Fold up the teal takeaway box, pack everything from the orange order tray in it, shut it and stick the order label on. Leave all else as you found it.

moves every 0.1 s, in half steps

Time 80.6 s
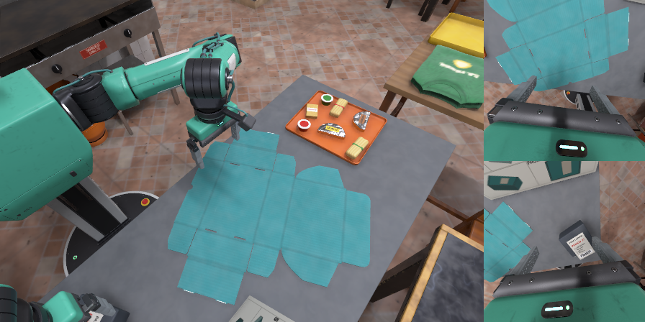C555 R424639253500600500431500428110e345623222 L480634351500600500431500428110e479619434

R497498499 L497498499
B500503500
B500510500
B500520500
R501498506 L501500506 B500531500
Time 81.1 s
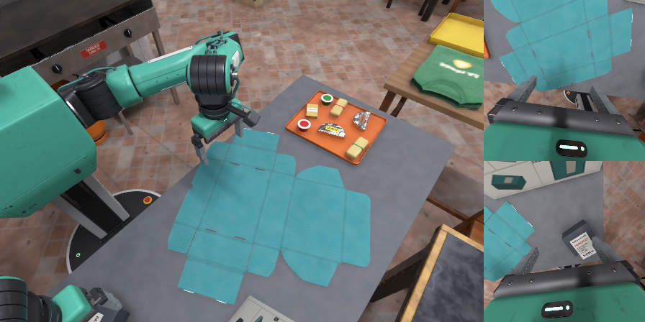C555 R426639255500600500431500428110e348623225 L482634353500600500431500428110e482619437

B500541500
B500549500
B500554499
B500560499
B500565500
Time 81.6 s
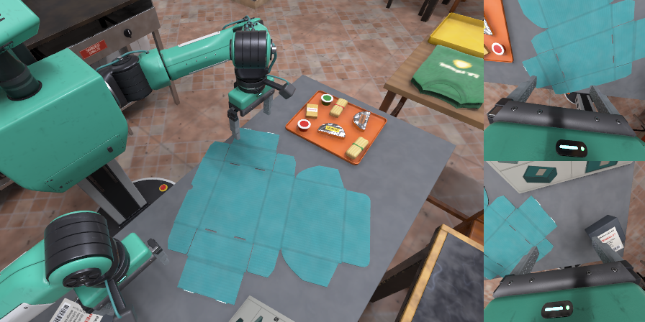C555 R445639275500600500431500428110e367623244 L501634373500600500431500428110e501619457

B500568500
B500568500
B500568500
B500565500
B500561500
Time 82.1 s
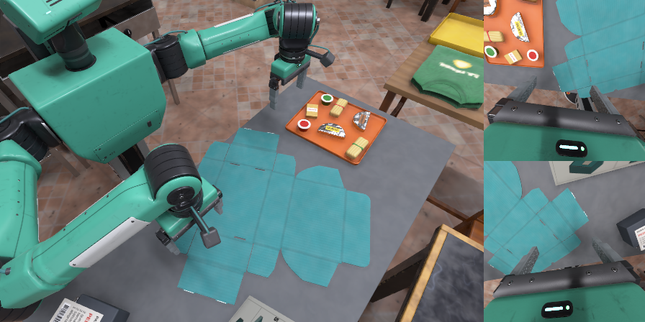C555 R473639304500600500431500428110e392623270 L529634402500600500431500428110e526619483

B500556500
B500549500
B500542500
B500532500
B500523500
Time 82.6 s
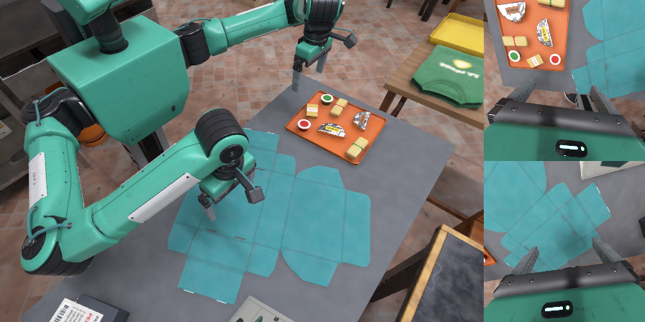C555 R488639320499600500431500428110e409623288 L544634417500600500430500428110e543619501

B500512500
hold
hold
hold
hold
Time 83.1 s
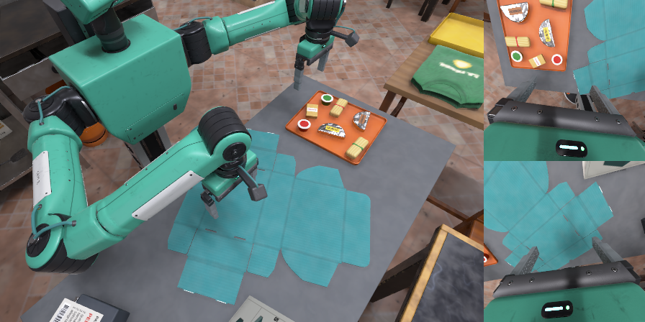C555 R489639321500600500431500428110e411623290 L546634419500600500430500428110e545619503

hold
hold
hold
hold
hold
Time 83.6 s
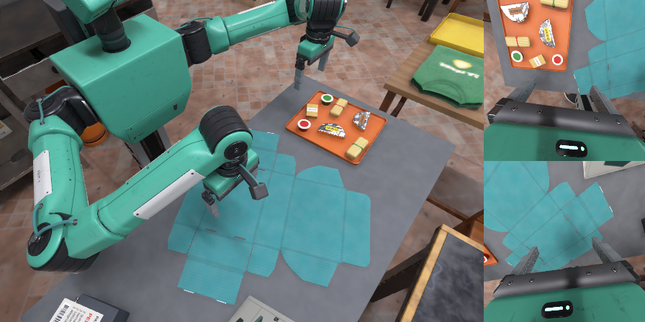C555 R490639321500600500431500428110e411623290 L546634419500600500430500428110e545619503

hold
E493500
E474500
E455499
E448499
E462499
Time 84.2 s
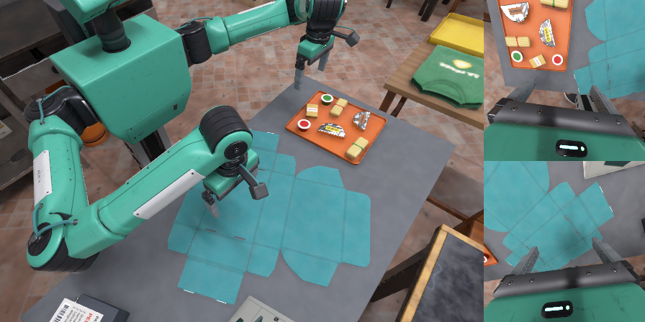C555 R490639321500600500431500428110e411623290 L546634419500600500430500428110e545619503

hold
hold
hold
hold
hold
hold
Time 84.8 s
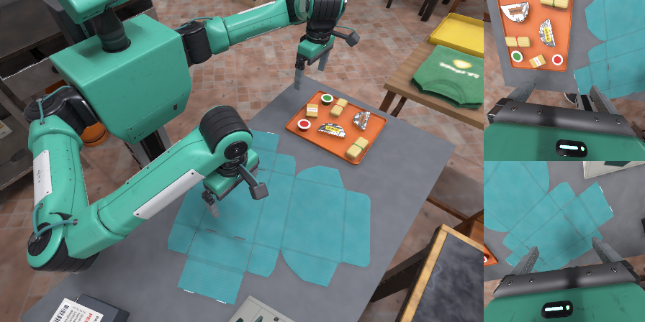C555 R490639321500600500431500428110e411623290 L546634419500600500430500428110e545619503

R495506504500496500500 L475498495500504500500e501490494
R492518509500492500495e492498496 L449500488500510500494e499478493
R490528513500490500500e484490493 L424500480500514497500e500466487
R488534517500488500497e484488493 L409500474500518497489e504468473
R490540519500486500500e485490494 L402504472502522499500e509478461
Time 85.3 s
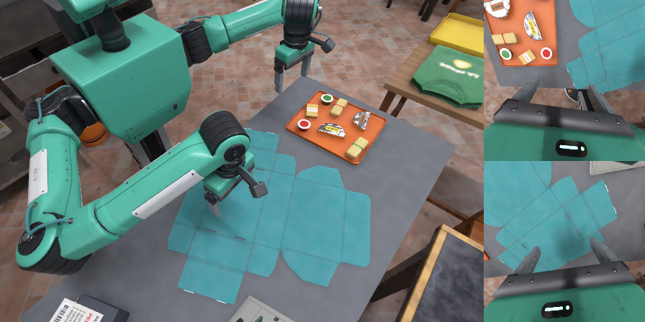C555 R488645324499600500436499423102e408622289 L532635415501600500424501435099e545613500

R491542518502486499497e485492494 L403512474500522500495e510484453
R493540516502484499500e485488494 L405514470500522500500
R491538515500484500496e489488496 L406516468500522500495
R490538513500486500500e492502496 L408520470500524500500
R492538512502486499497 L410524470499526498494
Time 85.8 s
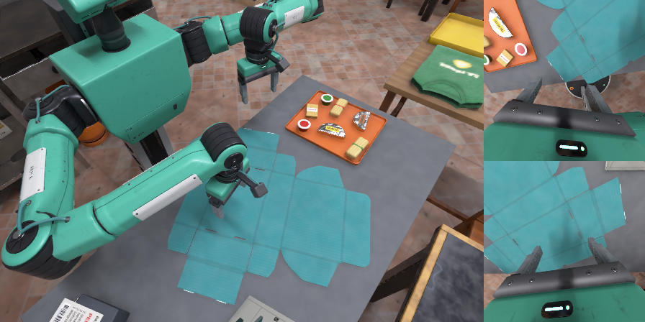C555 R487656328499600500447500415095e405619288 L507639407502600500412502453089e548608485

R495540512502486499500 L411530470500526497500
R496540511500486500496 L408534467502526499494
R496540511499484498500 L412538466500528500500
R495540512500484500497 L418542467500528500494e493498404
R495540509500486500500 L422548468500530500500
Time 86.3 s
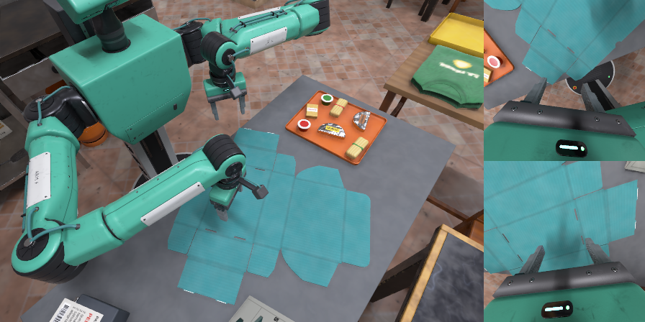C555 R486668331500600500460500408085e405625287 L484649398504600500403504477071e548606460

R494540508500486500496 L425552469499530498493
R494542505500484500500 L426558467500532497500
R497542503500486500500 L431562466500534497493
R497542503500490500500 L437568464500534500500
R497540503499494498500 L447572464500534500493
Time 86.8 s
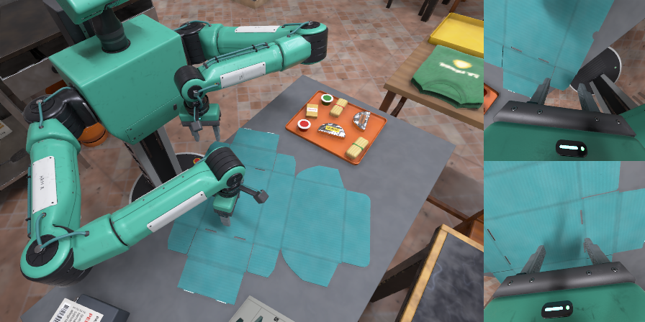C555 R485681332500600500472500404081e405632287 L464668387506600499401506510050e543612433

R497542500 L456572466499532498500
R497544500 L463572468499528498500
R498542501 L473582470499518498500e481548456
R498540501 L484588474
R500530500 L493570479
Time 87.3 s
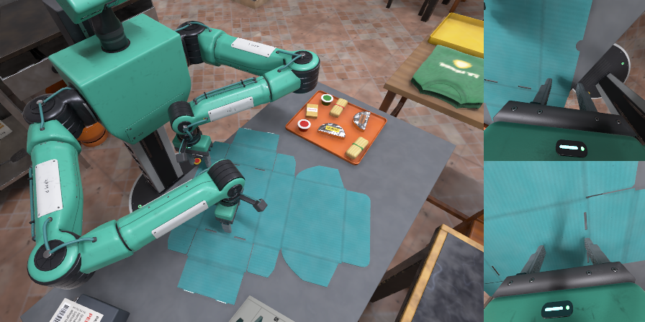C555 R485691332500600500473500404081e404638287 L457688379508600498404508527050e537625417

R498520501 L500546487
R500508503 L501520494
L500504500
hold
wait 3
R497496503 L498498504
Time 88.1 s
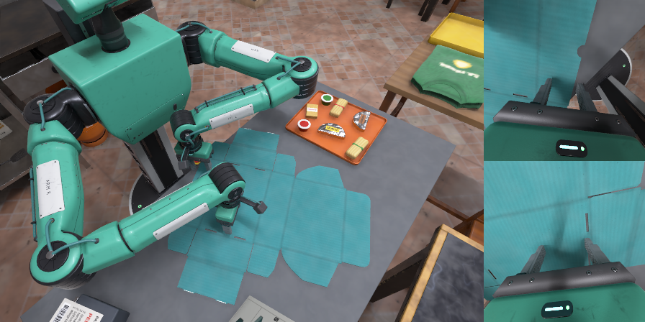C555 R485694332500600500473500404081e404639287 L457694377507600498404508527050e537629416

R498496504
hold
L498498501
hold
R498498501
R498500501 L498500501
R498506501 L500504500
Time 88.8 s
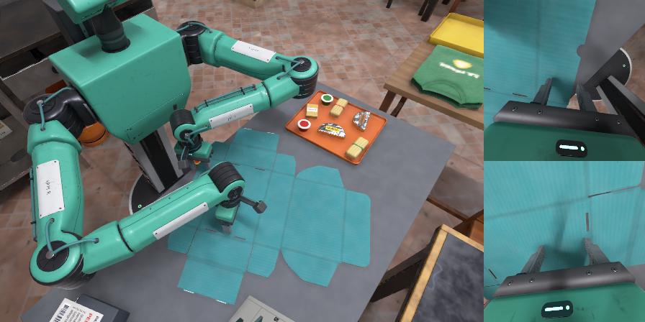C555 R485694332500600500473500404081e404639287 L457694378507600498404508527050e537629416

R498510501 L500508500
R498510501 L498508501
R500510503 L498508501
R500510503 L498506501
R500508500 L501504502
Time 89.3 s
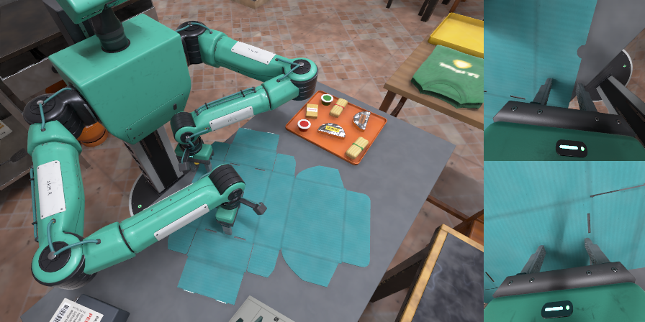C555 R485697332500600500473500404080e404641287 L457696377507600498404508527050e537631416

R500508500500500500500 L506502501
L510500500
L512500498
L509498498
L504494499
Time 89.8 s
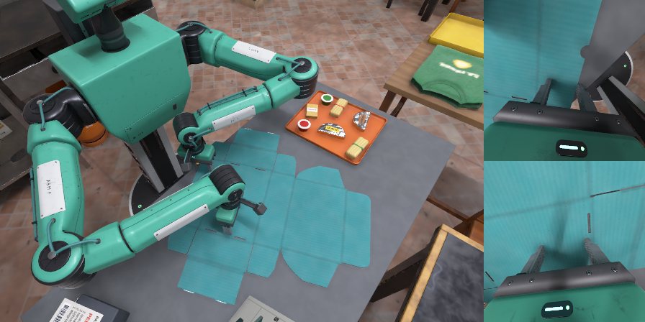C555 R485697332500600500473500404081e404641287 L458697377507600498404507527050e538631418

R498508501 L502490499
L501486502
L501486502
L501484502
L503480500
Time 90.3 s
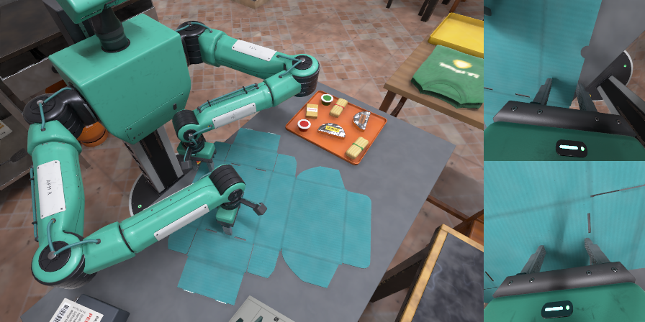C555 R485697332500600500473500404081e404641287 L459694377507600498404508527050e538629418

L503478500
L504478499
L507478499
L506484501
hold
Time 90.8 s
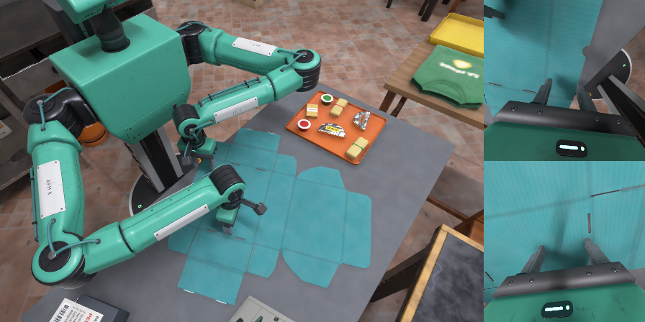C555 R485697332500600500473500404081e404641287 L461688377507600498404508527050e539626420

hold
hold
R498510501 L501500494500500500507
R498512501 L501502486501500502521
R498514501 L501506479
L501510473500502503519
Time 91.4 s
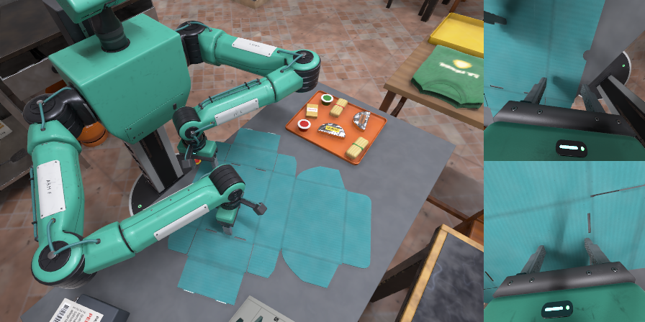C555 R485697332500600500473500404081e404641287 L461689375507600498404507527071e538626419

R498516501 L500516474500502503500
L501520479500500503506
L501524486500500503500
L502528493
L499524498
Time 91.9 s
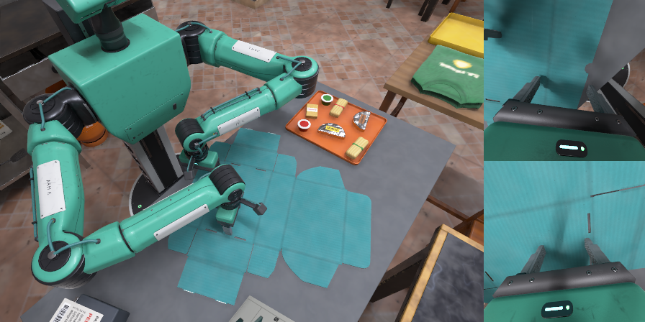C555 R485697332500600500473500404081e404641287 L461694369504600499404505528096e538631418

L498514501500500500500
L503506500
L507502499
L512500498
L512500498
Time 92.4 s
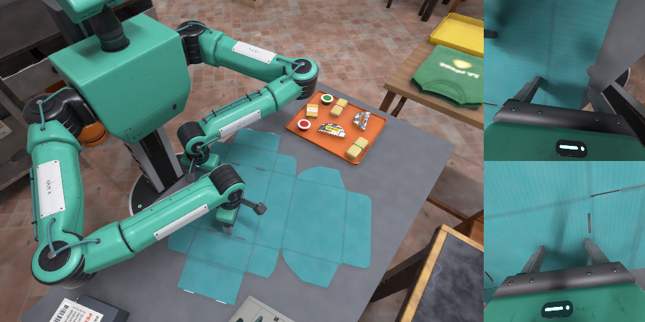C555 R485697332501600500473500404081e404641287 L462697369504600499404504528096e538632418

L507498499
L506494501e501488502
L506492501
L504490499
L506490498
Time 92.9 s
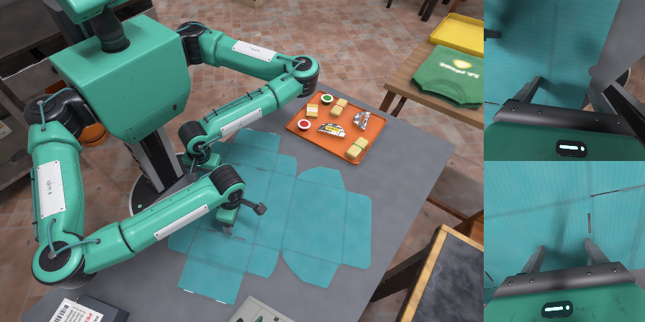C555 R485697332501600500472500404081e404641287 L463696369504600499404504528097e538631419

L506490498
L506492498
hold
hold
L506490498499500498500
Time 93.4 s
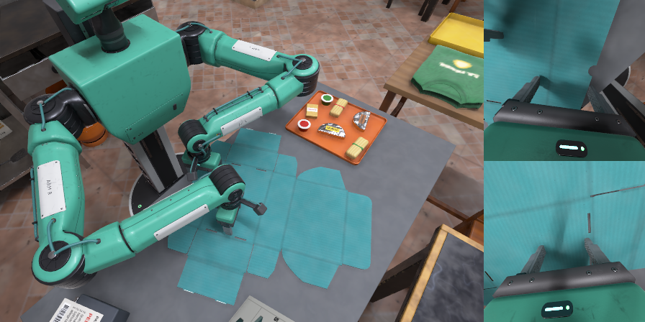C555 R485697332501600500472500404081e404641287 L463695369504600499404504528097e538630419

L507482499499502498493
L506478501
L506476501499500498486
L500474503
L500474503500500500490
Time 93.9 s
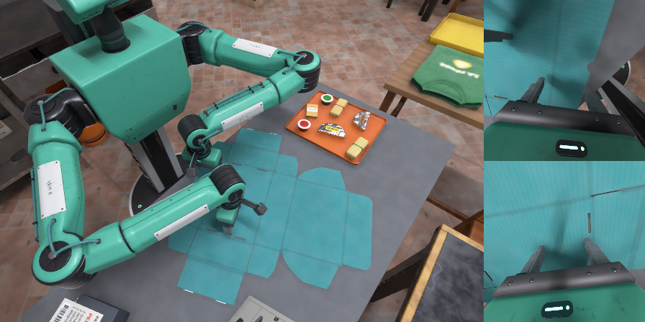C555 R485697332501600500472500404081e404641287 L464690369504600499404505529079e539627420

L501474502
L503476500500500500490
L504478499
L507478496500500500491
L510482497
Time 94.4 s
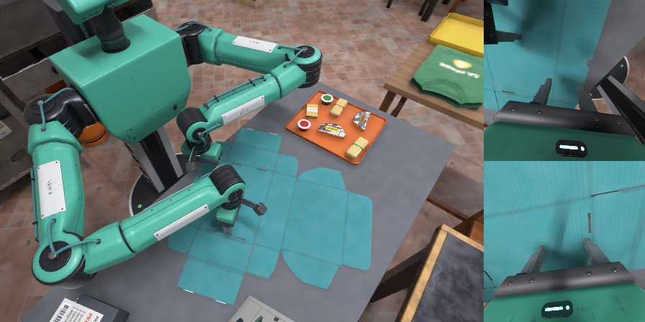C555 R485697332501600500472500404081e404641287 L465684369504600498405505529051e539623421

L514486501500498500493
L520490509
L526492515500500500496
L531496519
L534498519
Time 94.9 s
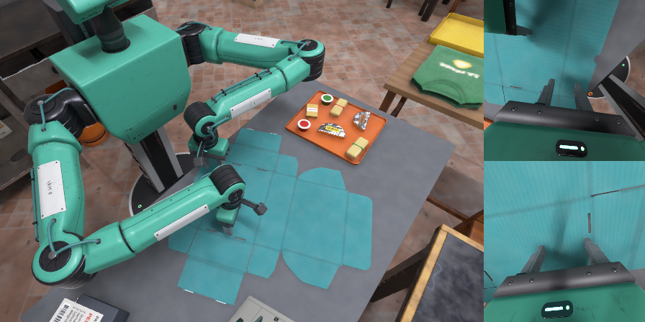C555 R485697332501600500472500404081e404641287 L471681371504600498404504529039e543622428

L537502513
L536502506
L536502499
L532504494
L525506495
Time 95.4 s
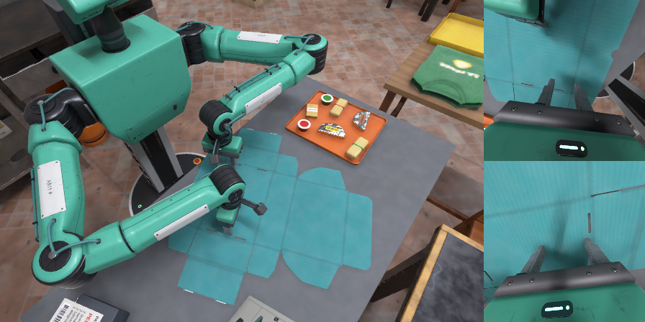C555 R485697332501600500472500404081e404641287 L481681372504600499404504529039e546624436

L519506495e503498510
L515506496
L510504497
hold
L500500500
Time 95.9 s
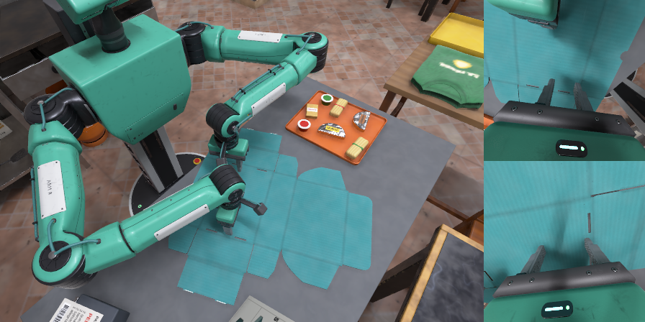C555 R485697332501600500472500404081e404641287 L484683371504600499404504529039e547624438

hold
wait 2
L486498501500500500509
L468496503500498500527
L451494504500494500500
L443494506500492500523
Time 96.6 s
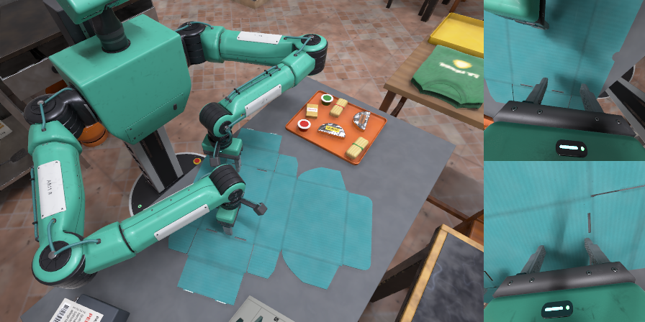C555 R485697332501600500472500404081e404641287 L478682372504600499404504527066e545623434

L439496504500492500500
L439500501500494500506
L445518499502494499500
L457538499503496500500
L473552499503498500500
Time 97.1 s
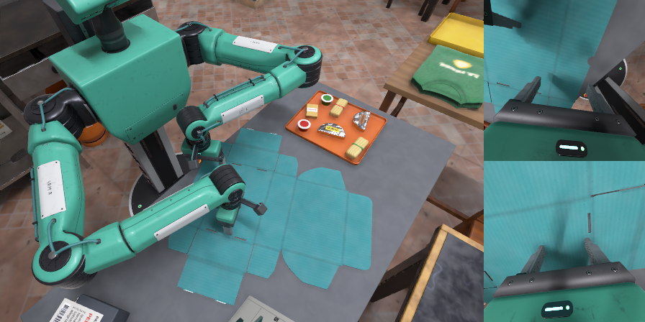C555 R485697332501600500472500404081e404641287 L464686372505600500402505521093e539625421

L484556500
L493546501
L500530500500500500505
L507514499
L509504498
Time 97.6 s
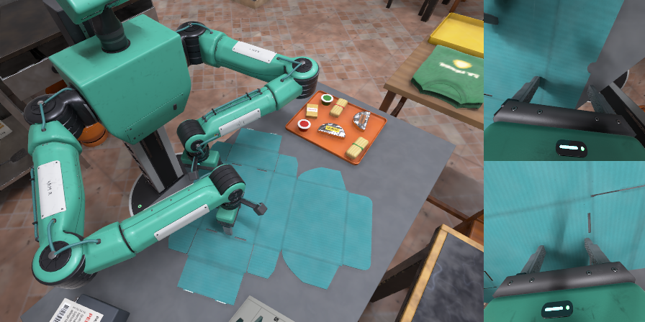C555 R485697332501600500472500404081e404641287 L462696371505600501402505521098e538632419

L510500497
L509500498498500501500
L506498501487500503500e513494523
Re498512501 L503496500475500505497e521500537
L504494499471500506507
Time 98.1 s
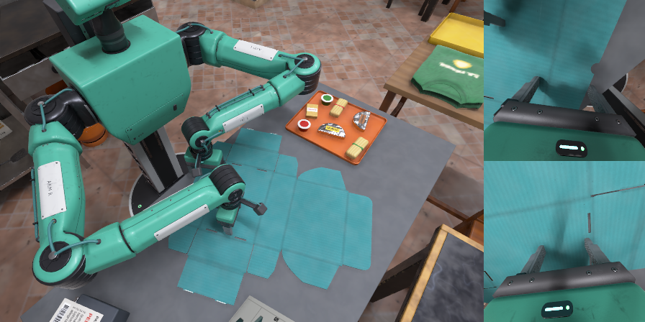C555 R485697332501600500472500404081e404641287 L464696371503600492402504521096e541631423

L504496499473502504514
L502500496483510504500
L499500493494518502486
L498498491498522501500
L496496493499518498500
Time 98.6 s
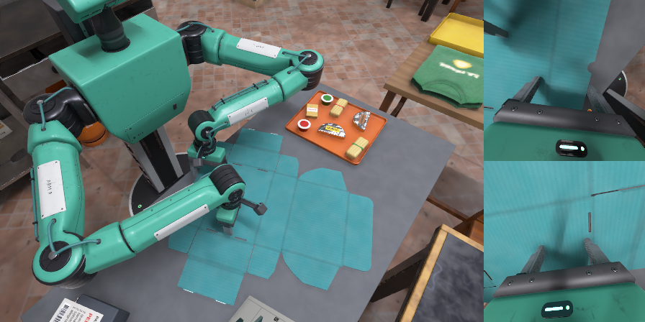C555 R485697332501600500472500404081e404641287 L464696370497598479405504531096e544633430

L501488494498510494500
L503478497497504490493
L503472500494500487500
L498470501494500484490
L497470503493500482500
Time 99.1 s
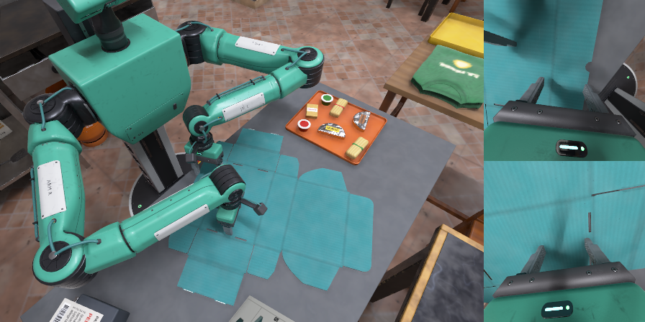C555 R485697332501600500472500404080e404641287 L464691369504597476407512535080e542628426

L497470503493500482490
L500472503494500484500
L500476500494500487500
L500486500
hold
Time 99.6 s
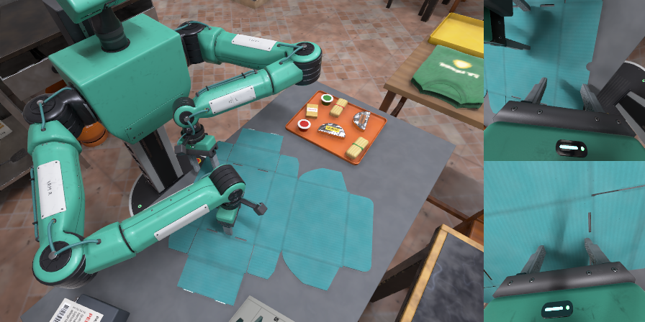C555 R485697332501600500472500404080e404641287 L464684369517594471410527534069e539621421

hold
hold
hold
L500500500
hold
L499500498
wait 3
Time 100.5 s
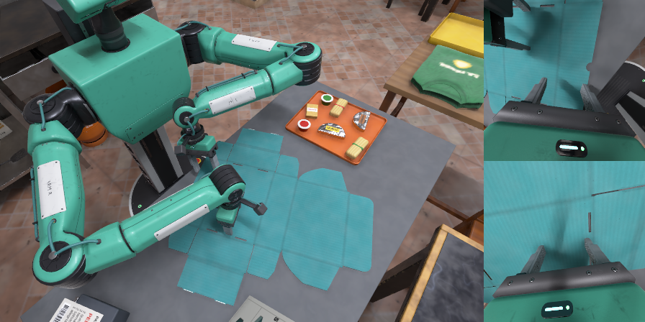C555 R485697332501600500472500404080e404641287 L464685369517594471410527534069e539621421

R497518503 L497504497507498502505
R497520503 L495508494512496505514e496502493
L492514491519494510500
R497522503 L492520491523492512510
R497524503 L492526494524490514500
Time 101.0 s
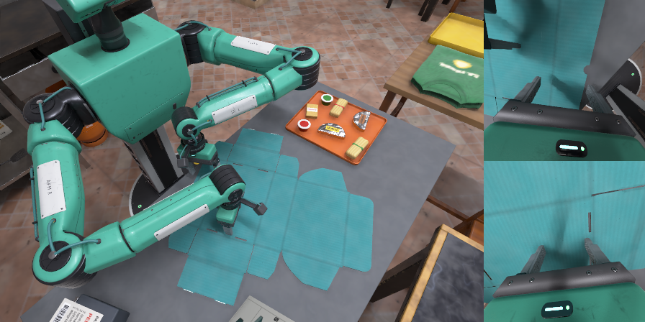C555 R485697332501600500472500404080e404641287 L463688367512598484407517533093e538623418

R497526503 L495528497524492514500
L497532500517494512500
L498536501511496507500
L500528503
L501518502501500502505
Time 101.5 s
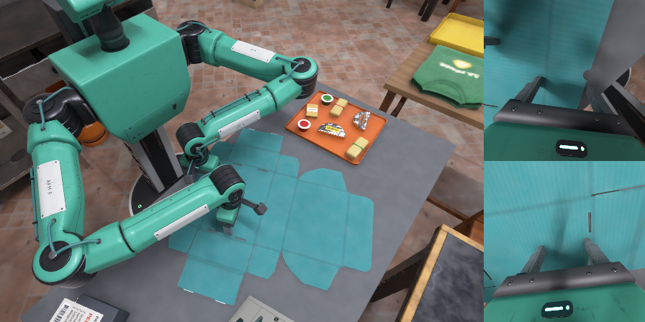C555 R485697332501600500472500404080e404641287 L461696367504600499405504530095e537630417

L507508499500500500500
L512502495
L513502494499500498497
L513500494
L510494497499500496500
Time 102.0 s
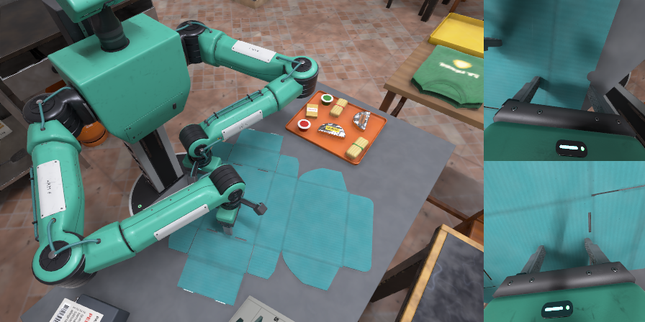C555 R485697332501600500472500404080e404641287 L463697366503600499405503530097e538631418

L510484497498500494493
L509476498495500488500
L509470495494498484488
L507466496493498482500
L508462494492498481489e485454481
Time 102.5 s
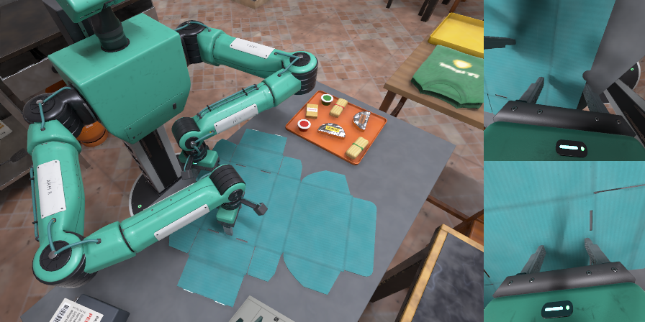C555 R486697332501600500472500404080e404641288 L464690367513599496406514530073e536625416

Re500508500 L508464494492498481500
L512466493493498482488
L515472493
L519478492
L515486496
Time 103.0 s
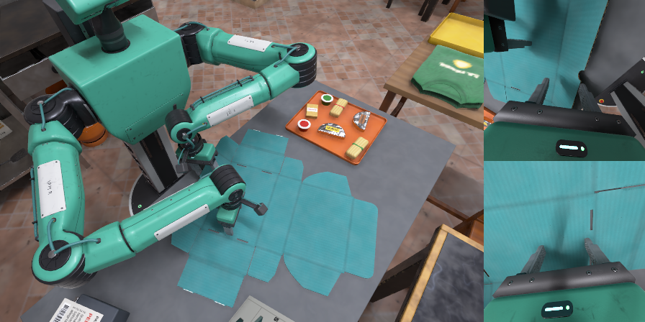C555 R486697332501600500472500404080e404641287 L466683366522597493407523530061e534618414

hold
hold
L509496495493504498491
L513492494487510500479
L522494495483508504500
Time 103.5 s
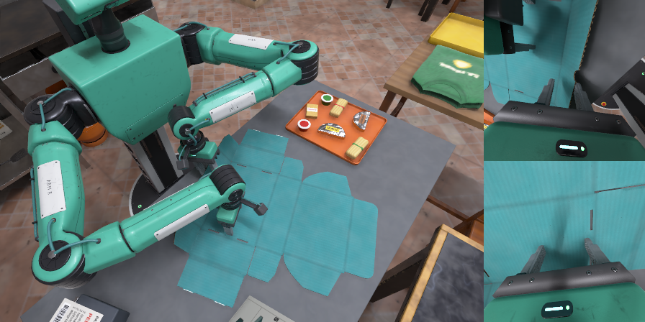C555 R486697332501600500472500404080e404641287 L467682365521597488408524532040e536617416

L526500497479506507486
L527510496477506506500
L526520494475506508485
L516526494477506516500
L506532495484504524488
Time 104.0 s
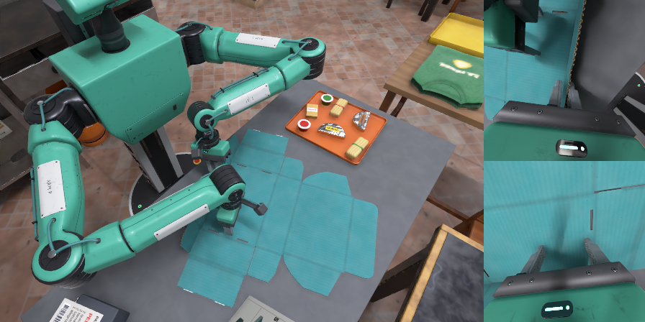C555 R486697332501600500472500404080e404641287 L472685364510594468408521532012e544624431

L503526497492502522500
L504528499497500515500
L503530500500500510500
L503532500503500510500e503518513
L507532499508500519500
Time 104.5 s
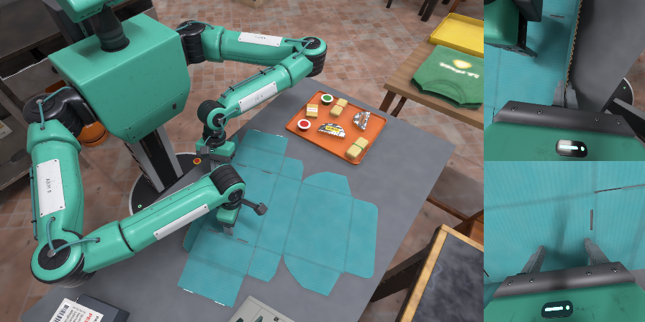C555 R486697332502600499472500404080e404640287 L472685363496593464406508533003e547629439

L510534500513500528500
L512534498515500534500
L510534500515500534500
L507536499516500536500
L506536501516500536500
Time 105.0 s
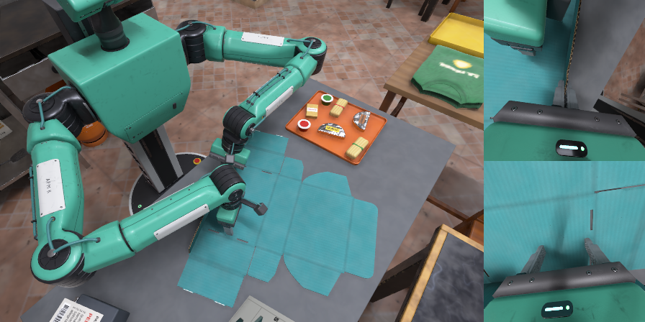C555 R486697332501600500472500404080e404640287 L476686362466591475409475532003e550635450

L504536502516500536500
L500536503515500534500
L495536504514500530500
L491534505512500524500
L488532507507500515500
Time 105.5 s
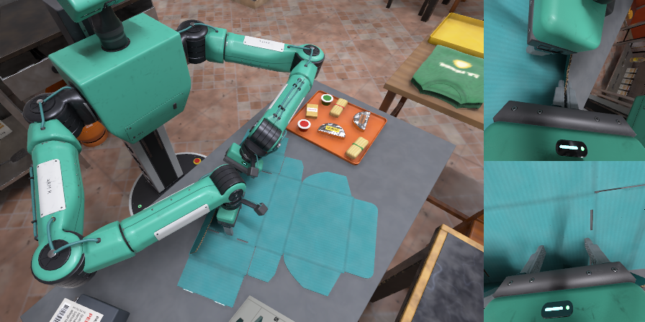C555 R486697332501600500472500404080e404640287 L479687361443580483419448529003e550644454

hold
hold
L484530508503502500500
hold
hold
L487514513501502492500
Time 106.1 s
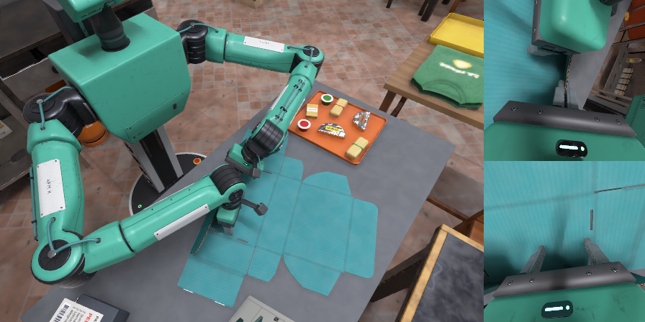C555 R486697332501600500472500404080e404640287 L479687361442579482420447528003e550645455

L493502516499502483515
L492498519498504476507
L494492515499504470524e502456480
L492488509499504467500e499450467
L491486508499504467540e496452467
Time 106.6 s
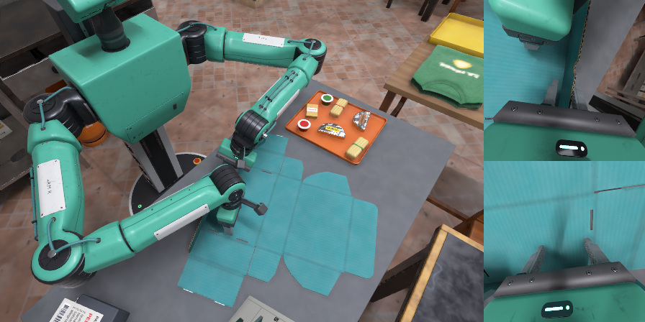C555 R486697332501600500472500404080e404641287 L477686364461590482411468531035e550636451

L491486508499504467525
L491484508496502467514
L492490509500502472500
L495490507502502477500
L495494504
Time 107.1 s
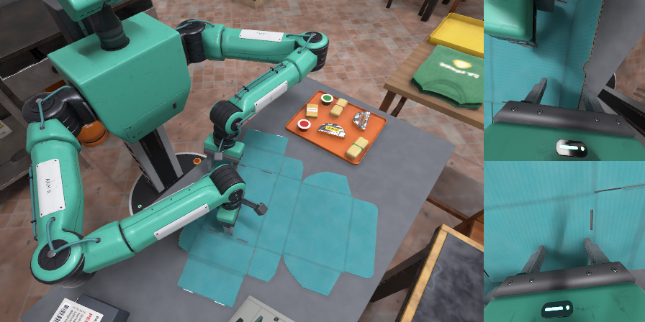C555 R486697332501600500472500404080e404640287 L476683366485597482406491533070e548625442

hold
L498500501500500500500
hold
L503500500
L519496498496500501500
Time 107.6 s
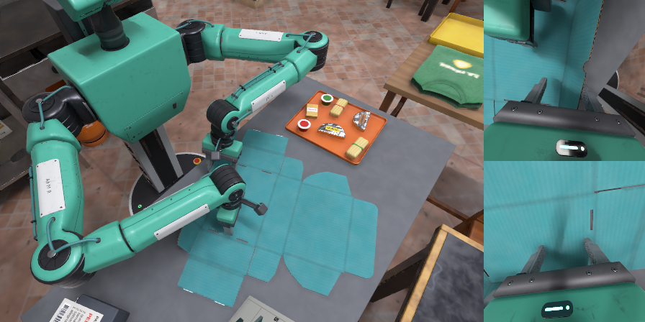C555 R486697332501600500472500404080e404640287 L475682366488598482406494534070e548624442

L536494493494500502500
L544496490496500501500
L543498486
L538504484
L537510485
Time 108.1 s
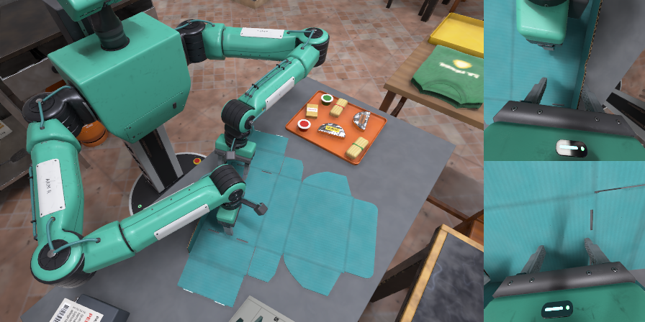C555 R486697332501600500472500404080e404640287 L485681364487597479406494534070e550626448

L533516486
L529518489
L524520491
L519520492
L512520493
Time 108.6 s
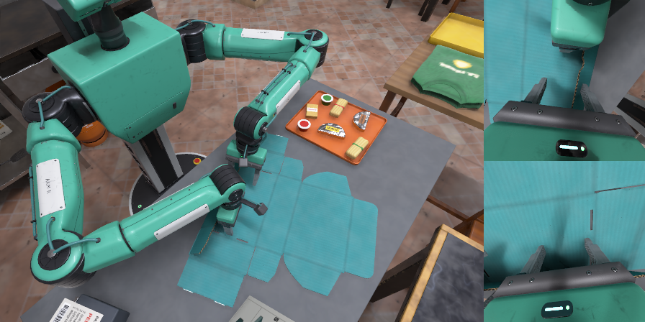C555 R486697332501600500472500404080e404640287 L493686361486597479406494534070e550629451

L508518494
L505514496
L503508497
L497496500
L487484503e499484493
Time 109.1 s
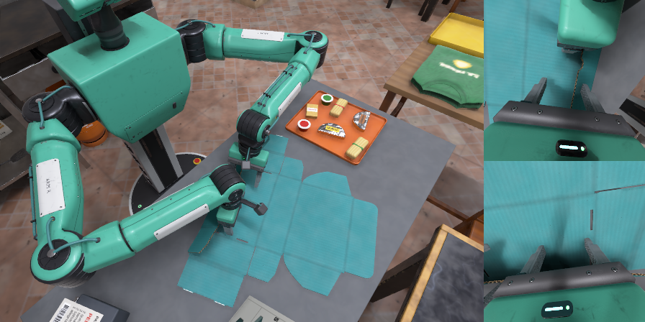C555 R486697332501600500472500404080e404640287 L494687360486597480406493534070e550629451

L475470508e497478490
L465460511499498498504e497474487
Re501516502 L457450514502496499500e496470485
L454444517502494499496
L469464513
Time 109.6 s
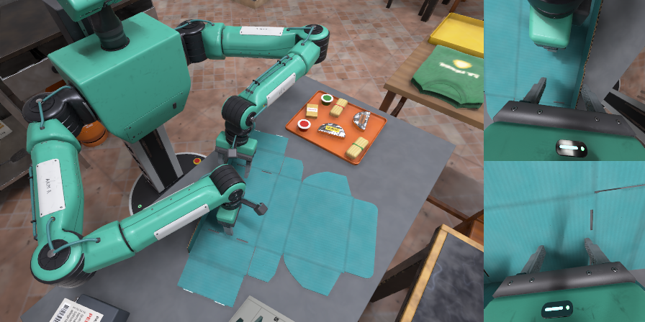C555 R486697332501600500472500404080e404640287 L486677363487597480405494532072e549622447

L488484505
hold
hold
hold
hold
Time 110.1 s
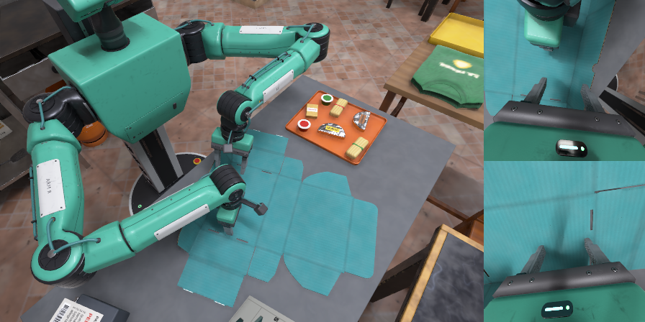C555 R486697332501600500472500404080e404640287 L483674364488597480405494530070e549621447

hold
L504488507506486498504
L507478515510472497508
L512474521512466498500
L519476526512466498503
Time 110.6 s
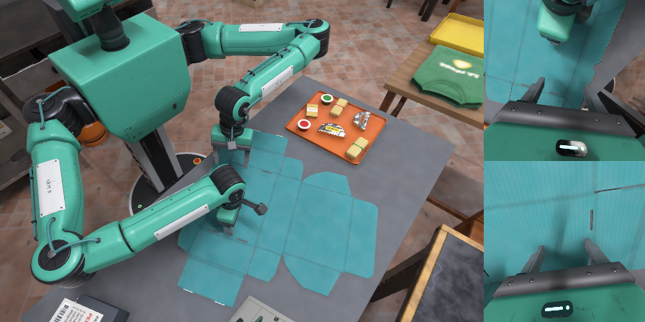C555 R486697332501600500472500404080e404640287 L484671366491598483402494517078e549617447

L525478531513466497500
L528480534513466497504
L531486534513468497500
L532490536513468497504e503482529
L531492534513468497500
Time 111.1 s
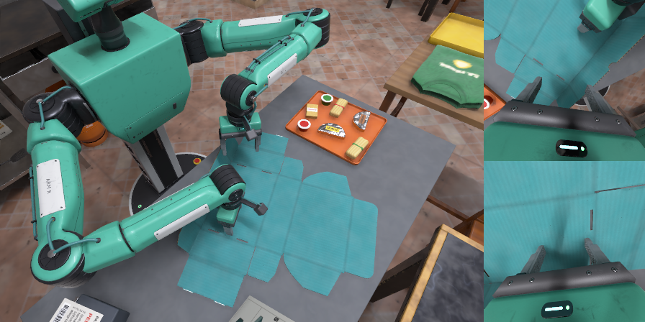C555 R486697332501600500472500404080e404640287 L493666376498600494402497482089e549612454

L530494533512466498500
L531500529509466498500
L535504523504464499500
L541508518502464499500
L550512513502466499503
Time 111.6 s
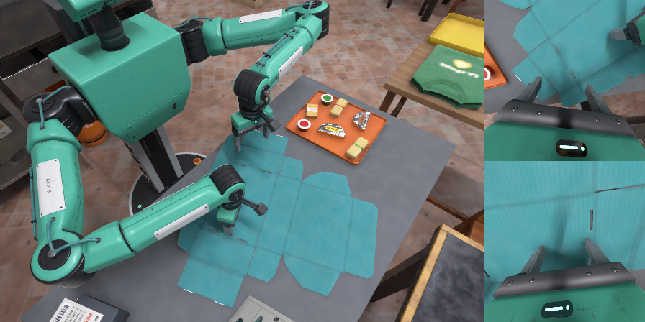C555 R486697332501600500472500404080e404640287 L502666383500600500413500451089e550612463

L558516504500466500500
L561520499500464500500
L564524496500464500500e501510520
L565528493500466500500e501510517
L562532490500466500500
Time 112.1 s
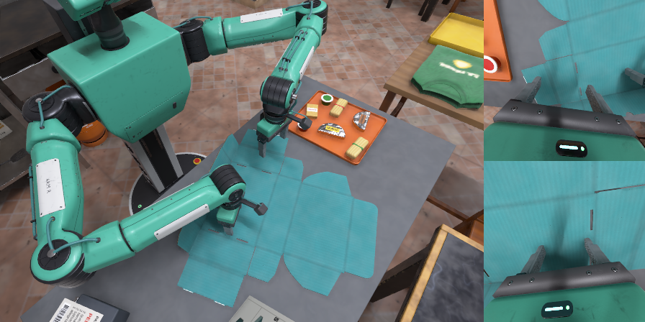C555 R486697332501600500472500404080e404640287 L519672384499600500434500425092e551615471

L556536490500464500503
L549538488500464497500
L544542487500466497500
L535550486496466498500
L527556488492466499500
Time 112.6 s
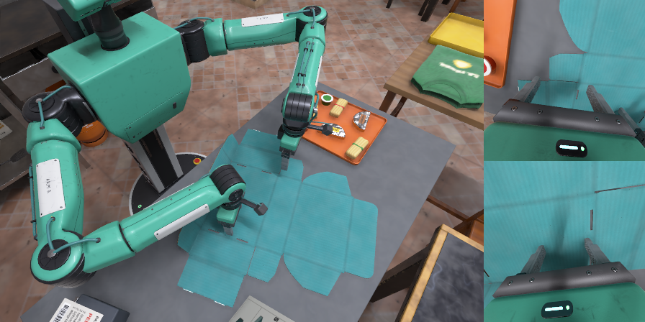C555 R486697332501600500472500404080e404640287 L532682381500600500459500409095e551621472

L516552492493474501500e501520504
L511538494494484499500
L505518496
hold
L497500500500500500500
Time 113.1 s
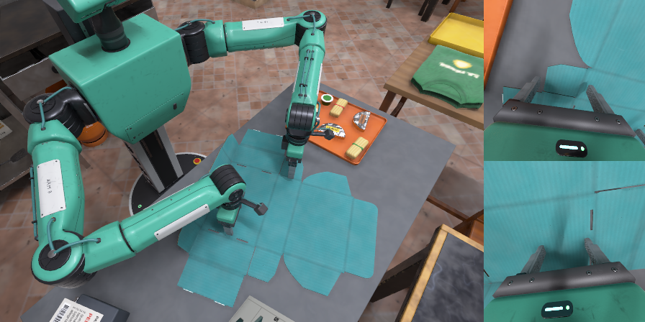C555 R486697332501600500472500404080e404640287 L535692379500600495475496403095e551624473

hold
L499500498
L499506498
L497514497
L499520496
L500520497
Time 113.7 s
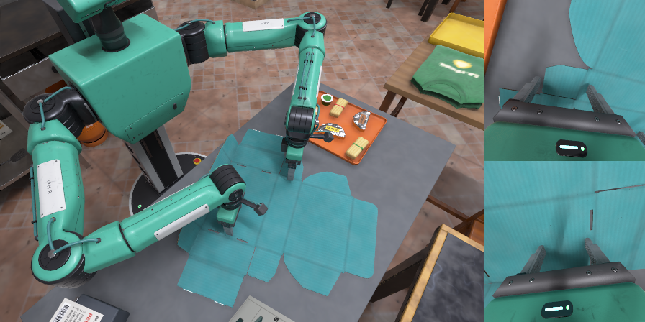C555 R486697332501600500472500404080e404640287 L535695379500600495475496403095e552625472

L498510494
L495502491
L494500489
L496500493500500503500
L496498493502500512500
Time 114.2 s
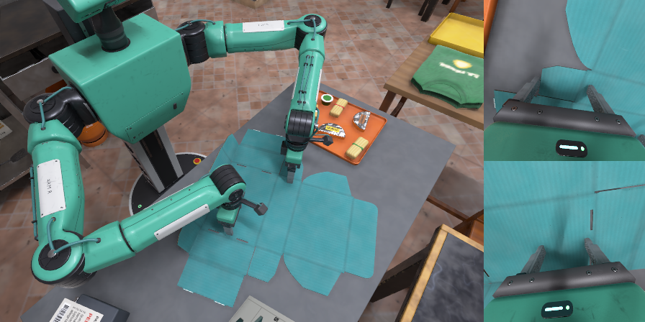C555 R486697332501600500472500404080e404640287 L535697378500600496475496403096e552626470

L496496493503500523500
L496496493506500529500
L494496492504502527500
L491496492504512517500
L488498492501520507500
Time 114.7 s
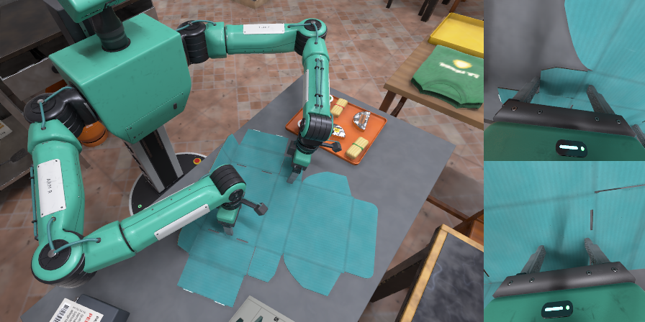C555 R486697332501600500472500404081e404640287 L535696378479598503472497404097e552629468

L488498495498520501500
L489496496496518501500
L491488495494512505500e500496503
L492476494492504512500e501494507
L492466491488502517500
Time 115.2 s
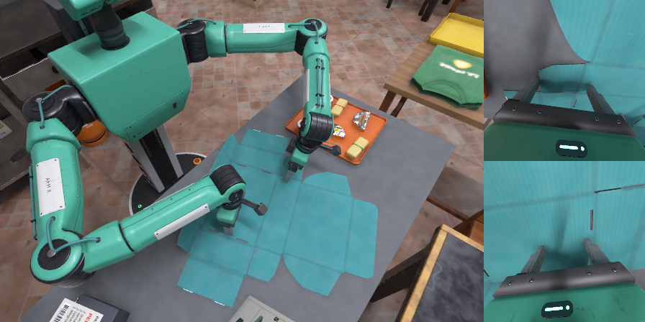C555 R486697332501600500472500404081e404639287 L533694378476597503461493408097e552628468

L491462486487502521500
L492456481488500523500
L492454475488500523500
L491458471488500523500
L490462469489500525500
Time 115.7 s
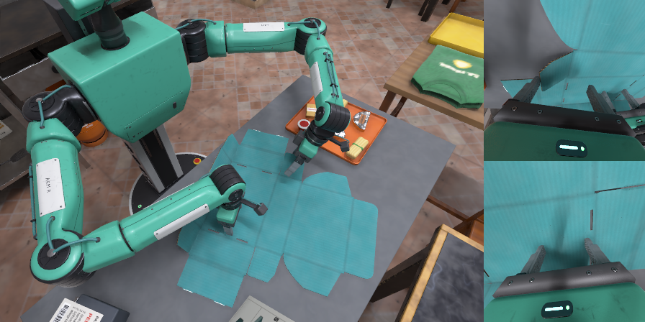C555 R486697332501600500472500404081e404640287 L532684375459591496463479409096e552629469

L490464469493502526500
L491468471498504525500
L493482482498502517500
hold
L497498500
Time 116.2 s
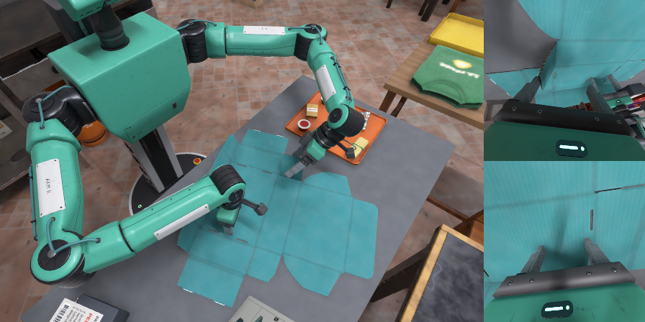C555 R486697332501600500472500404081e404639287 L531677368442581493467469411095e552631465

hold
hold
hold
L496504493508502509500
L493510485515504518484
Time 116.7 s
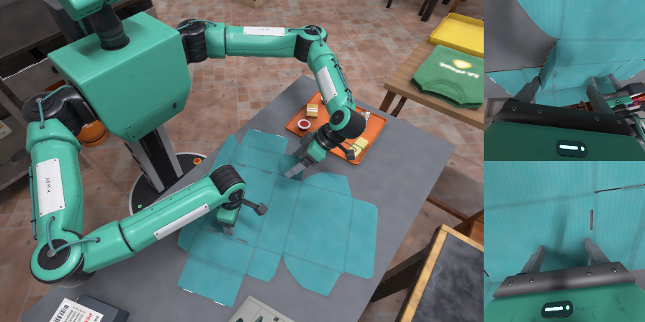C555 R486697332501600500472500404081e404640287 L530677368439579496468470410095e552632463

L489522483522504521500e493514435
L484532490530506517470
L486534499532506517500
L491532505532504517482
L496526511530504517500
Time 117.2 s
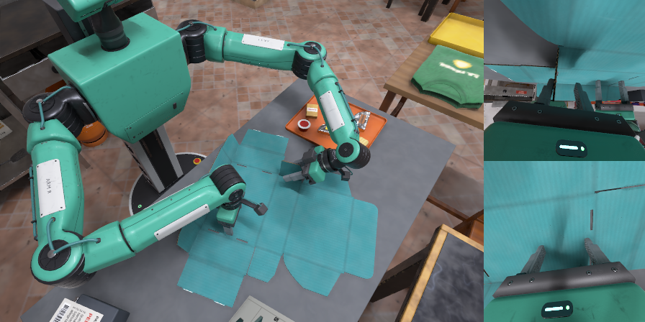C555 R486697332501600500472500404081e404640287 L528685367426565519467490406042e549637448

L499520511527502520484
L499514511522502521500
L500510510517502517500
L499504506510500510500
hold
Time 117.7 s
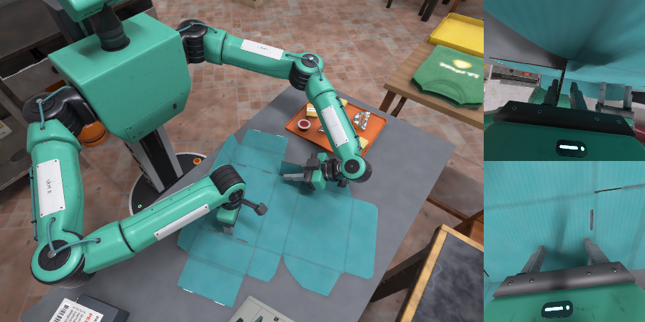C555 R486697332501600500472500404081e404640287 L528688369418550529467500406026e547643441

hold
L498500501500500500488
hold
hold
hold
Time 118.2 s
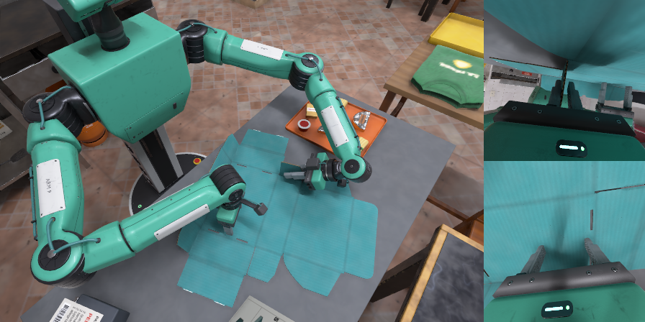C555 R486697332501600500472500404081e404640287 L528688369418550529467500406014e547643441

L500498500500500500486
L500498503502500499500
L497498503
hold
L497498503502500499500
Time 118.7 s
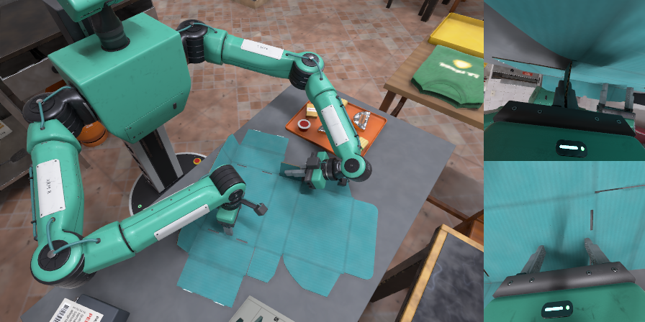C555 R486697332501600500472500404080e404640287 L528688370419550530466501406002e547642442

L496496501499500493500e502486499
L493494501497500484500
L490494503497498477500
L487492503497498471500
L487492503496498467500
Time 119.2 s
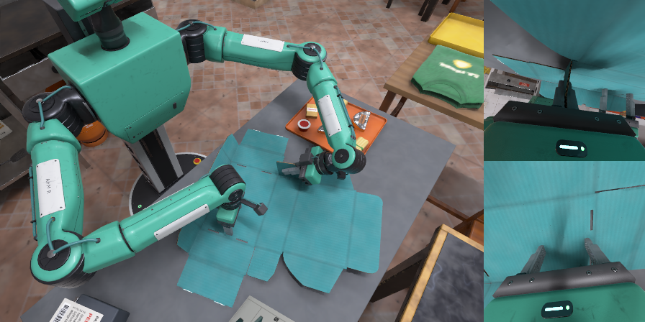C555 R486697332501600500472500404080e404640287 L526687371430566527468506405002e549636446

L487492503493498464500
L486494501493498464500
L486494501493498464500
L486496501492500465500
L487496503488500466500e503466516
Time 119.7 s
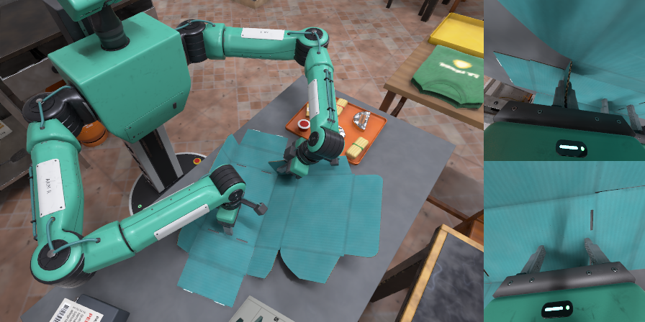C555 R486697332501600500473500404080e404640287 L523686372456588521473509404002e550628452

L485498504486502465500e501464514
L485500504488502466500
L487502503488500466500
L487502503488500466500
L487502503488500466500
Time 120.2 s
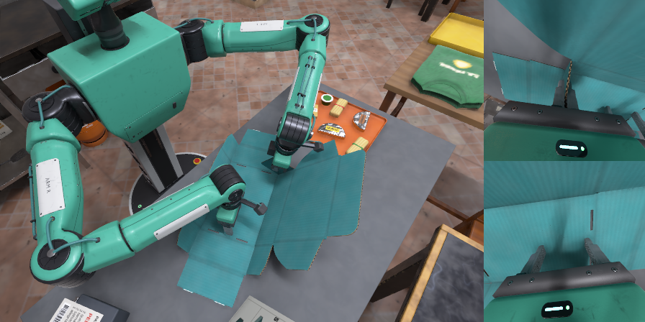C555 R486697332501600500473500404080e404640287 L519687373488599510475506403002e550619456

L487504503488500466500
L487506503489500465500
L488506502489500465500e494476484
L490508503489500465500
L490508503488502466500
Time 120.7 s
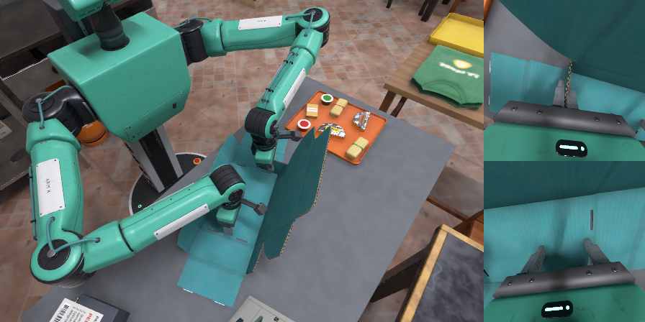C555 R486697332501600500473500404080e404640287 L516689374521598498477503403002e549614454

L491508502489502468500
L491508502490500469500
L493508501491500474500
L494506499492500478500
L496504501494500484500
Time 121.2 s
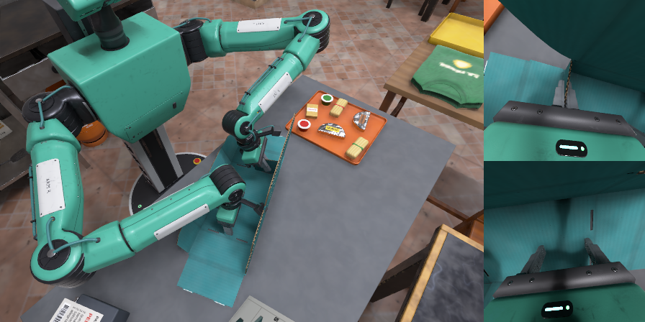C555 R486697332501600500473500404080e404640287 L514690375544589490477500403002e548612447

L497504500495500488500
L497502500e495496488
L499500498500500497500
hold
hold
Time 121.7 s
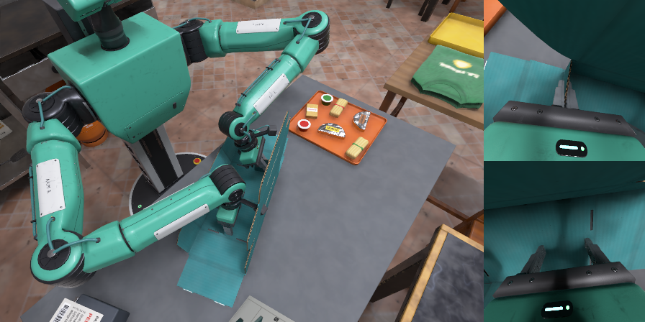C555 R486697332501600500473500404080e404640287 L514691375548587489477500403002e547612445

L502496499502508509500
L504492502507516521500
L505492503508522525500
L505492503505522525500
L507492502502522524500
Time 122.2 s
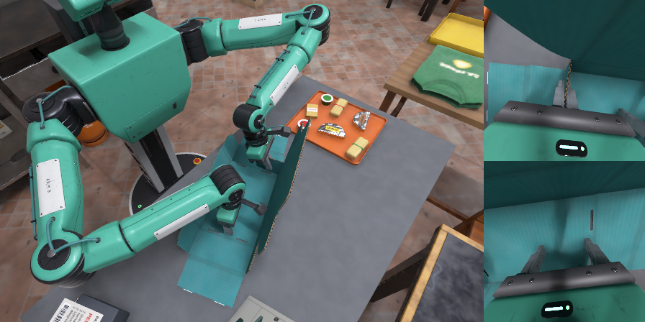C555 R486697332501600500473500404080e404640287 L516689376527595488462499408002e549612456

L507492502502522524500
L505494503501518517500
L504496502499512511528
L501498502499508506500
L501494502500504503528
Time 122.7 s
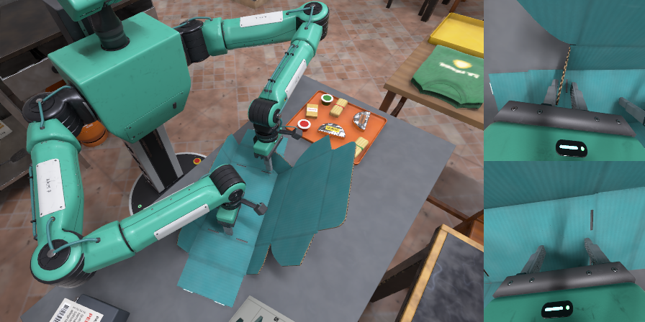C555 R486697332501600500473500404080e404640287 L517688376513598486451494413032e551614465

L504478502500502503500
L505454503500502503503e497478515
L502432509500504503500e495466522
L498422510501506504500e495468525
L498448507e497482515
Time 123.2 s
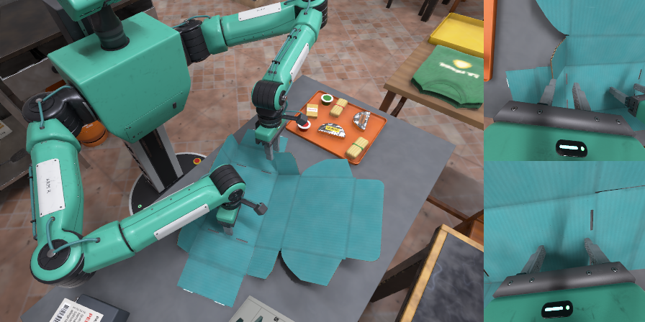C555 R486697332501600500473500404080e404640287 L518675378510598485448492415034e550608470

L500482503e499494506
L499498498500500500500
L499500498
hold
hold
L479486515505496506494
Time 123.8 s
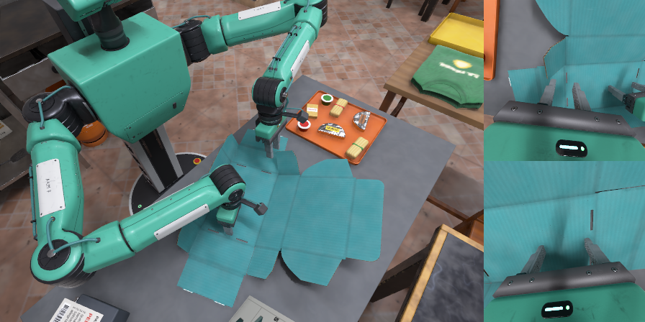C555 R486697332501600500473500404080e404640287 L518672378509598485448492415034e549607471

L456474531510490512486
L432478543513486515500
L419488549516484516493e496484493
L416494552516484513500e497484487
L416498549516484513495e497488484
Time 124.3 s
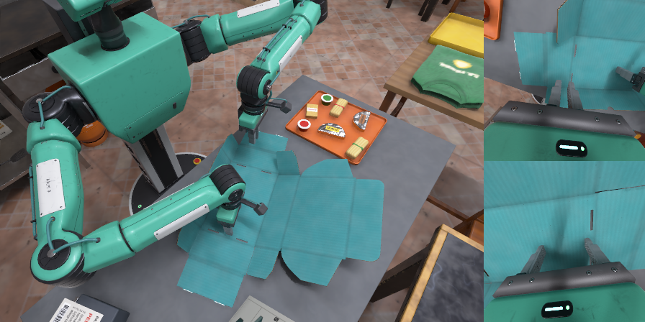C555 R486697332501600500473500404080e404640287 L502668388499600495458495409013e549604470

L417502550513486513500e499494486
L416506552510490512493e499496486
L417514550506496511500
L425526544505498509500
L447552533
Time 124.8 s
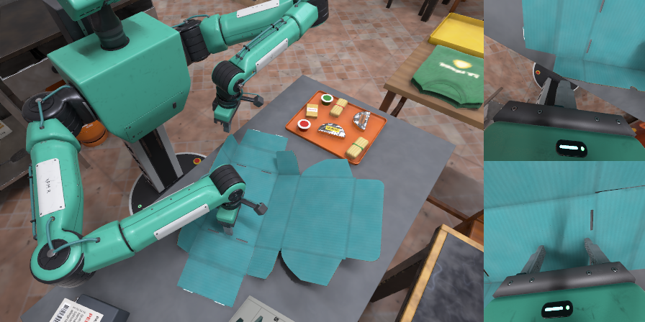C555 R486697332501600500473500404080e404640287 L478671402489599504467500406000e548603466

L470572520501500504500
L488564510
L495544504
L497522503
L497506500
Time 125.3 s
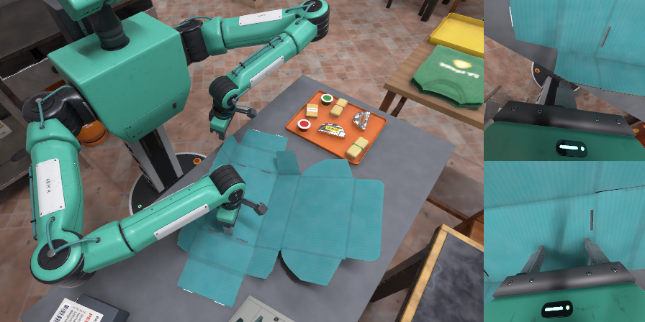C555 R486697332501600500473500404080e404640287 L474685405487599505467500406000e550611462

hold
hold
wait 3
Le499492498
L502500499
hold
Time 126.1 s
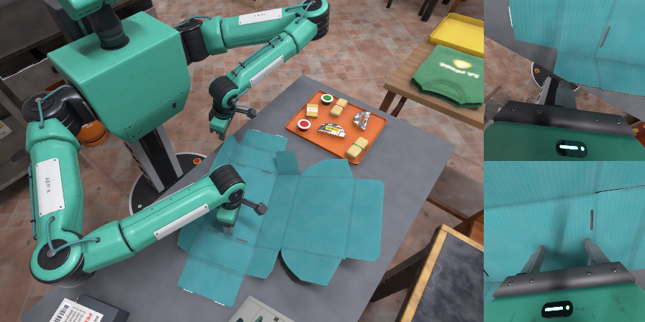C555 R486697332501600500473500404080e404639287 L474685405487599504467500406000e550610462

hold
hold
L515514493500500497500
L531528487499500496500
L541528484498500494500
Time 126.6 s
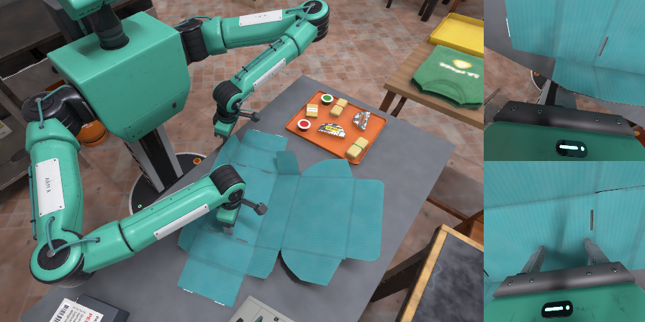C555 R486697332501600500473500404080e404639287 L478689403489599504467500406000e550612462

L546522483496500493500
L547514479498500491500
L545506476498500491500
L543502470497500490500
L540500464497500490500
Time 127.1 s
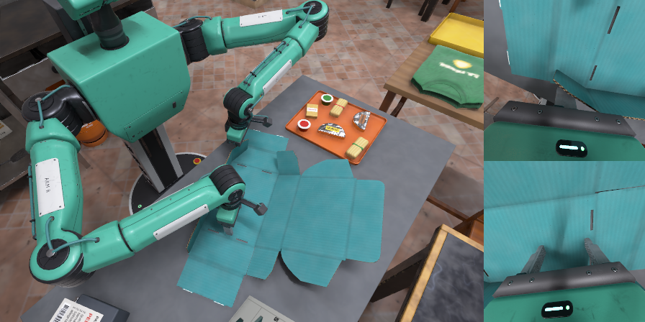C555 R486696332502600500472500404080e404639287 L490692398497600502467501406000e551613465

L536502452496500493500e498492478
L528502440496500495500
L514502432
L501502432
L488500435
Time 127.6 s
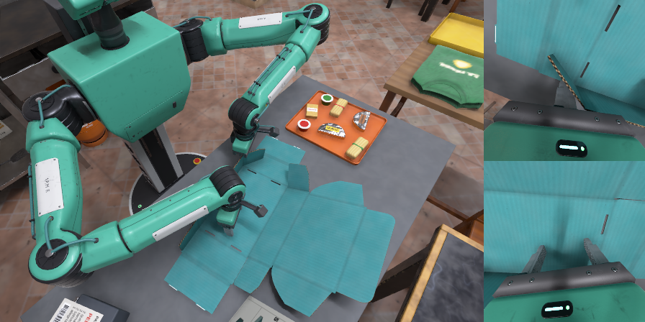C555 R486696331502600500471501404078e403640287 L495692386499600502467501406000e550612457

L481500436
L473498445
L470498457
L469500463
L476498471e488494463
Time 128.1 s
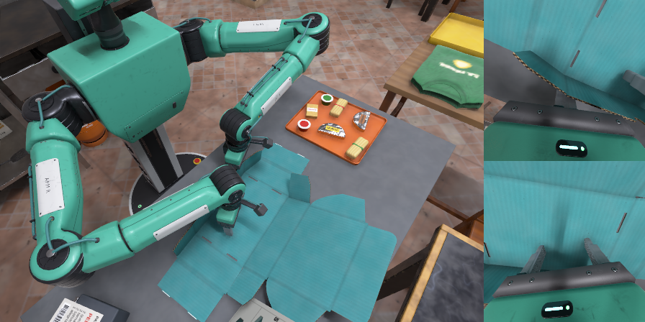C555 R485697332501600500472500404080e403640287 L489692375500600500467500406000e548613445

L485500489
L493498498
hold
hold
L500500500
L501500502
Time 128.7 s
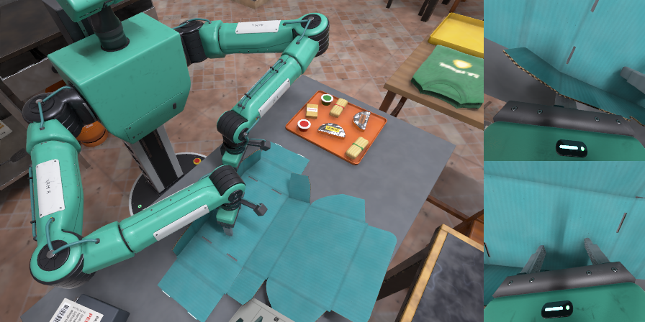C555 R485697332501600500472500404080e404640287 L488692374499600500466500406000e547612442

L512500508
L527500517
L548496523
L562494524
L548496517
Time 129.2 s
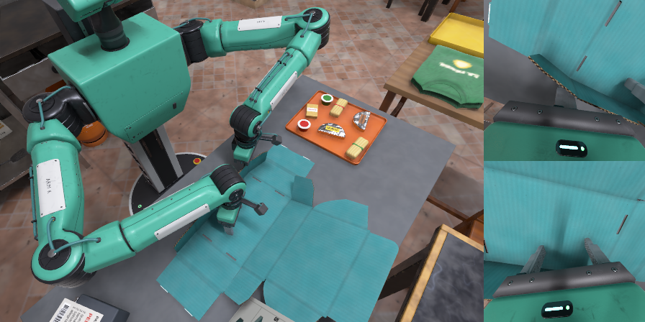C555 R486697332501600500472500404081e404640287 L498691379499600500466500406000e549613452

L521498506500498497500
hold
hold
L534494513
L562490532e508496566
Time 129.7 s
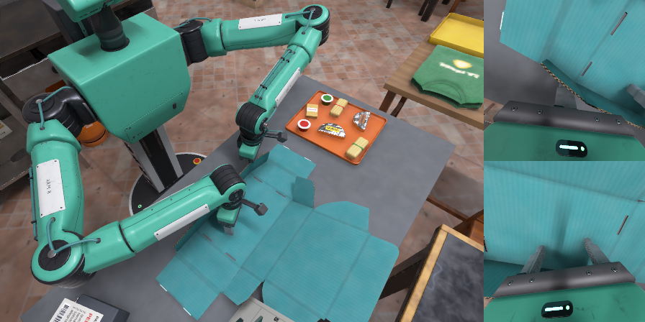C555 R486697332502600500471500404081e404640287 L501691381499600500466500406000e550613456

L567492546e507496580
L553496555500500500514e504502580
L539498563500500500509
L529500570499498498510
L521506573497492497500
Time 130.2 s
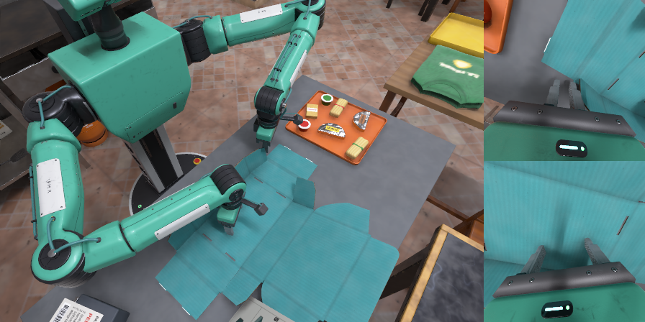C555 R486697332501600500472500404081e404640287 L514690398500600499468499405020e550614480

L519512570494488499540
L513512554494488499540
L507508536497492500540
L501502517500496500536
L498500504500498500500
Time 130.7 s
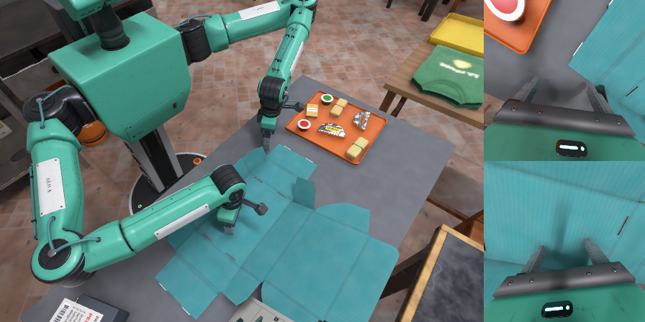C555 R486697332501600500472500404081e404640287 L517692409500600495475496403096e547618497

hold
hold
hold
R490504503 L500486500500498500497
R490478503500500503497 L500474500500496500494
R489444499500510500500 L499462498500494500500e497480500
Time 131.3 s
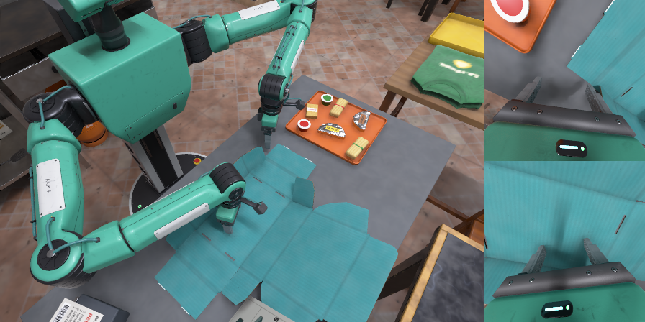C555 R485695332500600500472500404078e404639287 L517690409500600495477495403090e547617498

R483418498500522500497 L495454497500492500495
R476418496500530500500 L492450496500490500500
R472426495500534500497 L493450498500490500494
R466438494500534500500 L495456497500488500500
R463452489500534500500 L495464494500486500500
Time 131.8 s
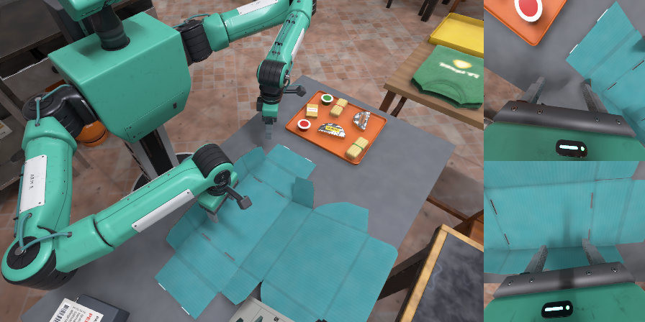C555 R478674331500600499444500417072e399629285 L517676408500600495487495401079e546612499

R465470490502534499500 L492474491499484498500
R471484490502536499496 L492484491499482498495
R472492492500534497500 L493490488499482498500
R473494489500534497500 L492492484497484497500
R473496486501534494500 L489490480496484498500
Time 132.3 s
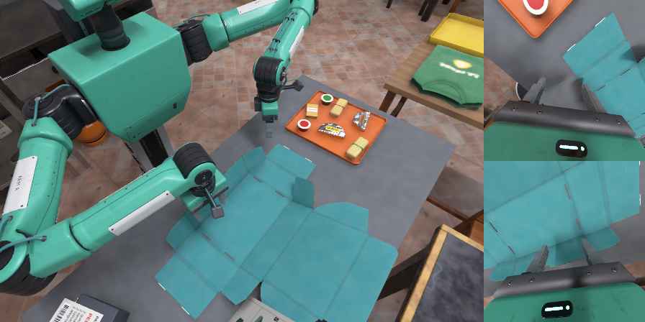C555 R471670328503600500420502440068e390627282 L515673404503600494503493400074e546609495

R472498485501534494500 L487490477496484498495e503484472
R470498486501534494500 L487492475497484497500
R473498486500534497496 L487492472497484497500
R473498486500534497500 L487492472496482498500
R473496486499534496496 L487494472496482498495
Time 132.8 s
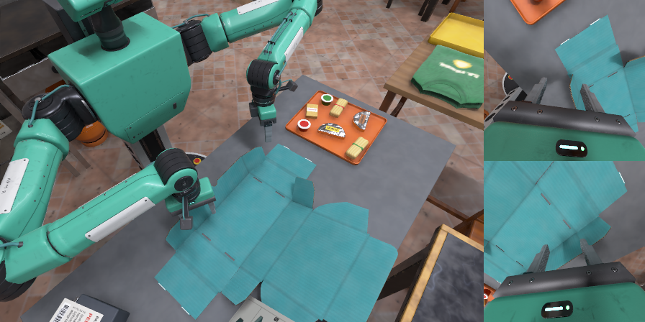C555 R464670323507600498405506468062e380628280 L512671397506599491519490402064e547605487

R473496486501534494500 L486494473497484500500
R473496486501534494500 L484494472499484498500
R471498487499534496500e466496497 L487496472497484497500
R473498489499534496497e466494497 L488496473496484498496
R475496489501534494500 L489496478496484498500
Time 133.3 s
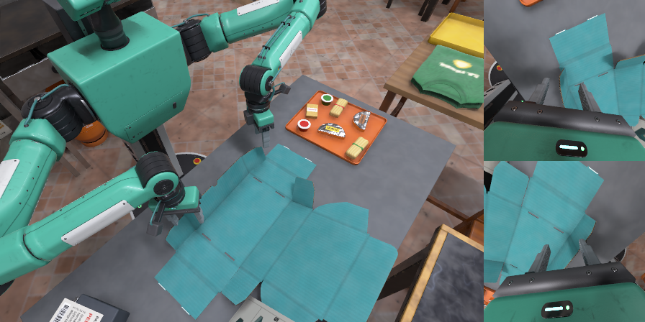C555 R458669320510599495401510497059e371627279 L509670390509599490532488406060e548602476

R477498491502534496500 L491496479496482498497
R475498492500534497500 L489496480497482497500
R475496492499534496497 L489496483497484497500
R478496495499534496500 L491496489496484498500
R479498497501534494500 L494498492496484498495e496490485
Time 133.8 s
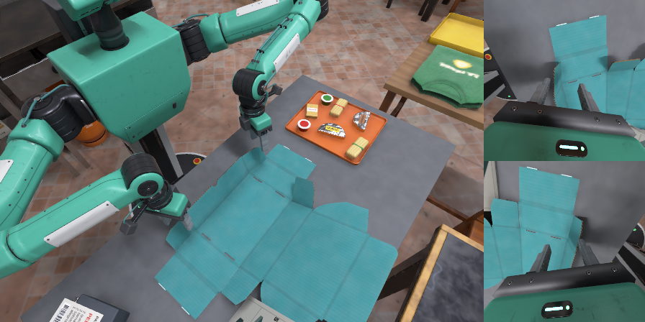C555 R451669317513599492406514532056e363627279 L507669385513599489548484414052e548600469

R480498498501534494500 L493504495495484497500
R480500501501534494495 L492510499493484498500
R480512504498532491500 L488518505492486496500
R483526504497530490500e477508501 L486524509493486495500
R485530504497522490500 L488522507495488497500
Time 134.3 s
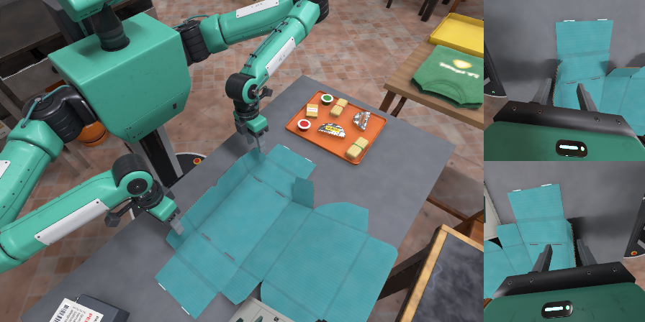C555 R446672317516598487420521556051e357629279 L505673385517597486558478422052e547600467

R491524505498514491500 L492514506496492498503
R497514505499508496500
R498504504500502500503 L498500501500500500496
hold
hold
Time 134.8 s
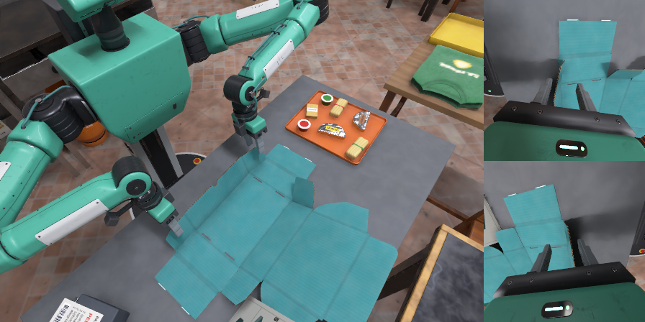C555 R445676318519597485425524561054e355630279 L504675385519597485560477424050e548601466

R500498500500500500496
hold
hold
R500498503499500498506
hold
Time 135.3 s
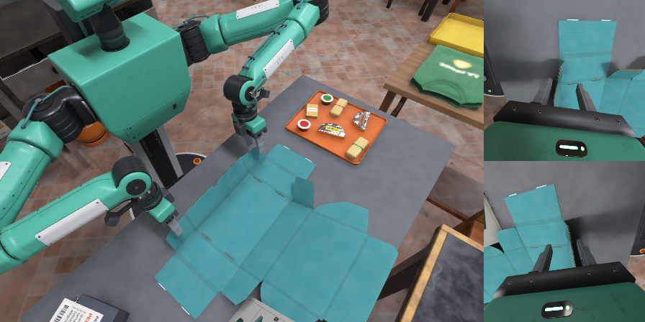C555 R445676317519597485425525561050e355630279 L504675385519597485560477424050e548601466

R497500503500500500500
hold
R498498501
L498500504
hold
hold
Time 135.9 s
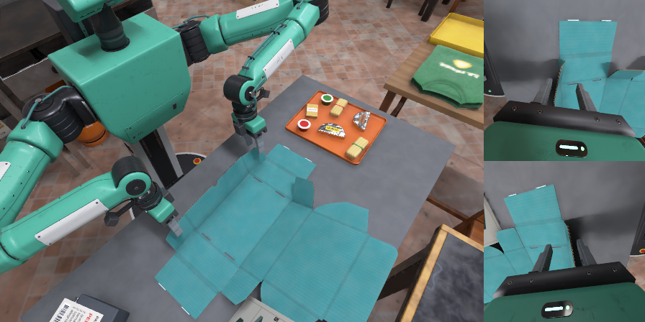C555 R445676317519597485425524561050e355630279 L504675385519597485560477424050e548601466

L500498503
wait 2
R502510499500500500503 L502510499
R503522497498500501497 L503522497500502500497
R507536496500498503500 L506536495501504502507
R510546497501498502491 L509544492501504502506e504520486
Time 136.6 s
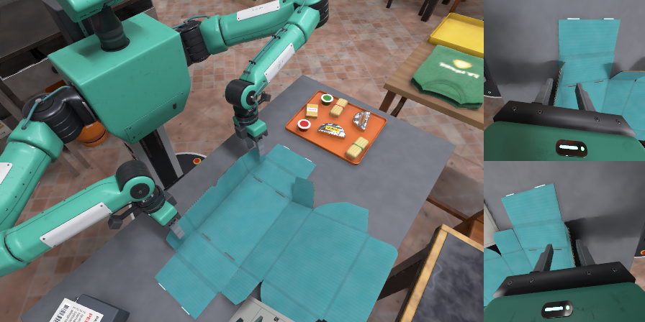C555 R446679317518597485425524561047e356633279 L504678385518597485560477423047e548604465

R509550495 L509548492502504499500
R506546495500498500500 L508546494502504499500
R505534496 L505536496501504502500
R503520497 L505524496
R502508499500500500500 L503512500
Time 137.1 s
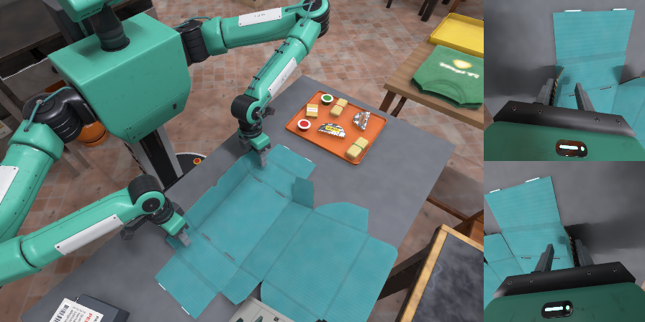C555 R448691315518597486423523560044e357638280 L507691382517598486557479421044e550609462

hold
L498498501
R498500501500500500460 L498498501499500498460
R498500501500500500460 L498498501500500500460
R498498501500500500466 L498498501500500500460
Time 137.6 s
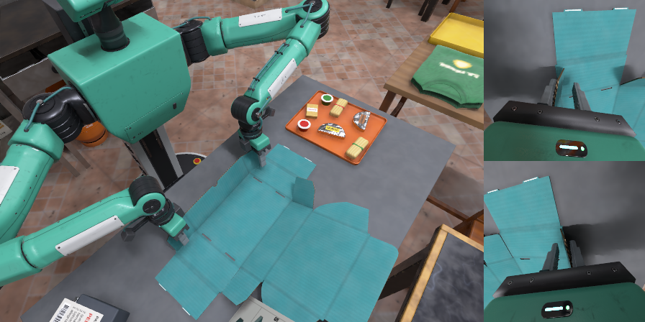C555 R448692315518597486423522560013e357638280 L507691383517598486557479421023e550610462

L500498500500500500477
hold
hold
hold
hold
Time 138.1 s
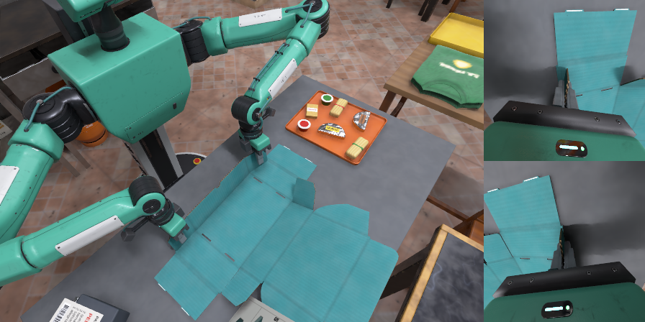C555 R448692315517597486423522560002e357638280 L507691382517598486557478421002e550610462

R510498502501490504500 L502498506504506502500
R518496503502480509500 L508498509508512504500
R524496504502474509500 L510498510509516505500
R524496504502470509500 L510498510508518504500
R524496504502466509500 L509498508508520504500
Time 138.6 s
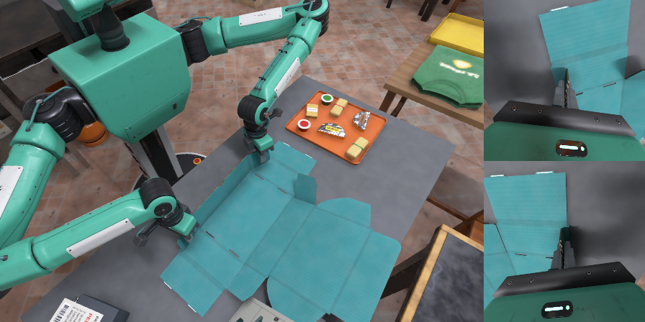C555 R454691315513599491411515542002e363637279 L509691384512599490547486413002e550610465

R522498505503466510500e536490499 L506498508509522505500e498494504
R519498505503466510500 L507500505509524505500
R518498506502464509500 L505498503508526504500
R515498509499462506500 L501498504507528502500
R512498511498464504500 L497498505504530499500
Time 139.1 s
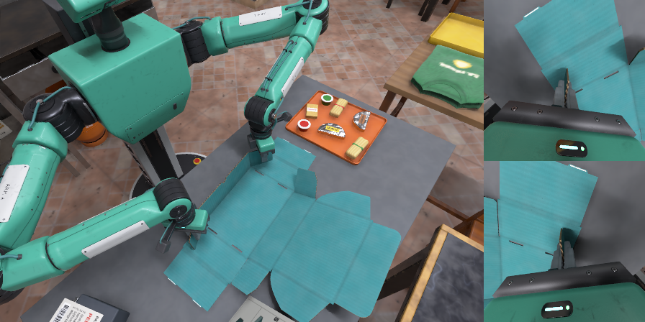C555 R459691317507600495401508511002e371635279 L511691385507600495525493403002e550609466

R507498515497462503500 L489498506503532497500
R504498517497462503500 L486496509503532497500
R499498521497462503500 L484496508503530497500
R498498525497462503500 L482496510502532499500e498492494
R499498527497462503500 L482498510502532499500
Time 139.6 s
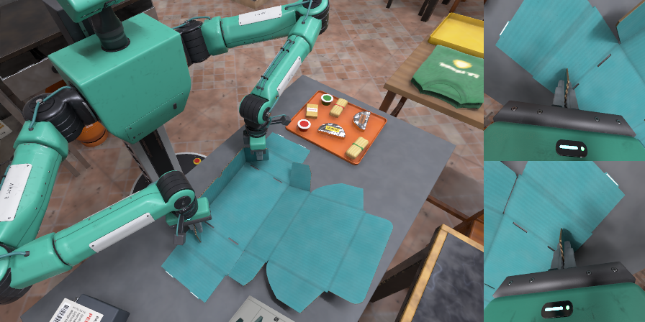C555 R460691323507600495403506475002e374635279 L507690387507600495495495400002e550608466

R499498527497462503500 L481498508502532499500
R500500526497462503500 L479498507503532497500
R501498523497464503500 L483496504503532497500
R502498519497464503500 L484496500502530499500
R506498516497464503500 L487498497502530499500
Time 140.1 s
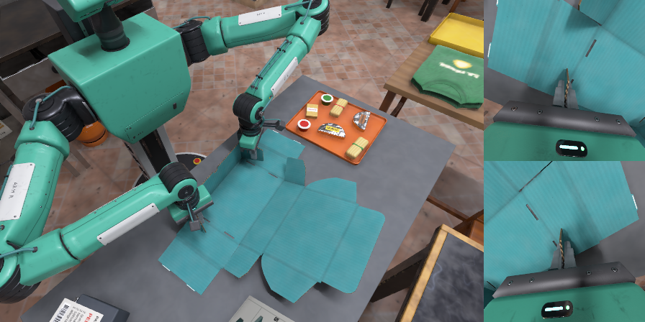C555 R461690328507600495418503443002e379634280 L502690388507600495466498406002e549608463

R507500515497464503500 L489498493502532499500
R509500514497464503500 L491498489502532499500
R510498512497462503500e521492503 L491498486502534499500e496494480
R510498512497464503500e521490503 L490496488502532499500
R509498514497464503500 L490496490502530499500
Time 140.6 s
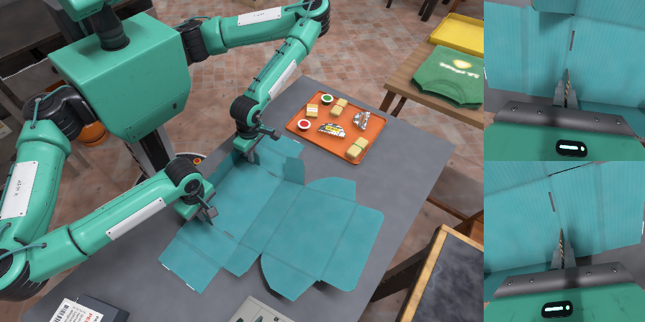C555 R463690331507600495439501420002e383633281 L501690385507600495442500419002e549606459

R507500515497464503500 L490498490502532499500
R507500518497464503500 L490498490502532499500
R506500516497464503500 L488498492502532499500
R506500516497464503500 L486498493502532499500
R504500517497464503500 L486498493502532499500
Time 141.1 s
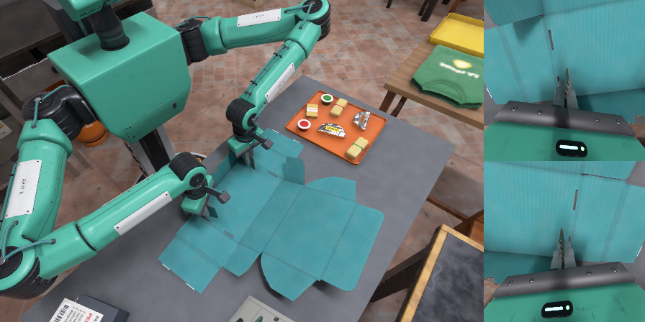C555 R465690336507600495474497404002e388632282 L498690382507600495418503443002e548606454

R503500516497464503500 L485498491502534499500
R501500517497464503500 L484498493502534499500
R500500516498466501500 L482498494502534499500e495496481
R500500516498470501500 L483498496502530499500e494494484
R499500511498478501500 L487498497500522500500
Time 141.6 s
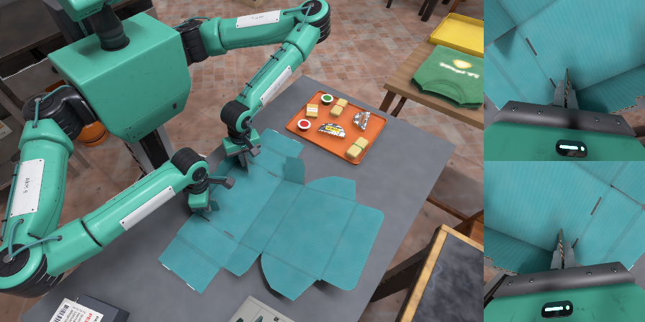C555 R466690339507600495503495400002e391632282 L494691380507600496405505468002e547606450

R499500508498488501500 L493500498500514500500
R499500506500496500500 L497498500
hold
R498500501500500500500
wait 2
R500500497502510499500 L501498502498490501500
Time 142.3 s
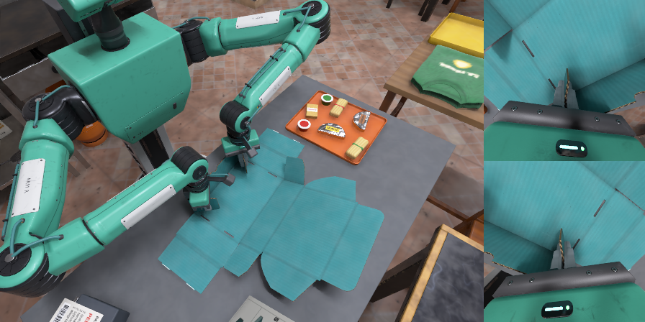C555 R466691340507600495509494401002e391632282 L494691380507600495404506474002e547606449

R499498493502520499500 L507496502497480503500
R500498490500530497500 L511496504496472501500
R498498488501534494500 L511496507494466499500
R497498487501536494500 L510496510493462498500
R494496487501538494500e486496496 L510494510492462499500
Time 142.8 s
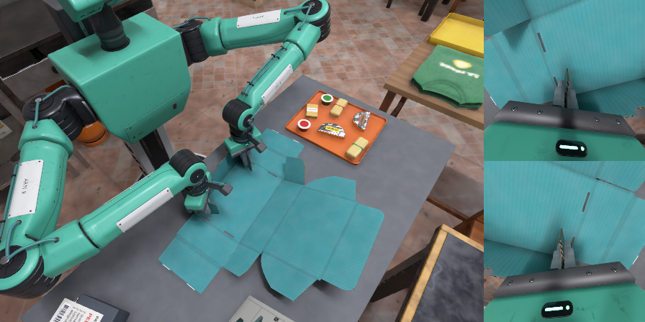C555 R466690337509599494482495402002e389633282 L497690381509599494414505449002e548606453

R494496487502538493500 L510494510492462499500e501496517
R493496488502536493500 L510494510492464499500
R491496486502536493500 L509494511492464499500
R490500488502536493500 L509498514492464499500
R490498488502536493500 L509496514492464499500
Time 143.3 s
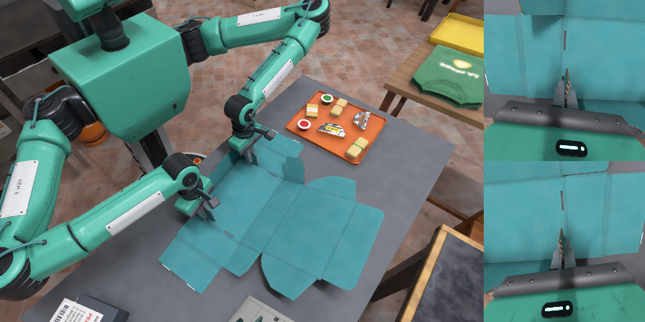C555 R464690333513599491449499414002e384632281 L500690384513599492437501423002e548606457

R488498489502536493500 L507494515490464500500
R487496490501534492500 L504494515490466500500
R486496493500532490500 L501494514489470499500e499498514
R489496496501526492500 L500496513490476498500
R490496498499520493540 L499496511493480498540
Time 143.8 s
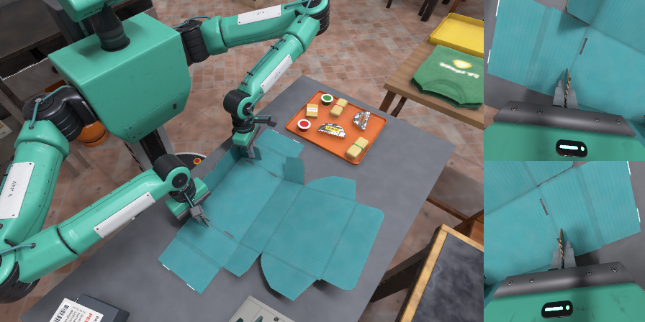C555 R461689330518598488426505433002e378633280 L501689388517598488462495407002e549606462

R493496498501514494540 L499496508494486499540
R493490498500510497540 L499490506496490498537
R490458500500504500521 L499458506500496500500
R491424502501498504515 L498424504504502505507
R499414506505490509500 L500414500506510508500
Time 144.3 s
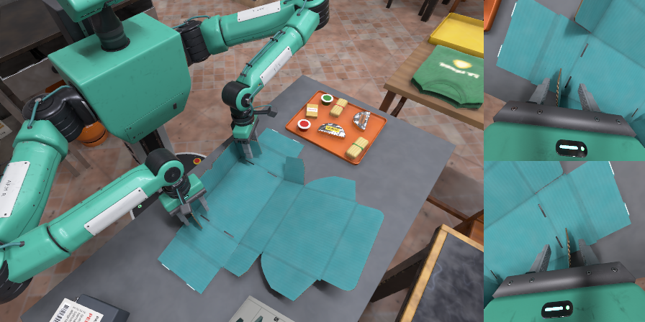C555 R459683330519597487421507439057e376629279 L501683389519597487470493405059e548602466

R506426508506484513500 L505428496509514508500e491468518
R505458503 L503460495508510506500e495480507
R501486502503496503500 L500486497
hold
R498498501
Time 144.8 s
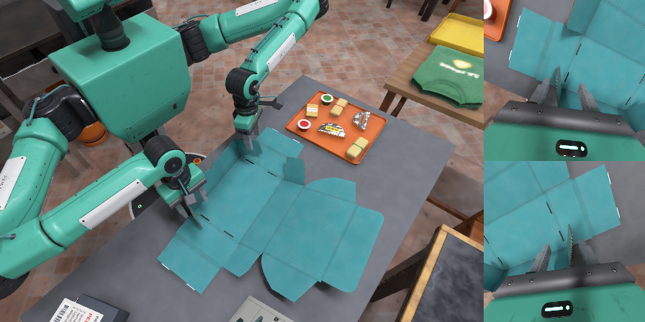C555 R460670330513599492426504433057e379624280 L502670388512599491463497407059e547598468

hold
hold
hold
hold
R534500513502492506506 L534500513505506506514
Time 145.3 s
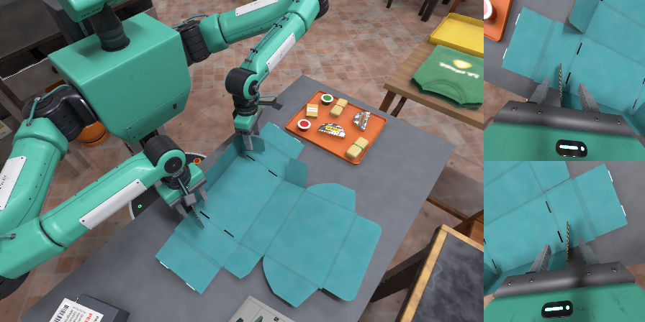C555 R460670330513599492426504433057e379624280 L502670388513599491463497407059e547598468

R573502525507484515512 L572504524509512511526
R590504534510480518500 L589510536510512515500
R582510533508482516508 L584516539509510514507e502530566
R558532530505482509500 L570530541505510509500
R538560523503484503503 L559546540501508504503
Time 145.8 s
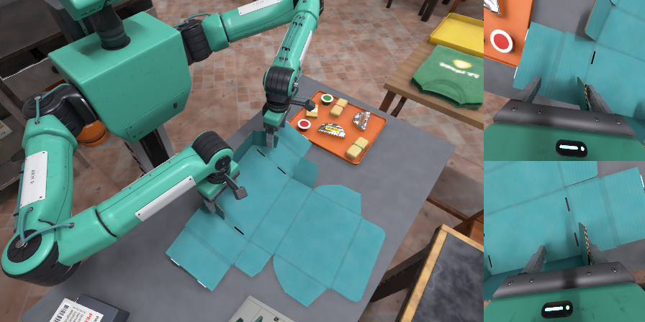C555 R479672337500600499436500423077e403625286 L521673396501600498455499411092e548606487

R518582516503488500500 L544566534500506503500
R506588508502492499500 L530576524496504501500
R500570503 L516564516
R497546500499500498500 L506542511497502500500
R496520498 L501518504
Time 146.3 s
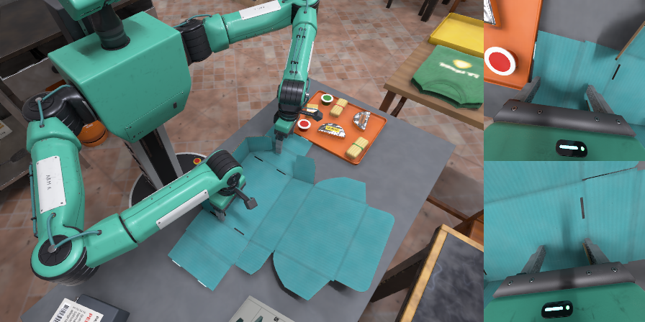C555 R483693340500600500443500418080e406636288 L531692403499600496450495413095e547616495

L498506501499500498504
hold
L496498501500500500497
hold
hold
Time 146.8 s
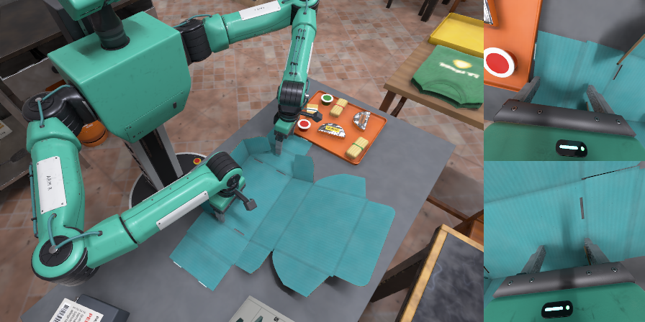C555 R483694340500600500443500418080e406636288 L530693404499600495450495413096e547617496

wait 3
R496500501 L497496497
hold
hold
R497498500
hold
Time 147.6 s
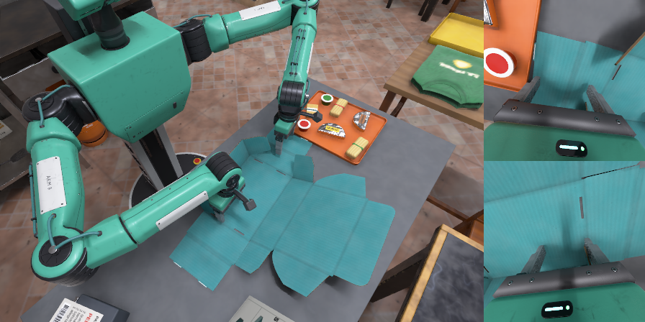C555 R483694340500600500443500418080e406636288 L530692403499600495450495413096e548617495

Le500510497
R497504500
R497510500
R498512501 L497496500
R498514501
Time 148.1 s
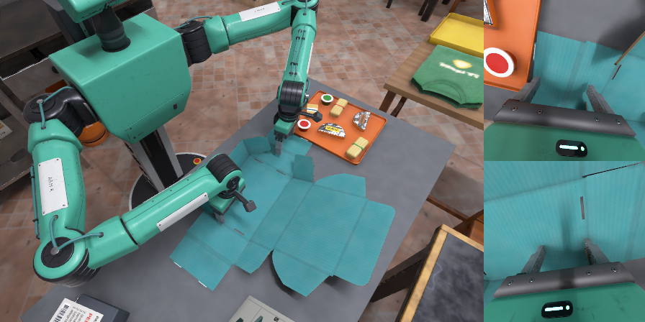C555 R483696340500600500443500418080e406638288 L530692403499600495450495413096e547618496

R497514500
R496516501
R496516501
R494516499
R492516496
R485516491 L497498497
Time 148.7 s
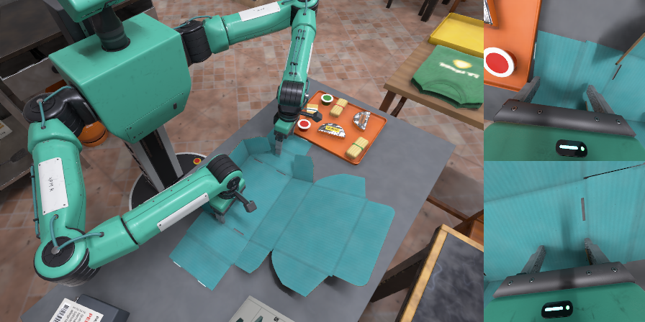C555 R483697340500600500443500418080e406638288 L530692404499600495450495413096e547618496

R479516487 L498498494
R473516483 L496496493
R472516482 L498496491
R473516480 L498498491
R478516482 L499500493500498500500
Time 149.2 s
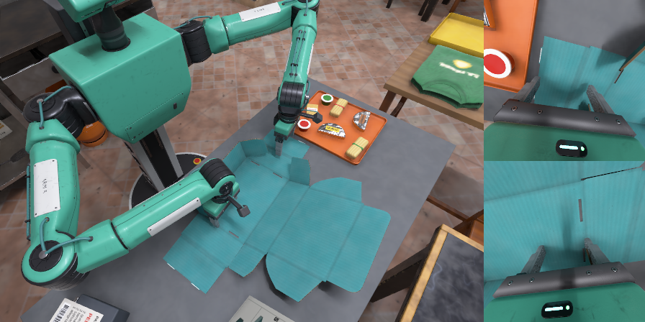C555 R478697337500600500443500418080e400638286 L530692402499600495450495413096e548618494

R481516487
R488516492
L499498498
hold
hold
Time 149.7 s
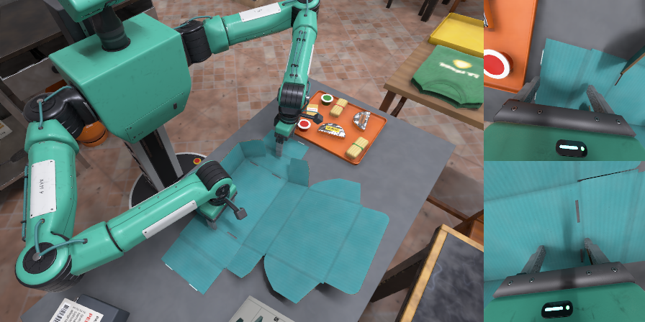C555 R477697335500600500443500418080e398638285 L531692401499600495451495413096e548618493

R493518498 L508498504502502499500
R494520499 L519498508502504499500
R496522501 L515508506500504500500
R497524503 L504518502
R497526503 L499520498
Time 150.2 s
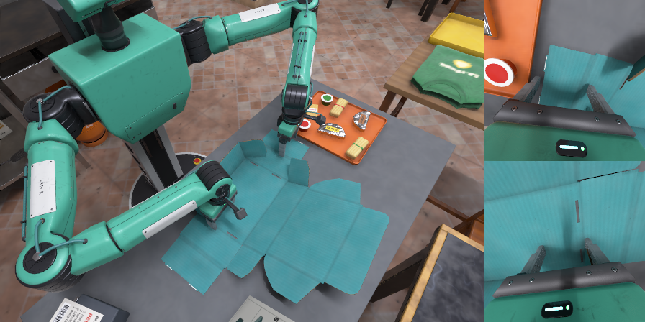C555 R477697335500600500443500418080e398638285 L533694402499600495449495414096e548619495

L497514500
L495506497
L494502492
L494498492
L495498494501500502500
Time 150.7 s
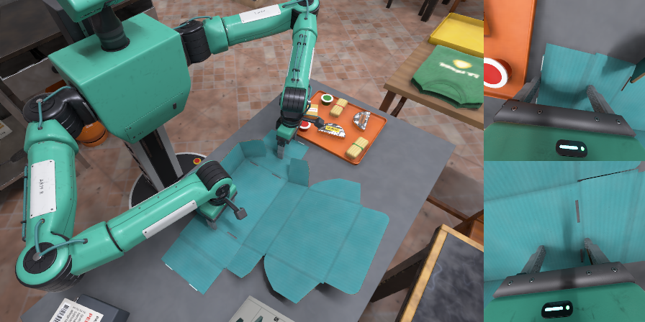C555 R477697335500600500443500418080e398638285 L532697402499600496449496414097e548620493

L495496494506500511500
L495496494511500520500
L495494494513502525500
L493494495513504525500
L492496496508510516500e504496476
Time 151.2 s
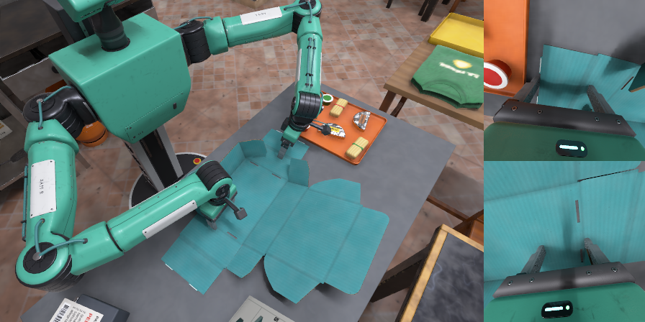C555 R477697335500600500443500418080e398638285 L532696402481598507448496415097e549620488

L489498496502518506500
L489498499498520501500
L492498499497518503500
L493490498495512504500
L493480495492506506500
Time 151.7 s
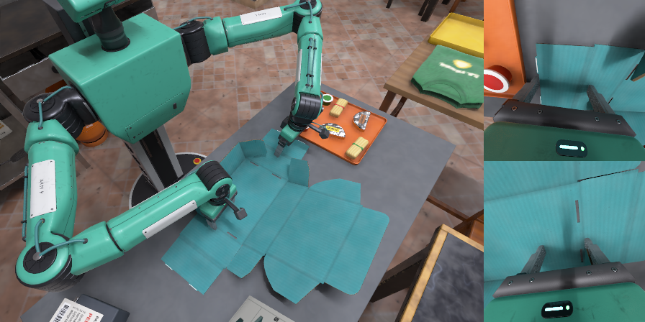C555 R477697335500600500443500418080e398638285 L531695402480598509437494423097e550620487

L494468492489502509500
L492460491486502509500
L490452488486502509500
L487448485488500510500
L483442480488498510500
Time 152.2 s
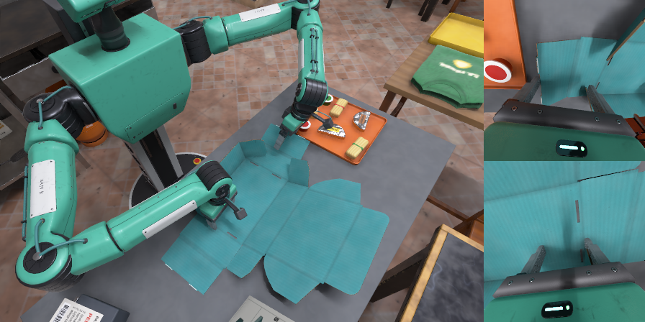C555 R477697335500600500443500418080e398638285 L529683400473596499438482424097e548619492

L480438475488498510500e497484505
L479440471489496509500e498480494
L476442465491496508500e501482486
L474444462492496506500e502482477
L471450459494496505500
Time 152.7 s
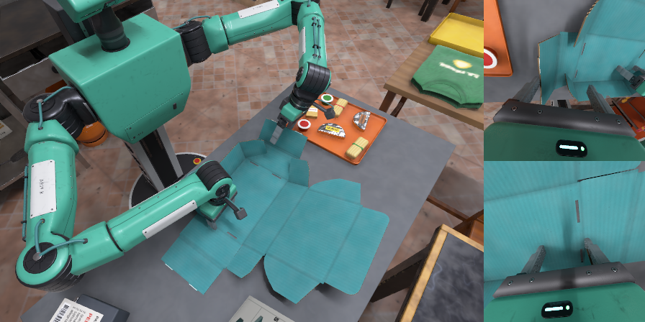C555 R477697335500600500443500418080e398639285 L525669393467594491442473423097e548614490

L469454453497496503500
L468460451498496501500
L477478469
L491492489
L499498498
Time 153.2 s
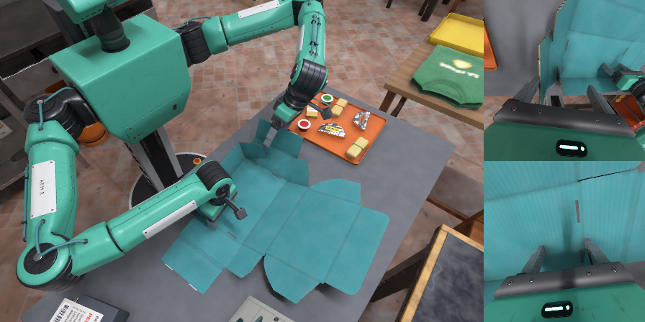C555 R477697335500600500443500418080e399639285 L519661384467594489444471422096e549610483

hold
hold
hold
L484486474502500499500
L468474451503500497500e500472440
L457476439505500496500e496466423
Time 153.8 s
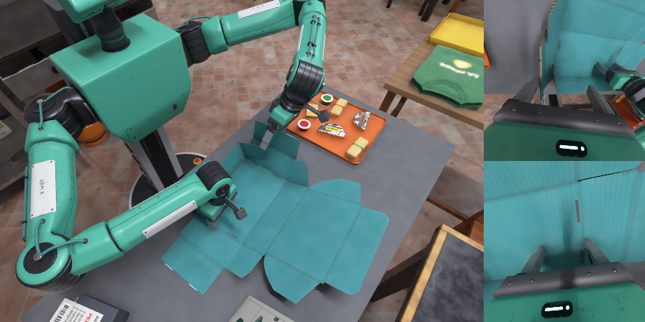C555 R477697335500600500443500418080e398639285 L515658378467594491444473422096e549607476

L456488438506500495500
L456498438506500495500
L456504440506500495500
L461510449506500495500
L467512460506500495500e486488436
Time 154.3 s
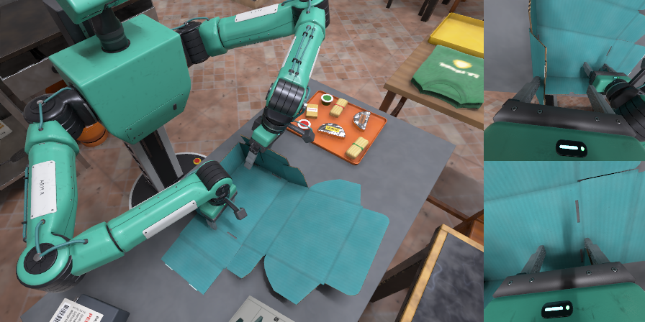C555 R477697335500600500443500418080e399639285 L504658363472596498443482420096e547602454

L478510474e490490459
L487506485
L495502494
L501498502
L518492524
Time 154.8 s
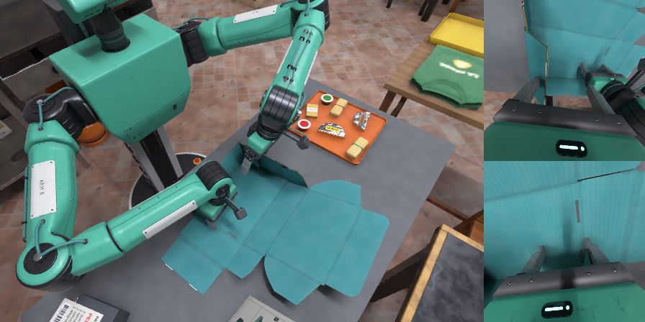C555 R477697335500600500443500418080e399639285 L502659360473596498443483420096e545600449

L536488550
L551490572
L559496581e511512589
L558508579e507516587
L550520570e506522576
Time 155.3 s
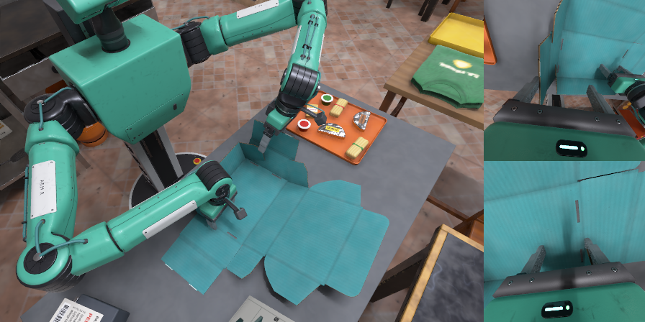C555 R477697335500600500443500418080e398639285 L516659380473596498443482420096e548603470

L530516543
L510506515
hold
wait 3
L500500500
L502500499
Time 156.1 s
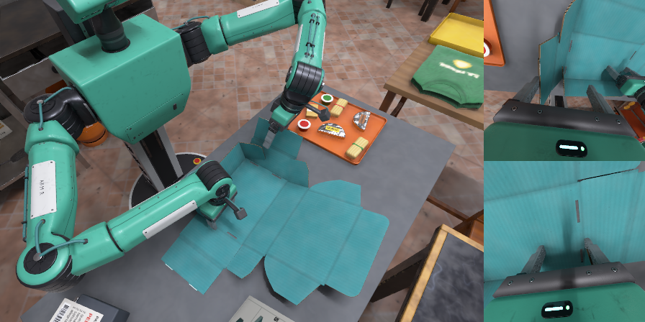C555 R477697335500600500443500418080e399639285 L518660384473596498443482420096e548605476

hold
hold
hold
L503468503496498485496
L504438505491496471490
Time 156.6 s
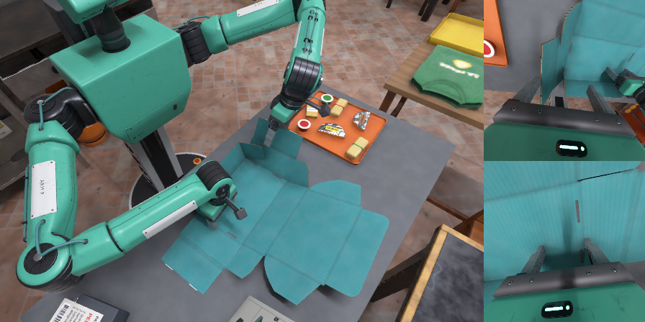C555 R477697335500600500443500418080e398639285 L519658384477597497443484420096e548604477

L495446494493496469500
L484474474500498474496
L468496446503500482500e489462424
L453508427507500489495e484466396
L445520421508500494500e482478388
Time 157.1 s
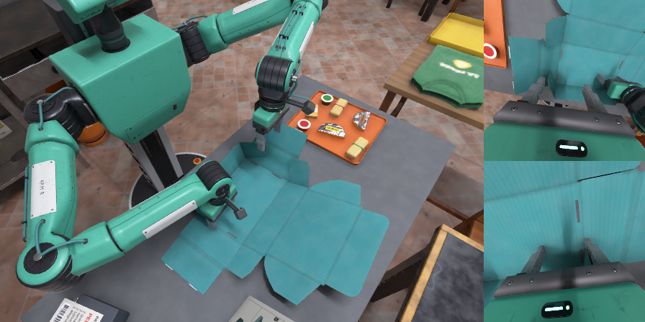C555 R477697335500600500443500418080e399639285 L512652372498600498442497419077e545593464

L446536428506500495500e482492393
L461562449503500497500
L479586471
L491598486500500500500
L496602495500500500503e508544475
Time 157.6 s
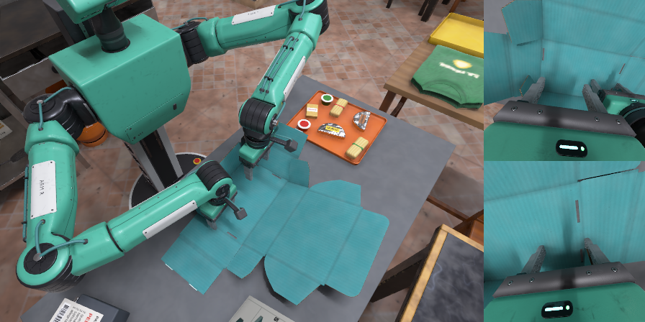C555 R477697335500600500443500418080e399639285 L504673361500600501442501419079e543598444

L500602500e508544481
L501600502498500501496e509548482
L500578500
L499552498
L498532501
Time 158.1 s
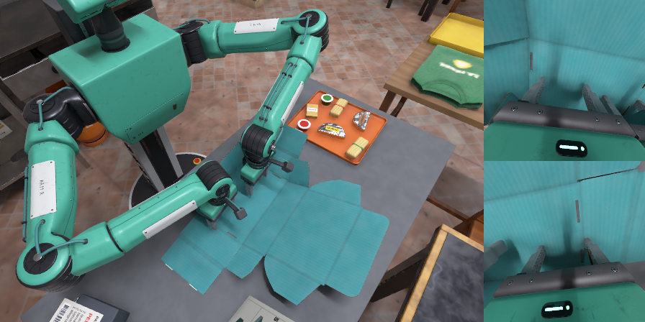C555 R477697335500600500443500418080e399639285 L504693361499600500442500419076e545608440

L498524501
L500520500
L502518499
L501518502
L501520502
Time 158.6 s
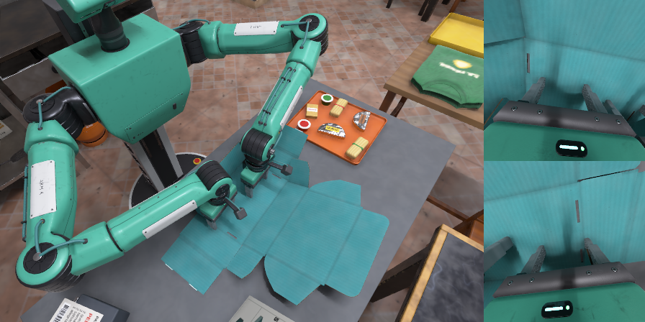C555 R477697335500600500443500418080e399639285 L504697361500600500442500419076e545611439

L501522502500500500500
hold
hold
R507506496
R517484489500500500505
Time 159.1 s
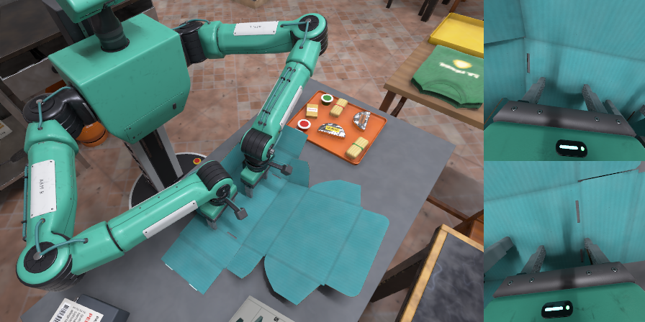C555 R478696335500600500443500418083e399639285 L504697361500600500442500419076e545611439

R523448481502500499500
R517414480503500497500
R510400481503502497500
R506404482505502496503
R510424468508502494500
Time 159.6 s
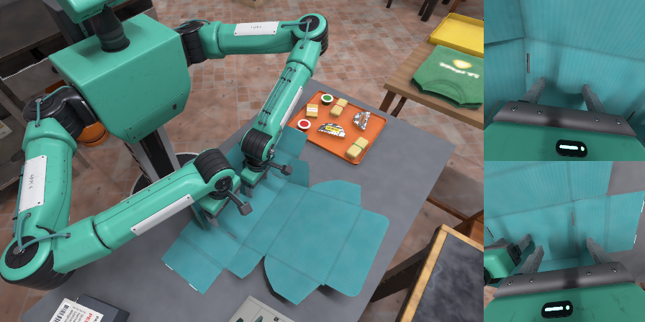C555 R481674330503600504442505418088e399629285 L504697361500600500442500419076e545611439

R514448447509500492503
R514476426512500493500
R517498414512500493503
R519510407511500491500
R523514411512500490500
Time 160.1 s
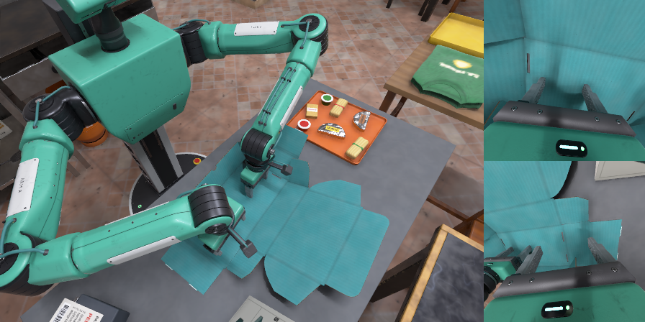C555 R486670310509599514443516419094e391630282 L504697361500600500442500419076e545611439

R528528427514494489500
R533548452513486487500
R528570477508482488500
R521584493507482489505e507544505
R511574501503488495500
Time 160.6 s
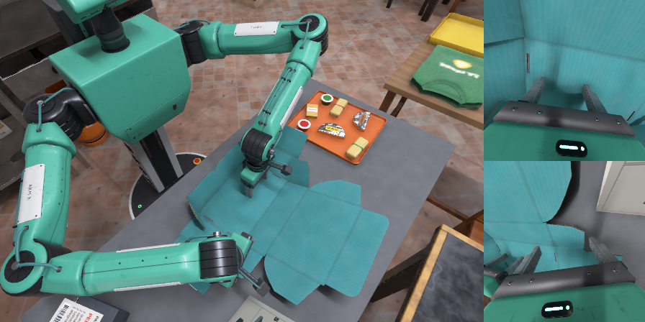C555 R493687299517595527456531416099e391640283 L504697361500600500442500419076e545611439

R505550503500496497497
R503524503
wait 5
R500500500
hold
R503502500
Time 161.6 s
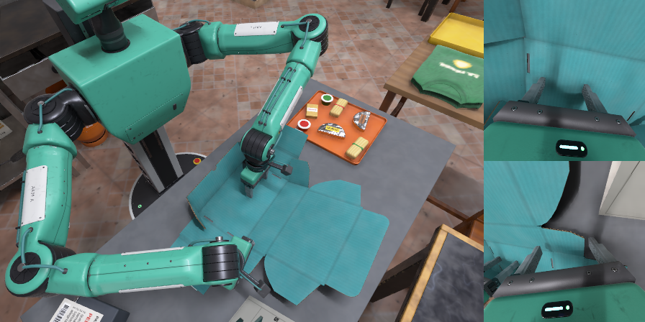C555 R493691299517595526457531415096e391643283 L504697361500600500442500419076e545611439

hold
hold
hold
R506498508
R510498515
R504490515
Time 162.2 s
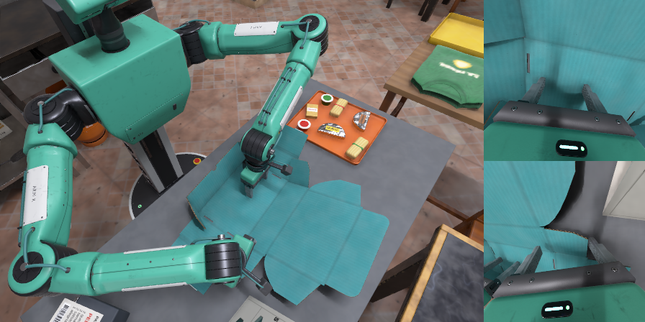C555 R494691301517595526457531415096e392643284 L504697361500600500442500419076e545611439

R497482513503498497500
R494472515
R494466518503498497500
R496462524
R497462528503498500500
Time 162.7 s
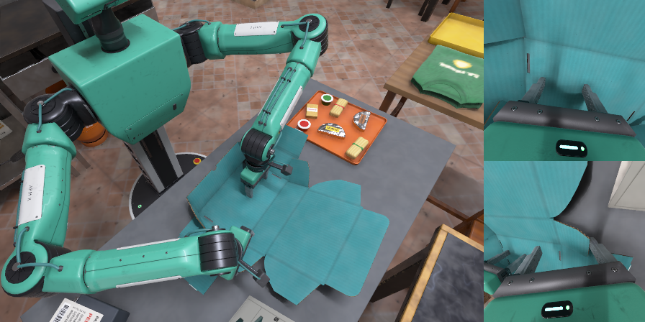C555 R493685303519594528458533415096e391641283 L504697361500600500442500419076e545611439

R503466532
R507472533
R511476535498502501500
R515478534495504504500
R522484533489506509500
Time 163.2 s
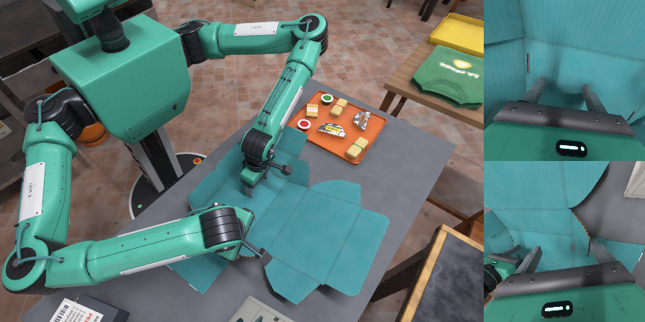C555 R494677312518595527457532415096e395637284 L504697361500600500442500419076e545611439

R528492531485508510500
R531500531483508511500
R526504528483508511500
R522504523488506510500
R518504519492506506500
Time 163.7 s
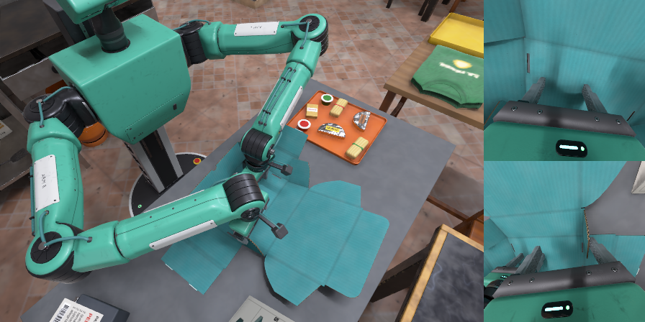C555 R502676320509599512448515416096e408632289 L504697361500600500442500419076e545611439

R510502512
R500500503
R487498487503498497500
R478498474505496496500
R473502460506496495500
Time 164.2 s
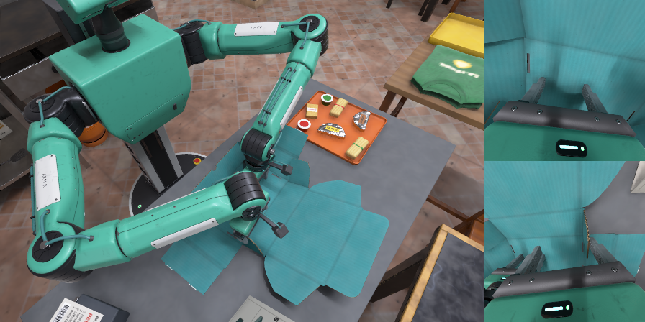C555 R500676319509599512448515416096e406632288 L504697361500600500442500419076e545611439

R472506453508496494500
R464490441507496496500
R458472436506496498500
R470476457503498497500
hold
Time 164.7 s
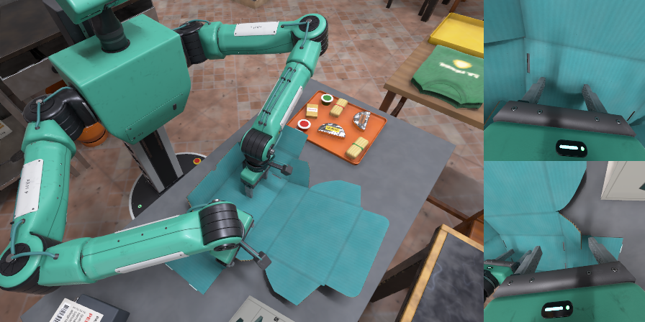C555 R492673305513598518452522415096e394633283 L504697361500600500442500419076e545611439

hold
R503500500
R496498495e496492498
R469500471497504503500 Le501508494
R439502444494508505500
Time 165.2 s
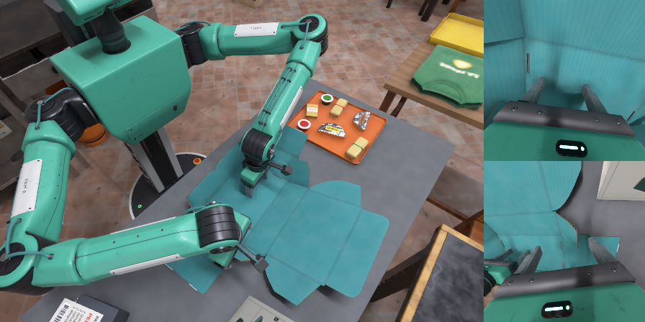C555 R489673303512598517451520415096e391631282 L504697361500600500442500419076e545611439

R419506437492510506500
R414516446492510509500
R418532469490512510500
R425552494489514509500
R437566515489514506500
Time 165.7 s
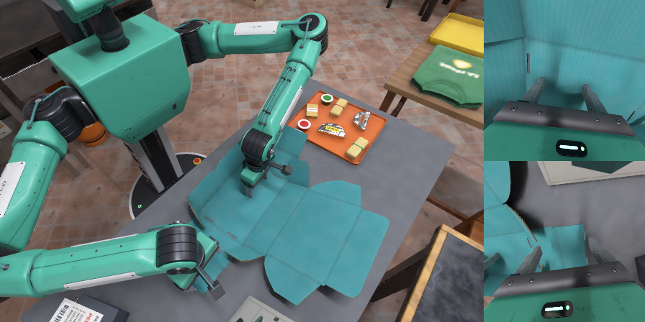C555 R467680292506600507441509420096e372632279 L504697361500600500442500419076e545611439

R450570528493512504500
R466556528495508504500
R478538521497504503500
R489518512
hold
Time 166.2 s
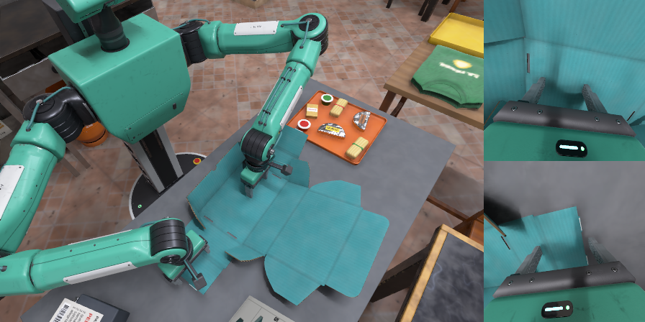C555 R458692297504600502435504424096e365637279 L504697361500600500442500419076e545611439

hold
hold
hold
R501510502
R501518502
R501522502
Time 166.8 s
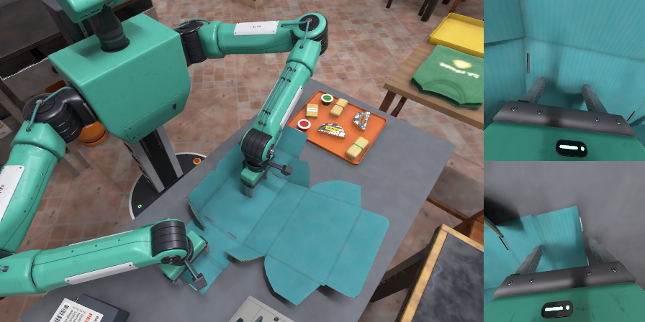C555 R459694297504600502435505424096e365637279 L504697361500600500442500419076e545611439

R503520503
R504512507
R506502511
R507502512
R508502509503500500500
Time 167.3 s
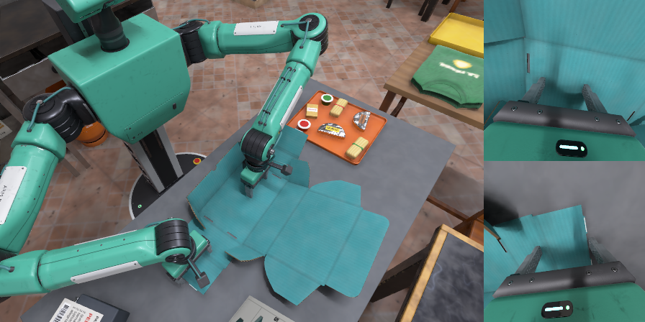C555 R459697299504600502435504424096e366639279 L504697361500600500442500419076e545611439

R505500506509500508500
R504498505517500517500
R505496506522498521500
R505496506521498519500
R502498509513490513500
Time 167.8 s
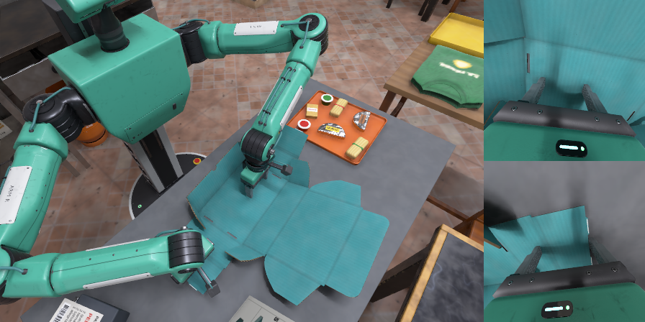C555 R460696299490599513435504424097e374639280 L504697361500600500442500419076e545611439

R500498510505482503500
R498498510502478499500
R498498507502480499500
R501490504505488496500
R503480503509496492500
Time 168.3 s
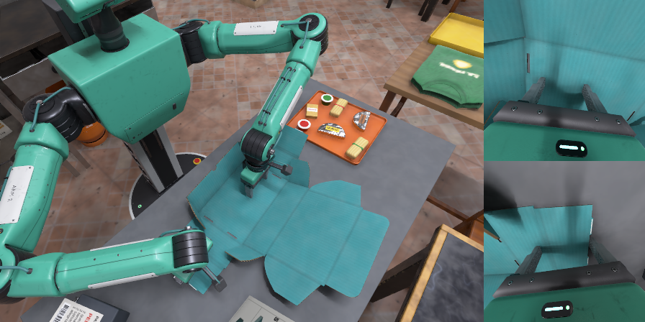C555 R458696300485598515447505415097e375639280 L504697361500600500442500419076e545611439

R505470503511498491500
R506462508512498493500
R509454511514500491500
R511450514514500491500
R517444520514500491500
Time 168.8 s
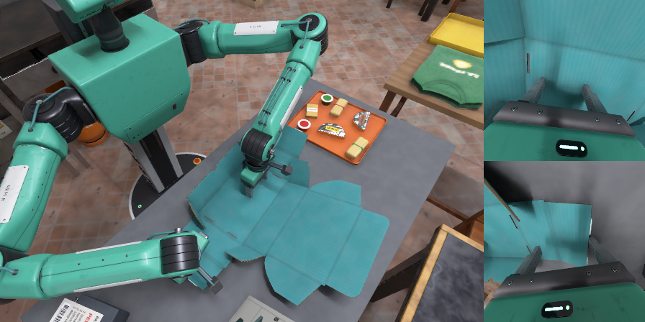C555 R459685301491596526448517416097e372637279 L504697361500600500442500419076e545611439

R522438523512502490500
R526436528511504491500
R526438535511504494500e518480500
R529444538509504495500e524478501
R532450539505504496500
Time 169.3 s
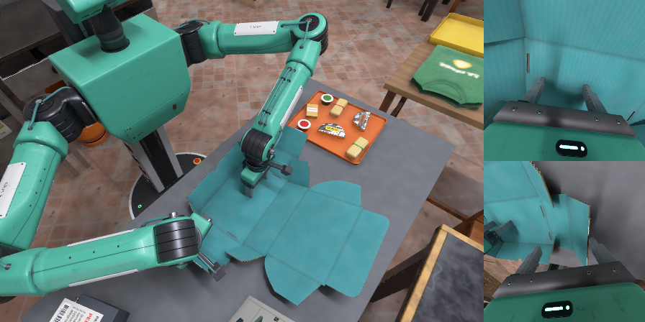C555 R465670309498594534446528420096e375632279 L504697361500600500442500419076e545611439

R537456545503504497500
R537460548502504499500
R524476532
hold
hold
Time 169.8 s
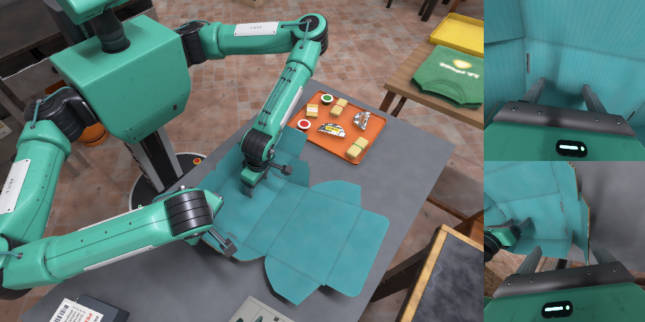C555 R472662317499594535445528422096e383629280 L504697361500600500442500419076e545611439

hold
hold
R506494513487502500500
R512492527473504502484
R513498531466504502500
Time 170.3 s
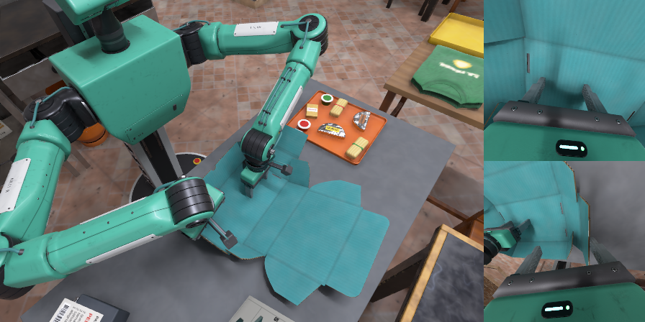C555 R472661319499596529444523421096e385626281 L504697361500600500442500419076e545611439

R507512528464504504465
R502522519466502502500
R499526511467500501480
R494526505478500502500
R491522502488500505482
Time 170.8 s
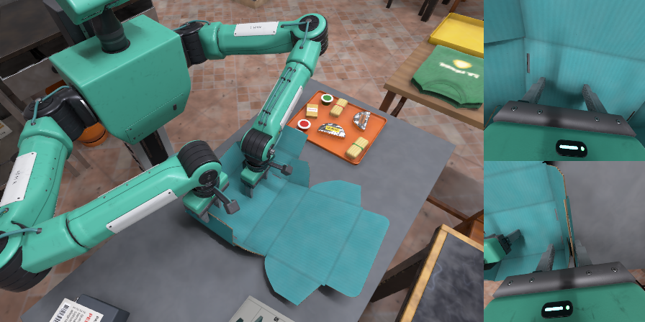C555 R473665324498600497442497419040e392621283 L504697361500600500442500419076e545611439

R492516499
R496510498
R499506498
hold
R501502502500500500489
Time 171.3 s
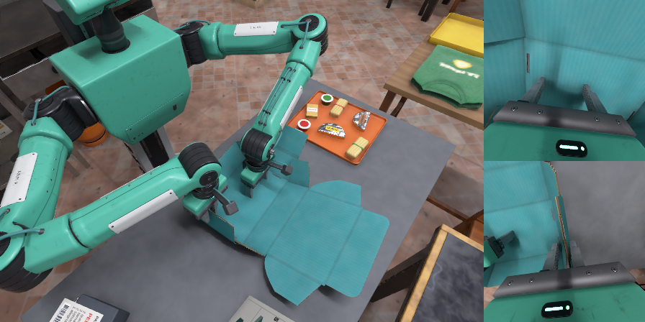C555 R471668323496600494442493419023e392622283 L504697361500600500442500419076e545611439

hold
R500500500500500500488
R499500498502500499500
R497500497503500497500
R499500498505500496500
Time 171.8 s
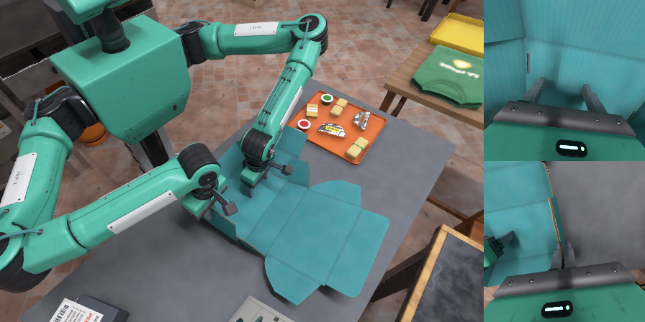C555 R471668323496600494442493419002e391622283 L504697361500600500442500419076e545611439

R500498503505500496500
R502498506505500496500
R504498507
R502500506503500497500
hold
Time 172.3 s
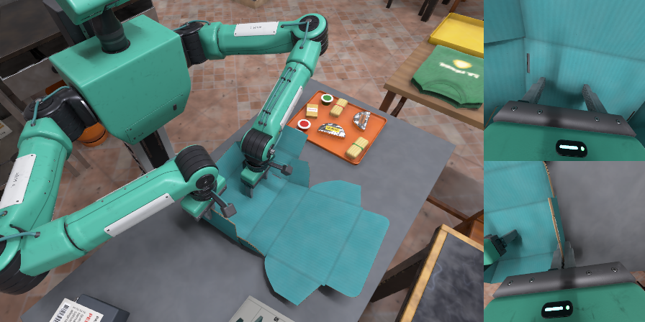C555 R472668323499600498442498419002e390623282 L504697361500600500442500419076e545611439

hold
hold
R501502502 L501500502500500500496
R500504503 L500474500500500500487
R500506503 L498436501499498498500e495464509
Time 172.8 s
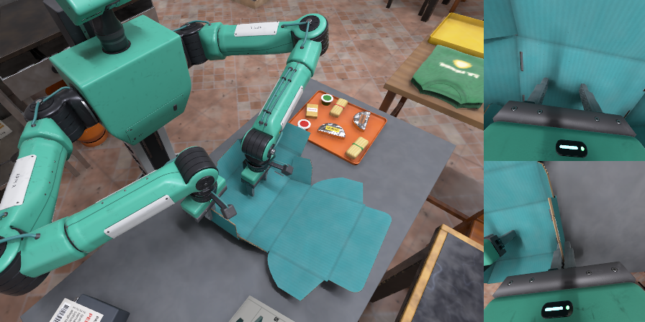C555 R472669323499600499442499419002e390623282 L505695361500600500442500419063e545610439

L492406506497496497491e494446518
L488400517497494497500e495446525
L489408530497494497489e495452535
L486430543495490497500
L481452555491484495494
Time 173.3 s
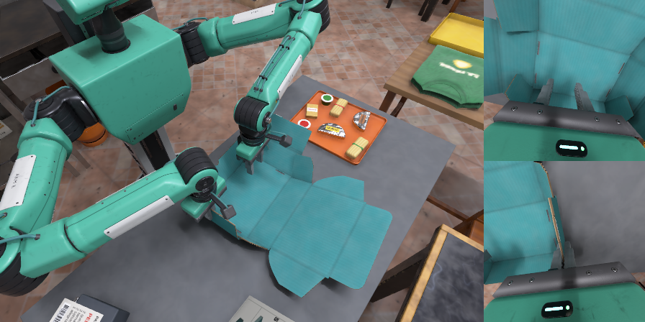C555 R472669323499600499442499419002e390623282 L502672367503600497447499415043e544597448

L486474574486480496500
R498500501 L491490590483476498495
L497500596483476498500
L498502592483476498495e505512607
L499506568483476498500e502514587
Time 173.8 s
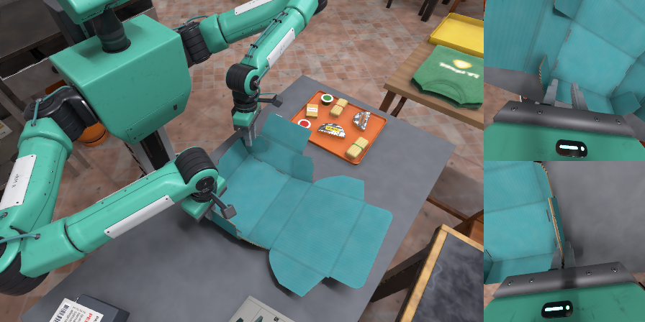C555 R472669324499600499442499419002e389623282 L500669389508598483466486407027e546596475

L500518541486478499500e503520554
L506548511492488499500e510530510
L510574490497496500500e515536477
L507570484
L501554486501500502503
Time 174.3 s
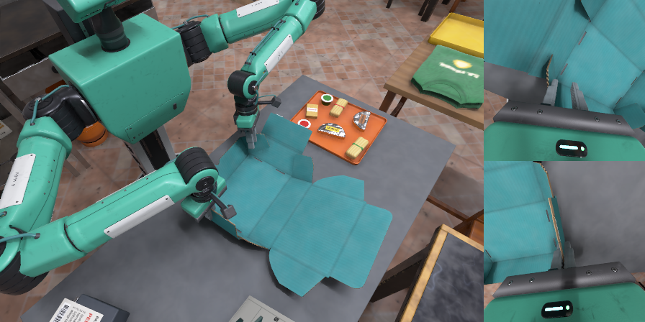C555 R472670323499600499442499419002e389623282 L502682392511597477476480405027e548604478

L499522496500500500503
L497504500499500498496
hold
R498498501
L500500500500500500474
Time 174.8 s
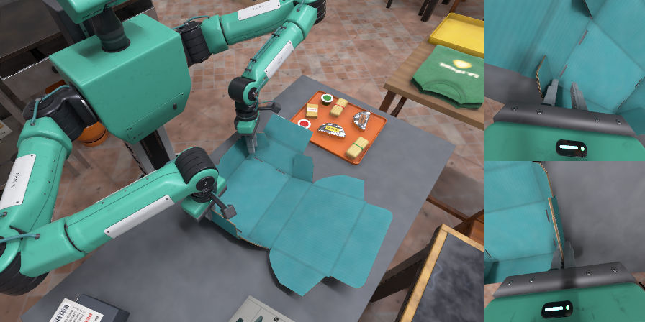C555 R472669324499600499442499419002e390623282 L502684391511597477476480405026e548605476

hold
hold
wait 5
R497498503 L497498503
hold
hold
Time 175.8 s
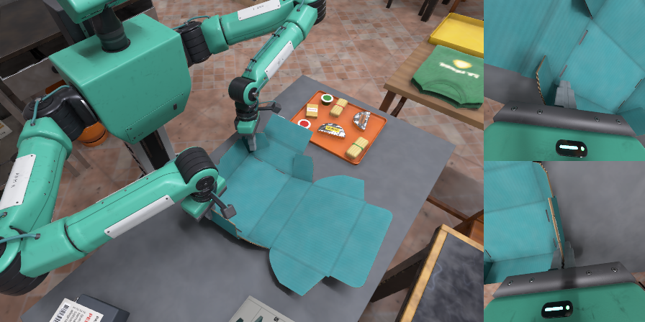C555 R472669324499600499442499419002e390623282 L502685392511597477476480405000e548605476

R497498500
L498498501
hold
L498496501500500500514
L495482504500500500507
R498498501 L494464508500500500504
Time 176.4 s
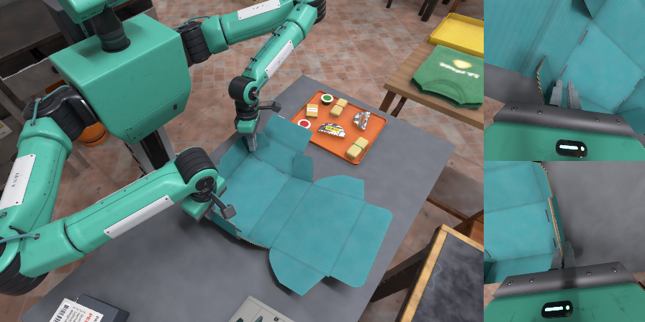C555 R472669324499600499442499419002e389623282 L502684392511597477476480405010e548604477

L492448512
L491440518498500501507
L499454527497490505500e490488547
L507474536494480508506e491504564
L514488543492474512500e490524579
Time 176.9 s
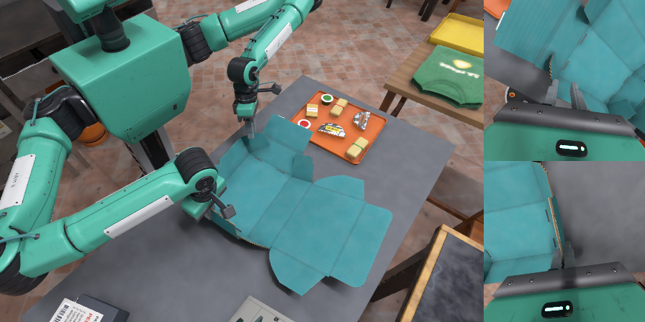C555 R472669324499600499442499419002e389623282 L501671398510596475484477404025e546601488

L520496540492474512503
L516514523492480509500
L510532502495486507500
L503550487
L502558483500498500500
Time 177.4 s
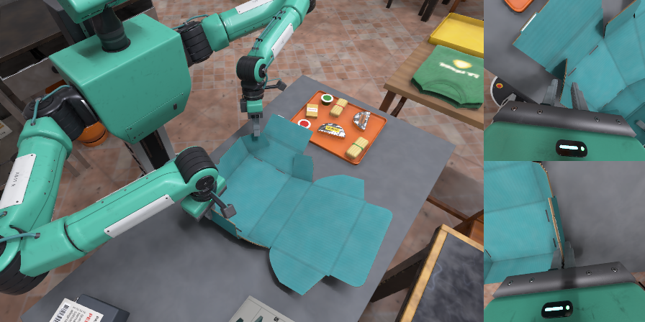C555 R472669324499600499442499419002e389623282 L505676402506595471501471404028e545609498

L501548486
L498532491e506506479
L497514497
hold
hold
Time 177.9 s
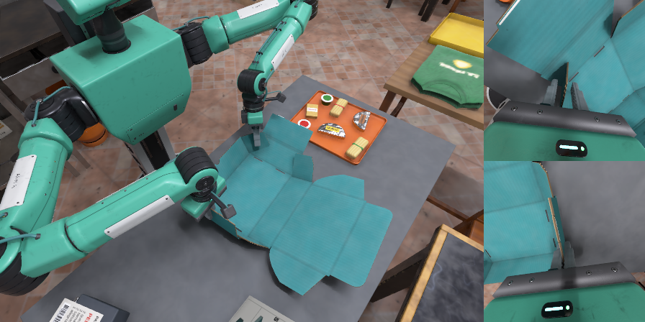C555 R472669324499600499442499419002e389623282 L505685400507595471501471404028e547611494

hold
L497500500500500500472
hold
L498498501
hold
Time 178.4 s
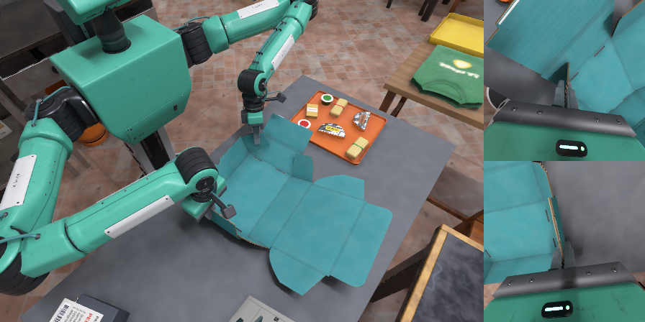C555 R472669324499600499442499419002e389623282 L505686400506595471501471404002e547611494

hold
hold
R497502500500500500500 L499496496505508496500
R497506500502500499500 L498496491509520495500
R498504501 L497496487513526494500
R502500506 L496496485513528494500
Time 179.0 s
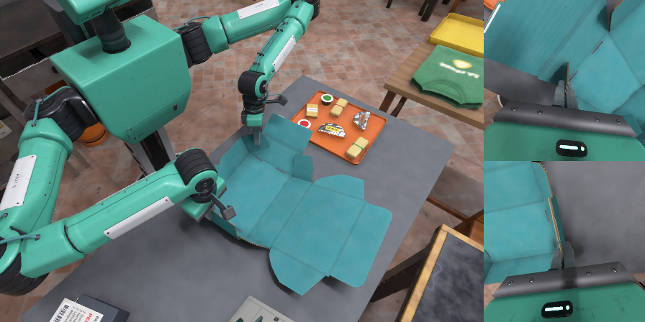C555 R472670324500600499442499419002e389624282 L505685398506597476488477403002e547609489

R505498509 L499496486513528497500
R506498511502500499500 L499498486514528499500
R506498511e507494502 L499498483517530502500e503484453
R503498510 L498498481517530504500e503484453
R503498510 L497500484515526506500
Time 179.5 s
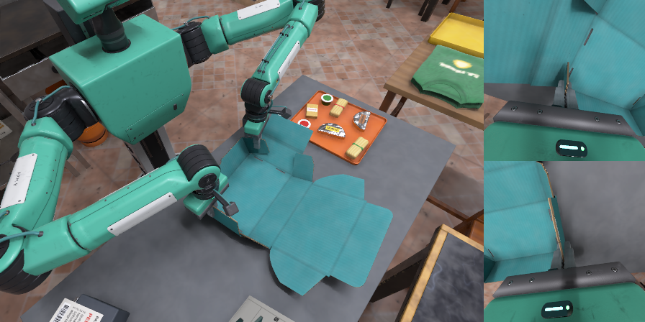C555 R473669326500600500442500419002e391622283 L506685394501600491462492408002e548605478

R505500512 L499504486515524509500
R506500513 L500504484516524513500
R506500513 L500504484517522514500
R505500512 L501506486517518517500
R505500512 L503508487515514519500
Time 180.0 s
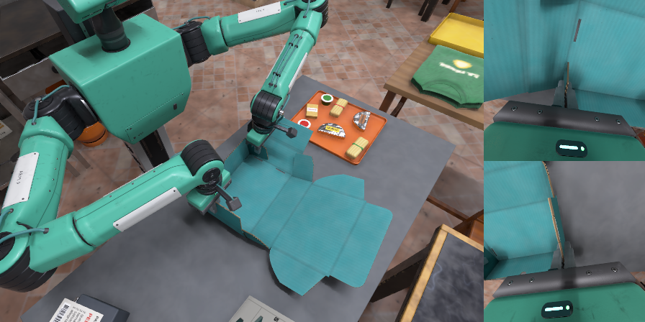C555 R475668328500600499442499419002e394622283 L506686391490599507444500417002e549606468

R503502510 L502508490512510518500
R505502509 L501506492511506517500
R504502507 L501504494510504512500
R504502507 L500504497508500509500
R502504509 L499502498
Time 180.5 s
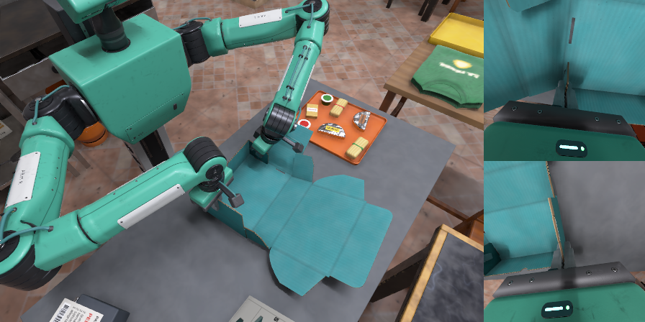C555 R476668330500600499442499419002e396621284 L507688389477595519437500422002e550610463

R503508510
R502514509
R501518507
R501524507
R501528507
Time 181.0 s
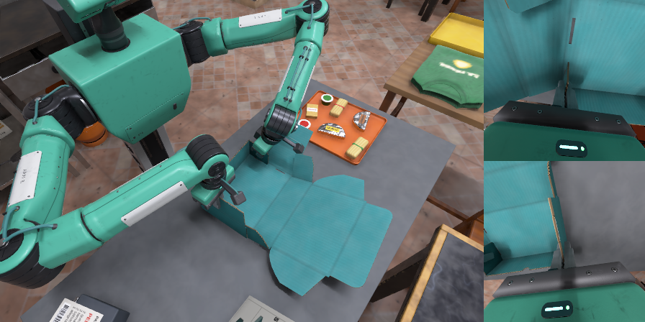C555 R477668331499600499442499419002e397621285 L507689389475595520437500422002e550610462

R502530506
hold
hold
hold
L499500498500498500524
hold
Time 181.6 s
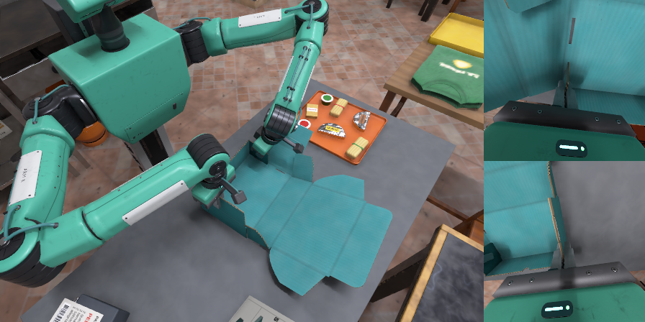C555 R477668331499600498442498419002e398621285 L507689389475595520437500422010e550611462

hold
hold
L502486499
L503466497e496480501
L511444491e494470502
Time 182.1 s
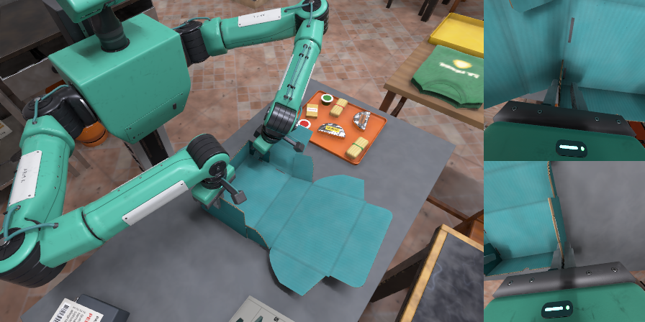C555 R477668331499600499442498419002e398621285 L507687389475595520438500422026e549609462

L522428482500500503505e493470501
L541428477497500505500
L564444481495498509497
L582460487495494512500
L592472492493494514500
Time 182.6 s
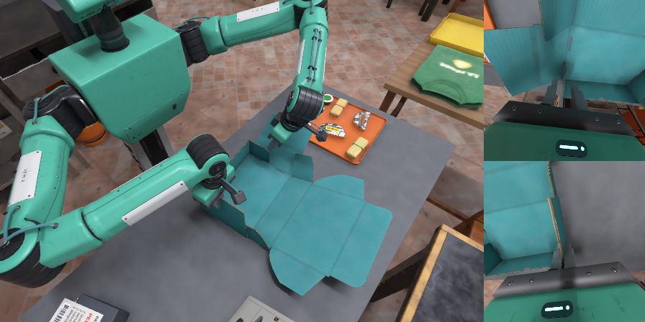C555 R477668331499600499442499419002e398621285 L520669384469594516440494421028e549605467

L587482493489498512500
L575492493482500510500e503516526
L560500492474502506500
L548502492470506504500
L539504491468508503500
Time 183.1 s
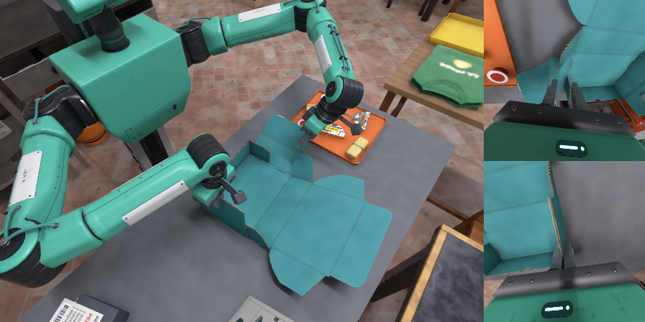C555 R477668331499600499442498419002e398621285 L538667382461592501441476423028e550611475

L533506493467506501500
L527508496467506501500
L523510497467506501500
L518516493466506502500
L512518493466508502500
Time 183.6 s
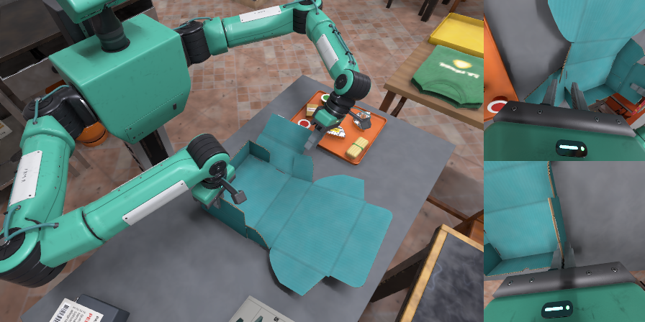C555 R477668331499600498442498419002e398621285 L546669381459588476437453438028e550619486

L504520492473506502500
L494524489486502501500e499510506
L491522489e502504493
L495510494
hold
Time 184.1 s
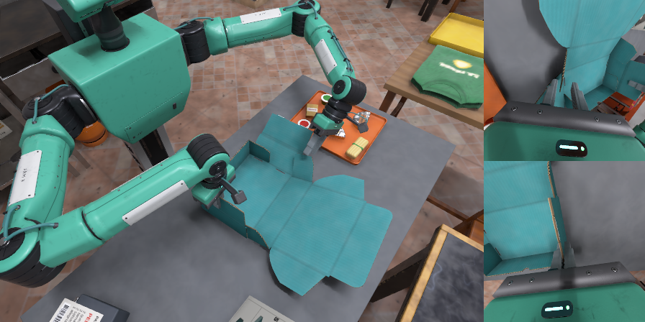C555 R477668331499600499442498419002e398621285 L546675378457583463435444449028e549622489

hold
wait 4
L500500497
hold
hold
hold
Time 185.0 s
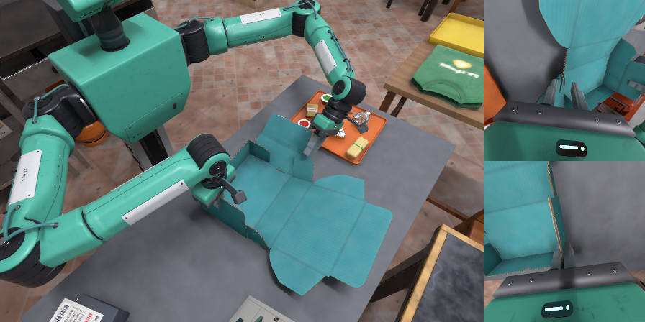C555 R477668331499600498442498419002e398621285 L546675378457583463435444449028e549622489

L495510497
L491520492
L485528489498502501500
L483534486
L480538485498500501500
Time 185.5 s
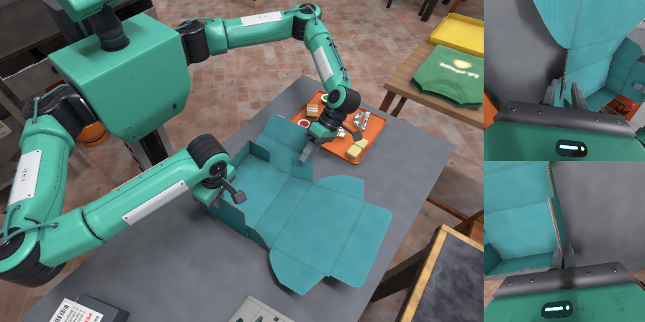C555 R477668331499600498442498419002e398621285 L543682375456582463435443450028e550625487

L482536484498500501500
L485528489
L491518492
L495508497
hold
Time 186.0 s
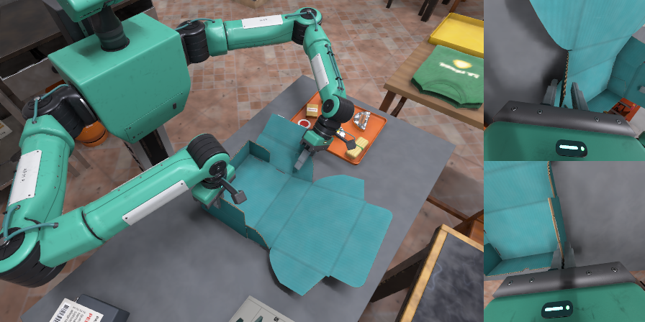C555 R477668331499600499442498419002e398621285 L540687373456582463435442450028e550628485

hold
L500500500498500501472
hold
hold
hold
hold
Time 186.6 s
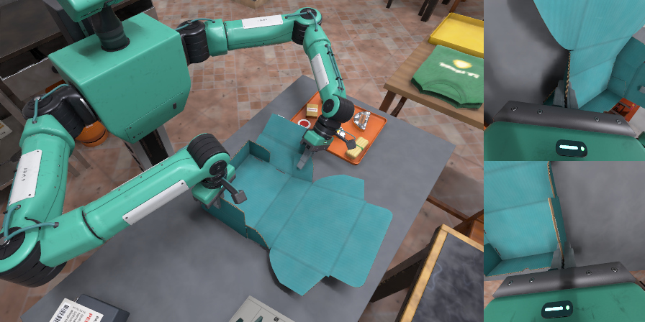C555 R477668331499600498442498419002e398621285 L540688373456581462436442450002e550628485

hold
L496496495503498495500e501486492
L493494495508496488500e501476486
L491492495510492481500e500470484
L488492495511490478500
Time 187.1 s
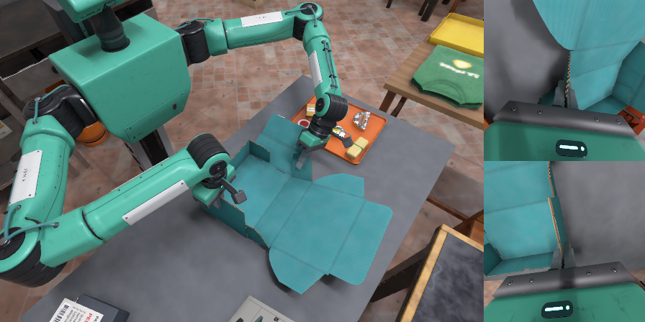C555 R477668331499600498442498419002e398621285 L539687373467588466433453443002e550623483

L488492495511490475500
L486492496510490474500
L485494497505490472500
L485494497504488471500
L484496500501488470500
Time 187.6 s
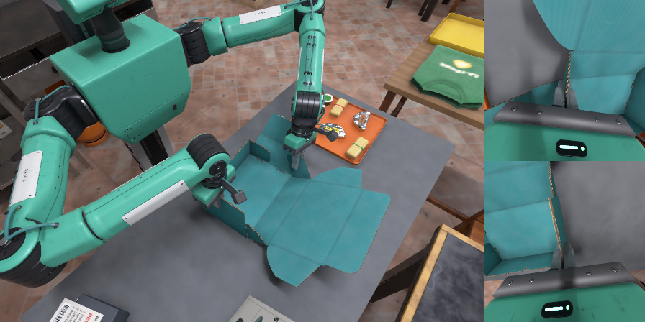C555 R477668331499600499442498419002e398622285 L536685373497596471431477431002e550614479

L484496500499488470500
L484498503496488470500
L484500503493488469500e498478478
L484502503491490471500
L483502504491490471500
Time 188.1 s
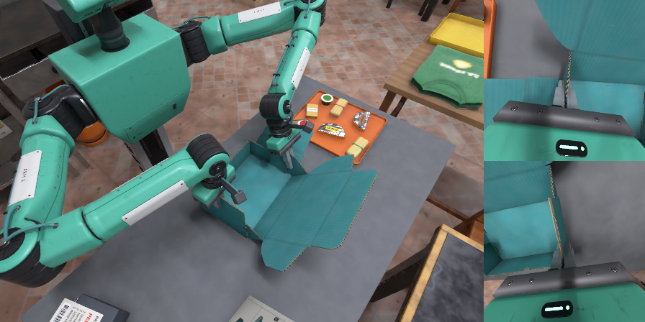C555 R477668331499600499442499419002e398621285 L532685373527591467435492425002e549609474

L483504504489490471500
L483504504487492472500
L484506506484492472500
L484506506484492472500e502514462
L484506506483494473500e500516459
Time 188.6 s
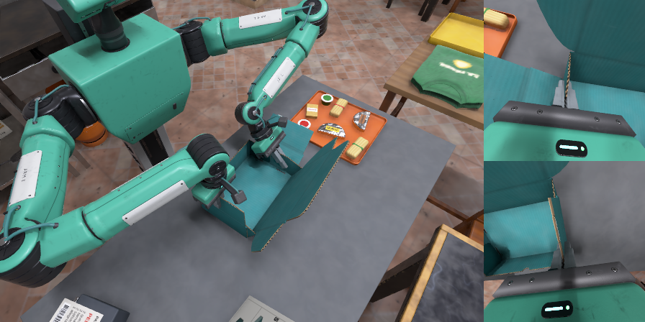C555 R477668331500600499442499419002e398621285 L529687375557571460442500418002e550612465

L484506503483496473500e501522457
L487506503482496476500e500528459
L487506503484498477500e498528460
L487508503481498474500
L486510501479500471500
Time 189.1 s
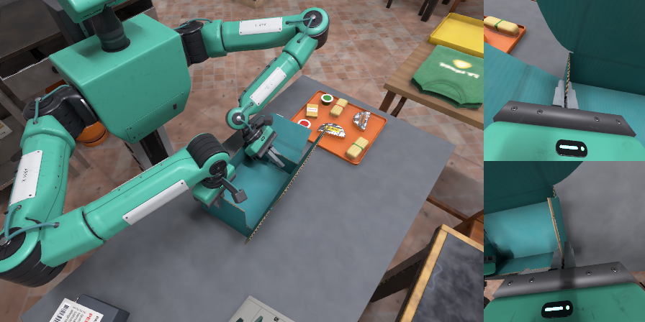C555 R477668332500600499443499418002e398622285 L527688376568559457446501416003e550616457

L487514500477500472500
L484516500478500474500
hold
hold
hold
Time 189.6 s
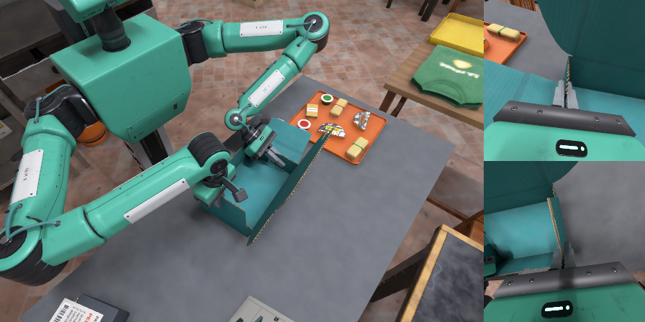C555 R477668332499600498443497418002e398621285 L527686376572552454446500416003e550618456

hold
hold
L490514500496500493508
L496502498505500506500e498488501
L495500497509502514500e500482513
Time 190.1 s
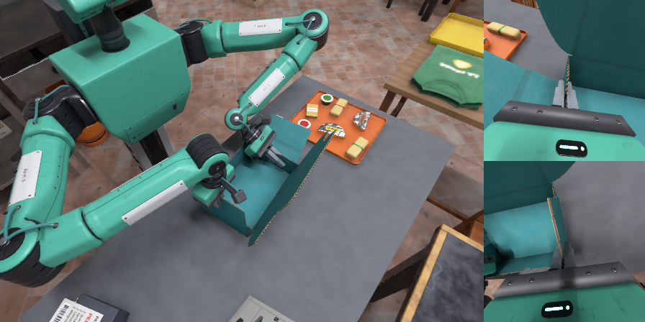C555 R477668331500600499443499418002e398622285 L527686376571556457447501415003e550616456

L490504498512502521500e500482516
L487506500515504524500
L487508500517504527500
L487508500517504527500
L487508500516504526500
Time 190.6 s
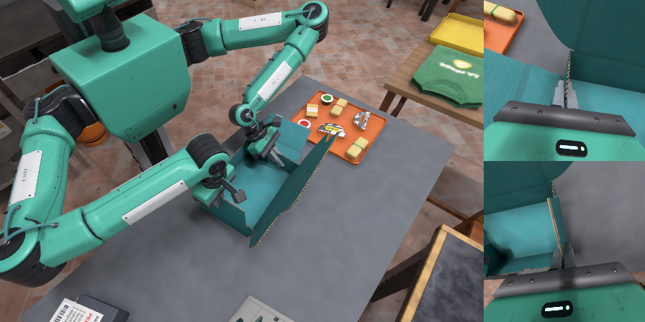C555 R477668332500600499443499418002e398622285 L526687376559573465447502415003e550612461

L488508502516504526500
L488508502517502527500e499488511
L488508502517502527500e498488507
L488506502519504526500
L488508502518504524508
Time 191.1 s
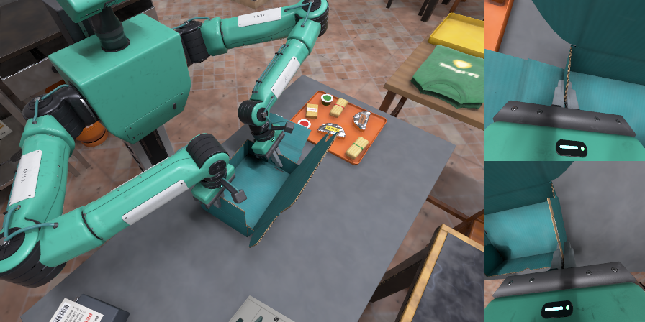C555 R477668332500600499443499418002e398621285 L525688377539589478446503416003e550610464

L488508502515502524500
L490506500510502518500
hold
hold
hold
hold
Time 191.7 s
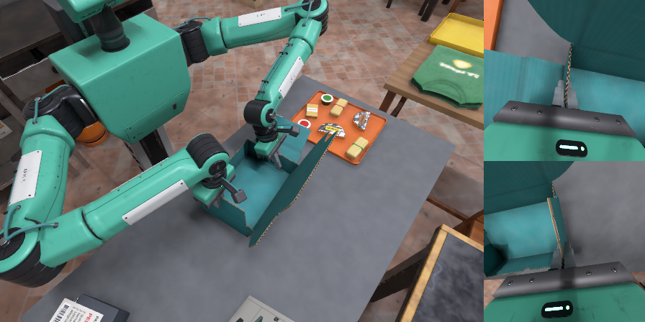C555 R477668332500600499443499418002e398621285 L524689378531594483446503416003e550610464

L493506501503502503500
L491510502
L490512503501502504500
L488514505502502506500
L488514505
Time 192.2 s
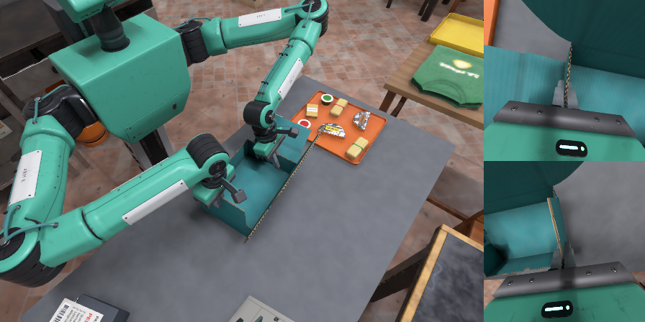C555 R477668332500600499443499418002e398621285 L522691378529594485446503416004e550610464

L488516505502502506500
L487516506
L488516505504502505500
L490516503504502505500
L491514505504502505500
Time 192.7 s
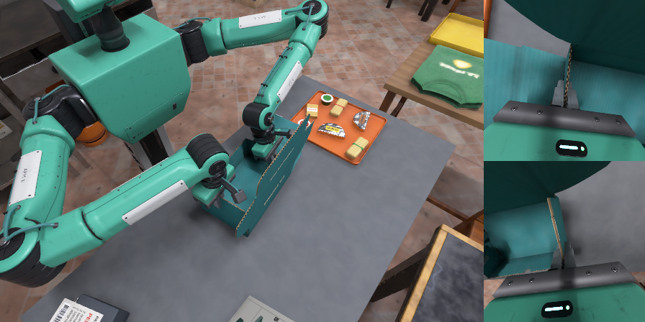C555 R477668331500600499443499418002e398621285 L521693379527595485446503416004e550612463

L493512504504502505500
L494512502
hold
hold
hold
hold
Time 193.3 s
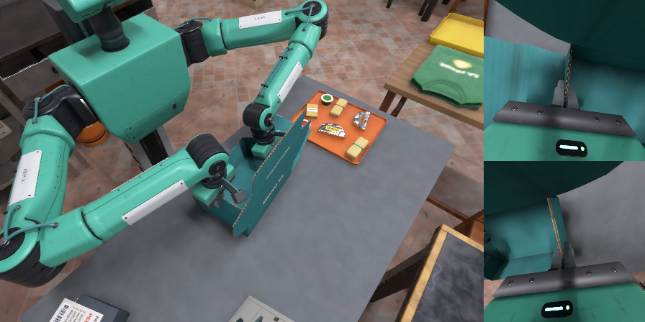C555 R477668332500600499443499418002e398621285 L520694380526595486445503416004e550613463

R501534504
R501538504
R502542506
R504548507
hold
R503544510
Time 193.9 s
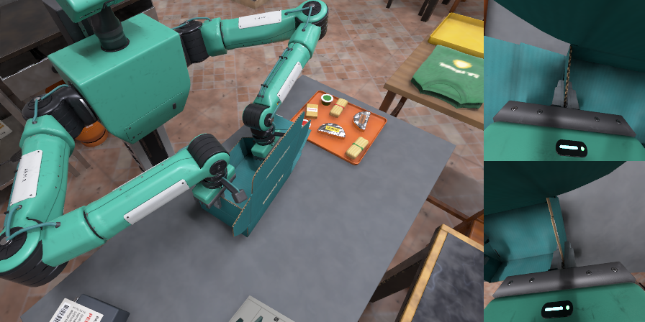C555 R477669332500600498443498418003e399622285 L520694380526595486446503416004e550613463

hold
hold
hold
L498498504498504501514
L498488507492504499522e498492520
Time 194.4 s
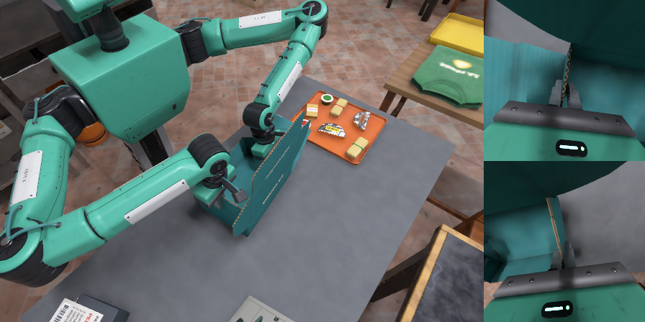C555 R477669332500600497443498418002e399622285 L520694380526595484444501417023e550613464

L498476507488504492500
L497472505489502486528
L497474505490500485500
L495480507490500485535
L495488507493500488500
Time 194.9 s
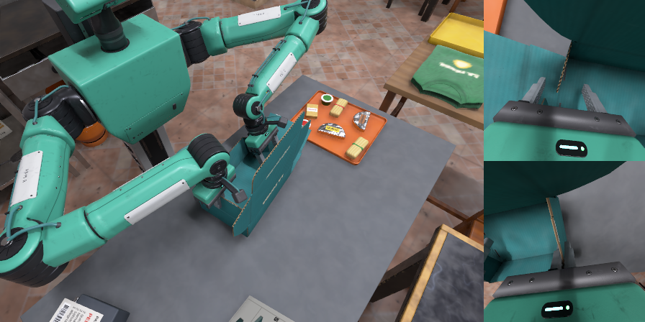C555 R477669332500600497443498418002e399622285 L518688381536590475444500417075e550610467

L494496505492500491511
L491500508494500492500
L488500510495500491500
L486500511495500491500
L485500510495500494500
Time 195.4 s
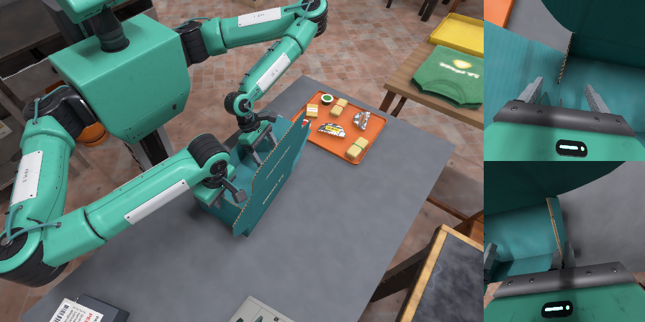C555 R477669332500600497443498418002e399622285 L515687384544584470444500417086e550610466

L491500508
L498500501500500500496
L502502499
L503502497
L504500499500500500496
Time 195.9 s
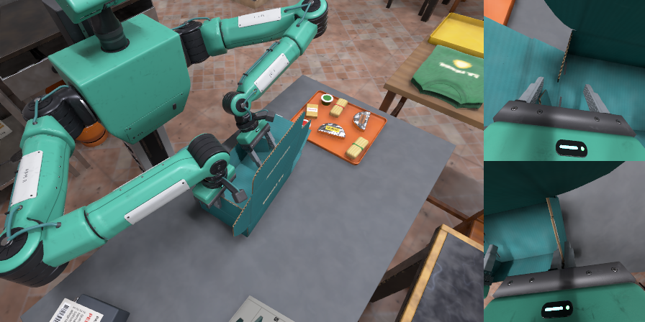C555 R477669332500600497443498418002e399622285 L514687384545584469444500417078e550611465

L504500499
L504500499500500500496
L504500499e499494498
L504500499500500500496
hold
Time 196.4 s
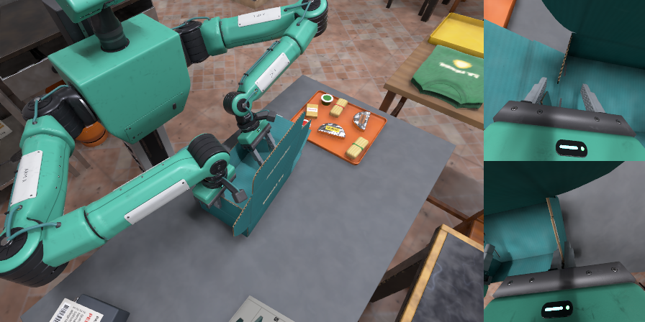C555 R477669332500600497443498418002e399622285 L515687384545584469444500417070e550610465

L501502502500500500496
hold
L501502502500500500496
hold
L503500500500500500496
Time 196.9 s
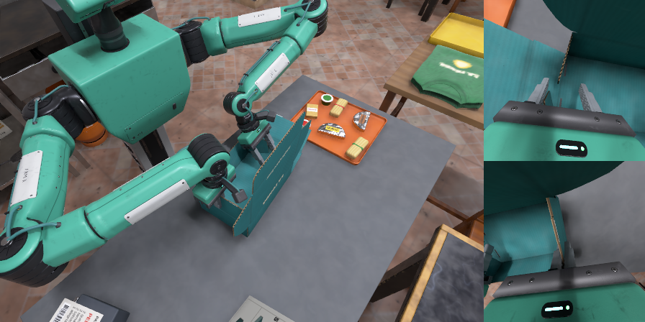C555 R477669332500600497443498418002e399622285 L515687384545584469444500417058e550610465

hold
L500500500500500500496
hold
L500502500500500500496
hold
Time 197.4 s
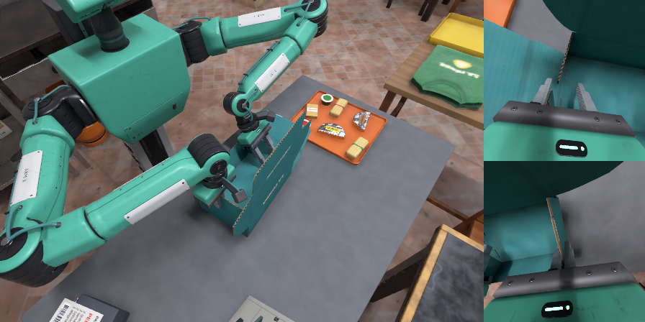C555 R477669332500600497443498418002e399622285 L515687384545584469444500417050e550610465

L503500500500500500496
hold
L501500502500500500496
hold
L500502500501500502496
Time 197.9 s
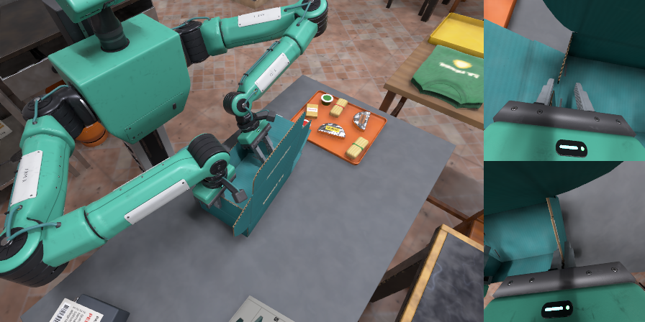C555 R477669332500600497443498418002e399622285 L515687384545584469444500417038e550610465

hold
L502500499500500500496
hold
L501500502500500500496
hold
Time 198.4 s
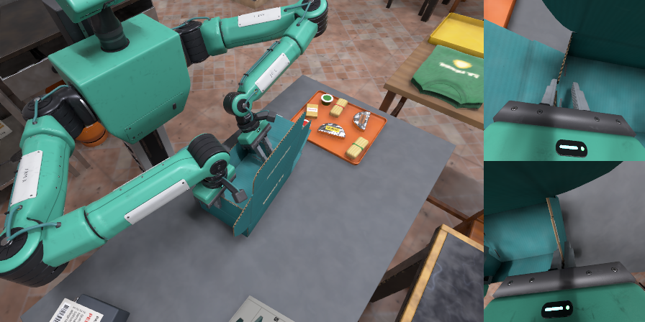C555 R477669332500600497443498418002e399622285 L515687384545584470444500417030e550610465

L501500502498500501496
hold
L502502499500500500496
hold
L500500500500500500496
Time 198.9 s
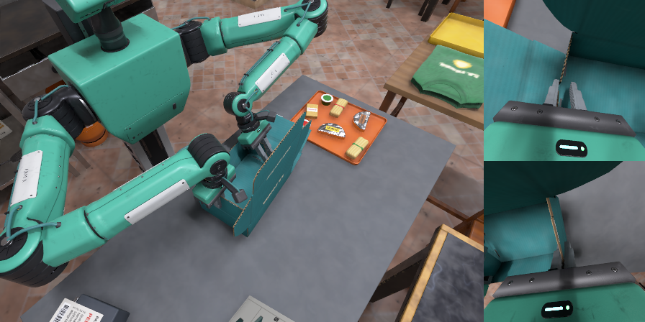C555 R477669332500600497443498418002e399622285 L515687384545584469444500417022e550610465

L501500502
L501500502500500500496
hold
L500500500500500500496
hold
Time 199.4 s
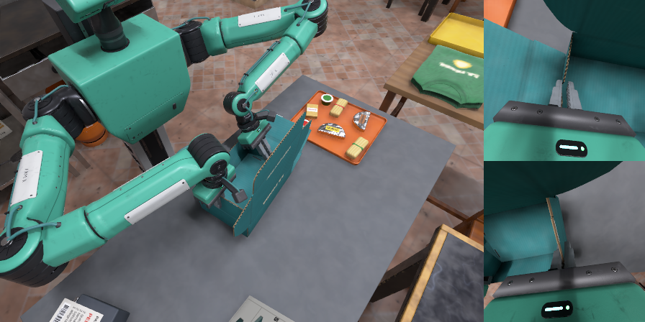C555 R477669332500600497443498418002e399622285 L515687384545584469444500417011e550610465

L502502499500500500497
hold
L500500500500500500497
hold
L500500500
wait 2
L501500502500500500506
hold
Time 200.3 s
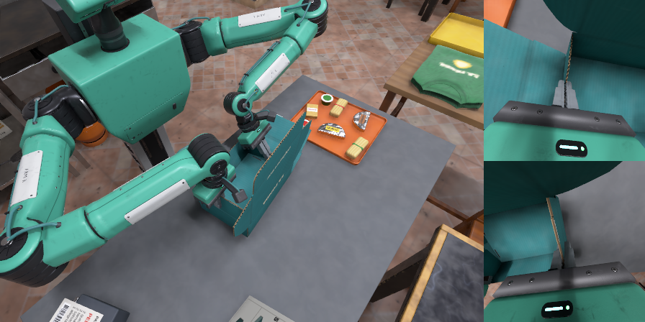C555 R477669332500600497443498418002e399622285 L515687384545584469443500418002e550610466

L500500500
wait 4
L502504499503500503500
L504510499506500508500
L506518498509498514500
L509524495511498517500
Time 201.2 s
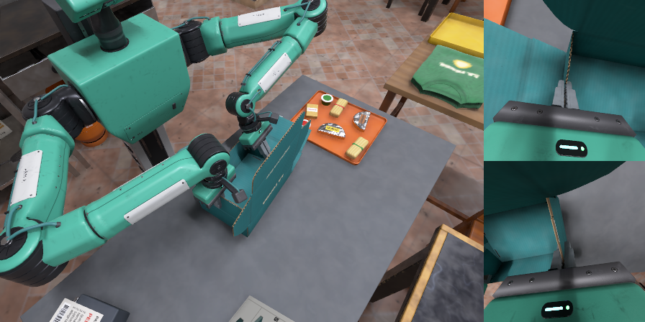C555 R477669332500600497443498418002e399622285 L515688384540587473444500417003e550611466

L511530494512500518500
L511534494512500518500e501508502
L513534494511500517500e500508497
L510532497510500515500
L509530495509500514500
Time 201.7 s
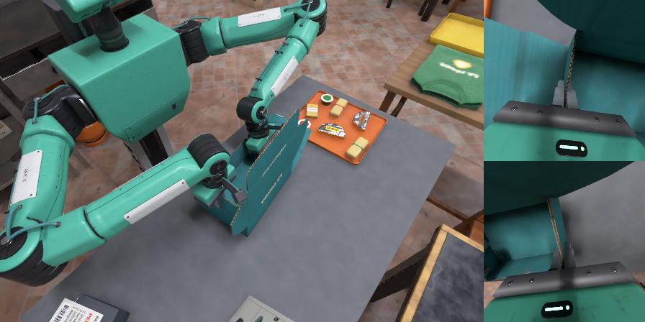C555 R477669332500600498442498418002e399622285 L517693383526595482444500417003e550611467

L507528496507500512500
L505520496504500507500
hold
hold
hold
R499528506506500501500
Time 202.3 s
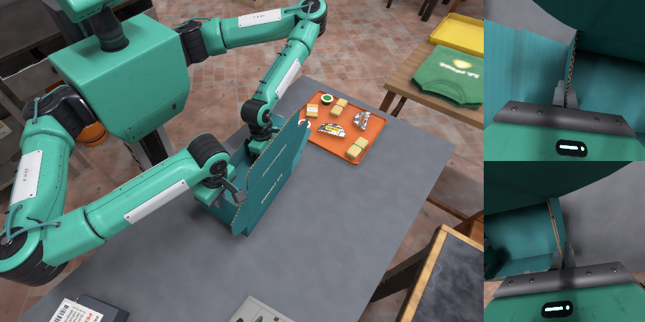C555 R477669332500600498442498418002e399622285 L517694383523596484444500417003e550612467

R498518504506496501500
R496508501
R496500501504498499515
R496500501503500500512
hold
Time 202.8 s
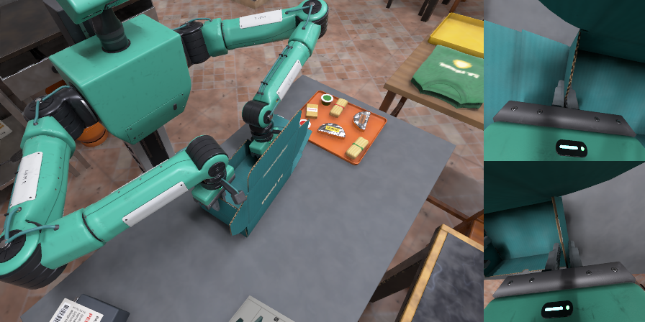C555 R477669332500600499443500418015e397622285 L517695383522596485444500417003e550613467

hold
R498498501
hold
R500500500499498498500
R507500505494498489500
R513498510487500477512
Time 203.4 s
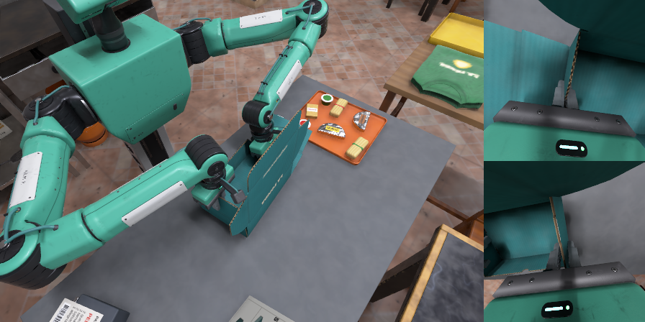C555 R477669332501600499444500417014e397622284 L517695383522596485444500417003e550613467

R516496513483500473500
R518496516481500474526
R522498521484500477500
R526500525488500479536
R524504526492500484500 L498506501500502500506
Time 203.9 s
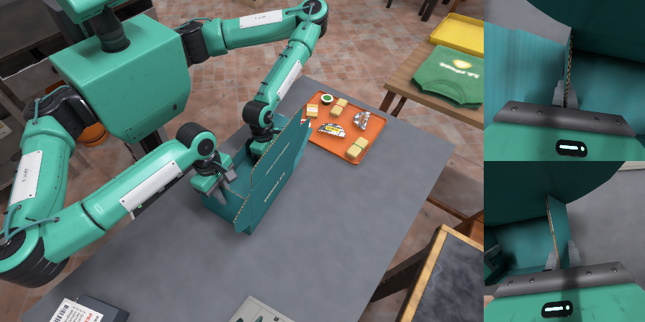C555 R482668335523596483444499417017e399620285 L518695382522596485444500417004e550613467

R519506526494500489533 L497506500500502500500
R513508523498500494500 L497506500
R512512521
R512516521
R512520521
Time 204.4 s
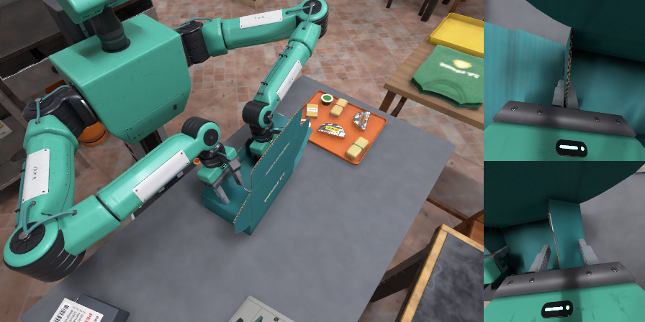C555 R487670342529593479443499418059e405621288 L518695383523596485444500417004e550613467

R510522518
R506522513
R504518507
R501514504
hold
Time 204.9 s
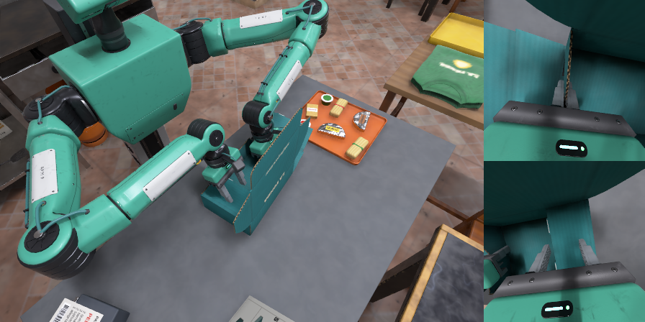C555 R489675344529593479443499418058e408624289 L518695383523596485444500417004e550613467

hold
hold
R498500501509500492500
R497498500515500490500
R494500492
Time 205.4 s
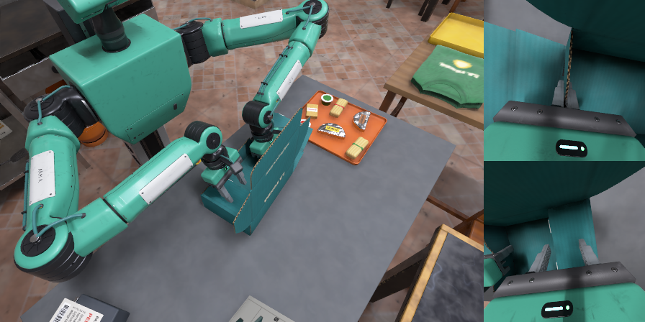C555 R489675344533593484444506418058e405626287 L518695383523596485444500417004e550613467

R489504486502500499481
R486506483497500503500
R485506481494500505474
R490504488489500509500
R496500495483500511500
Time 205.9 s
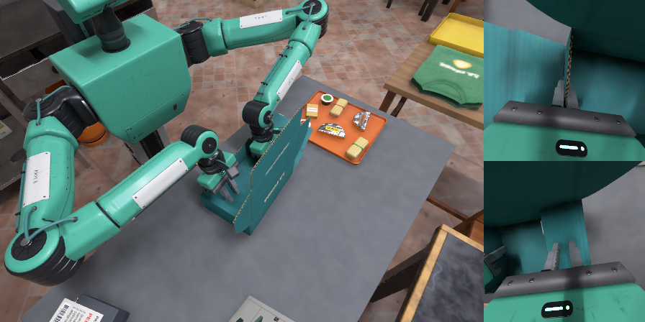C555 R487675341531593481444502417019e403625287 L518695383523596485444500417004e550613467

R499500498482500512500
R497498497482500512504
R491496489489500509500
R486496483497500503520
R484498477
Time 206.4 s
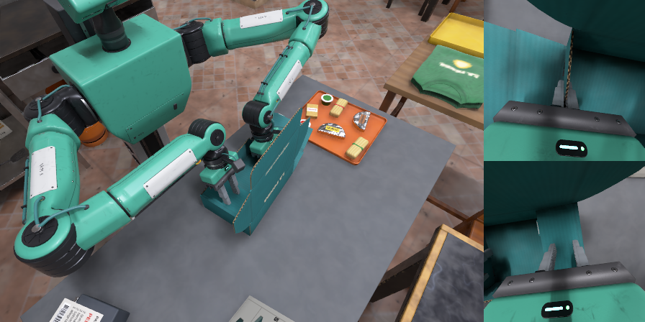C555 R485675339523592469444486418044e408621289 L518695383523596485444500417004e550613467

R485498479500500500519
R487502485502500499500
R491506489506500495510
R495516494509500492500
R497522497514500491497
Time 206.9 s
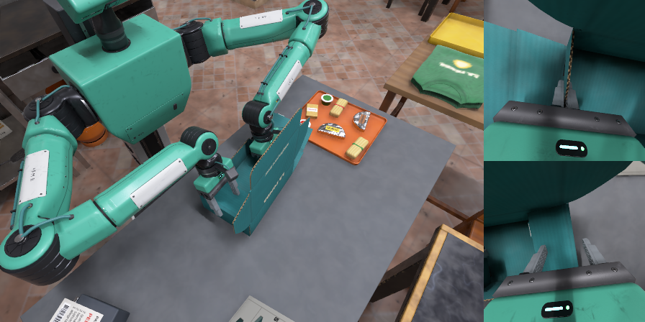C555 R483676335526593473444492417073e401623286 L518695383523596485444500417003e550613467

R501528502512500493500
R500530503508500494500
R500520503505500496500
hold
hold
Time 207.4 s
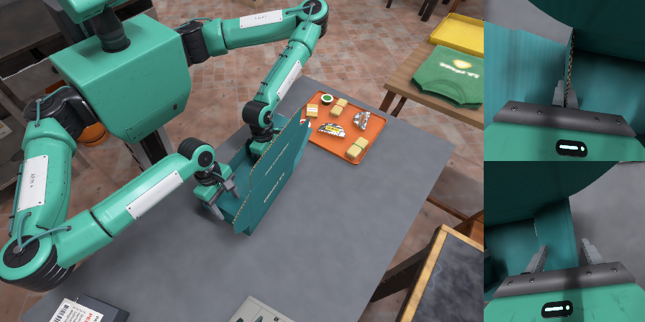C555 R483682335530593480444500417070e397628284 L518695383523596485444500417003e550613467

R498500501500500500488
hold
hold
R499500498
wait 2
R499514498
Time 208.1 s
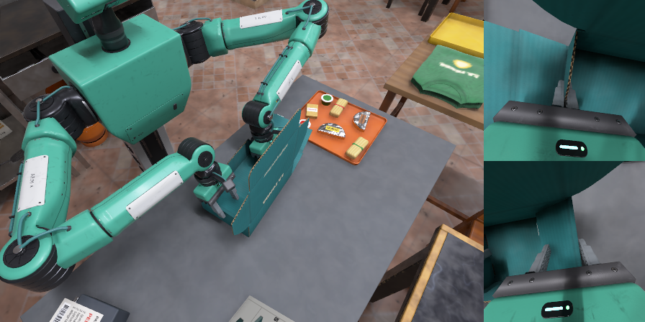C555 R483682336530593481444501417058e397628284 L518695383523596485444500417003e550613467

R497528497498500501497
R497536497498498501500
R495536497498498501494
R491530492500500500500
R490522490500500500490
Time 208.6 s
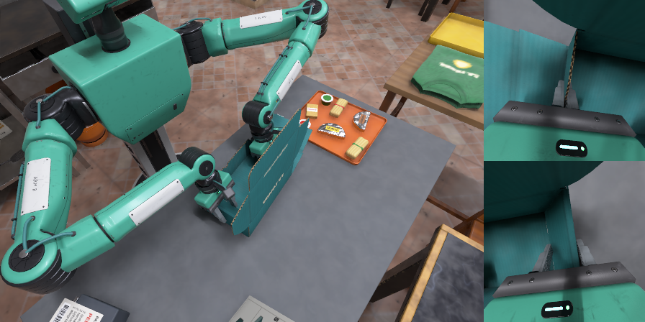C555 R482690334530593481445500417041e396632284 L518695382523596485444500417003e550613467

R490514488500500500485
R489510486500500500480
R490506488
R491504489498500501490
R492506491495500504490
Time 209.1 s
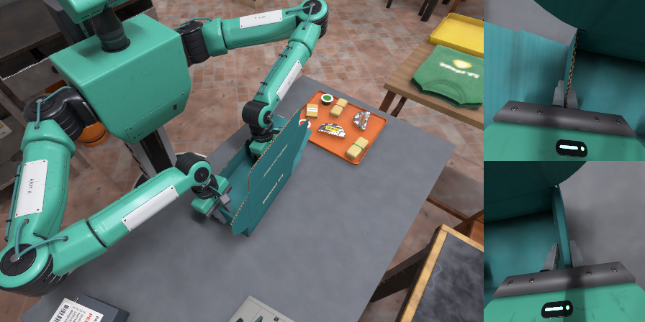C555 R480691332531593482444503417021e392634283 L517695383523596484444500417003e550613467

R494506492495500504490
R495506494494500502490
R496508495494498502491
R497508497495498504492
R499508498497500503492
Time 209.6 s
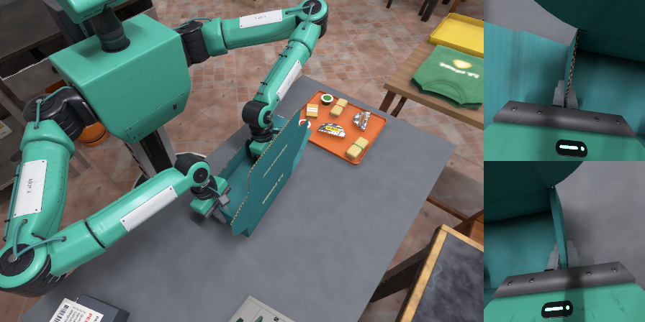C555 R480691331531593481444501417009e391634282 L518695383523596485444500417003e550613467

R498506501497500503494
R500506503498498501495
hold
hold
R500510503500498500507
R500514503e500502500
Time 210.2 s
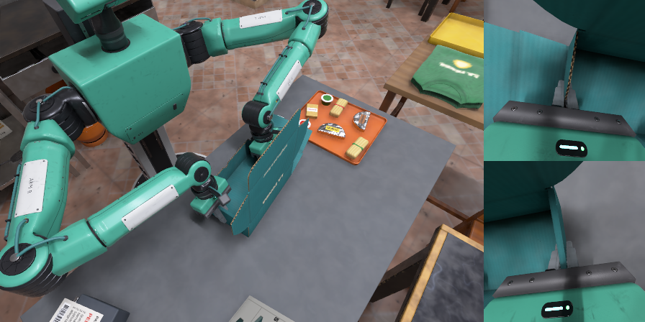C555 R480691331530593479444500417009e392633283 L518695383523596485444500417003e550613467

R500520503
R500528503
R500534503
R501536502
R500534500
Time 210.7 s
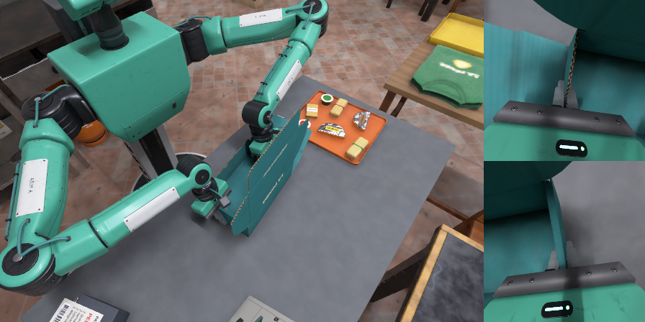C555 R480694331530593479444500417010e392634283 L518695383523596485444500417003e550612466

R500536500500498500507
R500540500
R500542500
R502542499500498497500
hold
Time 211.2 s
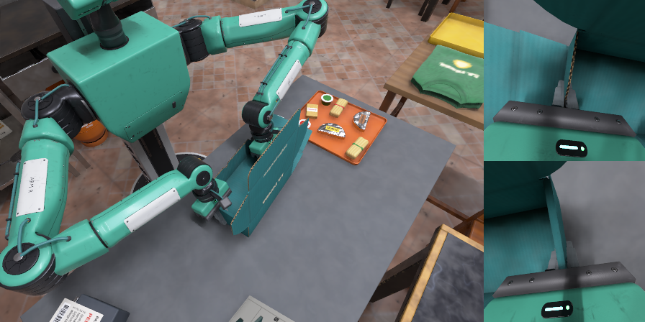C555 R479695331528594481444500417010e392635283 L518695383523596484444500417003e550612466

hold
hold
hold
R502532499496498495490 L496504498500500500514
R502526499 L493500495500498500511
R500520500 L492492496
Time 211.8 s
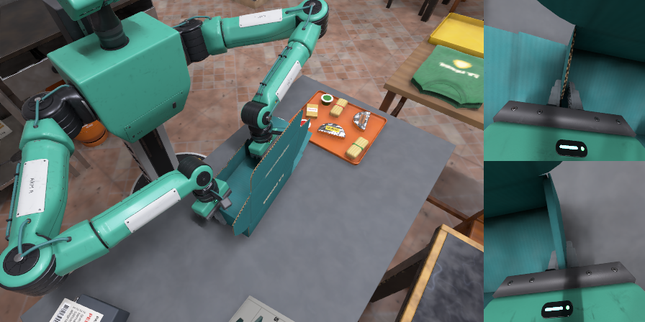C555 R479695331528594481444500417009e392635283 L517695382523596485445500417014e550612465

R500514500 L494482499
R500512500 L494468505499500498500
L494456508497500497506
L493440511496500495500
L497428513496500495510e492462525
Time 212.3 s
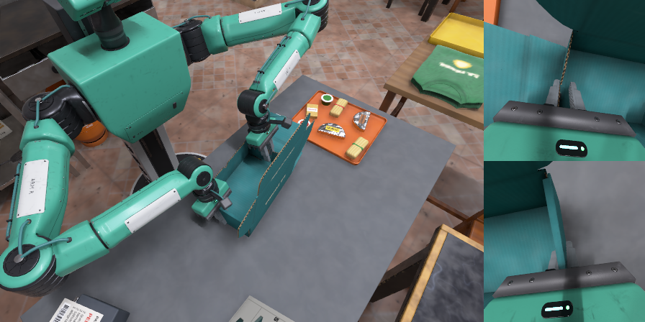C555 R479695331528594481445500417009e392635283 L516684384525595483445500417029e550608468

L504424517498500494500e491460533
L513430525498500494513e491470546
L526450541
L536472556497500497519
L542488564
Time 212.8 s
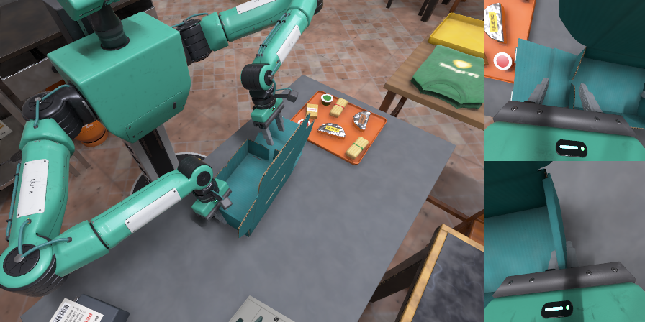C555 R479695331528594481445500417009e392634283 L521671393528594481444500417062e547603485

L545496564499500498514
L543508561
L535522554500500497513e482530572
L521546532e491524536
L507564512e503524503
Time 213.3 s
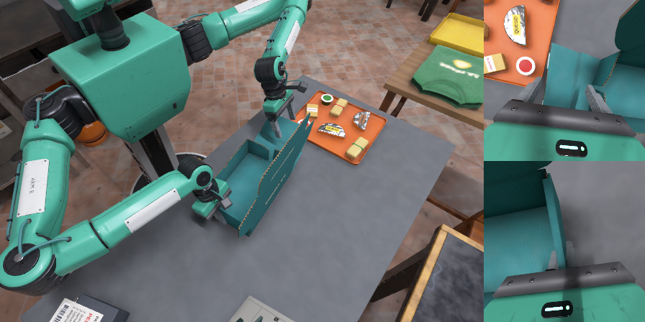C555 R479695331528594482445500417009e392635283 L531676407530593480444500417089e543611506

L499558498
L496538495
L495516497
L497504500
hold
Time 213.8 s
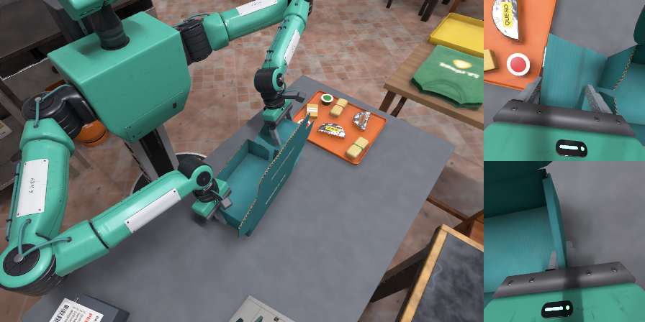C555 R479695331528594482445500417009e392634283 L531685407530593480444500417089e544614504

hold
hold
hold
R499512498
L497496500
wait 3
L492494491
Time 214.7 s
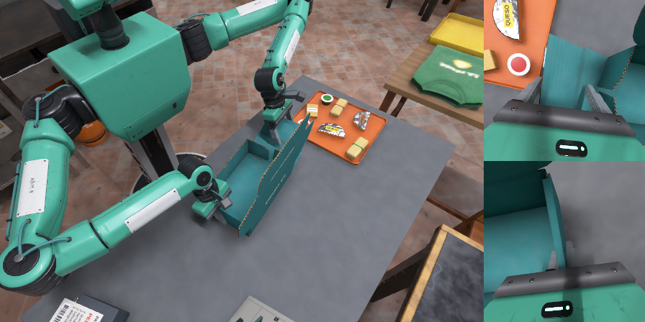C555 R479695331528594482445500417009e392634283 L531684407530593480444500417089e544614504

L486486483
L481472477
L480462473
L476456468
L474454465500498500495e505464452
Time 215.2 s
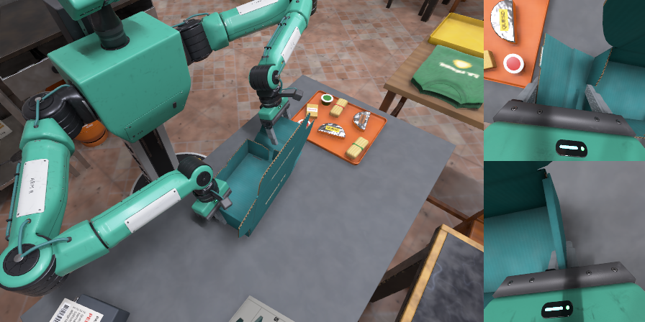C555 R479695331528594482445500417009e392634283 L527677401530593480444500417089e546609496

L471456462e502460446
L470458460500500500486e504464445
L470462457e503468441
L470470455500500500488e500470438
L469478453
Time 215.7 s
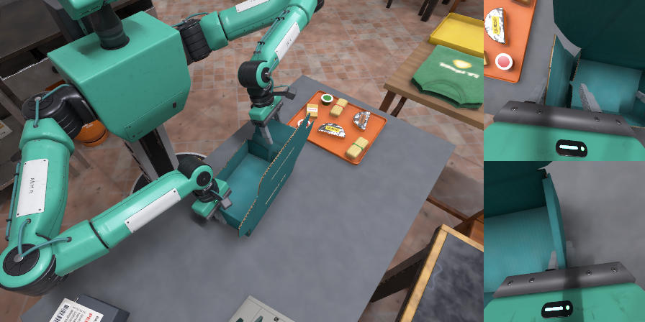C555 R479695331528594482445500417009e392634283 L520667391530593480445500417062e547599481

L466482450500500500494
L465490451
L463500452
L470506460
L475510466e495496450
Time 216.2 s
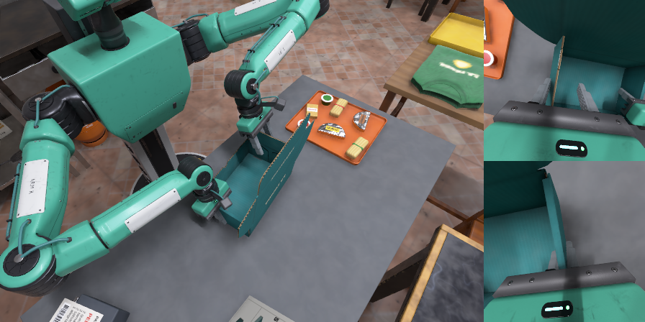C555 R479695331528594482445500417009e392635283 L511665378530593481445500416054e546595463

L479518471e496500457
L481526474e498508460
L485532479e500514466
L489532483
L492530491
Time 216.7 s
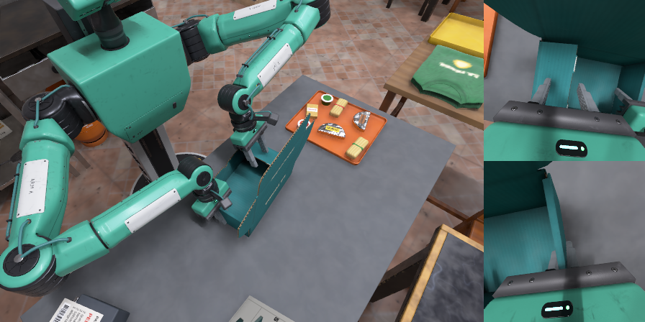C555 R479695331527594482444500417009e392635283 L507672371530593481445501416054e545597452

L496524495
L497516500
L498510501
L498506501
hold
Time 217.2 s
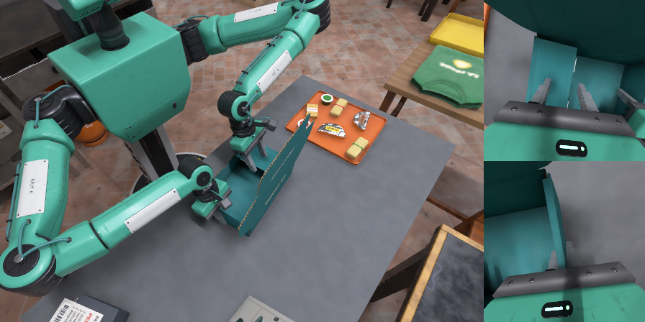C555 R479695331527594482444500417009e392635283 L506676370530593480445500417054e546599451

hold
hold
hold
L500498503494500505500
L501496504489500509503
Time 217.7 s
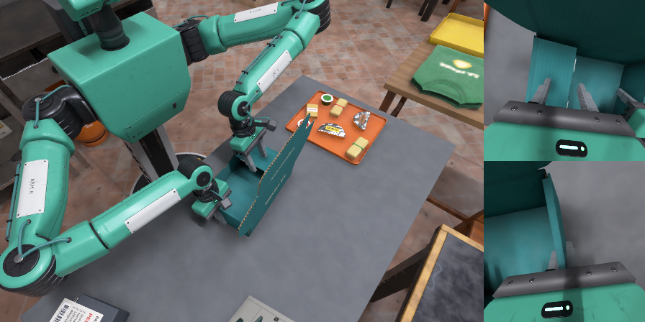C555 R479695331528594482445500417009e392635283 L506675370529593479445498417054e546599452

L505496512489500506500
L510500518497500503476
L511502520504500499500
L511502517511500494469
L507500512520500486500
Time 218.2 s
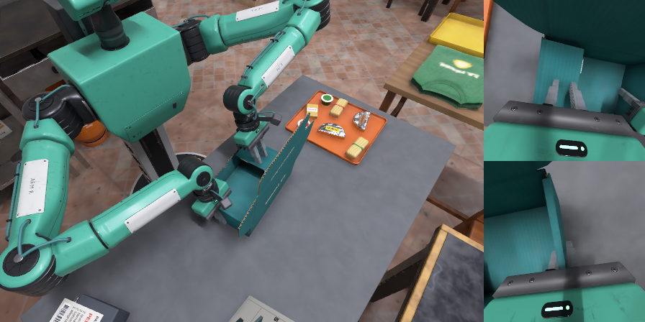C555 R479695331528594482445500417009e392635283 L509675374528593479445498417013e547600458

L502498506524500482500e481470443
L505498509518500488500
L510496515509500492522
L515498521503500497500
L514498520500500500540
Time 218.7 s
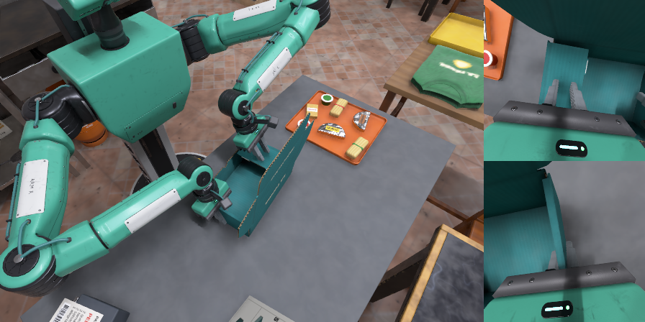C555 R479695331528594482445500417009e392634283 L511675378537592491445514418035e545596452

L512502518497500503521
L510506515494500505518
L505516509489500506500
L501524502488500507495
L499530498488500507500
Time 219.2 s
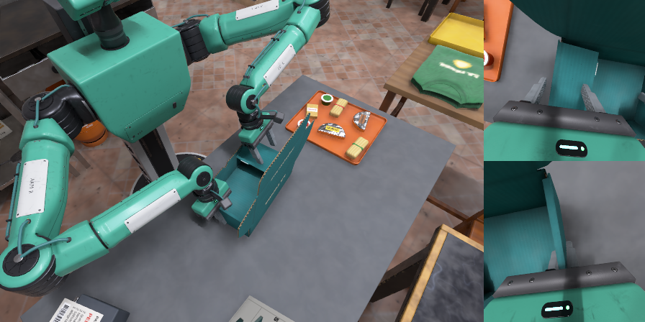C555 R479695331528594482445500417009e392634283 L513677381533593485445506417072e548601461

L497532497492500506489
L499532498495500504500
L497532500498500501497e502514493
L500532503
L501532504502500499494
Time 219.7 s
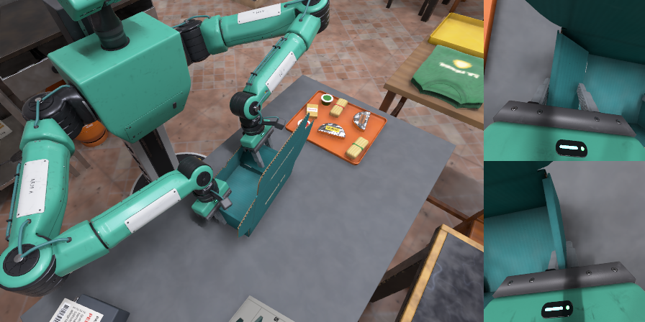C555 R479695331527594482445500417009e392635283 L513686380529593480445499417055e549606463

L504530507
L506524511502500499486
L509514514
L507510512500500500490
L507504512500500500485
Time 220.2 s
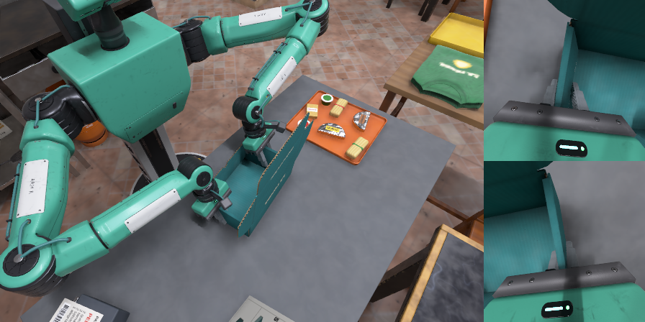C555 R479695331527594482445500417009e392635283 L514691383529593480444499417028e550609465

L507502512
L506504511503500497490
L505504509503500497490
L504504505503500497490
hold
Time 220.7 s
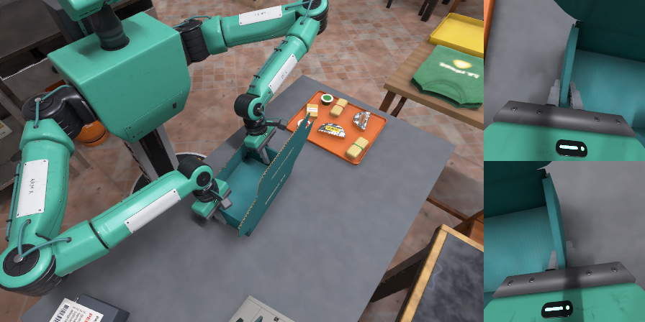C555 R479695331527595482445500417009e392635283 L515691384529593478445498417015e550610468

L503506503504500499492
L501506502504500499493
L500504500503500497495
L499504498500500500495
L499504498500500500495
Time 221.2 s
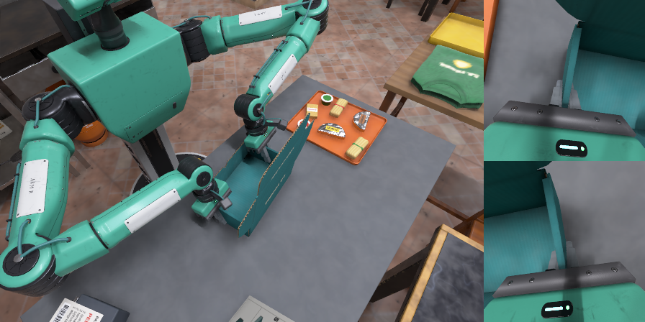C555 R479695331527595482445500417009e392635283 L516691385530593480445500417009e550610467

hold
hold
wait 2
L499508498500500500507
L499510498
L499518498
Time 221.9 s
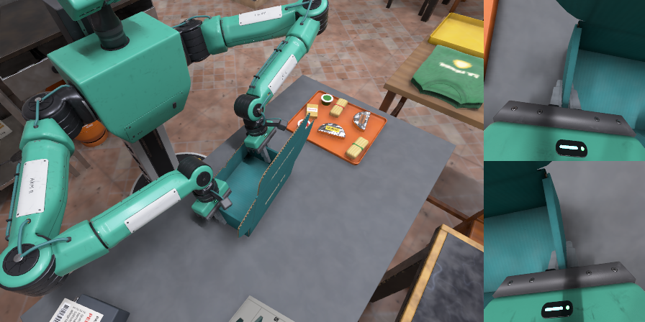C555 R479695331527595482445500417009e392635283 L516691385530593480445500417009e550610467

L499524498
L499530498e501512489
L499534498e503514487
L499534498e503518487
L499536498498500501507e502520490
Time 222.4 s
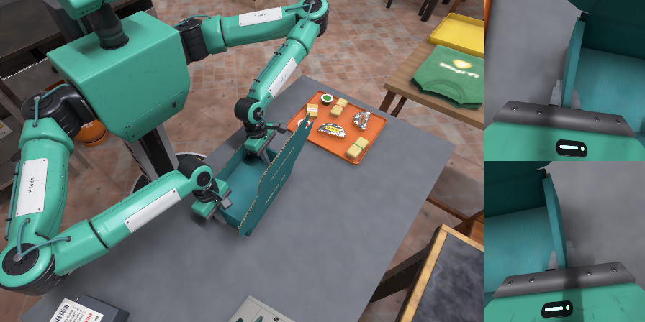C555 R479695331527594482445500417009e392634283 L516694385530594481445500417010e550611466

L499540498
L500540497
hold
L502538496
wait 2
R502508499 L503528497495500494490
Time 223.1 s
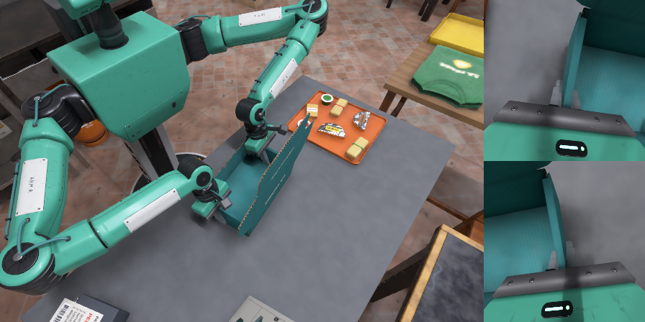C555 R479695331527594482445500417009e392635283 L515695385527595482445500417009e550611466

R500504500495500494519 L503516497495500494518
R500502500 L502506496
R498500501 L502498496
R498498501 L503496497
R498494501 L502492499498500494500
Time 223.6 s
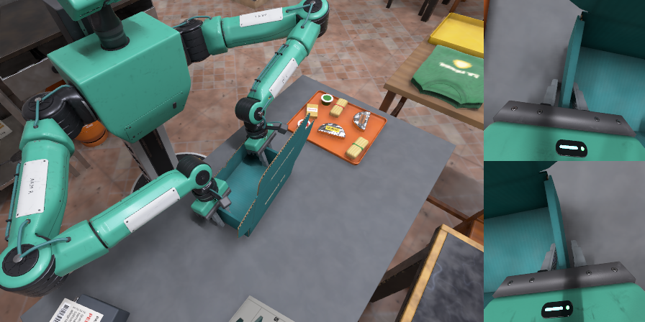C555 R479694331528594481445500417028e392634283 L515694385528594481445500417028e550611467

R498476501 L499474498
R498452501 L499450498
R497426503500500497505 L498424501499500498505e491456518
R496412501 L501408504499500498511e488450526
R490408490 L510406518500500500500e487458547
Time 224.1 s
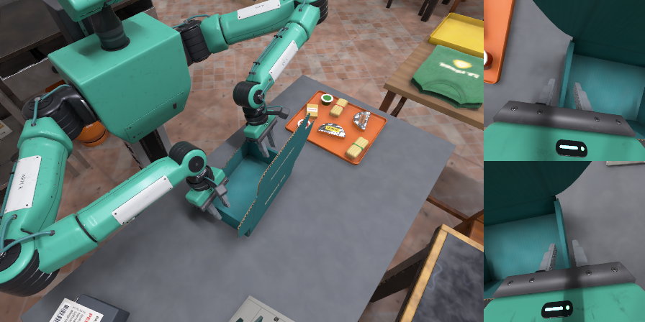C555 R479678331530593480445500417033e391627282 L516677385530593480444500417039e548603471

R484414477498498501500 L522418536501498502507e490474570
R476432465500492503500 L541448559503494503500e491498593
R470452457501484504503 L555480576502488506506e490522607
R468466459502476506500 L562498584502486506500e486538612
R468474459502470506500 L563500586504486505505e480542610
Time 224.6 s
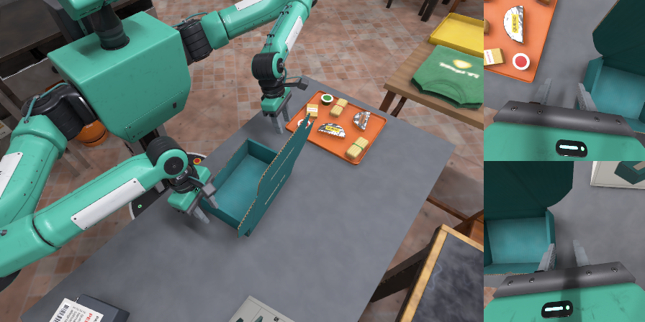C555 R473663322529594484455499411036e379619280 L528668401527595483451499413052e545604497

R468482461502468509500 L563502586504486505500e473544603
R467484463502468509500 L562502584504486505504e468546596
R468486461502468509500 L564502584504488505500e465546589
R467490460502468509504 L565504581502488506506
R467492460502468509500 L568502582502486506500
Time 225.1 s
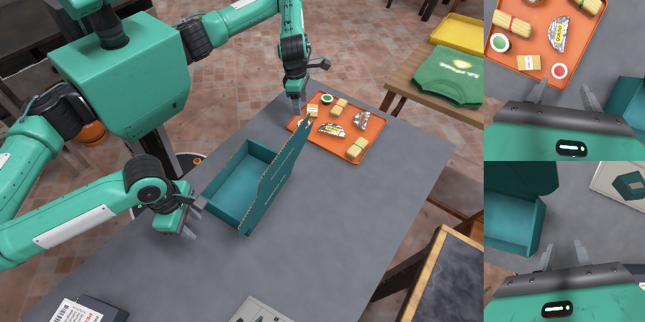C555 R464659311525597495484499401040e365619279 L545668424524596488461498408067e535617524

R466496466502470509500 L566502580505486506508
R471498472502476506500 L563508580505484506500
R480500483501484504500 L557518575505482506505
R490500490 L541538552505482506500
R496498498500498500500 L522554526504486505500
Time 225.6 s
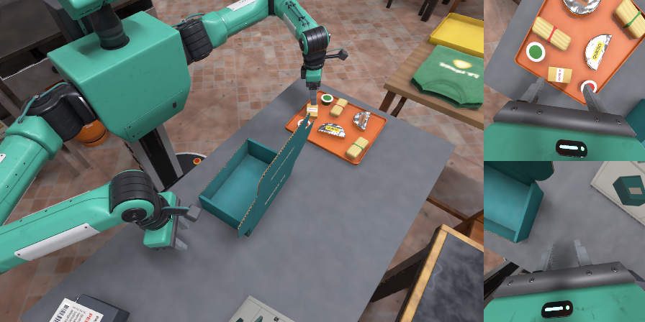C555 R459659305521598501503500400040e359620279 L561675444517598495477500403080e526626536

L509554508503492503500
R497500500 L501544502
L498524501
hold
hold
hold
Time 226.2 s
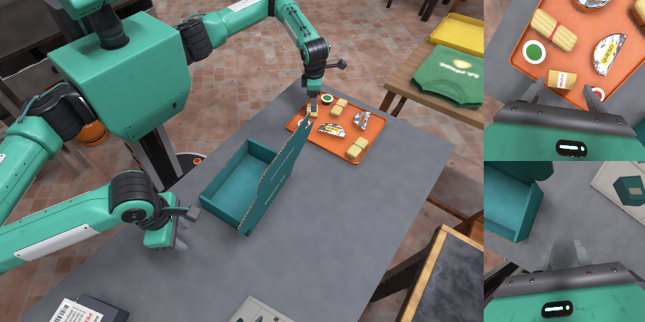C555 R459659305521598501503500400040e359620279 L562683445517599497479500402080e526627536

Re504510499 L497506500e502514499
L497516503
L497526505
L498530504500500500505
L498538504
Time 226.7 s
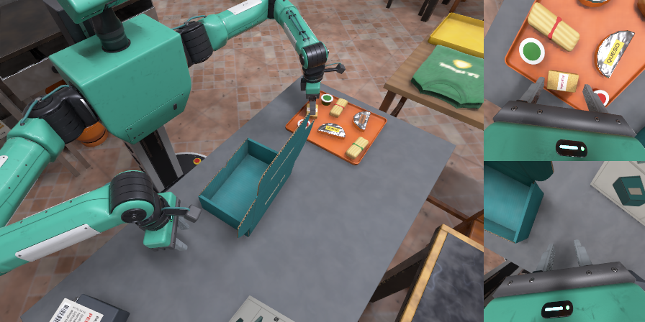C555 R459659305521598501503500400040e359621279 L562688445517599497479500402085e526629536

L500536503500500500496
L497526503
L497516503
L497508503
hold
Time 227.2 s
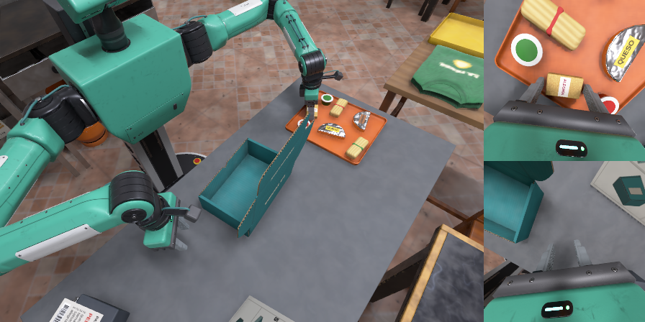C555 R459659305521598501503500400040e359621279 L562695446516599497479500402081e526630536

hold
hold
L497498500499500498497
hold
L498498501500500500497
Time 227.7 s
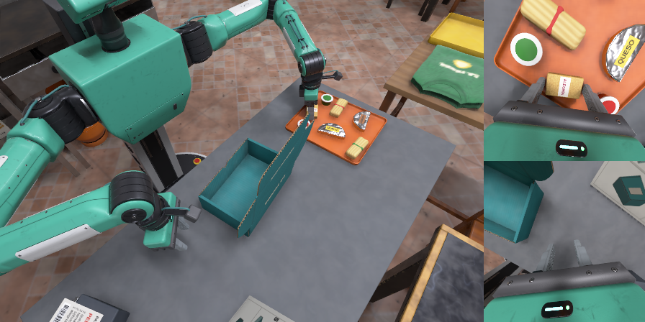C555 R459659305521598501503500400040e359621279 L562695446517598496479500402075e525630537

hold
L499498498500500500497
L497498500
L498498501500500500497
hold
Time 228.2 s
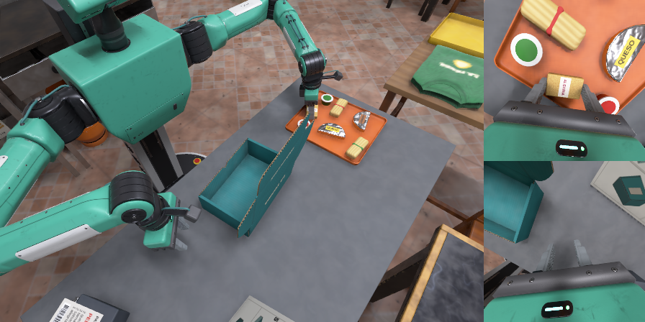C555 R459659304521598501503500400040e359621279 L562695446517599496479500402070e525630537

L497498500500500500497
hold
hold
hold
L498474501
L497446500
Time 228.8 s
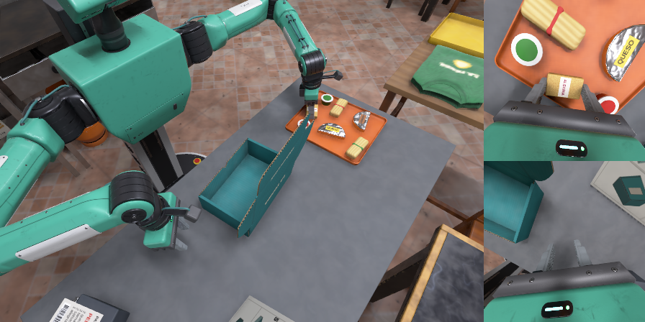C555 R459659304521598501503500400040e359621279 L562693446516599496479500402069e525630537

L487420487500502500500
L476408474502506499500
L464410457502508499500
L453424446500508500500
L439446436500508500500e536460449
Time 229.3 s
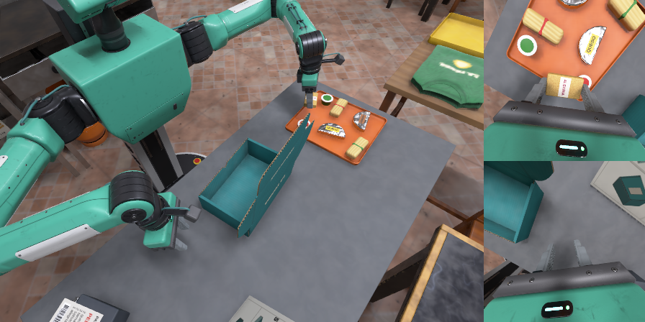C555 R459659304521598501503500400040e359621279 L555672437517598496474500403069e530626531

L431468430500510500500e538454440
L429482426500510500500
L426492426500510500500
L428494422498510501500
L428496419498510501500
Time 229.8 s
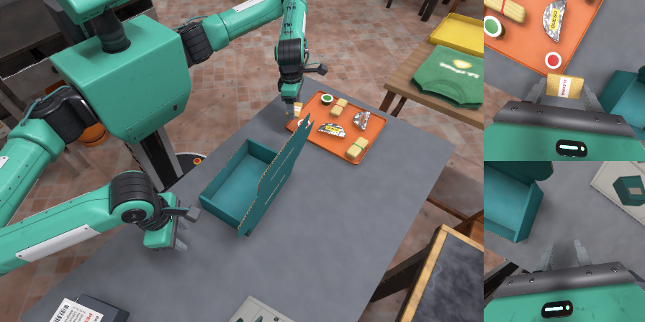C555 R459659304521598501503500400040e359622279 L538667419517598495466501406069e540614513

L430496418500510500500e533454395
L429500421500510500500e526456393
L431498422498508501500e520462393
L430498425498508501500e513470390
L431498422498508501500e507472386
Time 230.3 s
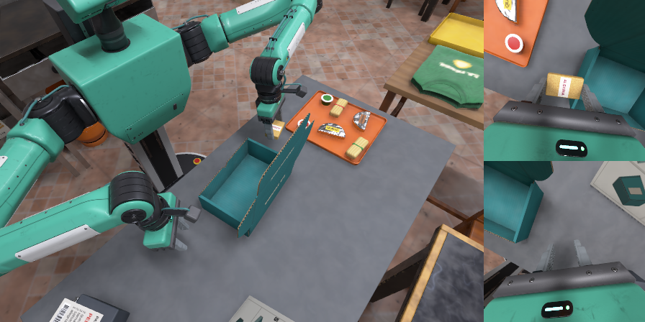C555 R459659304521598501503500400040e359621279 L518667395516598493458501409069e547603484

L429500421498508501500e500476383
L429496421500508500500e494476383
L428492422500510500500e485480385
L428492422498510501500e478482389
L429494424498508501500
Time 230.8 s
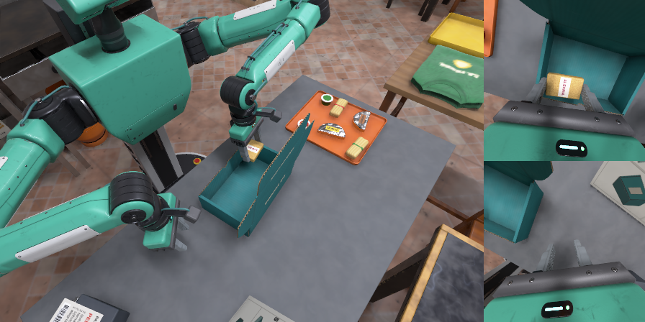C555 R458659304521598501503500400040e359621279 L499666373515599492451501413069e544596452

L431494422497508500500
L432498424497508500500
L433506425498508501500e461500403
L435520431500506500500e459506409
L459554456e475528432
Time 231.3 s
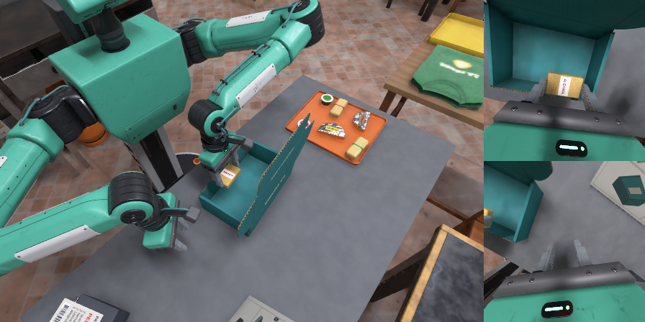C555 R458659304521598501503500400040e359621279 L481668352515599491445501417069e534595425

L484586484498502501500e495548460
L500600497e505556475
L501602502e504558476
L500580503
L498550504
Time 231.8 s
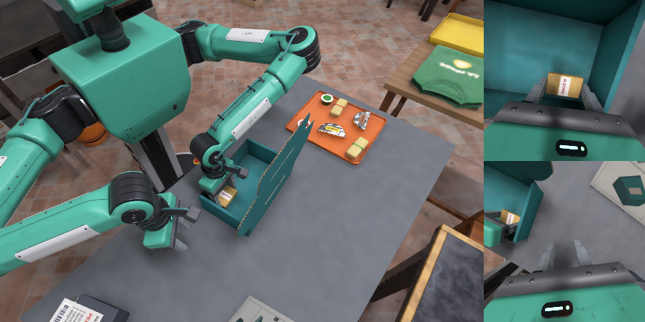C555 R459659304521598501503500400040e359621279 L479691349514599491444500417069e534608416

L498524504
L500506503500500500509
L500506503500500500500
hold
hold
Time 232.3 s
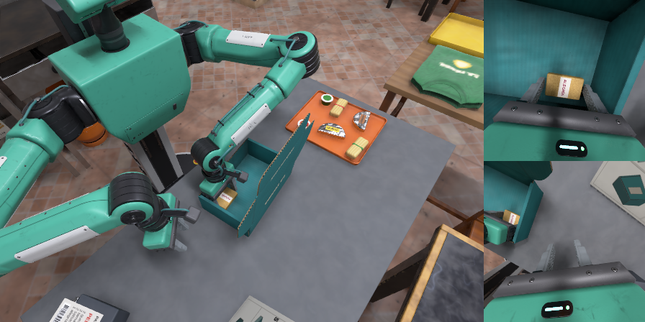C555 R458659304521598501503500400040e359621279 L479696349514599491444500417079e534610416

hold
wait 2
L500498503
hold
L501498504
L502498506
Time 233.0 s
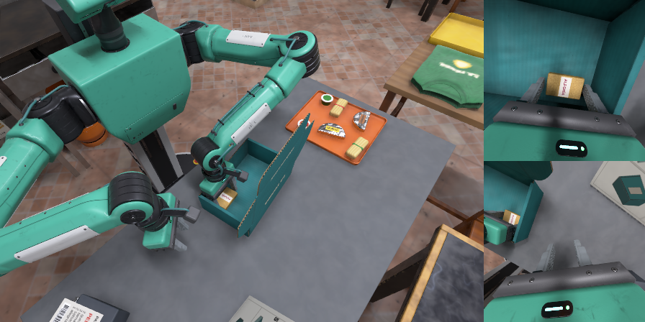C555 R458659304521598501503500400040e359621279 L479695350514599491444500417079e534610416

hold
hold
hold
L500474503
L500448503
L500422503
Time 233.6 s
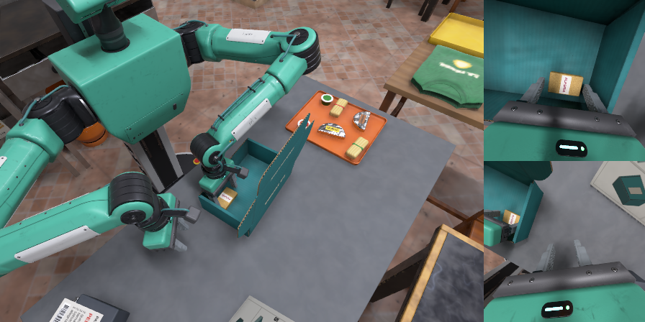C555 R458659304521598501503500400040e359621279 L479690350514599490444500417079e535607417

L501408504500500500503e497450521
L510408512e500450531
L523424525500500500497e511464545
L545452548e529482567
L563482567500502500497e540498586
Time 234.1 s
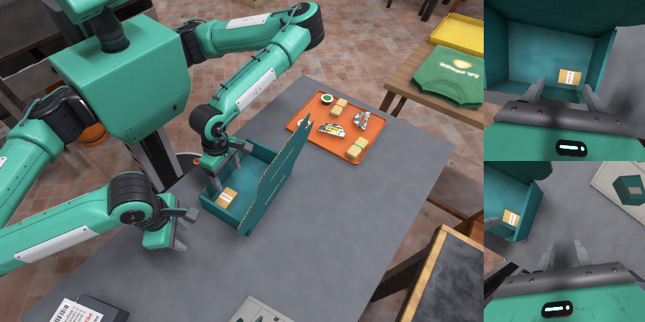C555 R458659304521598501503500400040e359621279 L484670355514598490444500417079e537597429

L574496577e542508598
L574500577500500500497e537514602
L570500575502500499500e530516602
L566500573e523518600
L567500572e520520603
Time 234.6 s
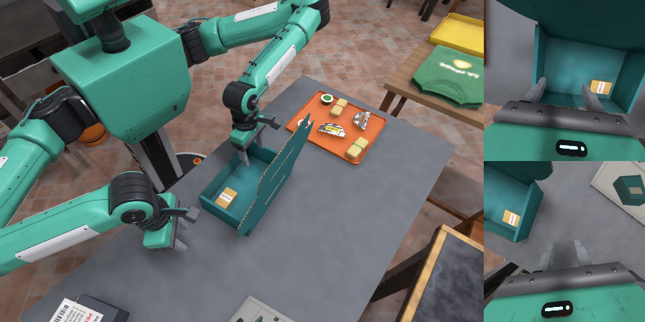C555 R458659304521598501503500400040e359622279 L502670373514598490443500418073e546600457

L570500572500502500497e514520605
L570502572e508524607
L568502573500500500497e501526605
L570504575502500499500e494530606
L571504576e489532605
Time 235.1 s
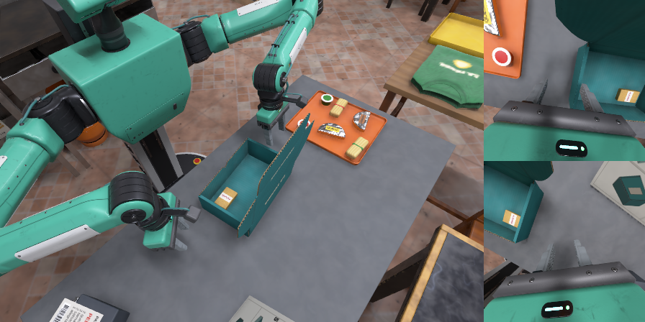C555 R459659304521598501503500400040e359621279 L523671395514598490442500418067e547606487

L568504576e482536601
L567502575500502500497e477532594
L566506573
L567512572
L565528569502500499500
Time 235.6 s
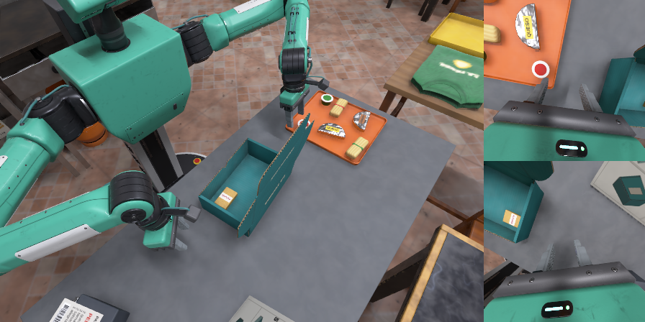C555 R459659305521598501503500400040e359621279 L541673415513599489441499419064e540617514

L558540561
L537564542
L521580522
L508570509
L500546503
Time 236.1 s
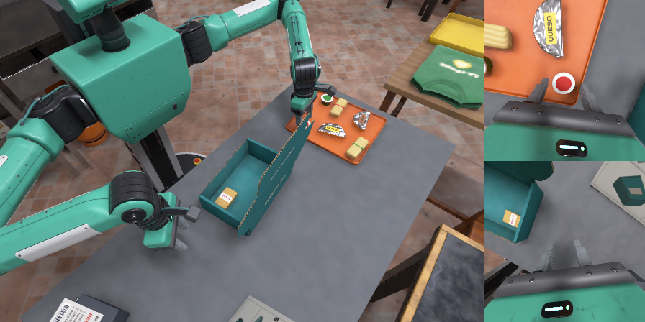C555 R459659304521598501503500400040e359621279 L551690425513599490441500419064e536624523

L498520501
hold
L497498500
L497498500
hold
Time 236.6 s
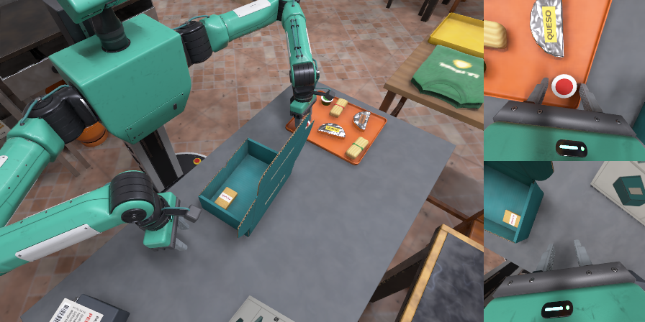C555 R459659304521598501503500400040e359621279 L551693425514599490441500419064e536625523

hold
L497498500
L496498498
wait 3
L501498502500500500497
L503498503
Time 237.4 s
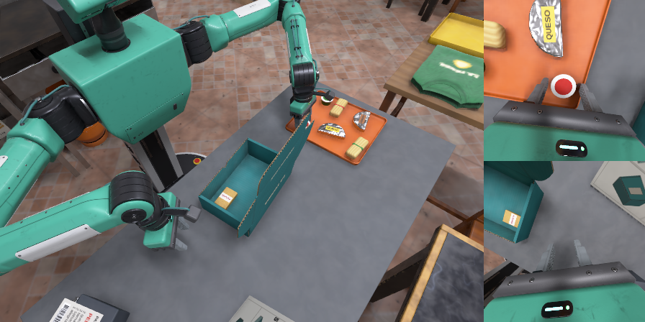C555 R459659304521598501503500400040e359621279 L551693425514599490441500419061e536625522

L503498503500500500497
hold
L498498501500500500497
hold
L498498501500500500497
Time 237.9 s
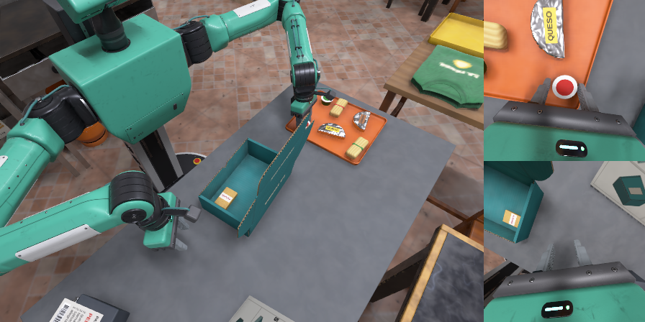C555 R459659304521598501503500400040e359621279 L551693425514599490441500419055e536625523

hold
L498498501499500498497
hold
L497498500500500500497
hold
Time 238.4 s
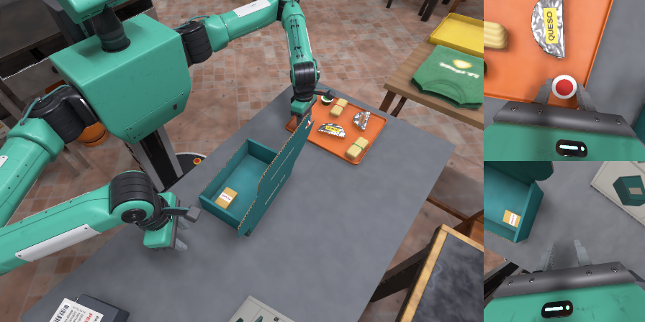C555 R459659305521598501503500400040e359621279 L551693425514598490441500419048e536625523

hold
L498498501500500500497
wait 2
L498474501e500488497
L497448500
L488426492
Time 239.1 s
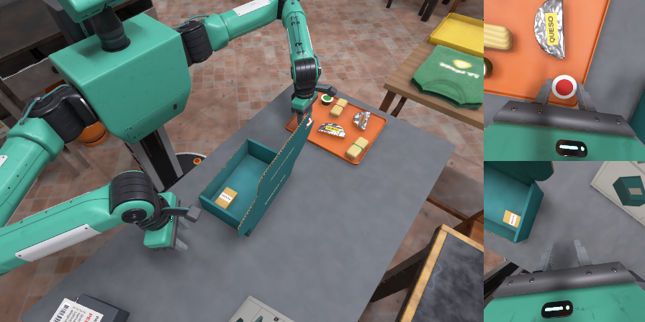C555 R459659304521598501503500400040e359621279 L551688425514599490441500419048e536623523

L475414482
L462414467
L451424453e524458447
L440442443502498499500e528452433
L432460440e528454425
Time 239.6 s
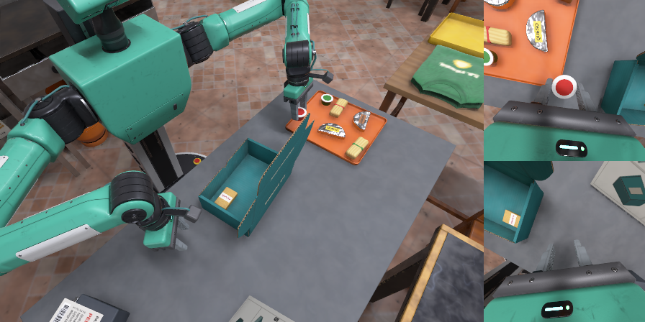C555 R459659304521598501503500400040e359622279 L541668415514598490442500419048e540615513

L428476435e528456415
L428484432498498501500e524458410
L428490432e520462405
L427490433e515464399
L426494432e510466396
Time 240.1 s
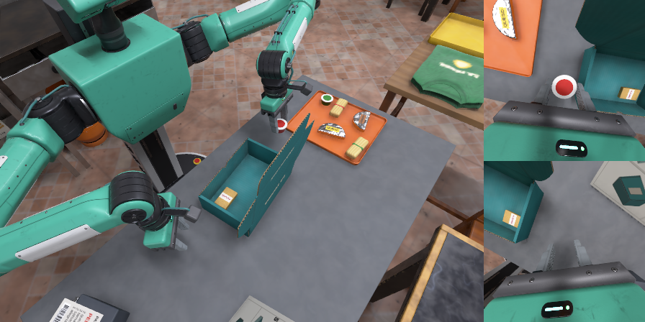C555 R459659304521598501503500400040e359621279 L522664396514598490443500418048e546603489

L426496432e503468391
L426496432500498500500e498472390
L426498432e492476390
L427498431e486478389
L427500431e479480390
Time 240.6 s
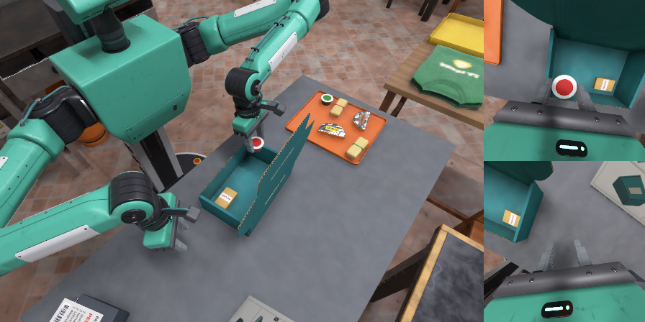C555 R459659304521598501503500400040e359621279 L504663379515599491444501417048e545595459

L431512432e476492395
L438530440498498501500e477506403
L461558462e490524431
L485584489e502542459
L501598502e508554475
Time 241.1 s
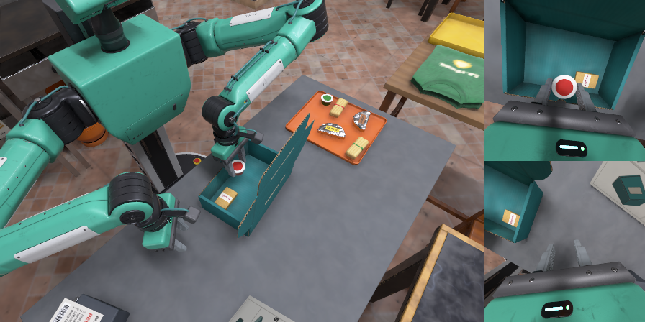C555 R458659304521598501503500400040e359621279 L489673364514599491445501417048e541598437

L503596503
L500572503
L498546504
L498520504
L500506503500502500509
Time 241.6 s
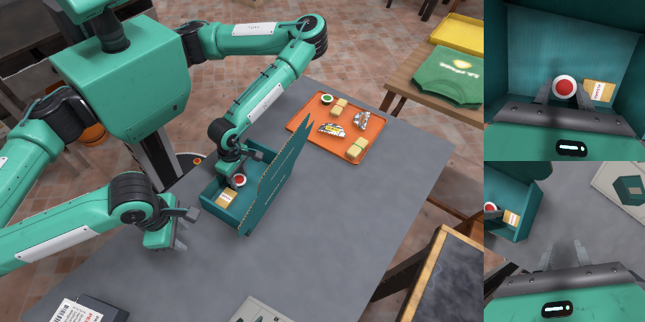C555 R458659304521598501503500400040e359621279 L490693364514599491445500417048e542608433

hold
hold
hold
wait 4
L501498504
hold
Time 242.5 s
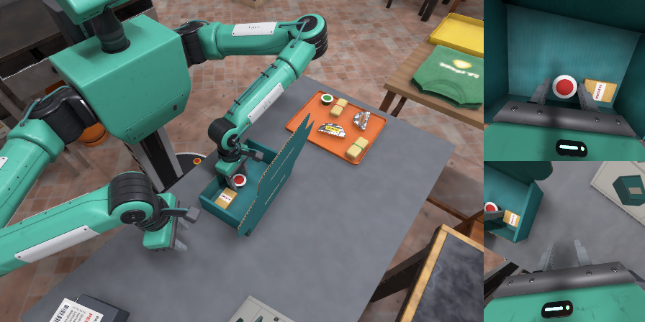C555 R458659304521598501503500400040e359621279 L490693364514599491444500417057e542608433

hold
hold
L500476503
L498448504
L498420504e494454518
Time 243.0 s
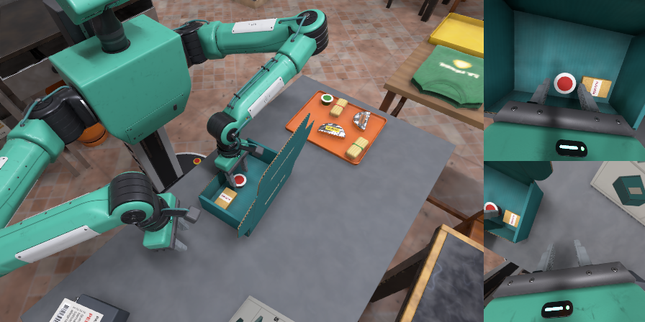C555 R459659304521598501503500400040e359621279 L490688365514599491444500417057e542606435

L501406507e493446526
L515416521
L536436540500500500504
L554464559
L567486575
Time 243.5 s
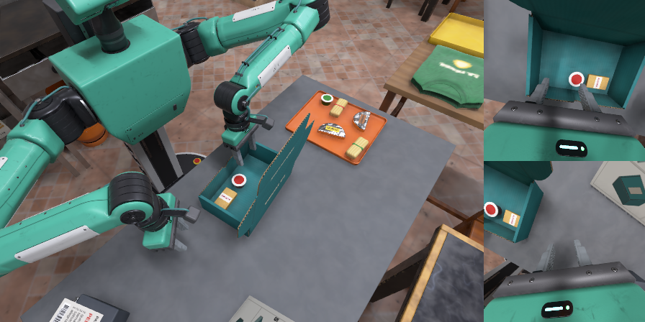C555 R458659304521598501503500400040e359621279 L498669374514599490444500417061e544597450

L570496582500502500500e522516614
L570498582e514518618
L571498576e507526616
L572500575e499532612
L573500572502502499500e494532609
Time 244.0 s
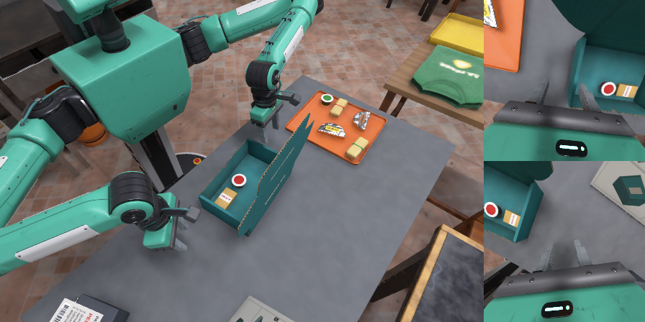C555 R459659304521598501503500400040e359621279 L516669393514599490443500418061e547603483

L570502572e489536605
L568502573e482538601
L568502573500502500500e477538597
L567500575
L568500579502502499504
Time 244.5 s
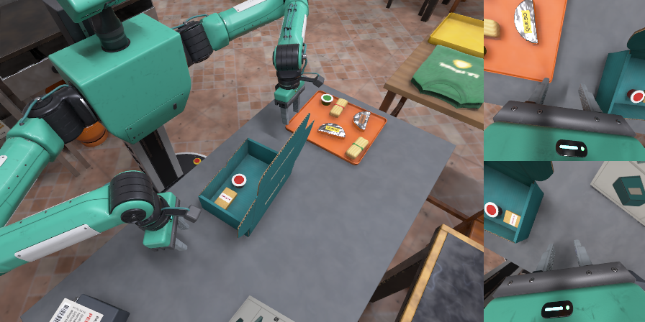C555 R459659304521598501503500400040e359621279 L537669416513599489441499419061e541614512

L569500578
L572502575
L572504575
L570504575502502499500
L570504575
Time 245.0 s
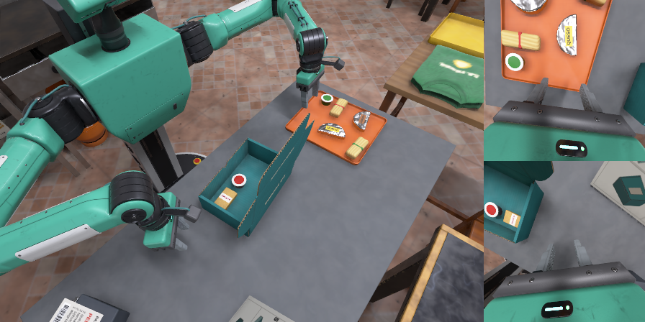C555 R459659304521598501503500400040e359621279 L554671434513599490440500420065e530625531

L571506574
L571506574499502498500
L566508570
L562522568
L559540562502500499500e483518517
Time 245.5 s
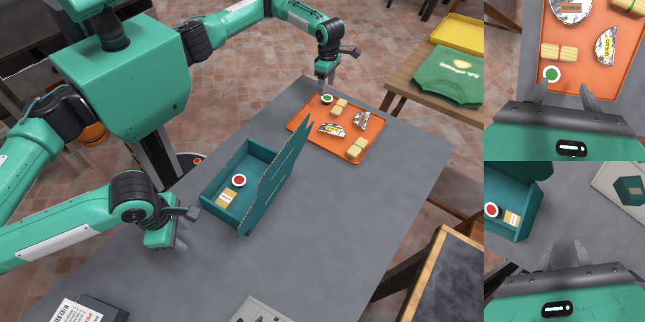C555 R459659305521598501503500400040e359621279 L575675456513598489439499421065e521631541

L540562545e486518509
L519580526
L503568510
L498548504
L497522500
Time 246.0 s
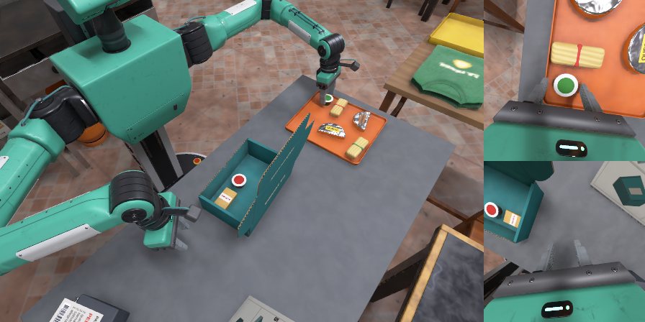C555 R459659305521598501503500400040e359622279 L579692461513599490439500421065e518634543

hold
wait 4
L496496498
hold
hold
hold
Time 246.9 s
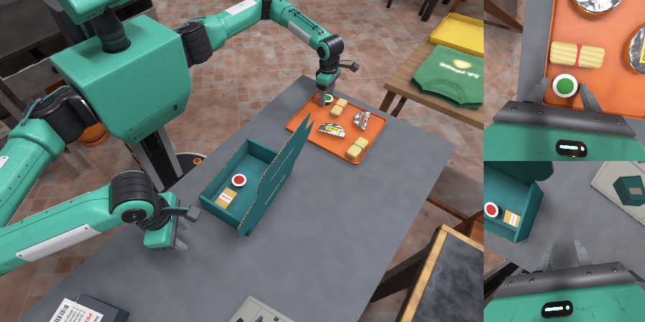C555 R459659305521598501503500400040e359622279 L579692461514598489439500421065e518634543

L497498500500500500497
hold
L497496500500500500497
hold
L497498500500500500497
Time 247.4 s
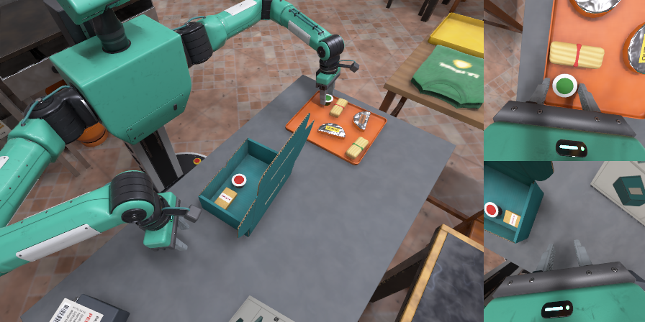C555 R459659305521598501503500400040e359622279 L579692461514599489439500421056e519634543

hold
L498498501500500500497
hold
L497496500500500500497
hold
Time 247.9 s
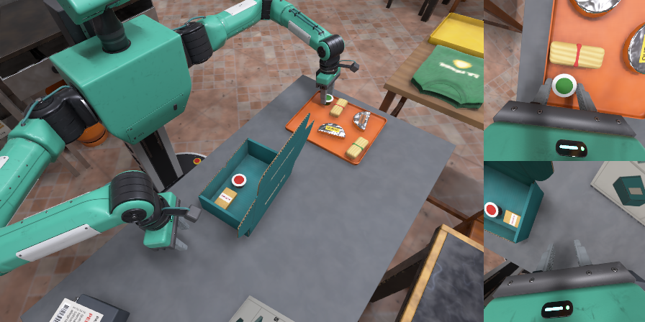C555 R459659305521598501503500400040e359622279 L579692461513599489439500421050e519634543

L497498500500500500497
hold
L498498501500500500497
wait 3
L497472500
L497446497
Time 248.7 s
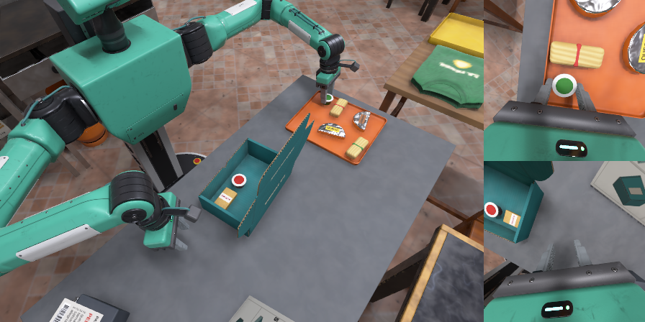C555 R459659305521598501503500400040e359622279 L579690461513599490439500421048e519634543

L489422486
L474412475
L458414462
L448424450500498500500
L436446439
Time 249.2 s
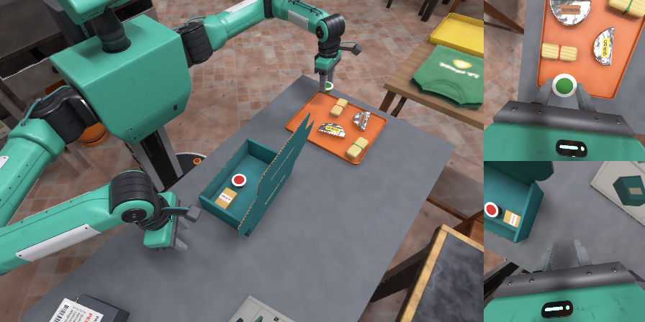C555 R459659305521598501503500400040e359622279 L573671454513599489439500421048e522631540

L428466432500498500500
L424482430500498500500e532470463
Re498494501 L423490429500498500500e534462459
L423496429e536460452
L425494427500498500500
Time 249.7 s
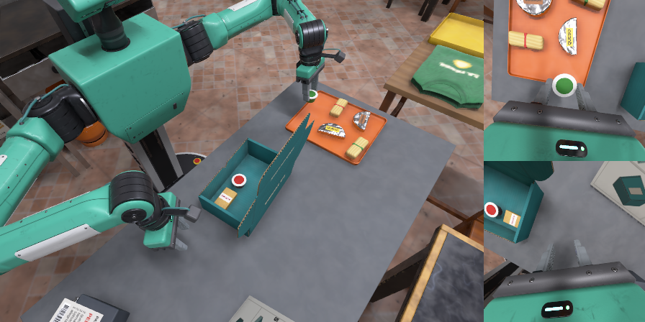C555 R459659305521598501503500400040e359621279 L552665433514598490441500419048e531623530

L424494427
L425494427
L426492429498498501500e536454421
L426494429e532450414
L425494427e530452405
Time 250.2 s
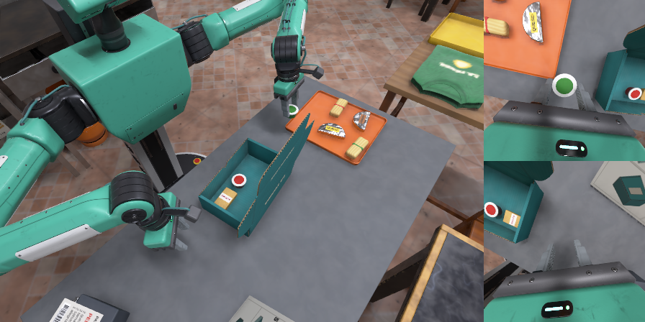C555 R459659304521598501503500400040e359621279 L534664416514599491442501418048e541611510

L423496426e527454397
L426498426498498501500e522458391
L427502428e516462388
L426500426498498501500e510464383
L423498426e502466379
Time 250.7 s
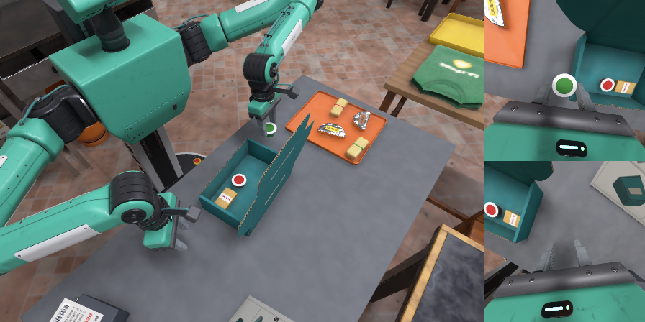C555 R459659304521598501503500400040e359621279 L513664393514599491444500417048e546600481

L425504427e494474380
L432520434e491486388
L457554458
L482586484
L496600501
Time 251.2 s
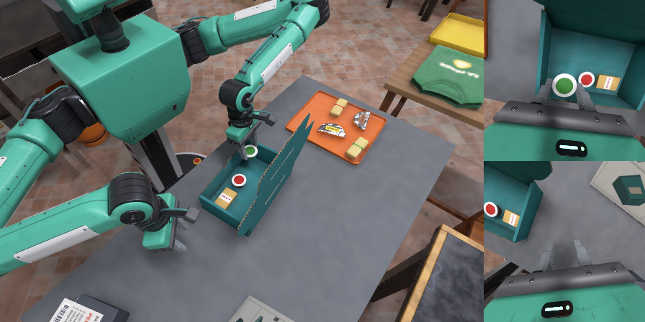C555 R458659304521598501503500400040e359621279 L499675379514599491444500417048e546599456

L498596504499498498500
L500574503e506538479
L498550501e503524487
L498522501e502514496
L500506503498500501509e502506499
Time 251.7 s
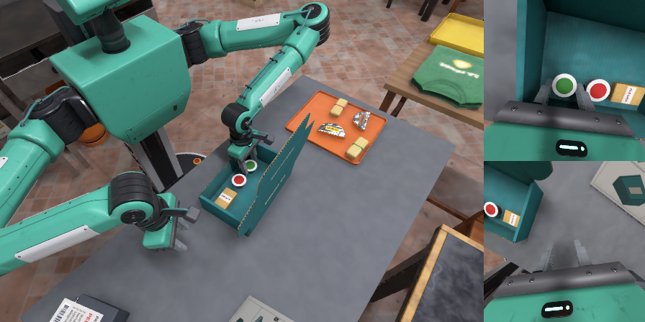C555 R458659304521598501503500400040e359621279 L499692379515598491445501417048e548609451

Le501502502
hold
hold
hold
hold
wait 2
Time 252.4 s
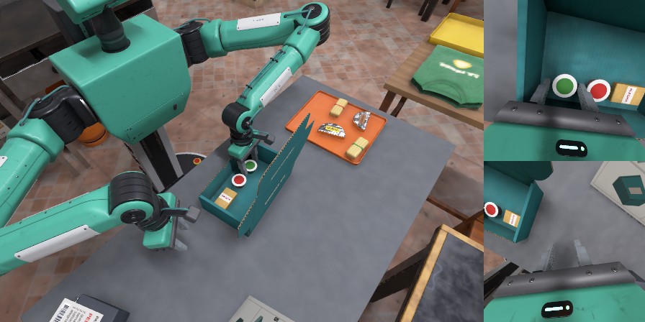C555 R459659304521598501503500400040e359621279 L499693379514599490445500417057e548609451

hold
L500500503
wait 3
L501474502
L501446502
L500418500
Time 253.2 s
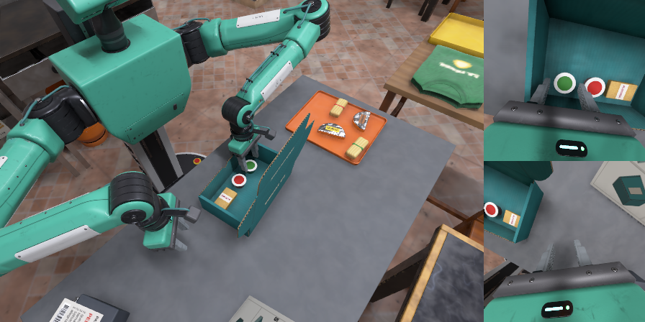C555 R459659304521598501503500400040e359621279 L499685379514599490445500417057e548606453

L501404504502502499500e489450525
L511416517500512500500e494460544
L525442534500522500500e502486568
L546468553500528500500e508510595
L559486565500532500500e508526613
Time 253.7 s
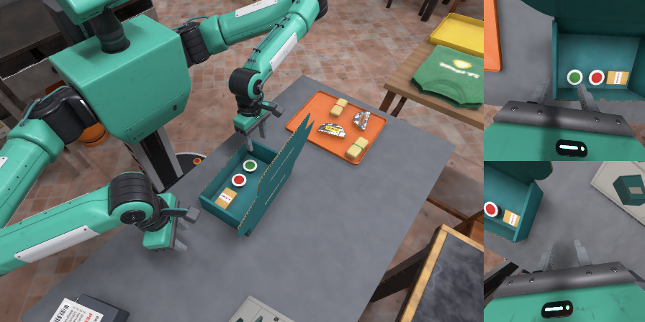C555 R458659304521598501503500400040e359621279 L506669387512598488431500428057e547599469

L555494561500534500500
L545498551502536499500
L537500542502536499500
L535500536500536500500
L534500534500536500500
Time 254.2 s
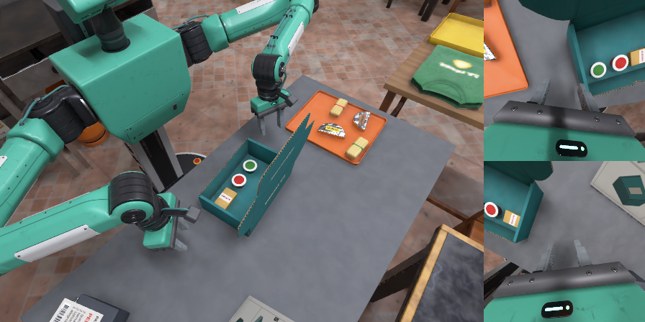C555 R459659304521598501503500400040e359621279 L518669400507598484411500455057e546608494

L535500533500536500500
L535500533502538499500
L535500533502538499503
L536500535500536500500
L542500538500536500497
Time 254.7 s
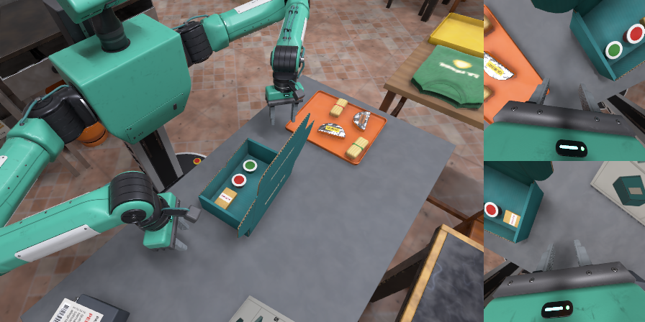C555 R459659304521598501503500400040e359621279 L528669409502598483401499488060e542615509

L552500538500536500500e482516544
L562500534500536500500e484512537
L574502527500536497500
L582502521500536497500
L583504512500538500500
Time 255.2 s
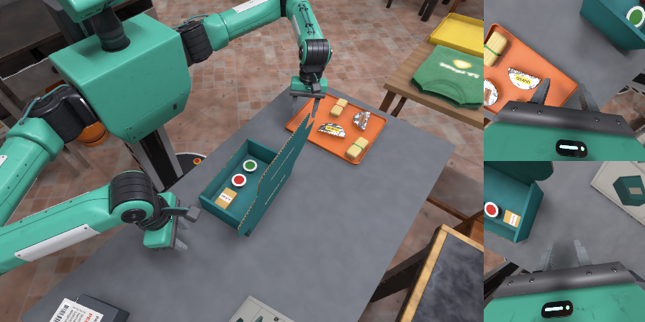C555 R459659304521598501503500400040e359621279 L548670417496598483402500522057e538619518

L579502505500538500503
L576502489502536499500
L575500474500536497497
L575502459499536498500e528482433
L580504447499534498500e531480418
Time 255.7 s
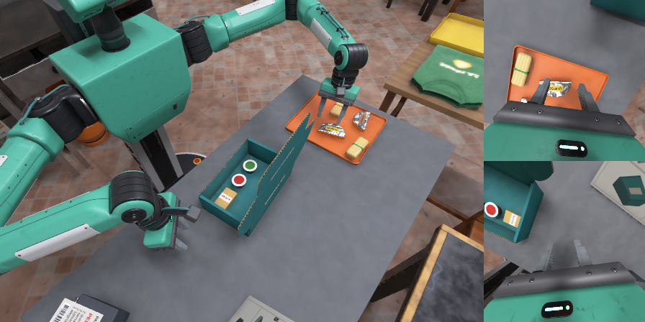C555 R459659304521598501503500400040e359621279 L569671411490598485416499554057e543618509

L581506441500530497500e530486408
L582510442500528497500e528494405
L583522452499520498500e523504411
L579540466499510498503e517514424
L554566481500506497500e513526443
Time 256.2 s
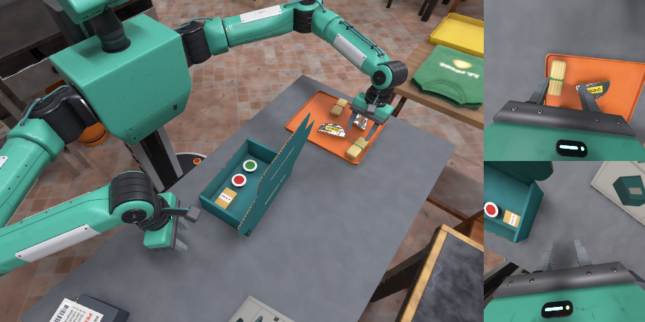C555 R459659304521598501503500400040e359621279 L591679399487598488427499569060e549617486

L528582490500504497497e509532464
L509574495e505530481
L500552497e503520487
L499526498
hold
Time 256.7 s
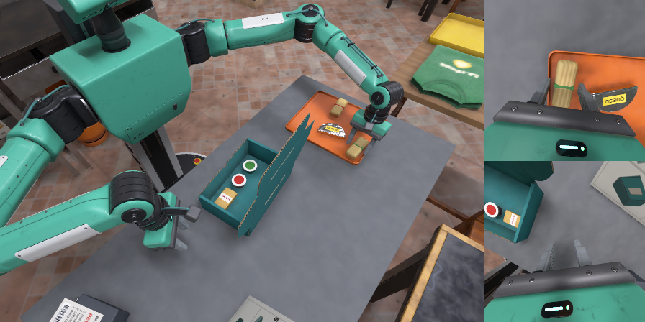C555 R459659304521598501503500400040e359621279 L594693397488599488428500570057e551623481

hold
L498498501500500500503
hold
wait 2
L497496500500500500503
L498496501500500500497
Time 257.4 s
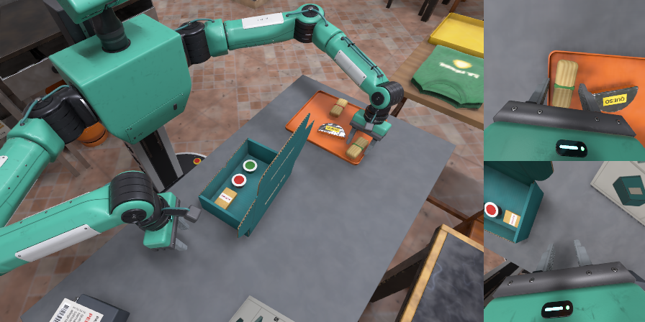C555 R459659304521598501503500400040e359621279 L594693397488599488428499570060e551623481

hold
L497498503499498498497
hold
L498498501500500500497
hold
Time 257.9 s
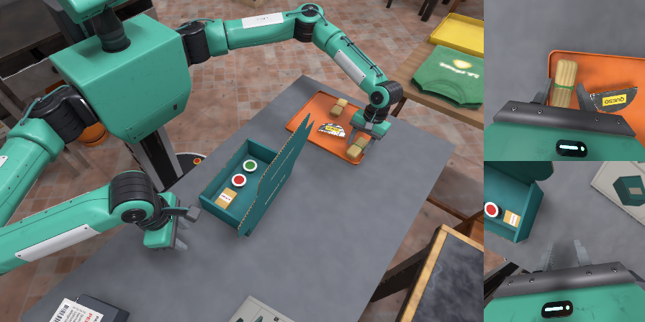C555 R459659305521598501503500400040e359621279 L594693397488598487428500569051e551623482

L497498500500500500497
hold
L498496501500500500497
hold
L497498500500500500497
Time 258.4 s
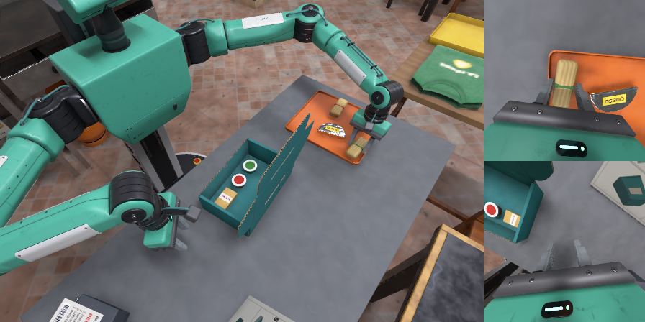C555 R459659304521598501503500400040e359621279 L594693397488598488428500569045e551623482

hold
L497498500500500500497
L498498501
L498498501500500500497
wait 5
L497498500
hold
hold
L497474500
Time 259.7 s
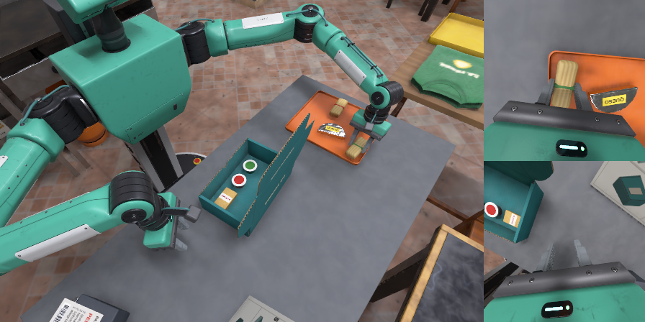C555 R459659304521598501503500400040e359621279 L594693397488598488428500569039e551623481

L496448501
L487422506499498498500
L475408513499496498500e493466524
L455410521500494500500e490464535
L440422528501492502500e487472547
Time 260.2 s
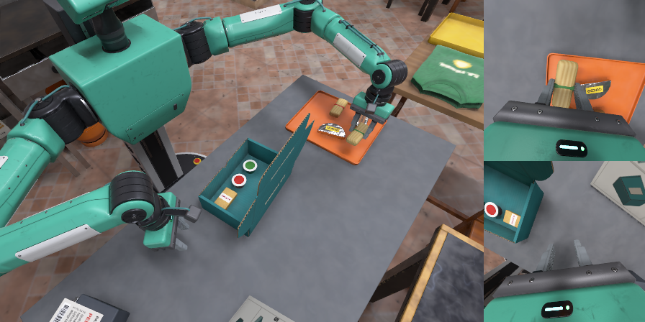C555 R459659304521598501503500400040e359621279 L590676399489598487426500568039e549616488

L428446539501486502500e484486560
L420464548500478500500
L415480554500474500500
L415484557501472502500
L417490550501470502500
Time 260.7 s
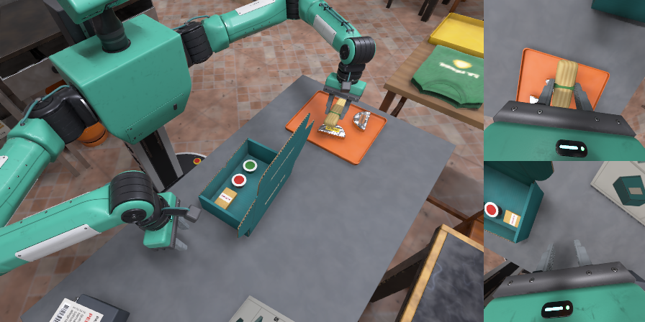C555 R459659304521598501503500400040e359621279 L570665410492599485415501553039e543616508

L418494539501466502500
L418496521498466501500e482504535
L421496505498464501500
L421494493501464502500
L420494485501464502500
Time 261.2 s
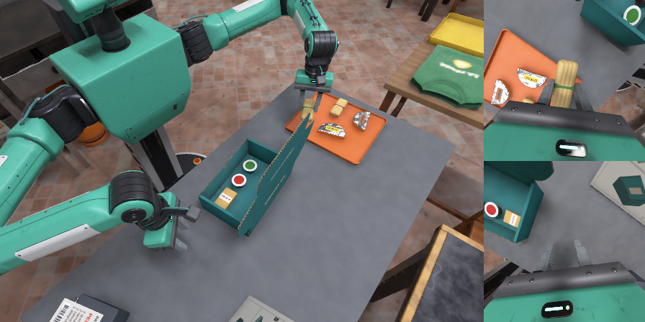C555 R459659305521598501503500400040e359621279 L547664416497599483402500521039e538617518

L423496476500464500500
L426496467498464501500
L435496463500464503500e517470455
L447496461501464502500
L458496459500464500500
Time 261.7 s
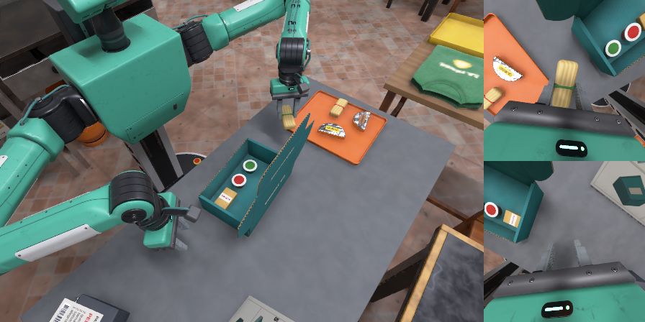C555 R459659304521598501503500400040e359621279 L529663407502599483401500487039e542612508

L466496458500464500500
L470498457498466501500
L474500456498466501500
L475500454500464500500
L476498452500464500500e507468427
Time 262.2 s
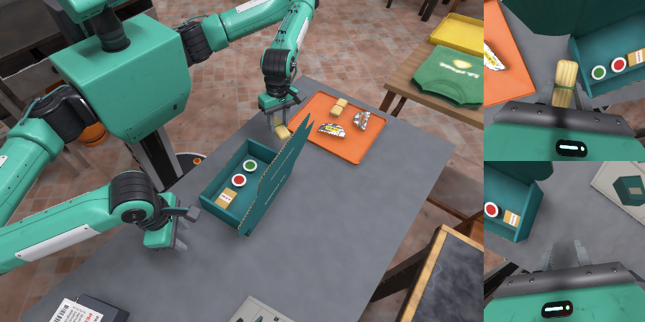C555 R459659304521598501503500400040e359621279 L522664395508599485411500455039e546605492

L475498448499464498500e504468424
L471498443499464498500e502472418
L466498434500468500500e499474405
L462498425498472501500e494474396
L455498418498478501500e489476390
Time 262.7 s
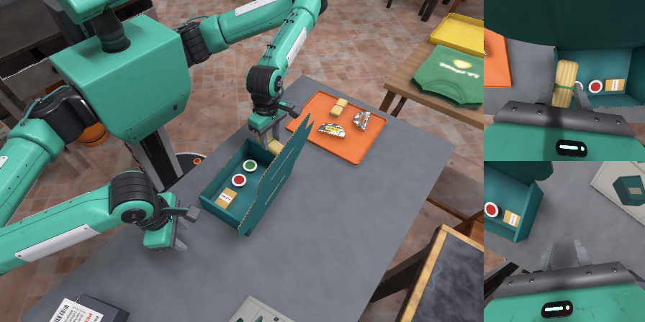C555 R459659304521598501503500400040e359621279 L514664378512599488429500429039e546597468

L453498412500482500500e483482385
L456498409499484498500e475488388
L457498411499486498500e470490395
L456496412498486501500e467494397
L453498412498486501500e463498398
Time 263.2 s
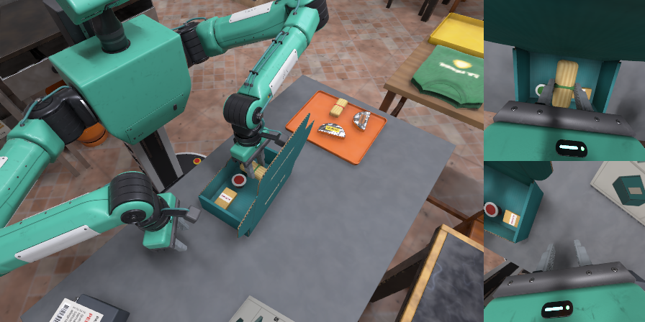C555 R459659304521598501503500400040e359621279 L504664355514599491440501420039e539593438

L448510416e458506402
L450526424499498498500e460516411
L469556453e479532437
L488582482e496544464
L498596501e505552478
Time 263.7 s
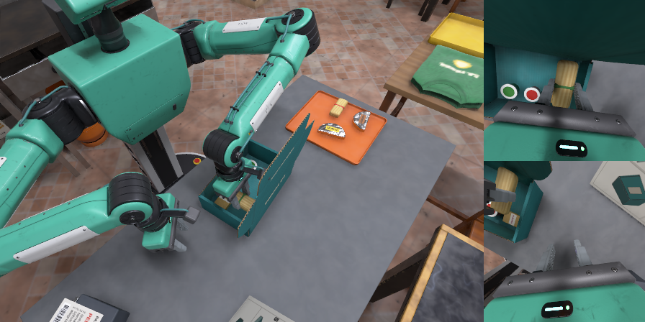C555 R458659304521598501503500400040e359621279 L493673336515599491444501417039e532598418

L497594505e505552481
L497572505e504540483
L498550504e504530489
L500522503e501516494
L500510503500500500514
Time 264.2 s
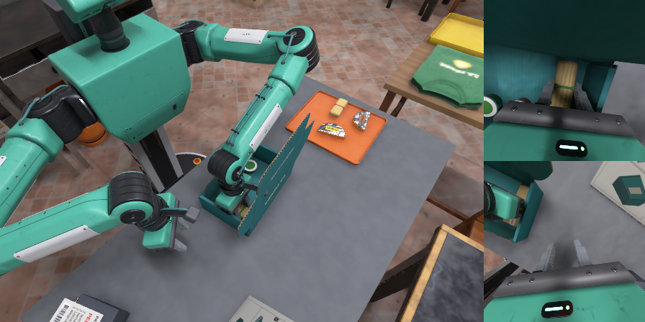C555 R458659304521598501503500400040e359621279 L492692336515598491444500417039e533606415

L500506503500500500509
hold
hold
hold
hold
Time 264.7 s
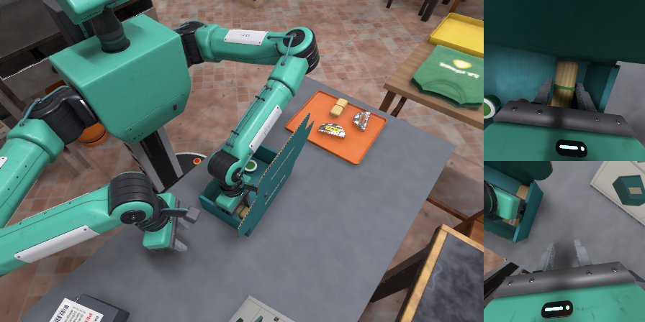C555 R458659304521598501503500400040e359621279 L492693336515598490444500417048e533607415

hold
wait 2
L501498504
hold
L501498504
hold
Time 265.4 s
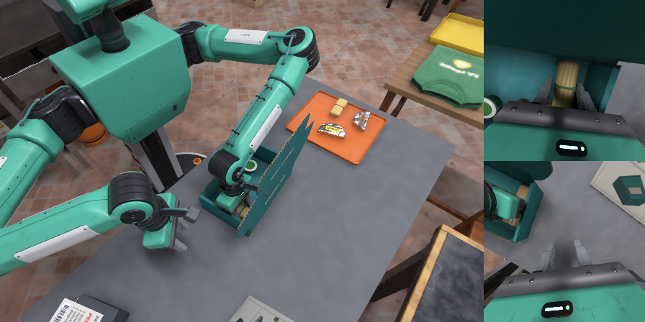C555 R458659304521598501503500400040e359621279 L492693337515598490444500417048e533607415

hold
hold
L501476504
L501448504
L501420504
L504406507e498454523
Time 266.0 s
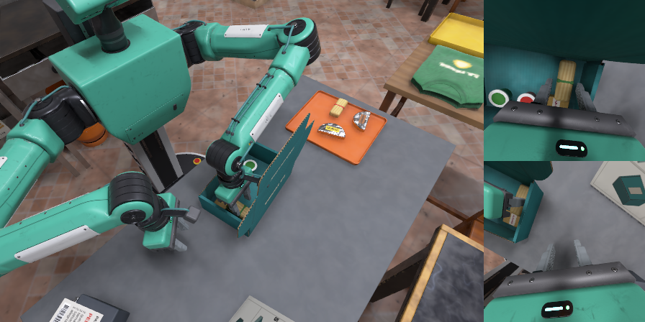C555 R458659304521598501503500400040e359621279 L493681337515598490444500417048e533602417

L513414525500504500500e506456539
L524432548501508502500e522468557
L540460571501512502500e535486577
L550484586500514500504e541498591
L551496593500516500500e542508601
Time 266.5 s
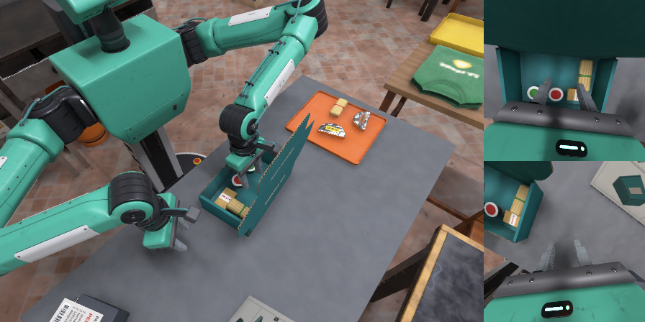C555 R458659304521598501503500400040e359621279 L500669351514598489437500422053e539595436

L546496594500520500497e537510604
L545500595500520500500e531514607
L544500594500520500500e524518610
L544502594502522499500e518524612
L544500591502524499500e512528612
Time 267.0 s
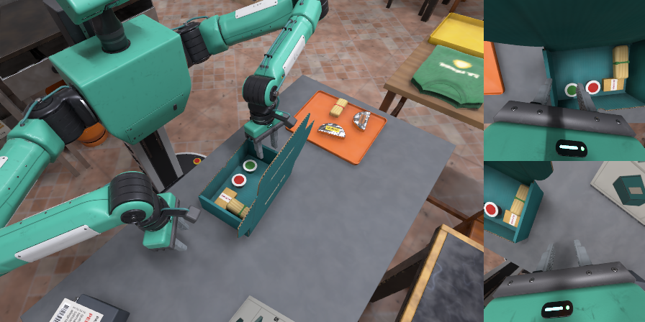C555 R458659304521598501503500400040e359621279 L514669379511598486422500437050e547599466

L544498585503530500500e505528610
L542498576501534502505e499530602
L539500569500536500500e494532596
L539500566502536499503
L541500565502536499500
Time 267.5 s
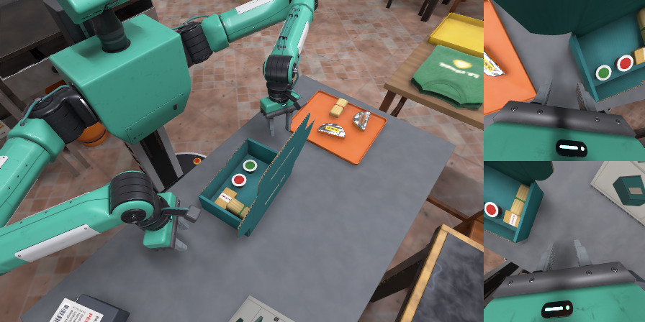C555 R459659304521598501503500400040e359621279 L525669399506598484406500466050e546607495

L544498565500536500500
L548500564500536500500
L554500562502538499500
L561500558502538499500
L568500558500536500500e475522554
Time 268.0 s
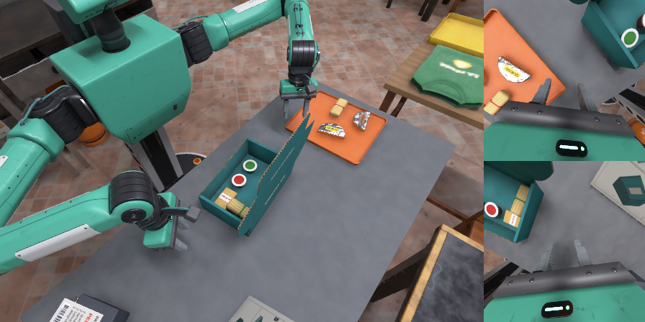C555 R459659304521598501503500400040e359621279 L540669415500598483400500500053e539617516

L577502558500536500504
L581502557502536499500
L585504552502536499497
L586504548500536497500
L585504549500538497500
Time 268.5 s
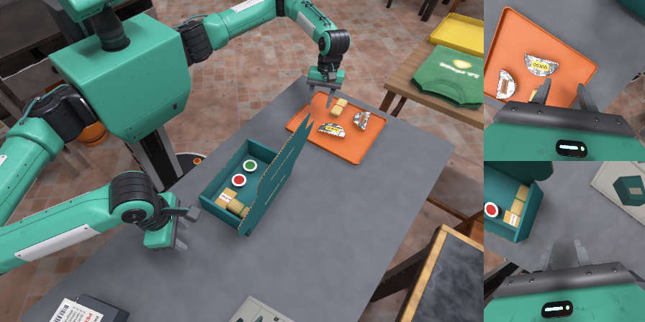C555 R459659304521598501503500400040e359621279 L561670429494598483405500530054e534622526

L582504552500536500500
L577508553500532500500
L571516555502528499500
L567530553500520497504
L562548550500510497500
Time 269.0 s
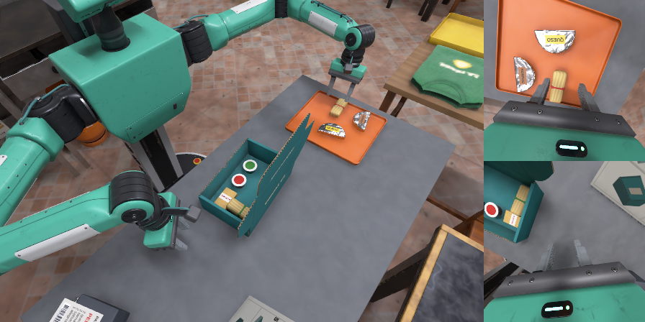C555 R459659304521598501503500400040e359621279 L583676445490598485417500556058e533624527

L545572536500504497497
Re503502500 L524586516502502499500e507502489
L508572506
L501544502
L496524501
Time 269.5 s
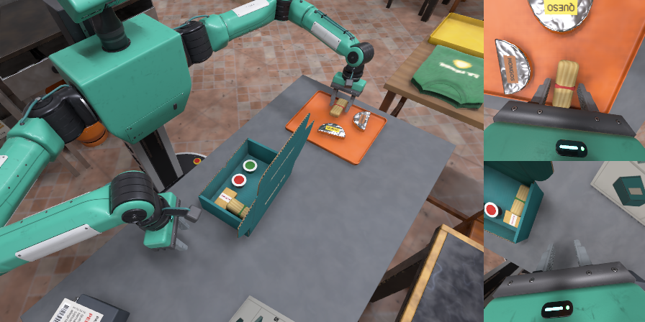C555 R459659304521598501503500400040e359621279 L589693449489598486418499557055e534626526

hold
hold
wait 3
L496496498
hold
L496496498
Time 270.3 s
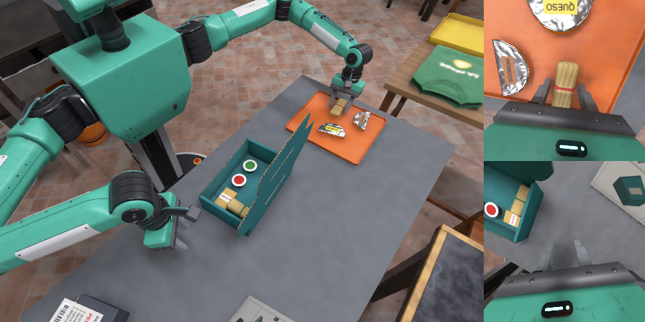C555 R459659305521598501503500400040e359621279 L588695448490599486418500557055e534626526

hold
hold
L497498500500500500497
hold
L498498501500500500497
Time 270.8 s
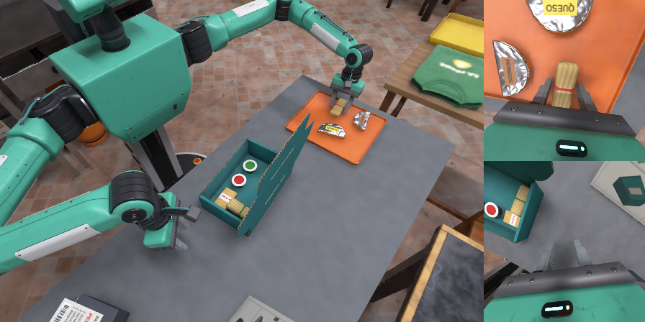C555 R459659305521598501503500400040e359621279 L588695448490599486418499557050e534626526

L498496501500500500497
L497496500499500498497
L497498500499500498497
L497498500500500500497
L498498501500500500497
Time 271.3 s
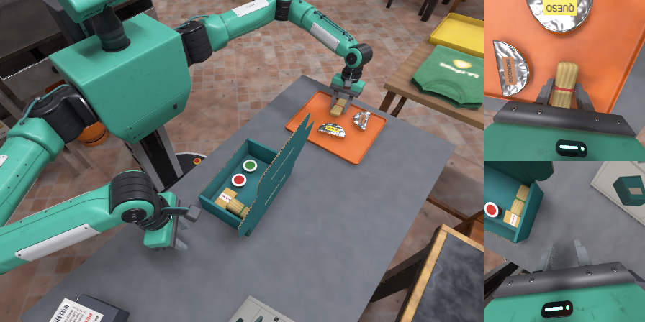C555 R459659305521598501503500400040e359621279 L588694448490598486418500557043e534626526

L498498501500500500497
L497496500500500500497
L497496500500500500497
L497496500500500500497
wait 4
L498472501
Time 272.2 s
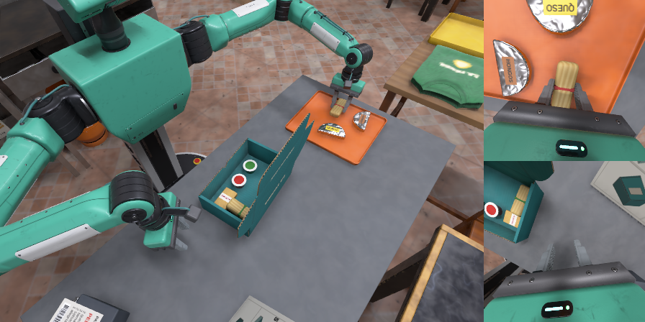C555 R459659305521598501503500400040e359621279 L588694448490598486418500557040e534626526

L498446501
L486422493500494500500
L471410480500488500500
L453414469500484500500
L437426459500484500500
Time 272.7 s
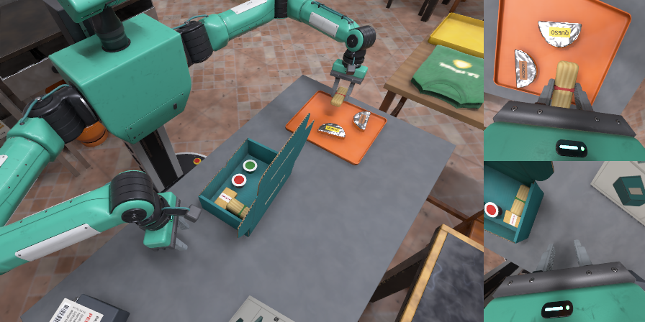C555 R459659305521598501503500400040e359621279 L584677446491598485415500552040e532625528

L428448453500480500500
L422466450500474500500e504486492
L424480452500470500500
L426488455500466500500
L426492455500464503500
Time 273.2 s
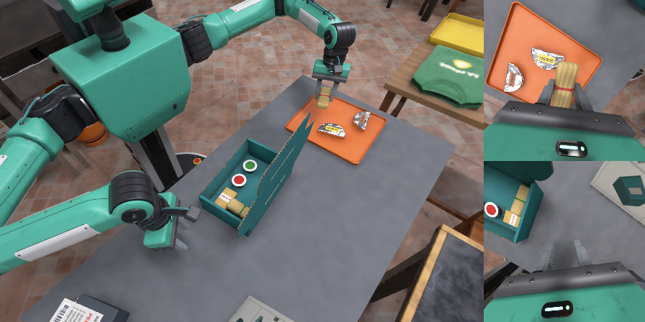C555 R459659304521598501503500400040e359621279 L564667432496599484404501527040e533622527

L425490453498462501500
L424492452500464500500
L421494451500464500500e517476468
L424494449498464501500e519470461
L428492448498464501500
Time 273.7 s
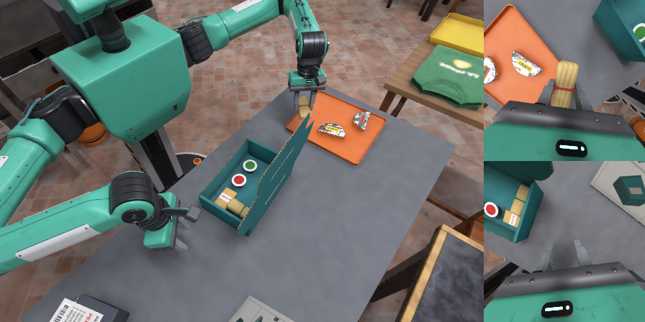C555 R459659304521598501503500400040e359621279 L544666418502598483400501493040e537618520

L434494448501462502500
L440496446500462500500
L449496444498464501500
L453496446498464501500e521462425
L459496443500462500500
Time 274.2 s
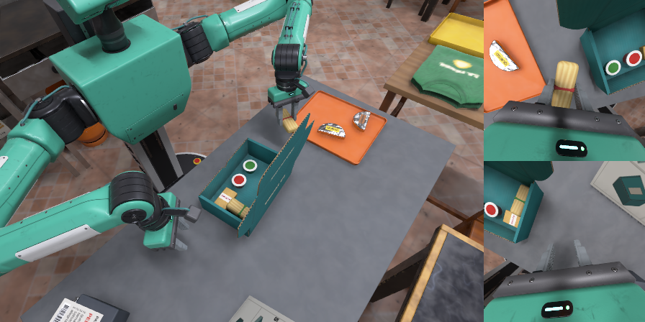C555 R459659304521598501503500400040e359621279 L529665403507599485409500459040e543609503

L460496439500464500500
L463498437498464501500
L465498436498464501500
L464498434500464500500e502466402
L463498430499466498500e496466397
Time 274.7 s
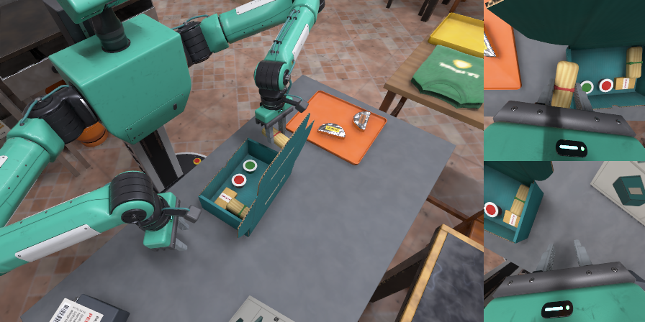C555 R459659304521598501503500400040e359621279 L519665385512599488428500431040e547600478

L461498418499472498500e493474391
L459500409498480501500e487482384
L456500406498484501500e481484386
L453500409500486500500e475490388
L450508414499492498500e470498392
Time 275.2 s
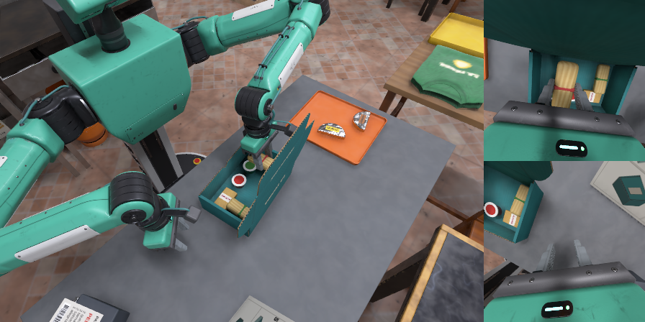C555 R459659304521598501503500400040e359621279 L508666361514599491443501418040e543594447

L451522421e471508402
L466552450e484526430
L486582480498500501500e498544457
L499600498e507552474
L500600503e508554478
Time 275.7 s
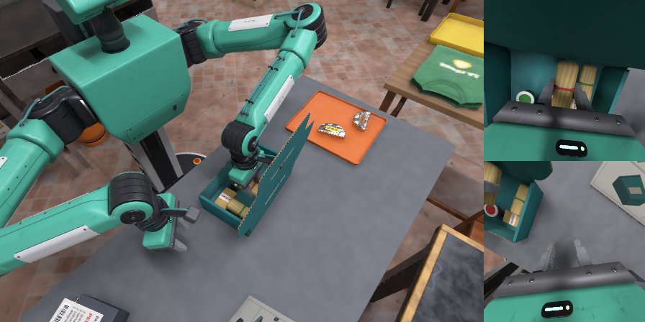C555 R458659304521598501503500400040e359621279 L501679349514599491444501417040e539601430

L498578504e506544482
L498548504
L500526503
L498518504500500500509
hold
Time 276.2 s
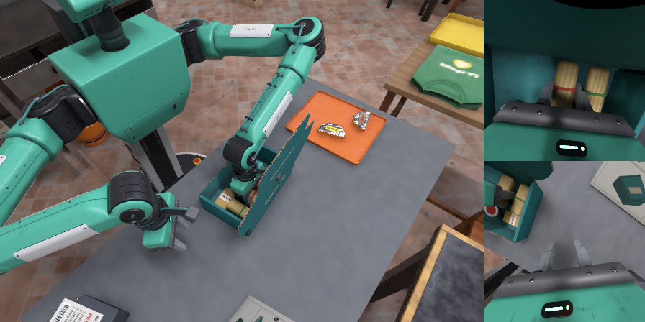C555 R458659304521598501503500400040e359621279 L501694349515598491444500417048e540607427

hold
hold
hold
hold
hold
hold
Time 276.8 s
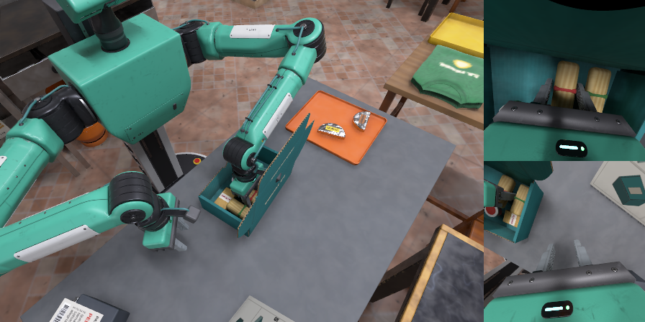C555 R458659304521598501503500400040e359621279 L501695349515598491444500417049e540608427

hold
L501498504
L502500506
hold
hold
hold
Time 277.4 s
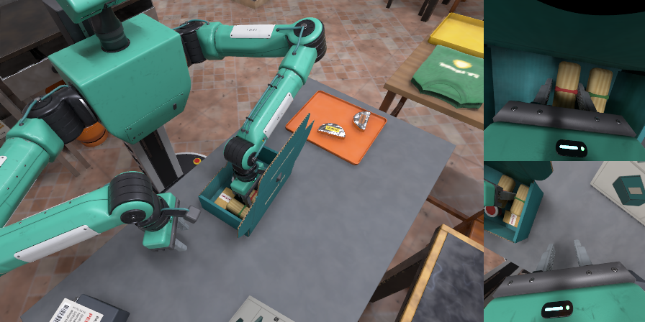C555 R458659304521598501503500400040e359621279 L501695349515598491444500417049e540608428

L501474502
L500448500
L500422500e494462515
L500410503e492454519
L506410513500502500500e499458530
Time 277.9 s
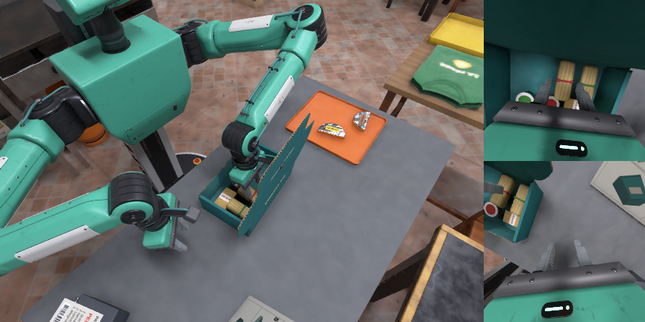C555 R458659304521598501503500400040e359621279 L502678349515598490444500417049e539600431

L516422528500506500504e507468543
L530452555500508500500e519484567
L541480581500510500500e527500589
L544494594500514500500e528508604
L542496598501518502500e525514609
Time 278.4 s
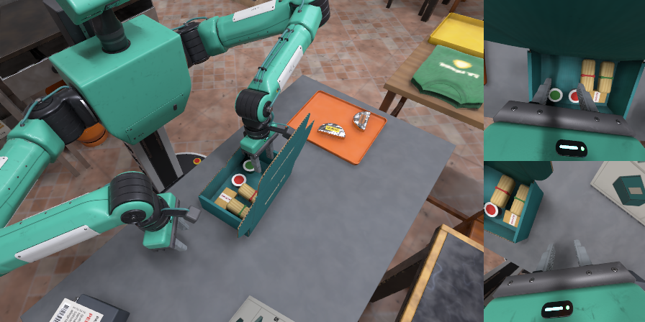C555 R459659304521598501503500400040e359621279 L511669368513598489436500423053e544596452

L539498595501518502500e521518610
L540498592500520500504e514522611
L542498582502526499500
L546498574502530499500
L545498567500532500500
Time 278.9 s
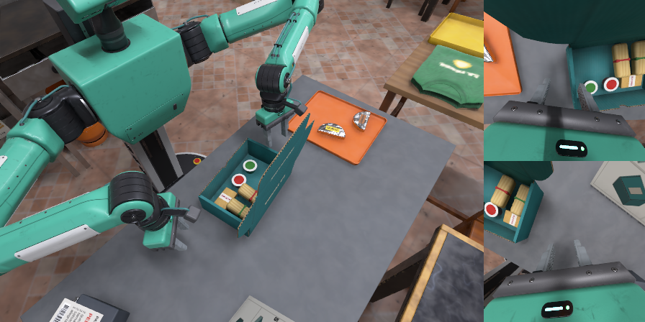C555 R459659304521598501503500400040e359621279 L521669388511598486421500438057e547602482

L542498564500534500500
L543500561502534499500
L543500558502536499503e483526574
L544502557500536500500e481526571
L549502556500534500500
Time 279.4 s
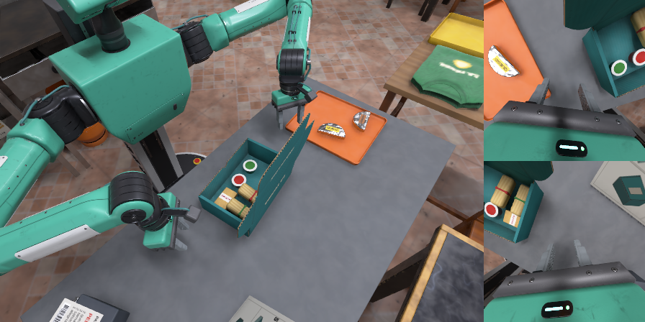C555 R459659304521598501503500400040e359621279 L534669406505598483405500470060e543611506

L559500552502534499500
L569500546502536499500
L580500540500534500500
L588500534500534500506
L591502529502534499500
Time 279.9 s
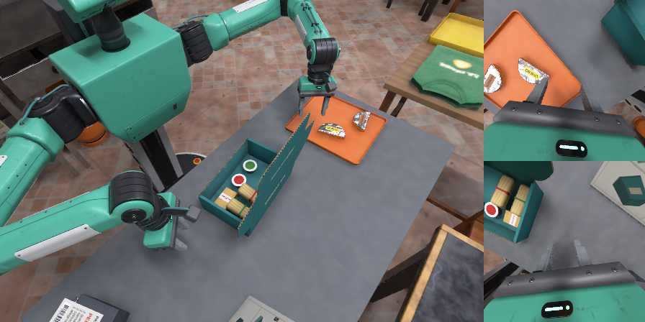C555 R459659304521598501503500400040e359621279 L556670417499598482400499502066e538618518

L590502524502532499497e502498496
L589502520502530499500e505494488
L592500517499530498500e509494480
L595504520499530498500
L596506525500532497500
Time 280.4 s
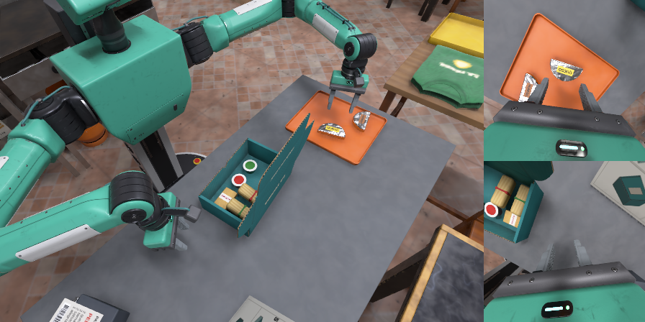C555 R459659304521598501503500400040e359621279 L581671423494598483405499531063e539618515

L593510527500530497500
L585516528500524497505
L580532530502516499500
L574550530502508499497e516506466
L549570519499504498500e512512474
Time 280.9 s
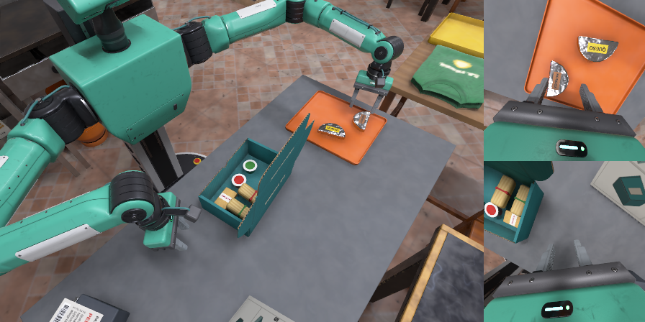C555 R459659304521598501503500400040e359621279 L602679431491598485411499546065e543619508

L523584509e510520481
L505572503
L500546500
L497522500
L497506500502500499500
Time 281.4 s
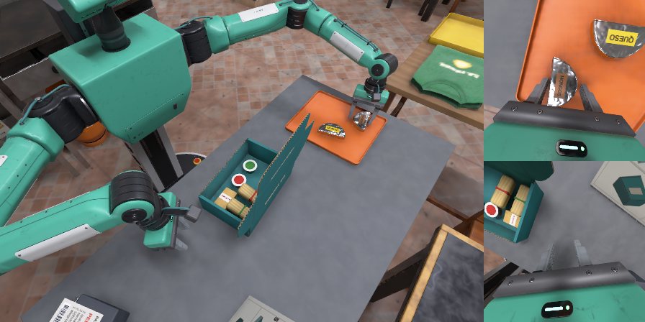C555 R459659305521598501503500400040e359621279 L605695432491598485412500547065e545623505

hold
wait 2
L497496500
L496496498
L495494497
hold
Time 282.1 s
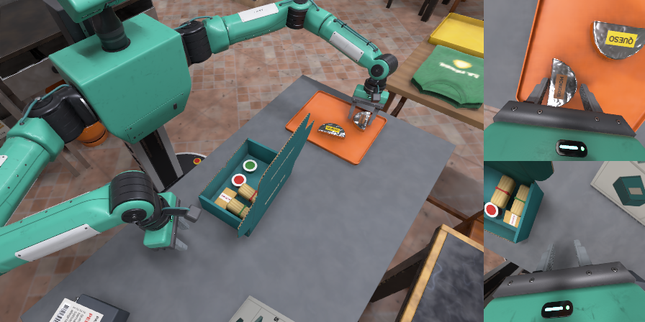C555 R459659305521598501503500400040e359621279 L605695432492599485412500547065e545623505

hold
hold
L498498501500500500497
hold
hold
L497496500500500500497
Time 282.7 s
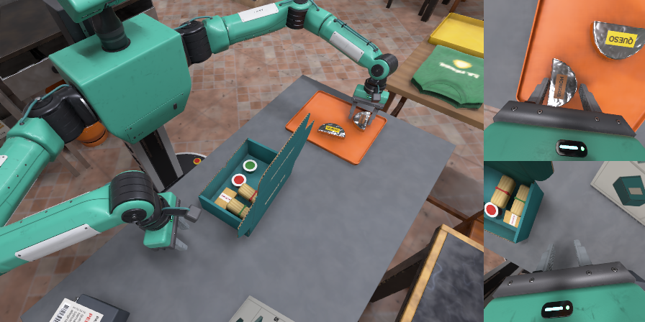C555 R459659305521598501503500400040e359621279 L605695432492599485412500547059e545623505

hold
L497498500499500498497
hold
L497498503500500500497
hold
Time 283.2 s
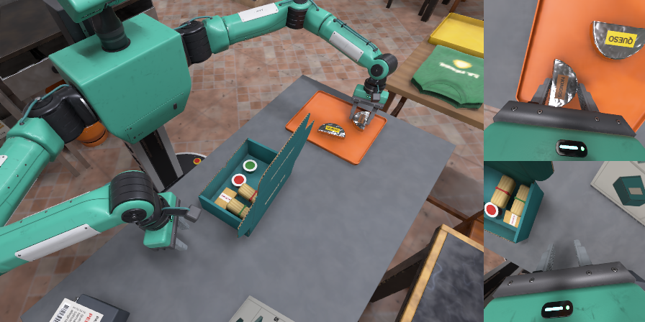C555 R459659305521598501503500400040e359621279 L605695432492598485412500547055e545623505

L497496500500500500497
hold
L497498500500500500497
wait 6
L499474498
L497448497
L485424494500496500500
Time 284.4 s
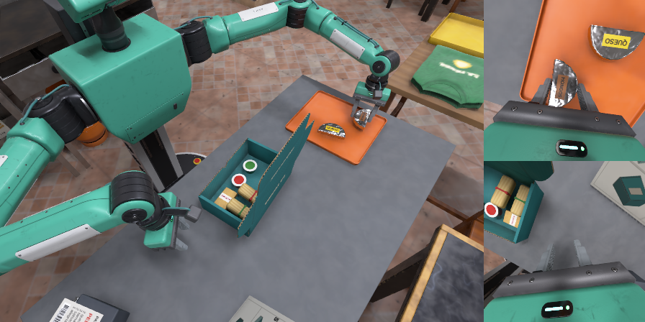C555 R459659304521598501503500400040e359621279 L605690431492598485412500547054e544622506

L468412490500494500500e492474512
L448414484500492500500e490474516
L432426478500490500500e490482519
L423446476500488500500e489488522
L416460476500484500500
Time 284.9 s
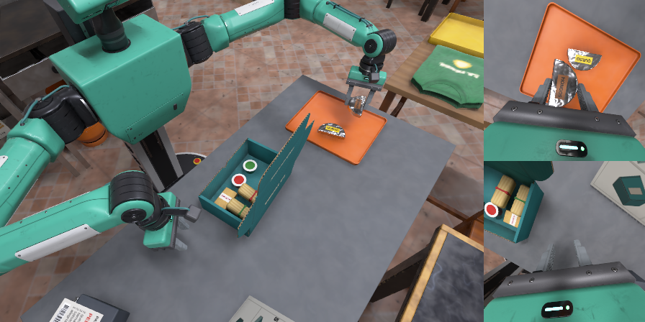C555 R459659304521598501503500400040e359621279 L591670427494598484408500539054e541617512

L413476479501476502500
L411484480501468502500
L405488482500466500500
L399488485498466501500
L401490483498464501500
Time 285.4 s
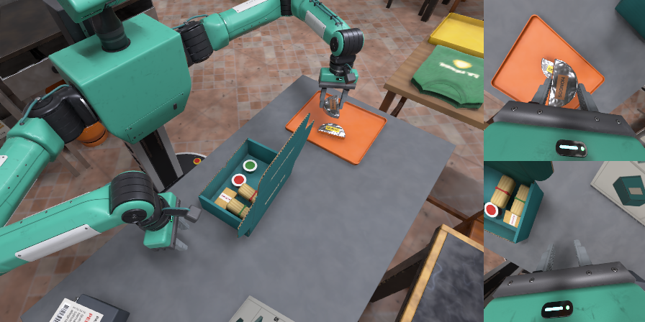C555 R459659304521598501503500400040e359621279 L567666421498599483401500512054e538618519

L404494481498464501500e497492503
L407496478500466500500
L412496475501466502500
L419498468500466503500
L428500463498466501500
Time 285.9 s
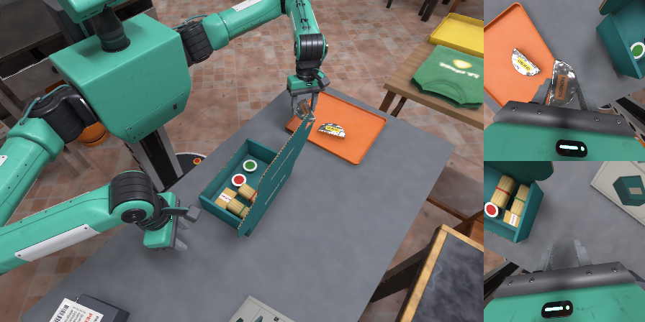C555 R459659304521598501503500400040e359621279 L545665415503599483402500482054e539616517

L440498456500466500500e519468445
L450498448500464500500e522460432
L457496445498464501500e521462428
L463496445498466501500
L467498444500466500500
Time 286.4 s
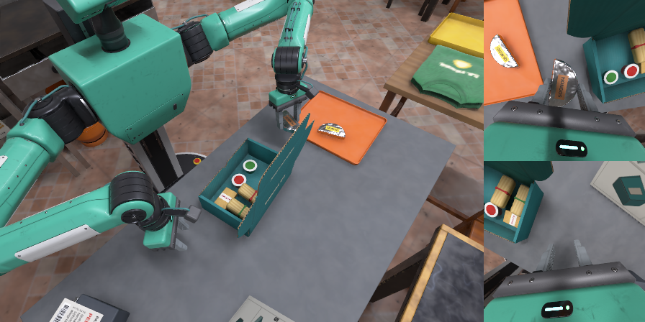C555 R459659304521598501503500400040e359621279 L530665400509598485414500448054e544606500

L466498440500464500500
L466498437498464501500
L468498436498466501500e504470408
L465498433500468500500e499468402
L461500428500470500500e496472397
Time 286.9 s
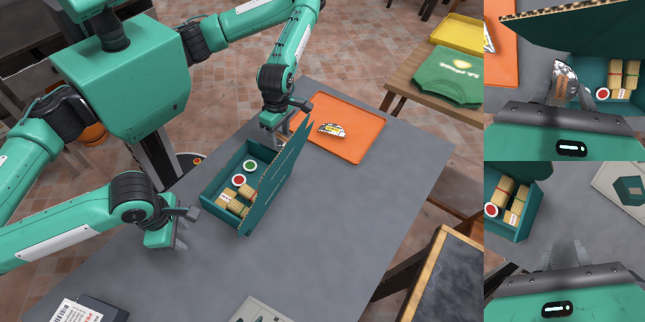C555 R459659304521598501503500400040e359621279 L522665383513599489436500423054e546598475

L458508421500480500500e493484394
L456524422499490498500e491496395
L470556452499496498500e497518427
L489584483e507538461
L500598503498500501500e512550477
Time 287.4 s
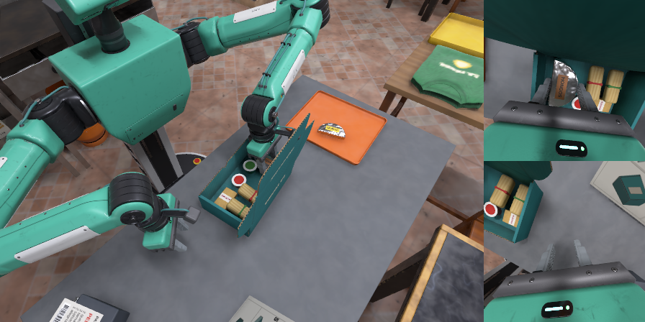C555 R458659304521598501503500400040e359621279 L514677367515599491444501417054e546599453

L502594506e512548483
L501574504e509538485
L500546503
L498520501
L500506503500500500509
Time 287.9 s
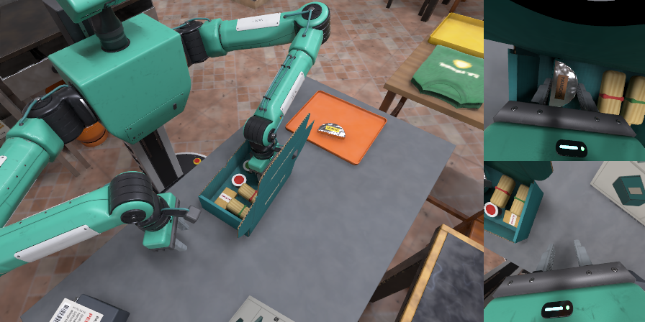C555 R458659304521598501503500400040e359621279 L514695367514599491444500417054e547608449

L500498503
hold
hold
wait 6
L500498503
hold
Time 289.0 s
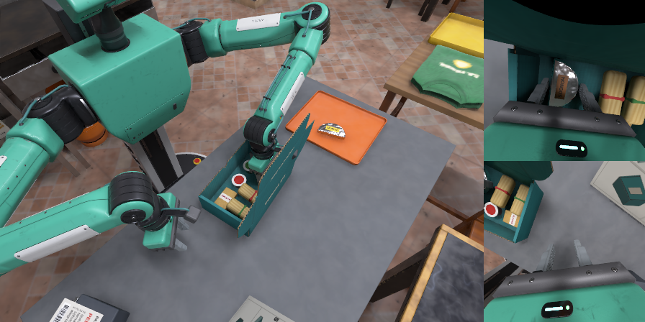C555 R459659304521598501503500400040e359621279 L514695368514599491444500417063e547608450

hold
L501498502
hold
L500496503
L500476503
L501452502
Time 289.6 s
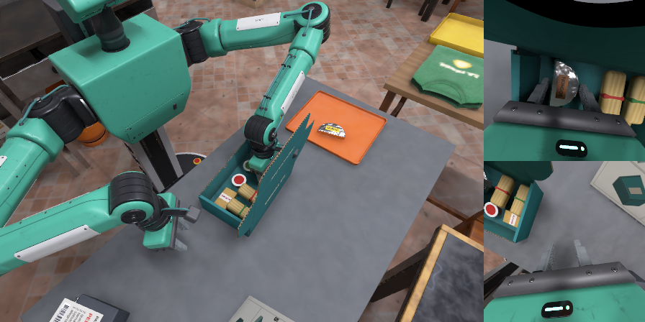C555 R459659304521598501503500400040e359621279 L514693368514599491444500417063e547607450

L501426504
L502410509e492458525
L507410515e491456533
L513420525
L529450551500498500500
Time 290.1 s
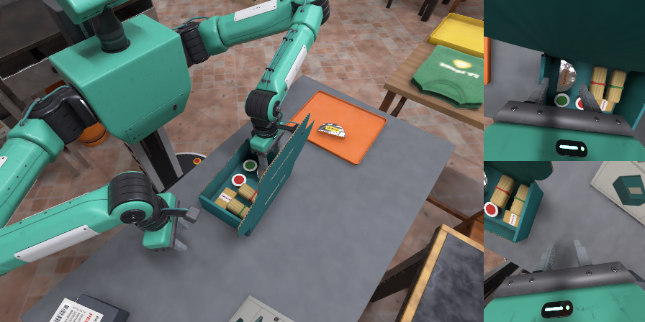C555 R458659304521598501503500400040e359621279 L516671371514599491444500417063e546597459

L543478574500496500504
L550496583500496500500e507516596
L552500582500496500500e501518595
L550500583500494500500e497524596
L552500582502494499500e492528594
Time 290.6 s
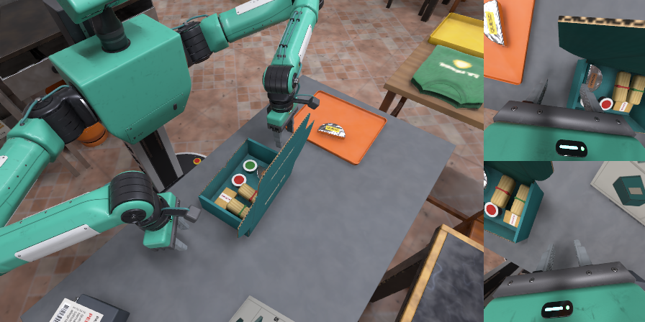C555 R459659304521598501503500400040e359621279 L529669391514599490448499415067e546601486

L556500581502494499500e487530591
L561504574500494500500e485534582
L571504564500494500500e485532570
L580504550502492499500
L586506535502492499500
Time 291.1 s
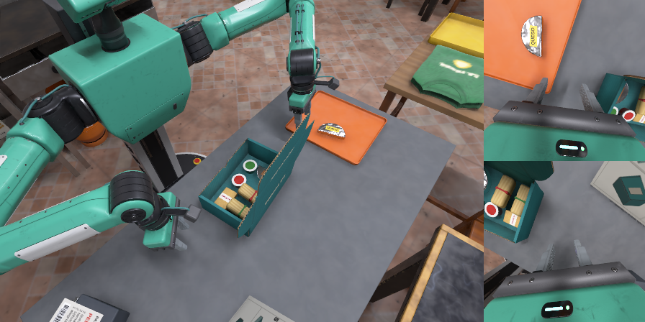C555 R459659305521598501503500400040e359621279 L545670409515599491452499412067e542610507

L589506523502494499500
L590512524500494500500
L585520528500494500500
L579536533e498512510
L565554532500498497500
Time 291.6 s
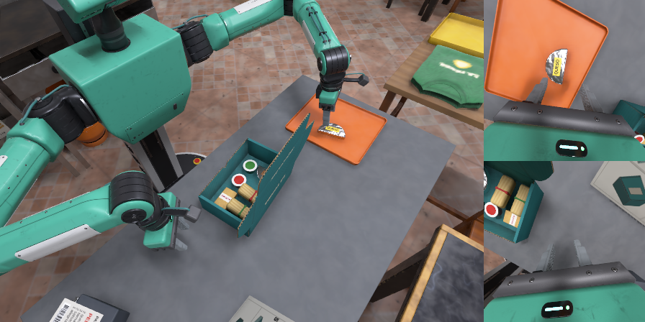C555 R459659304521598501503500400040e359621279 L571676418514599493457500410067e541615512

L542572522
L519584510
L505572503
L501546502
L500520500
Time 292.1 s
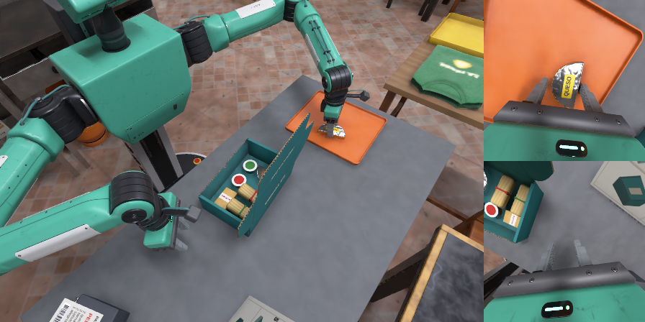C555 R459659304521598501503500400040e359621279 L577694421515599493458500409067e542620512

L497504500
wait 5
L497496500
hold
hold
L497498500
hold
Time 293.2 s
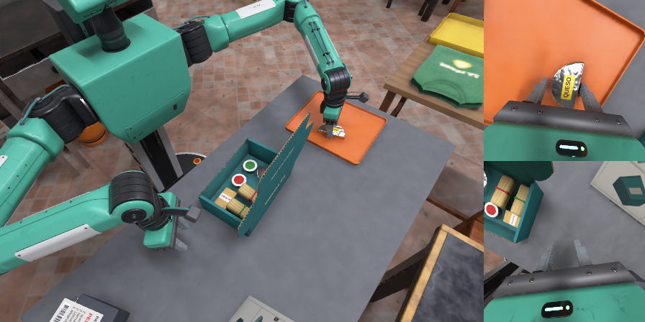C555 R459659304521598501503500400040e359621279 L577695420516598493458500409067e542620512

L497498500500500500497
hold
L498498501500500500497
hold
L498498501500500500497
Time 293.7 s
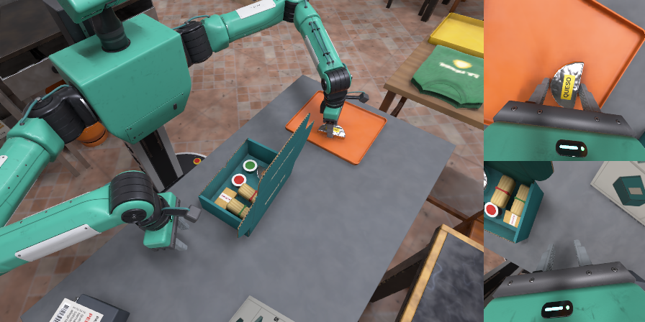C555 R459659304521598501503500400040e359621279 L577695420516599493458500409057e542620512

hold
L497498500500500500497
hold
L498498501500500500497
hold
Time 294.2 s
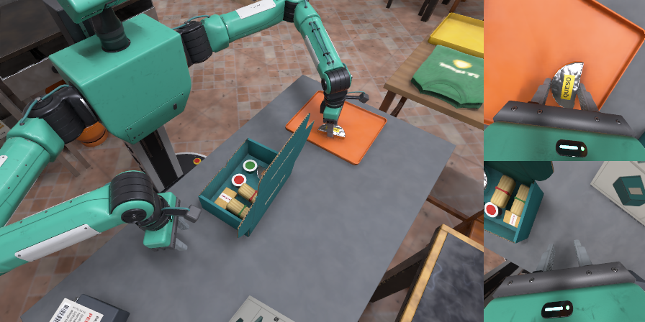C555 R459659304521598501503500400040e359621279 L577695420515599493458500409054e542620511

L498498501500500500497
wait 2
L497476500500500500497e500488497
L495450497e499482498
L486426493e497480500
L472416492e496480501
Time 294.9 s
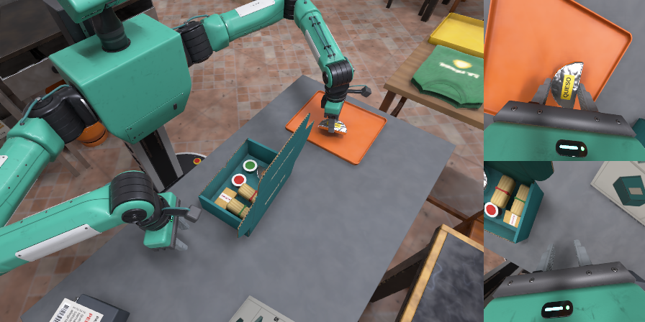C555 R459659305521598501503500400040e359621279 L576686420515599493458500409053e541617512

L454414486e497478497
L438422478500502500500e501476492
L424440474500504500500e503476487
L416458474500504500500e504480483
L411472477500506500500e505482481
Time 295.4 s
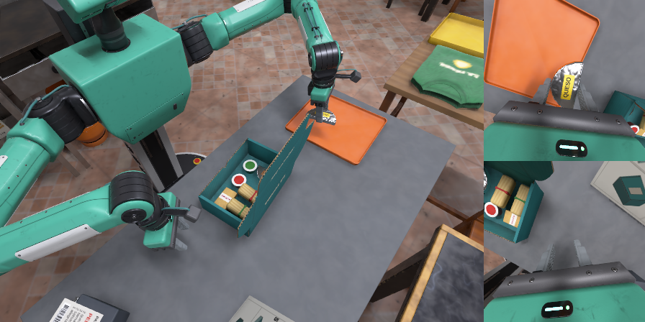C555 R459659304521598501503500400040e359621279 L562669415516598492456500410053e541612511

L410480476500506500500e506480476
L411490467500506500500e511478460
L416494455501508502500e515472443
L426496439501508502500e518468425
L434498427498506501500e517466411
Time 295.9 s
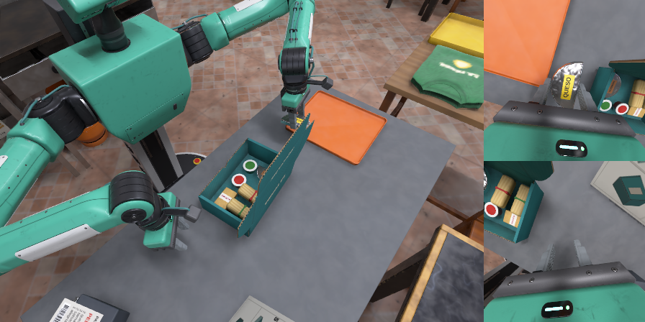C555 R459659304521598501503500400040e359621279 L537666403515599492450501413053e544605499

L442498421498506501500e515468402
L445496418500506500500e510470396
L446496415500506500500e505472392
L447496417498506501500e498478398
L448502418e497484399
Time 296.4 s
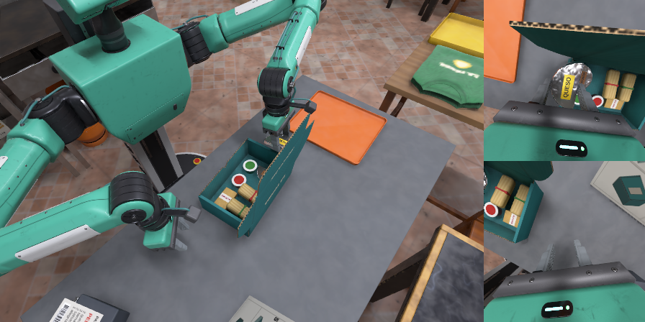C555 R459659304521598501503500400040e359621279 L523666380514599491446501416053e546596472

L450514424e494492401
L463538442499502498500e496508420
L476564465e501526442
L491584489e508540465
L498590501e509546477
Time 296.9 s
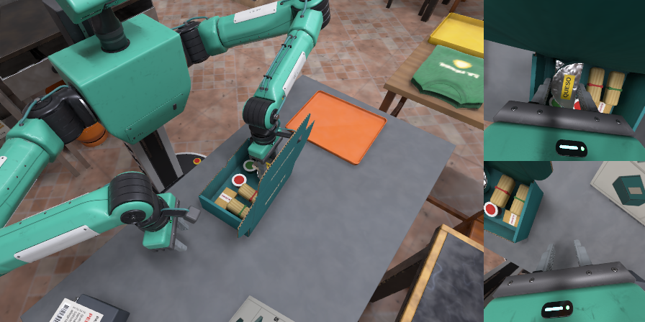C555 R458659304521598501503500400040e359621279 L514679366515598491445501417053e546600452

L501572504e509538485
L500544503e504524489
L498520501
L498506501500500500509
hold
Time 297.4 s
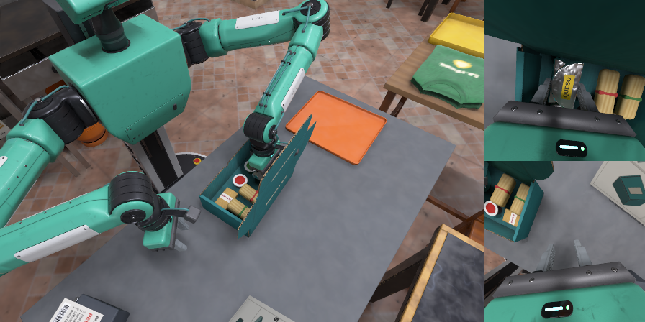C555 R458659304521598501503500400040e359621279 L514690367515598491444500417062e547605450

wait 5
L500498503
L501500504
hold
hold
hold
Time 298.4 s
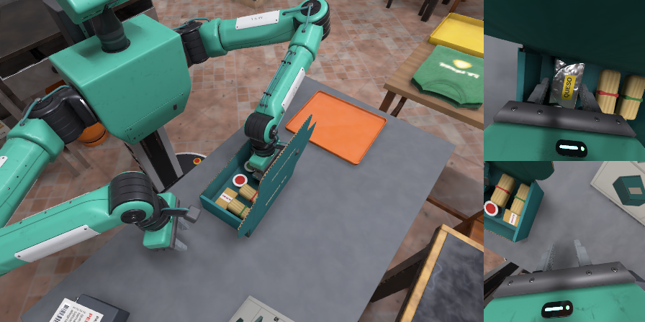C555 R459659304521598501503500400040e359621279 L515691367515598491444500417062e547605450

L498480501
L497458503500500500503
L498438504
L498424504500500500493e493464516
L500418510e492462522
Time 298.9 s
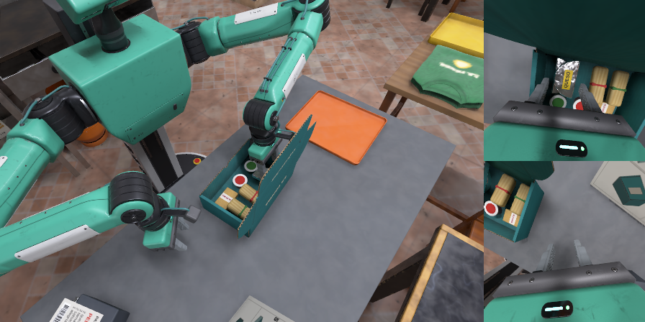C555 R459659304521598501503500400040e359621279 L514676367515598491444500417057e546600453

L501418517500500500486e494466531
L507428531e496474542
L515436540500500500497e496480552
L516454538e500488547
L511472529
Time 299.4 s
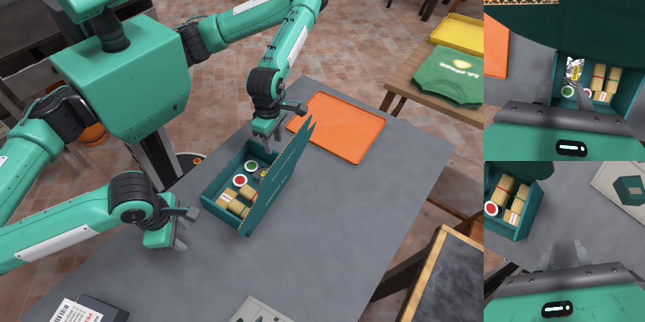C555 R459658304521598501503500400040e359621279 L517660376514598490444500417045e544593465

L504488515
L501496504
hold
hold
B499500500
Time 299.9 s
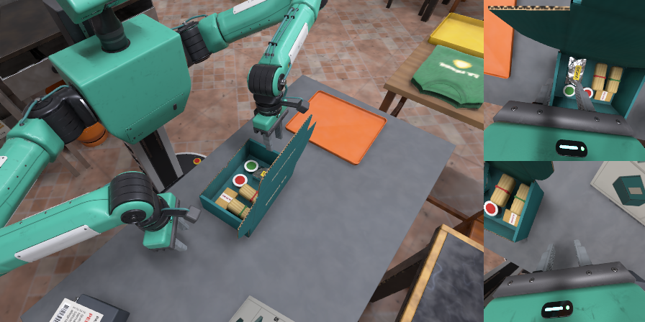C555 R459659304521598501503500400040e359621279 L518659377514599491444500417045e545592467

B491500500
B476500500
B460500500
L490492510 B451500500
B451500500
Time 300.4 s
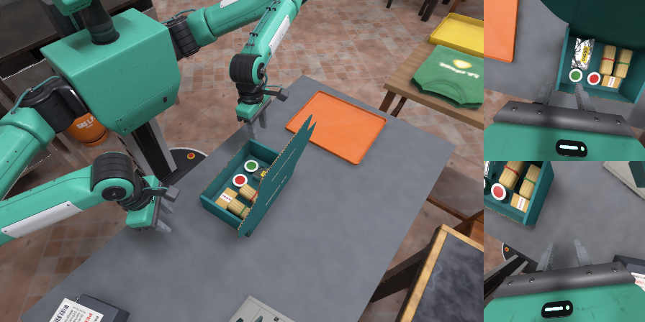C555 R445658317521598501503500400040e347621290 L504659390515598490444500417045e534592478

B458500500
B471500500
B487500500
hold
hold
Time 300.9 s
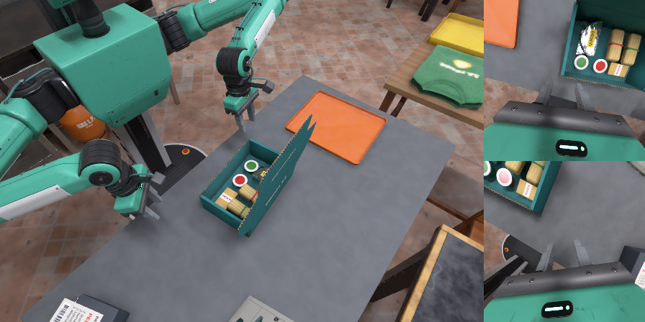C555 R439659323521598501503501400040e339621299 L498660396514599491444500417045e524593487

hold
hold
hold
hold
hold
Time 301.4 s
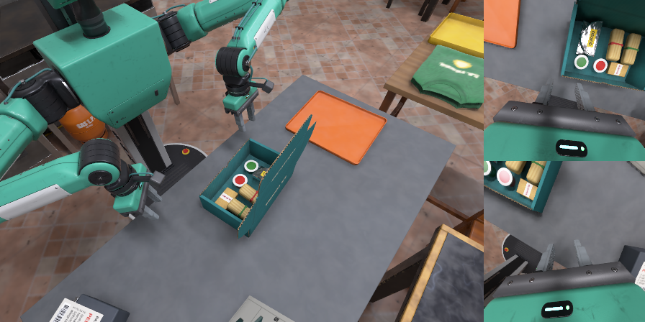C555 R438659324521598501503500400040e339621299 L498659396514599491444500417045e524592487

hold
hold
R501492502501506502500 L502490506500506500500
R504484499504514502500 L508482509498512501500
R512478498505522503500 L515476511498516501500
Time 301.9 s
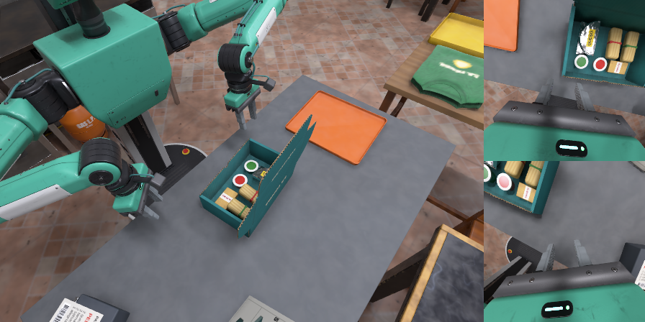C555 R439657323520598502496502400040e340620299 L499657397513599489440500420045e525593489

R513474497507528505500 L519472513498520501503
R515472496508530506500 L520470512498524501500
R515472496508530506500 L520468512498524501496
R516474494508530506500 L520470509498524501500
R516476494507530505500 L519472508498522501500
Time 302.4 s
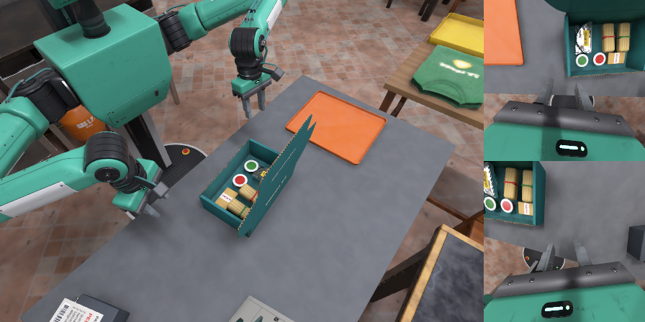C555 R444650322515599504468508406040e347617299 L505649400509599485424498435044e525595497

R516476494507530505500 L521472506497522500500
R516476494507528505503 L521474506497524500500
R518478493508528506500 L521476503498524501500e499502511
R518480493508530506496 L521476503498522501503
R518482493507530505500e525482505 L521478503498522501500
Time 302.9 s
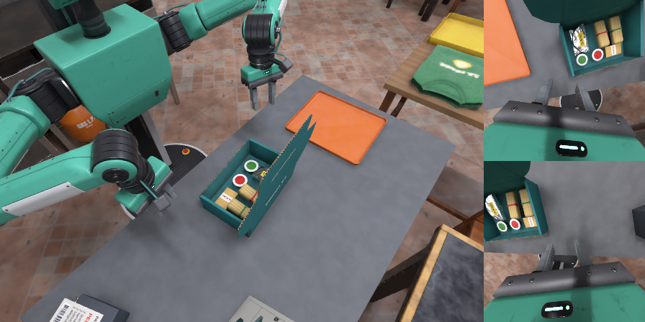C555 R449645319510599507442512419039e354613300 L511643401505598482412496453047e525596502

R517480496507530505500 L522478505498524501494
R517480496507530505500 L521480503498524501500
R518480493507530505500 L520480499498522501500
R519482492508528506500 L520482496497522500500
R521484491509530505500 L520482496499524498500
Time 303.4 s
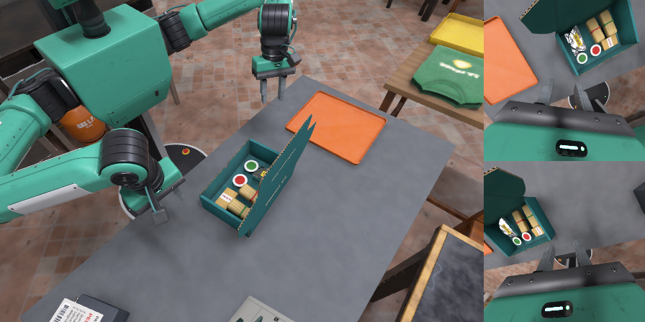C555 R455640318507599512422513439039e360609302 L517638401500598480404494474041e525598504

R522484492507530505500 L517482496500524500500
R522484492507530505500 L516484494498524501503
R521484493507530505500 L519486495498522501500
R519486492507530505503 L522486495498522501495e501500492
R519486492508528506500 L521486493497524500500e501498489
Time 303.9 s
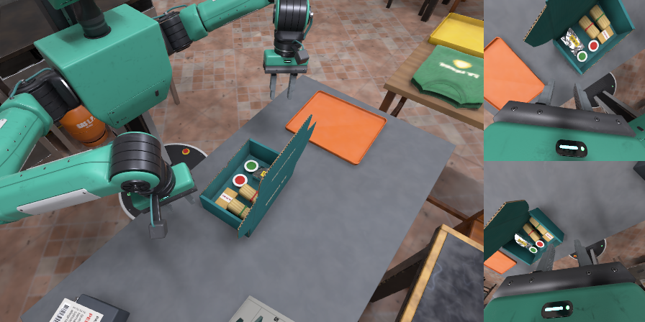C555 R461636315506598517407512465042e367607303 L523634399494598479400493496039e526599502

R519486492509528505500 L521486491497524500500
R519486492507530505496 L521488488498522501500
R521488491507530505495 L523488487498522501500
R522486492507530505500 L525488487498524501500
R524486491507530505500 L527490486498522501503
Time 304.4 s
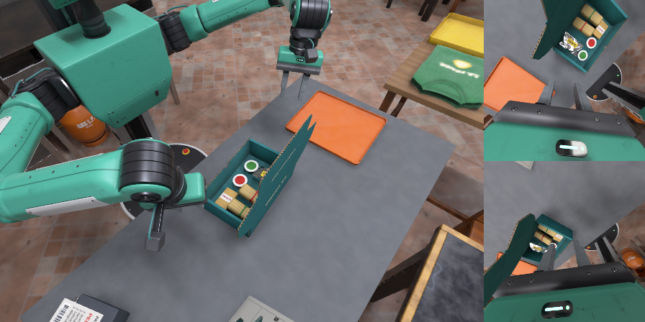C555 R467633313506597522401509490037e373605306 L529632396488597480402492517039e526599497

R522488489507528505500 L527490483497522500500
R524490491508528504500 L526490481497524500495
R525490490508530504500 L525492480498524501500
R527492488508530506500 L523492478498522501500e500496459
R527492486508530506500 L525494477497522500500
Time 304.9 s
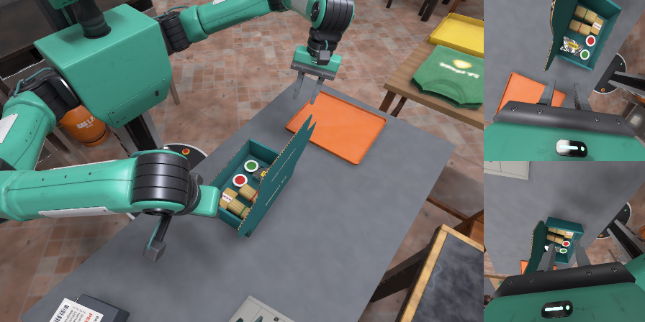C555 R475631309508596528402502521037e381604309 L538629390482597481409491540036e527600489

R528492487507530505503 L525496477497522500500
R529494489507530505500 L525502474500518500500
R534496488507528505496 L528504471500514500500
R538502484507526505500 L525508471499512498500
R543506480507526505500 L522514474497512500500
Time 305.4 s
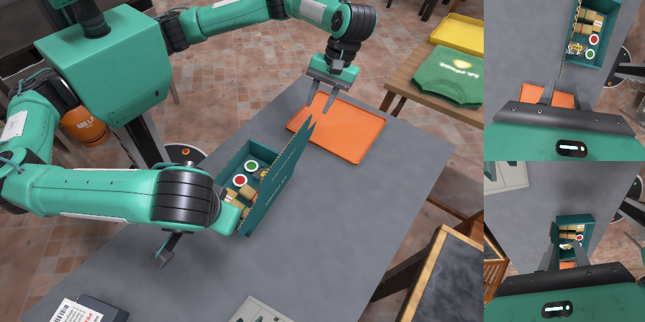C555 R484630305511594532410495544036e391603314 L545631383479596483415491552036e527601478

R544512484505524503500 L512524483499510498500
R542518494503522503500 L498534491500506500500e501512486
R528532505501514502500 L489538493
R514546517 L486538493
R504554517 L486540493
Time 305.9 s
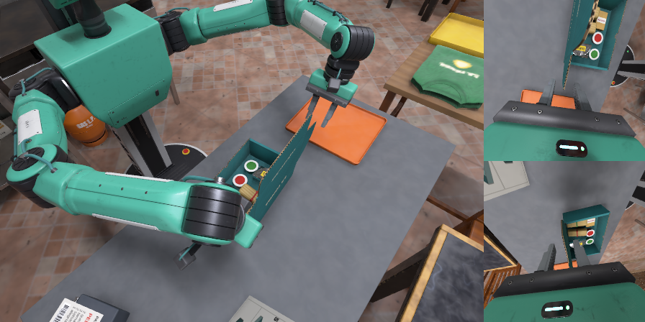C555 R493638305513594533418491557036e400607318 L545640380478596484418491557036e528605475

R502550519e499522493 L489538493
R503540516e502516496 L491530495
R500524510 L493520498
R497510505
L496500501
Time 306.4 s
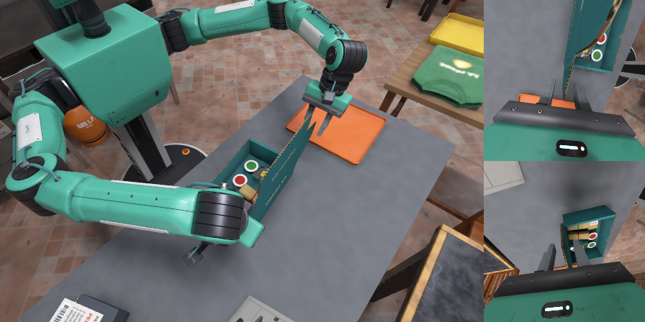C555 R495647308513594533418491557036e398610316 L544647378478596484418491557036e528608476

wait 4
L496498501
L494496499
hold
hold
hold
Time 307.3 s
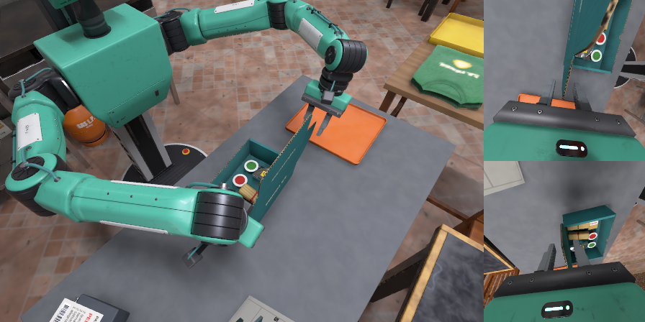C555 R494647308513594533418491557036e398611316 L543647378478596484418491557036e528608476

R496498501500500500464 L497498500500500500464
hold
hold
hold
hold
R497498503 L497498503
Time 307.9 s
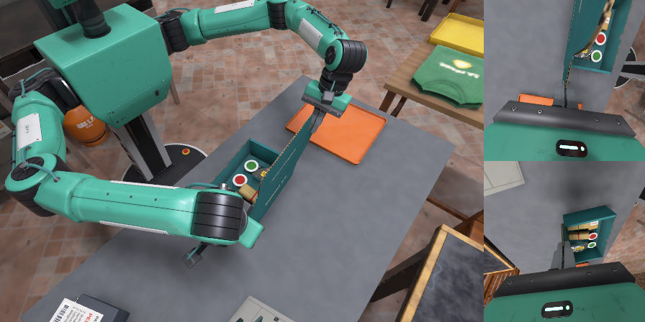C555 R494647308513594533418491557002e398611316 L543647378478596484418491557002e528608476

R495498504500504500500 L495498504500496500500
R492498506500510500500 L494498505502488499500
R489498509498520501500 L491498508502480499500
R488498510498530501500 L486498509502470499500e499490514
R486498511500534503500 L484496508502464499500
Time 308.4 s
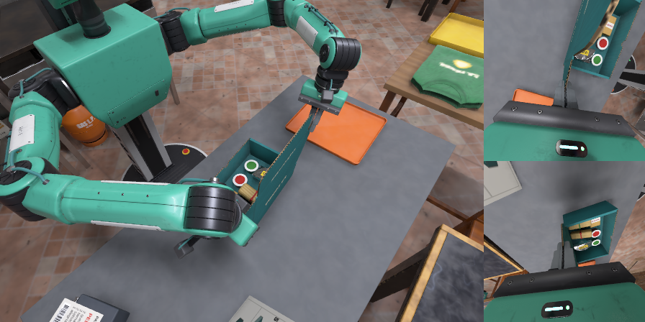C555 R493647309516594530425492566002e393610313 L542647379481597482412492547002e528606479

R486496511500536503500 L484496508504464499500
R487496513500538503500 L482496507503464500500
R487496513498538501500 L482496507504462499500
R489496515498538501500 L481496505504462499500
R490496516500536503500 L483496504504462499500
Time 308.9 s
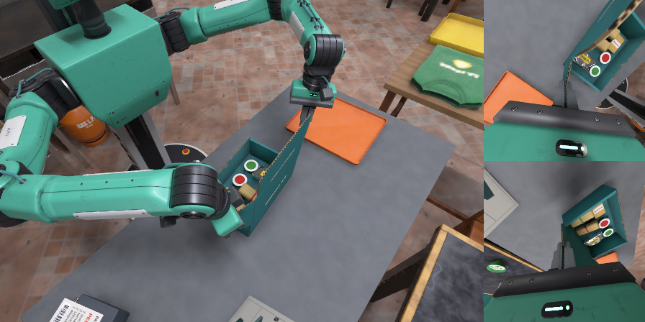C555 R490647312524595521452493587002e384607309 L538647380490597479401493514002e528604484

R491496518500536503500 L483496501504462499500e496482498
R493496516500538503500 L483496501504464499500
R494496518497538503500 L483496501503464497500
R496496517497536503500 L482496500503464497500
R496496517500536503500e502478509 L482496497503462497500
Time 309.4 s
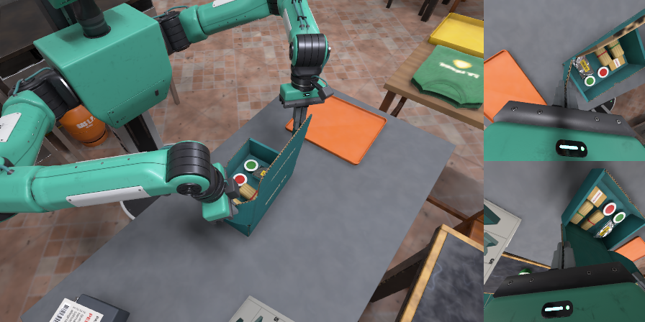C555 R489646317528596508488495599002e381602309 L533646380500598480403495476002e527600485

R496496517500538503500 L482496497503462497500
R498496517497538503500 L482496497502464499500e492482484
R498496517497536503500 L482496494502464499500e492480481
R500496516498536501500 L484496493503464497500e494482477
R501496517500538503500 L484498493503464497500e492484475
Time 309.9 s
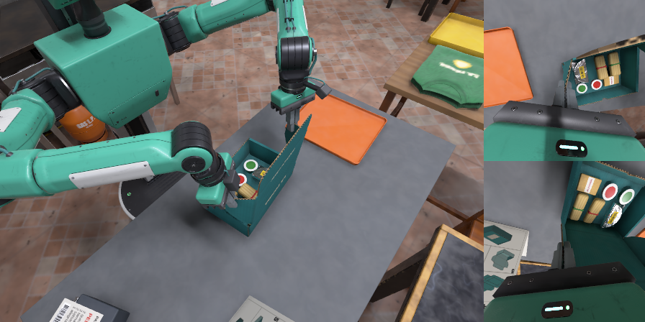C555 R489646321527596497523497597002e381596312 L529646379508598483417497444002e525595481

R503498516498538501500 L485498491502464499500
R503498516498536501500 L485498491502462499500
R504498515498536501500 L487498490503464497500
R503498513498534501500 L490498490503466497500
R505498512498530501500 L490498490502470499500
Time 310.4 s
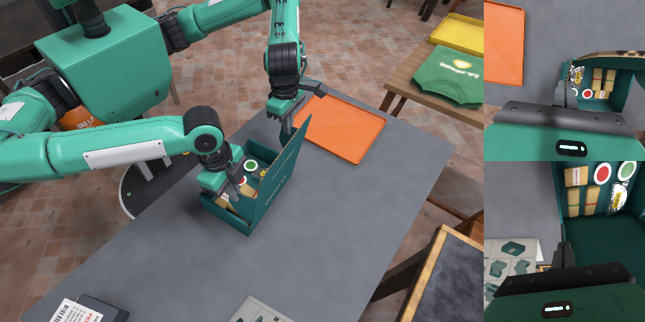C555 R491646325523596486554500584002e386591316 L526646376514598489440500420002e523591475

R505498509500524503500 L492498491502476499500
R502498506500516500500 L493498495502484499500
R500498503500508500500
R498498501
hold
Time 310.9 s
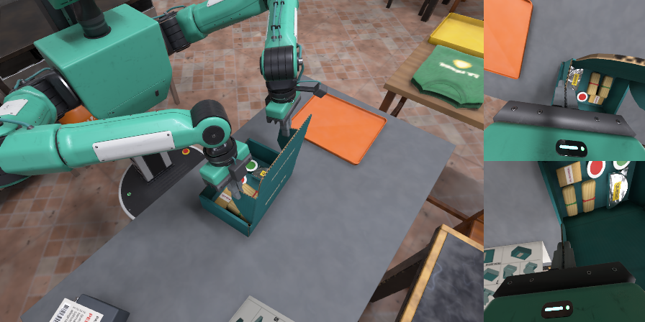C555 R492646326520596482564501577002e389589318 L526646375516598492450501413002e522590472

hold
R491500508496500493500 L491502505495500494500e498494507
R483504514491500486500 L483506511489500486500
R476508518486500480500 L476510518485500479500
R473512520484500477500 L473512520484500477500
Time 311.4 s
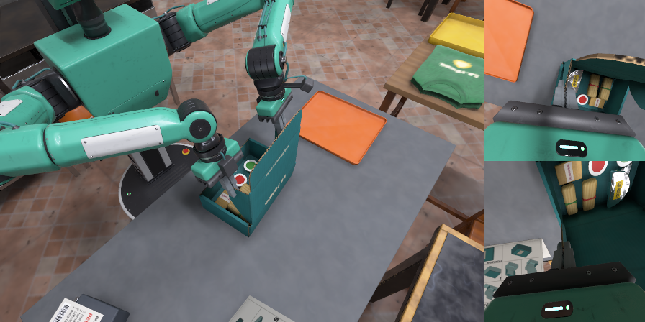C555 R488648329531592475564500577002e384588316 L522648377527595484450500413002e522588477

R471516519482500476500 L471516521481500474500
R471520519481500474500 L470520520480500473500
R472522516481502474500e472494492 L471522519480500473500
R472524516481502474500e481498492 L474524516481498474500
R474528516481500474500e488508492 L477526516480498473500
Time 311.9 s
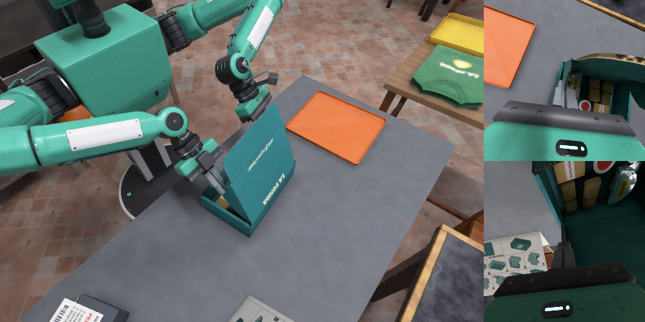C555 R481654333554574459563497577002e374586313 L515654382551580468450497413002e522587483

R477530516481500474500 L479530515480500473500
R479532515481502474500 L480532514481500474500e503510482
R480532514482500476500 L482532512481500474500e503512472
R482530510484498477500 L485530513485502476500e506518469
R484526508485498481500 L488528510488502479500e507522471
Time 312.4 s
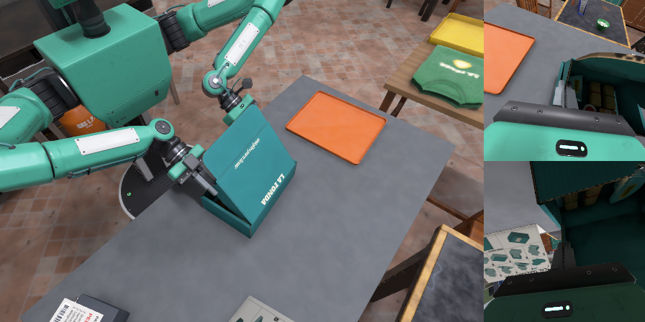C555 R477661336569552449562495579002e375593310 L511661385567559456448496415002e523590478

R485520504485494489500 L490522510493506482500e503518479
R488514502486492493500 L493516511499508486500
R493506501493494498500 L495508507501506492500
hold
hold
L498502501
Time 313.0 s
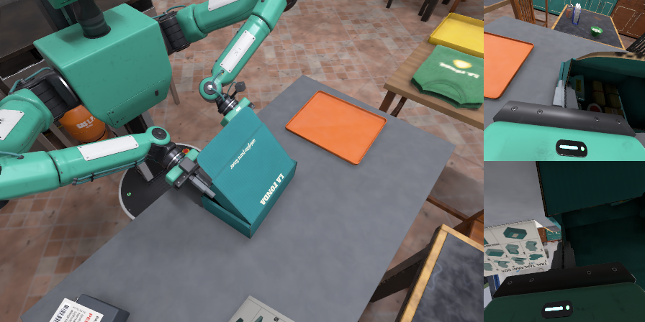C555 R475665337575541448558499582002e375598308 L510664386572549451444499417002e524593475

hold
R498500501501500502500
R497498503500498503500 L498502504503502500500
R496498501500498503524 L498502504503502500524
R497498503 L497500505
L497498503
hold
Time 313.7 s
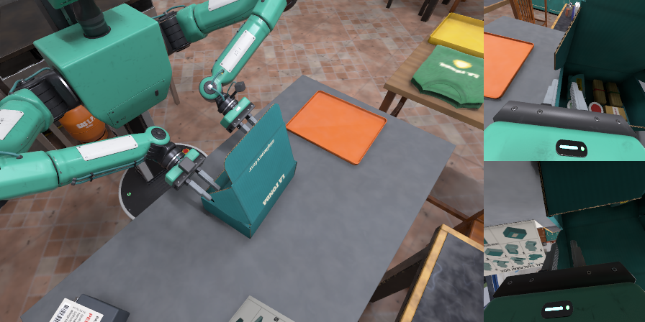C555 R474665337575542448557500582026e375598308 L509665387571550451443500418026e524593475

R491494508 L491494505
R476488518e493490501 L477484516
R462480526e487484503 L465474524
R459474529e484482503 L460470527
R462480516503500500500e475490498 L476482528501502502504
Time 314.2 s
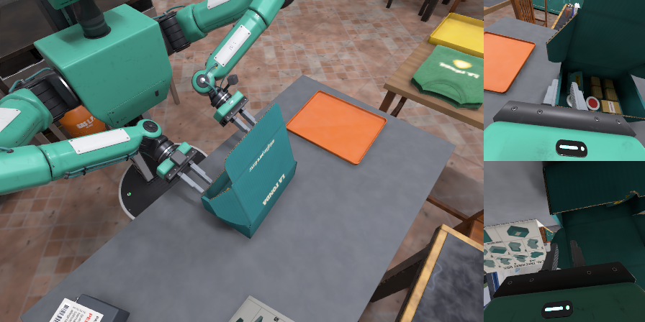C555 R468661342575542448557500582026e372594309 L503660391571550450443500418026e522590476

R466492494509502498500e459502488 L504496530502504512500
R467500476517502496500e437514480 L529508538501508520500
R460500468523504494500e413520476 L542510551496514524500
R455498464525504492500e400526479 L538508549493520524500
R455496464526504491500e396530484 L522502536490526519500e495578654
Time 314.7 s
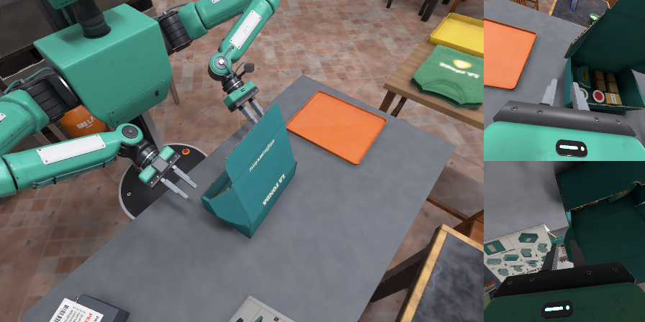C555 R459661336575547453559486580026e353598304 L509662401559559445437490423030e524597508

R458494465527504488505e400530489 L507494515488530510503e492580619
R458496465527506488500e402532495 L496490501488532502500e489566581
R459496466525504487497e403542499 L492486491489532496500e487548560
R460492468524504485500e402554503 L497480487488532492500
R459490469524504485500e405556508 L510474487487530487500
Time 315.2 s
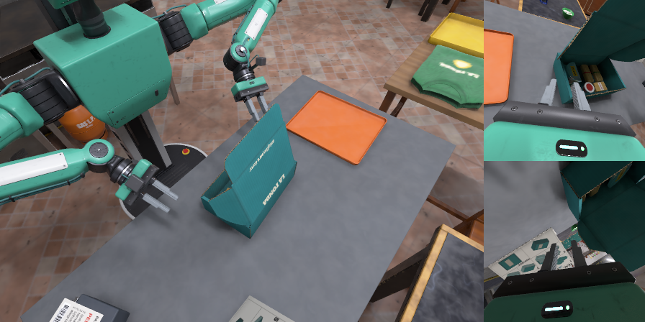C555 R447659326579549463559459570028e326608302 L510659402536553423417481448033e521613531

R460488471523504484500e411544514 L521472488486528486500
R459488469523506484500 L525470490483526483504
R458492468522506482500 L529472491483524480500
R457490463520506481500 L531472493485524479500
R453490459520508481500 L526472494487522477500
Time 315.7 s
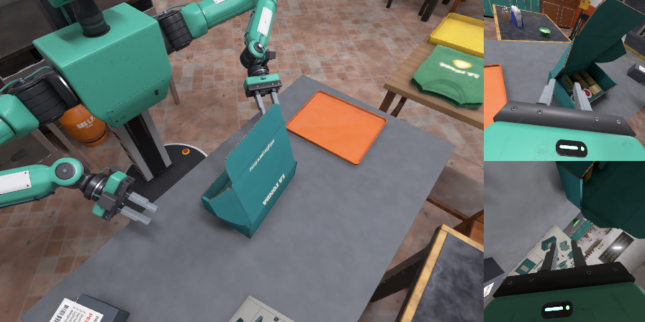C555 R436657317585543468553436556028e301619309 L517652399523537410404491472037e516618540

R449492454519510482505 L522472495485522476500
R446494454519512482500 L517474496485522476500
R442496452519512482500 L513476497487522477503
R441500453517512480497 L505478496487522477500
R436504454517512480500 L498480494487524477500
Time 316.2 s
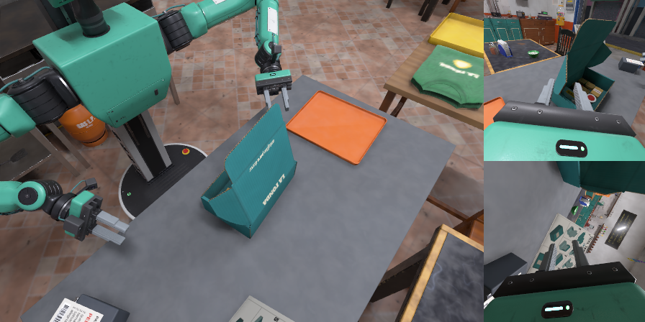C555 R422656304588534466546419537032e281629321 L521645397509522403401510493040e515620543

R433504454516512482500e439536558 L495482494489524478500
R432504455515512480500e444538561 L491482495489524478500
R430502459515512480500e446536563 L487482497487524477500
R428502461515510480500e451526564 L487484500487524477505
R427508462513508479500 L488488502488522479500
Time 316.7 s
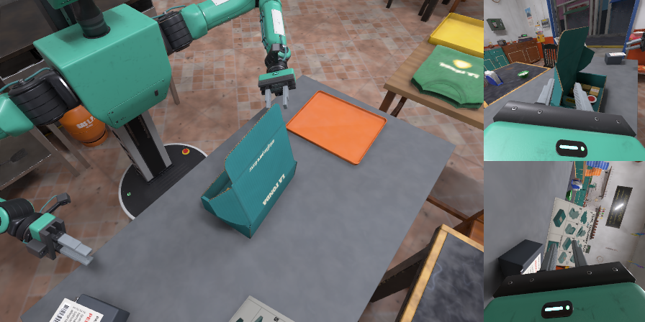C555 R403657292589523461533408520030e265638338 L519641396490511401406532513045e516620542

R436512467515502477505 L487486500488524479497
R453514474515494477500 L484488500488524479500
R460520471512492480497 L483490498486524480500
R458532462513494484500 L479494499486526480500
R453540456512496490500 L476494502486526480500
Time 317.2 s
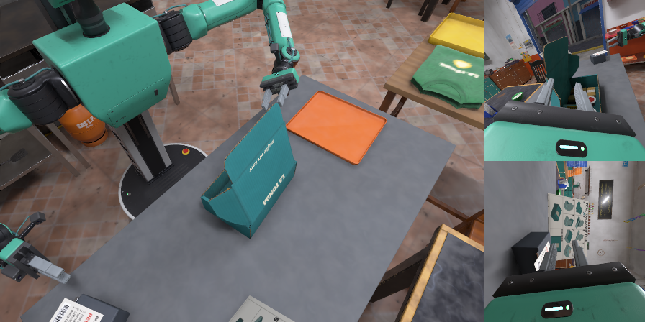C555 R390663282593511466514401507032e260633345 L515639395469503405419551528042e518621538

R450542455511498494500 L476494502486526480500
R447542458511498494500e505488493 L473496502488528482504
R446544459510500497500e505494493 L472500500488528482500
R454538466509500498500e505496493 L474500500490524485500
R465528477506500501500 L481498502494518489500e509488477
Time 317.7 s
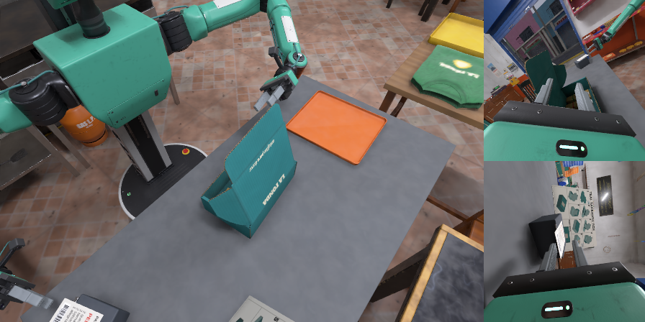C555 R376675270594510468510400498032e261629343 L508639395447500415437568539046e521621532

R480516488503500500500 L490498503496512495500
R490504498 L495498504
R498500501 L498500504499500498503
hold
L500498503500500500500
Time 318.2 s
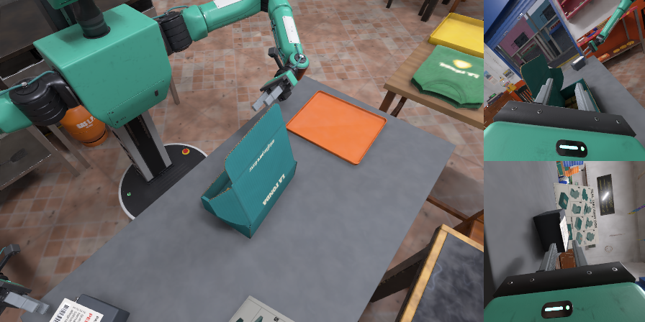C555 R374677269594510468510401496032e261629343 L507639395443500418441570541046e522619531

hold
L498498501500500500503
L498498501500500500495
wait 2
L500500503
hold
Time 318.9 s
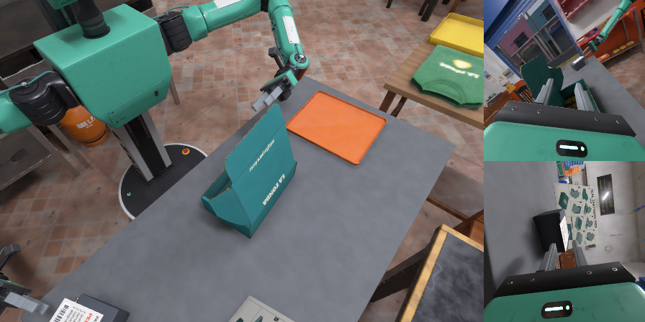C555 R374677269594510468510401497032e261629343 L507639395443500418441570541044e522619530

R500498503 L501500504
L501500504
hold
R501496502
hold
R503496503 L501498502
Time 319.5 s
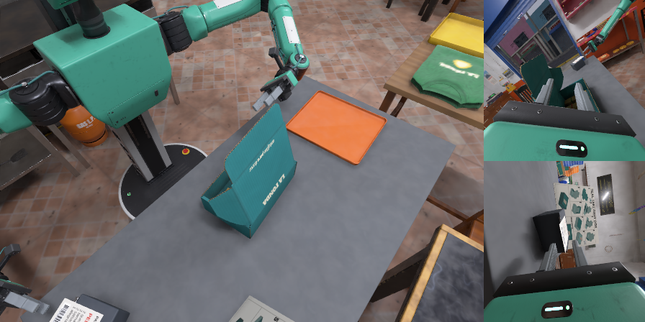C555 R374677269594510468510401497032e261629343 L507639396443500418441570541044e522619531

R515482509496500501500 L506492501500494500500
R531464516490500503500 L512486498499486498503
R547446526483500504500 L519478498500478497500
R559432534477500506500 L523472497502472499496
R562424537472502507500 L526468497500470500500
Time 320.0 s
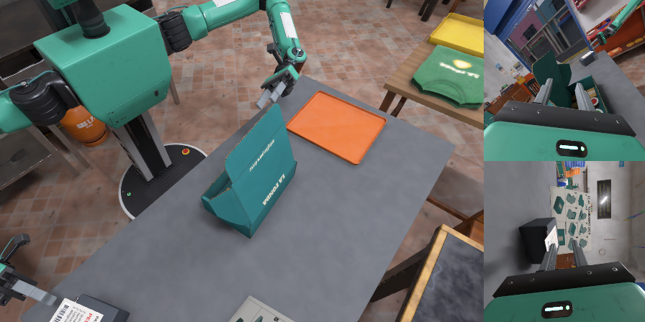C555 R382668273594510467512401506032e261630343 L510636395454501411437570534047e520620535

R556422534471504509500 L527470496498470501500
R542428525471506511500 L527468496500472503500
R526440510472508516500 L529470497501472504500
R508454491471512519500 L530472499502470506500
R499462477473514520500 L531474500502470506503
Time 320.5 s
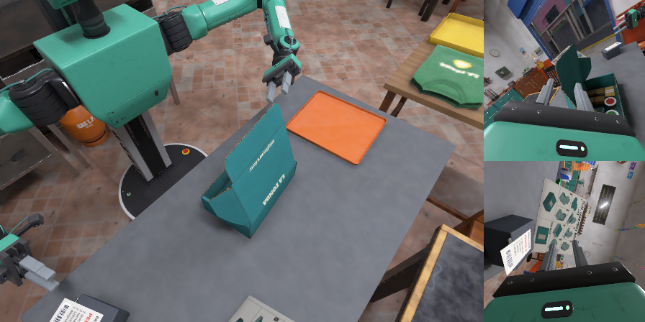C555 R394650278591511460525408531032e262634343 L518628393479501402429568516043e517620539

R507464471475512520500 L531474503502472506500
R523464471477508522500 L534476503504472507497
R541464477475504523500 L535478502506472508500
R555464485475500526500 L535480502506472508500
R568460498476496528500 L531478503505472509500
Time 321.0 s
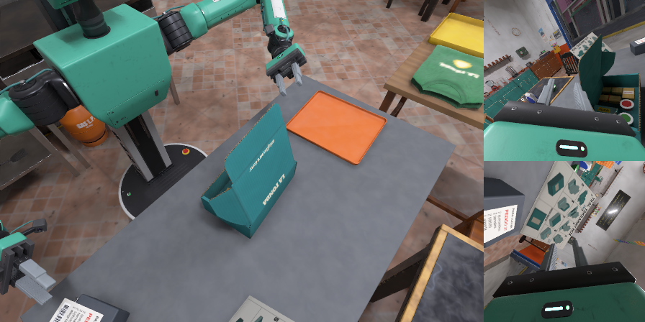C555 R402640271584519449547428551032e269631333 L529621393508505400422563497040e516615541

R576460507479492528500 L527480504507474512500
R579462517480488527500 L519482505509474514500e499472493
R580466525480486527504 L517484504509476514503e502482490
R577468530480486527500 L512490505510478515500e505486488
R573468535480486527497 L508492504511478517496e506482485
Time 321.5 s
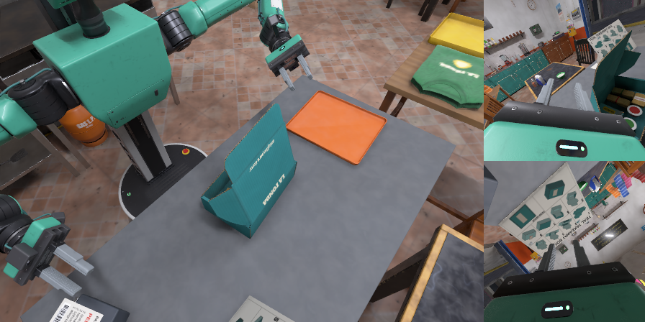C555 R423631275583531454556453568036e287627317 L534617394529515406417553482043e515609539

R570474541482484525500 L504498505514480517500e503476482
R568482545482482525500 L499502506514482517500
R565486545482482525500 L492506506515484519500
R562490547485482526500 L489514506518484519500
R559494550485482526500e571468473 L488520507520484517500
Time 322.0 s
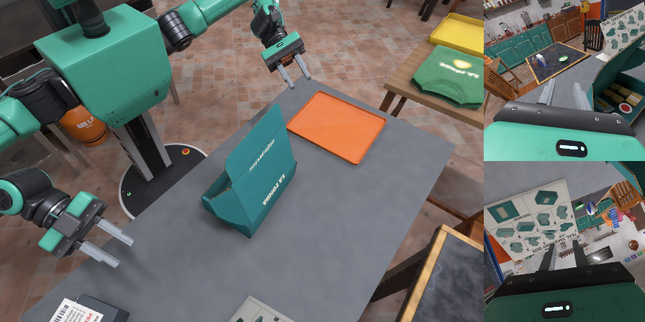C555 R442627287581544461552479583033e306622306 L534619395541534415413541475037e516602535

R554498549485482526500 L486524509520486517500
R548502549486480527500 L484528508521488516503
R544508550486480527500 L482530507521490516500
R542512551488478526500 L481528502521490516500
R542516551488478526500 L482526500522490518495
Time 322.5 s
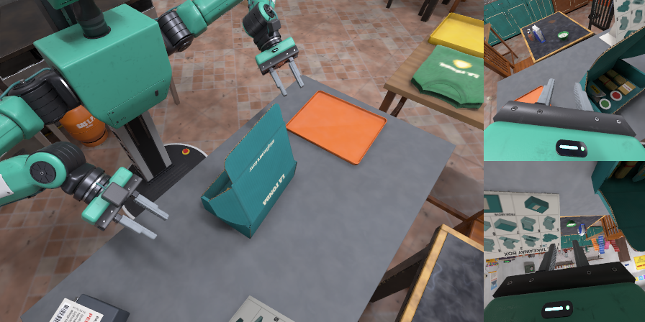C555 R455629300575558469537502593033e324614302 L530627396542556428410532472040e516595528

R538518552490478526500e565470493 L479526497524490516500
R536520556490478526500 L476526493524492516500
R534520560492476525500 L474526493523494515500
R533524561495474525500 L472526495523494515500
R532524564496474524500 L469526494524494516500
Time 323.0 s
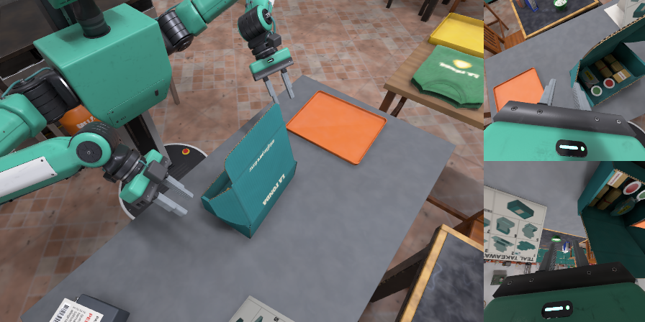C555 R466635315565573479513517598033e342608301 L524635394537575446407524471035e517585516

R528524562498474523500 L468524493524494516500
R521520550498480517500e548486505 L472520495520496512500
R515516531499486511500 L481514495514498507500
R517520514 L494520492
R524532501 L507532484
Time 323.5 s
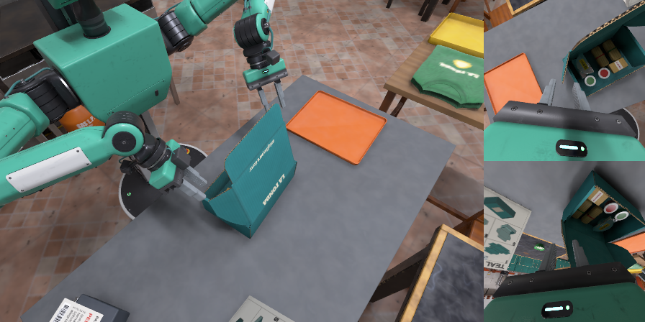C555 R472641326557581487495519598033e354605302 L519641392531586459406520471035e517581506

R529540491500500500500 L516544479
R529544491 L518546478e510510468
R522532495 L512536483
R512520498 L507522489
R504508502 L502508496
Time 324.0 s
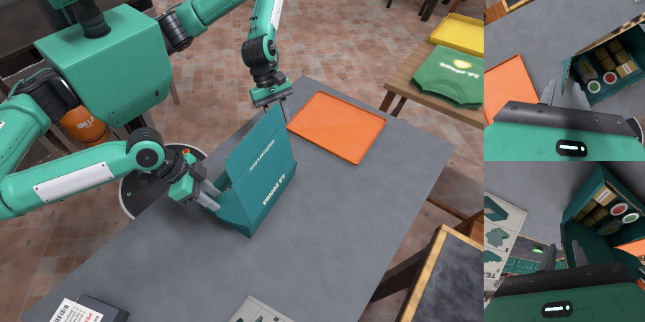C555 R479650324557581487495519598033e359610301 L523651387531586459406520471035e520583500

hold
hold
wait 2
R497498500
L497496500
R497498500
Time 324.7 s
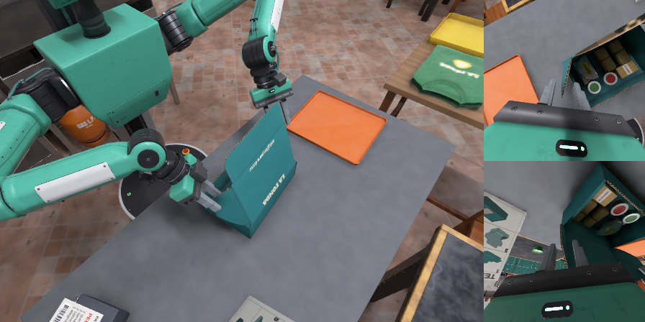C555 R479651324557581487495519598033e360610301 L523652387531586459406520471035e520584499

L497496500
hold
hold
R500502500500500500493 L500500500500500500491
R500504497500500500467 L503502497500500500465
R500504497
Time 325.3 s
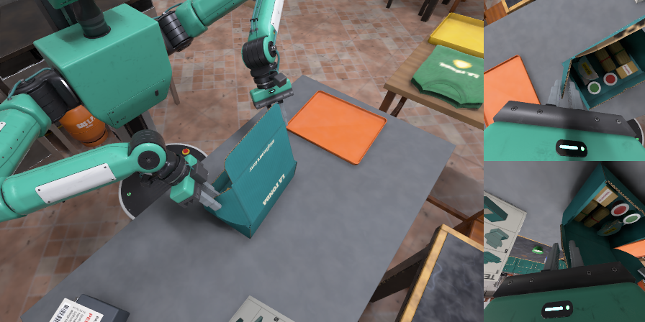C555 R479651324557581487495519598021e360610301 L523652386531586459406520471015e520584499

hold
L498500501
R500498500
R503496497505504503500 L502496499502496506500
R507492499509510508500 L503494495505490512500
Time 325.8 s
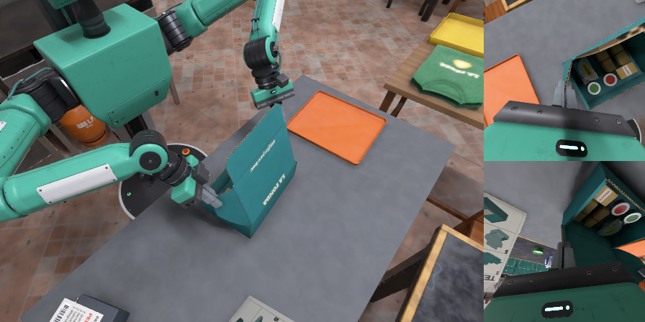C555 R480651323556582487496518598002e361610301 L524652386530587460406519470002e520584498

R510492500513516510500 L505492491506484516500
R511492501515520511500 L504492489506478516500
R513492503515526511500 L501492489506474516500
R512492505513530510500 L498492488506470516500e492486462
R512494508512534508500e538480515 L495494488504466515500e490482459
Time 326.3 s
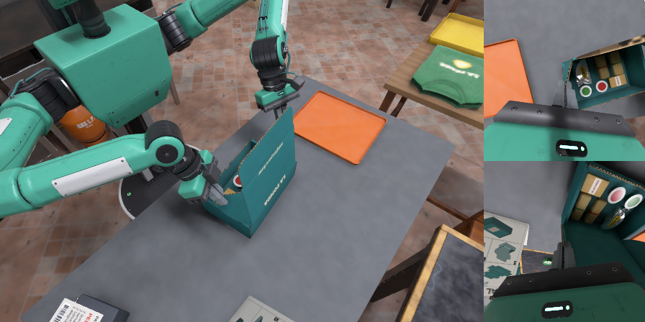C555 R483649324544589487518506598002e369607304 L525649382524593471414506449002e519581491

R512496511511536507500 L491496486503464510500
R510496512508538504500 L488496489501462507500
R506498513506536501500 L488498489499464506500
R506498513506536501500 L487500490498464504500
R504498515504536499500 L488500492497464503500e488482466
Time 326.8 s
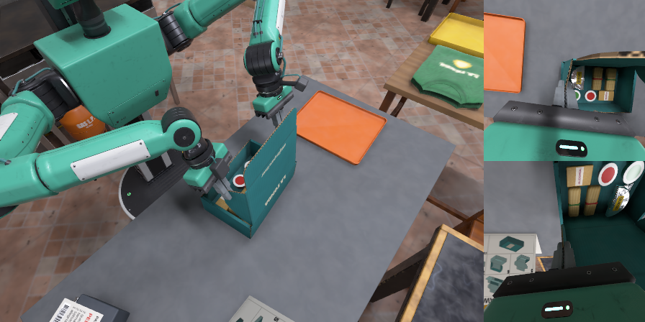C555 R486649327537590478551500586002e377602308 L522649379527594479437501423002e516577482

R501500514502532496500 L488502495497470500500e487484472
R497502513499524496500 L487504497495476497500e498500481
R490506513494516489500 L483506504491484492500e508514494
R483510514490510485500 L479510509489492486500e507508502
R479516515486504480500 L476516515486496480500e501500504
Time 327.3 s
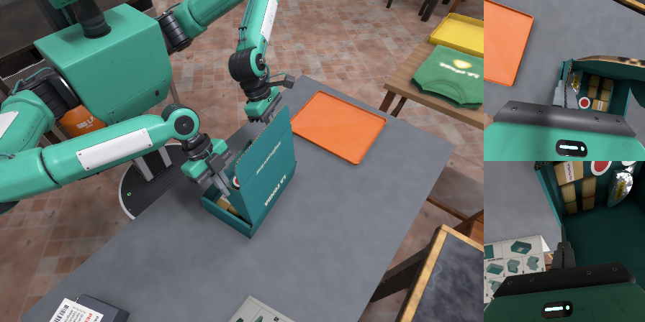C555 R485651331543584467564498577002e378600309 L519651379539589475449498414002e515575480

R474518516484502477500 L474520519484498477500e505508506
R474522516482502476500 L474524519482500476500e513522503
R476524518481502474500 L476526518481498474500e512522493
R477526516481500474500 L479530515481498474500
R480528517481500474500 L480530514481500474500e515530477
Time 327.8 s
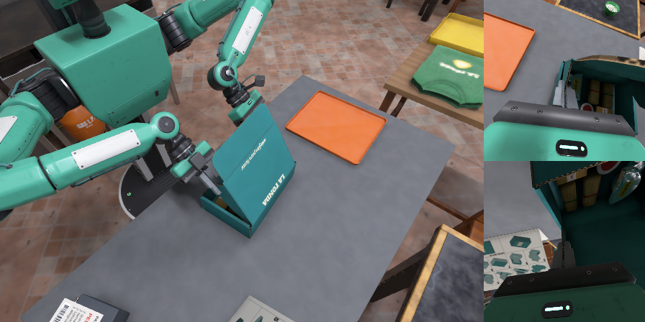C555 R479658335562564454563495578002e372605305 L513658383560570461449496414002e517578480

R483528514481500474500 L481532515481500474500e524546472
R486526514482500476500 L483532514482500476500e522548467
R485524510482498481500 L487528513487502477500e520550471
R487522506483494486500 L490524510492506478500e520554481
R490516503485494491500 L495518509496506483500e518548490
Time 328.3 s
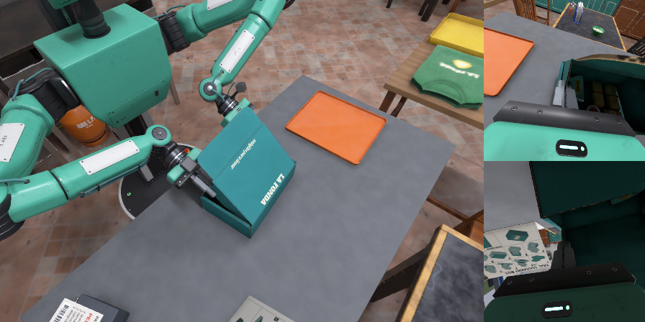C555 R475665337574541447560496580002e372614303 L509665386572549451446497416002e522590474

R493510504489494496500 L496512508498506488500e513536497
R495504504 L498506504501504494500e508520501
hold
hold
hold
L498502501502502499524
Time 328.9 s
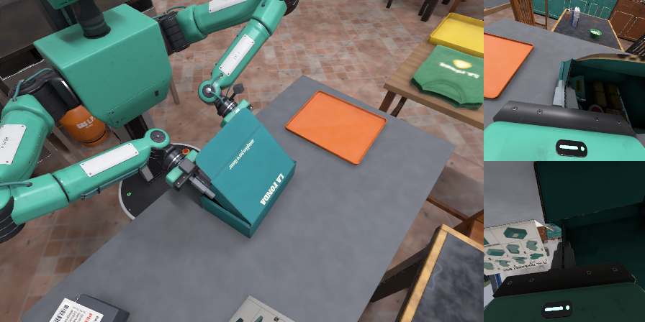C555 R474666337575538447558498581002e372616303 L509666386573546450444499417002e524595473

L498500504
L486490511502502499500
R498498501499500498500 L471482521
L463476528e493482498
L466476531501500502500
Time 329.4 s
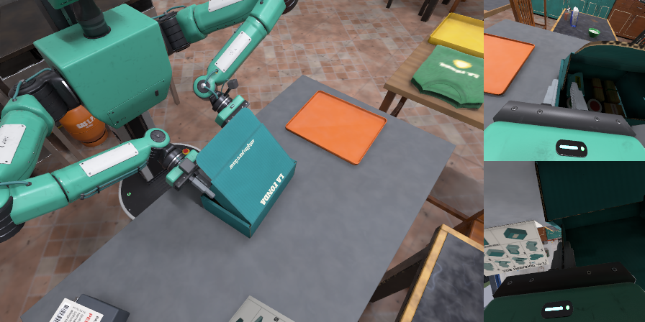C555 R474666337575539447558498581002e372615303 L504663390573546449443500418026e523593474

L491488533502502506500
L524500535501506514505
L547506544499512521500e514524646
L551504549496518524500e504540681
L536498540494526521500e494562671
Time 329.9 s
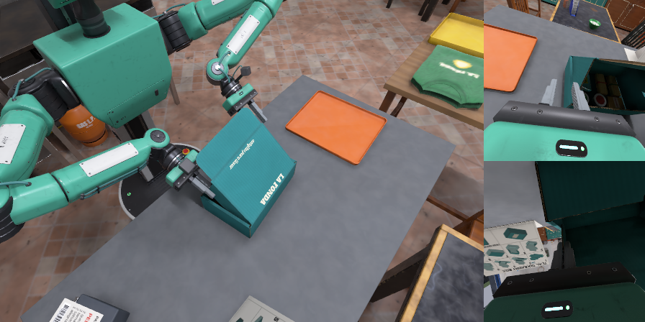C555 R474666337575539447558498581002e372615303 L509663399563555445438493422031e525597503

L516492523492530512500e488574640
L499486506491532502500e488566598
L491484495490534498500e486554571
L494478489489532493500e485536554
L503478487488532489505
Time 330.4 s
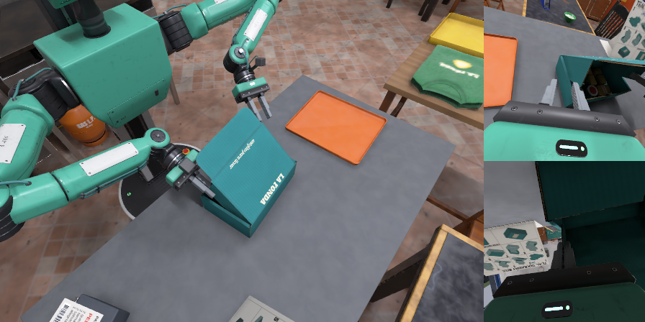C555 R474666337575540447558499581002e372615303 L512660403541553426419484444031e521612530

L511476485487530487500
L521474485487528485497e488532536
L527474488486526480500e489530530
L528476493486524480500
L526476494485524479500
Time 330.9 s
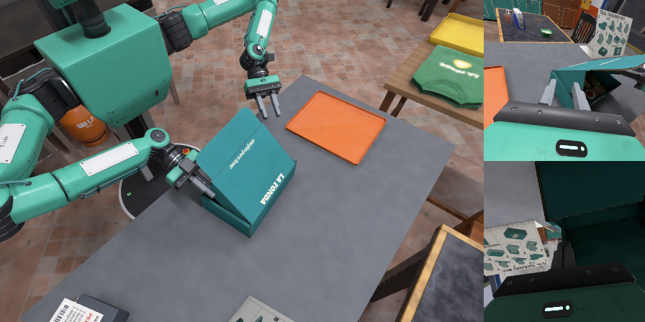C555 R474666337575539447558498581002e372615303 L518653399525537410405493471033e517619539

L525478495487524477500
L517480496488524476500
L509480495488524476505
L501480494489524478500
L495480494488524479500
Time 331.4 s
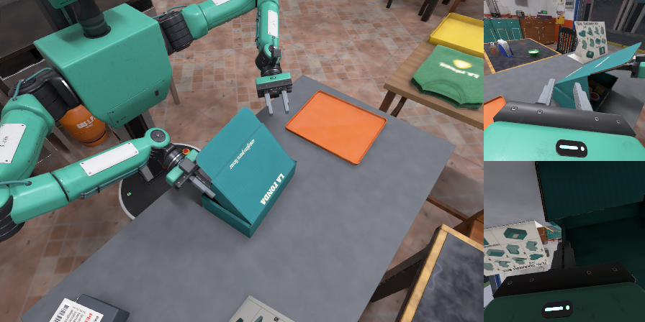C555 R474666337575539447558498581002e372616303 L522649397510523403401513493038e515621543

L491480495488524479497
L487482497489524478500
L485482497488524476500
L483484498487524477500
L483486498488524479500
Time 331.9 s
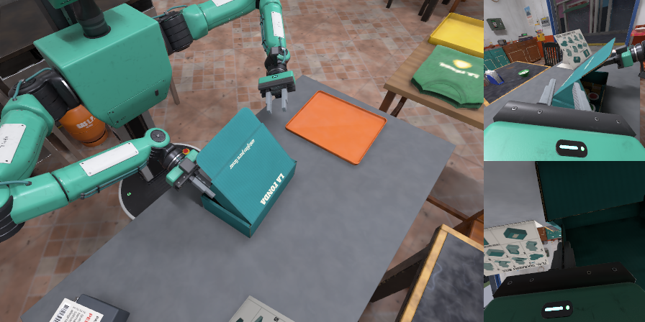C555 R474666337575539447558498581002e372615303 L519644396491512401407534513035e516622542

L482486500488524479500
L479488499487524477500
L480490501487524477500
L477490501488524479500
L474492500488526482500
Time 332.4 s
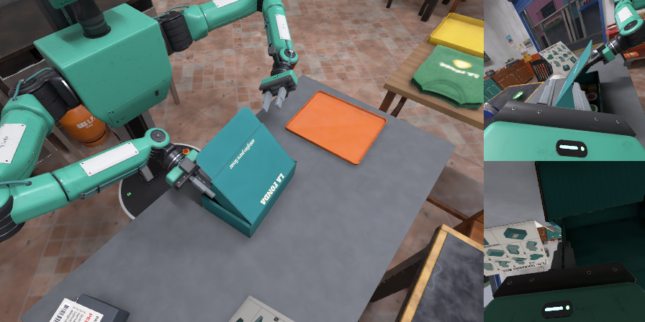C555 R474666337575539447558498581002e372615303 L515642396470505405420554527035e517624539

L472494500486526480500
L473496502486526480500
L470496501488526482500
L470498501489526483500
L476498502490520488500
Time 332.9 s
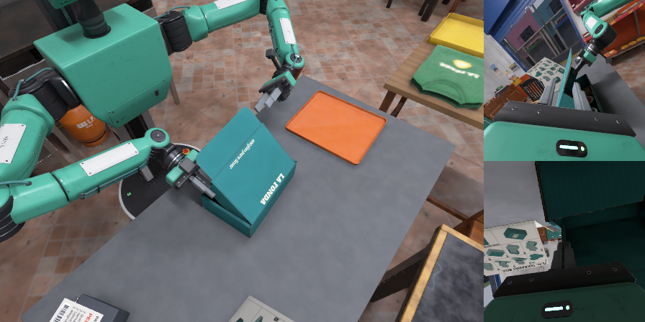C555 R474666337575539447558498581002e372615303 L507641396448501414439570537035e520624534

L480498498494514492500
L477500485496508495500
L473500470
L471500465
L473498468
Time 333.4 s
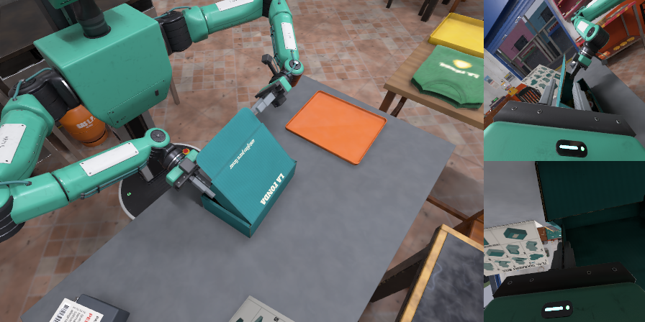C555 R474666337575539447558498581002e372615303 L502642391442500418445574539035e524624527

L480498475
L484498484
L491498492
hold
hold
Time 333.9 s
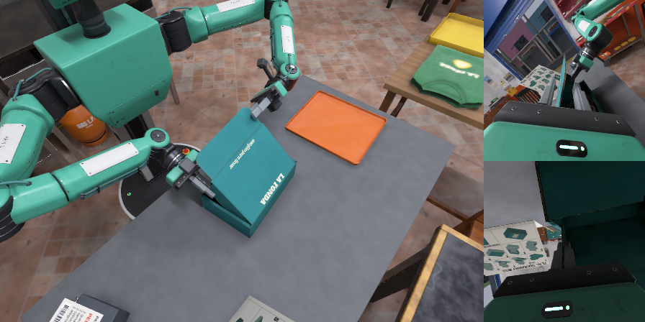C555 R474666337575539447558498581002e372615303 L499642387443500418445574539035e525624523

hold
L498496501500500500465
hold
L497498500
hold
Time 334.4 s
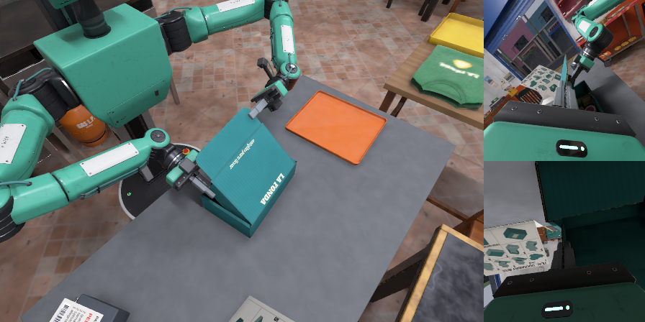C555 R475666337575539447558498581002e372616303 L499641387443500418445574538002e525624523

hold
hold
R497498500497498500524
R494498499
R484492508
R471486519e494488499
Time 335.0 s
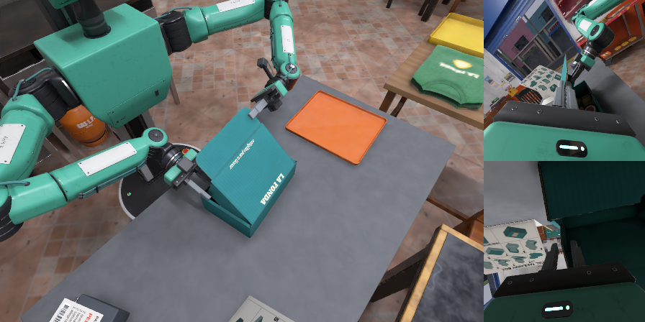C555 R472665338576538447557499582026e371615303 L499641387443500418445574538002e525624524

R462480526e492484499
R458480524498500501500e486486499
R460482505498496504500e465484495
R464482478496492508503
R457480458495488512500
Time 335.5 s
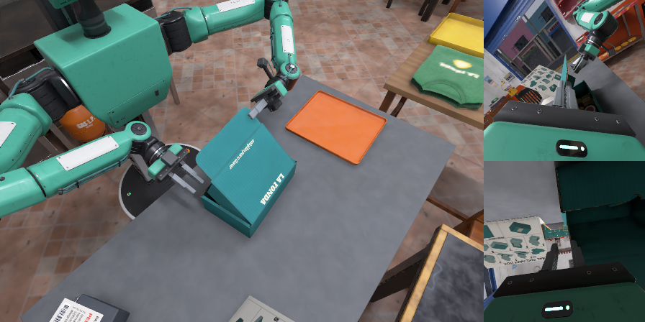C555 R464661340576540449555503584026e363611302 L499641387443500418445574539002e525624523

R451478450494484515506e387472495
R461474462493482516500 L496502501496500493500
R479472481492480519504 L494504502491500486500
R493472495491480520500 L493506504485500479500
R499470498491480520504 L494508505481500471500
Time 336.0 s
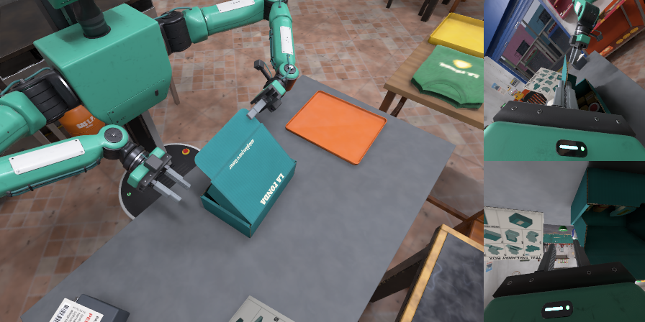C555 R456654332577549459538517591036e341602302 L498642387443500418452581534002e525625524

R499468498491480520500 L493510504480500470500
R499466498491482520503 L493512504479500468500
R499468498491482520500e487452519 L493512504479500468500
R500468497492480519504e490454519 L494512502477500469500
R500472500492480519500e491460518 L496512501476500468500
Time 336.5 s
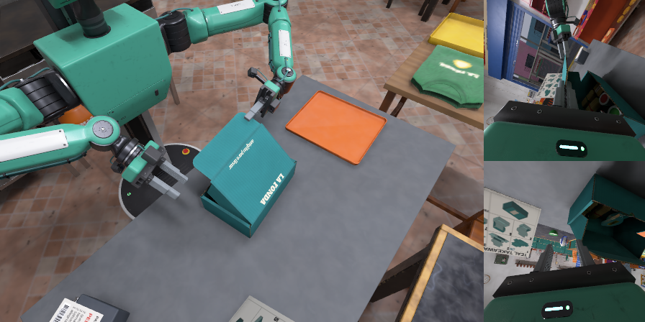C555 R456646331573560468517530594047e336590307 L497646388443500418476596516002e525629525

R500476500492480519504 L496512501478500467500
R498482501491480520500 L497512503479500468500
R498486501491480520504 L498512501479500468500
R501492504491480520500 L498512501478500467500
R506496511492480519503 L500512500476500468500
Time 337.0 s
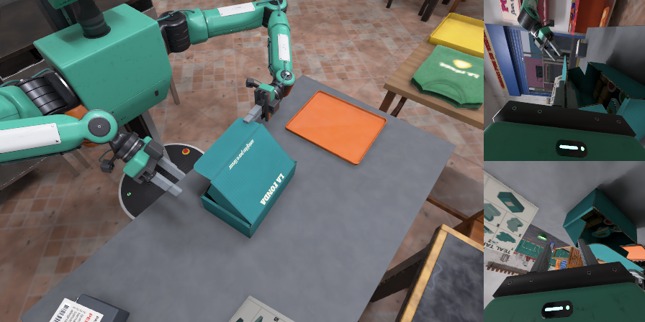C555 R457642332565572476490539592058e336582311 L496650389443500418508600494002e524634526

R511494517492480519500 L500510500477500469500e502508493
R515494521491480520504e541470515 L502510499479500468500
R519496526491480520500e550468516 L503510497479500468500
R523496531490480519504 L502510499479500468500
R525496534491480518500 L499514498477500469500
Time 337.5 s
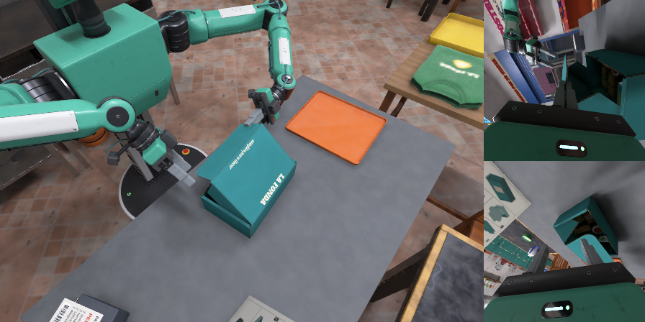C555 R462641337556581481468542585066e347575314 L497653388443500418533592477002e524636525

R526496535492482519503 L499516498477500469500
R528498537491482520500 L497518500478500467500
R529500535491480520503 L497520500479500468500
R528504537492480519500 L494522499477500469500
R529508538491480518503e566490523 L494524499479500468500
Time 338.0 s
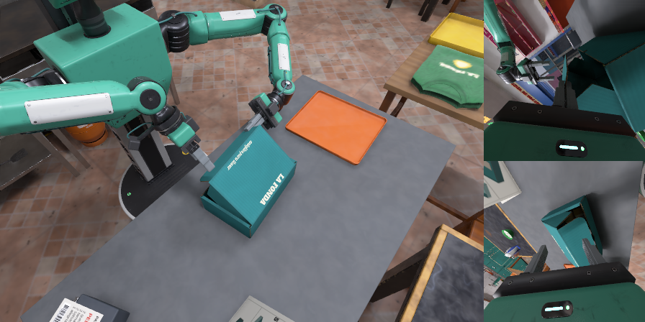C555 R471642348542589483444540572075e363571319 L497659388443500418559570459002e524641525

R533516543491480518500e574492530 L493524501480500470500
R534524547491480520503e581498529 L494524502480500473500
R535532552491480520500e587506530 L494520502481500474500
R535532552491482518500e584510532 L497516500484500477500
R527526542495486512500e567512528 L497512500489500483500
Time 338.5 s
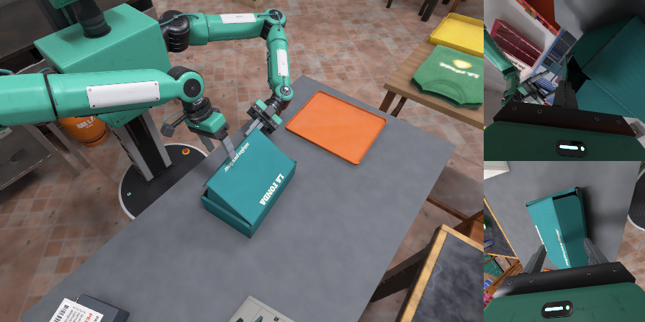C555 R481649361529594482425534557078e384570328 L497665388443500418572547450002e523646525

R519520526496490508500e545510520 L497504500494500489500
R512528508499494506500
R510538497500498503505
R510542490500500500500 L497498500499502498500
R508542491502500499497
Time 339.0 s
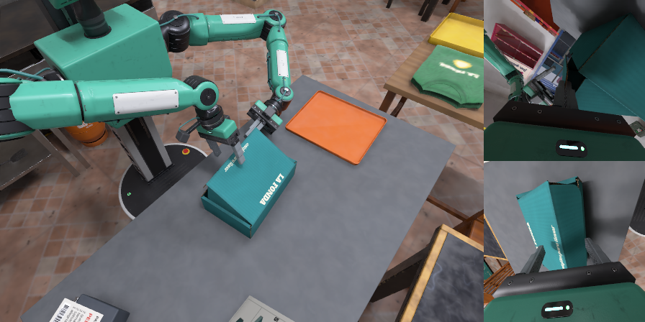C555 R485658363526595482422531554083e393575330 L497665388443500418574545449002e523647525

R505532493
R502518496
R500506497
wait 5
L496498501
hold
hold
R497498503500500500477
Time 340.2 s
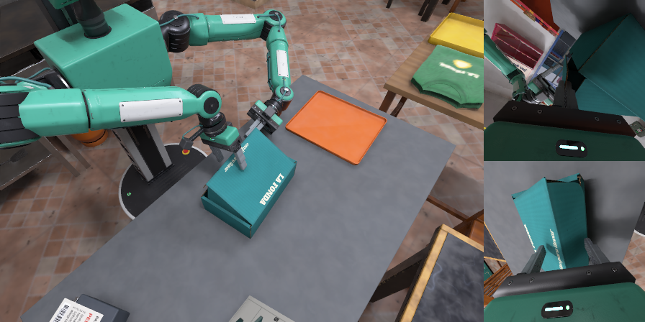C555 R486663361526595483422531554080e395577329 L497665388443500418574545449002e523647525

hold
hold
hold
hold
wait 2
L497496500499500498514
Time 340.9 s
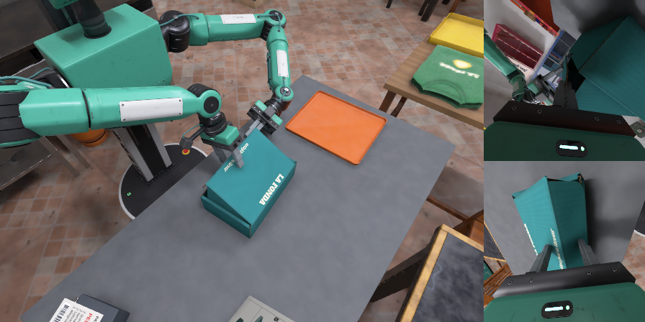C555 R486663362526595482422531554057e395577329 L497665388443500418573545449002e523647525

L496496501499500498507
hold
hold
L500500500500500500505
L498500504
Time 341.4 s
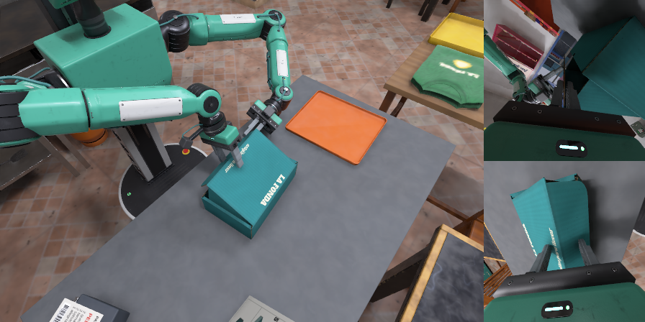C555 R486662362526595483422531554057e395577329 L496665388443500418574544449011e523647525

L496500508
L500502518
L509504526
R499500498 L520504540
L528502547
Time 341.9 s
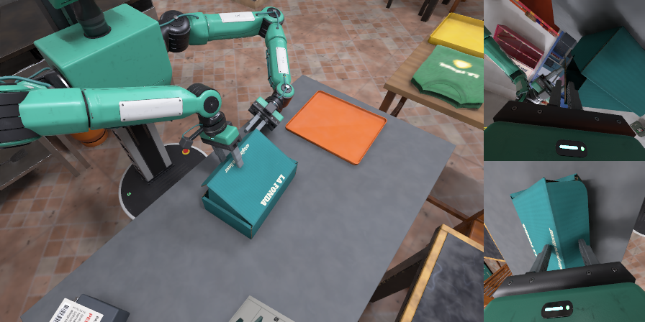C555 R486662362526595483422531554057e395577329 L498666393443500418574544449013e521646530

L528500544
L522498536
L512496521
hold
hold
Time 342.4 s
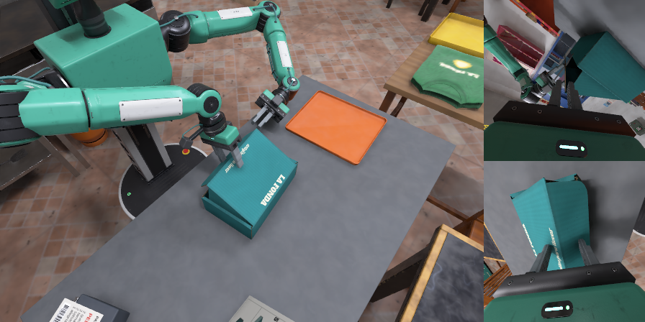C555 R486662362526595483422531554057e395577329 L504666402443500418574544449013e518643536

hold
R500500497496500495500
R502502496492500491496
R502500496491500486500
R502498496491502486495
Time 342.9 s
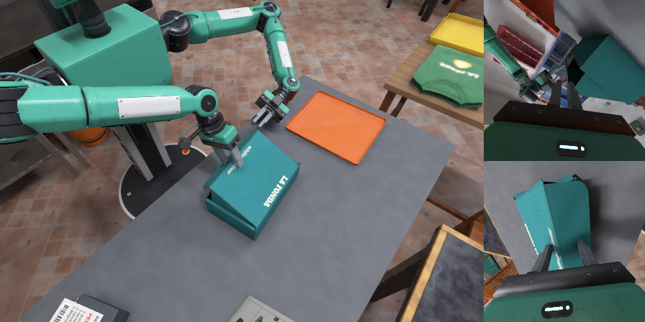C555 R487663361532592478424539553050e394576330 L504666402443500418574544449013e518643536

R502500496489502486500
R505500496489500486497e503484513
R503498495490500485500e502486512
R502498493491500486500e500490510
hold
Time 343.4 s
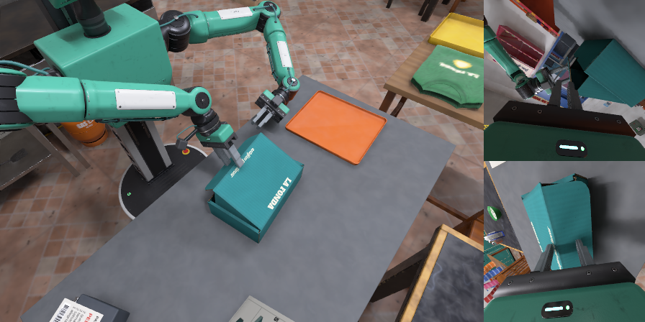C555 R488663360543585470430552549047e394572333 L504666402443500418574544449013e518643536

hold
hold
R499498498499500498497
R499498498499500498507
hold
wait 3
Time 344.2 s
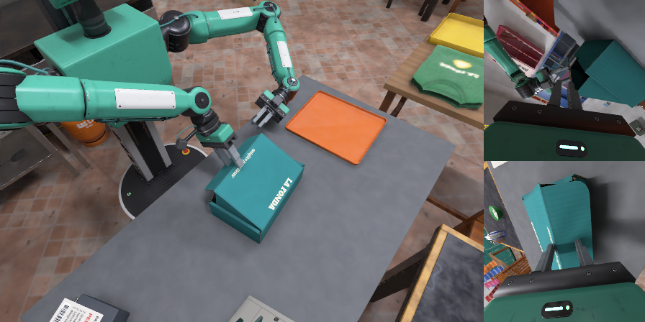C555 R488662360543585470430552549044e394572333 L504666402443500418574544449013e518643536

L503494503499506493505
L509488505499512486500
L516482507499516480500
L519480508500520474504e513482479
L522478505500522472500
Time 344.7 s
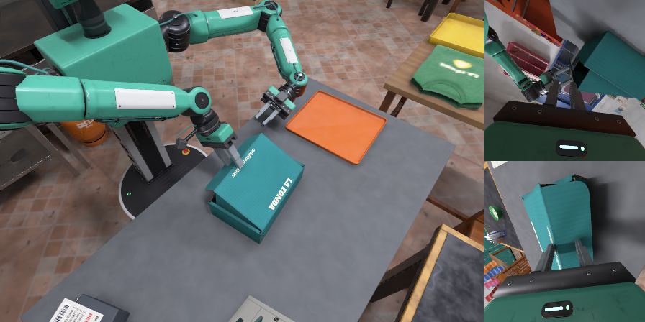C555 R488662360543585470430552549044e394572333 L507663404434508425573533440022e520641533

L524478501498524473503
L522480498498524473500
L520482496498524473503
L519482495498524473500
L518484493500522472504
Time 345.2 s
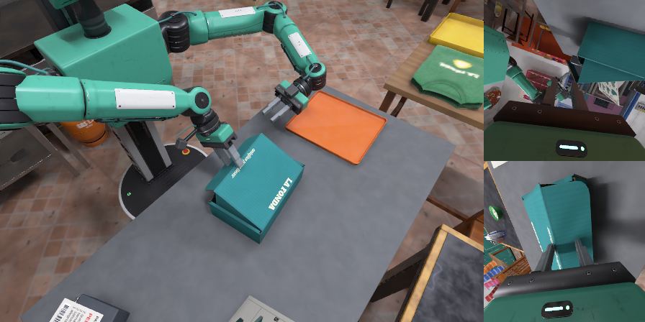C555 R488662360543585470430552549044e394572333 L514658403423526441563515424028e525638524

L516486492500522472500
L515488490498524473506
L516490484498524473500
L516490479498522473505
L515490474498522473500
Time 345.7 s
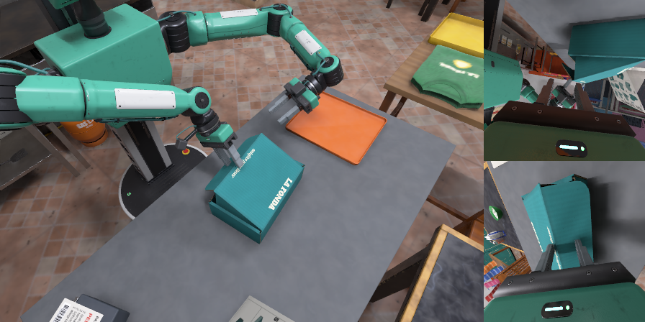C555 R488662360543585470430552549044e394572333 L519656400422545457548500412043e529634510

L517490473500524472505e512474436
L516490469500524472500
L516490466498522473506
L518492465498522473500
L519492466500522472505
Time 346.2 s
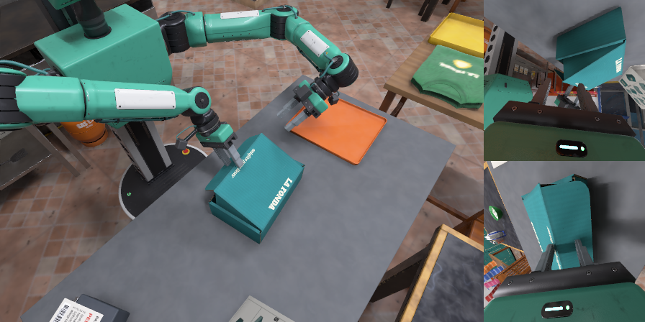C555 R488662360543585470430552549044e394572333 L525654392428564473526489404054e531628493

L519492463500522472500
L519494463497524471506
L519498463497524471500
L519500463500522472506
L518500462500522472500
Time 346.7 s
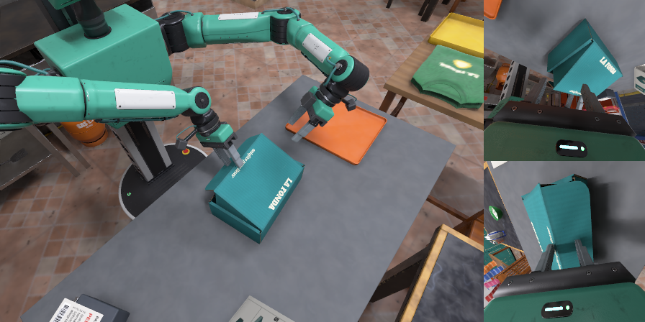C555 R488662360543585470430552549044e394572333 L531653382443581487501485401071e530622476

L515500462498522473506
L511502460498522473500
L508504457497524471506e483474442
L506506451497524471500
L505506449500522472506
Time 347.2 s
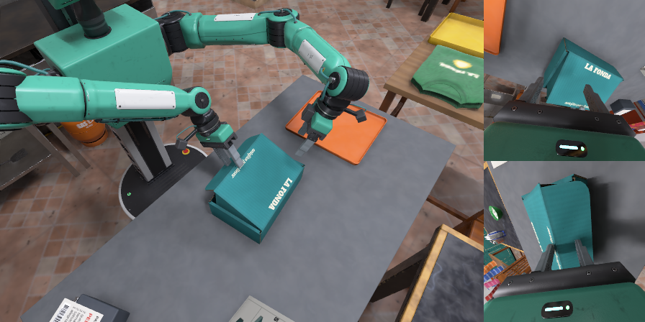C555 R488662360543585470430552549044e394572334 L535654370464593496475486404083e527615460

L502506446500522472500
L501506442497522471506
L497506440497522471500
L494510440498522473504
L487520431498520476500
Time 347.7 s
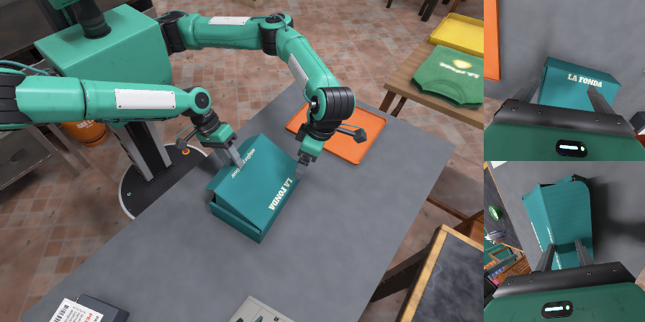C555 R488662360543585470430552549044e394572334 L536657354488599500453495412099e520612444

L481532427499516480500
L480552444499512486500
L483568467498508491500
L488582492499502496500
L488586505499500498504
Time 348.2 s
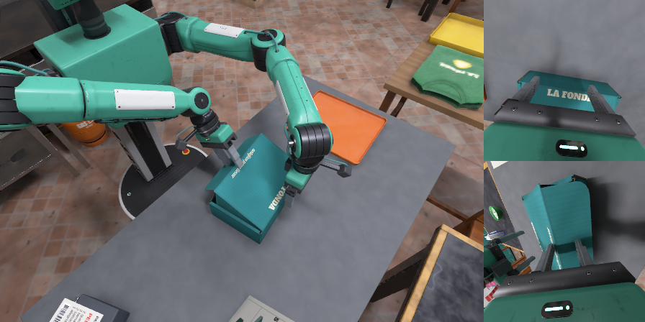C555 R488662360543585470430552549044e394572333 L532672342500600501445500417099e514618434

L488568510
L488544510500500500497
L486524509
L488514507
L491506505
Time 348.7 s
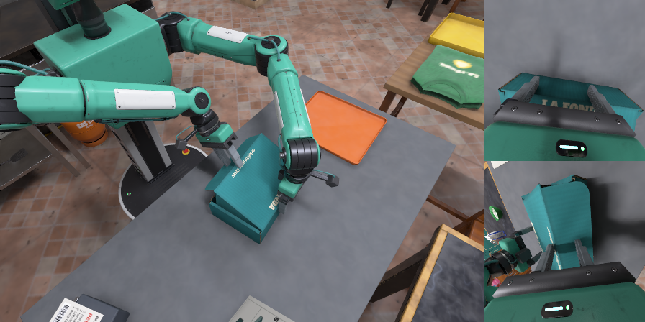C555 R488662360543585470430552549044e394572334 L529684344500600500445500417100e517624436

L494504505
hold
hold
R503498500
R506498498
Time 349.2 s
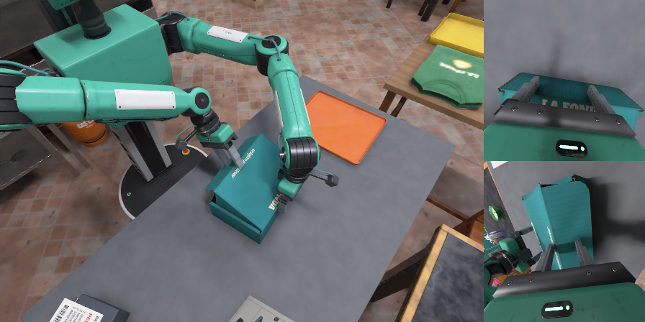C555 R488662360543585470430552549044e394572334 L529684344500600500445500417100e517624437

R507498496
R506498495
R508496494
R508496494
R508496494
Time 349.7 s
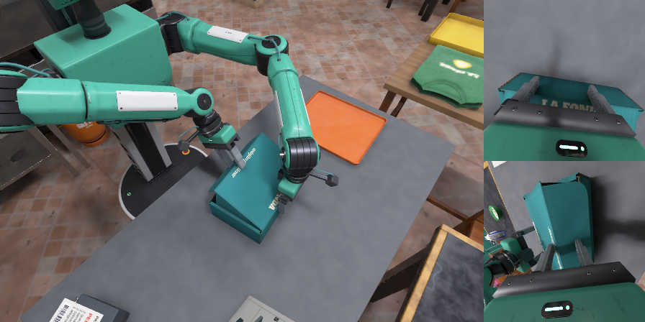C555 R490662359543585470430552549044e394572333 L529684344500600500445500417100e517624437

R508496494
hold
hold
hold
R505498496
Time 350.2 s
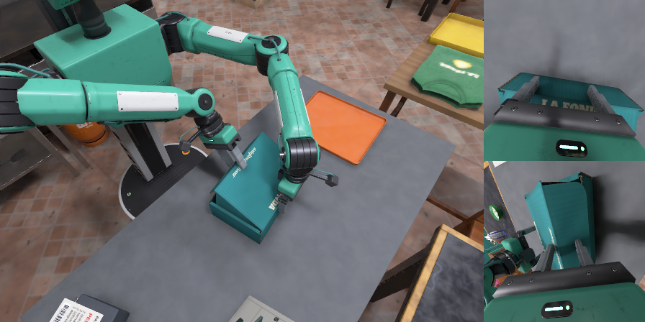C555 R490662358543585471430552549044e395573333 L529684344500600500445500417100e517624437

R506498495
R508498494
R509498495
R509498495
R509498495
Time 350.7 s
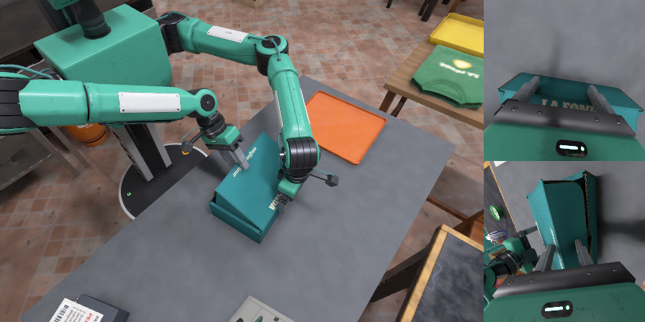C555 R492661357543585470430552549044e395573333 L529684344500600500445500417100e517624437

R509498495
R508498494
hold
R503498497
hold
hold
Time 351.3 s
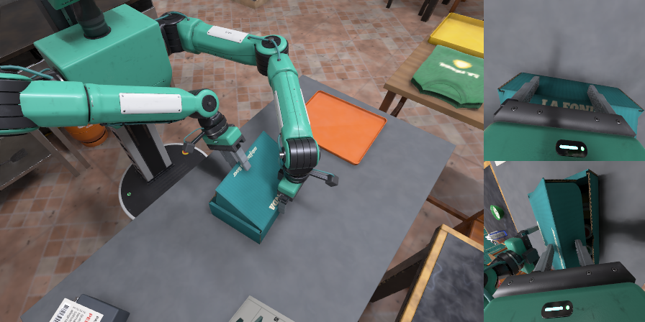C555 R493661356543586471430552549044e396574333 L529684344500600500445500417100e517624437

R502504499
R500508500
R498514501
R497518503
R497520503
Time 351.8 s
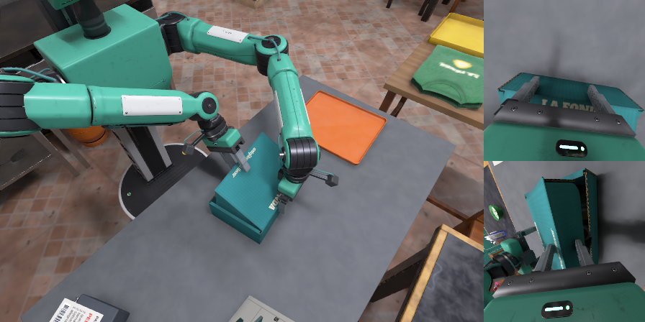C555 R492664357543585470430552549045e396574333 L529684344500600500445500417100e517624437

R498520504
R500518503
R498516501
R498512501
R500510500
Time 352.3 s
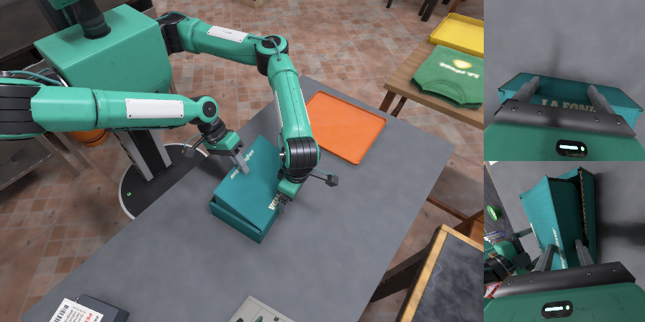C555 R492668357543585470430553549045e398576333 L529684344500600500445500417100e517624437

R500508500
hold
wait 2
R498504501501498502500
R495508504503496503504e502504496
R492512506503496503500
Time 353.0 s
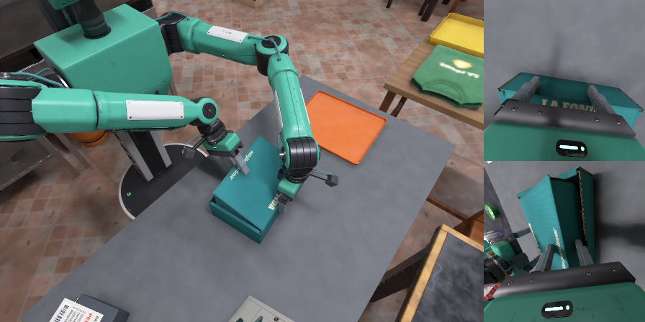C555 R491669358543586471429552548048e398576332 L529684344500600500445500417100e517623437

R492510506503498503508
R491510505504500505500
R489512506504500505505
R489514506
R491516505 L497504503
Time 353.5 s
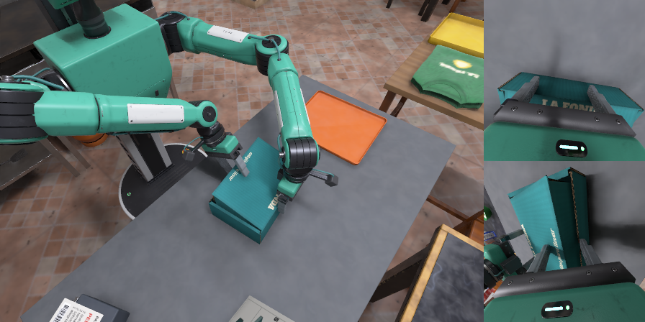C555 R490672359541587474427549548062e398577332 L529684344500600500445500417099e517623437

R491520505
R491522505
R493524504
R494524505
R495520504
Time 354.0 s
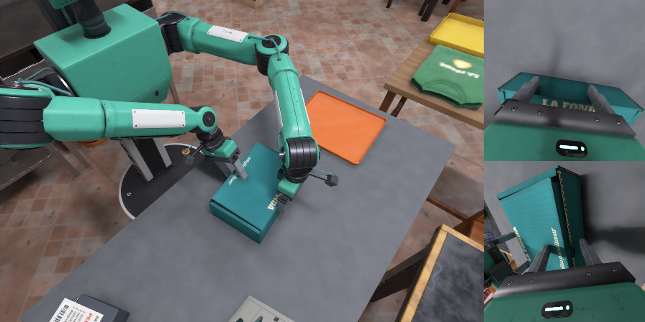C555 R488678360541587474427548548062e400580331 L529684344500600500445500417099e517623437

R497516503
R497514500
R497512500
hold
hold
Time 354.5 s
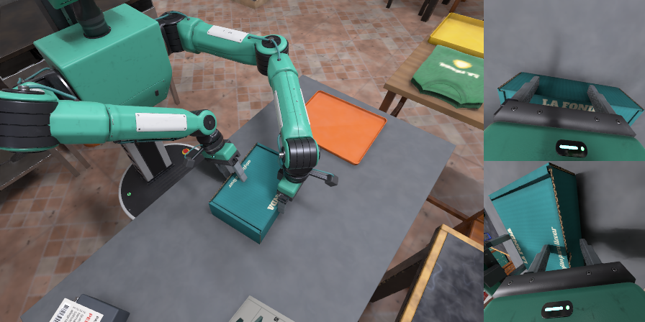C555 R488681360541587474427549548062e401582331 L529684344500600500445500417099e517623437

R497504500
R498508501
hold
hold
R497500500e503500503 L498502501
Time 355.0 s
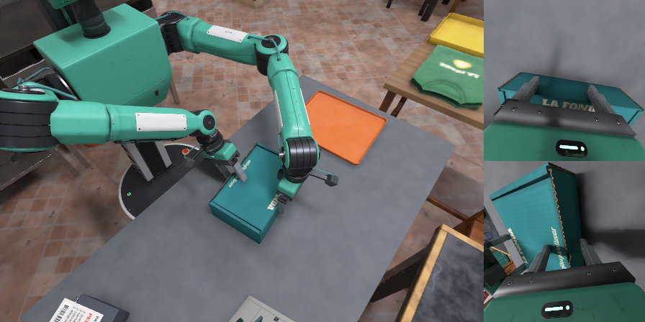C555 R488681360541587473428549548062e401582331 L529684344500600500445500417099e517623436

R497492500 L502500499
R496480501 L506488498
R497468503 L507476496
R495464504 L503466497
R493468504 L500468500
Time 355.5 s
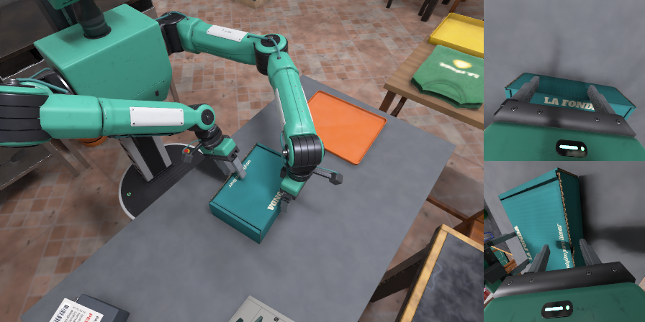C555 R488676360540588474427548548062e399579331 L530680343500600501445500417100e516622435

R495480504 L500478500
R497494503
hold
hold
R498498501 L496498501
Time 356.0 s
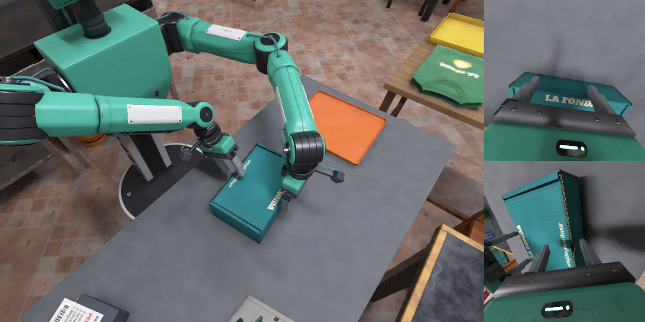C555 R487674360540588474427548548062e398578331 L531678343500600501445500417100e516621435

hold
L497498503
hold
hold
hold
R484480503
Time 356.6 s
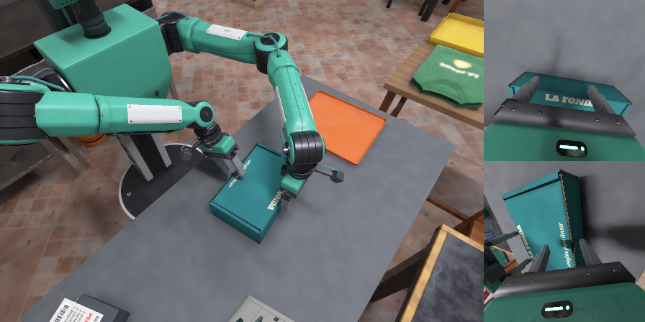C555 R487674360540588474427548548062e398577331 L530678343500600501445500417100e516621435

R467462504500500500496
R440462503506502498500e444474479
R418476501515504496495e423486463
R418492498524510491505e415504451
R432502496529514489504
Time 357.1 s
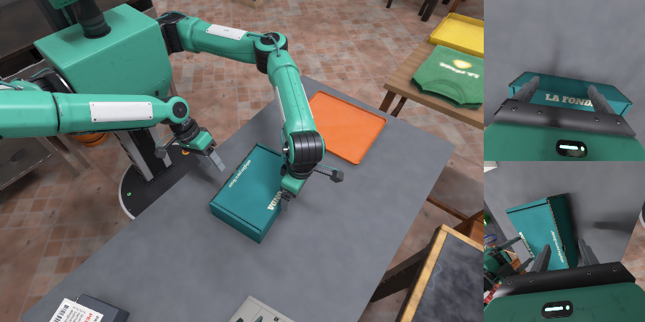C555 R473667361542588479429546553057e381573324 L530678343500600501445500417100e516621435

R451506497530516486500
R459504498530516486500
R465502498527518486500
R468500496527518486500
R472496495527518486500e439536467
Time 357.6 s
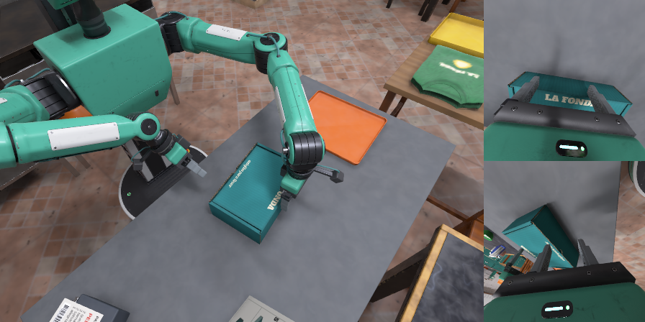C555 R460668359553585497447536577054e363582312 L530678343500600501445500417100e516621435

R475494489527520486497e437536471
R480494485527522486507e440540474
R480492483527522486500e438544476
R484486477526522484500e439542480
R486486473524522485500
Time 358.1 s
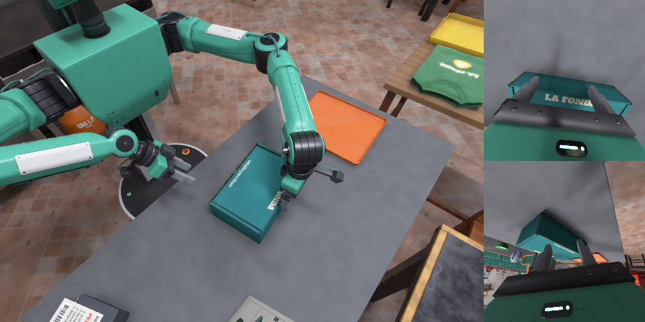C555 R455666354565576506468520593051e345592305 L530678343500600501445500417100e516620435

R487488469523522487500
R491488464524524485497
R490486459524524485507
R487484459524524485500
R484486459524524485500
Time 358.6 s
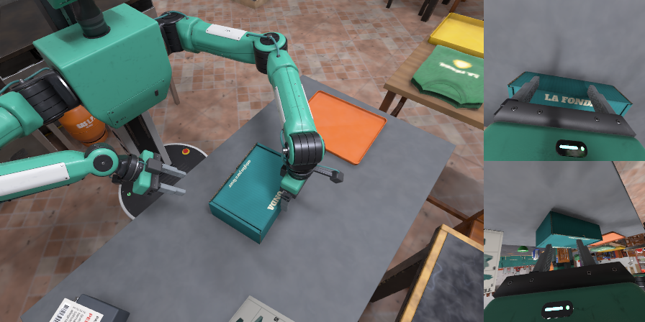C555 R452663344575565507491500600048e328604303 L530678343500600501445500417100e516621435

R483488457524522485500e444534505
R481488456524522485500
R479488455525522487497
R474488456524522485507
R470488457524522485500
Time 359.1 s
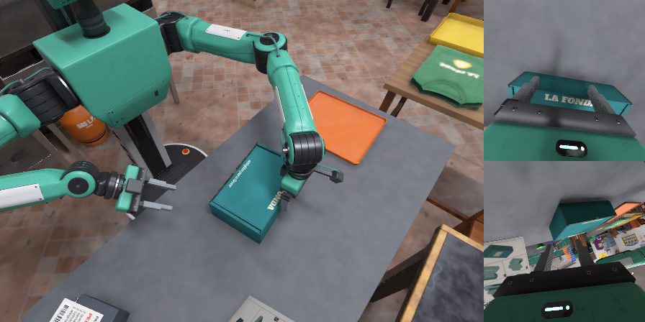C555 R447660332583555505509479597045e311614305 L530678343500600501445500417100e516621435

R467488457524522485500
R467486457526522484500
R467490460526522484500
R464490460526520484500
R461490459524520482503
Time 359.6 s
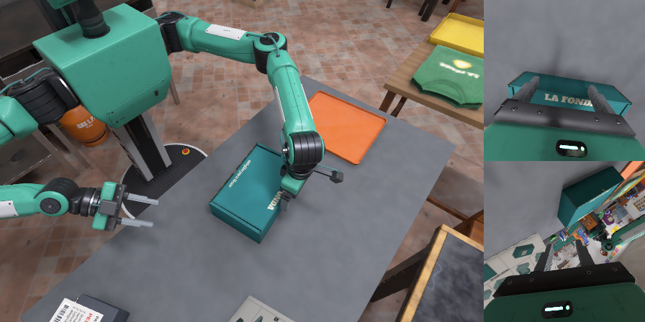C555 R438658320591542498523454586045e295624312 L530678343500600501445501417100e516621435

R460492461524520482497
R457494463526520484500
R455492464526520484500
R451494465524518482500
R448496468526518481497
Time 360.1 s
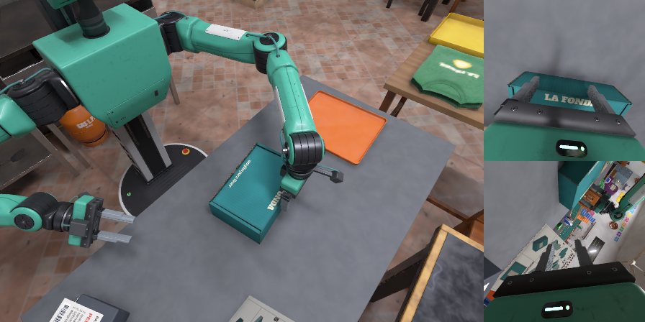C555 R425656308595528489528429565042e280630322 L530678343500600501445500417100e516621435

R446496469526516481500
R446496472526516481500
R446500475527516483500
R447500479529514481500
R447504476530512483500
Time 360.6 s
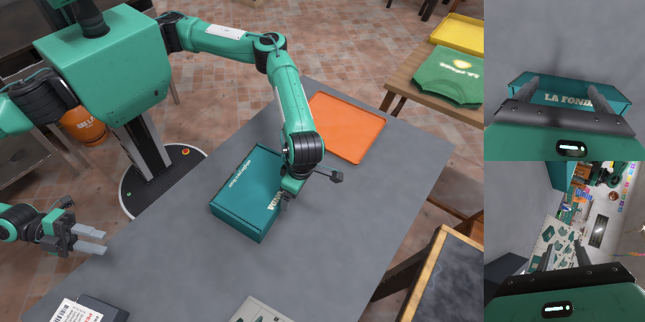C555 R412656300597516481523412542039e268634334 L530678343500600501445500417100e516621435

R443510469530512486497
R437518459528514487500 L500498503
R431524448529516489500
R426530439528518493500
R425536437525518495500
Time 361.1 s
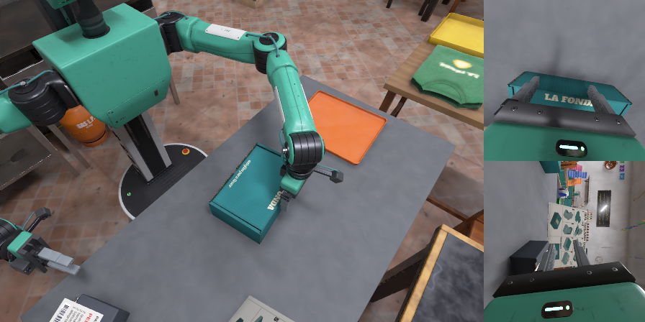C555 R393662287595511470515402510036e261628343 L530678343500600501445501417100e516621435

R424538443522516498500
R425542447519512498503
R435548450513504497500
R448552452507498496496e515498477
R477538459499496493500
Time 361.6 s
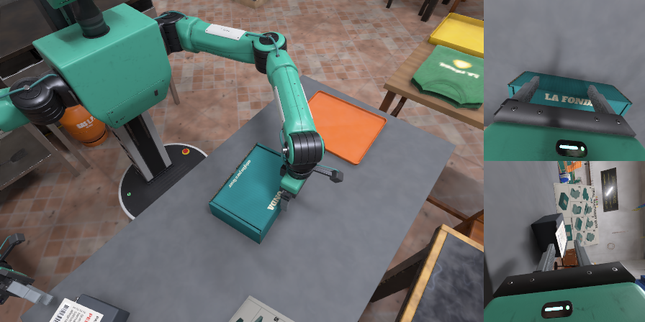C555 R375675272593514465512401494039e261622343 L530678343500600501445500417100e516621435

R503516472495494491500
R508504488
R503500497499500498500
R500496503
hold
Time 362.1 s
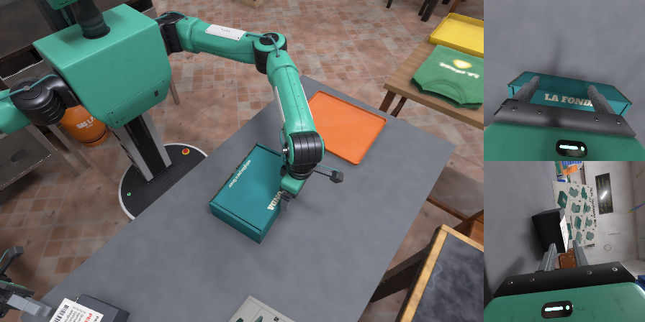C555 R375678267594509467508400496034e264625339 L530678343500600501445500417100e516621435

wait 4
R501496504
hold
hold
hold
R507498502
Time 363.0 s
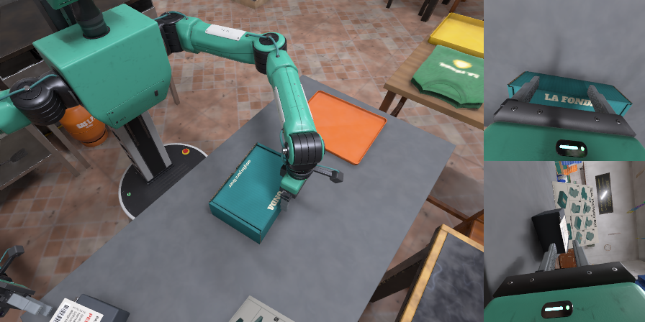C555 R376678268594509467508400496034e264625339 L530678343500600501445501417100e516621435

R514500499499500498500
R525500495
R531500493499500498500
R532498492499500498500
R531498493500500497496
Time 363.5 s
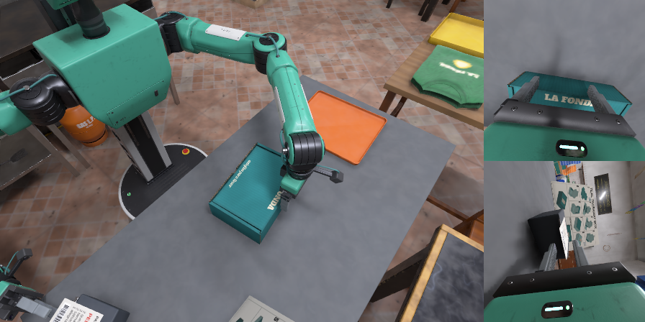C555 R381678266594508467507400497034e268627335 L530678343500600501445501417100e516621435

R525496495
R519496498499500498500
R509496498499500498506
R501498502
hold
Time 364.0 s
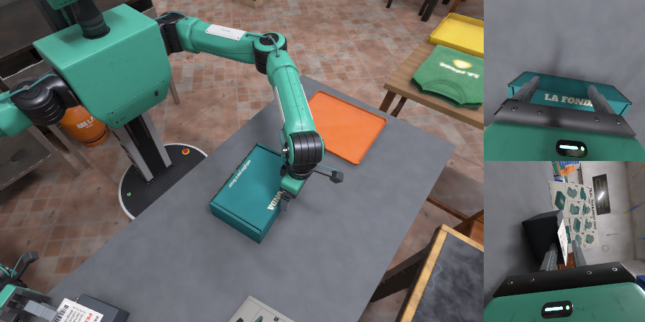C555 R386678264594506467505400497030e270628332 L530678343500600501445501417100e516621435

R500498503498500501470
hold
R500496503500500500500
hold
hold
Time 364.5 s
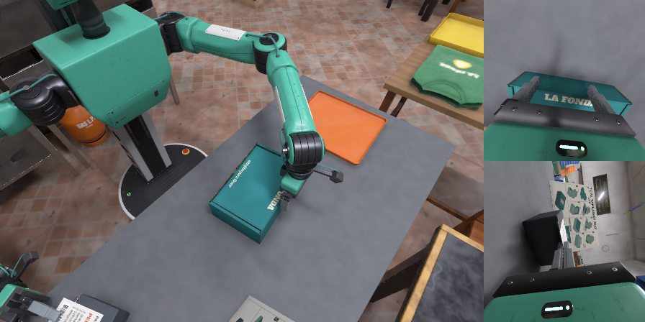C555 R386678264594506467506400498000e270628332 L530678343500600501445501417100e516621435

hold
R500492503
R498486504
R495478504
R494474505
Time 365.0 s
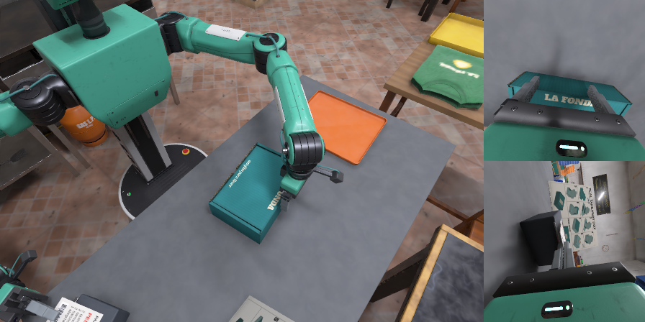C555 R386676265594506467506400498000e269628333 L530678343500600501445501417100e516621435

R494472505
R494474505
R495478504
R498486504
R500492503
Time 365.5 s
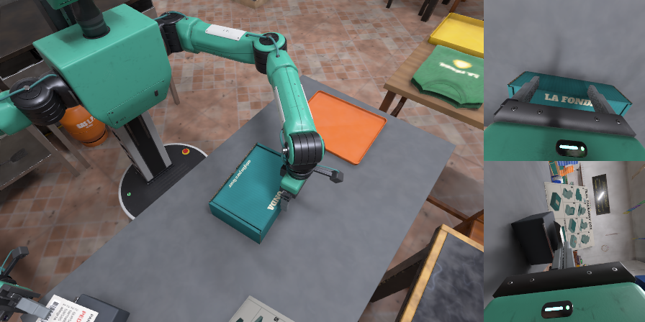C555 R384671265594506467506400498000e267626336 L530678343500600501445501417100e516621435

hold
hold
hold
R506480513498500494500
R515462524494502487500
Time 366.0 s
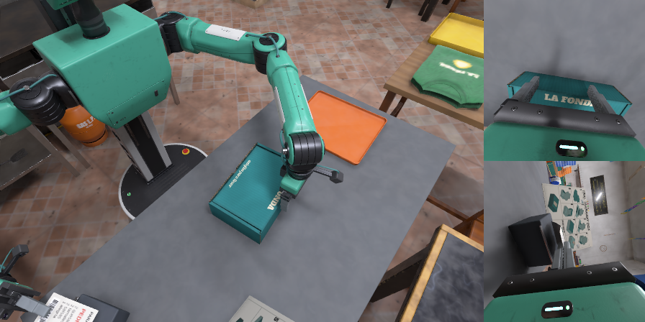C555 R385668266594503467503400499000e267626336 L530678343500600501445501417100e516621435

R531454537493504482500
R545456548493504482500e502520496 Le497502497
R555466553494506487500
R560474557495506488500
R561484561496504493500
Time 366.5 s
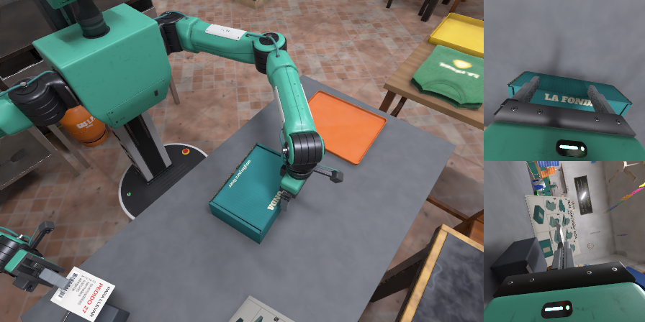C555 R399659280592489463489401504000e268630334 L530678343500600501445501417100e516621435

R559488562496504493500
R562490563498506494500
R562490560499506498500
R563492557498504501500
R564494556500504500500
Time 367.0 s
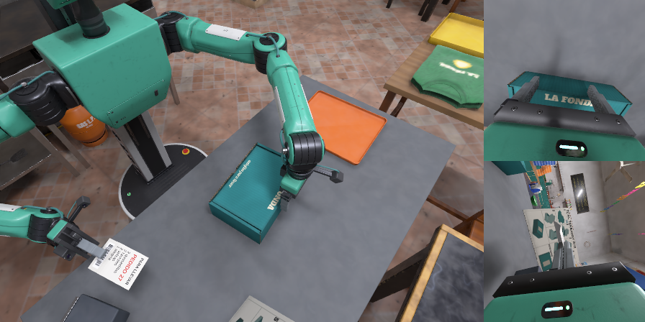C555 R415657295590486459487401505000e277631324 L530678343500600501445501417100e516621435

R566496555500506500500
R569496552500506500500
R569494552500506500500e587512441
R569492552e596508444
R570492551498504501500e602510447 Le497498497
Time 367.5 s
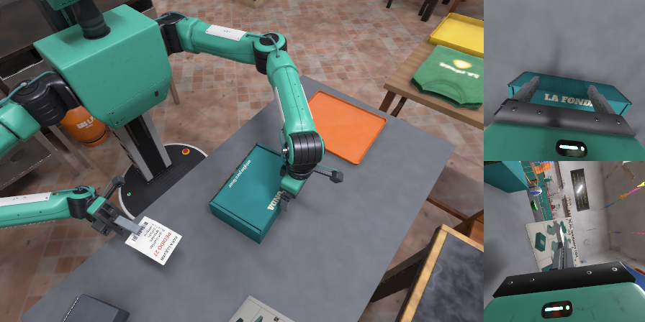C555 R434656309588486455487401506000e298634310 L530678343500600501445501417100e516621435

R566492549498506501500e602512454
R552496540
R534500526500502500500
R516496513
hold
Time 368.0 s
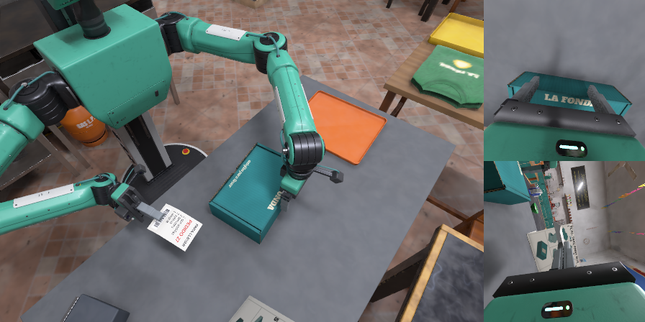C555 R444656316587486452488401506000e316637303 L530678343500600501445500417100e516620435

R500498503
hold
hold
hold
R517498514 L500492503500500500503
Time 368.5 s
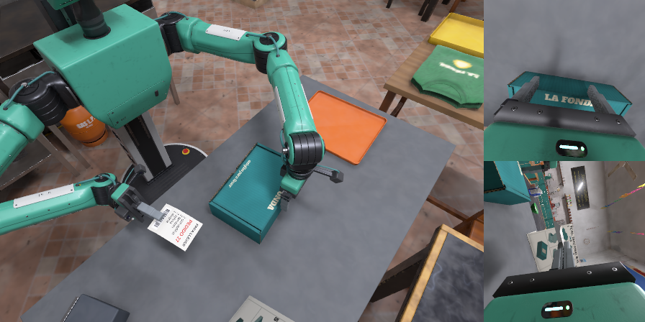C555 R444656316587486452488401506000e317637302 L530678343500600501445501417100e516620435

R534498526501502502500 L498486501500500500494
R556498537503504503500 L497482500
R570500544502504506500e610506482 L496480498499500498495
R576500548502504506500e618504486 L496476498
R575500550503504503500e620506494 L492476499500500500489
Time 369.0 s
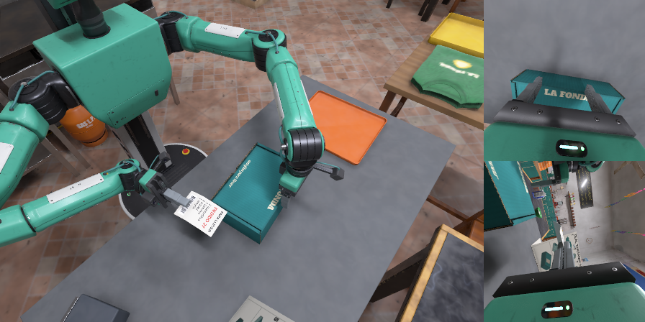C555 R461656327586491449492400504000e340639299 L529673342501600500445501417079e515618435

R572502549504502505500e615508504 L487478497
R571500548502502506500e606508509 L486480493498500501487
R571502548504504507500e606510516 L485484491
R570506551504504507500e603508521 L482488491500500500489
R569508552505504506500e600508527 L480490491
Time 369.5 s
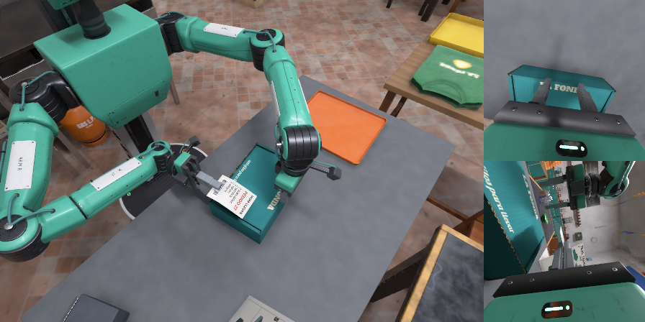C555 R479658338585497447497400502000e369641302 L526669340500600500445500417053e513616432

R569510552506504508500e595510530 L478492489500500500490
R563518551506502511500e585514534 L480494491
R559524550506502511500e576518536 L480494491500500500497
R541526537505502509500e554516528 L484494493
R523522525505500506500e532512517 L489496496
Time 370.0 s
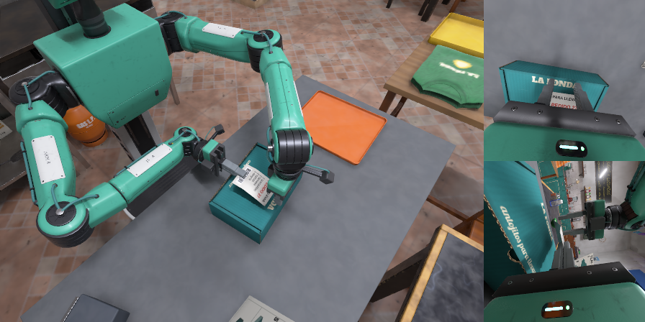C555 R496664351583507444506400496000e391645311 L521668336500600500445500417040e511615429

R509514511 L494498499
hold
hold
hold
hold
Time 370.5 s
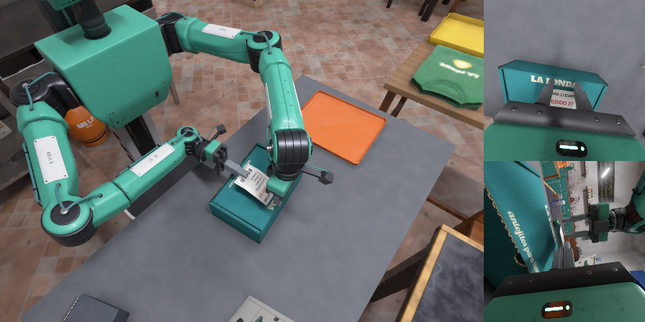C555 R497665352583508445507400495000e393645312 L521668336500600500445500417040e511615429

hold
L501498502
R497498500
L500498503
hold
hold
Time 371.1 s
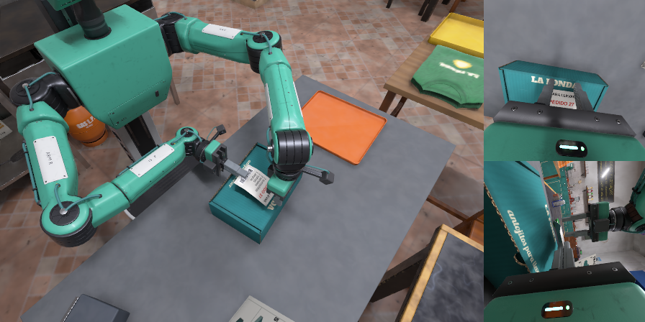C555 R496665352583508445507400495000e392645312 L521668336500600501445500417040e511616429

R498504504501500502500 L495498504
R498510507 L489498506
R498512507503500503500 L485498510
R497514505 L479500512
R497514505501500504500 L475502513
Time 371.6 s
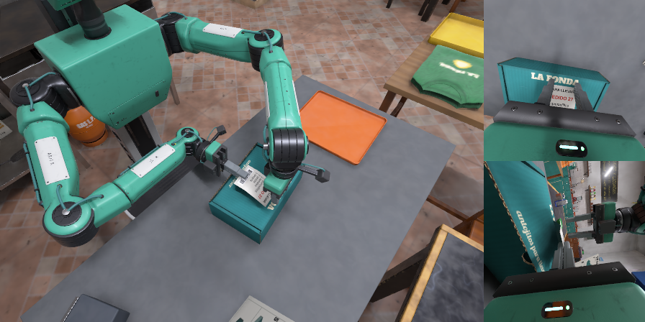C555 R496668353583511445509401493000e393647312 L518668338500600500445500417040e512615431

R497516505501500504500 L472504516
R495514504503500503500 L474508519
R494512505503500503500 L477512516
R495510504503500503500 L480516514
R497508503503500503500 L486518511
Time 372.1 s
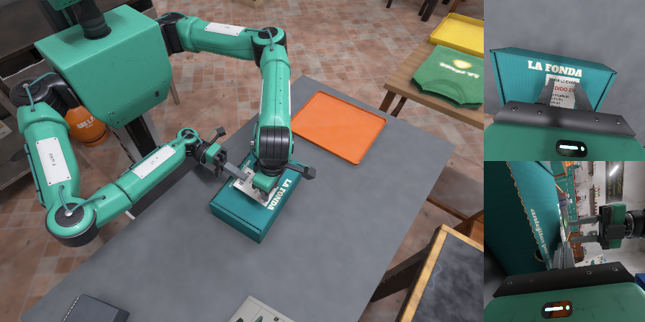C555 R495672353582514445512401492000e393649312 L512671341500600500445500417040e515616435

L491520508
L495520504
L497518503
L498514501
L498512501
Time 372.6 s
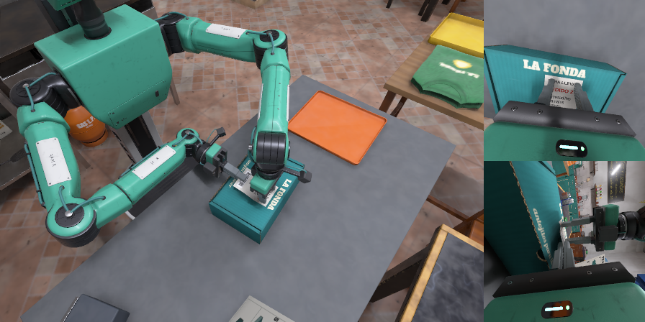C555 R495673353582516445513401491000e392649312 L511676342500600501445500417040e516619435

L498510501
L498512501
hold
hold
R497498503500500500514
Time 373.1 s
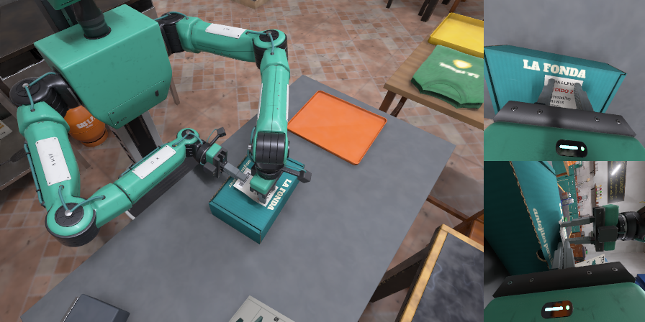C555 R495673353582516445513401491000e393649312 L511677342500600500445500417040e516619436

R497498503500500500510
hold
hold
hold
hold
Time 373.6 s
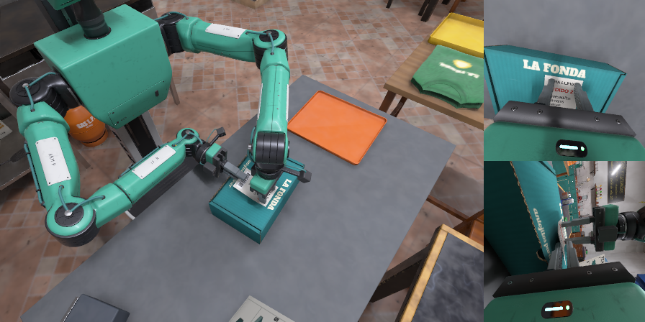C555 R495673354582516445513401491010e393649312 L511677342500600500445500417040e516619435

R498498501
hold
R495498504
R486496509e499494498
R477494516
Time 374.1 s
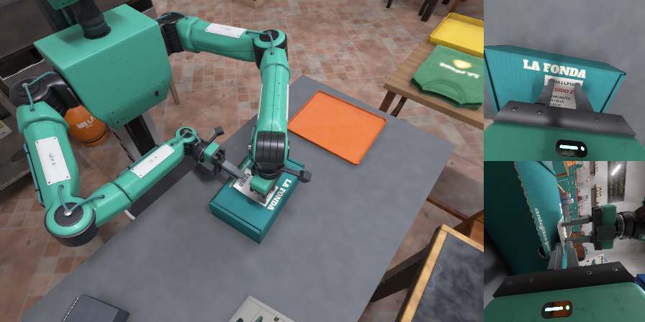C555 R494672355582516445513401491010e392649312 L511677342500600500445500417040e516619435

R471492521
R470494520
R473492514
R481494508
R493496504501500502500
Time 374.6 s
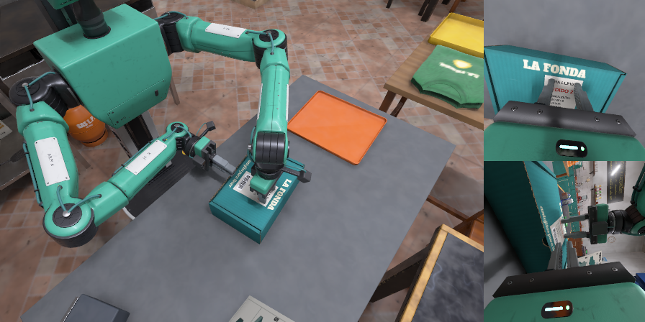C555 R487671359582516445513401491010e391649312 L511677342500600500445500417040e516619435

hold
hold
hold
hold
R479490499501500502500 L497502503
R455478496503500503508e472480482 L494494505
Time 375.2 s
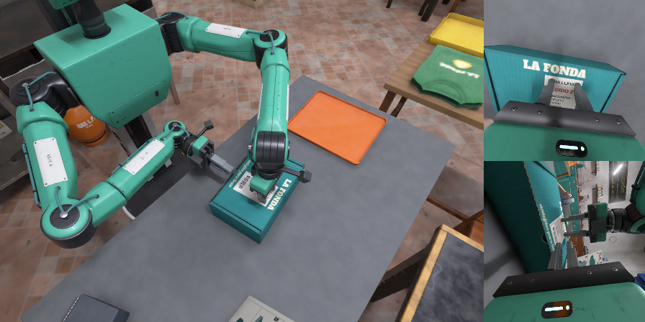C555 R484669358582518446515402490010e390649311 L511677342500600500445500417040e516619435

R438464476505500506500 L482492515
R430454456505500509523 L468492524
R427452443506500511500 L474500519
R431458438508500509515e390454464 L488508507
R435462431506500508500e382454470 L497514503
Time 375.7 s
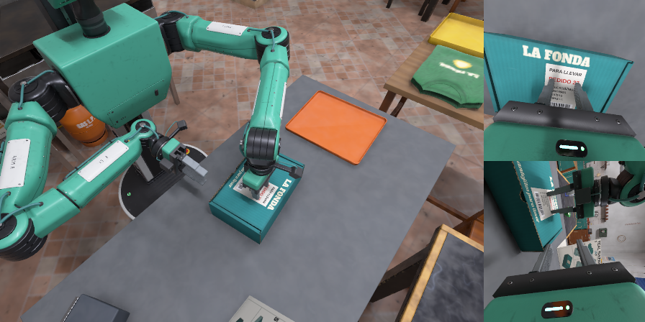C555 R466658345580528447523404484049e368638301 L506677346500600500445500417040e517618438

R438464424504500507513e374460479 L497510503
R442470421504500507500e369468486 L497512503
R449470420505500506513e378470497
R462478438e409480503
R475482461501500502505e441488504 L498510504
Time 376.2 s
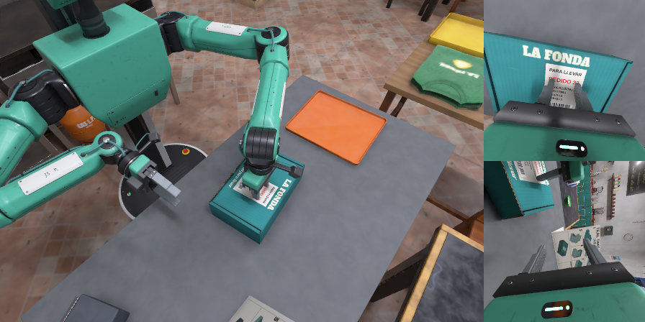C555 R454651326579533448527406481075e337629298 L506677346501600500445500417040e518618438

R488494482 L498502504
L492492506
L479488515
L469490523
L477500519
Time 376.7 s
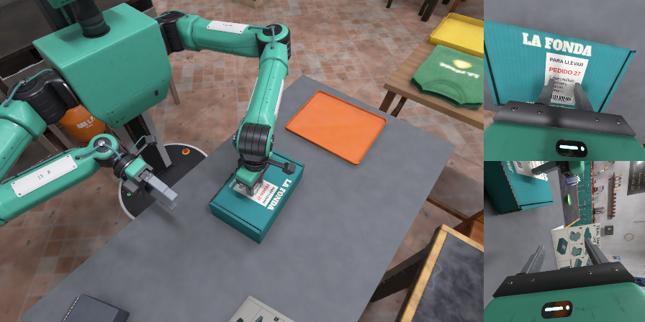C555 R452651324579534448528406481080e333629299 L501675348500600500445500417040e518617440

L490510510
R501498502 L495514504
L498512501
L498510501
hold
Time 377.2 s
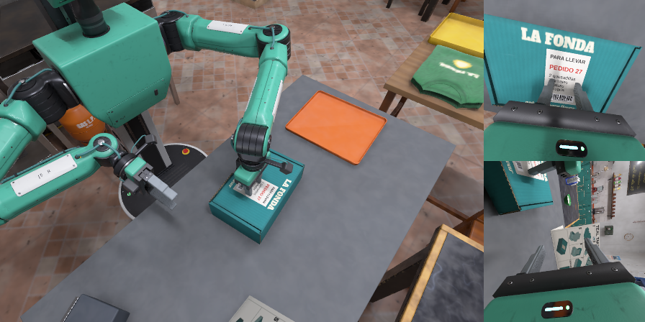C555 R452650324579534448528406481080e333629299 L501677349500600500445500417040e519617440

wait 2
L497500503
L492492506
L474488519
L459490532
L466502528e503494510
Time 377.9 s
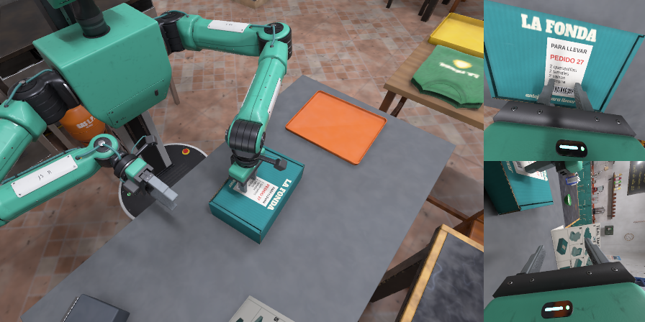C555 R452651324579534448528406481080e333629299 L496676352500600500445500417040e520616442

L486510514
L498514504
L501514502
hold
hold
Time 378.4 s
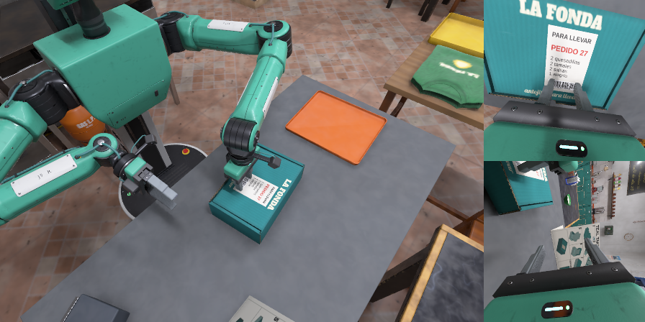C555 R452650324579534448528406481080e333629299 L494677353500600500445500417040e520616443

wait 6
R503500503
hold
hold
R500498500
hold
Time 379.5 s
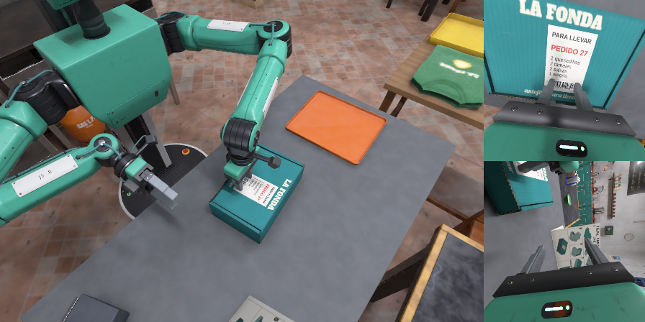C555 R452651324579534448528406481080e333630299 L494677353500600500445500417040e520616443

L501502502
L501486504
L506452513
L510418525500500500511
L516408541
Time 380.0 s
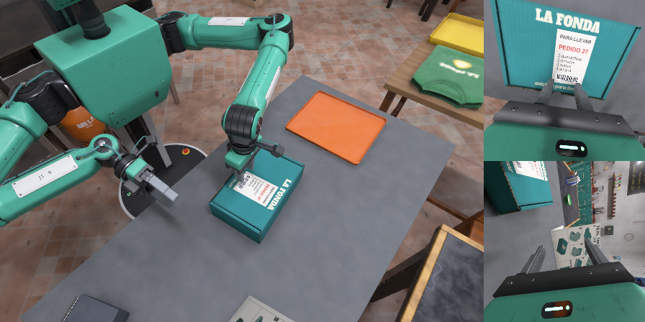C555 R452651324579534448528406481080e333629299 L496665357500600500445500417051e520612446

L523416553500500500521
L528428565
L530438574500500500509
L532450580e520478574
L533458584500500500509
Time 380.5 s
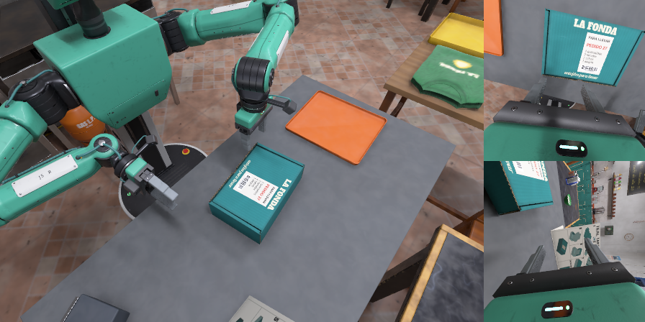C555 R452651324579534448528406481080e333629299 L503649375500600500445500417080e525604463

L536464587
L540468589501500502508
L541470591
L540474586502500499508
L531484565502500499500e501500561
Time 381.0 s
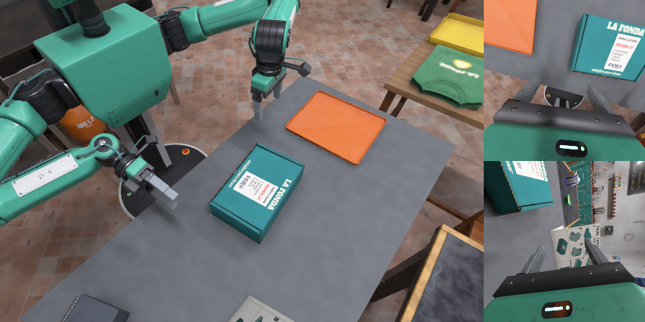C555 R452651324579534448528406481080e333629299 L513641397500600500444500417097e528604487

L519492544500500500503
L508496522
hold
hold
hold
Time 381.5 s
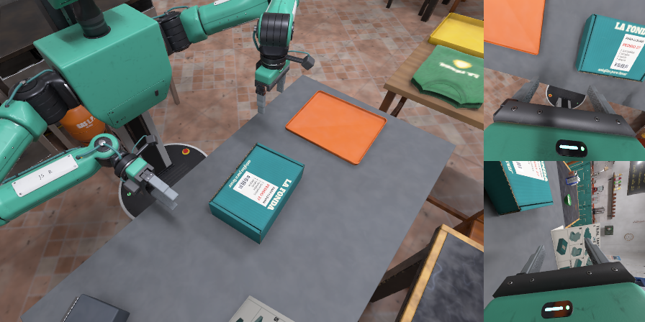C555 R452651324579534448528406481080e333629299 L516640402500600500444500417100e528604493

hold
hold
hold
hold
hold
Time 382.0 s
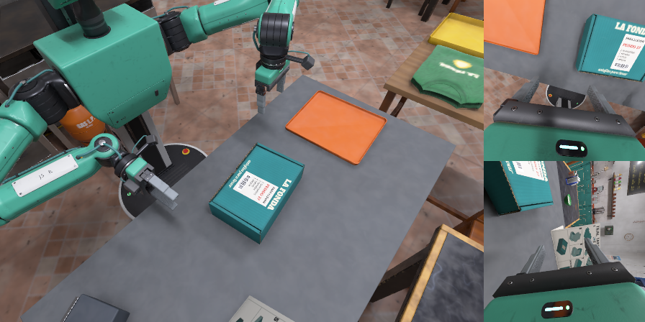C555 R452651324579534448528406481080e333629299 L516640402500600500444500417100e528604493

hold
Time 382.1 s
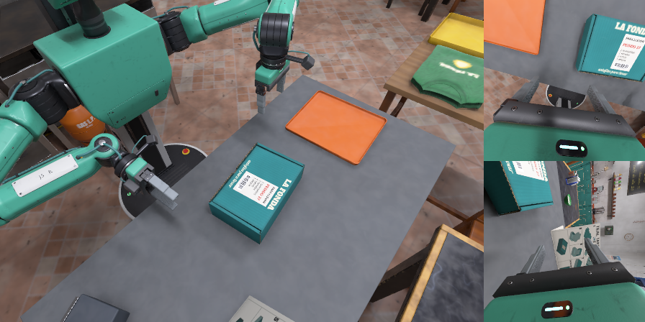C555 R452651324579534448528406481080e333629299 L516640402500600500444500417100e528604493

hold
hold
hold
hold
hold
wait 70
done
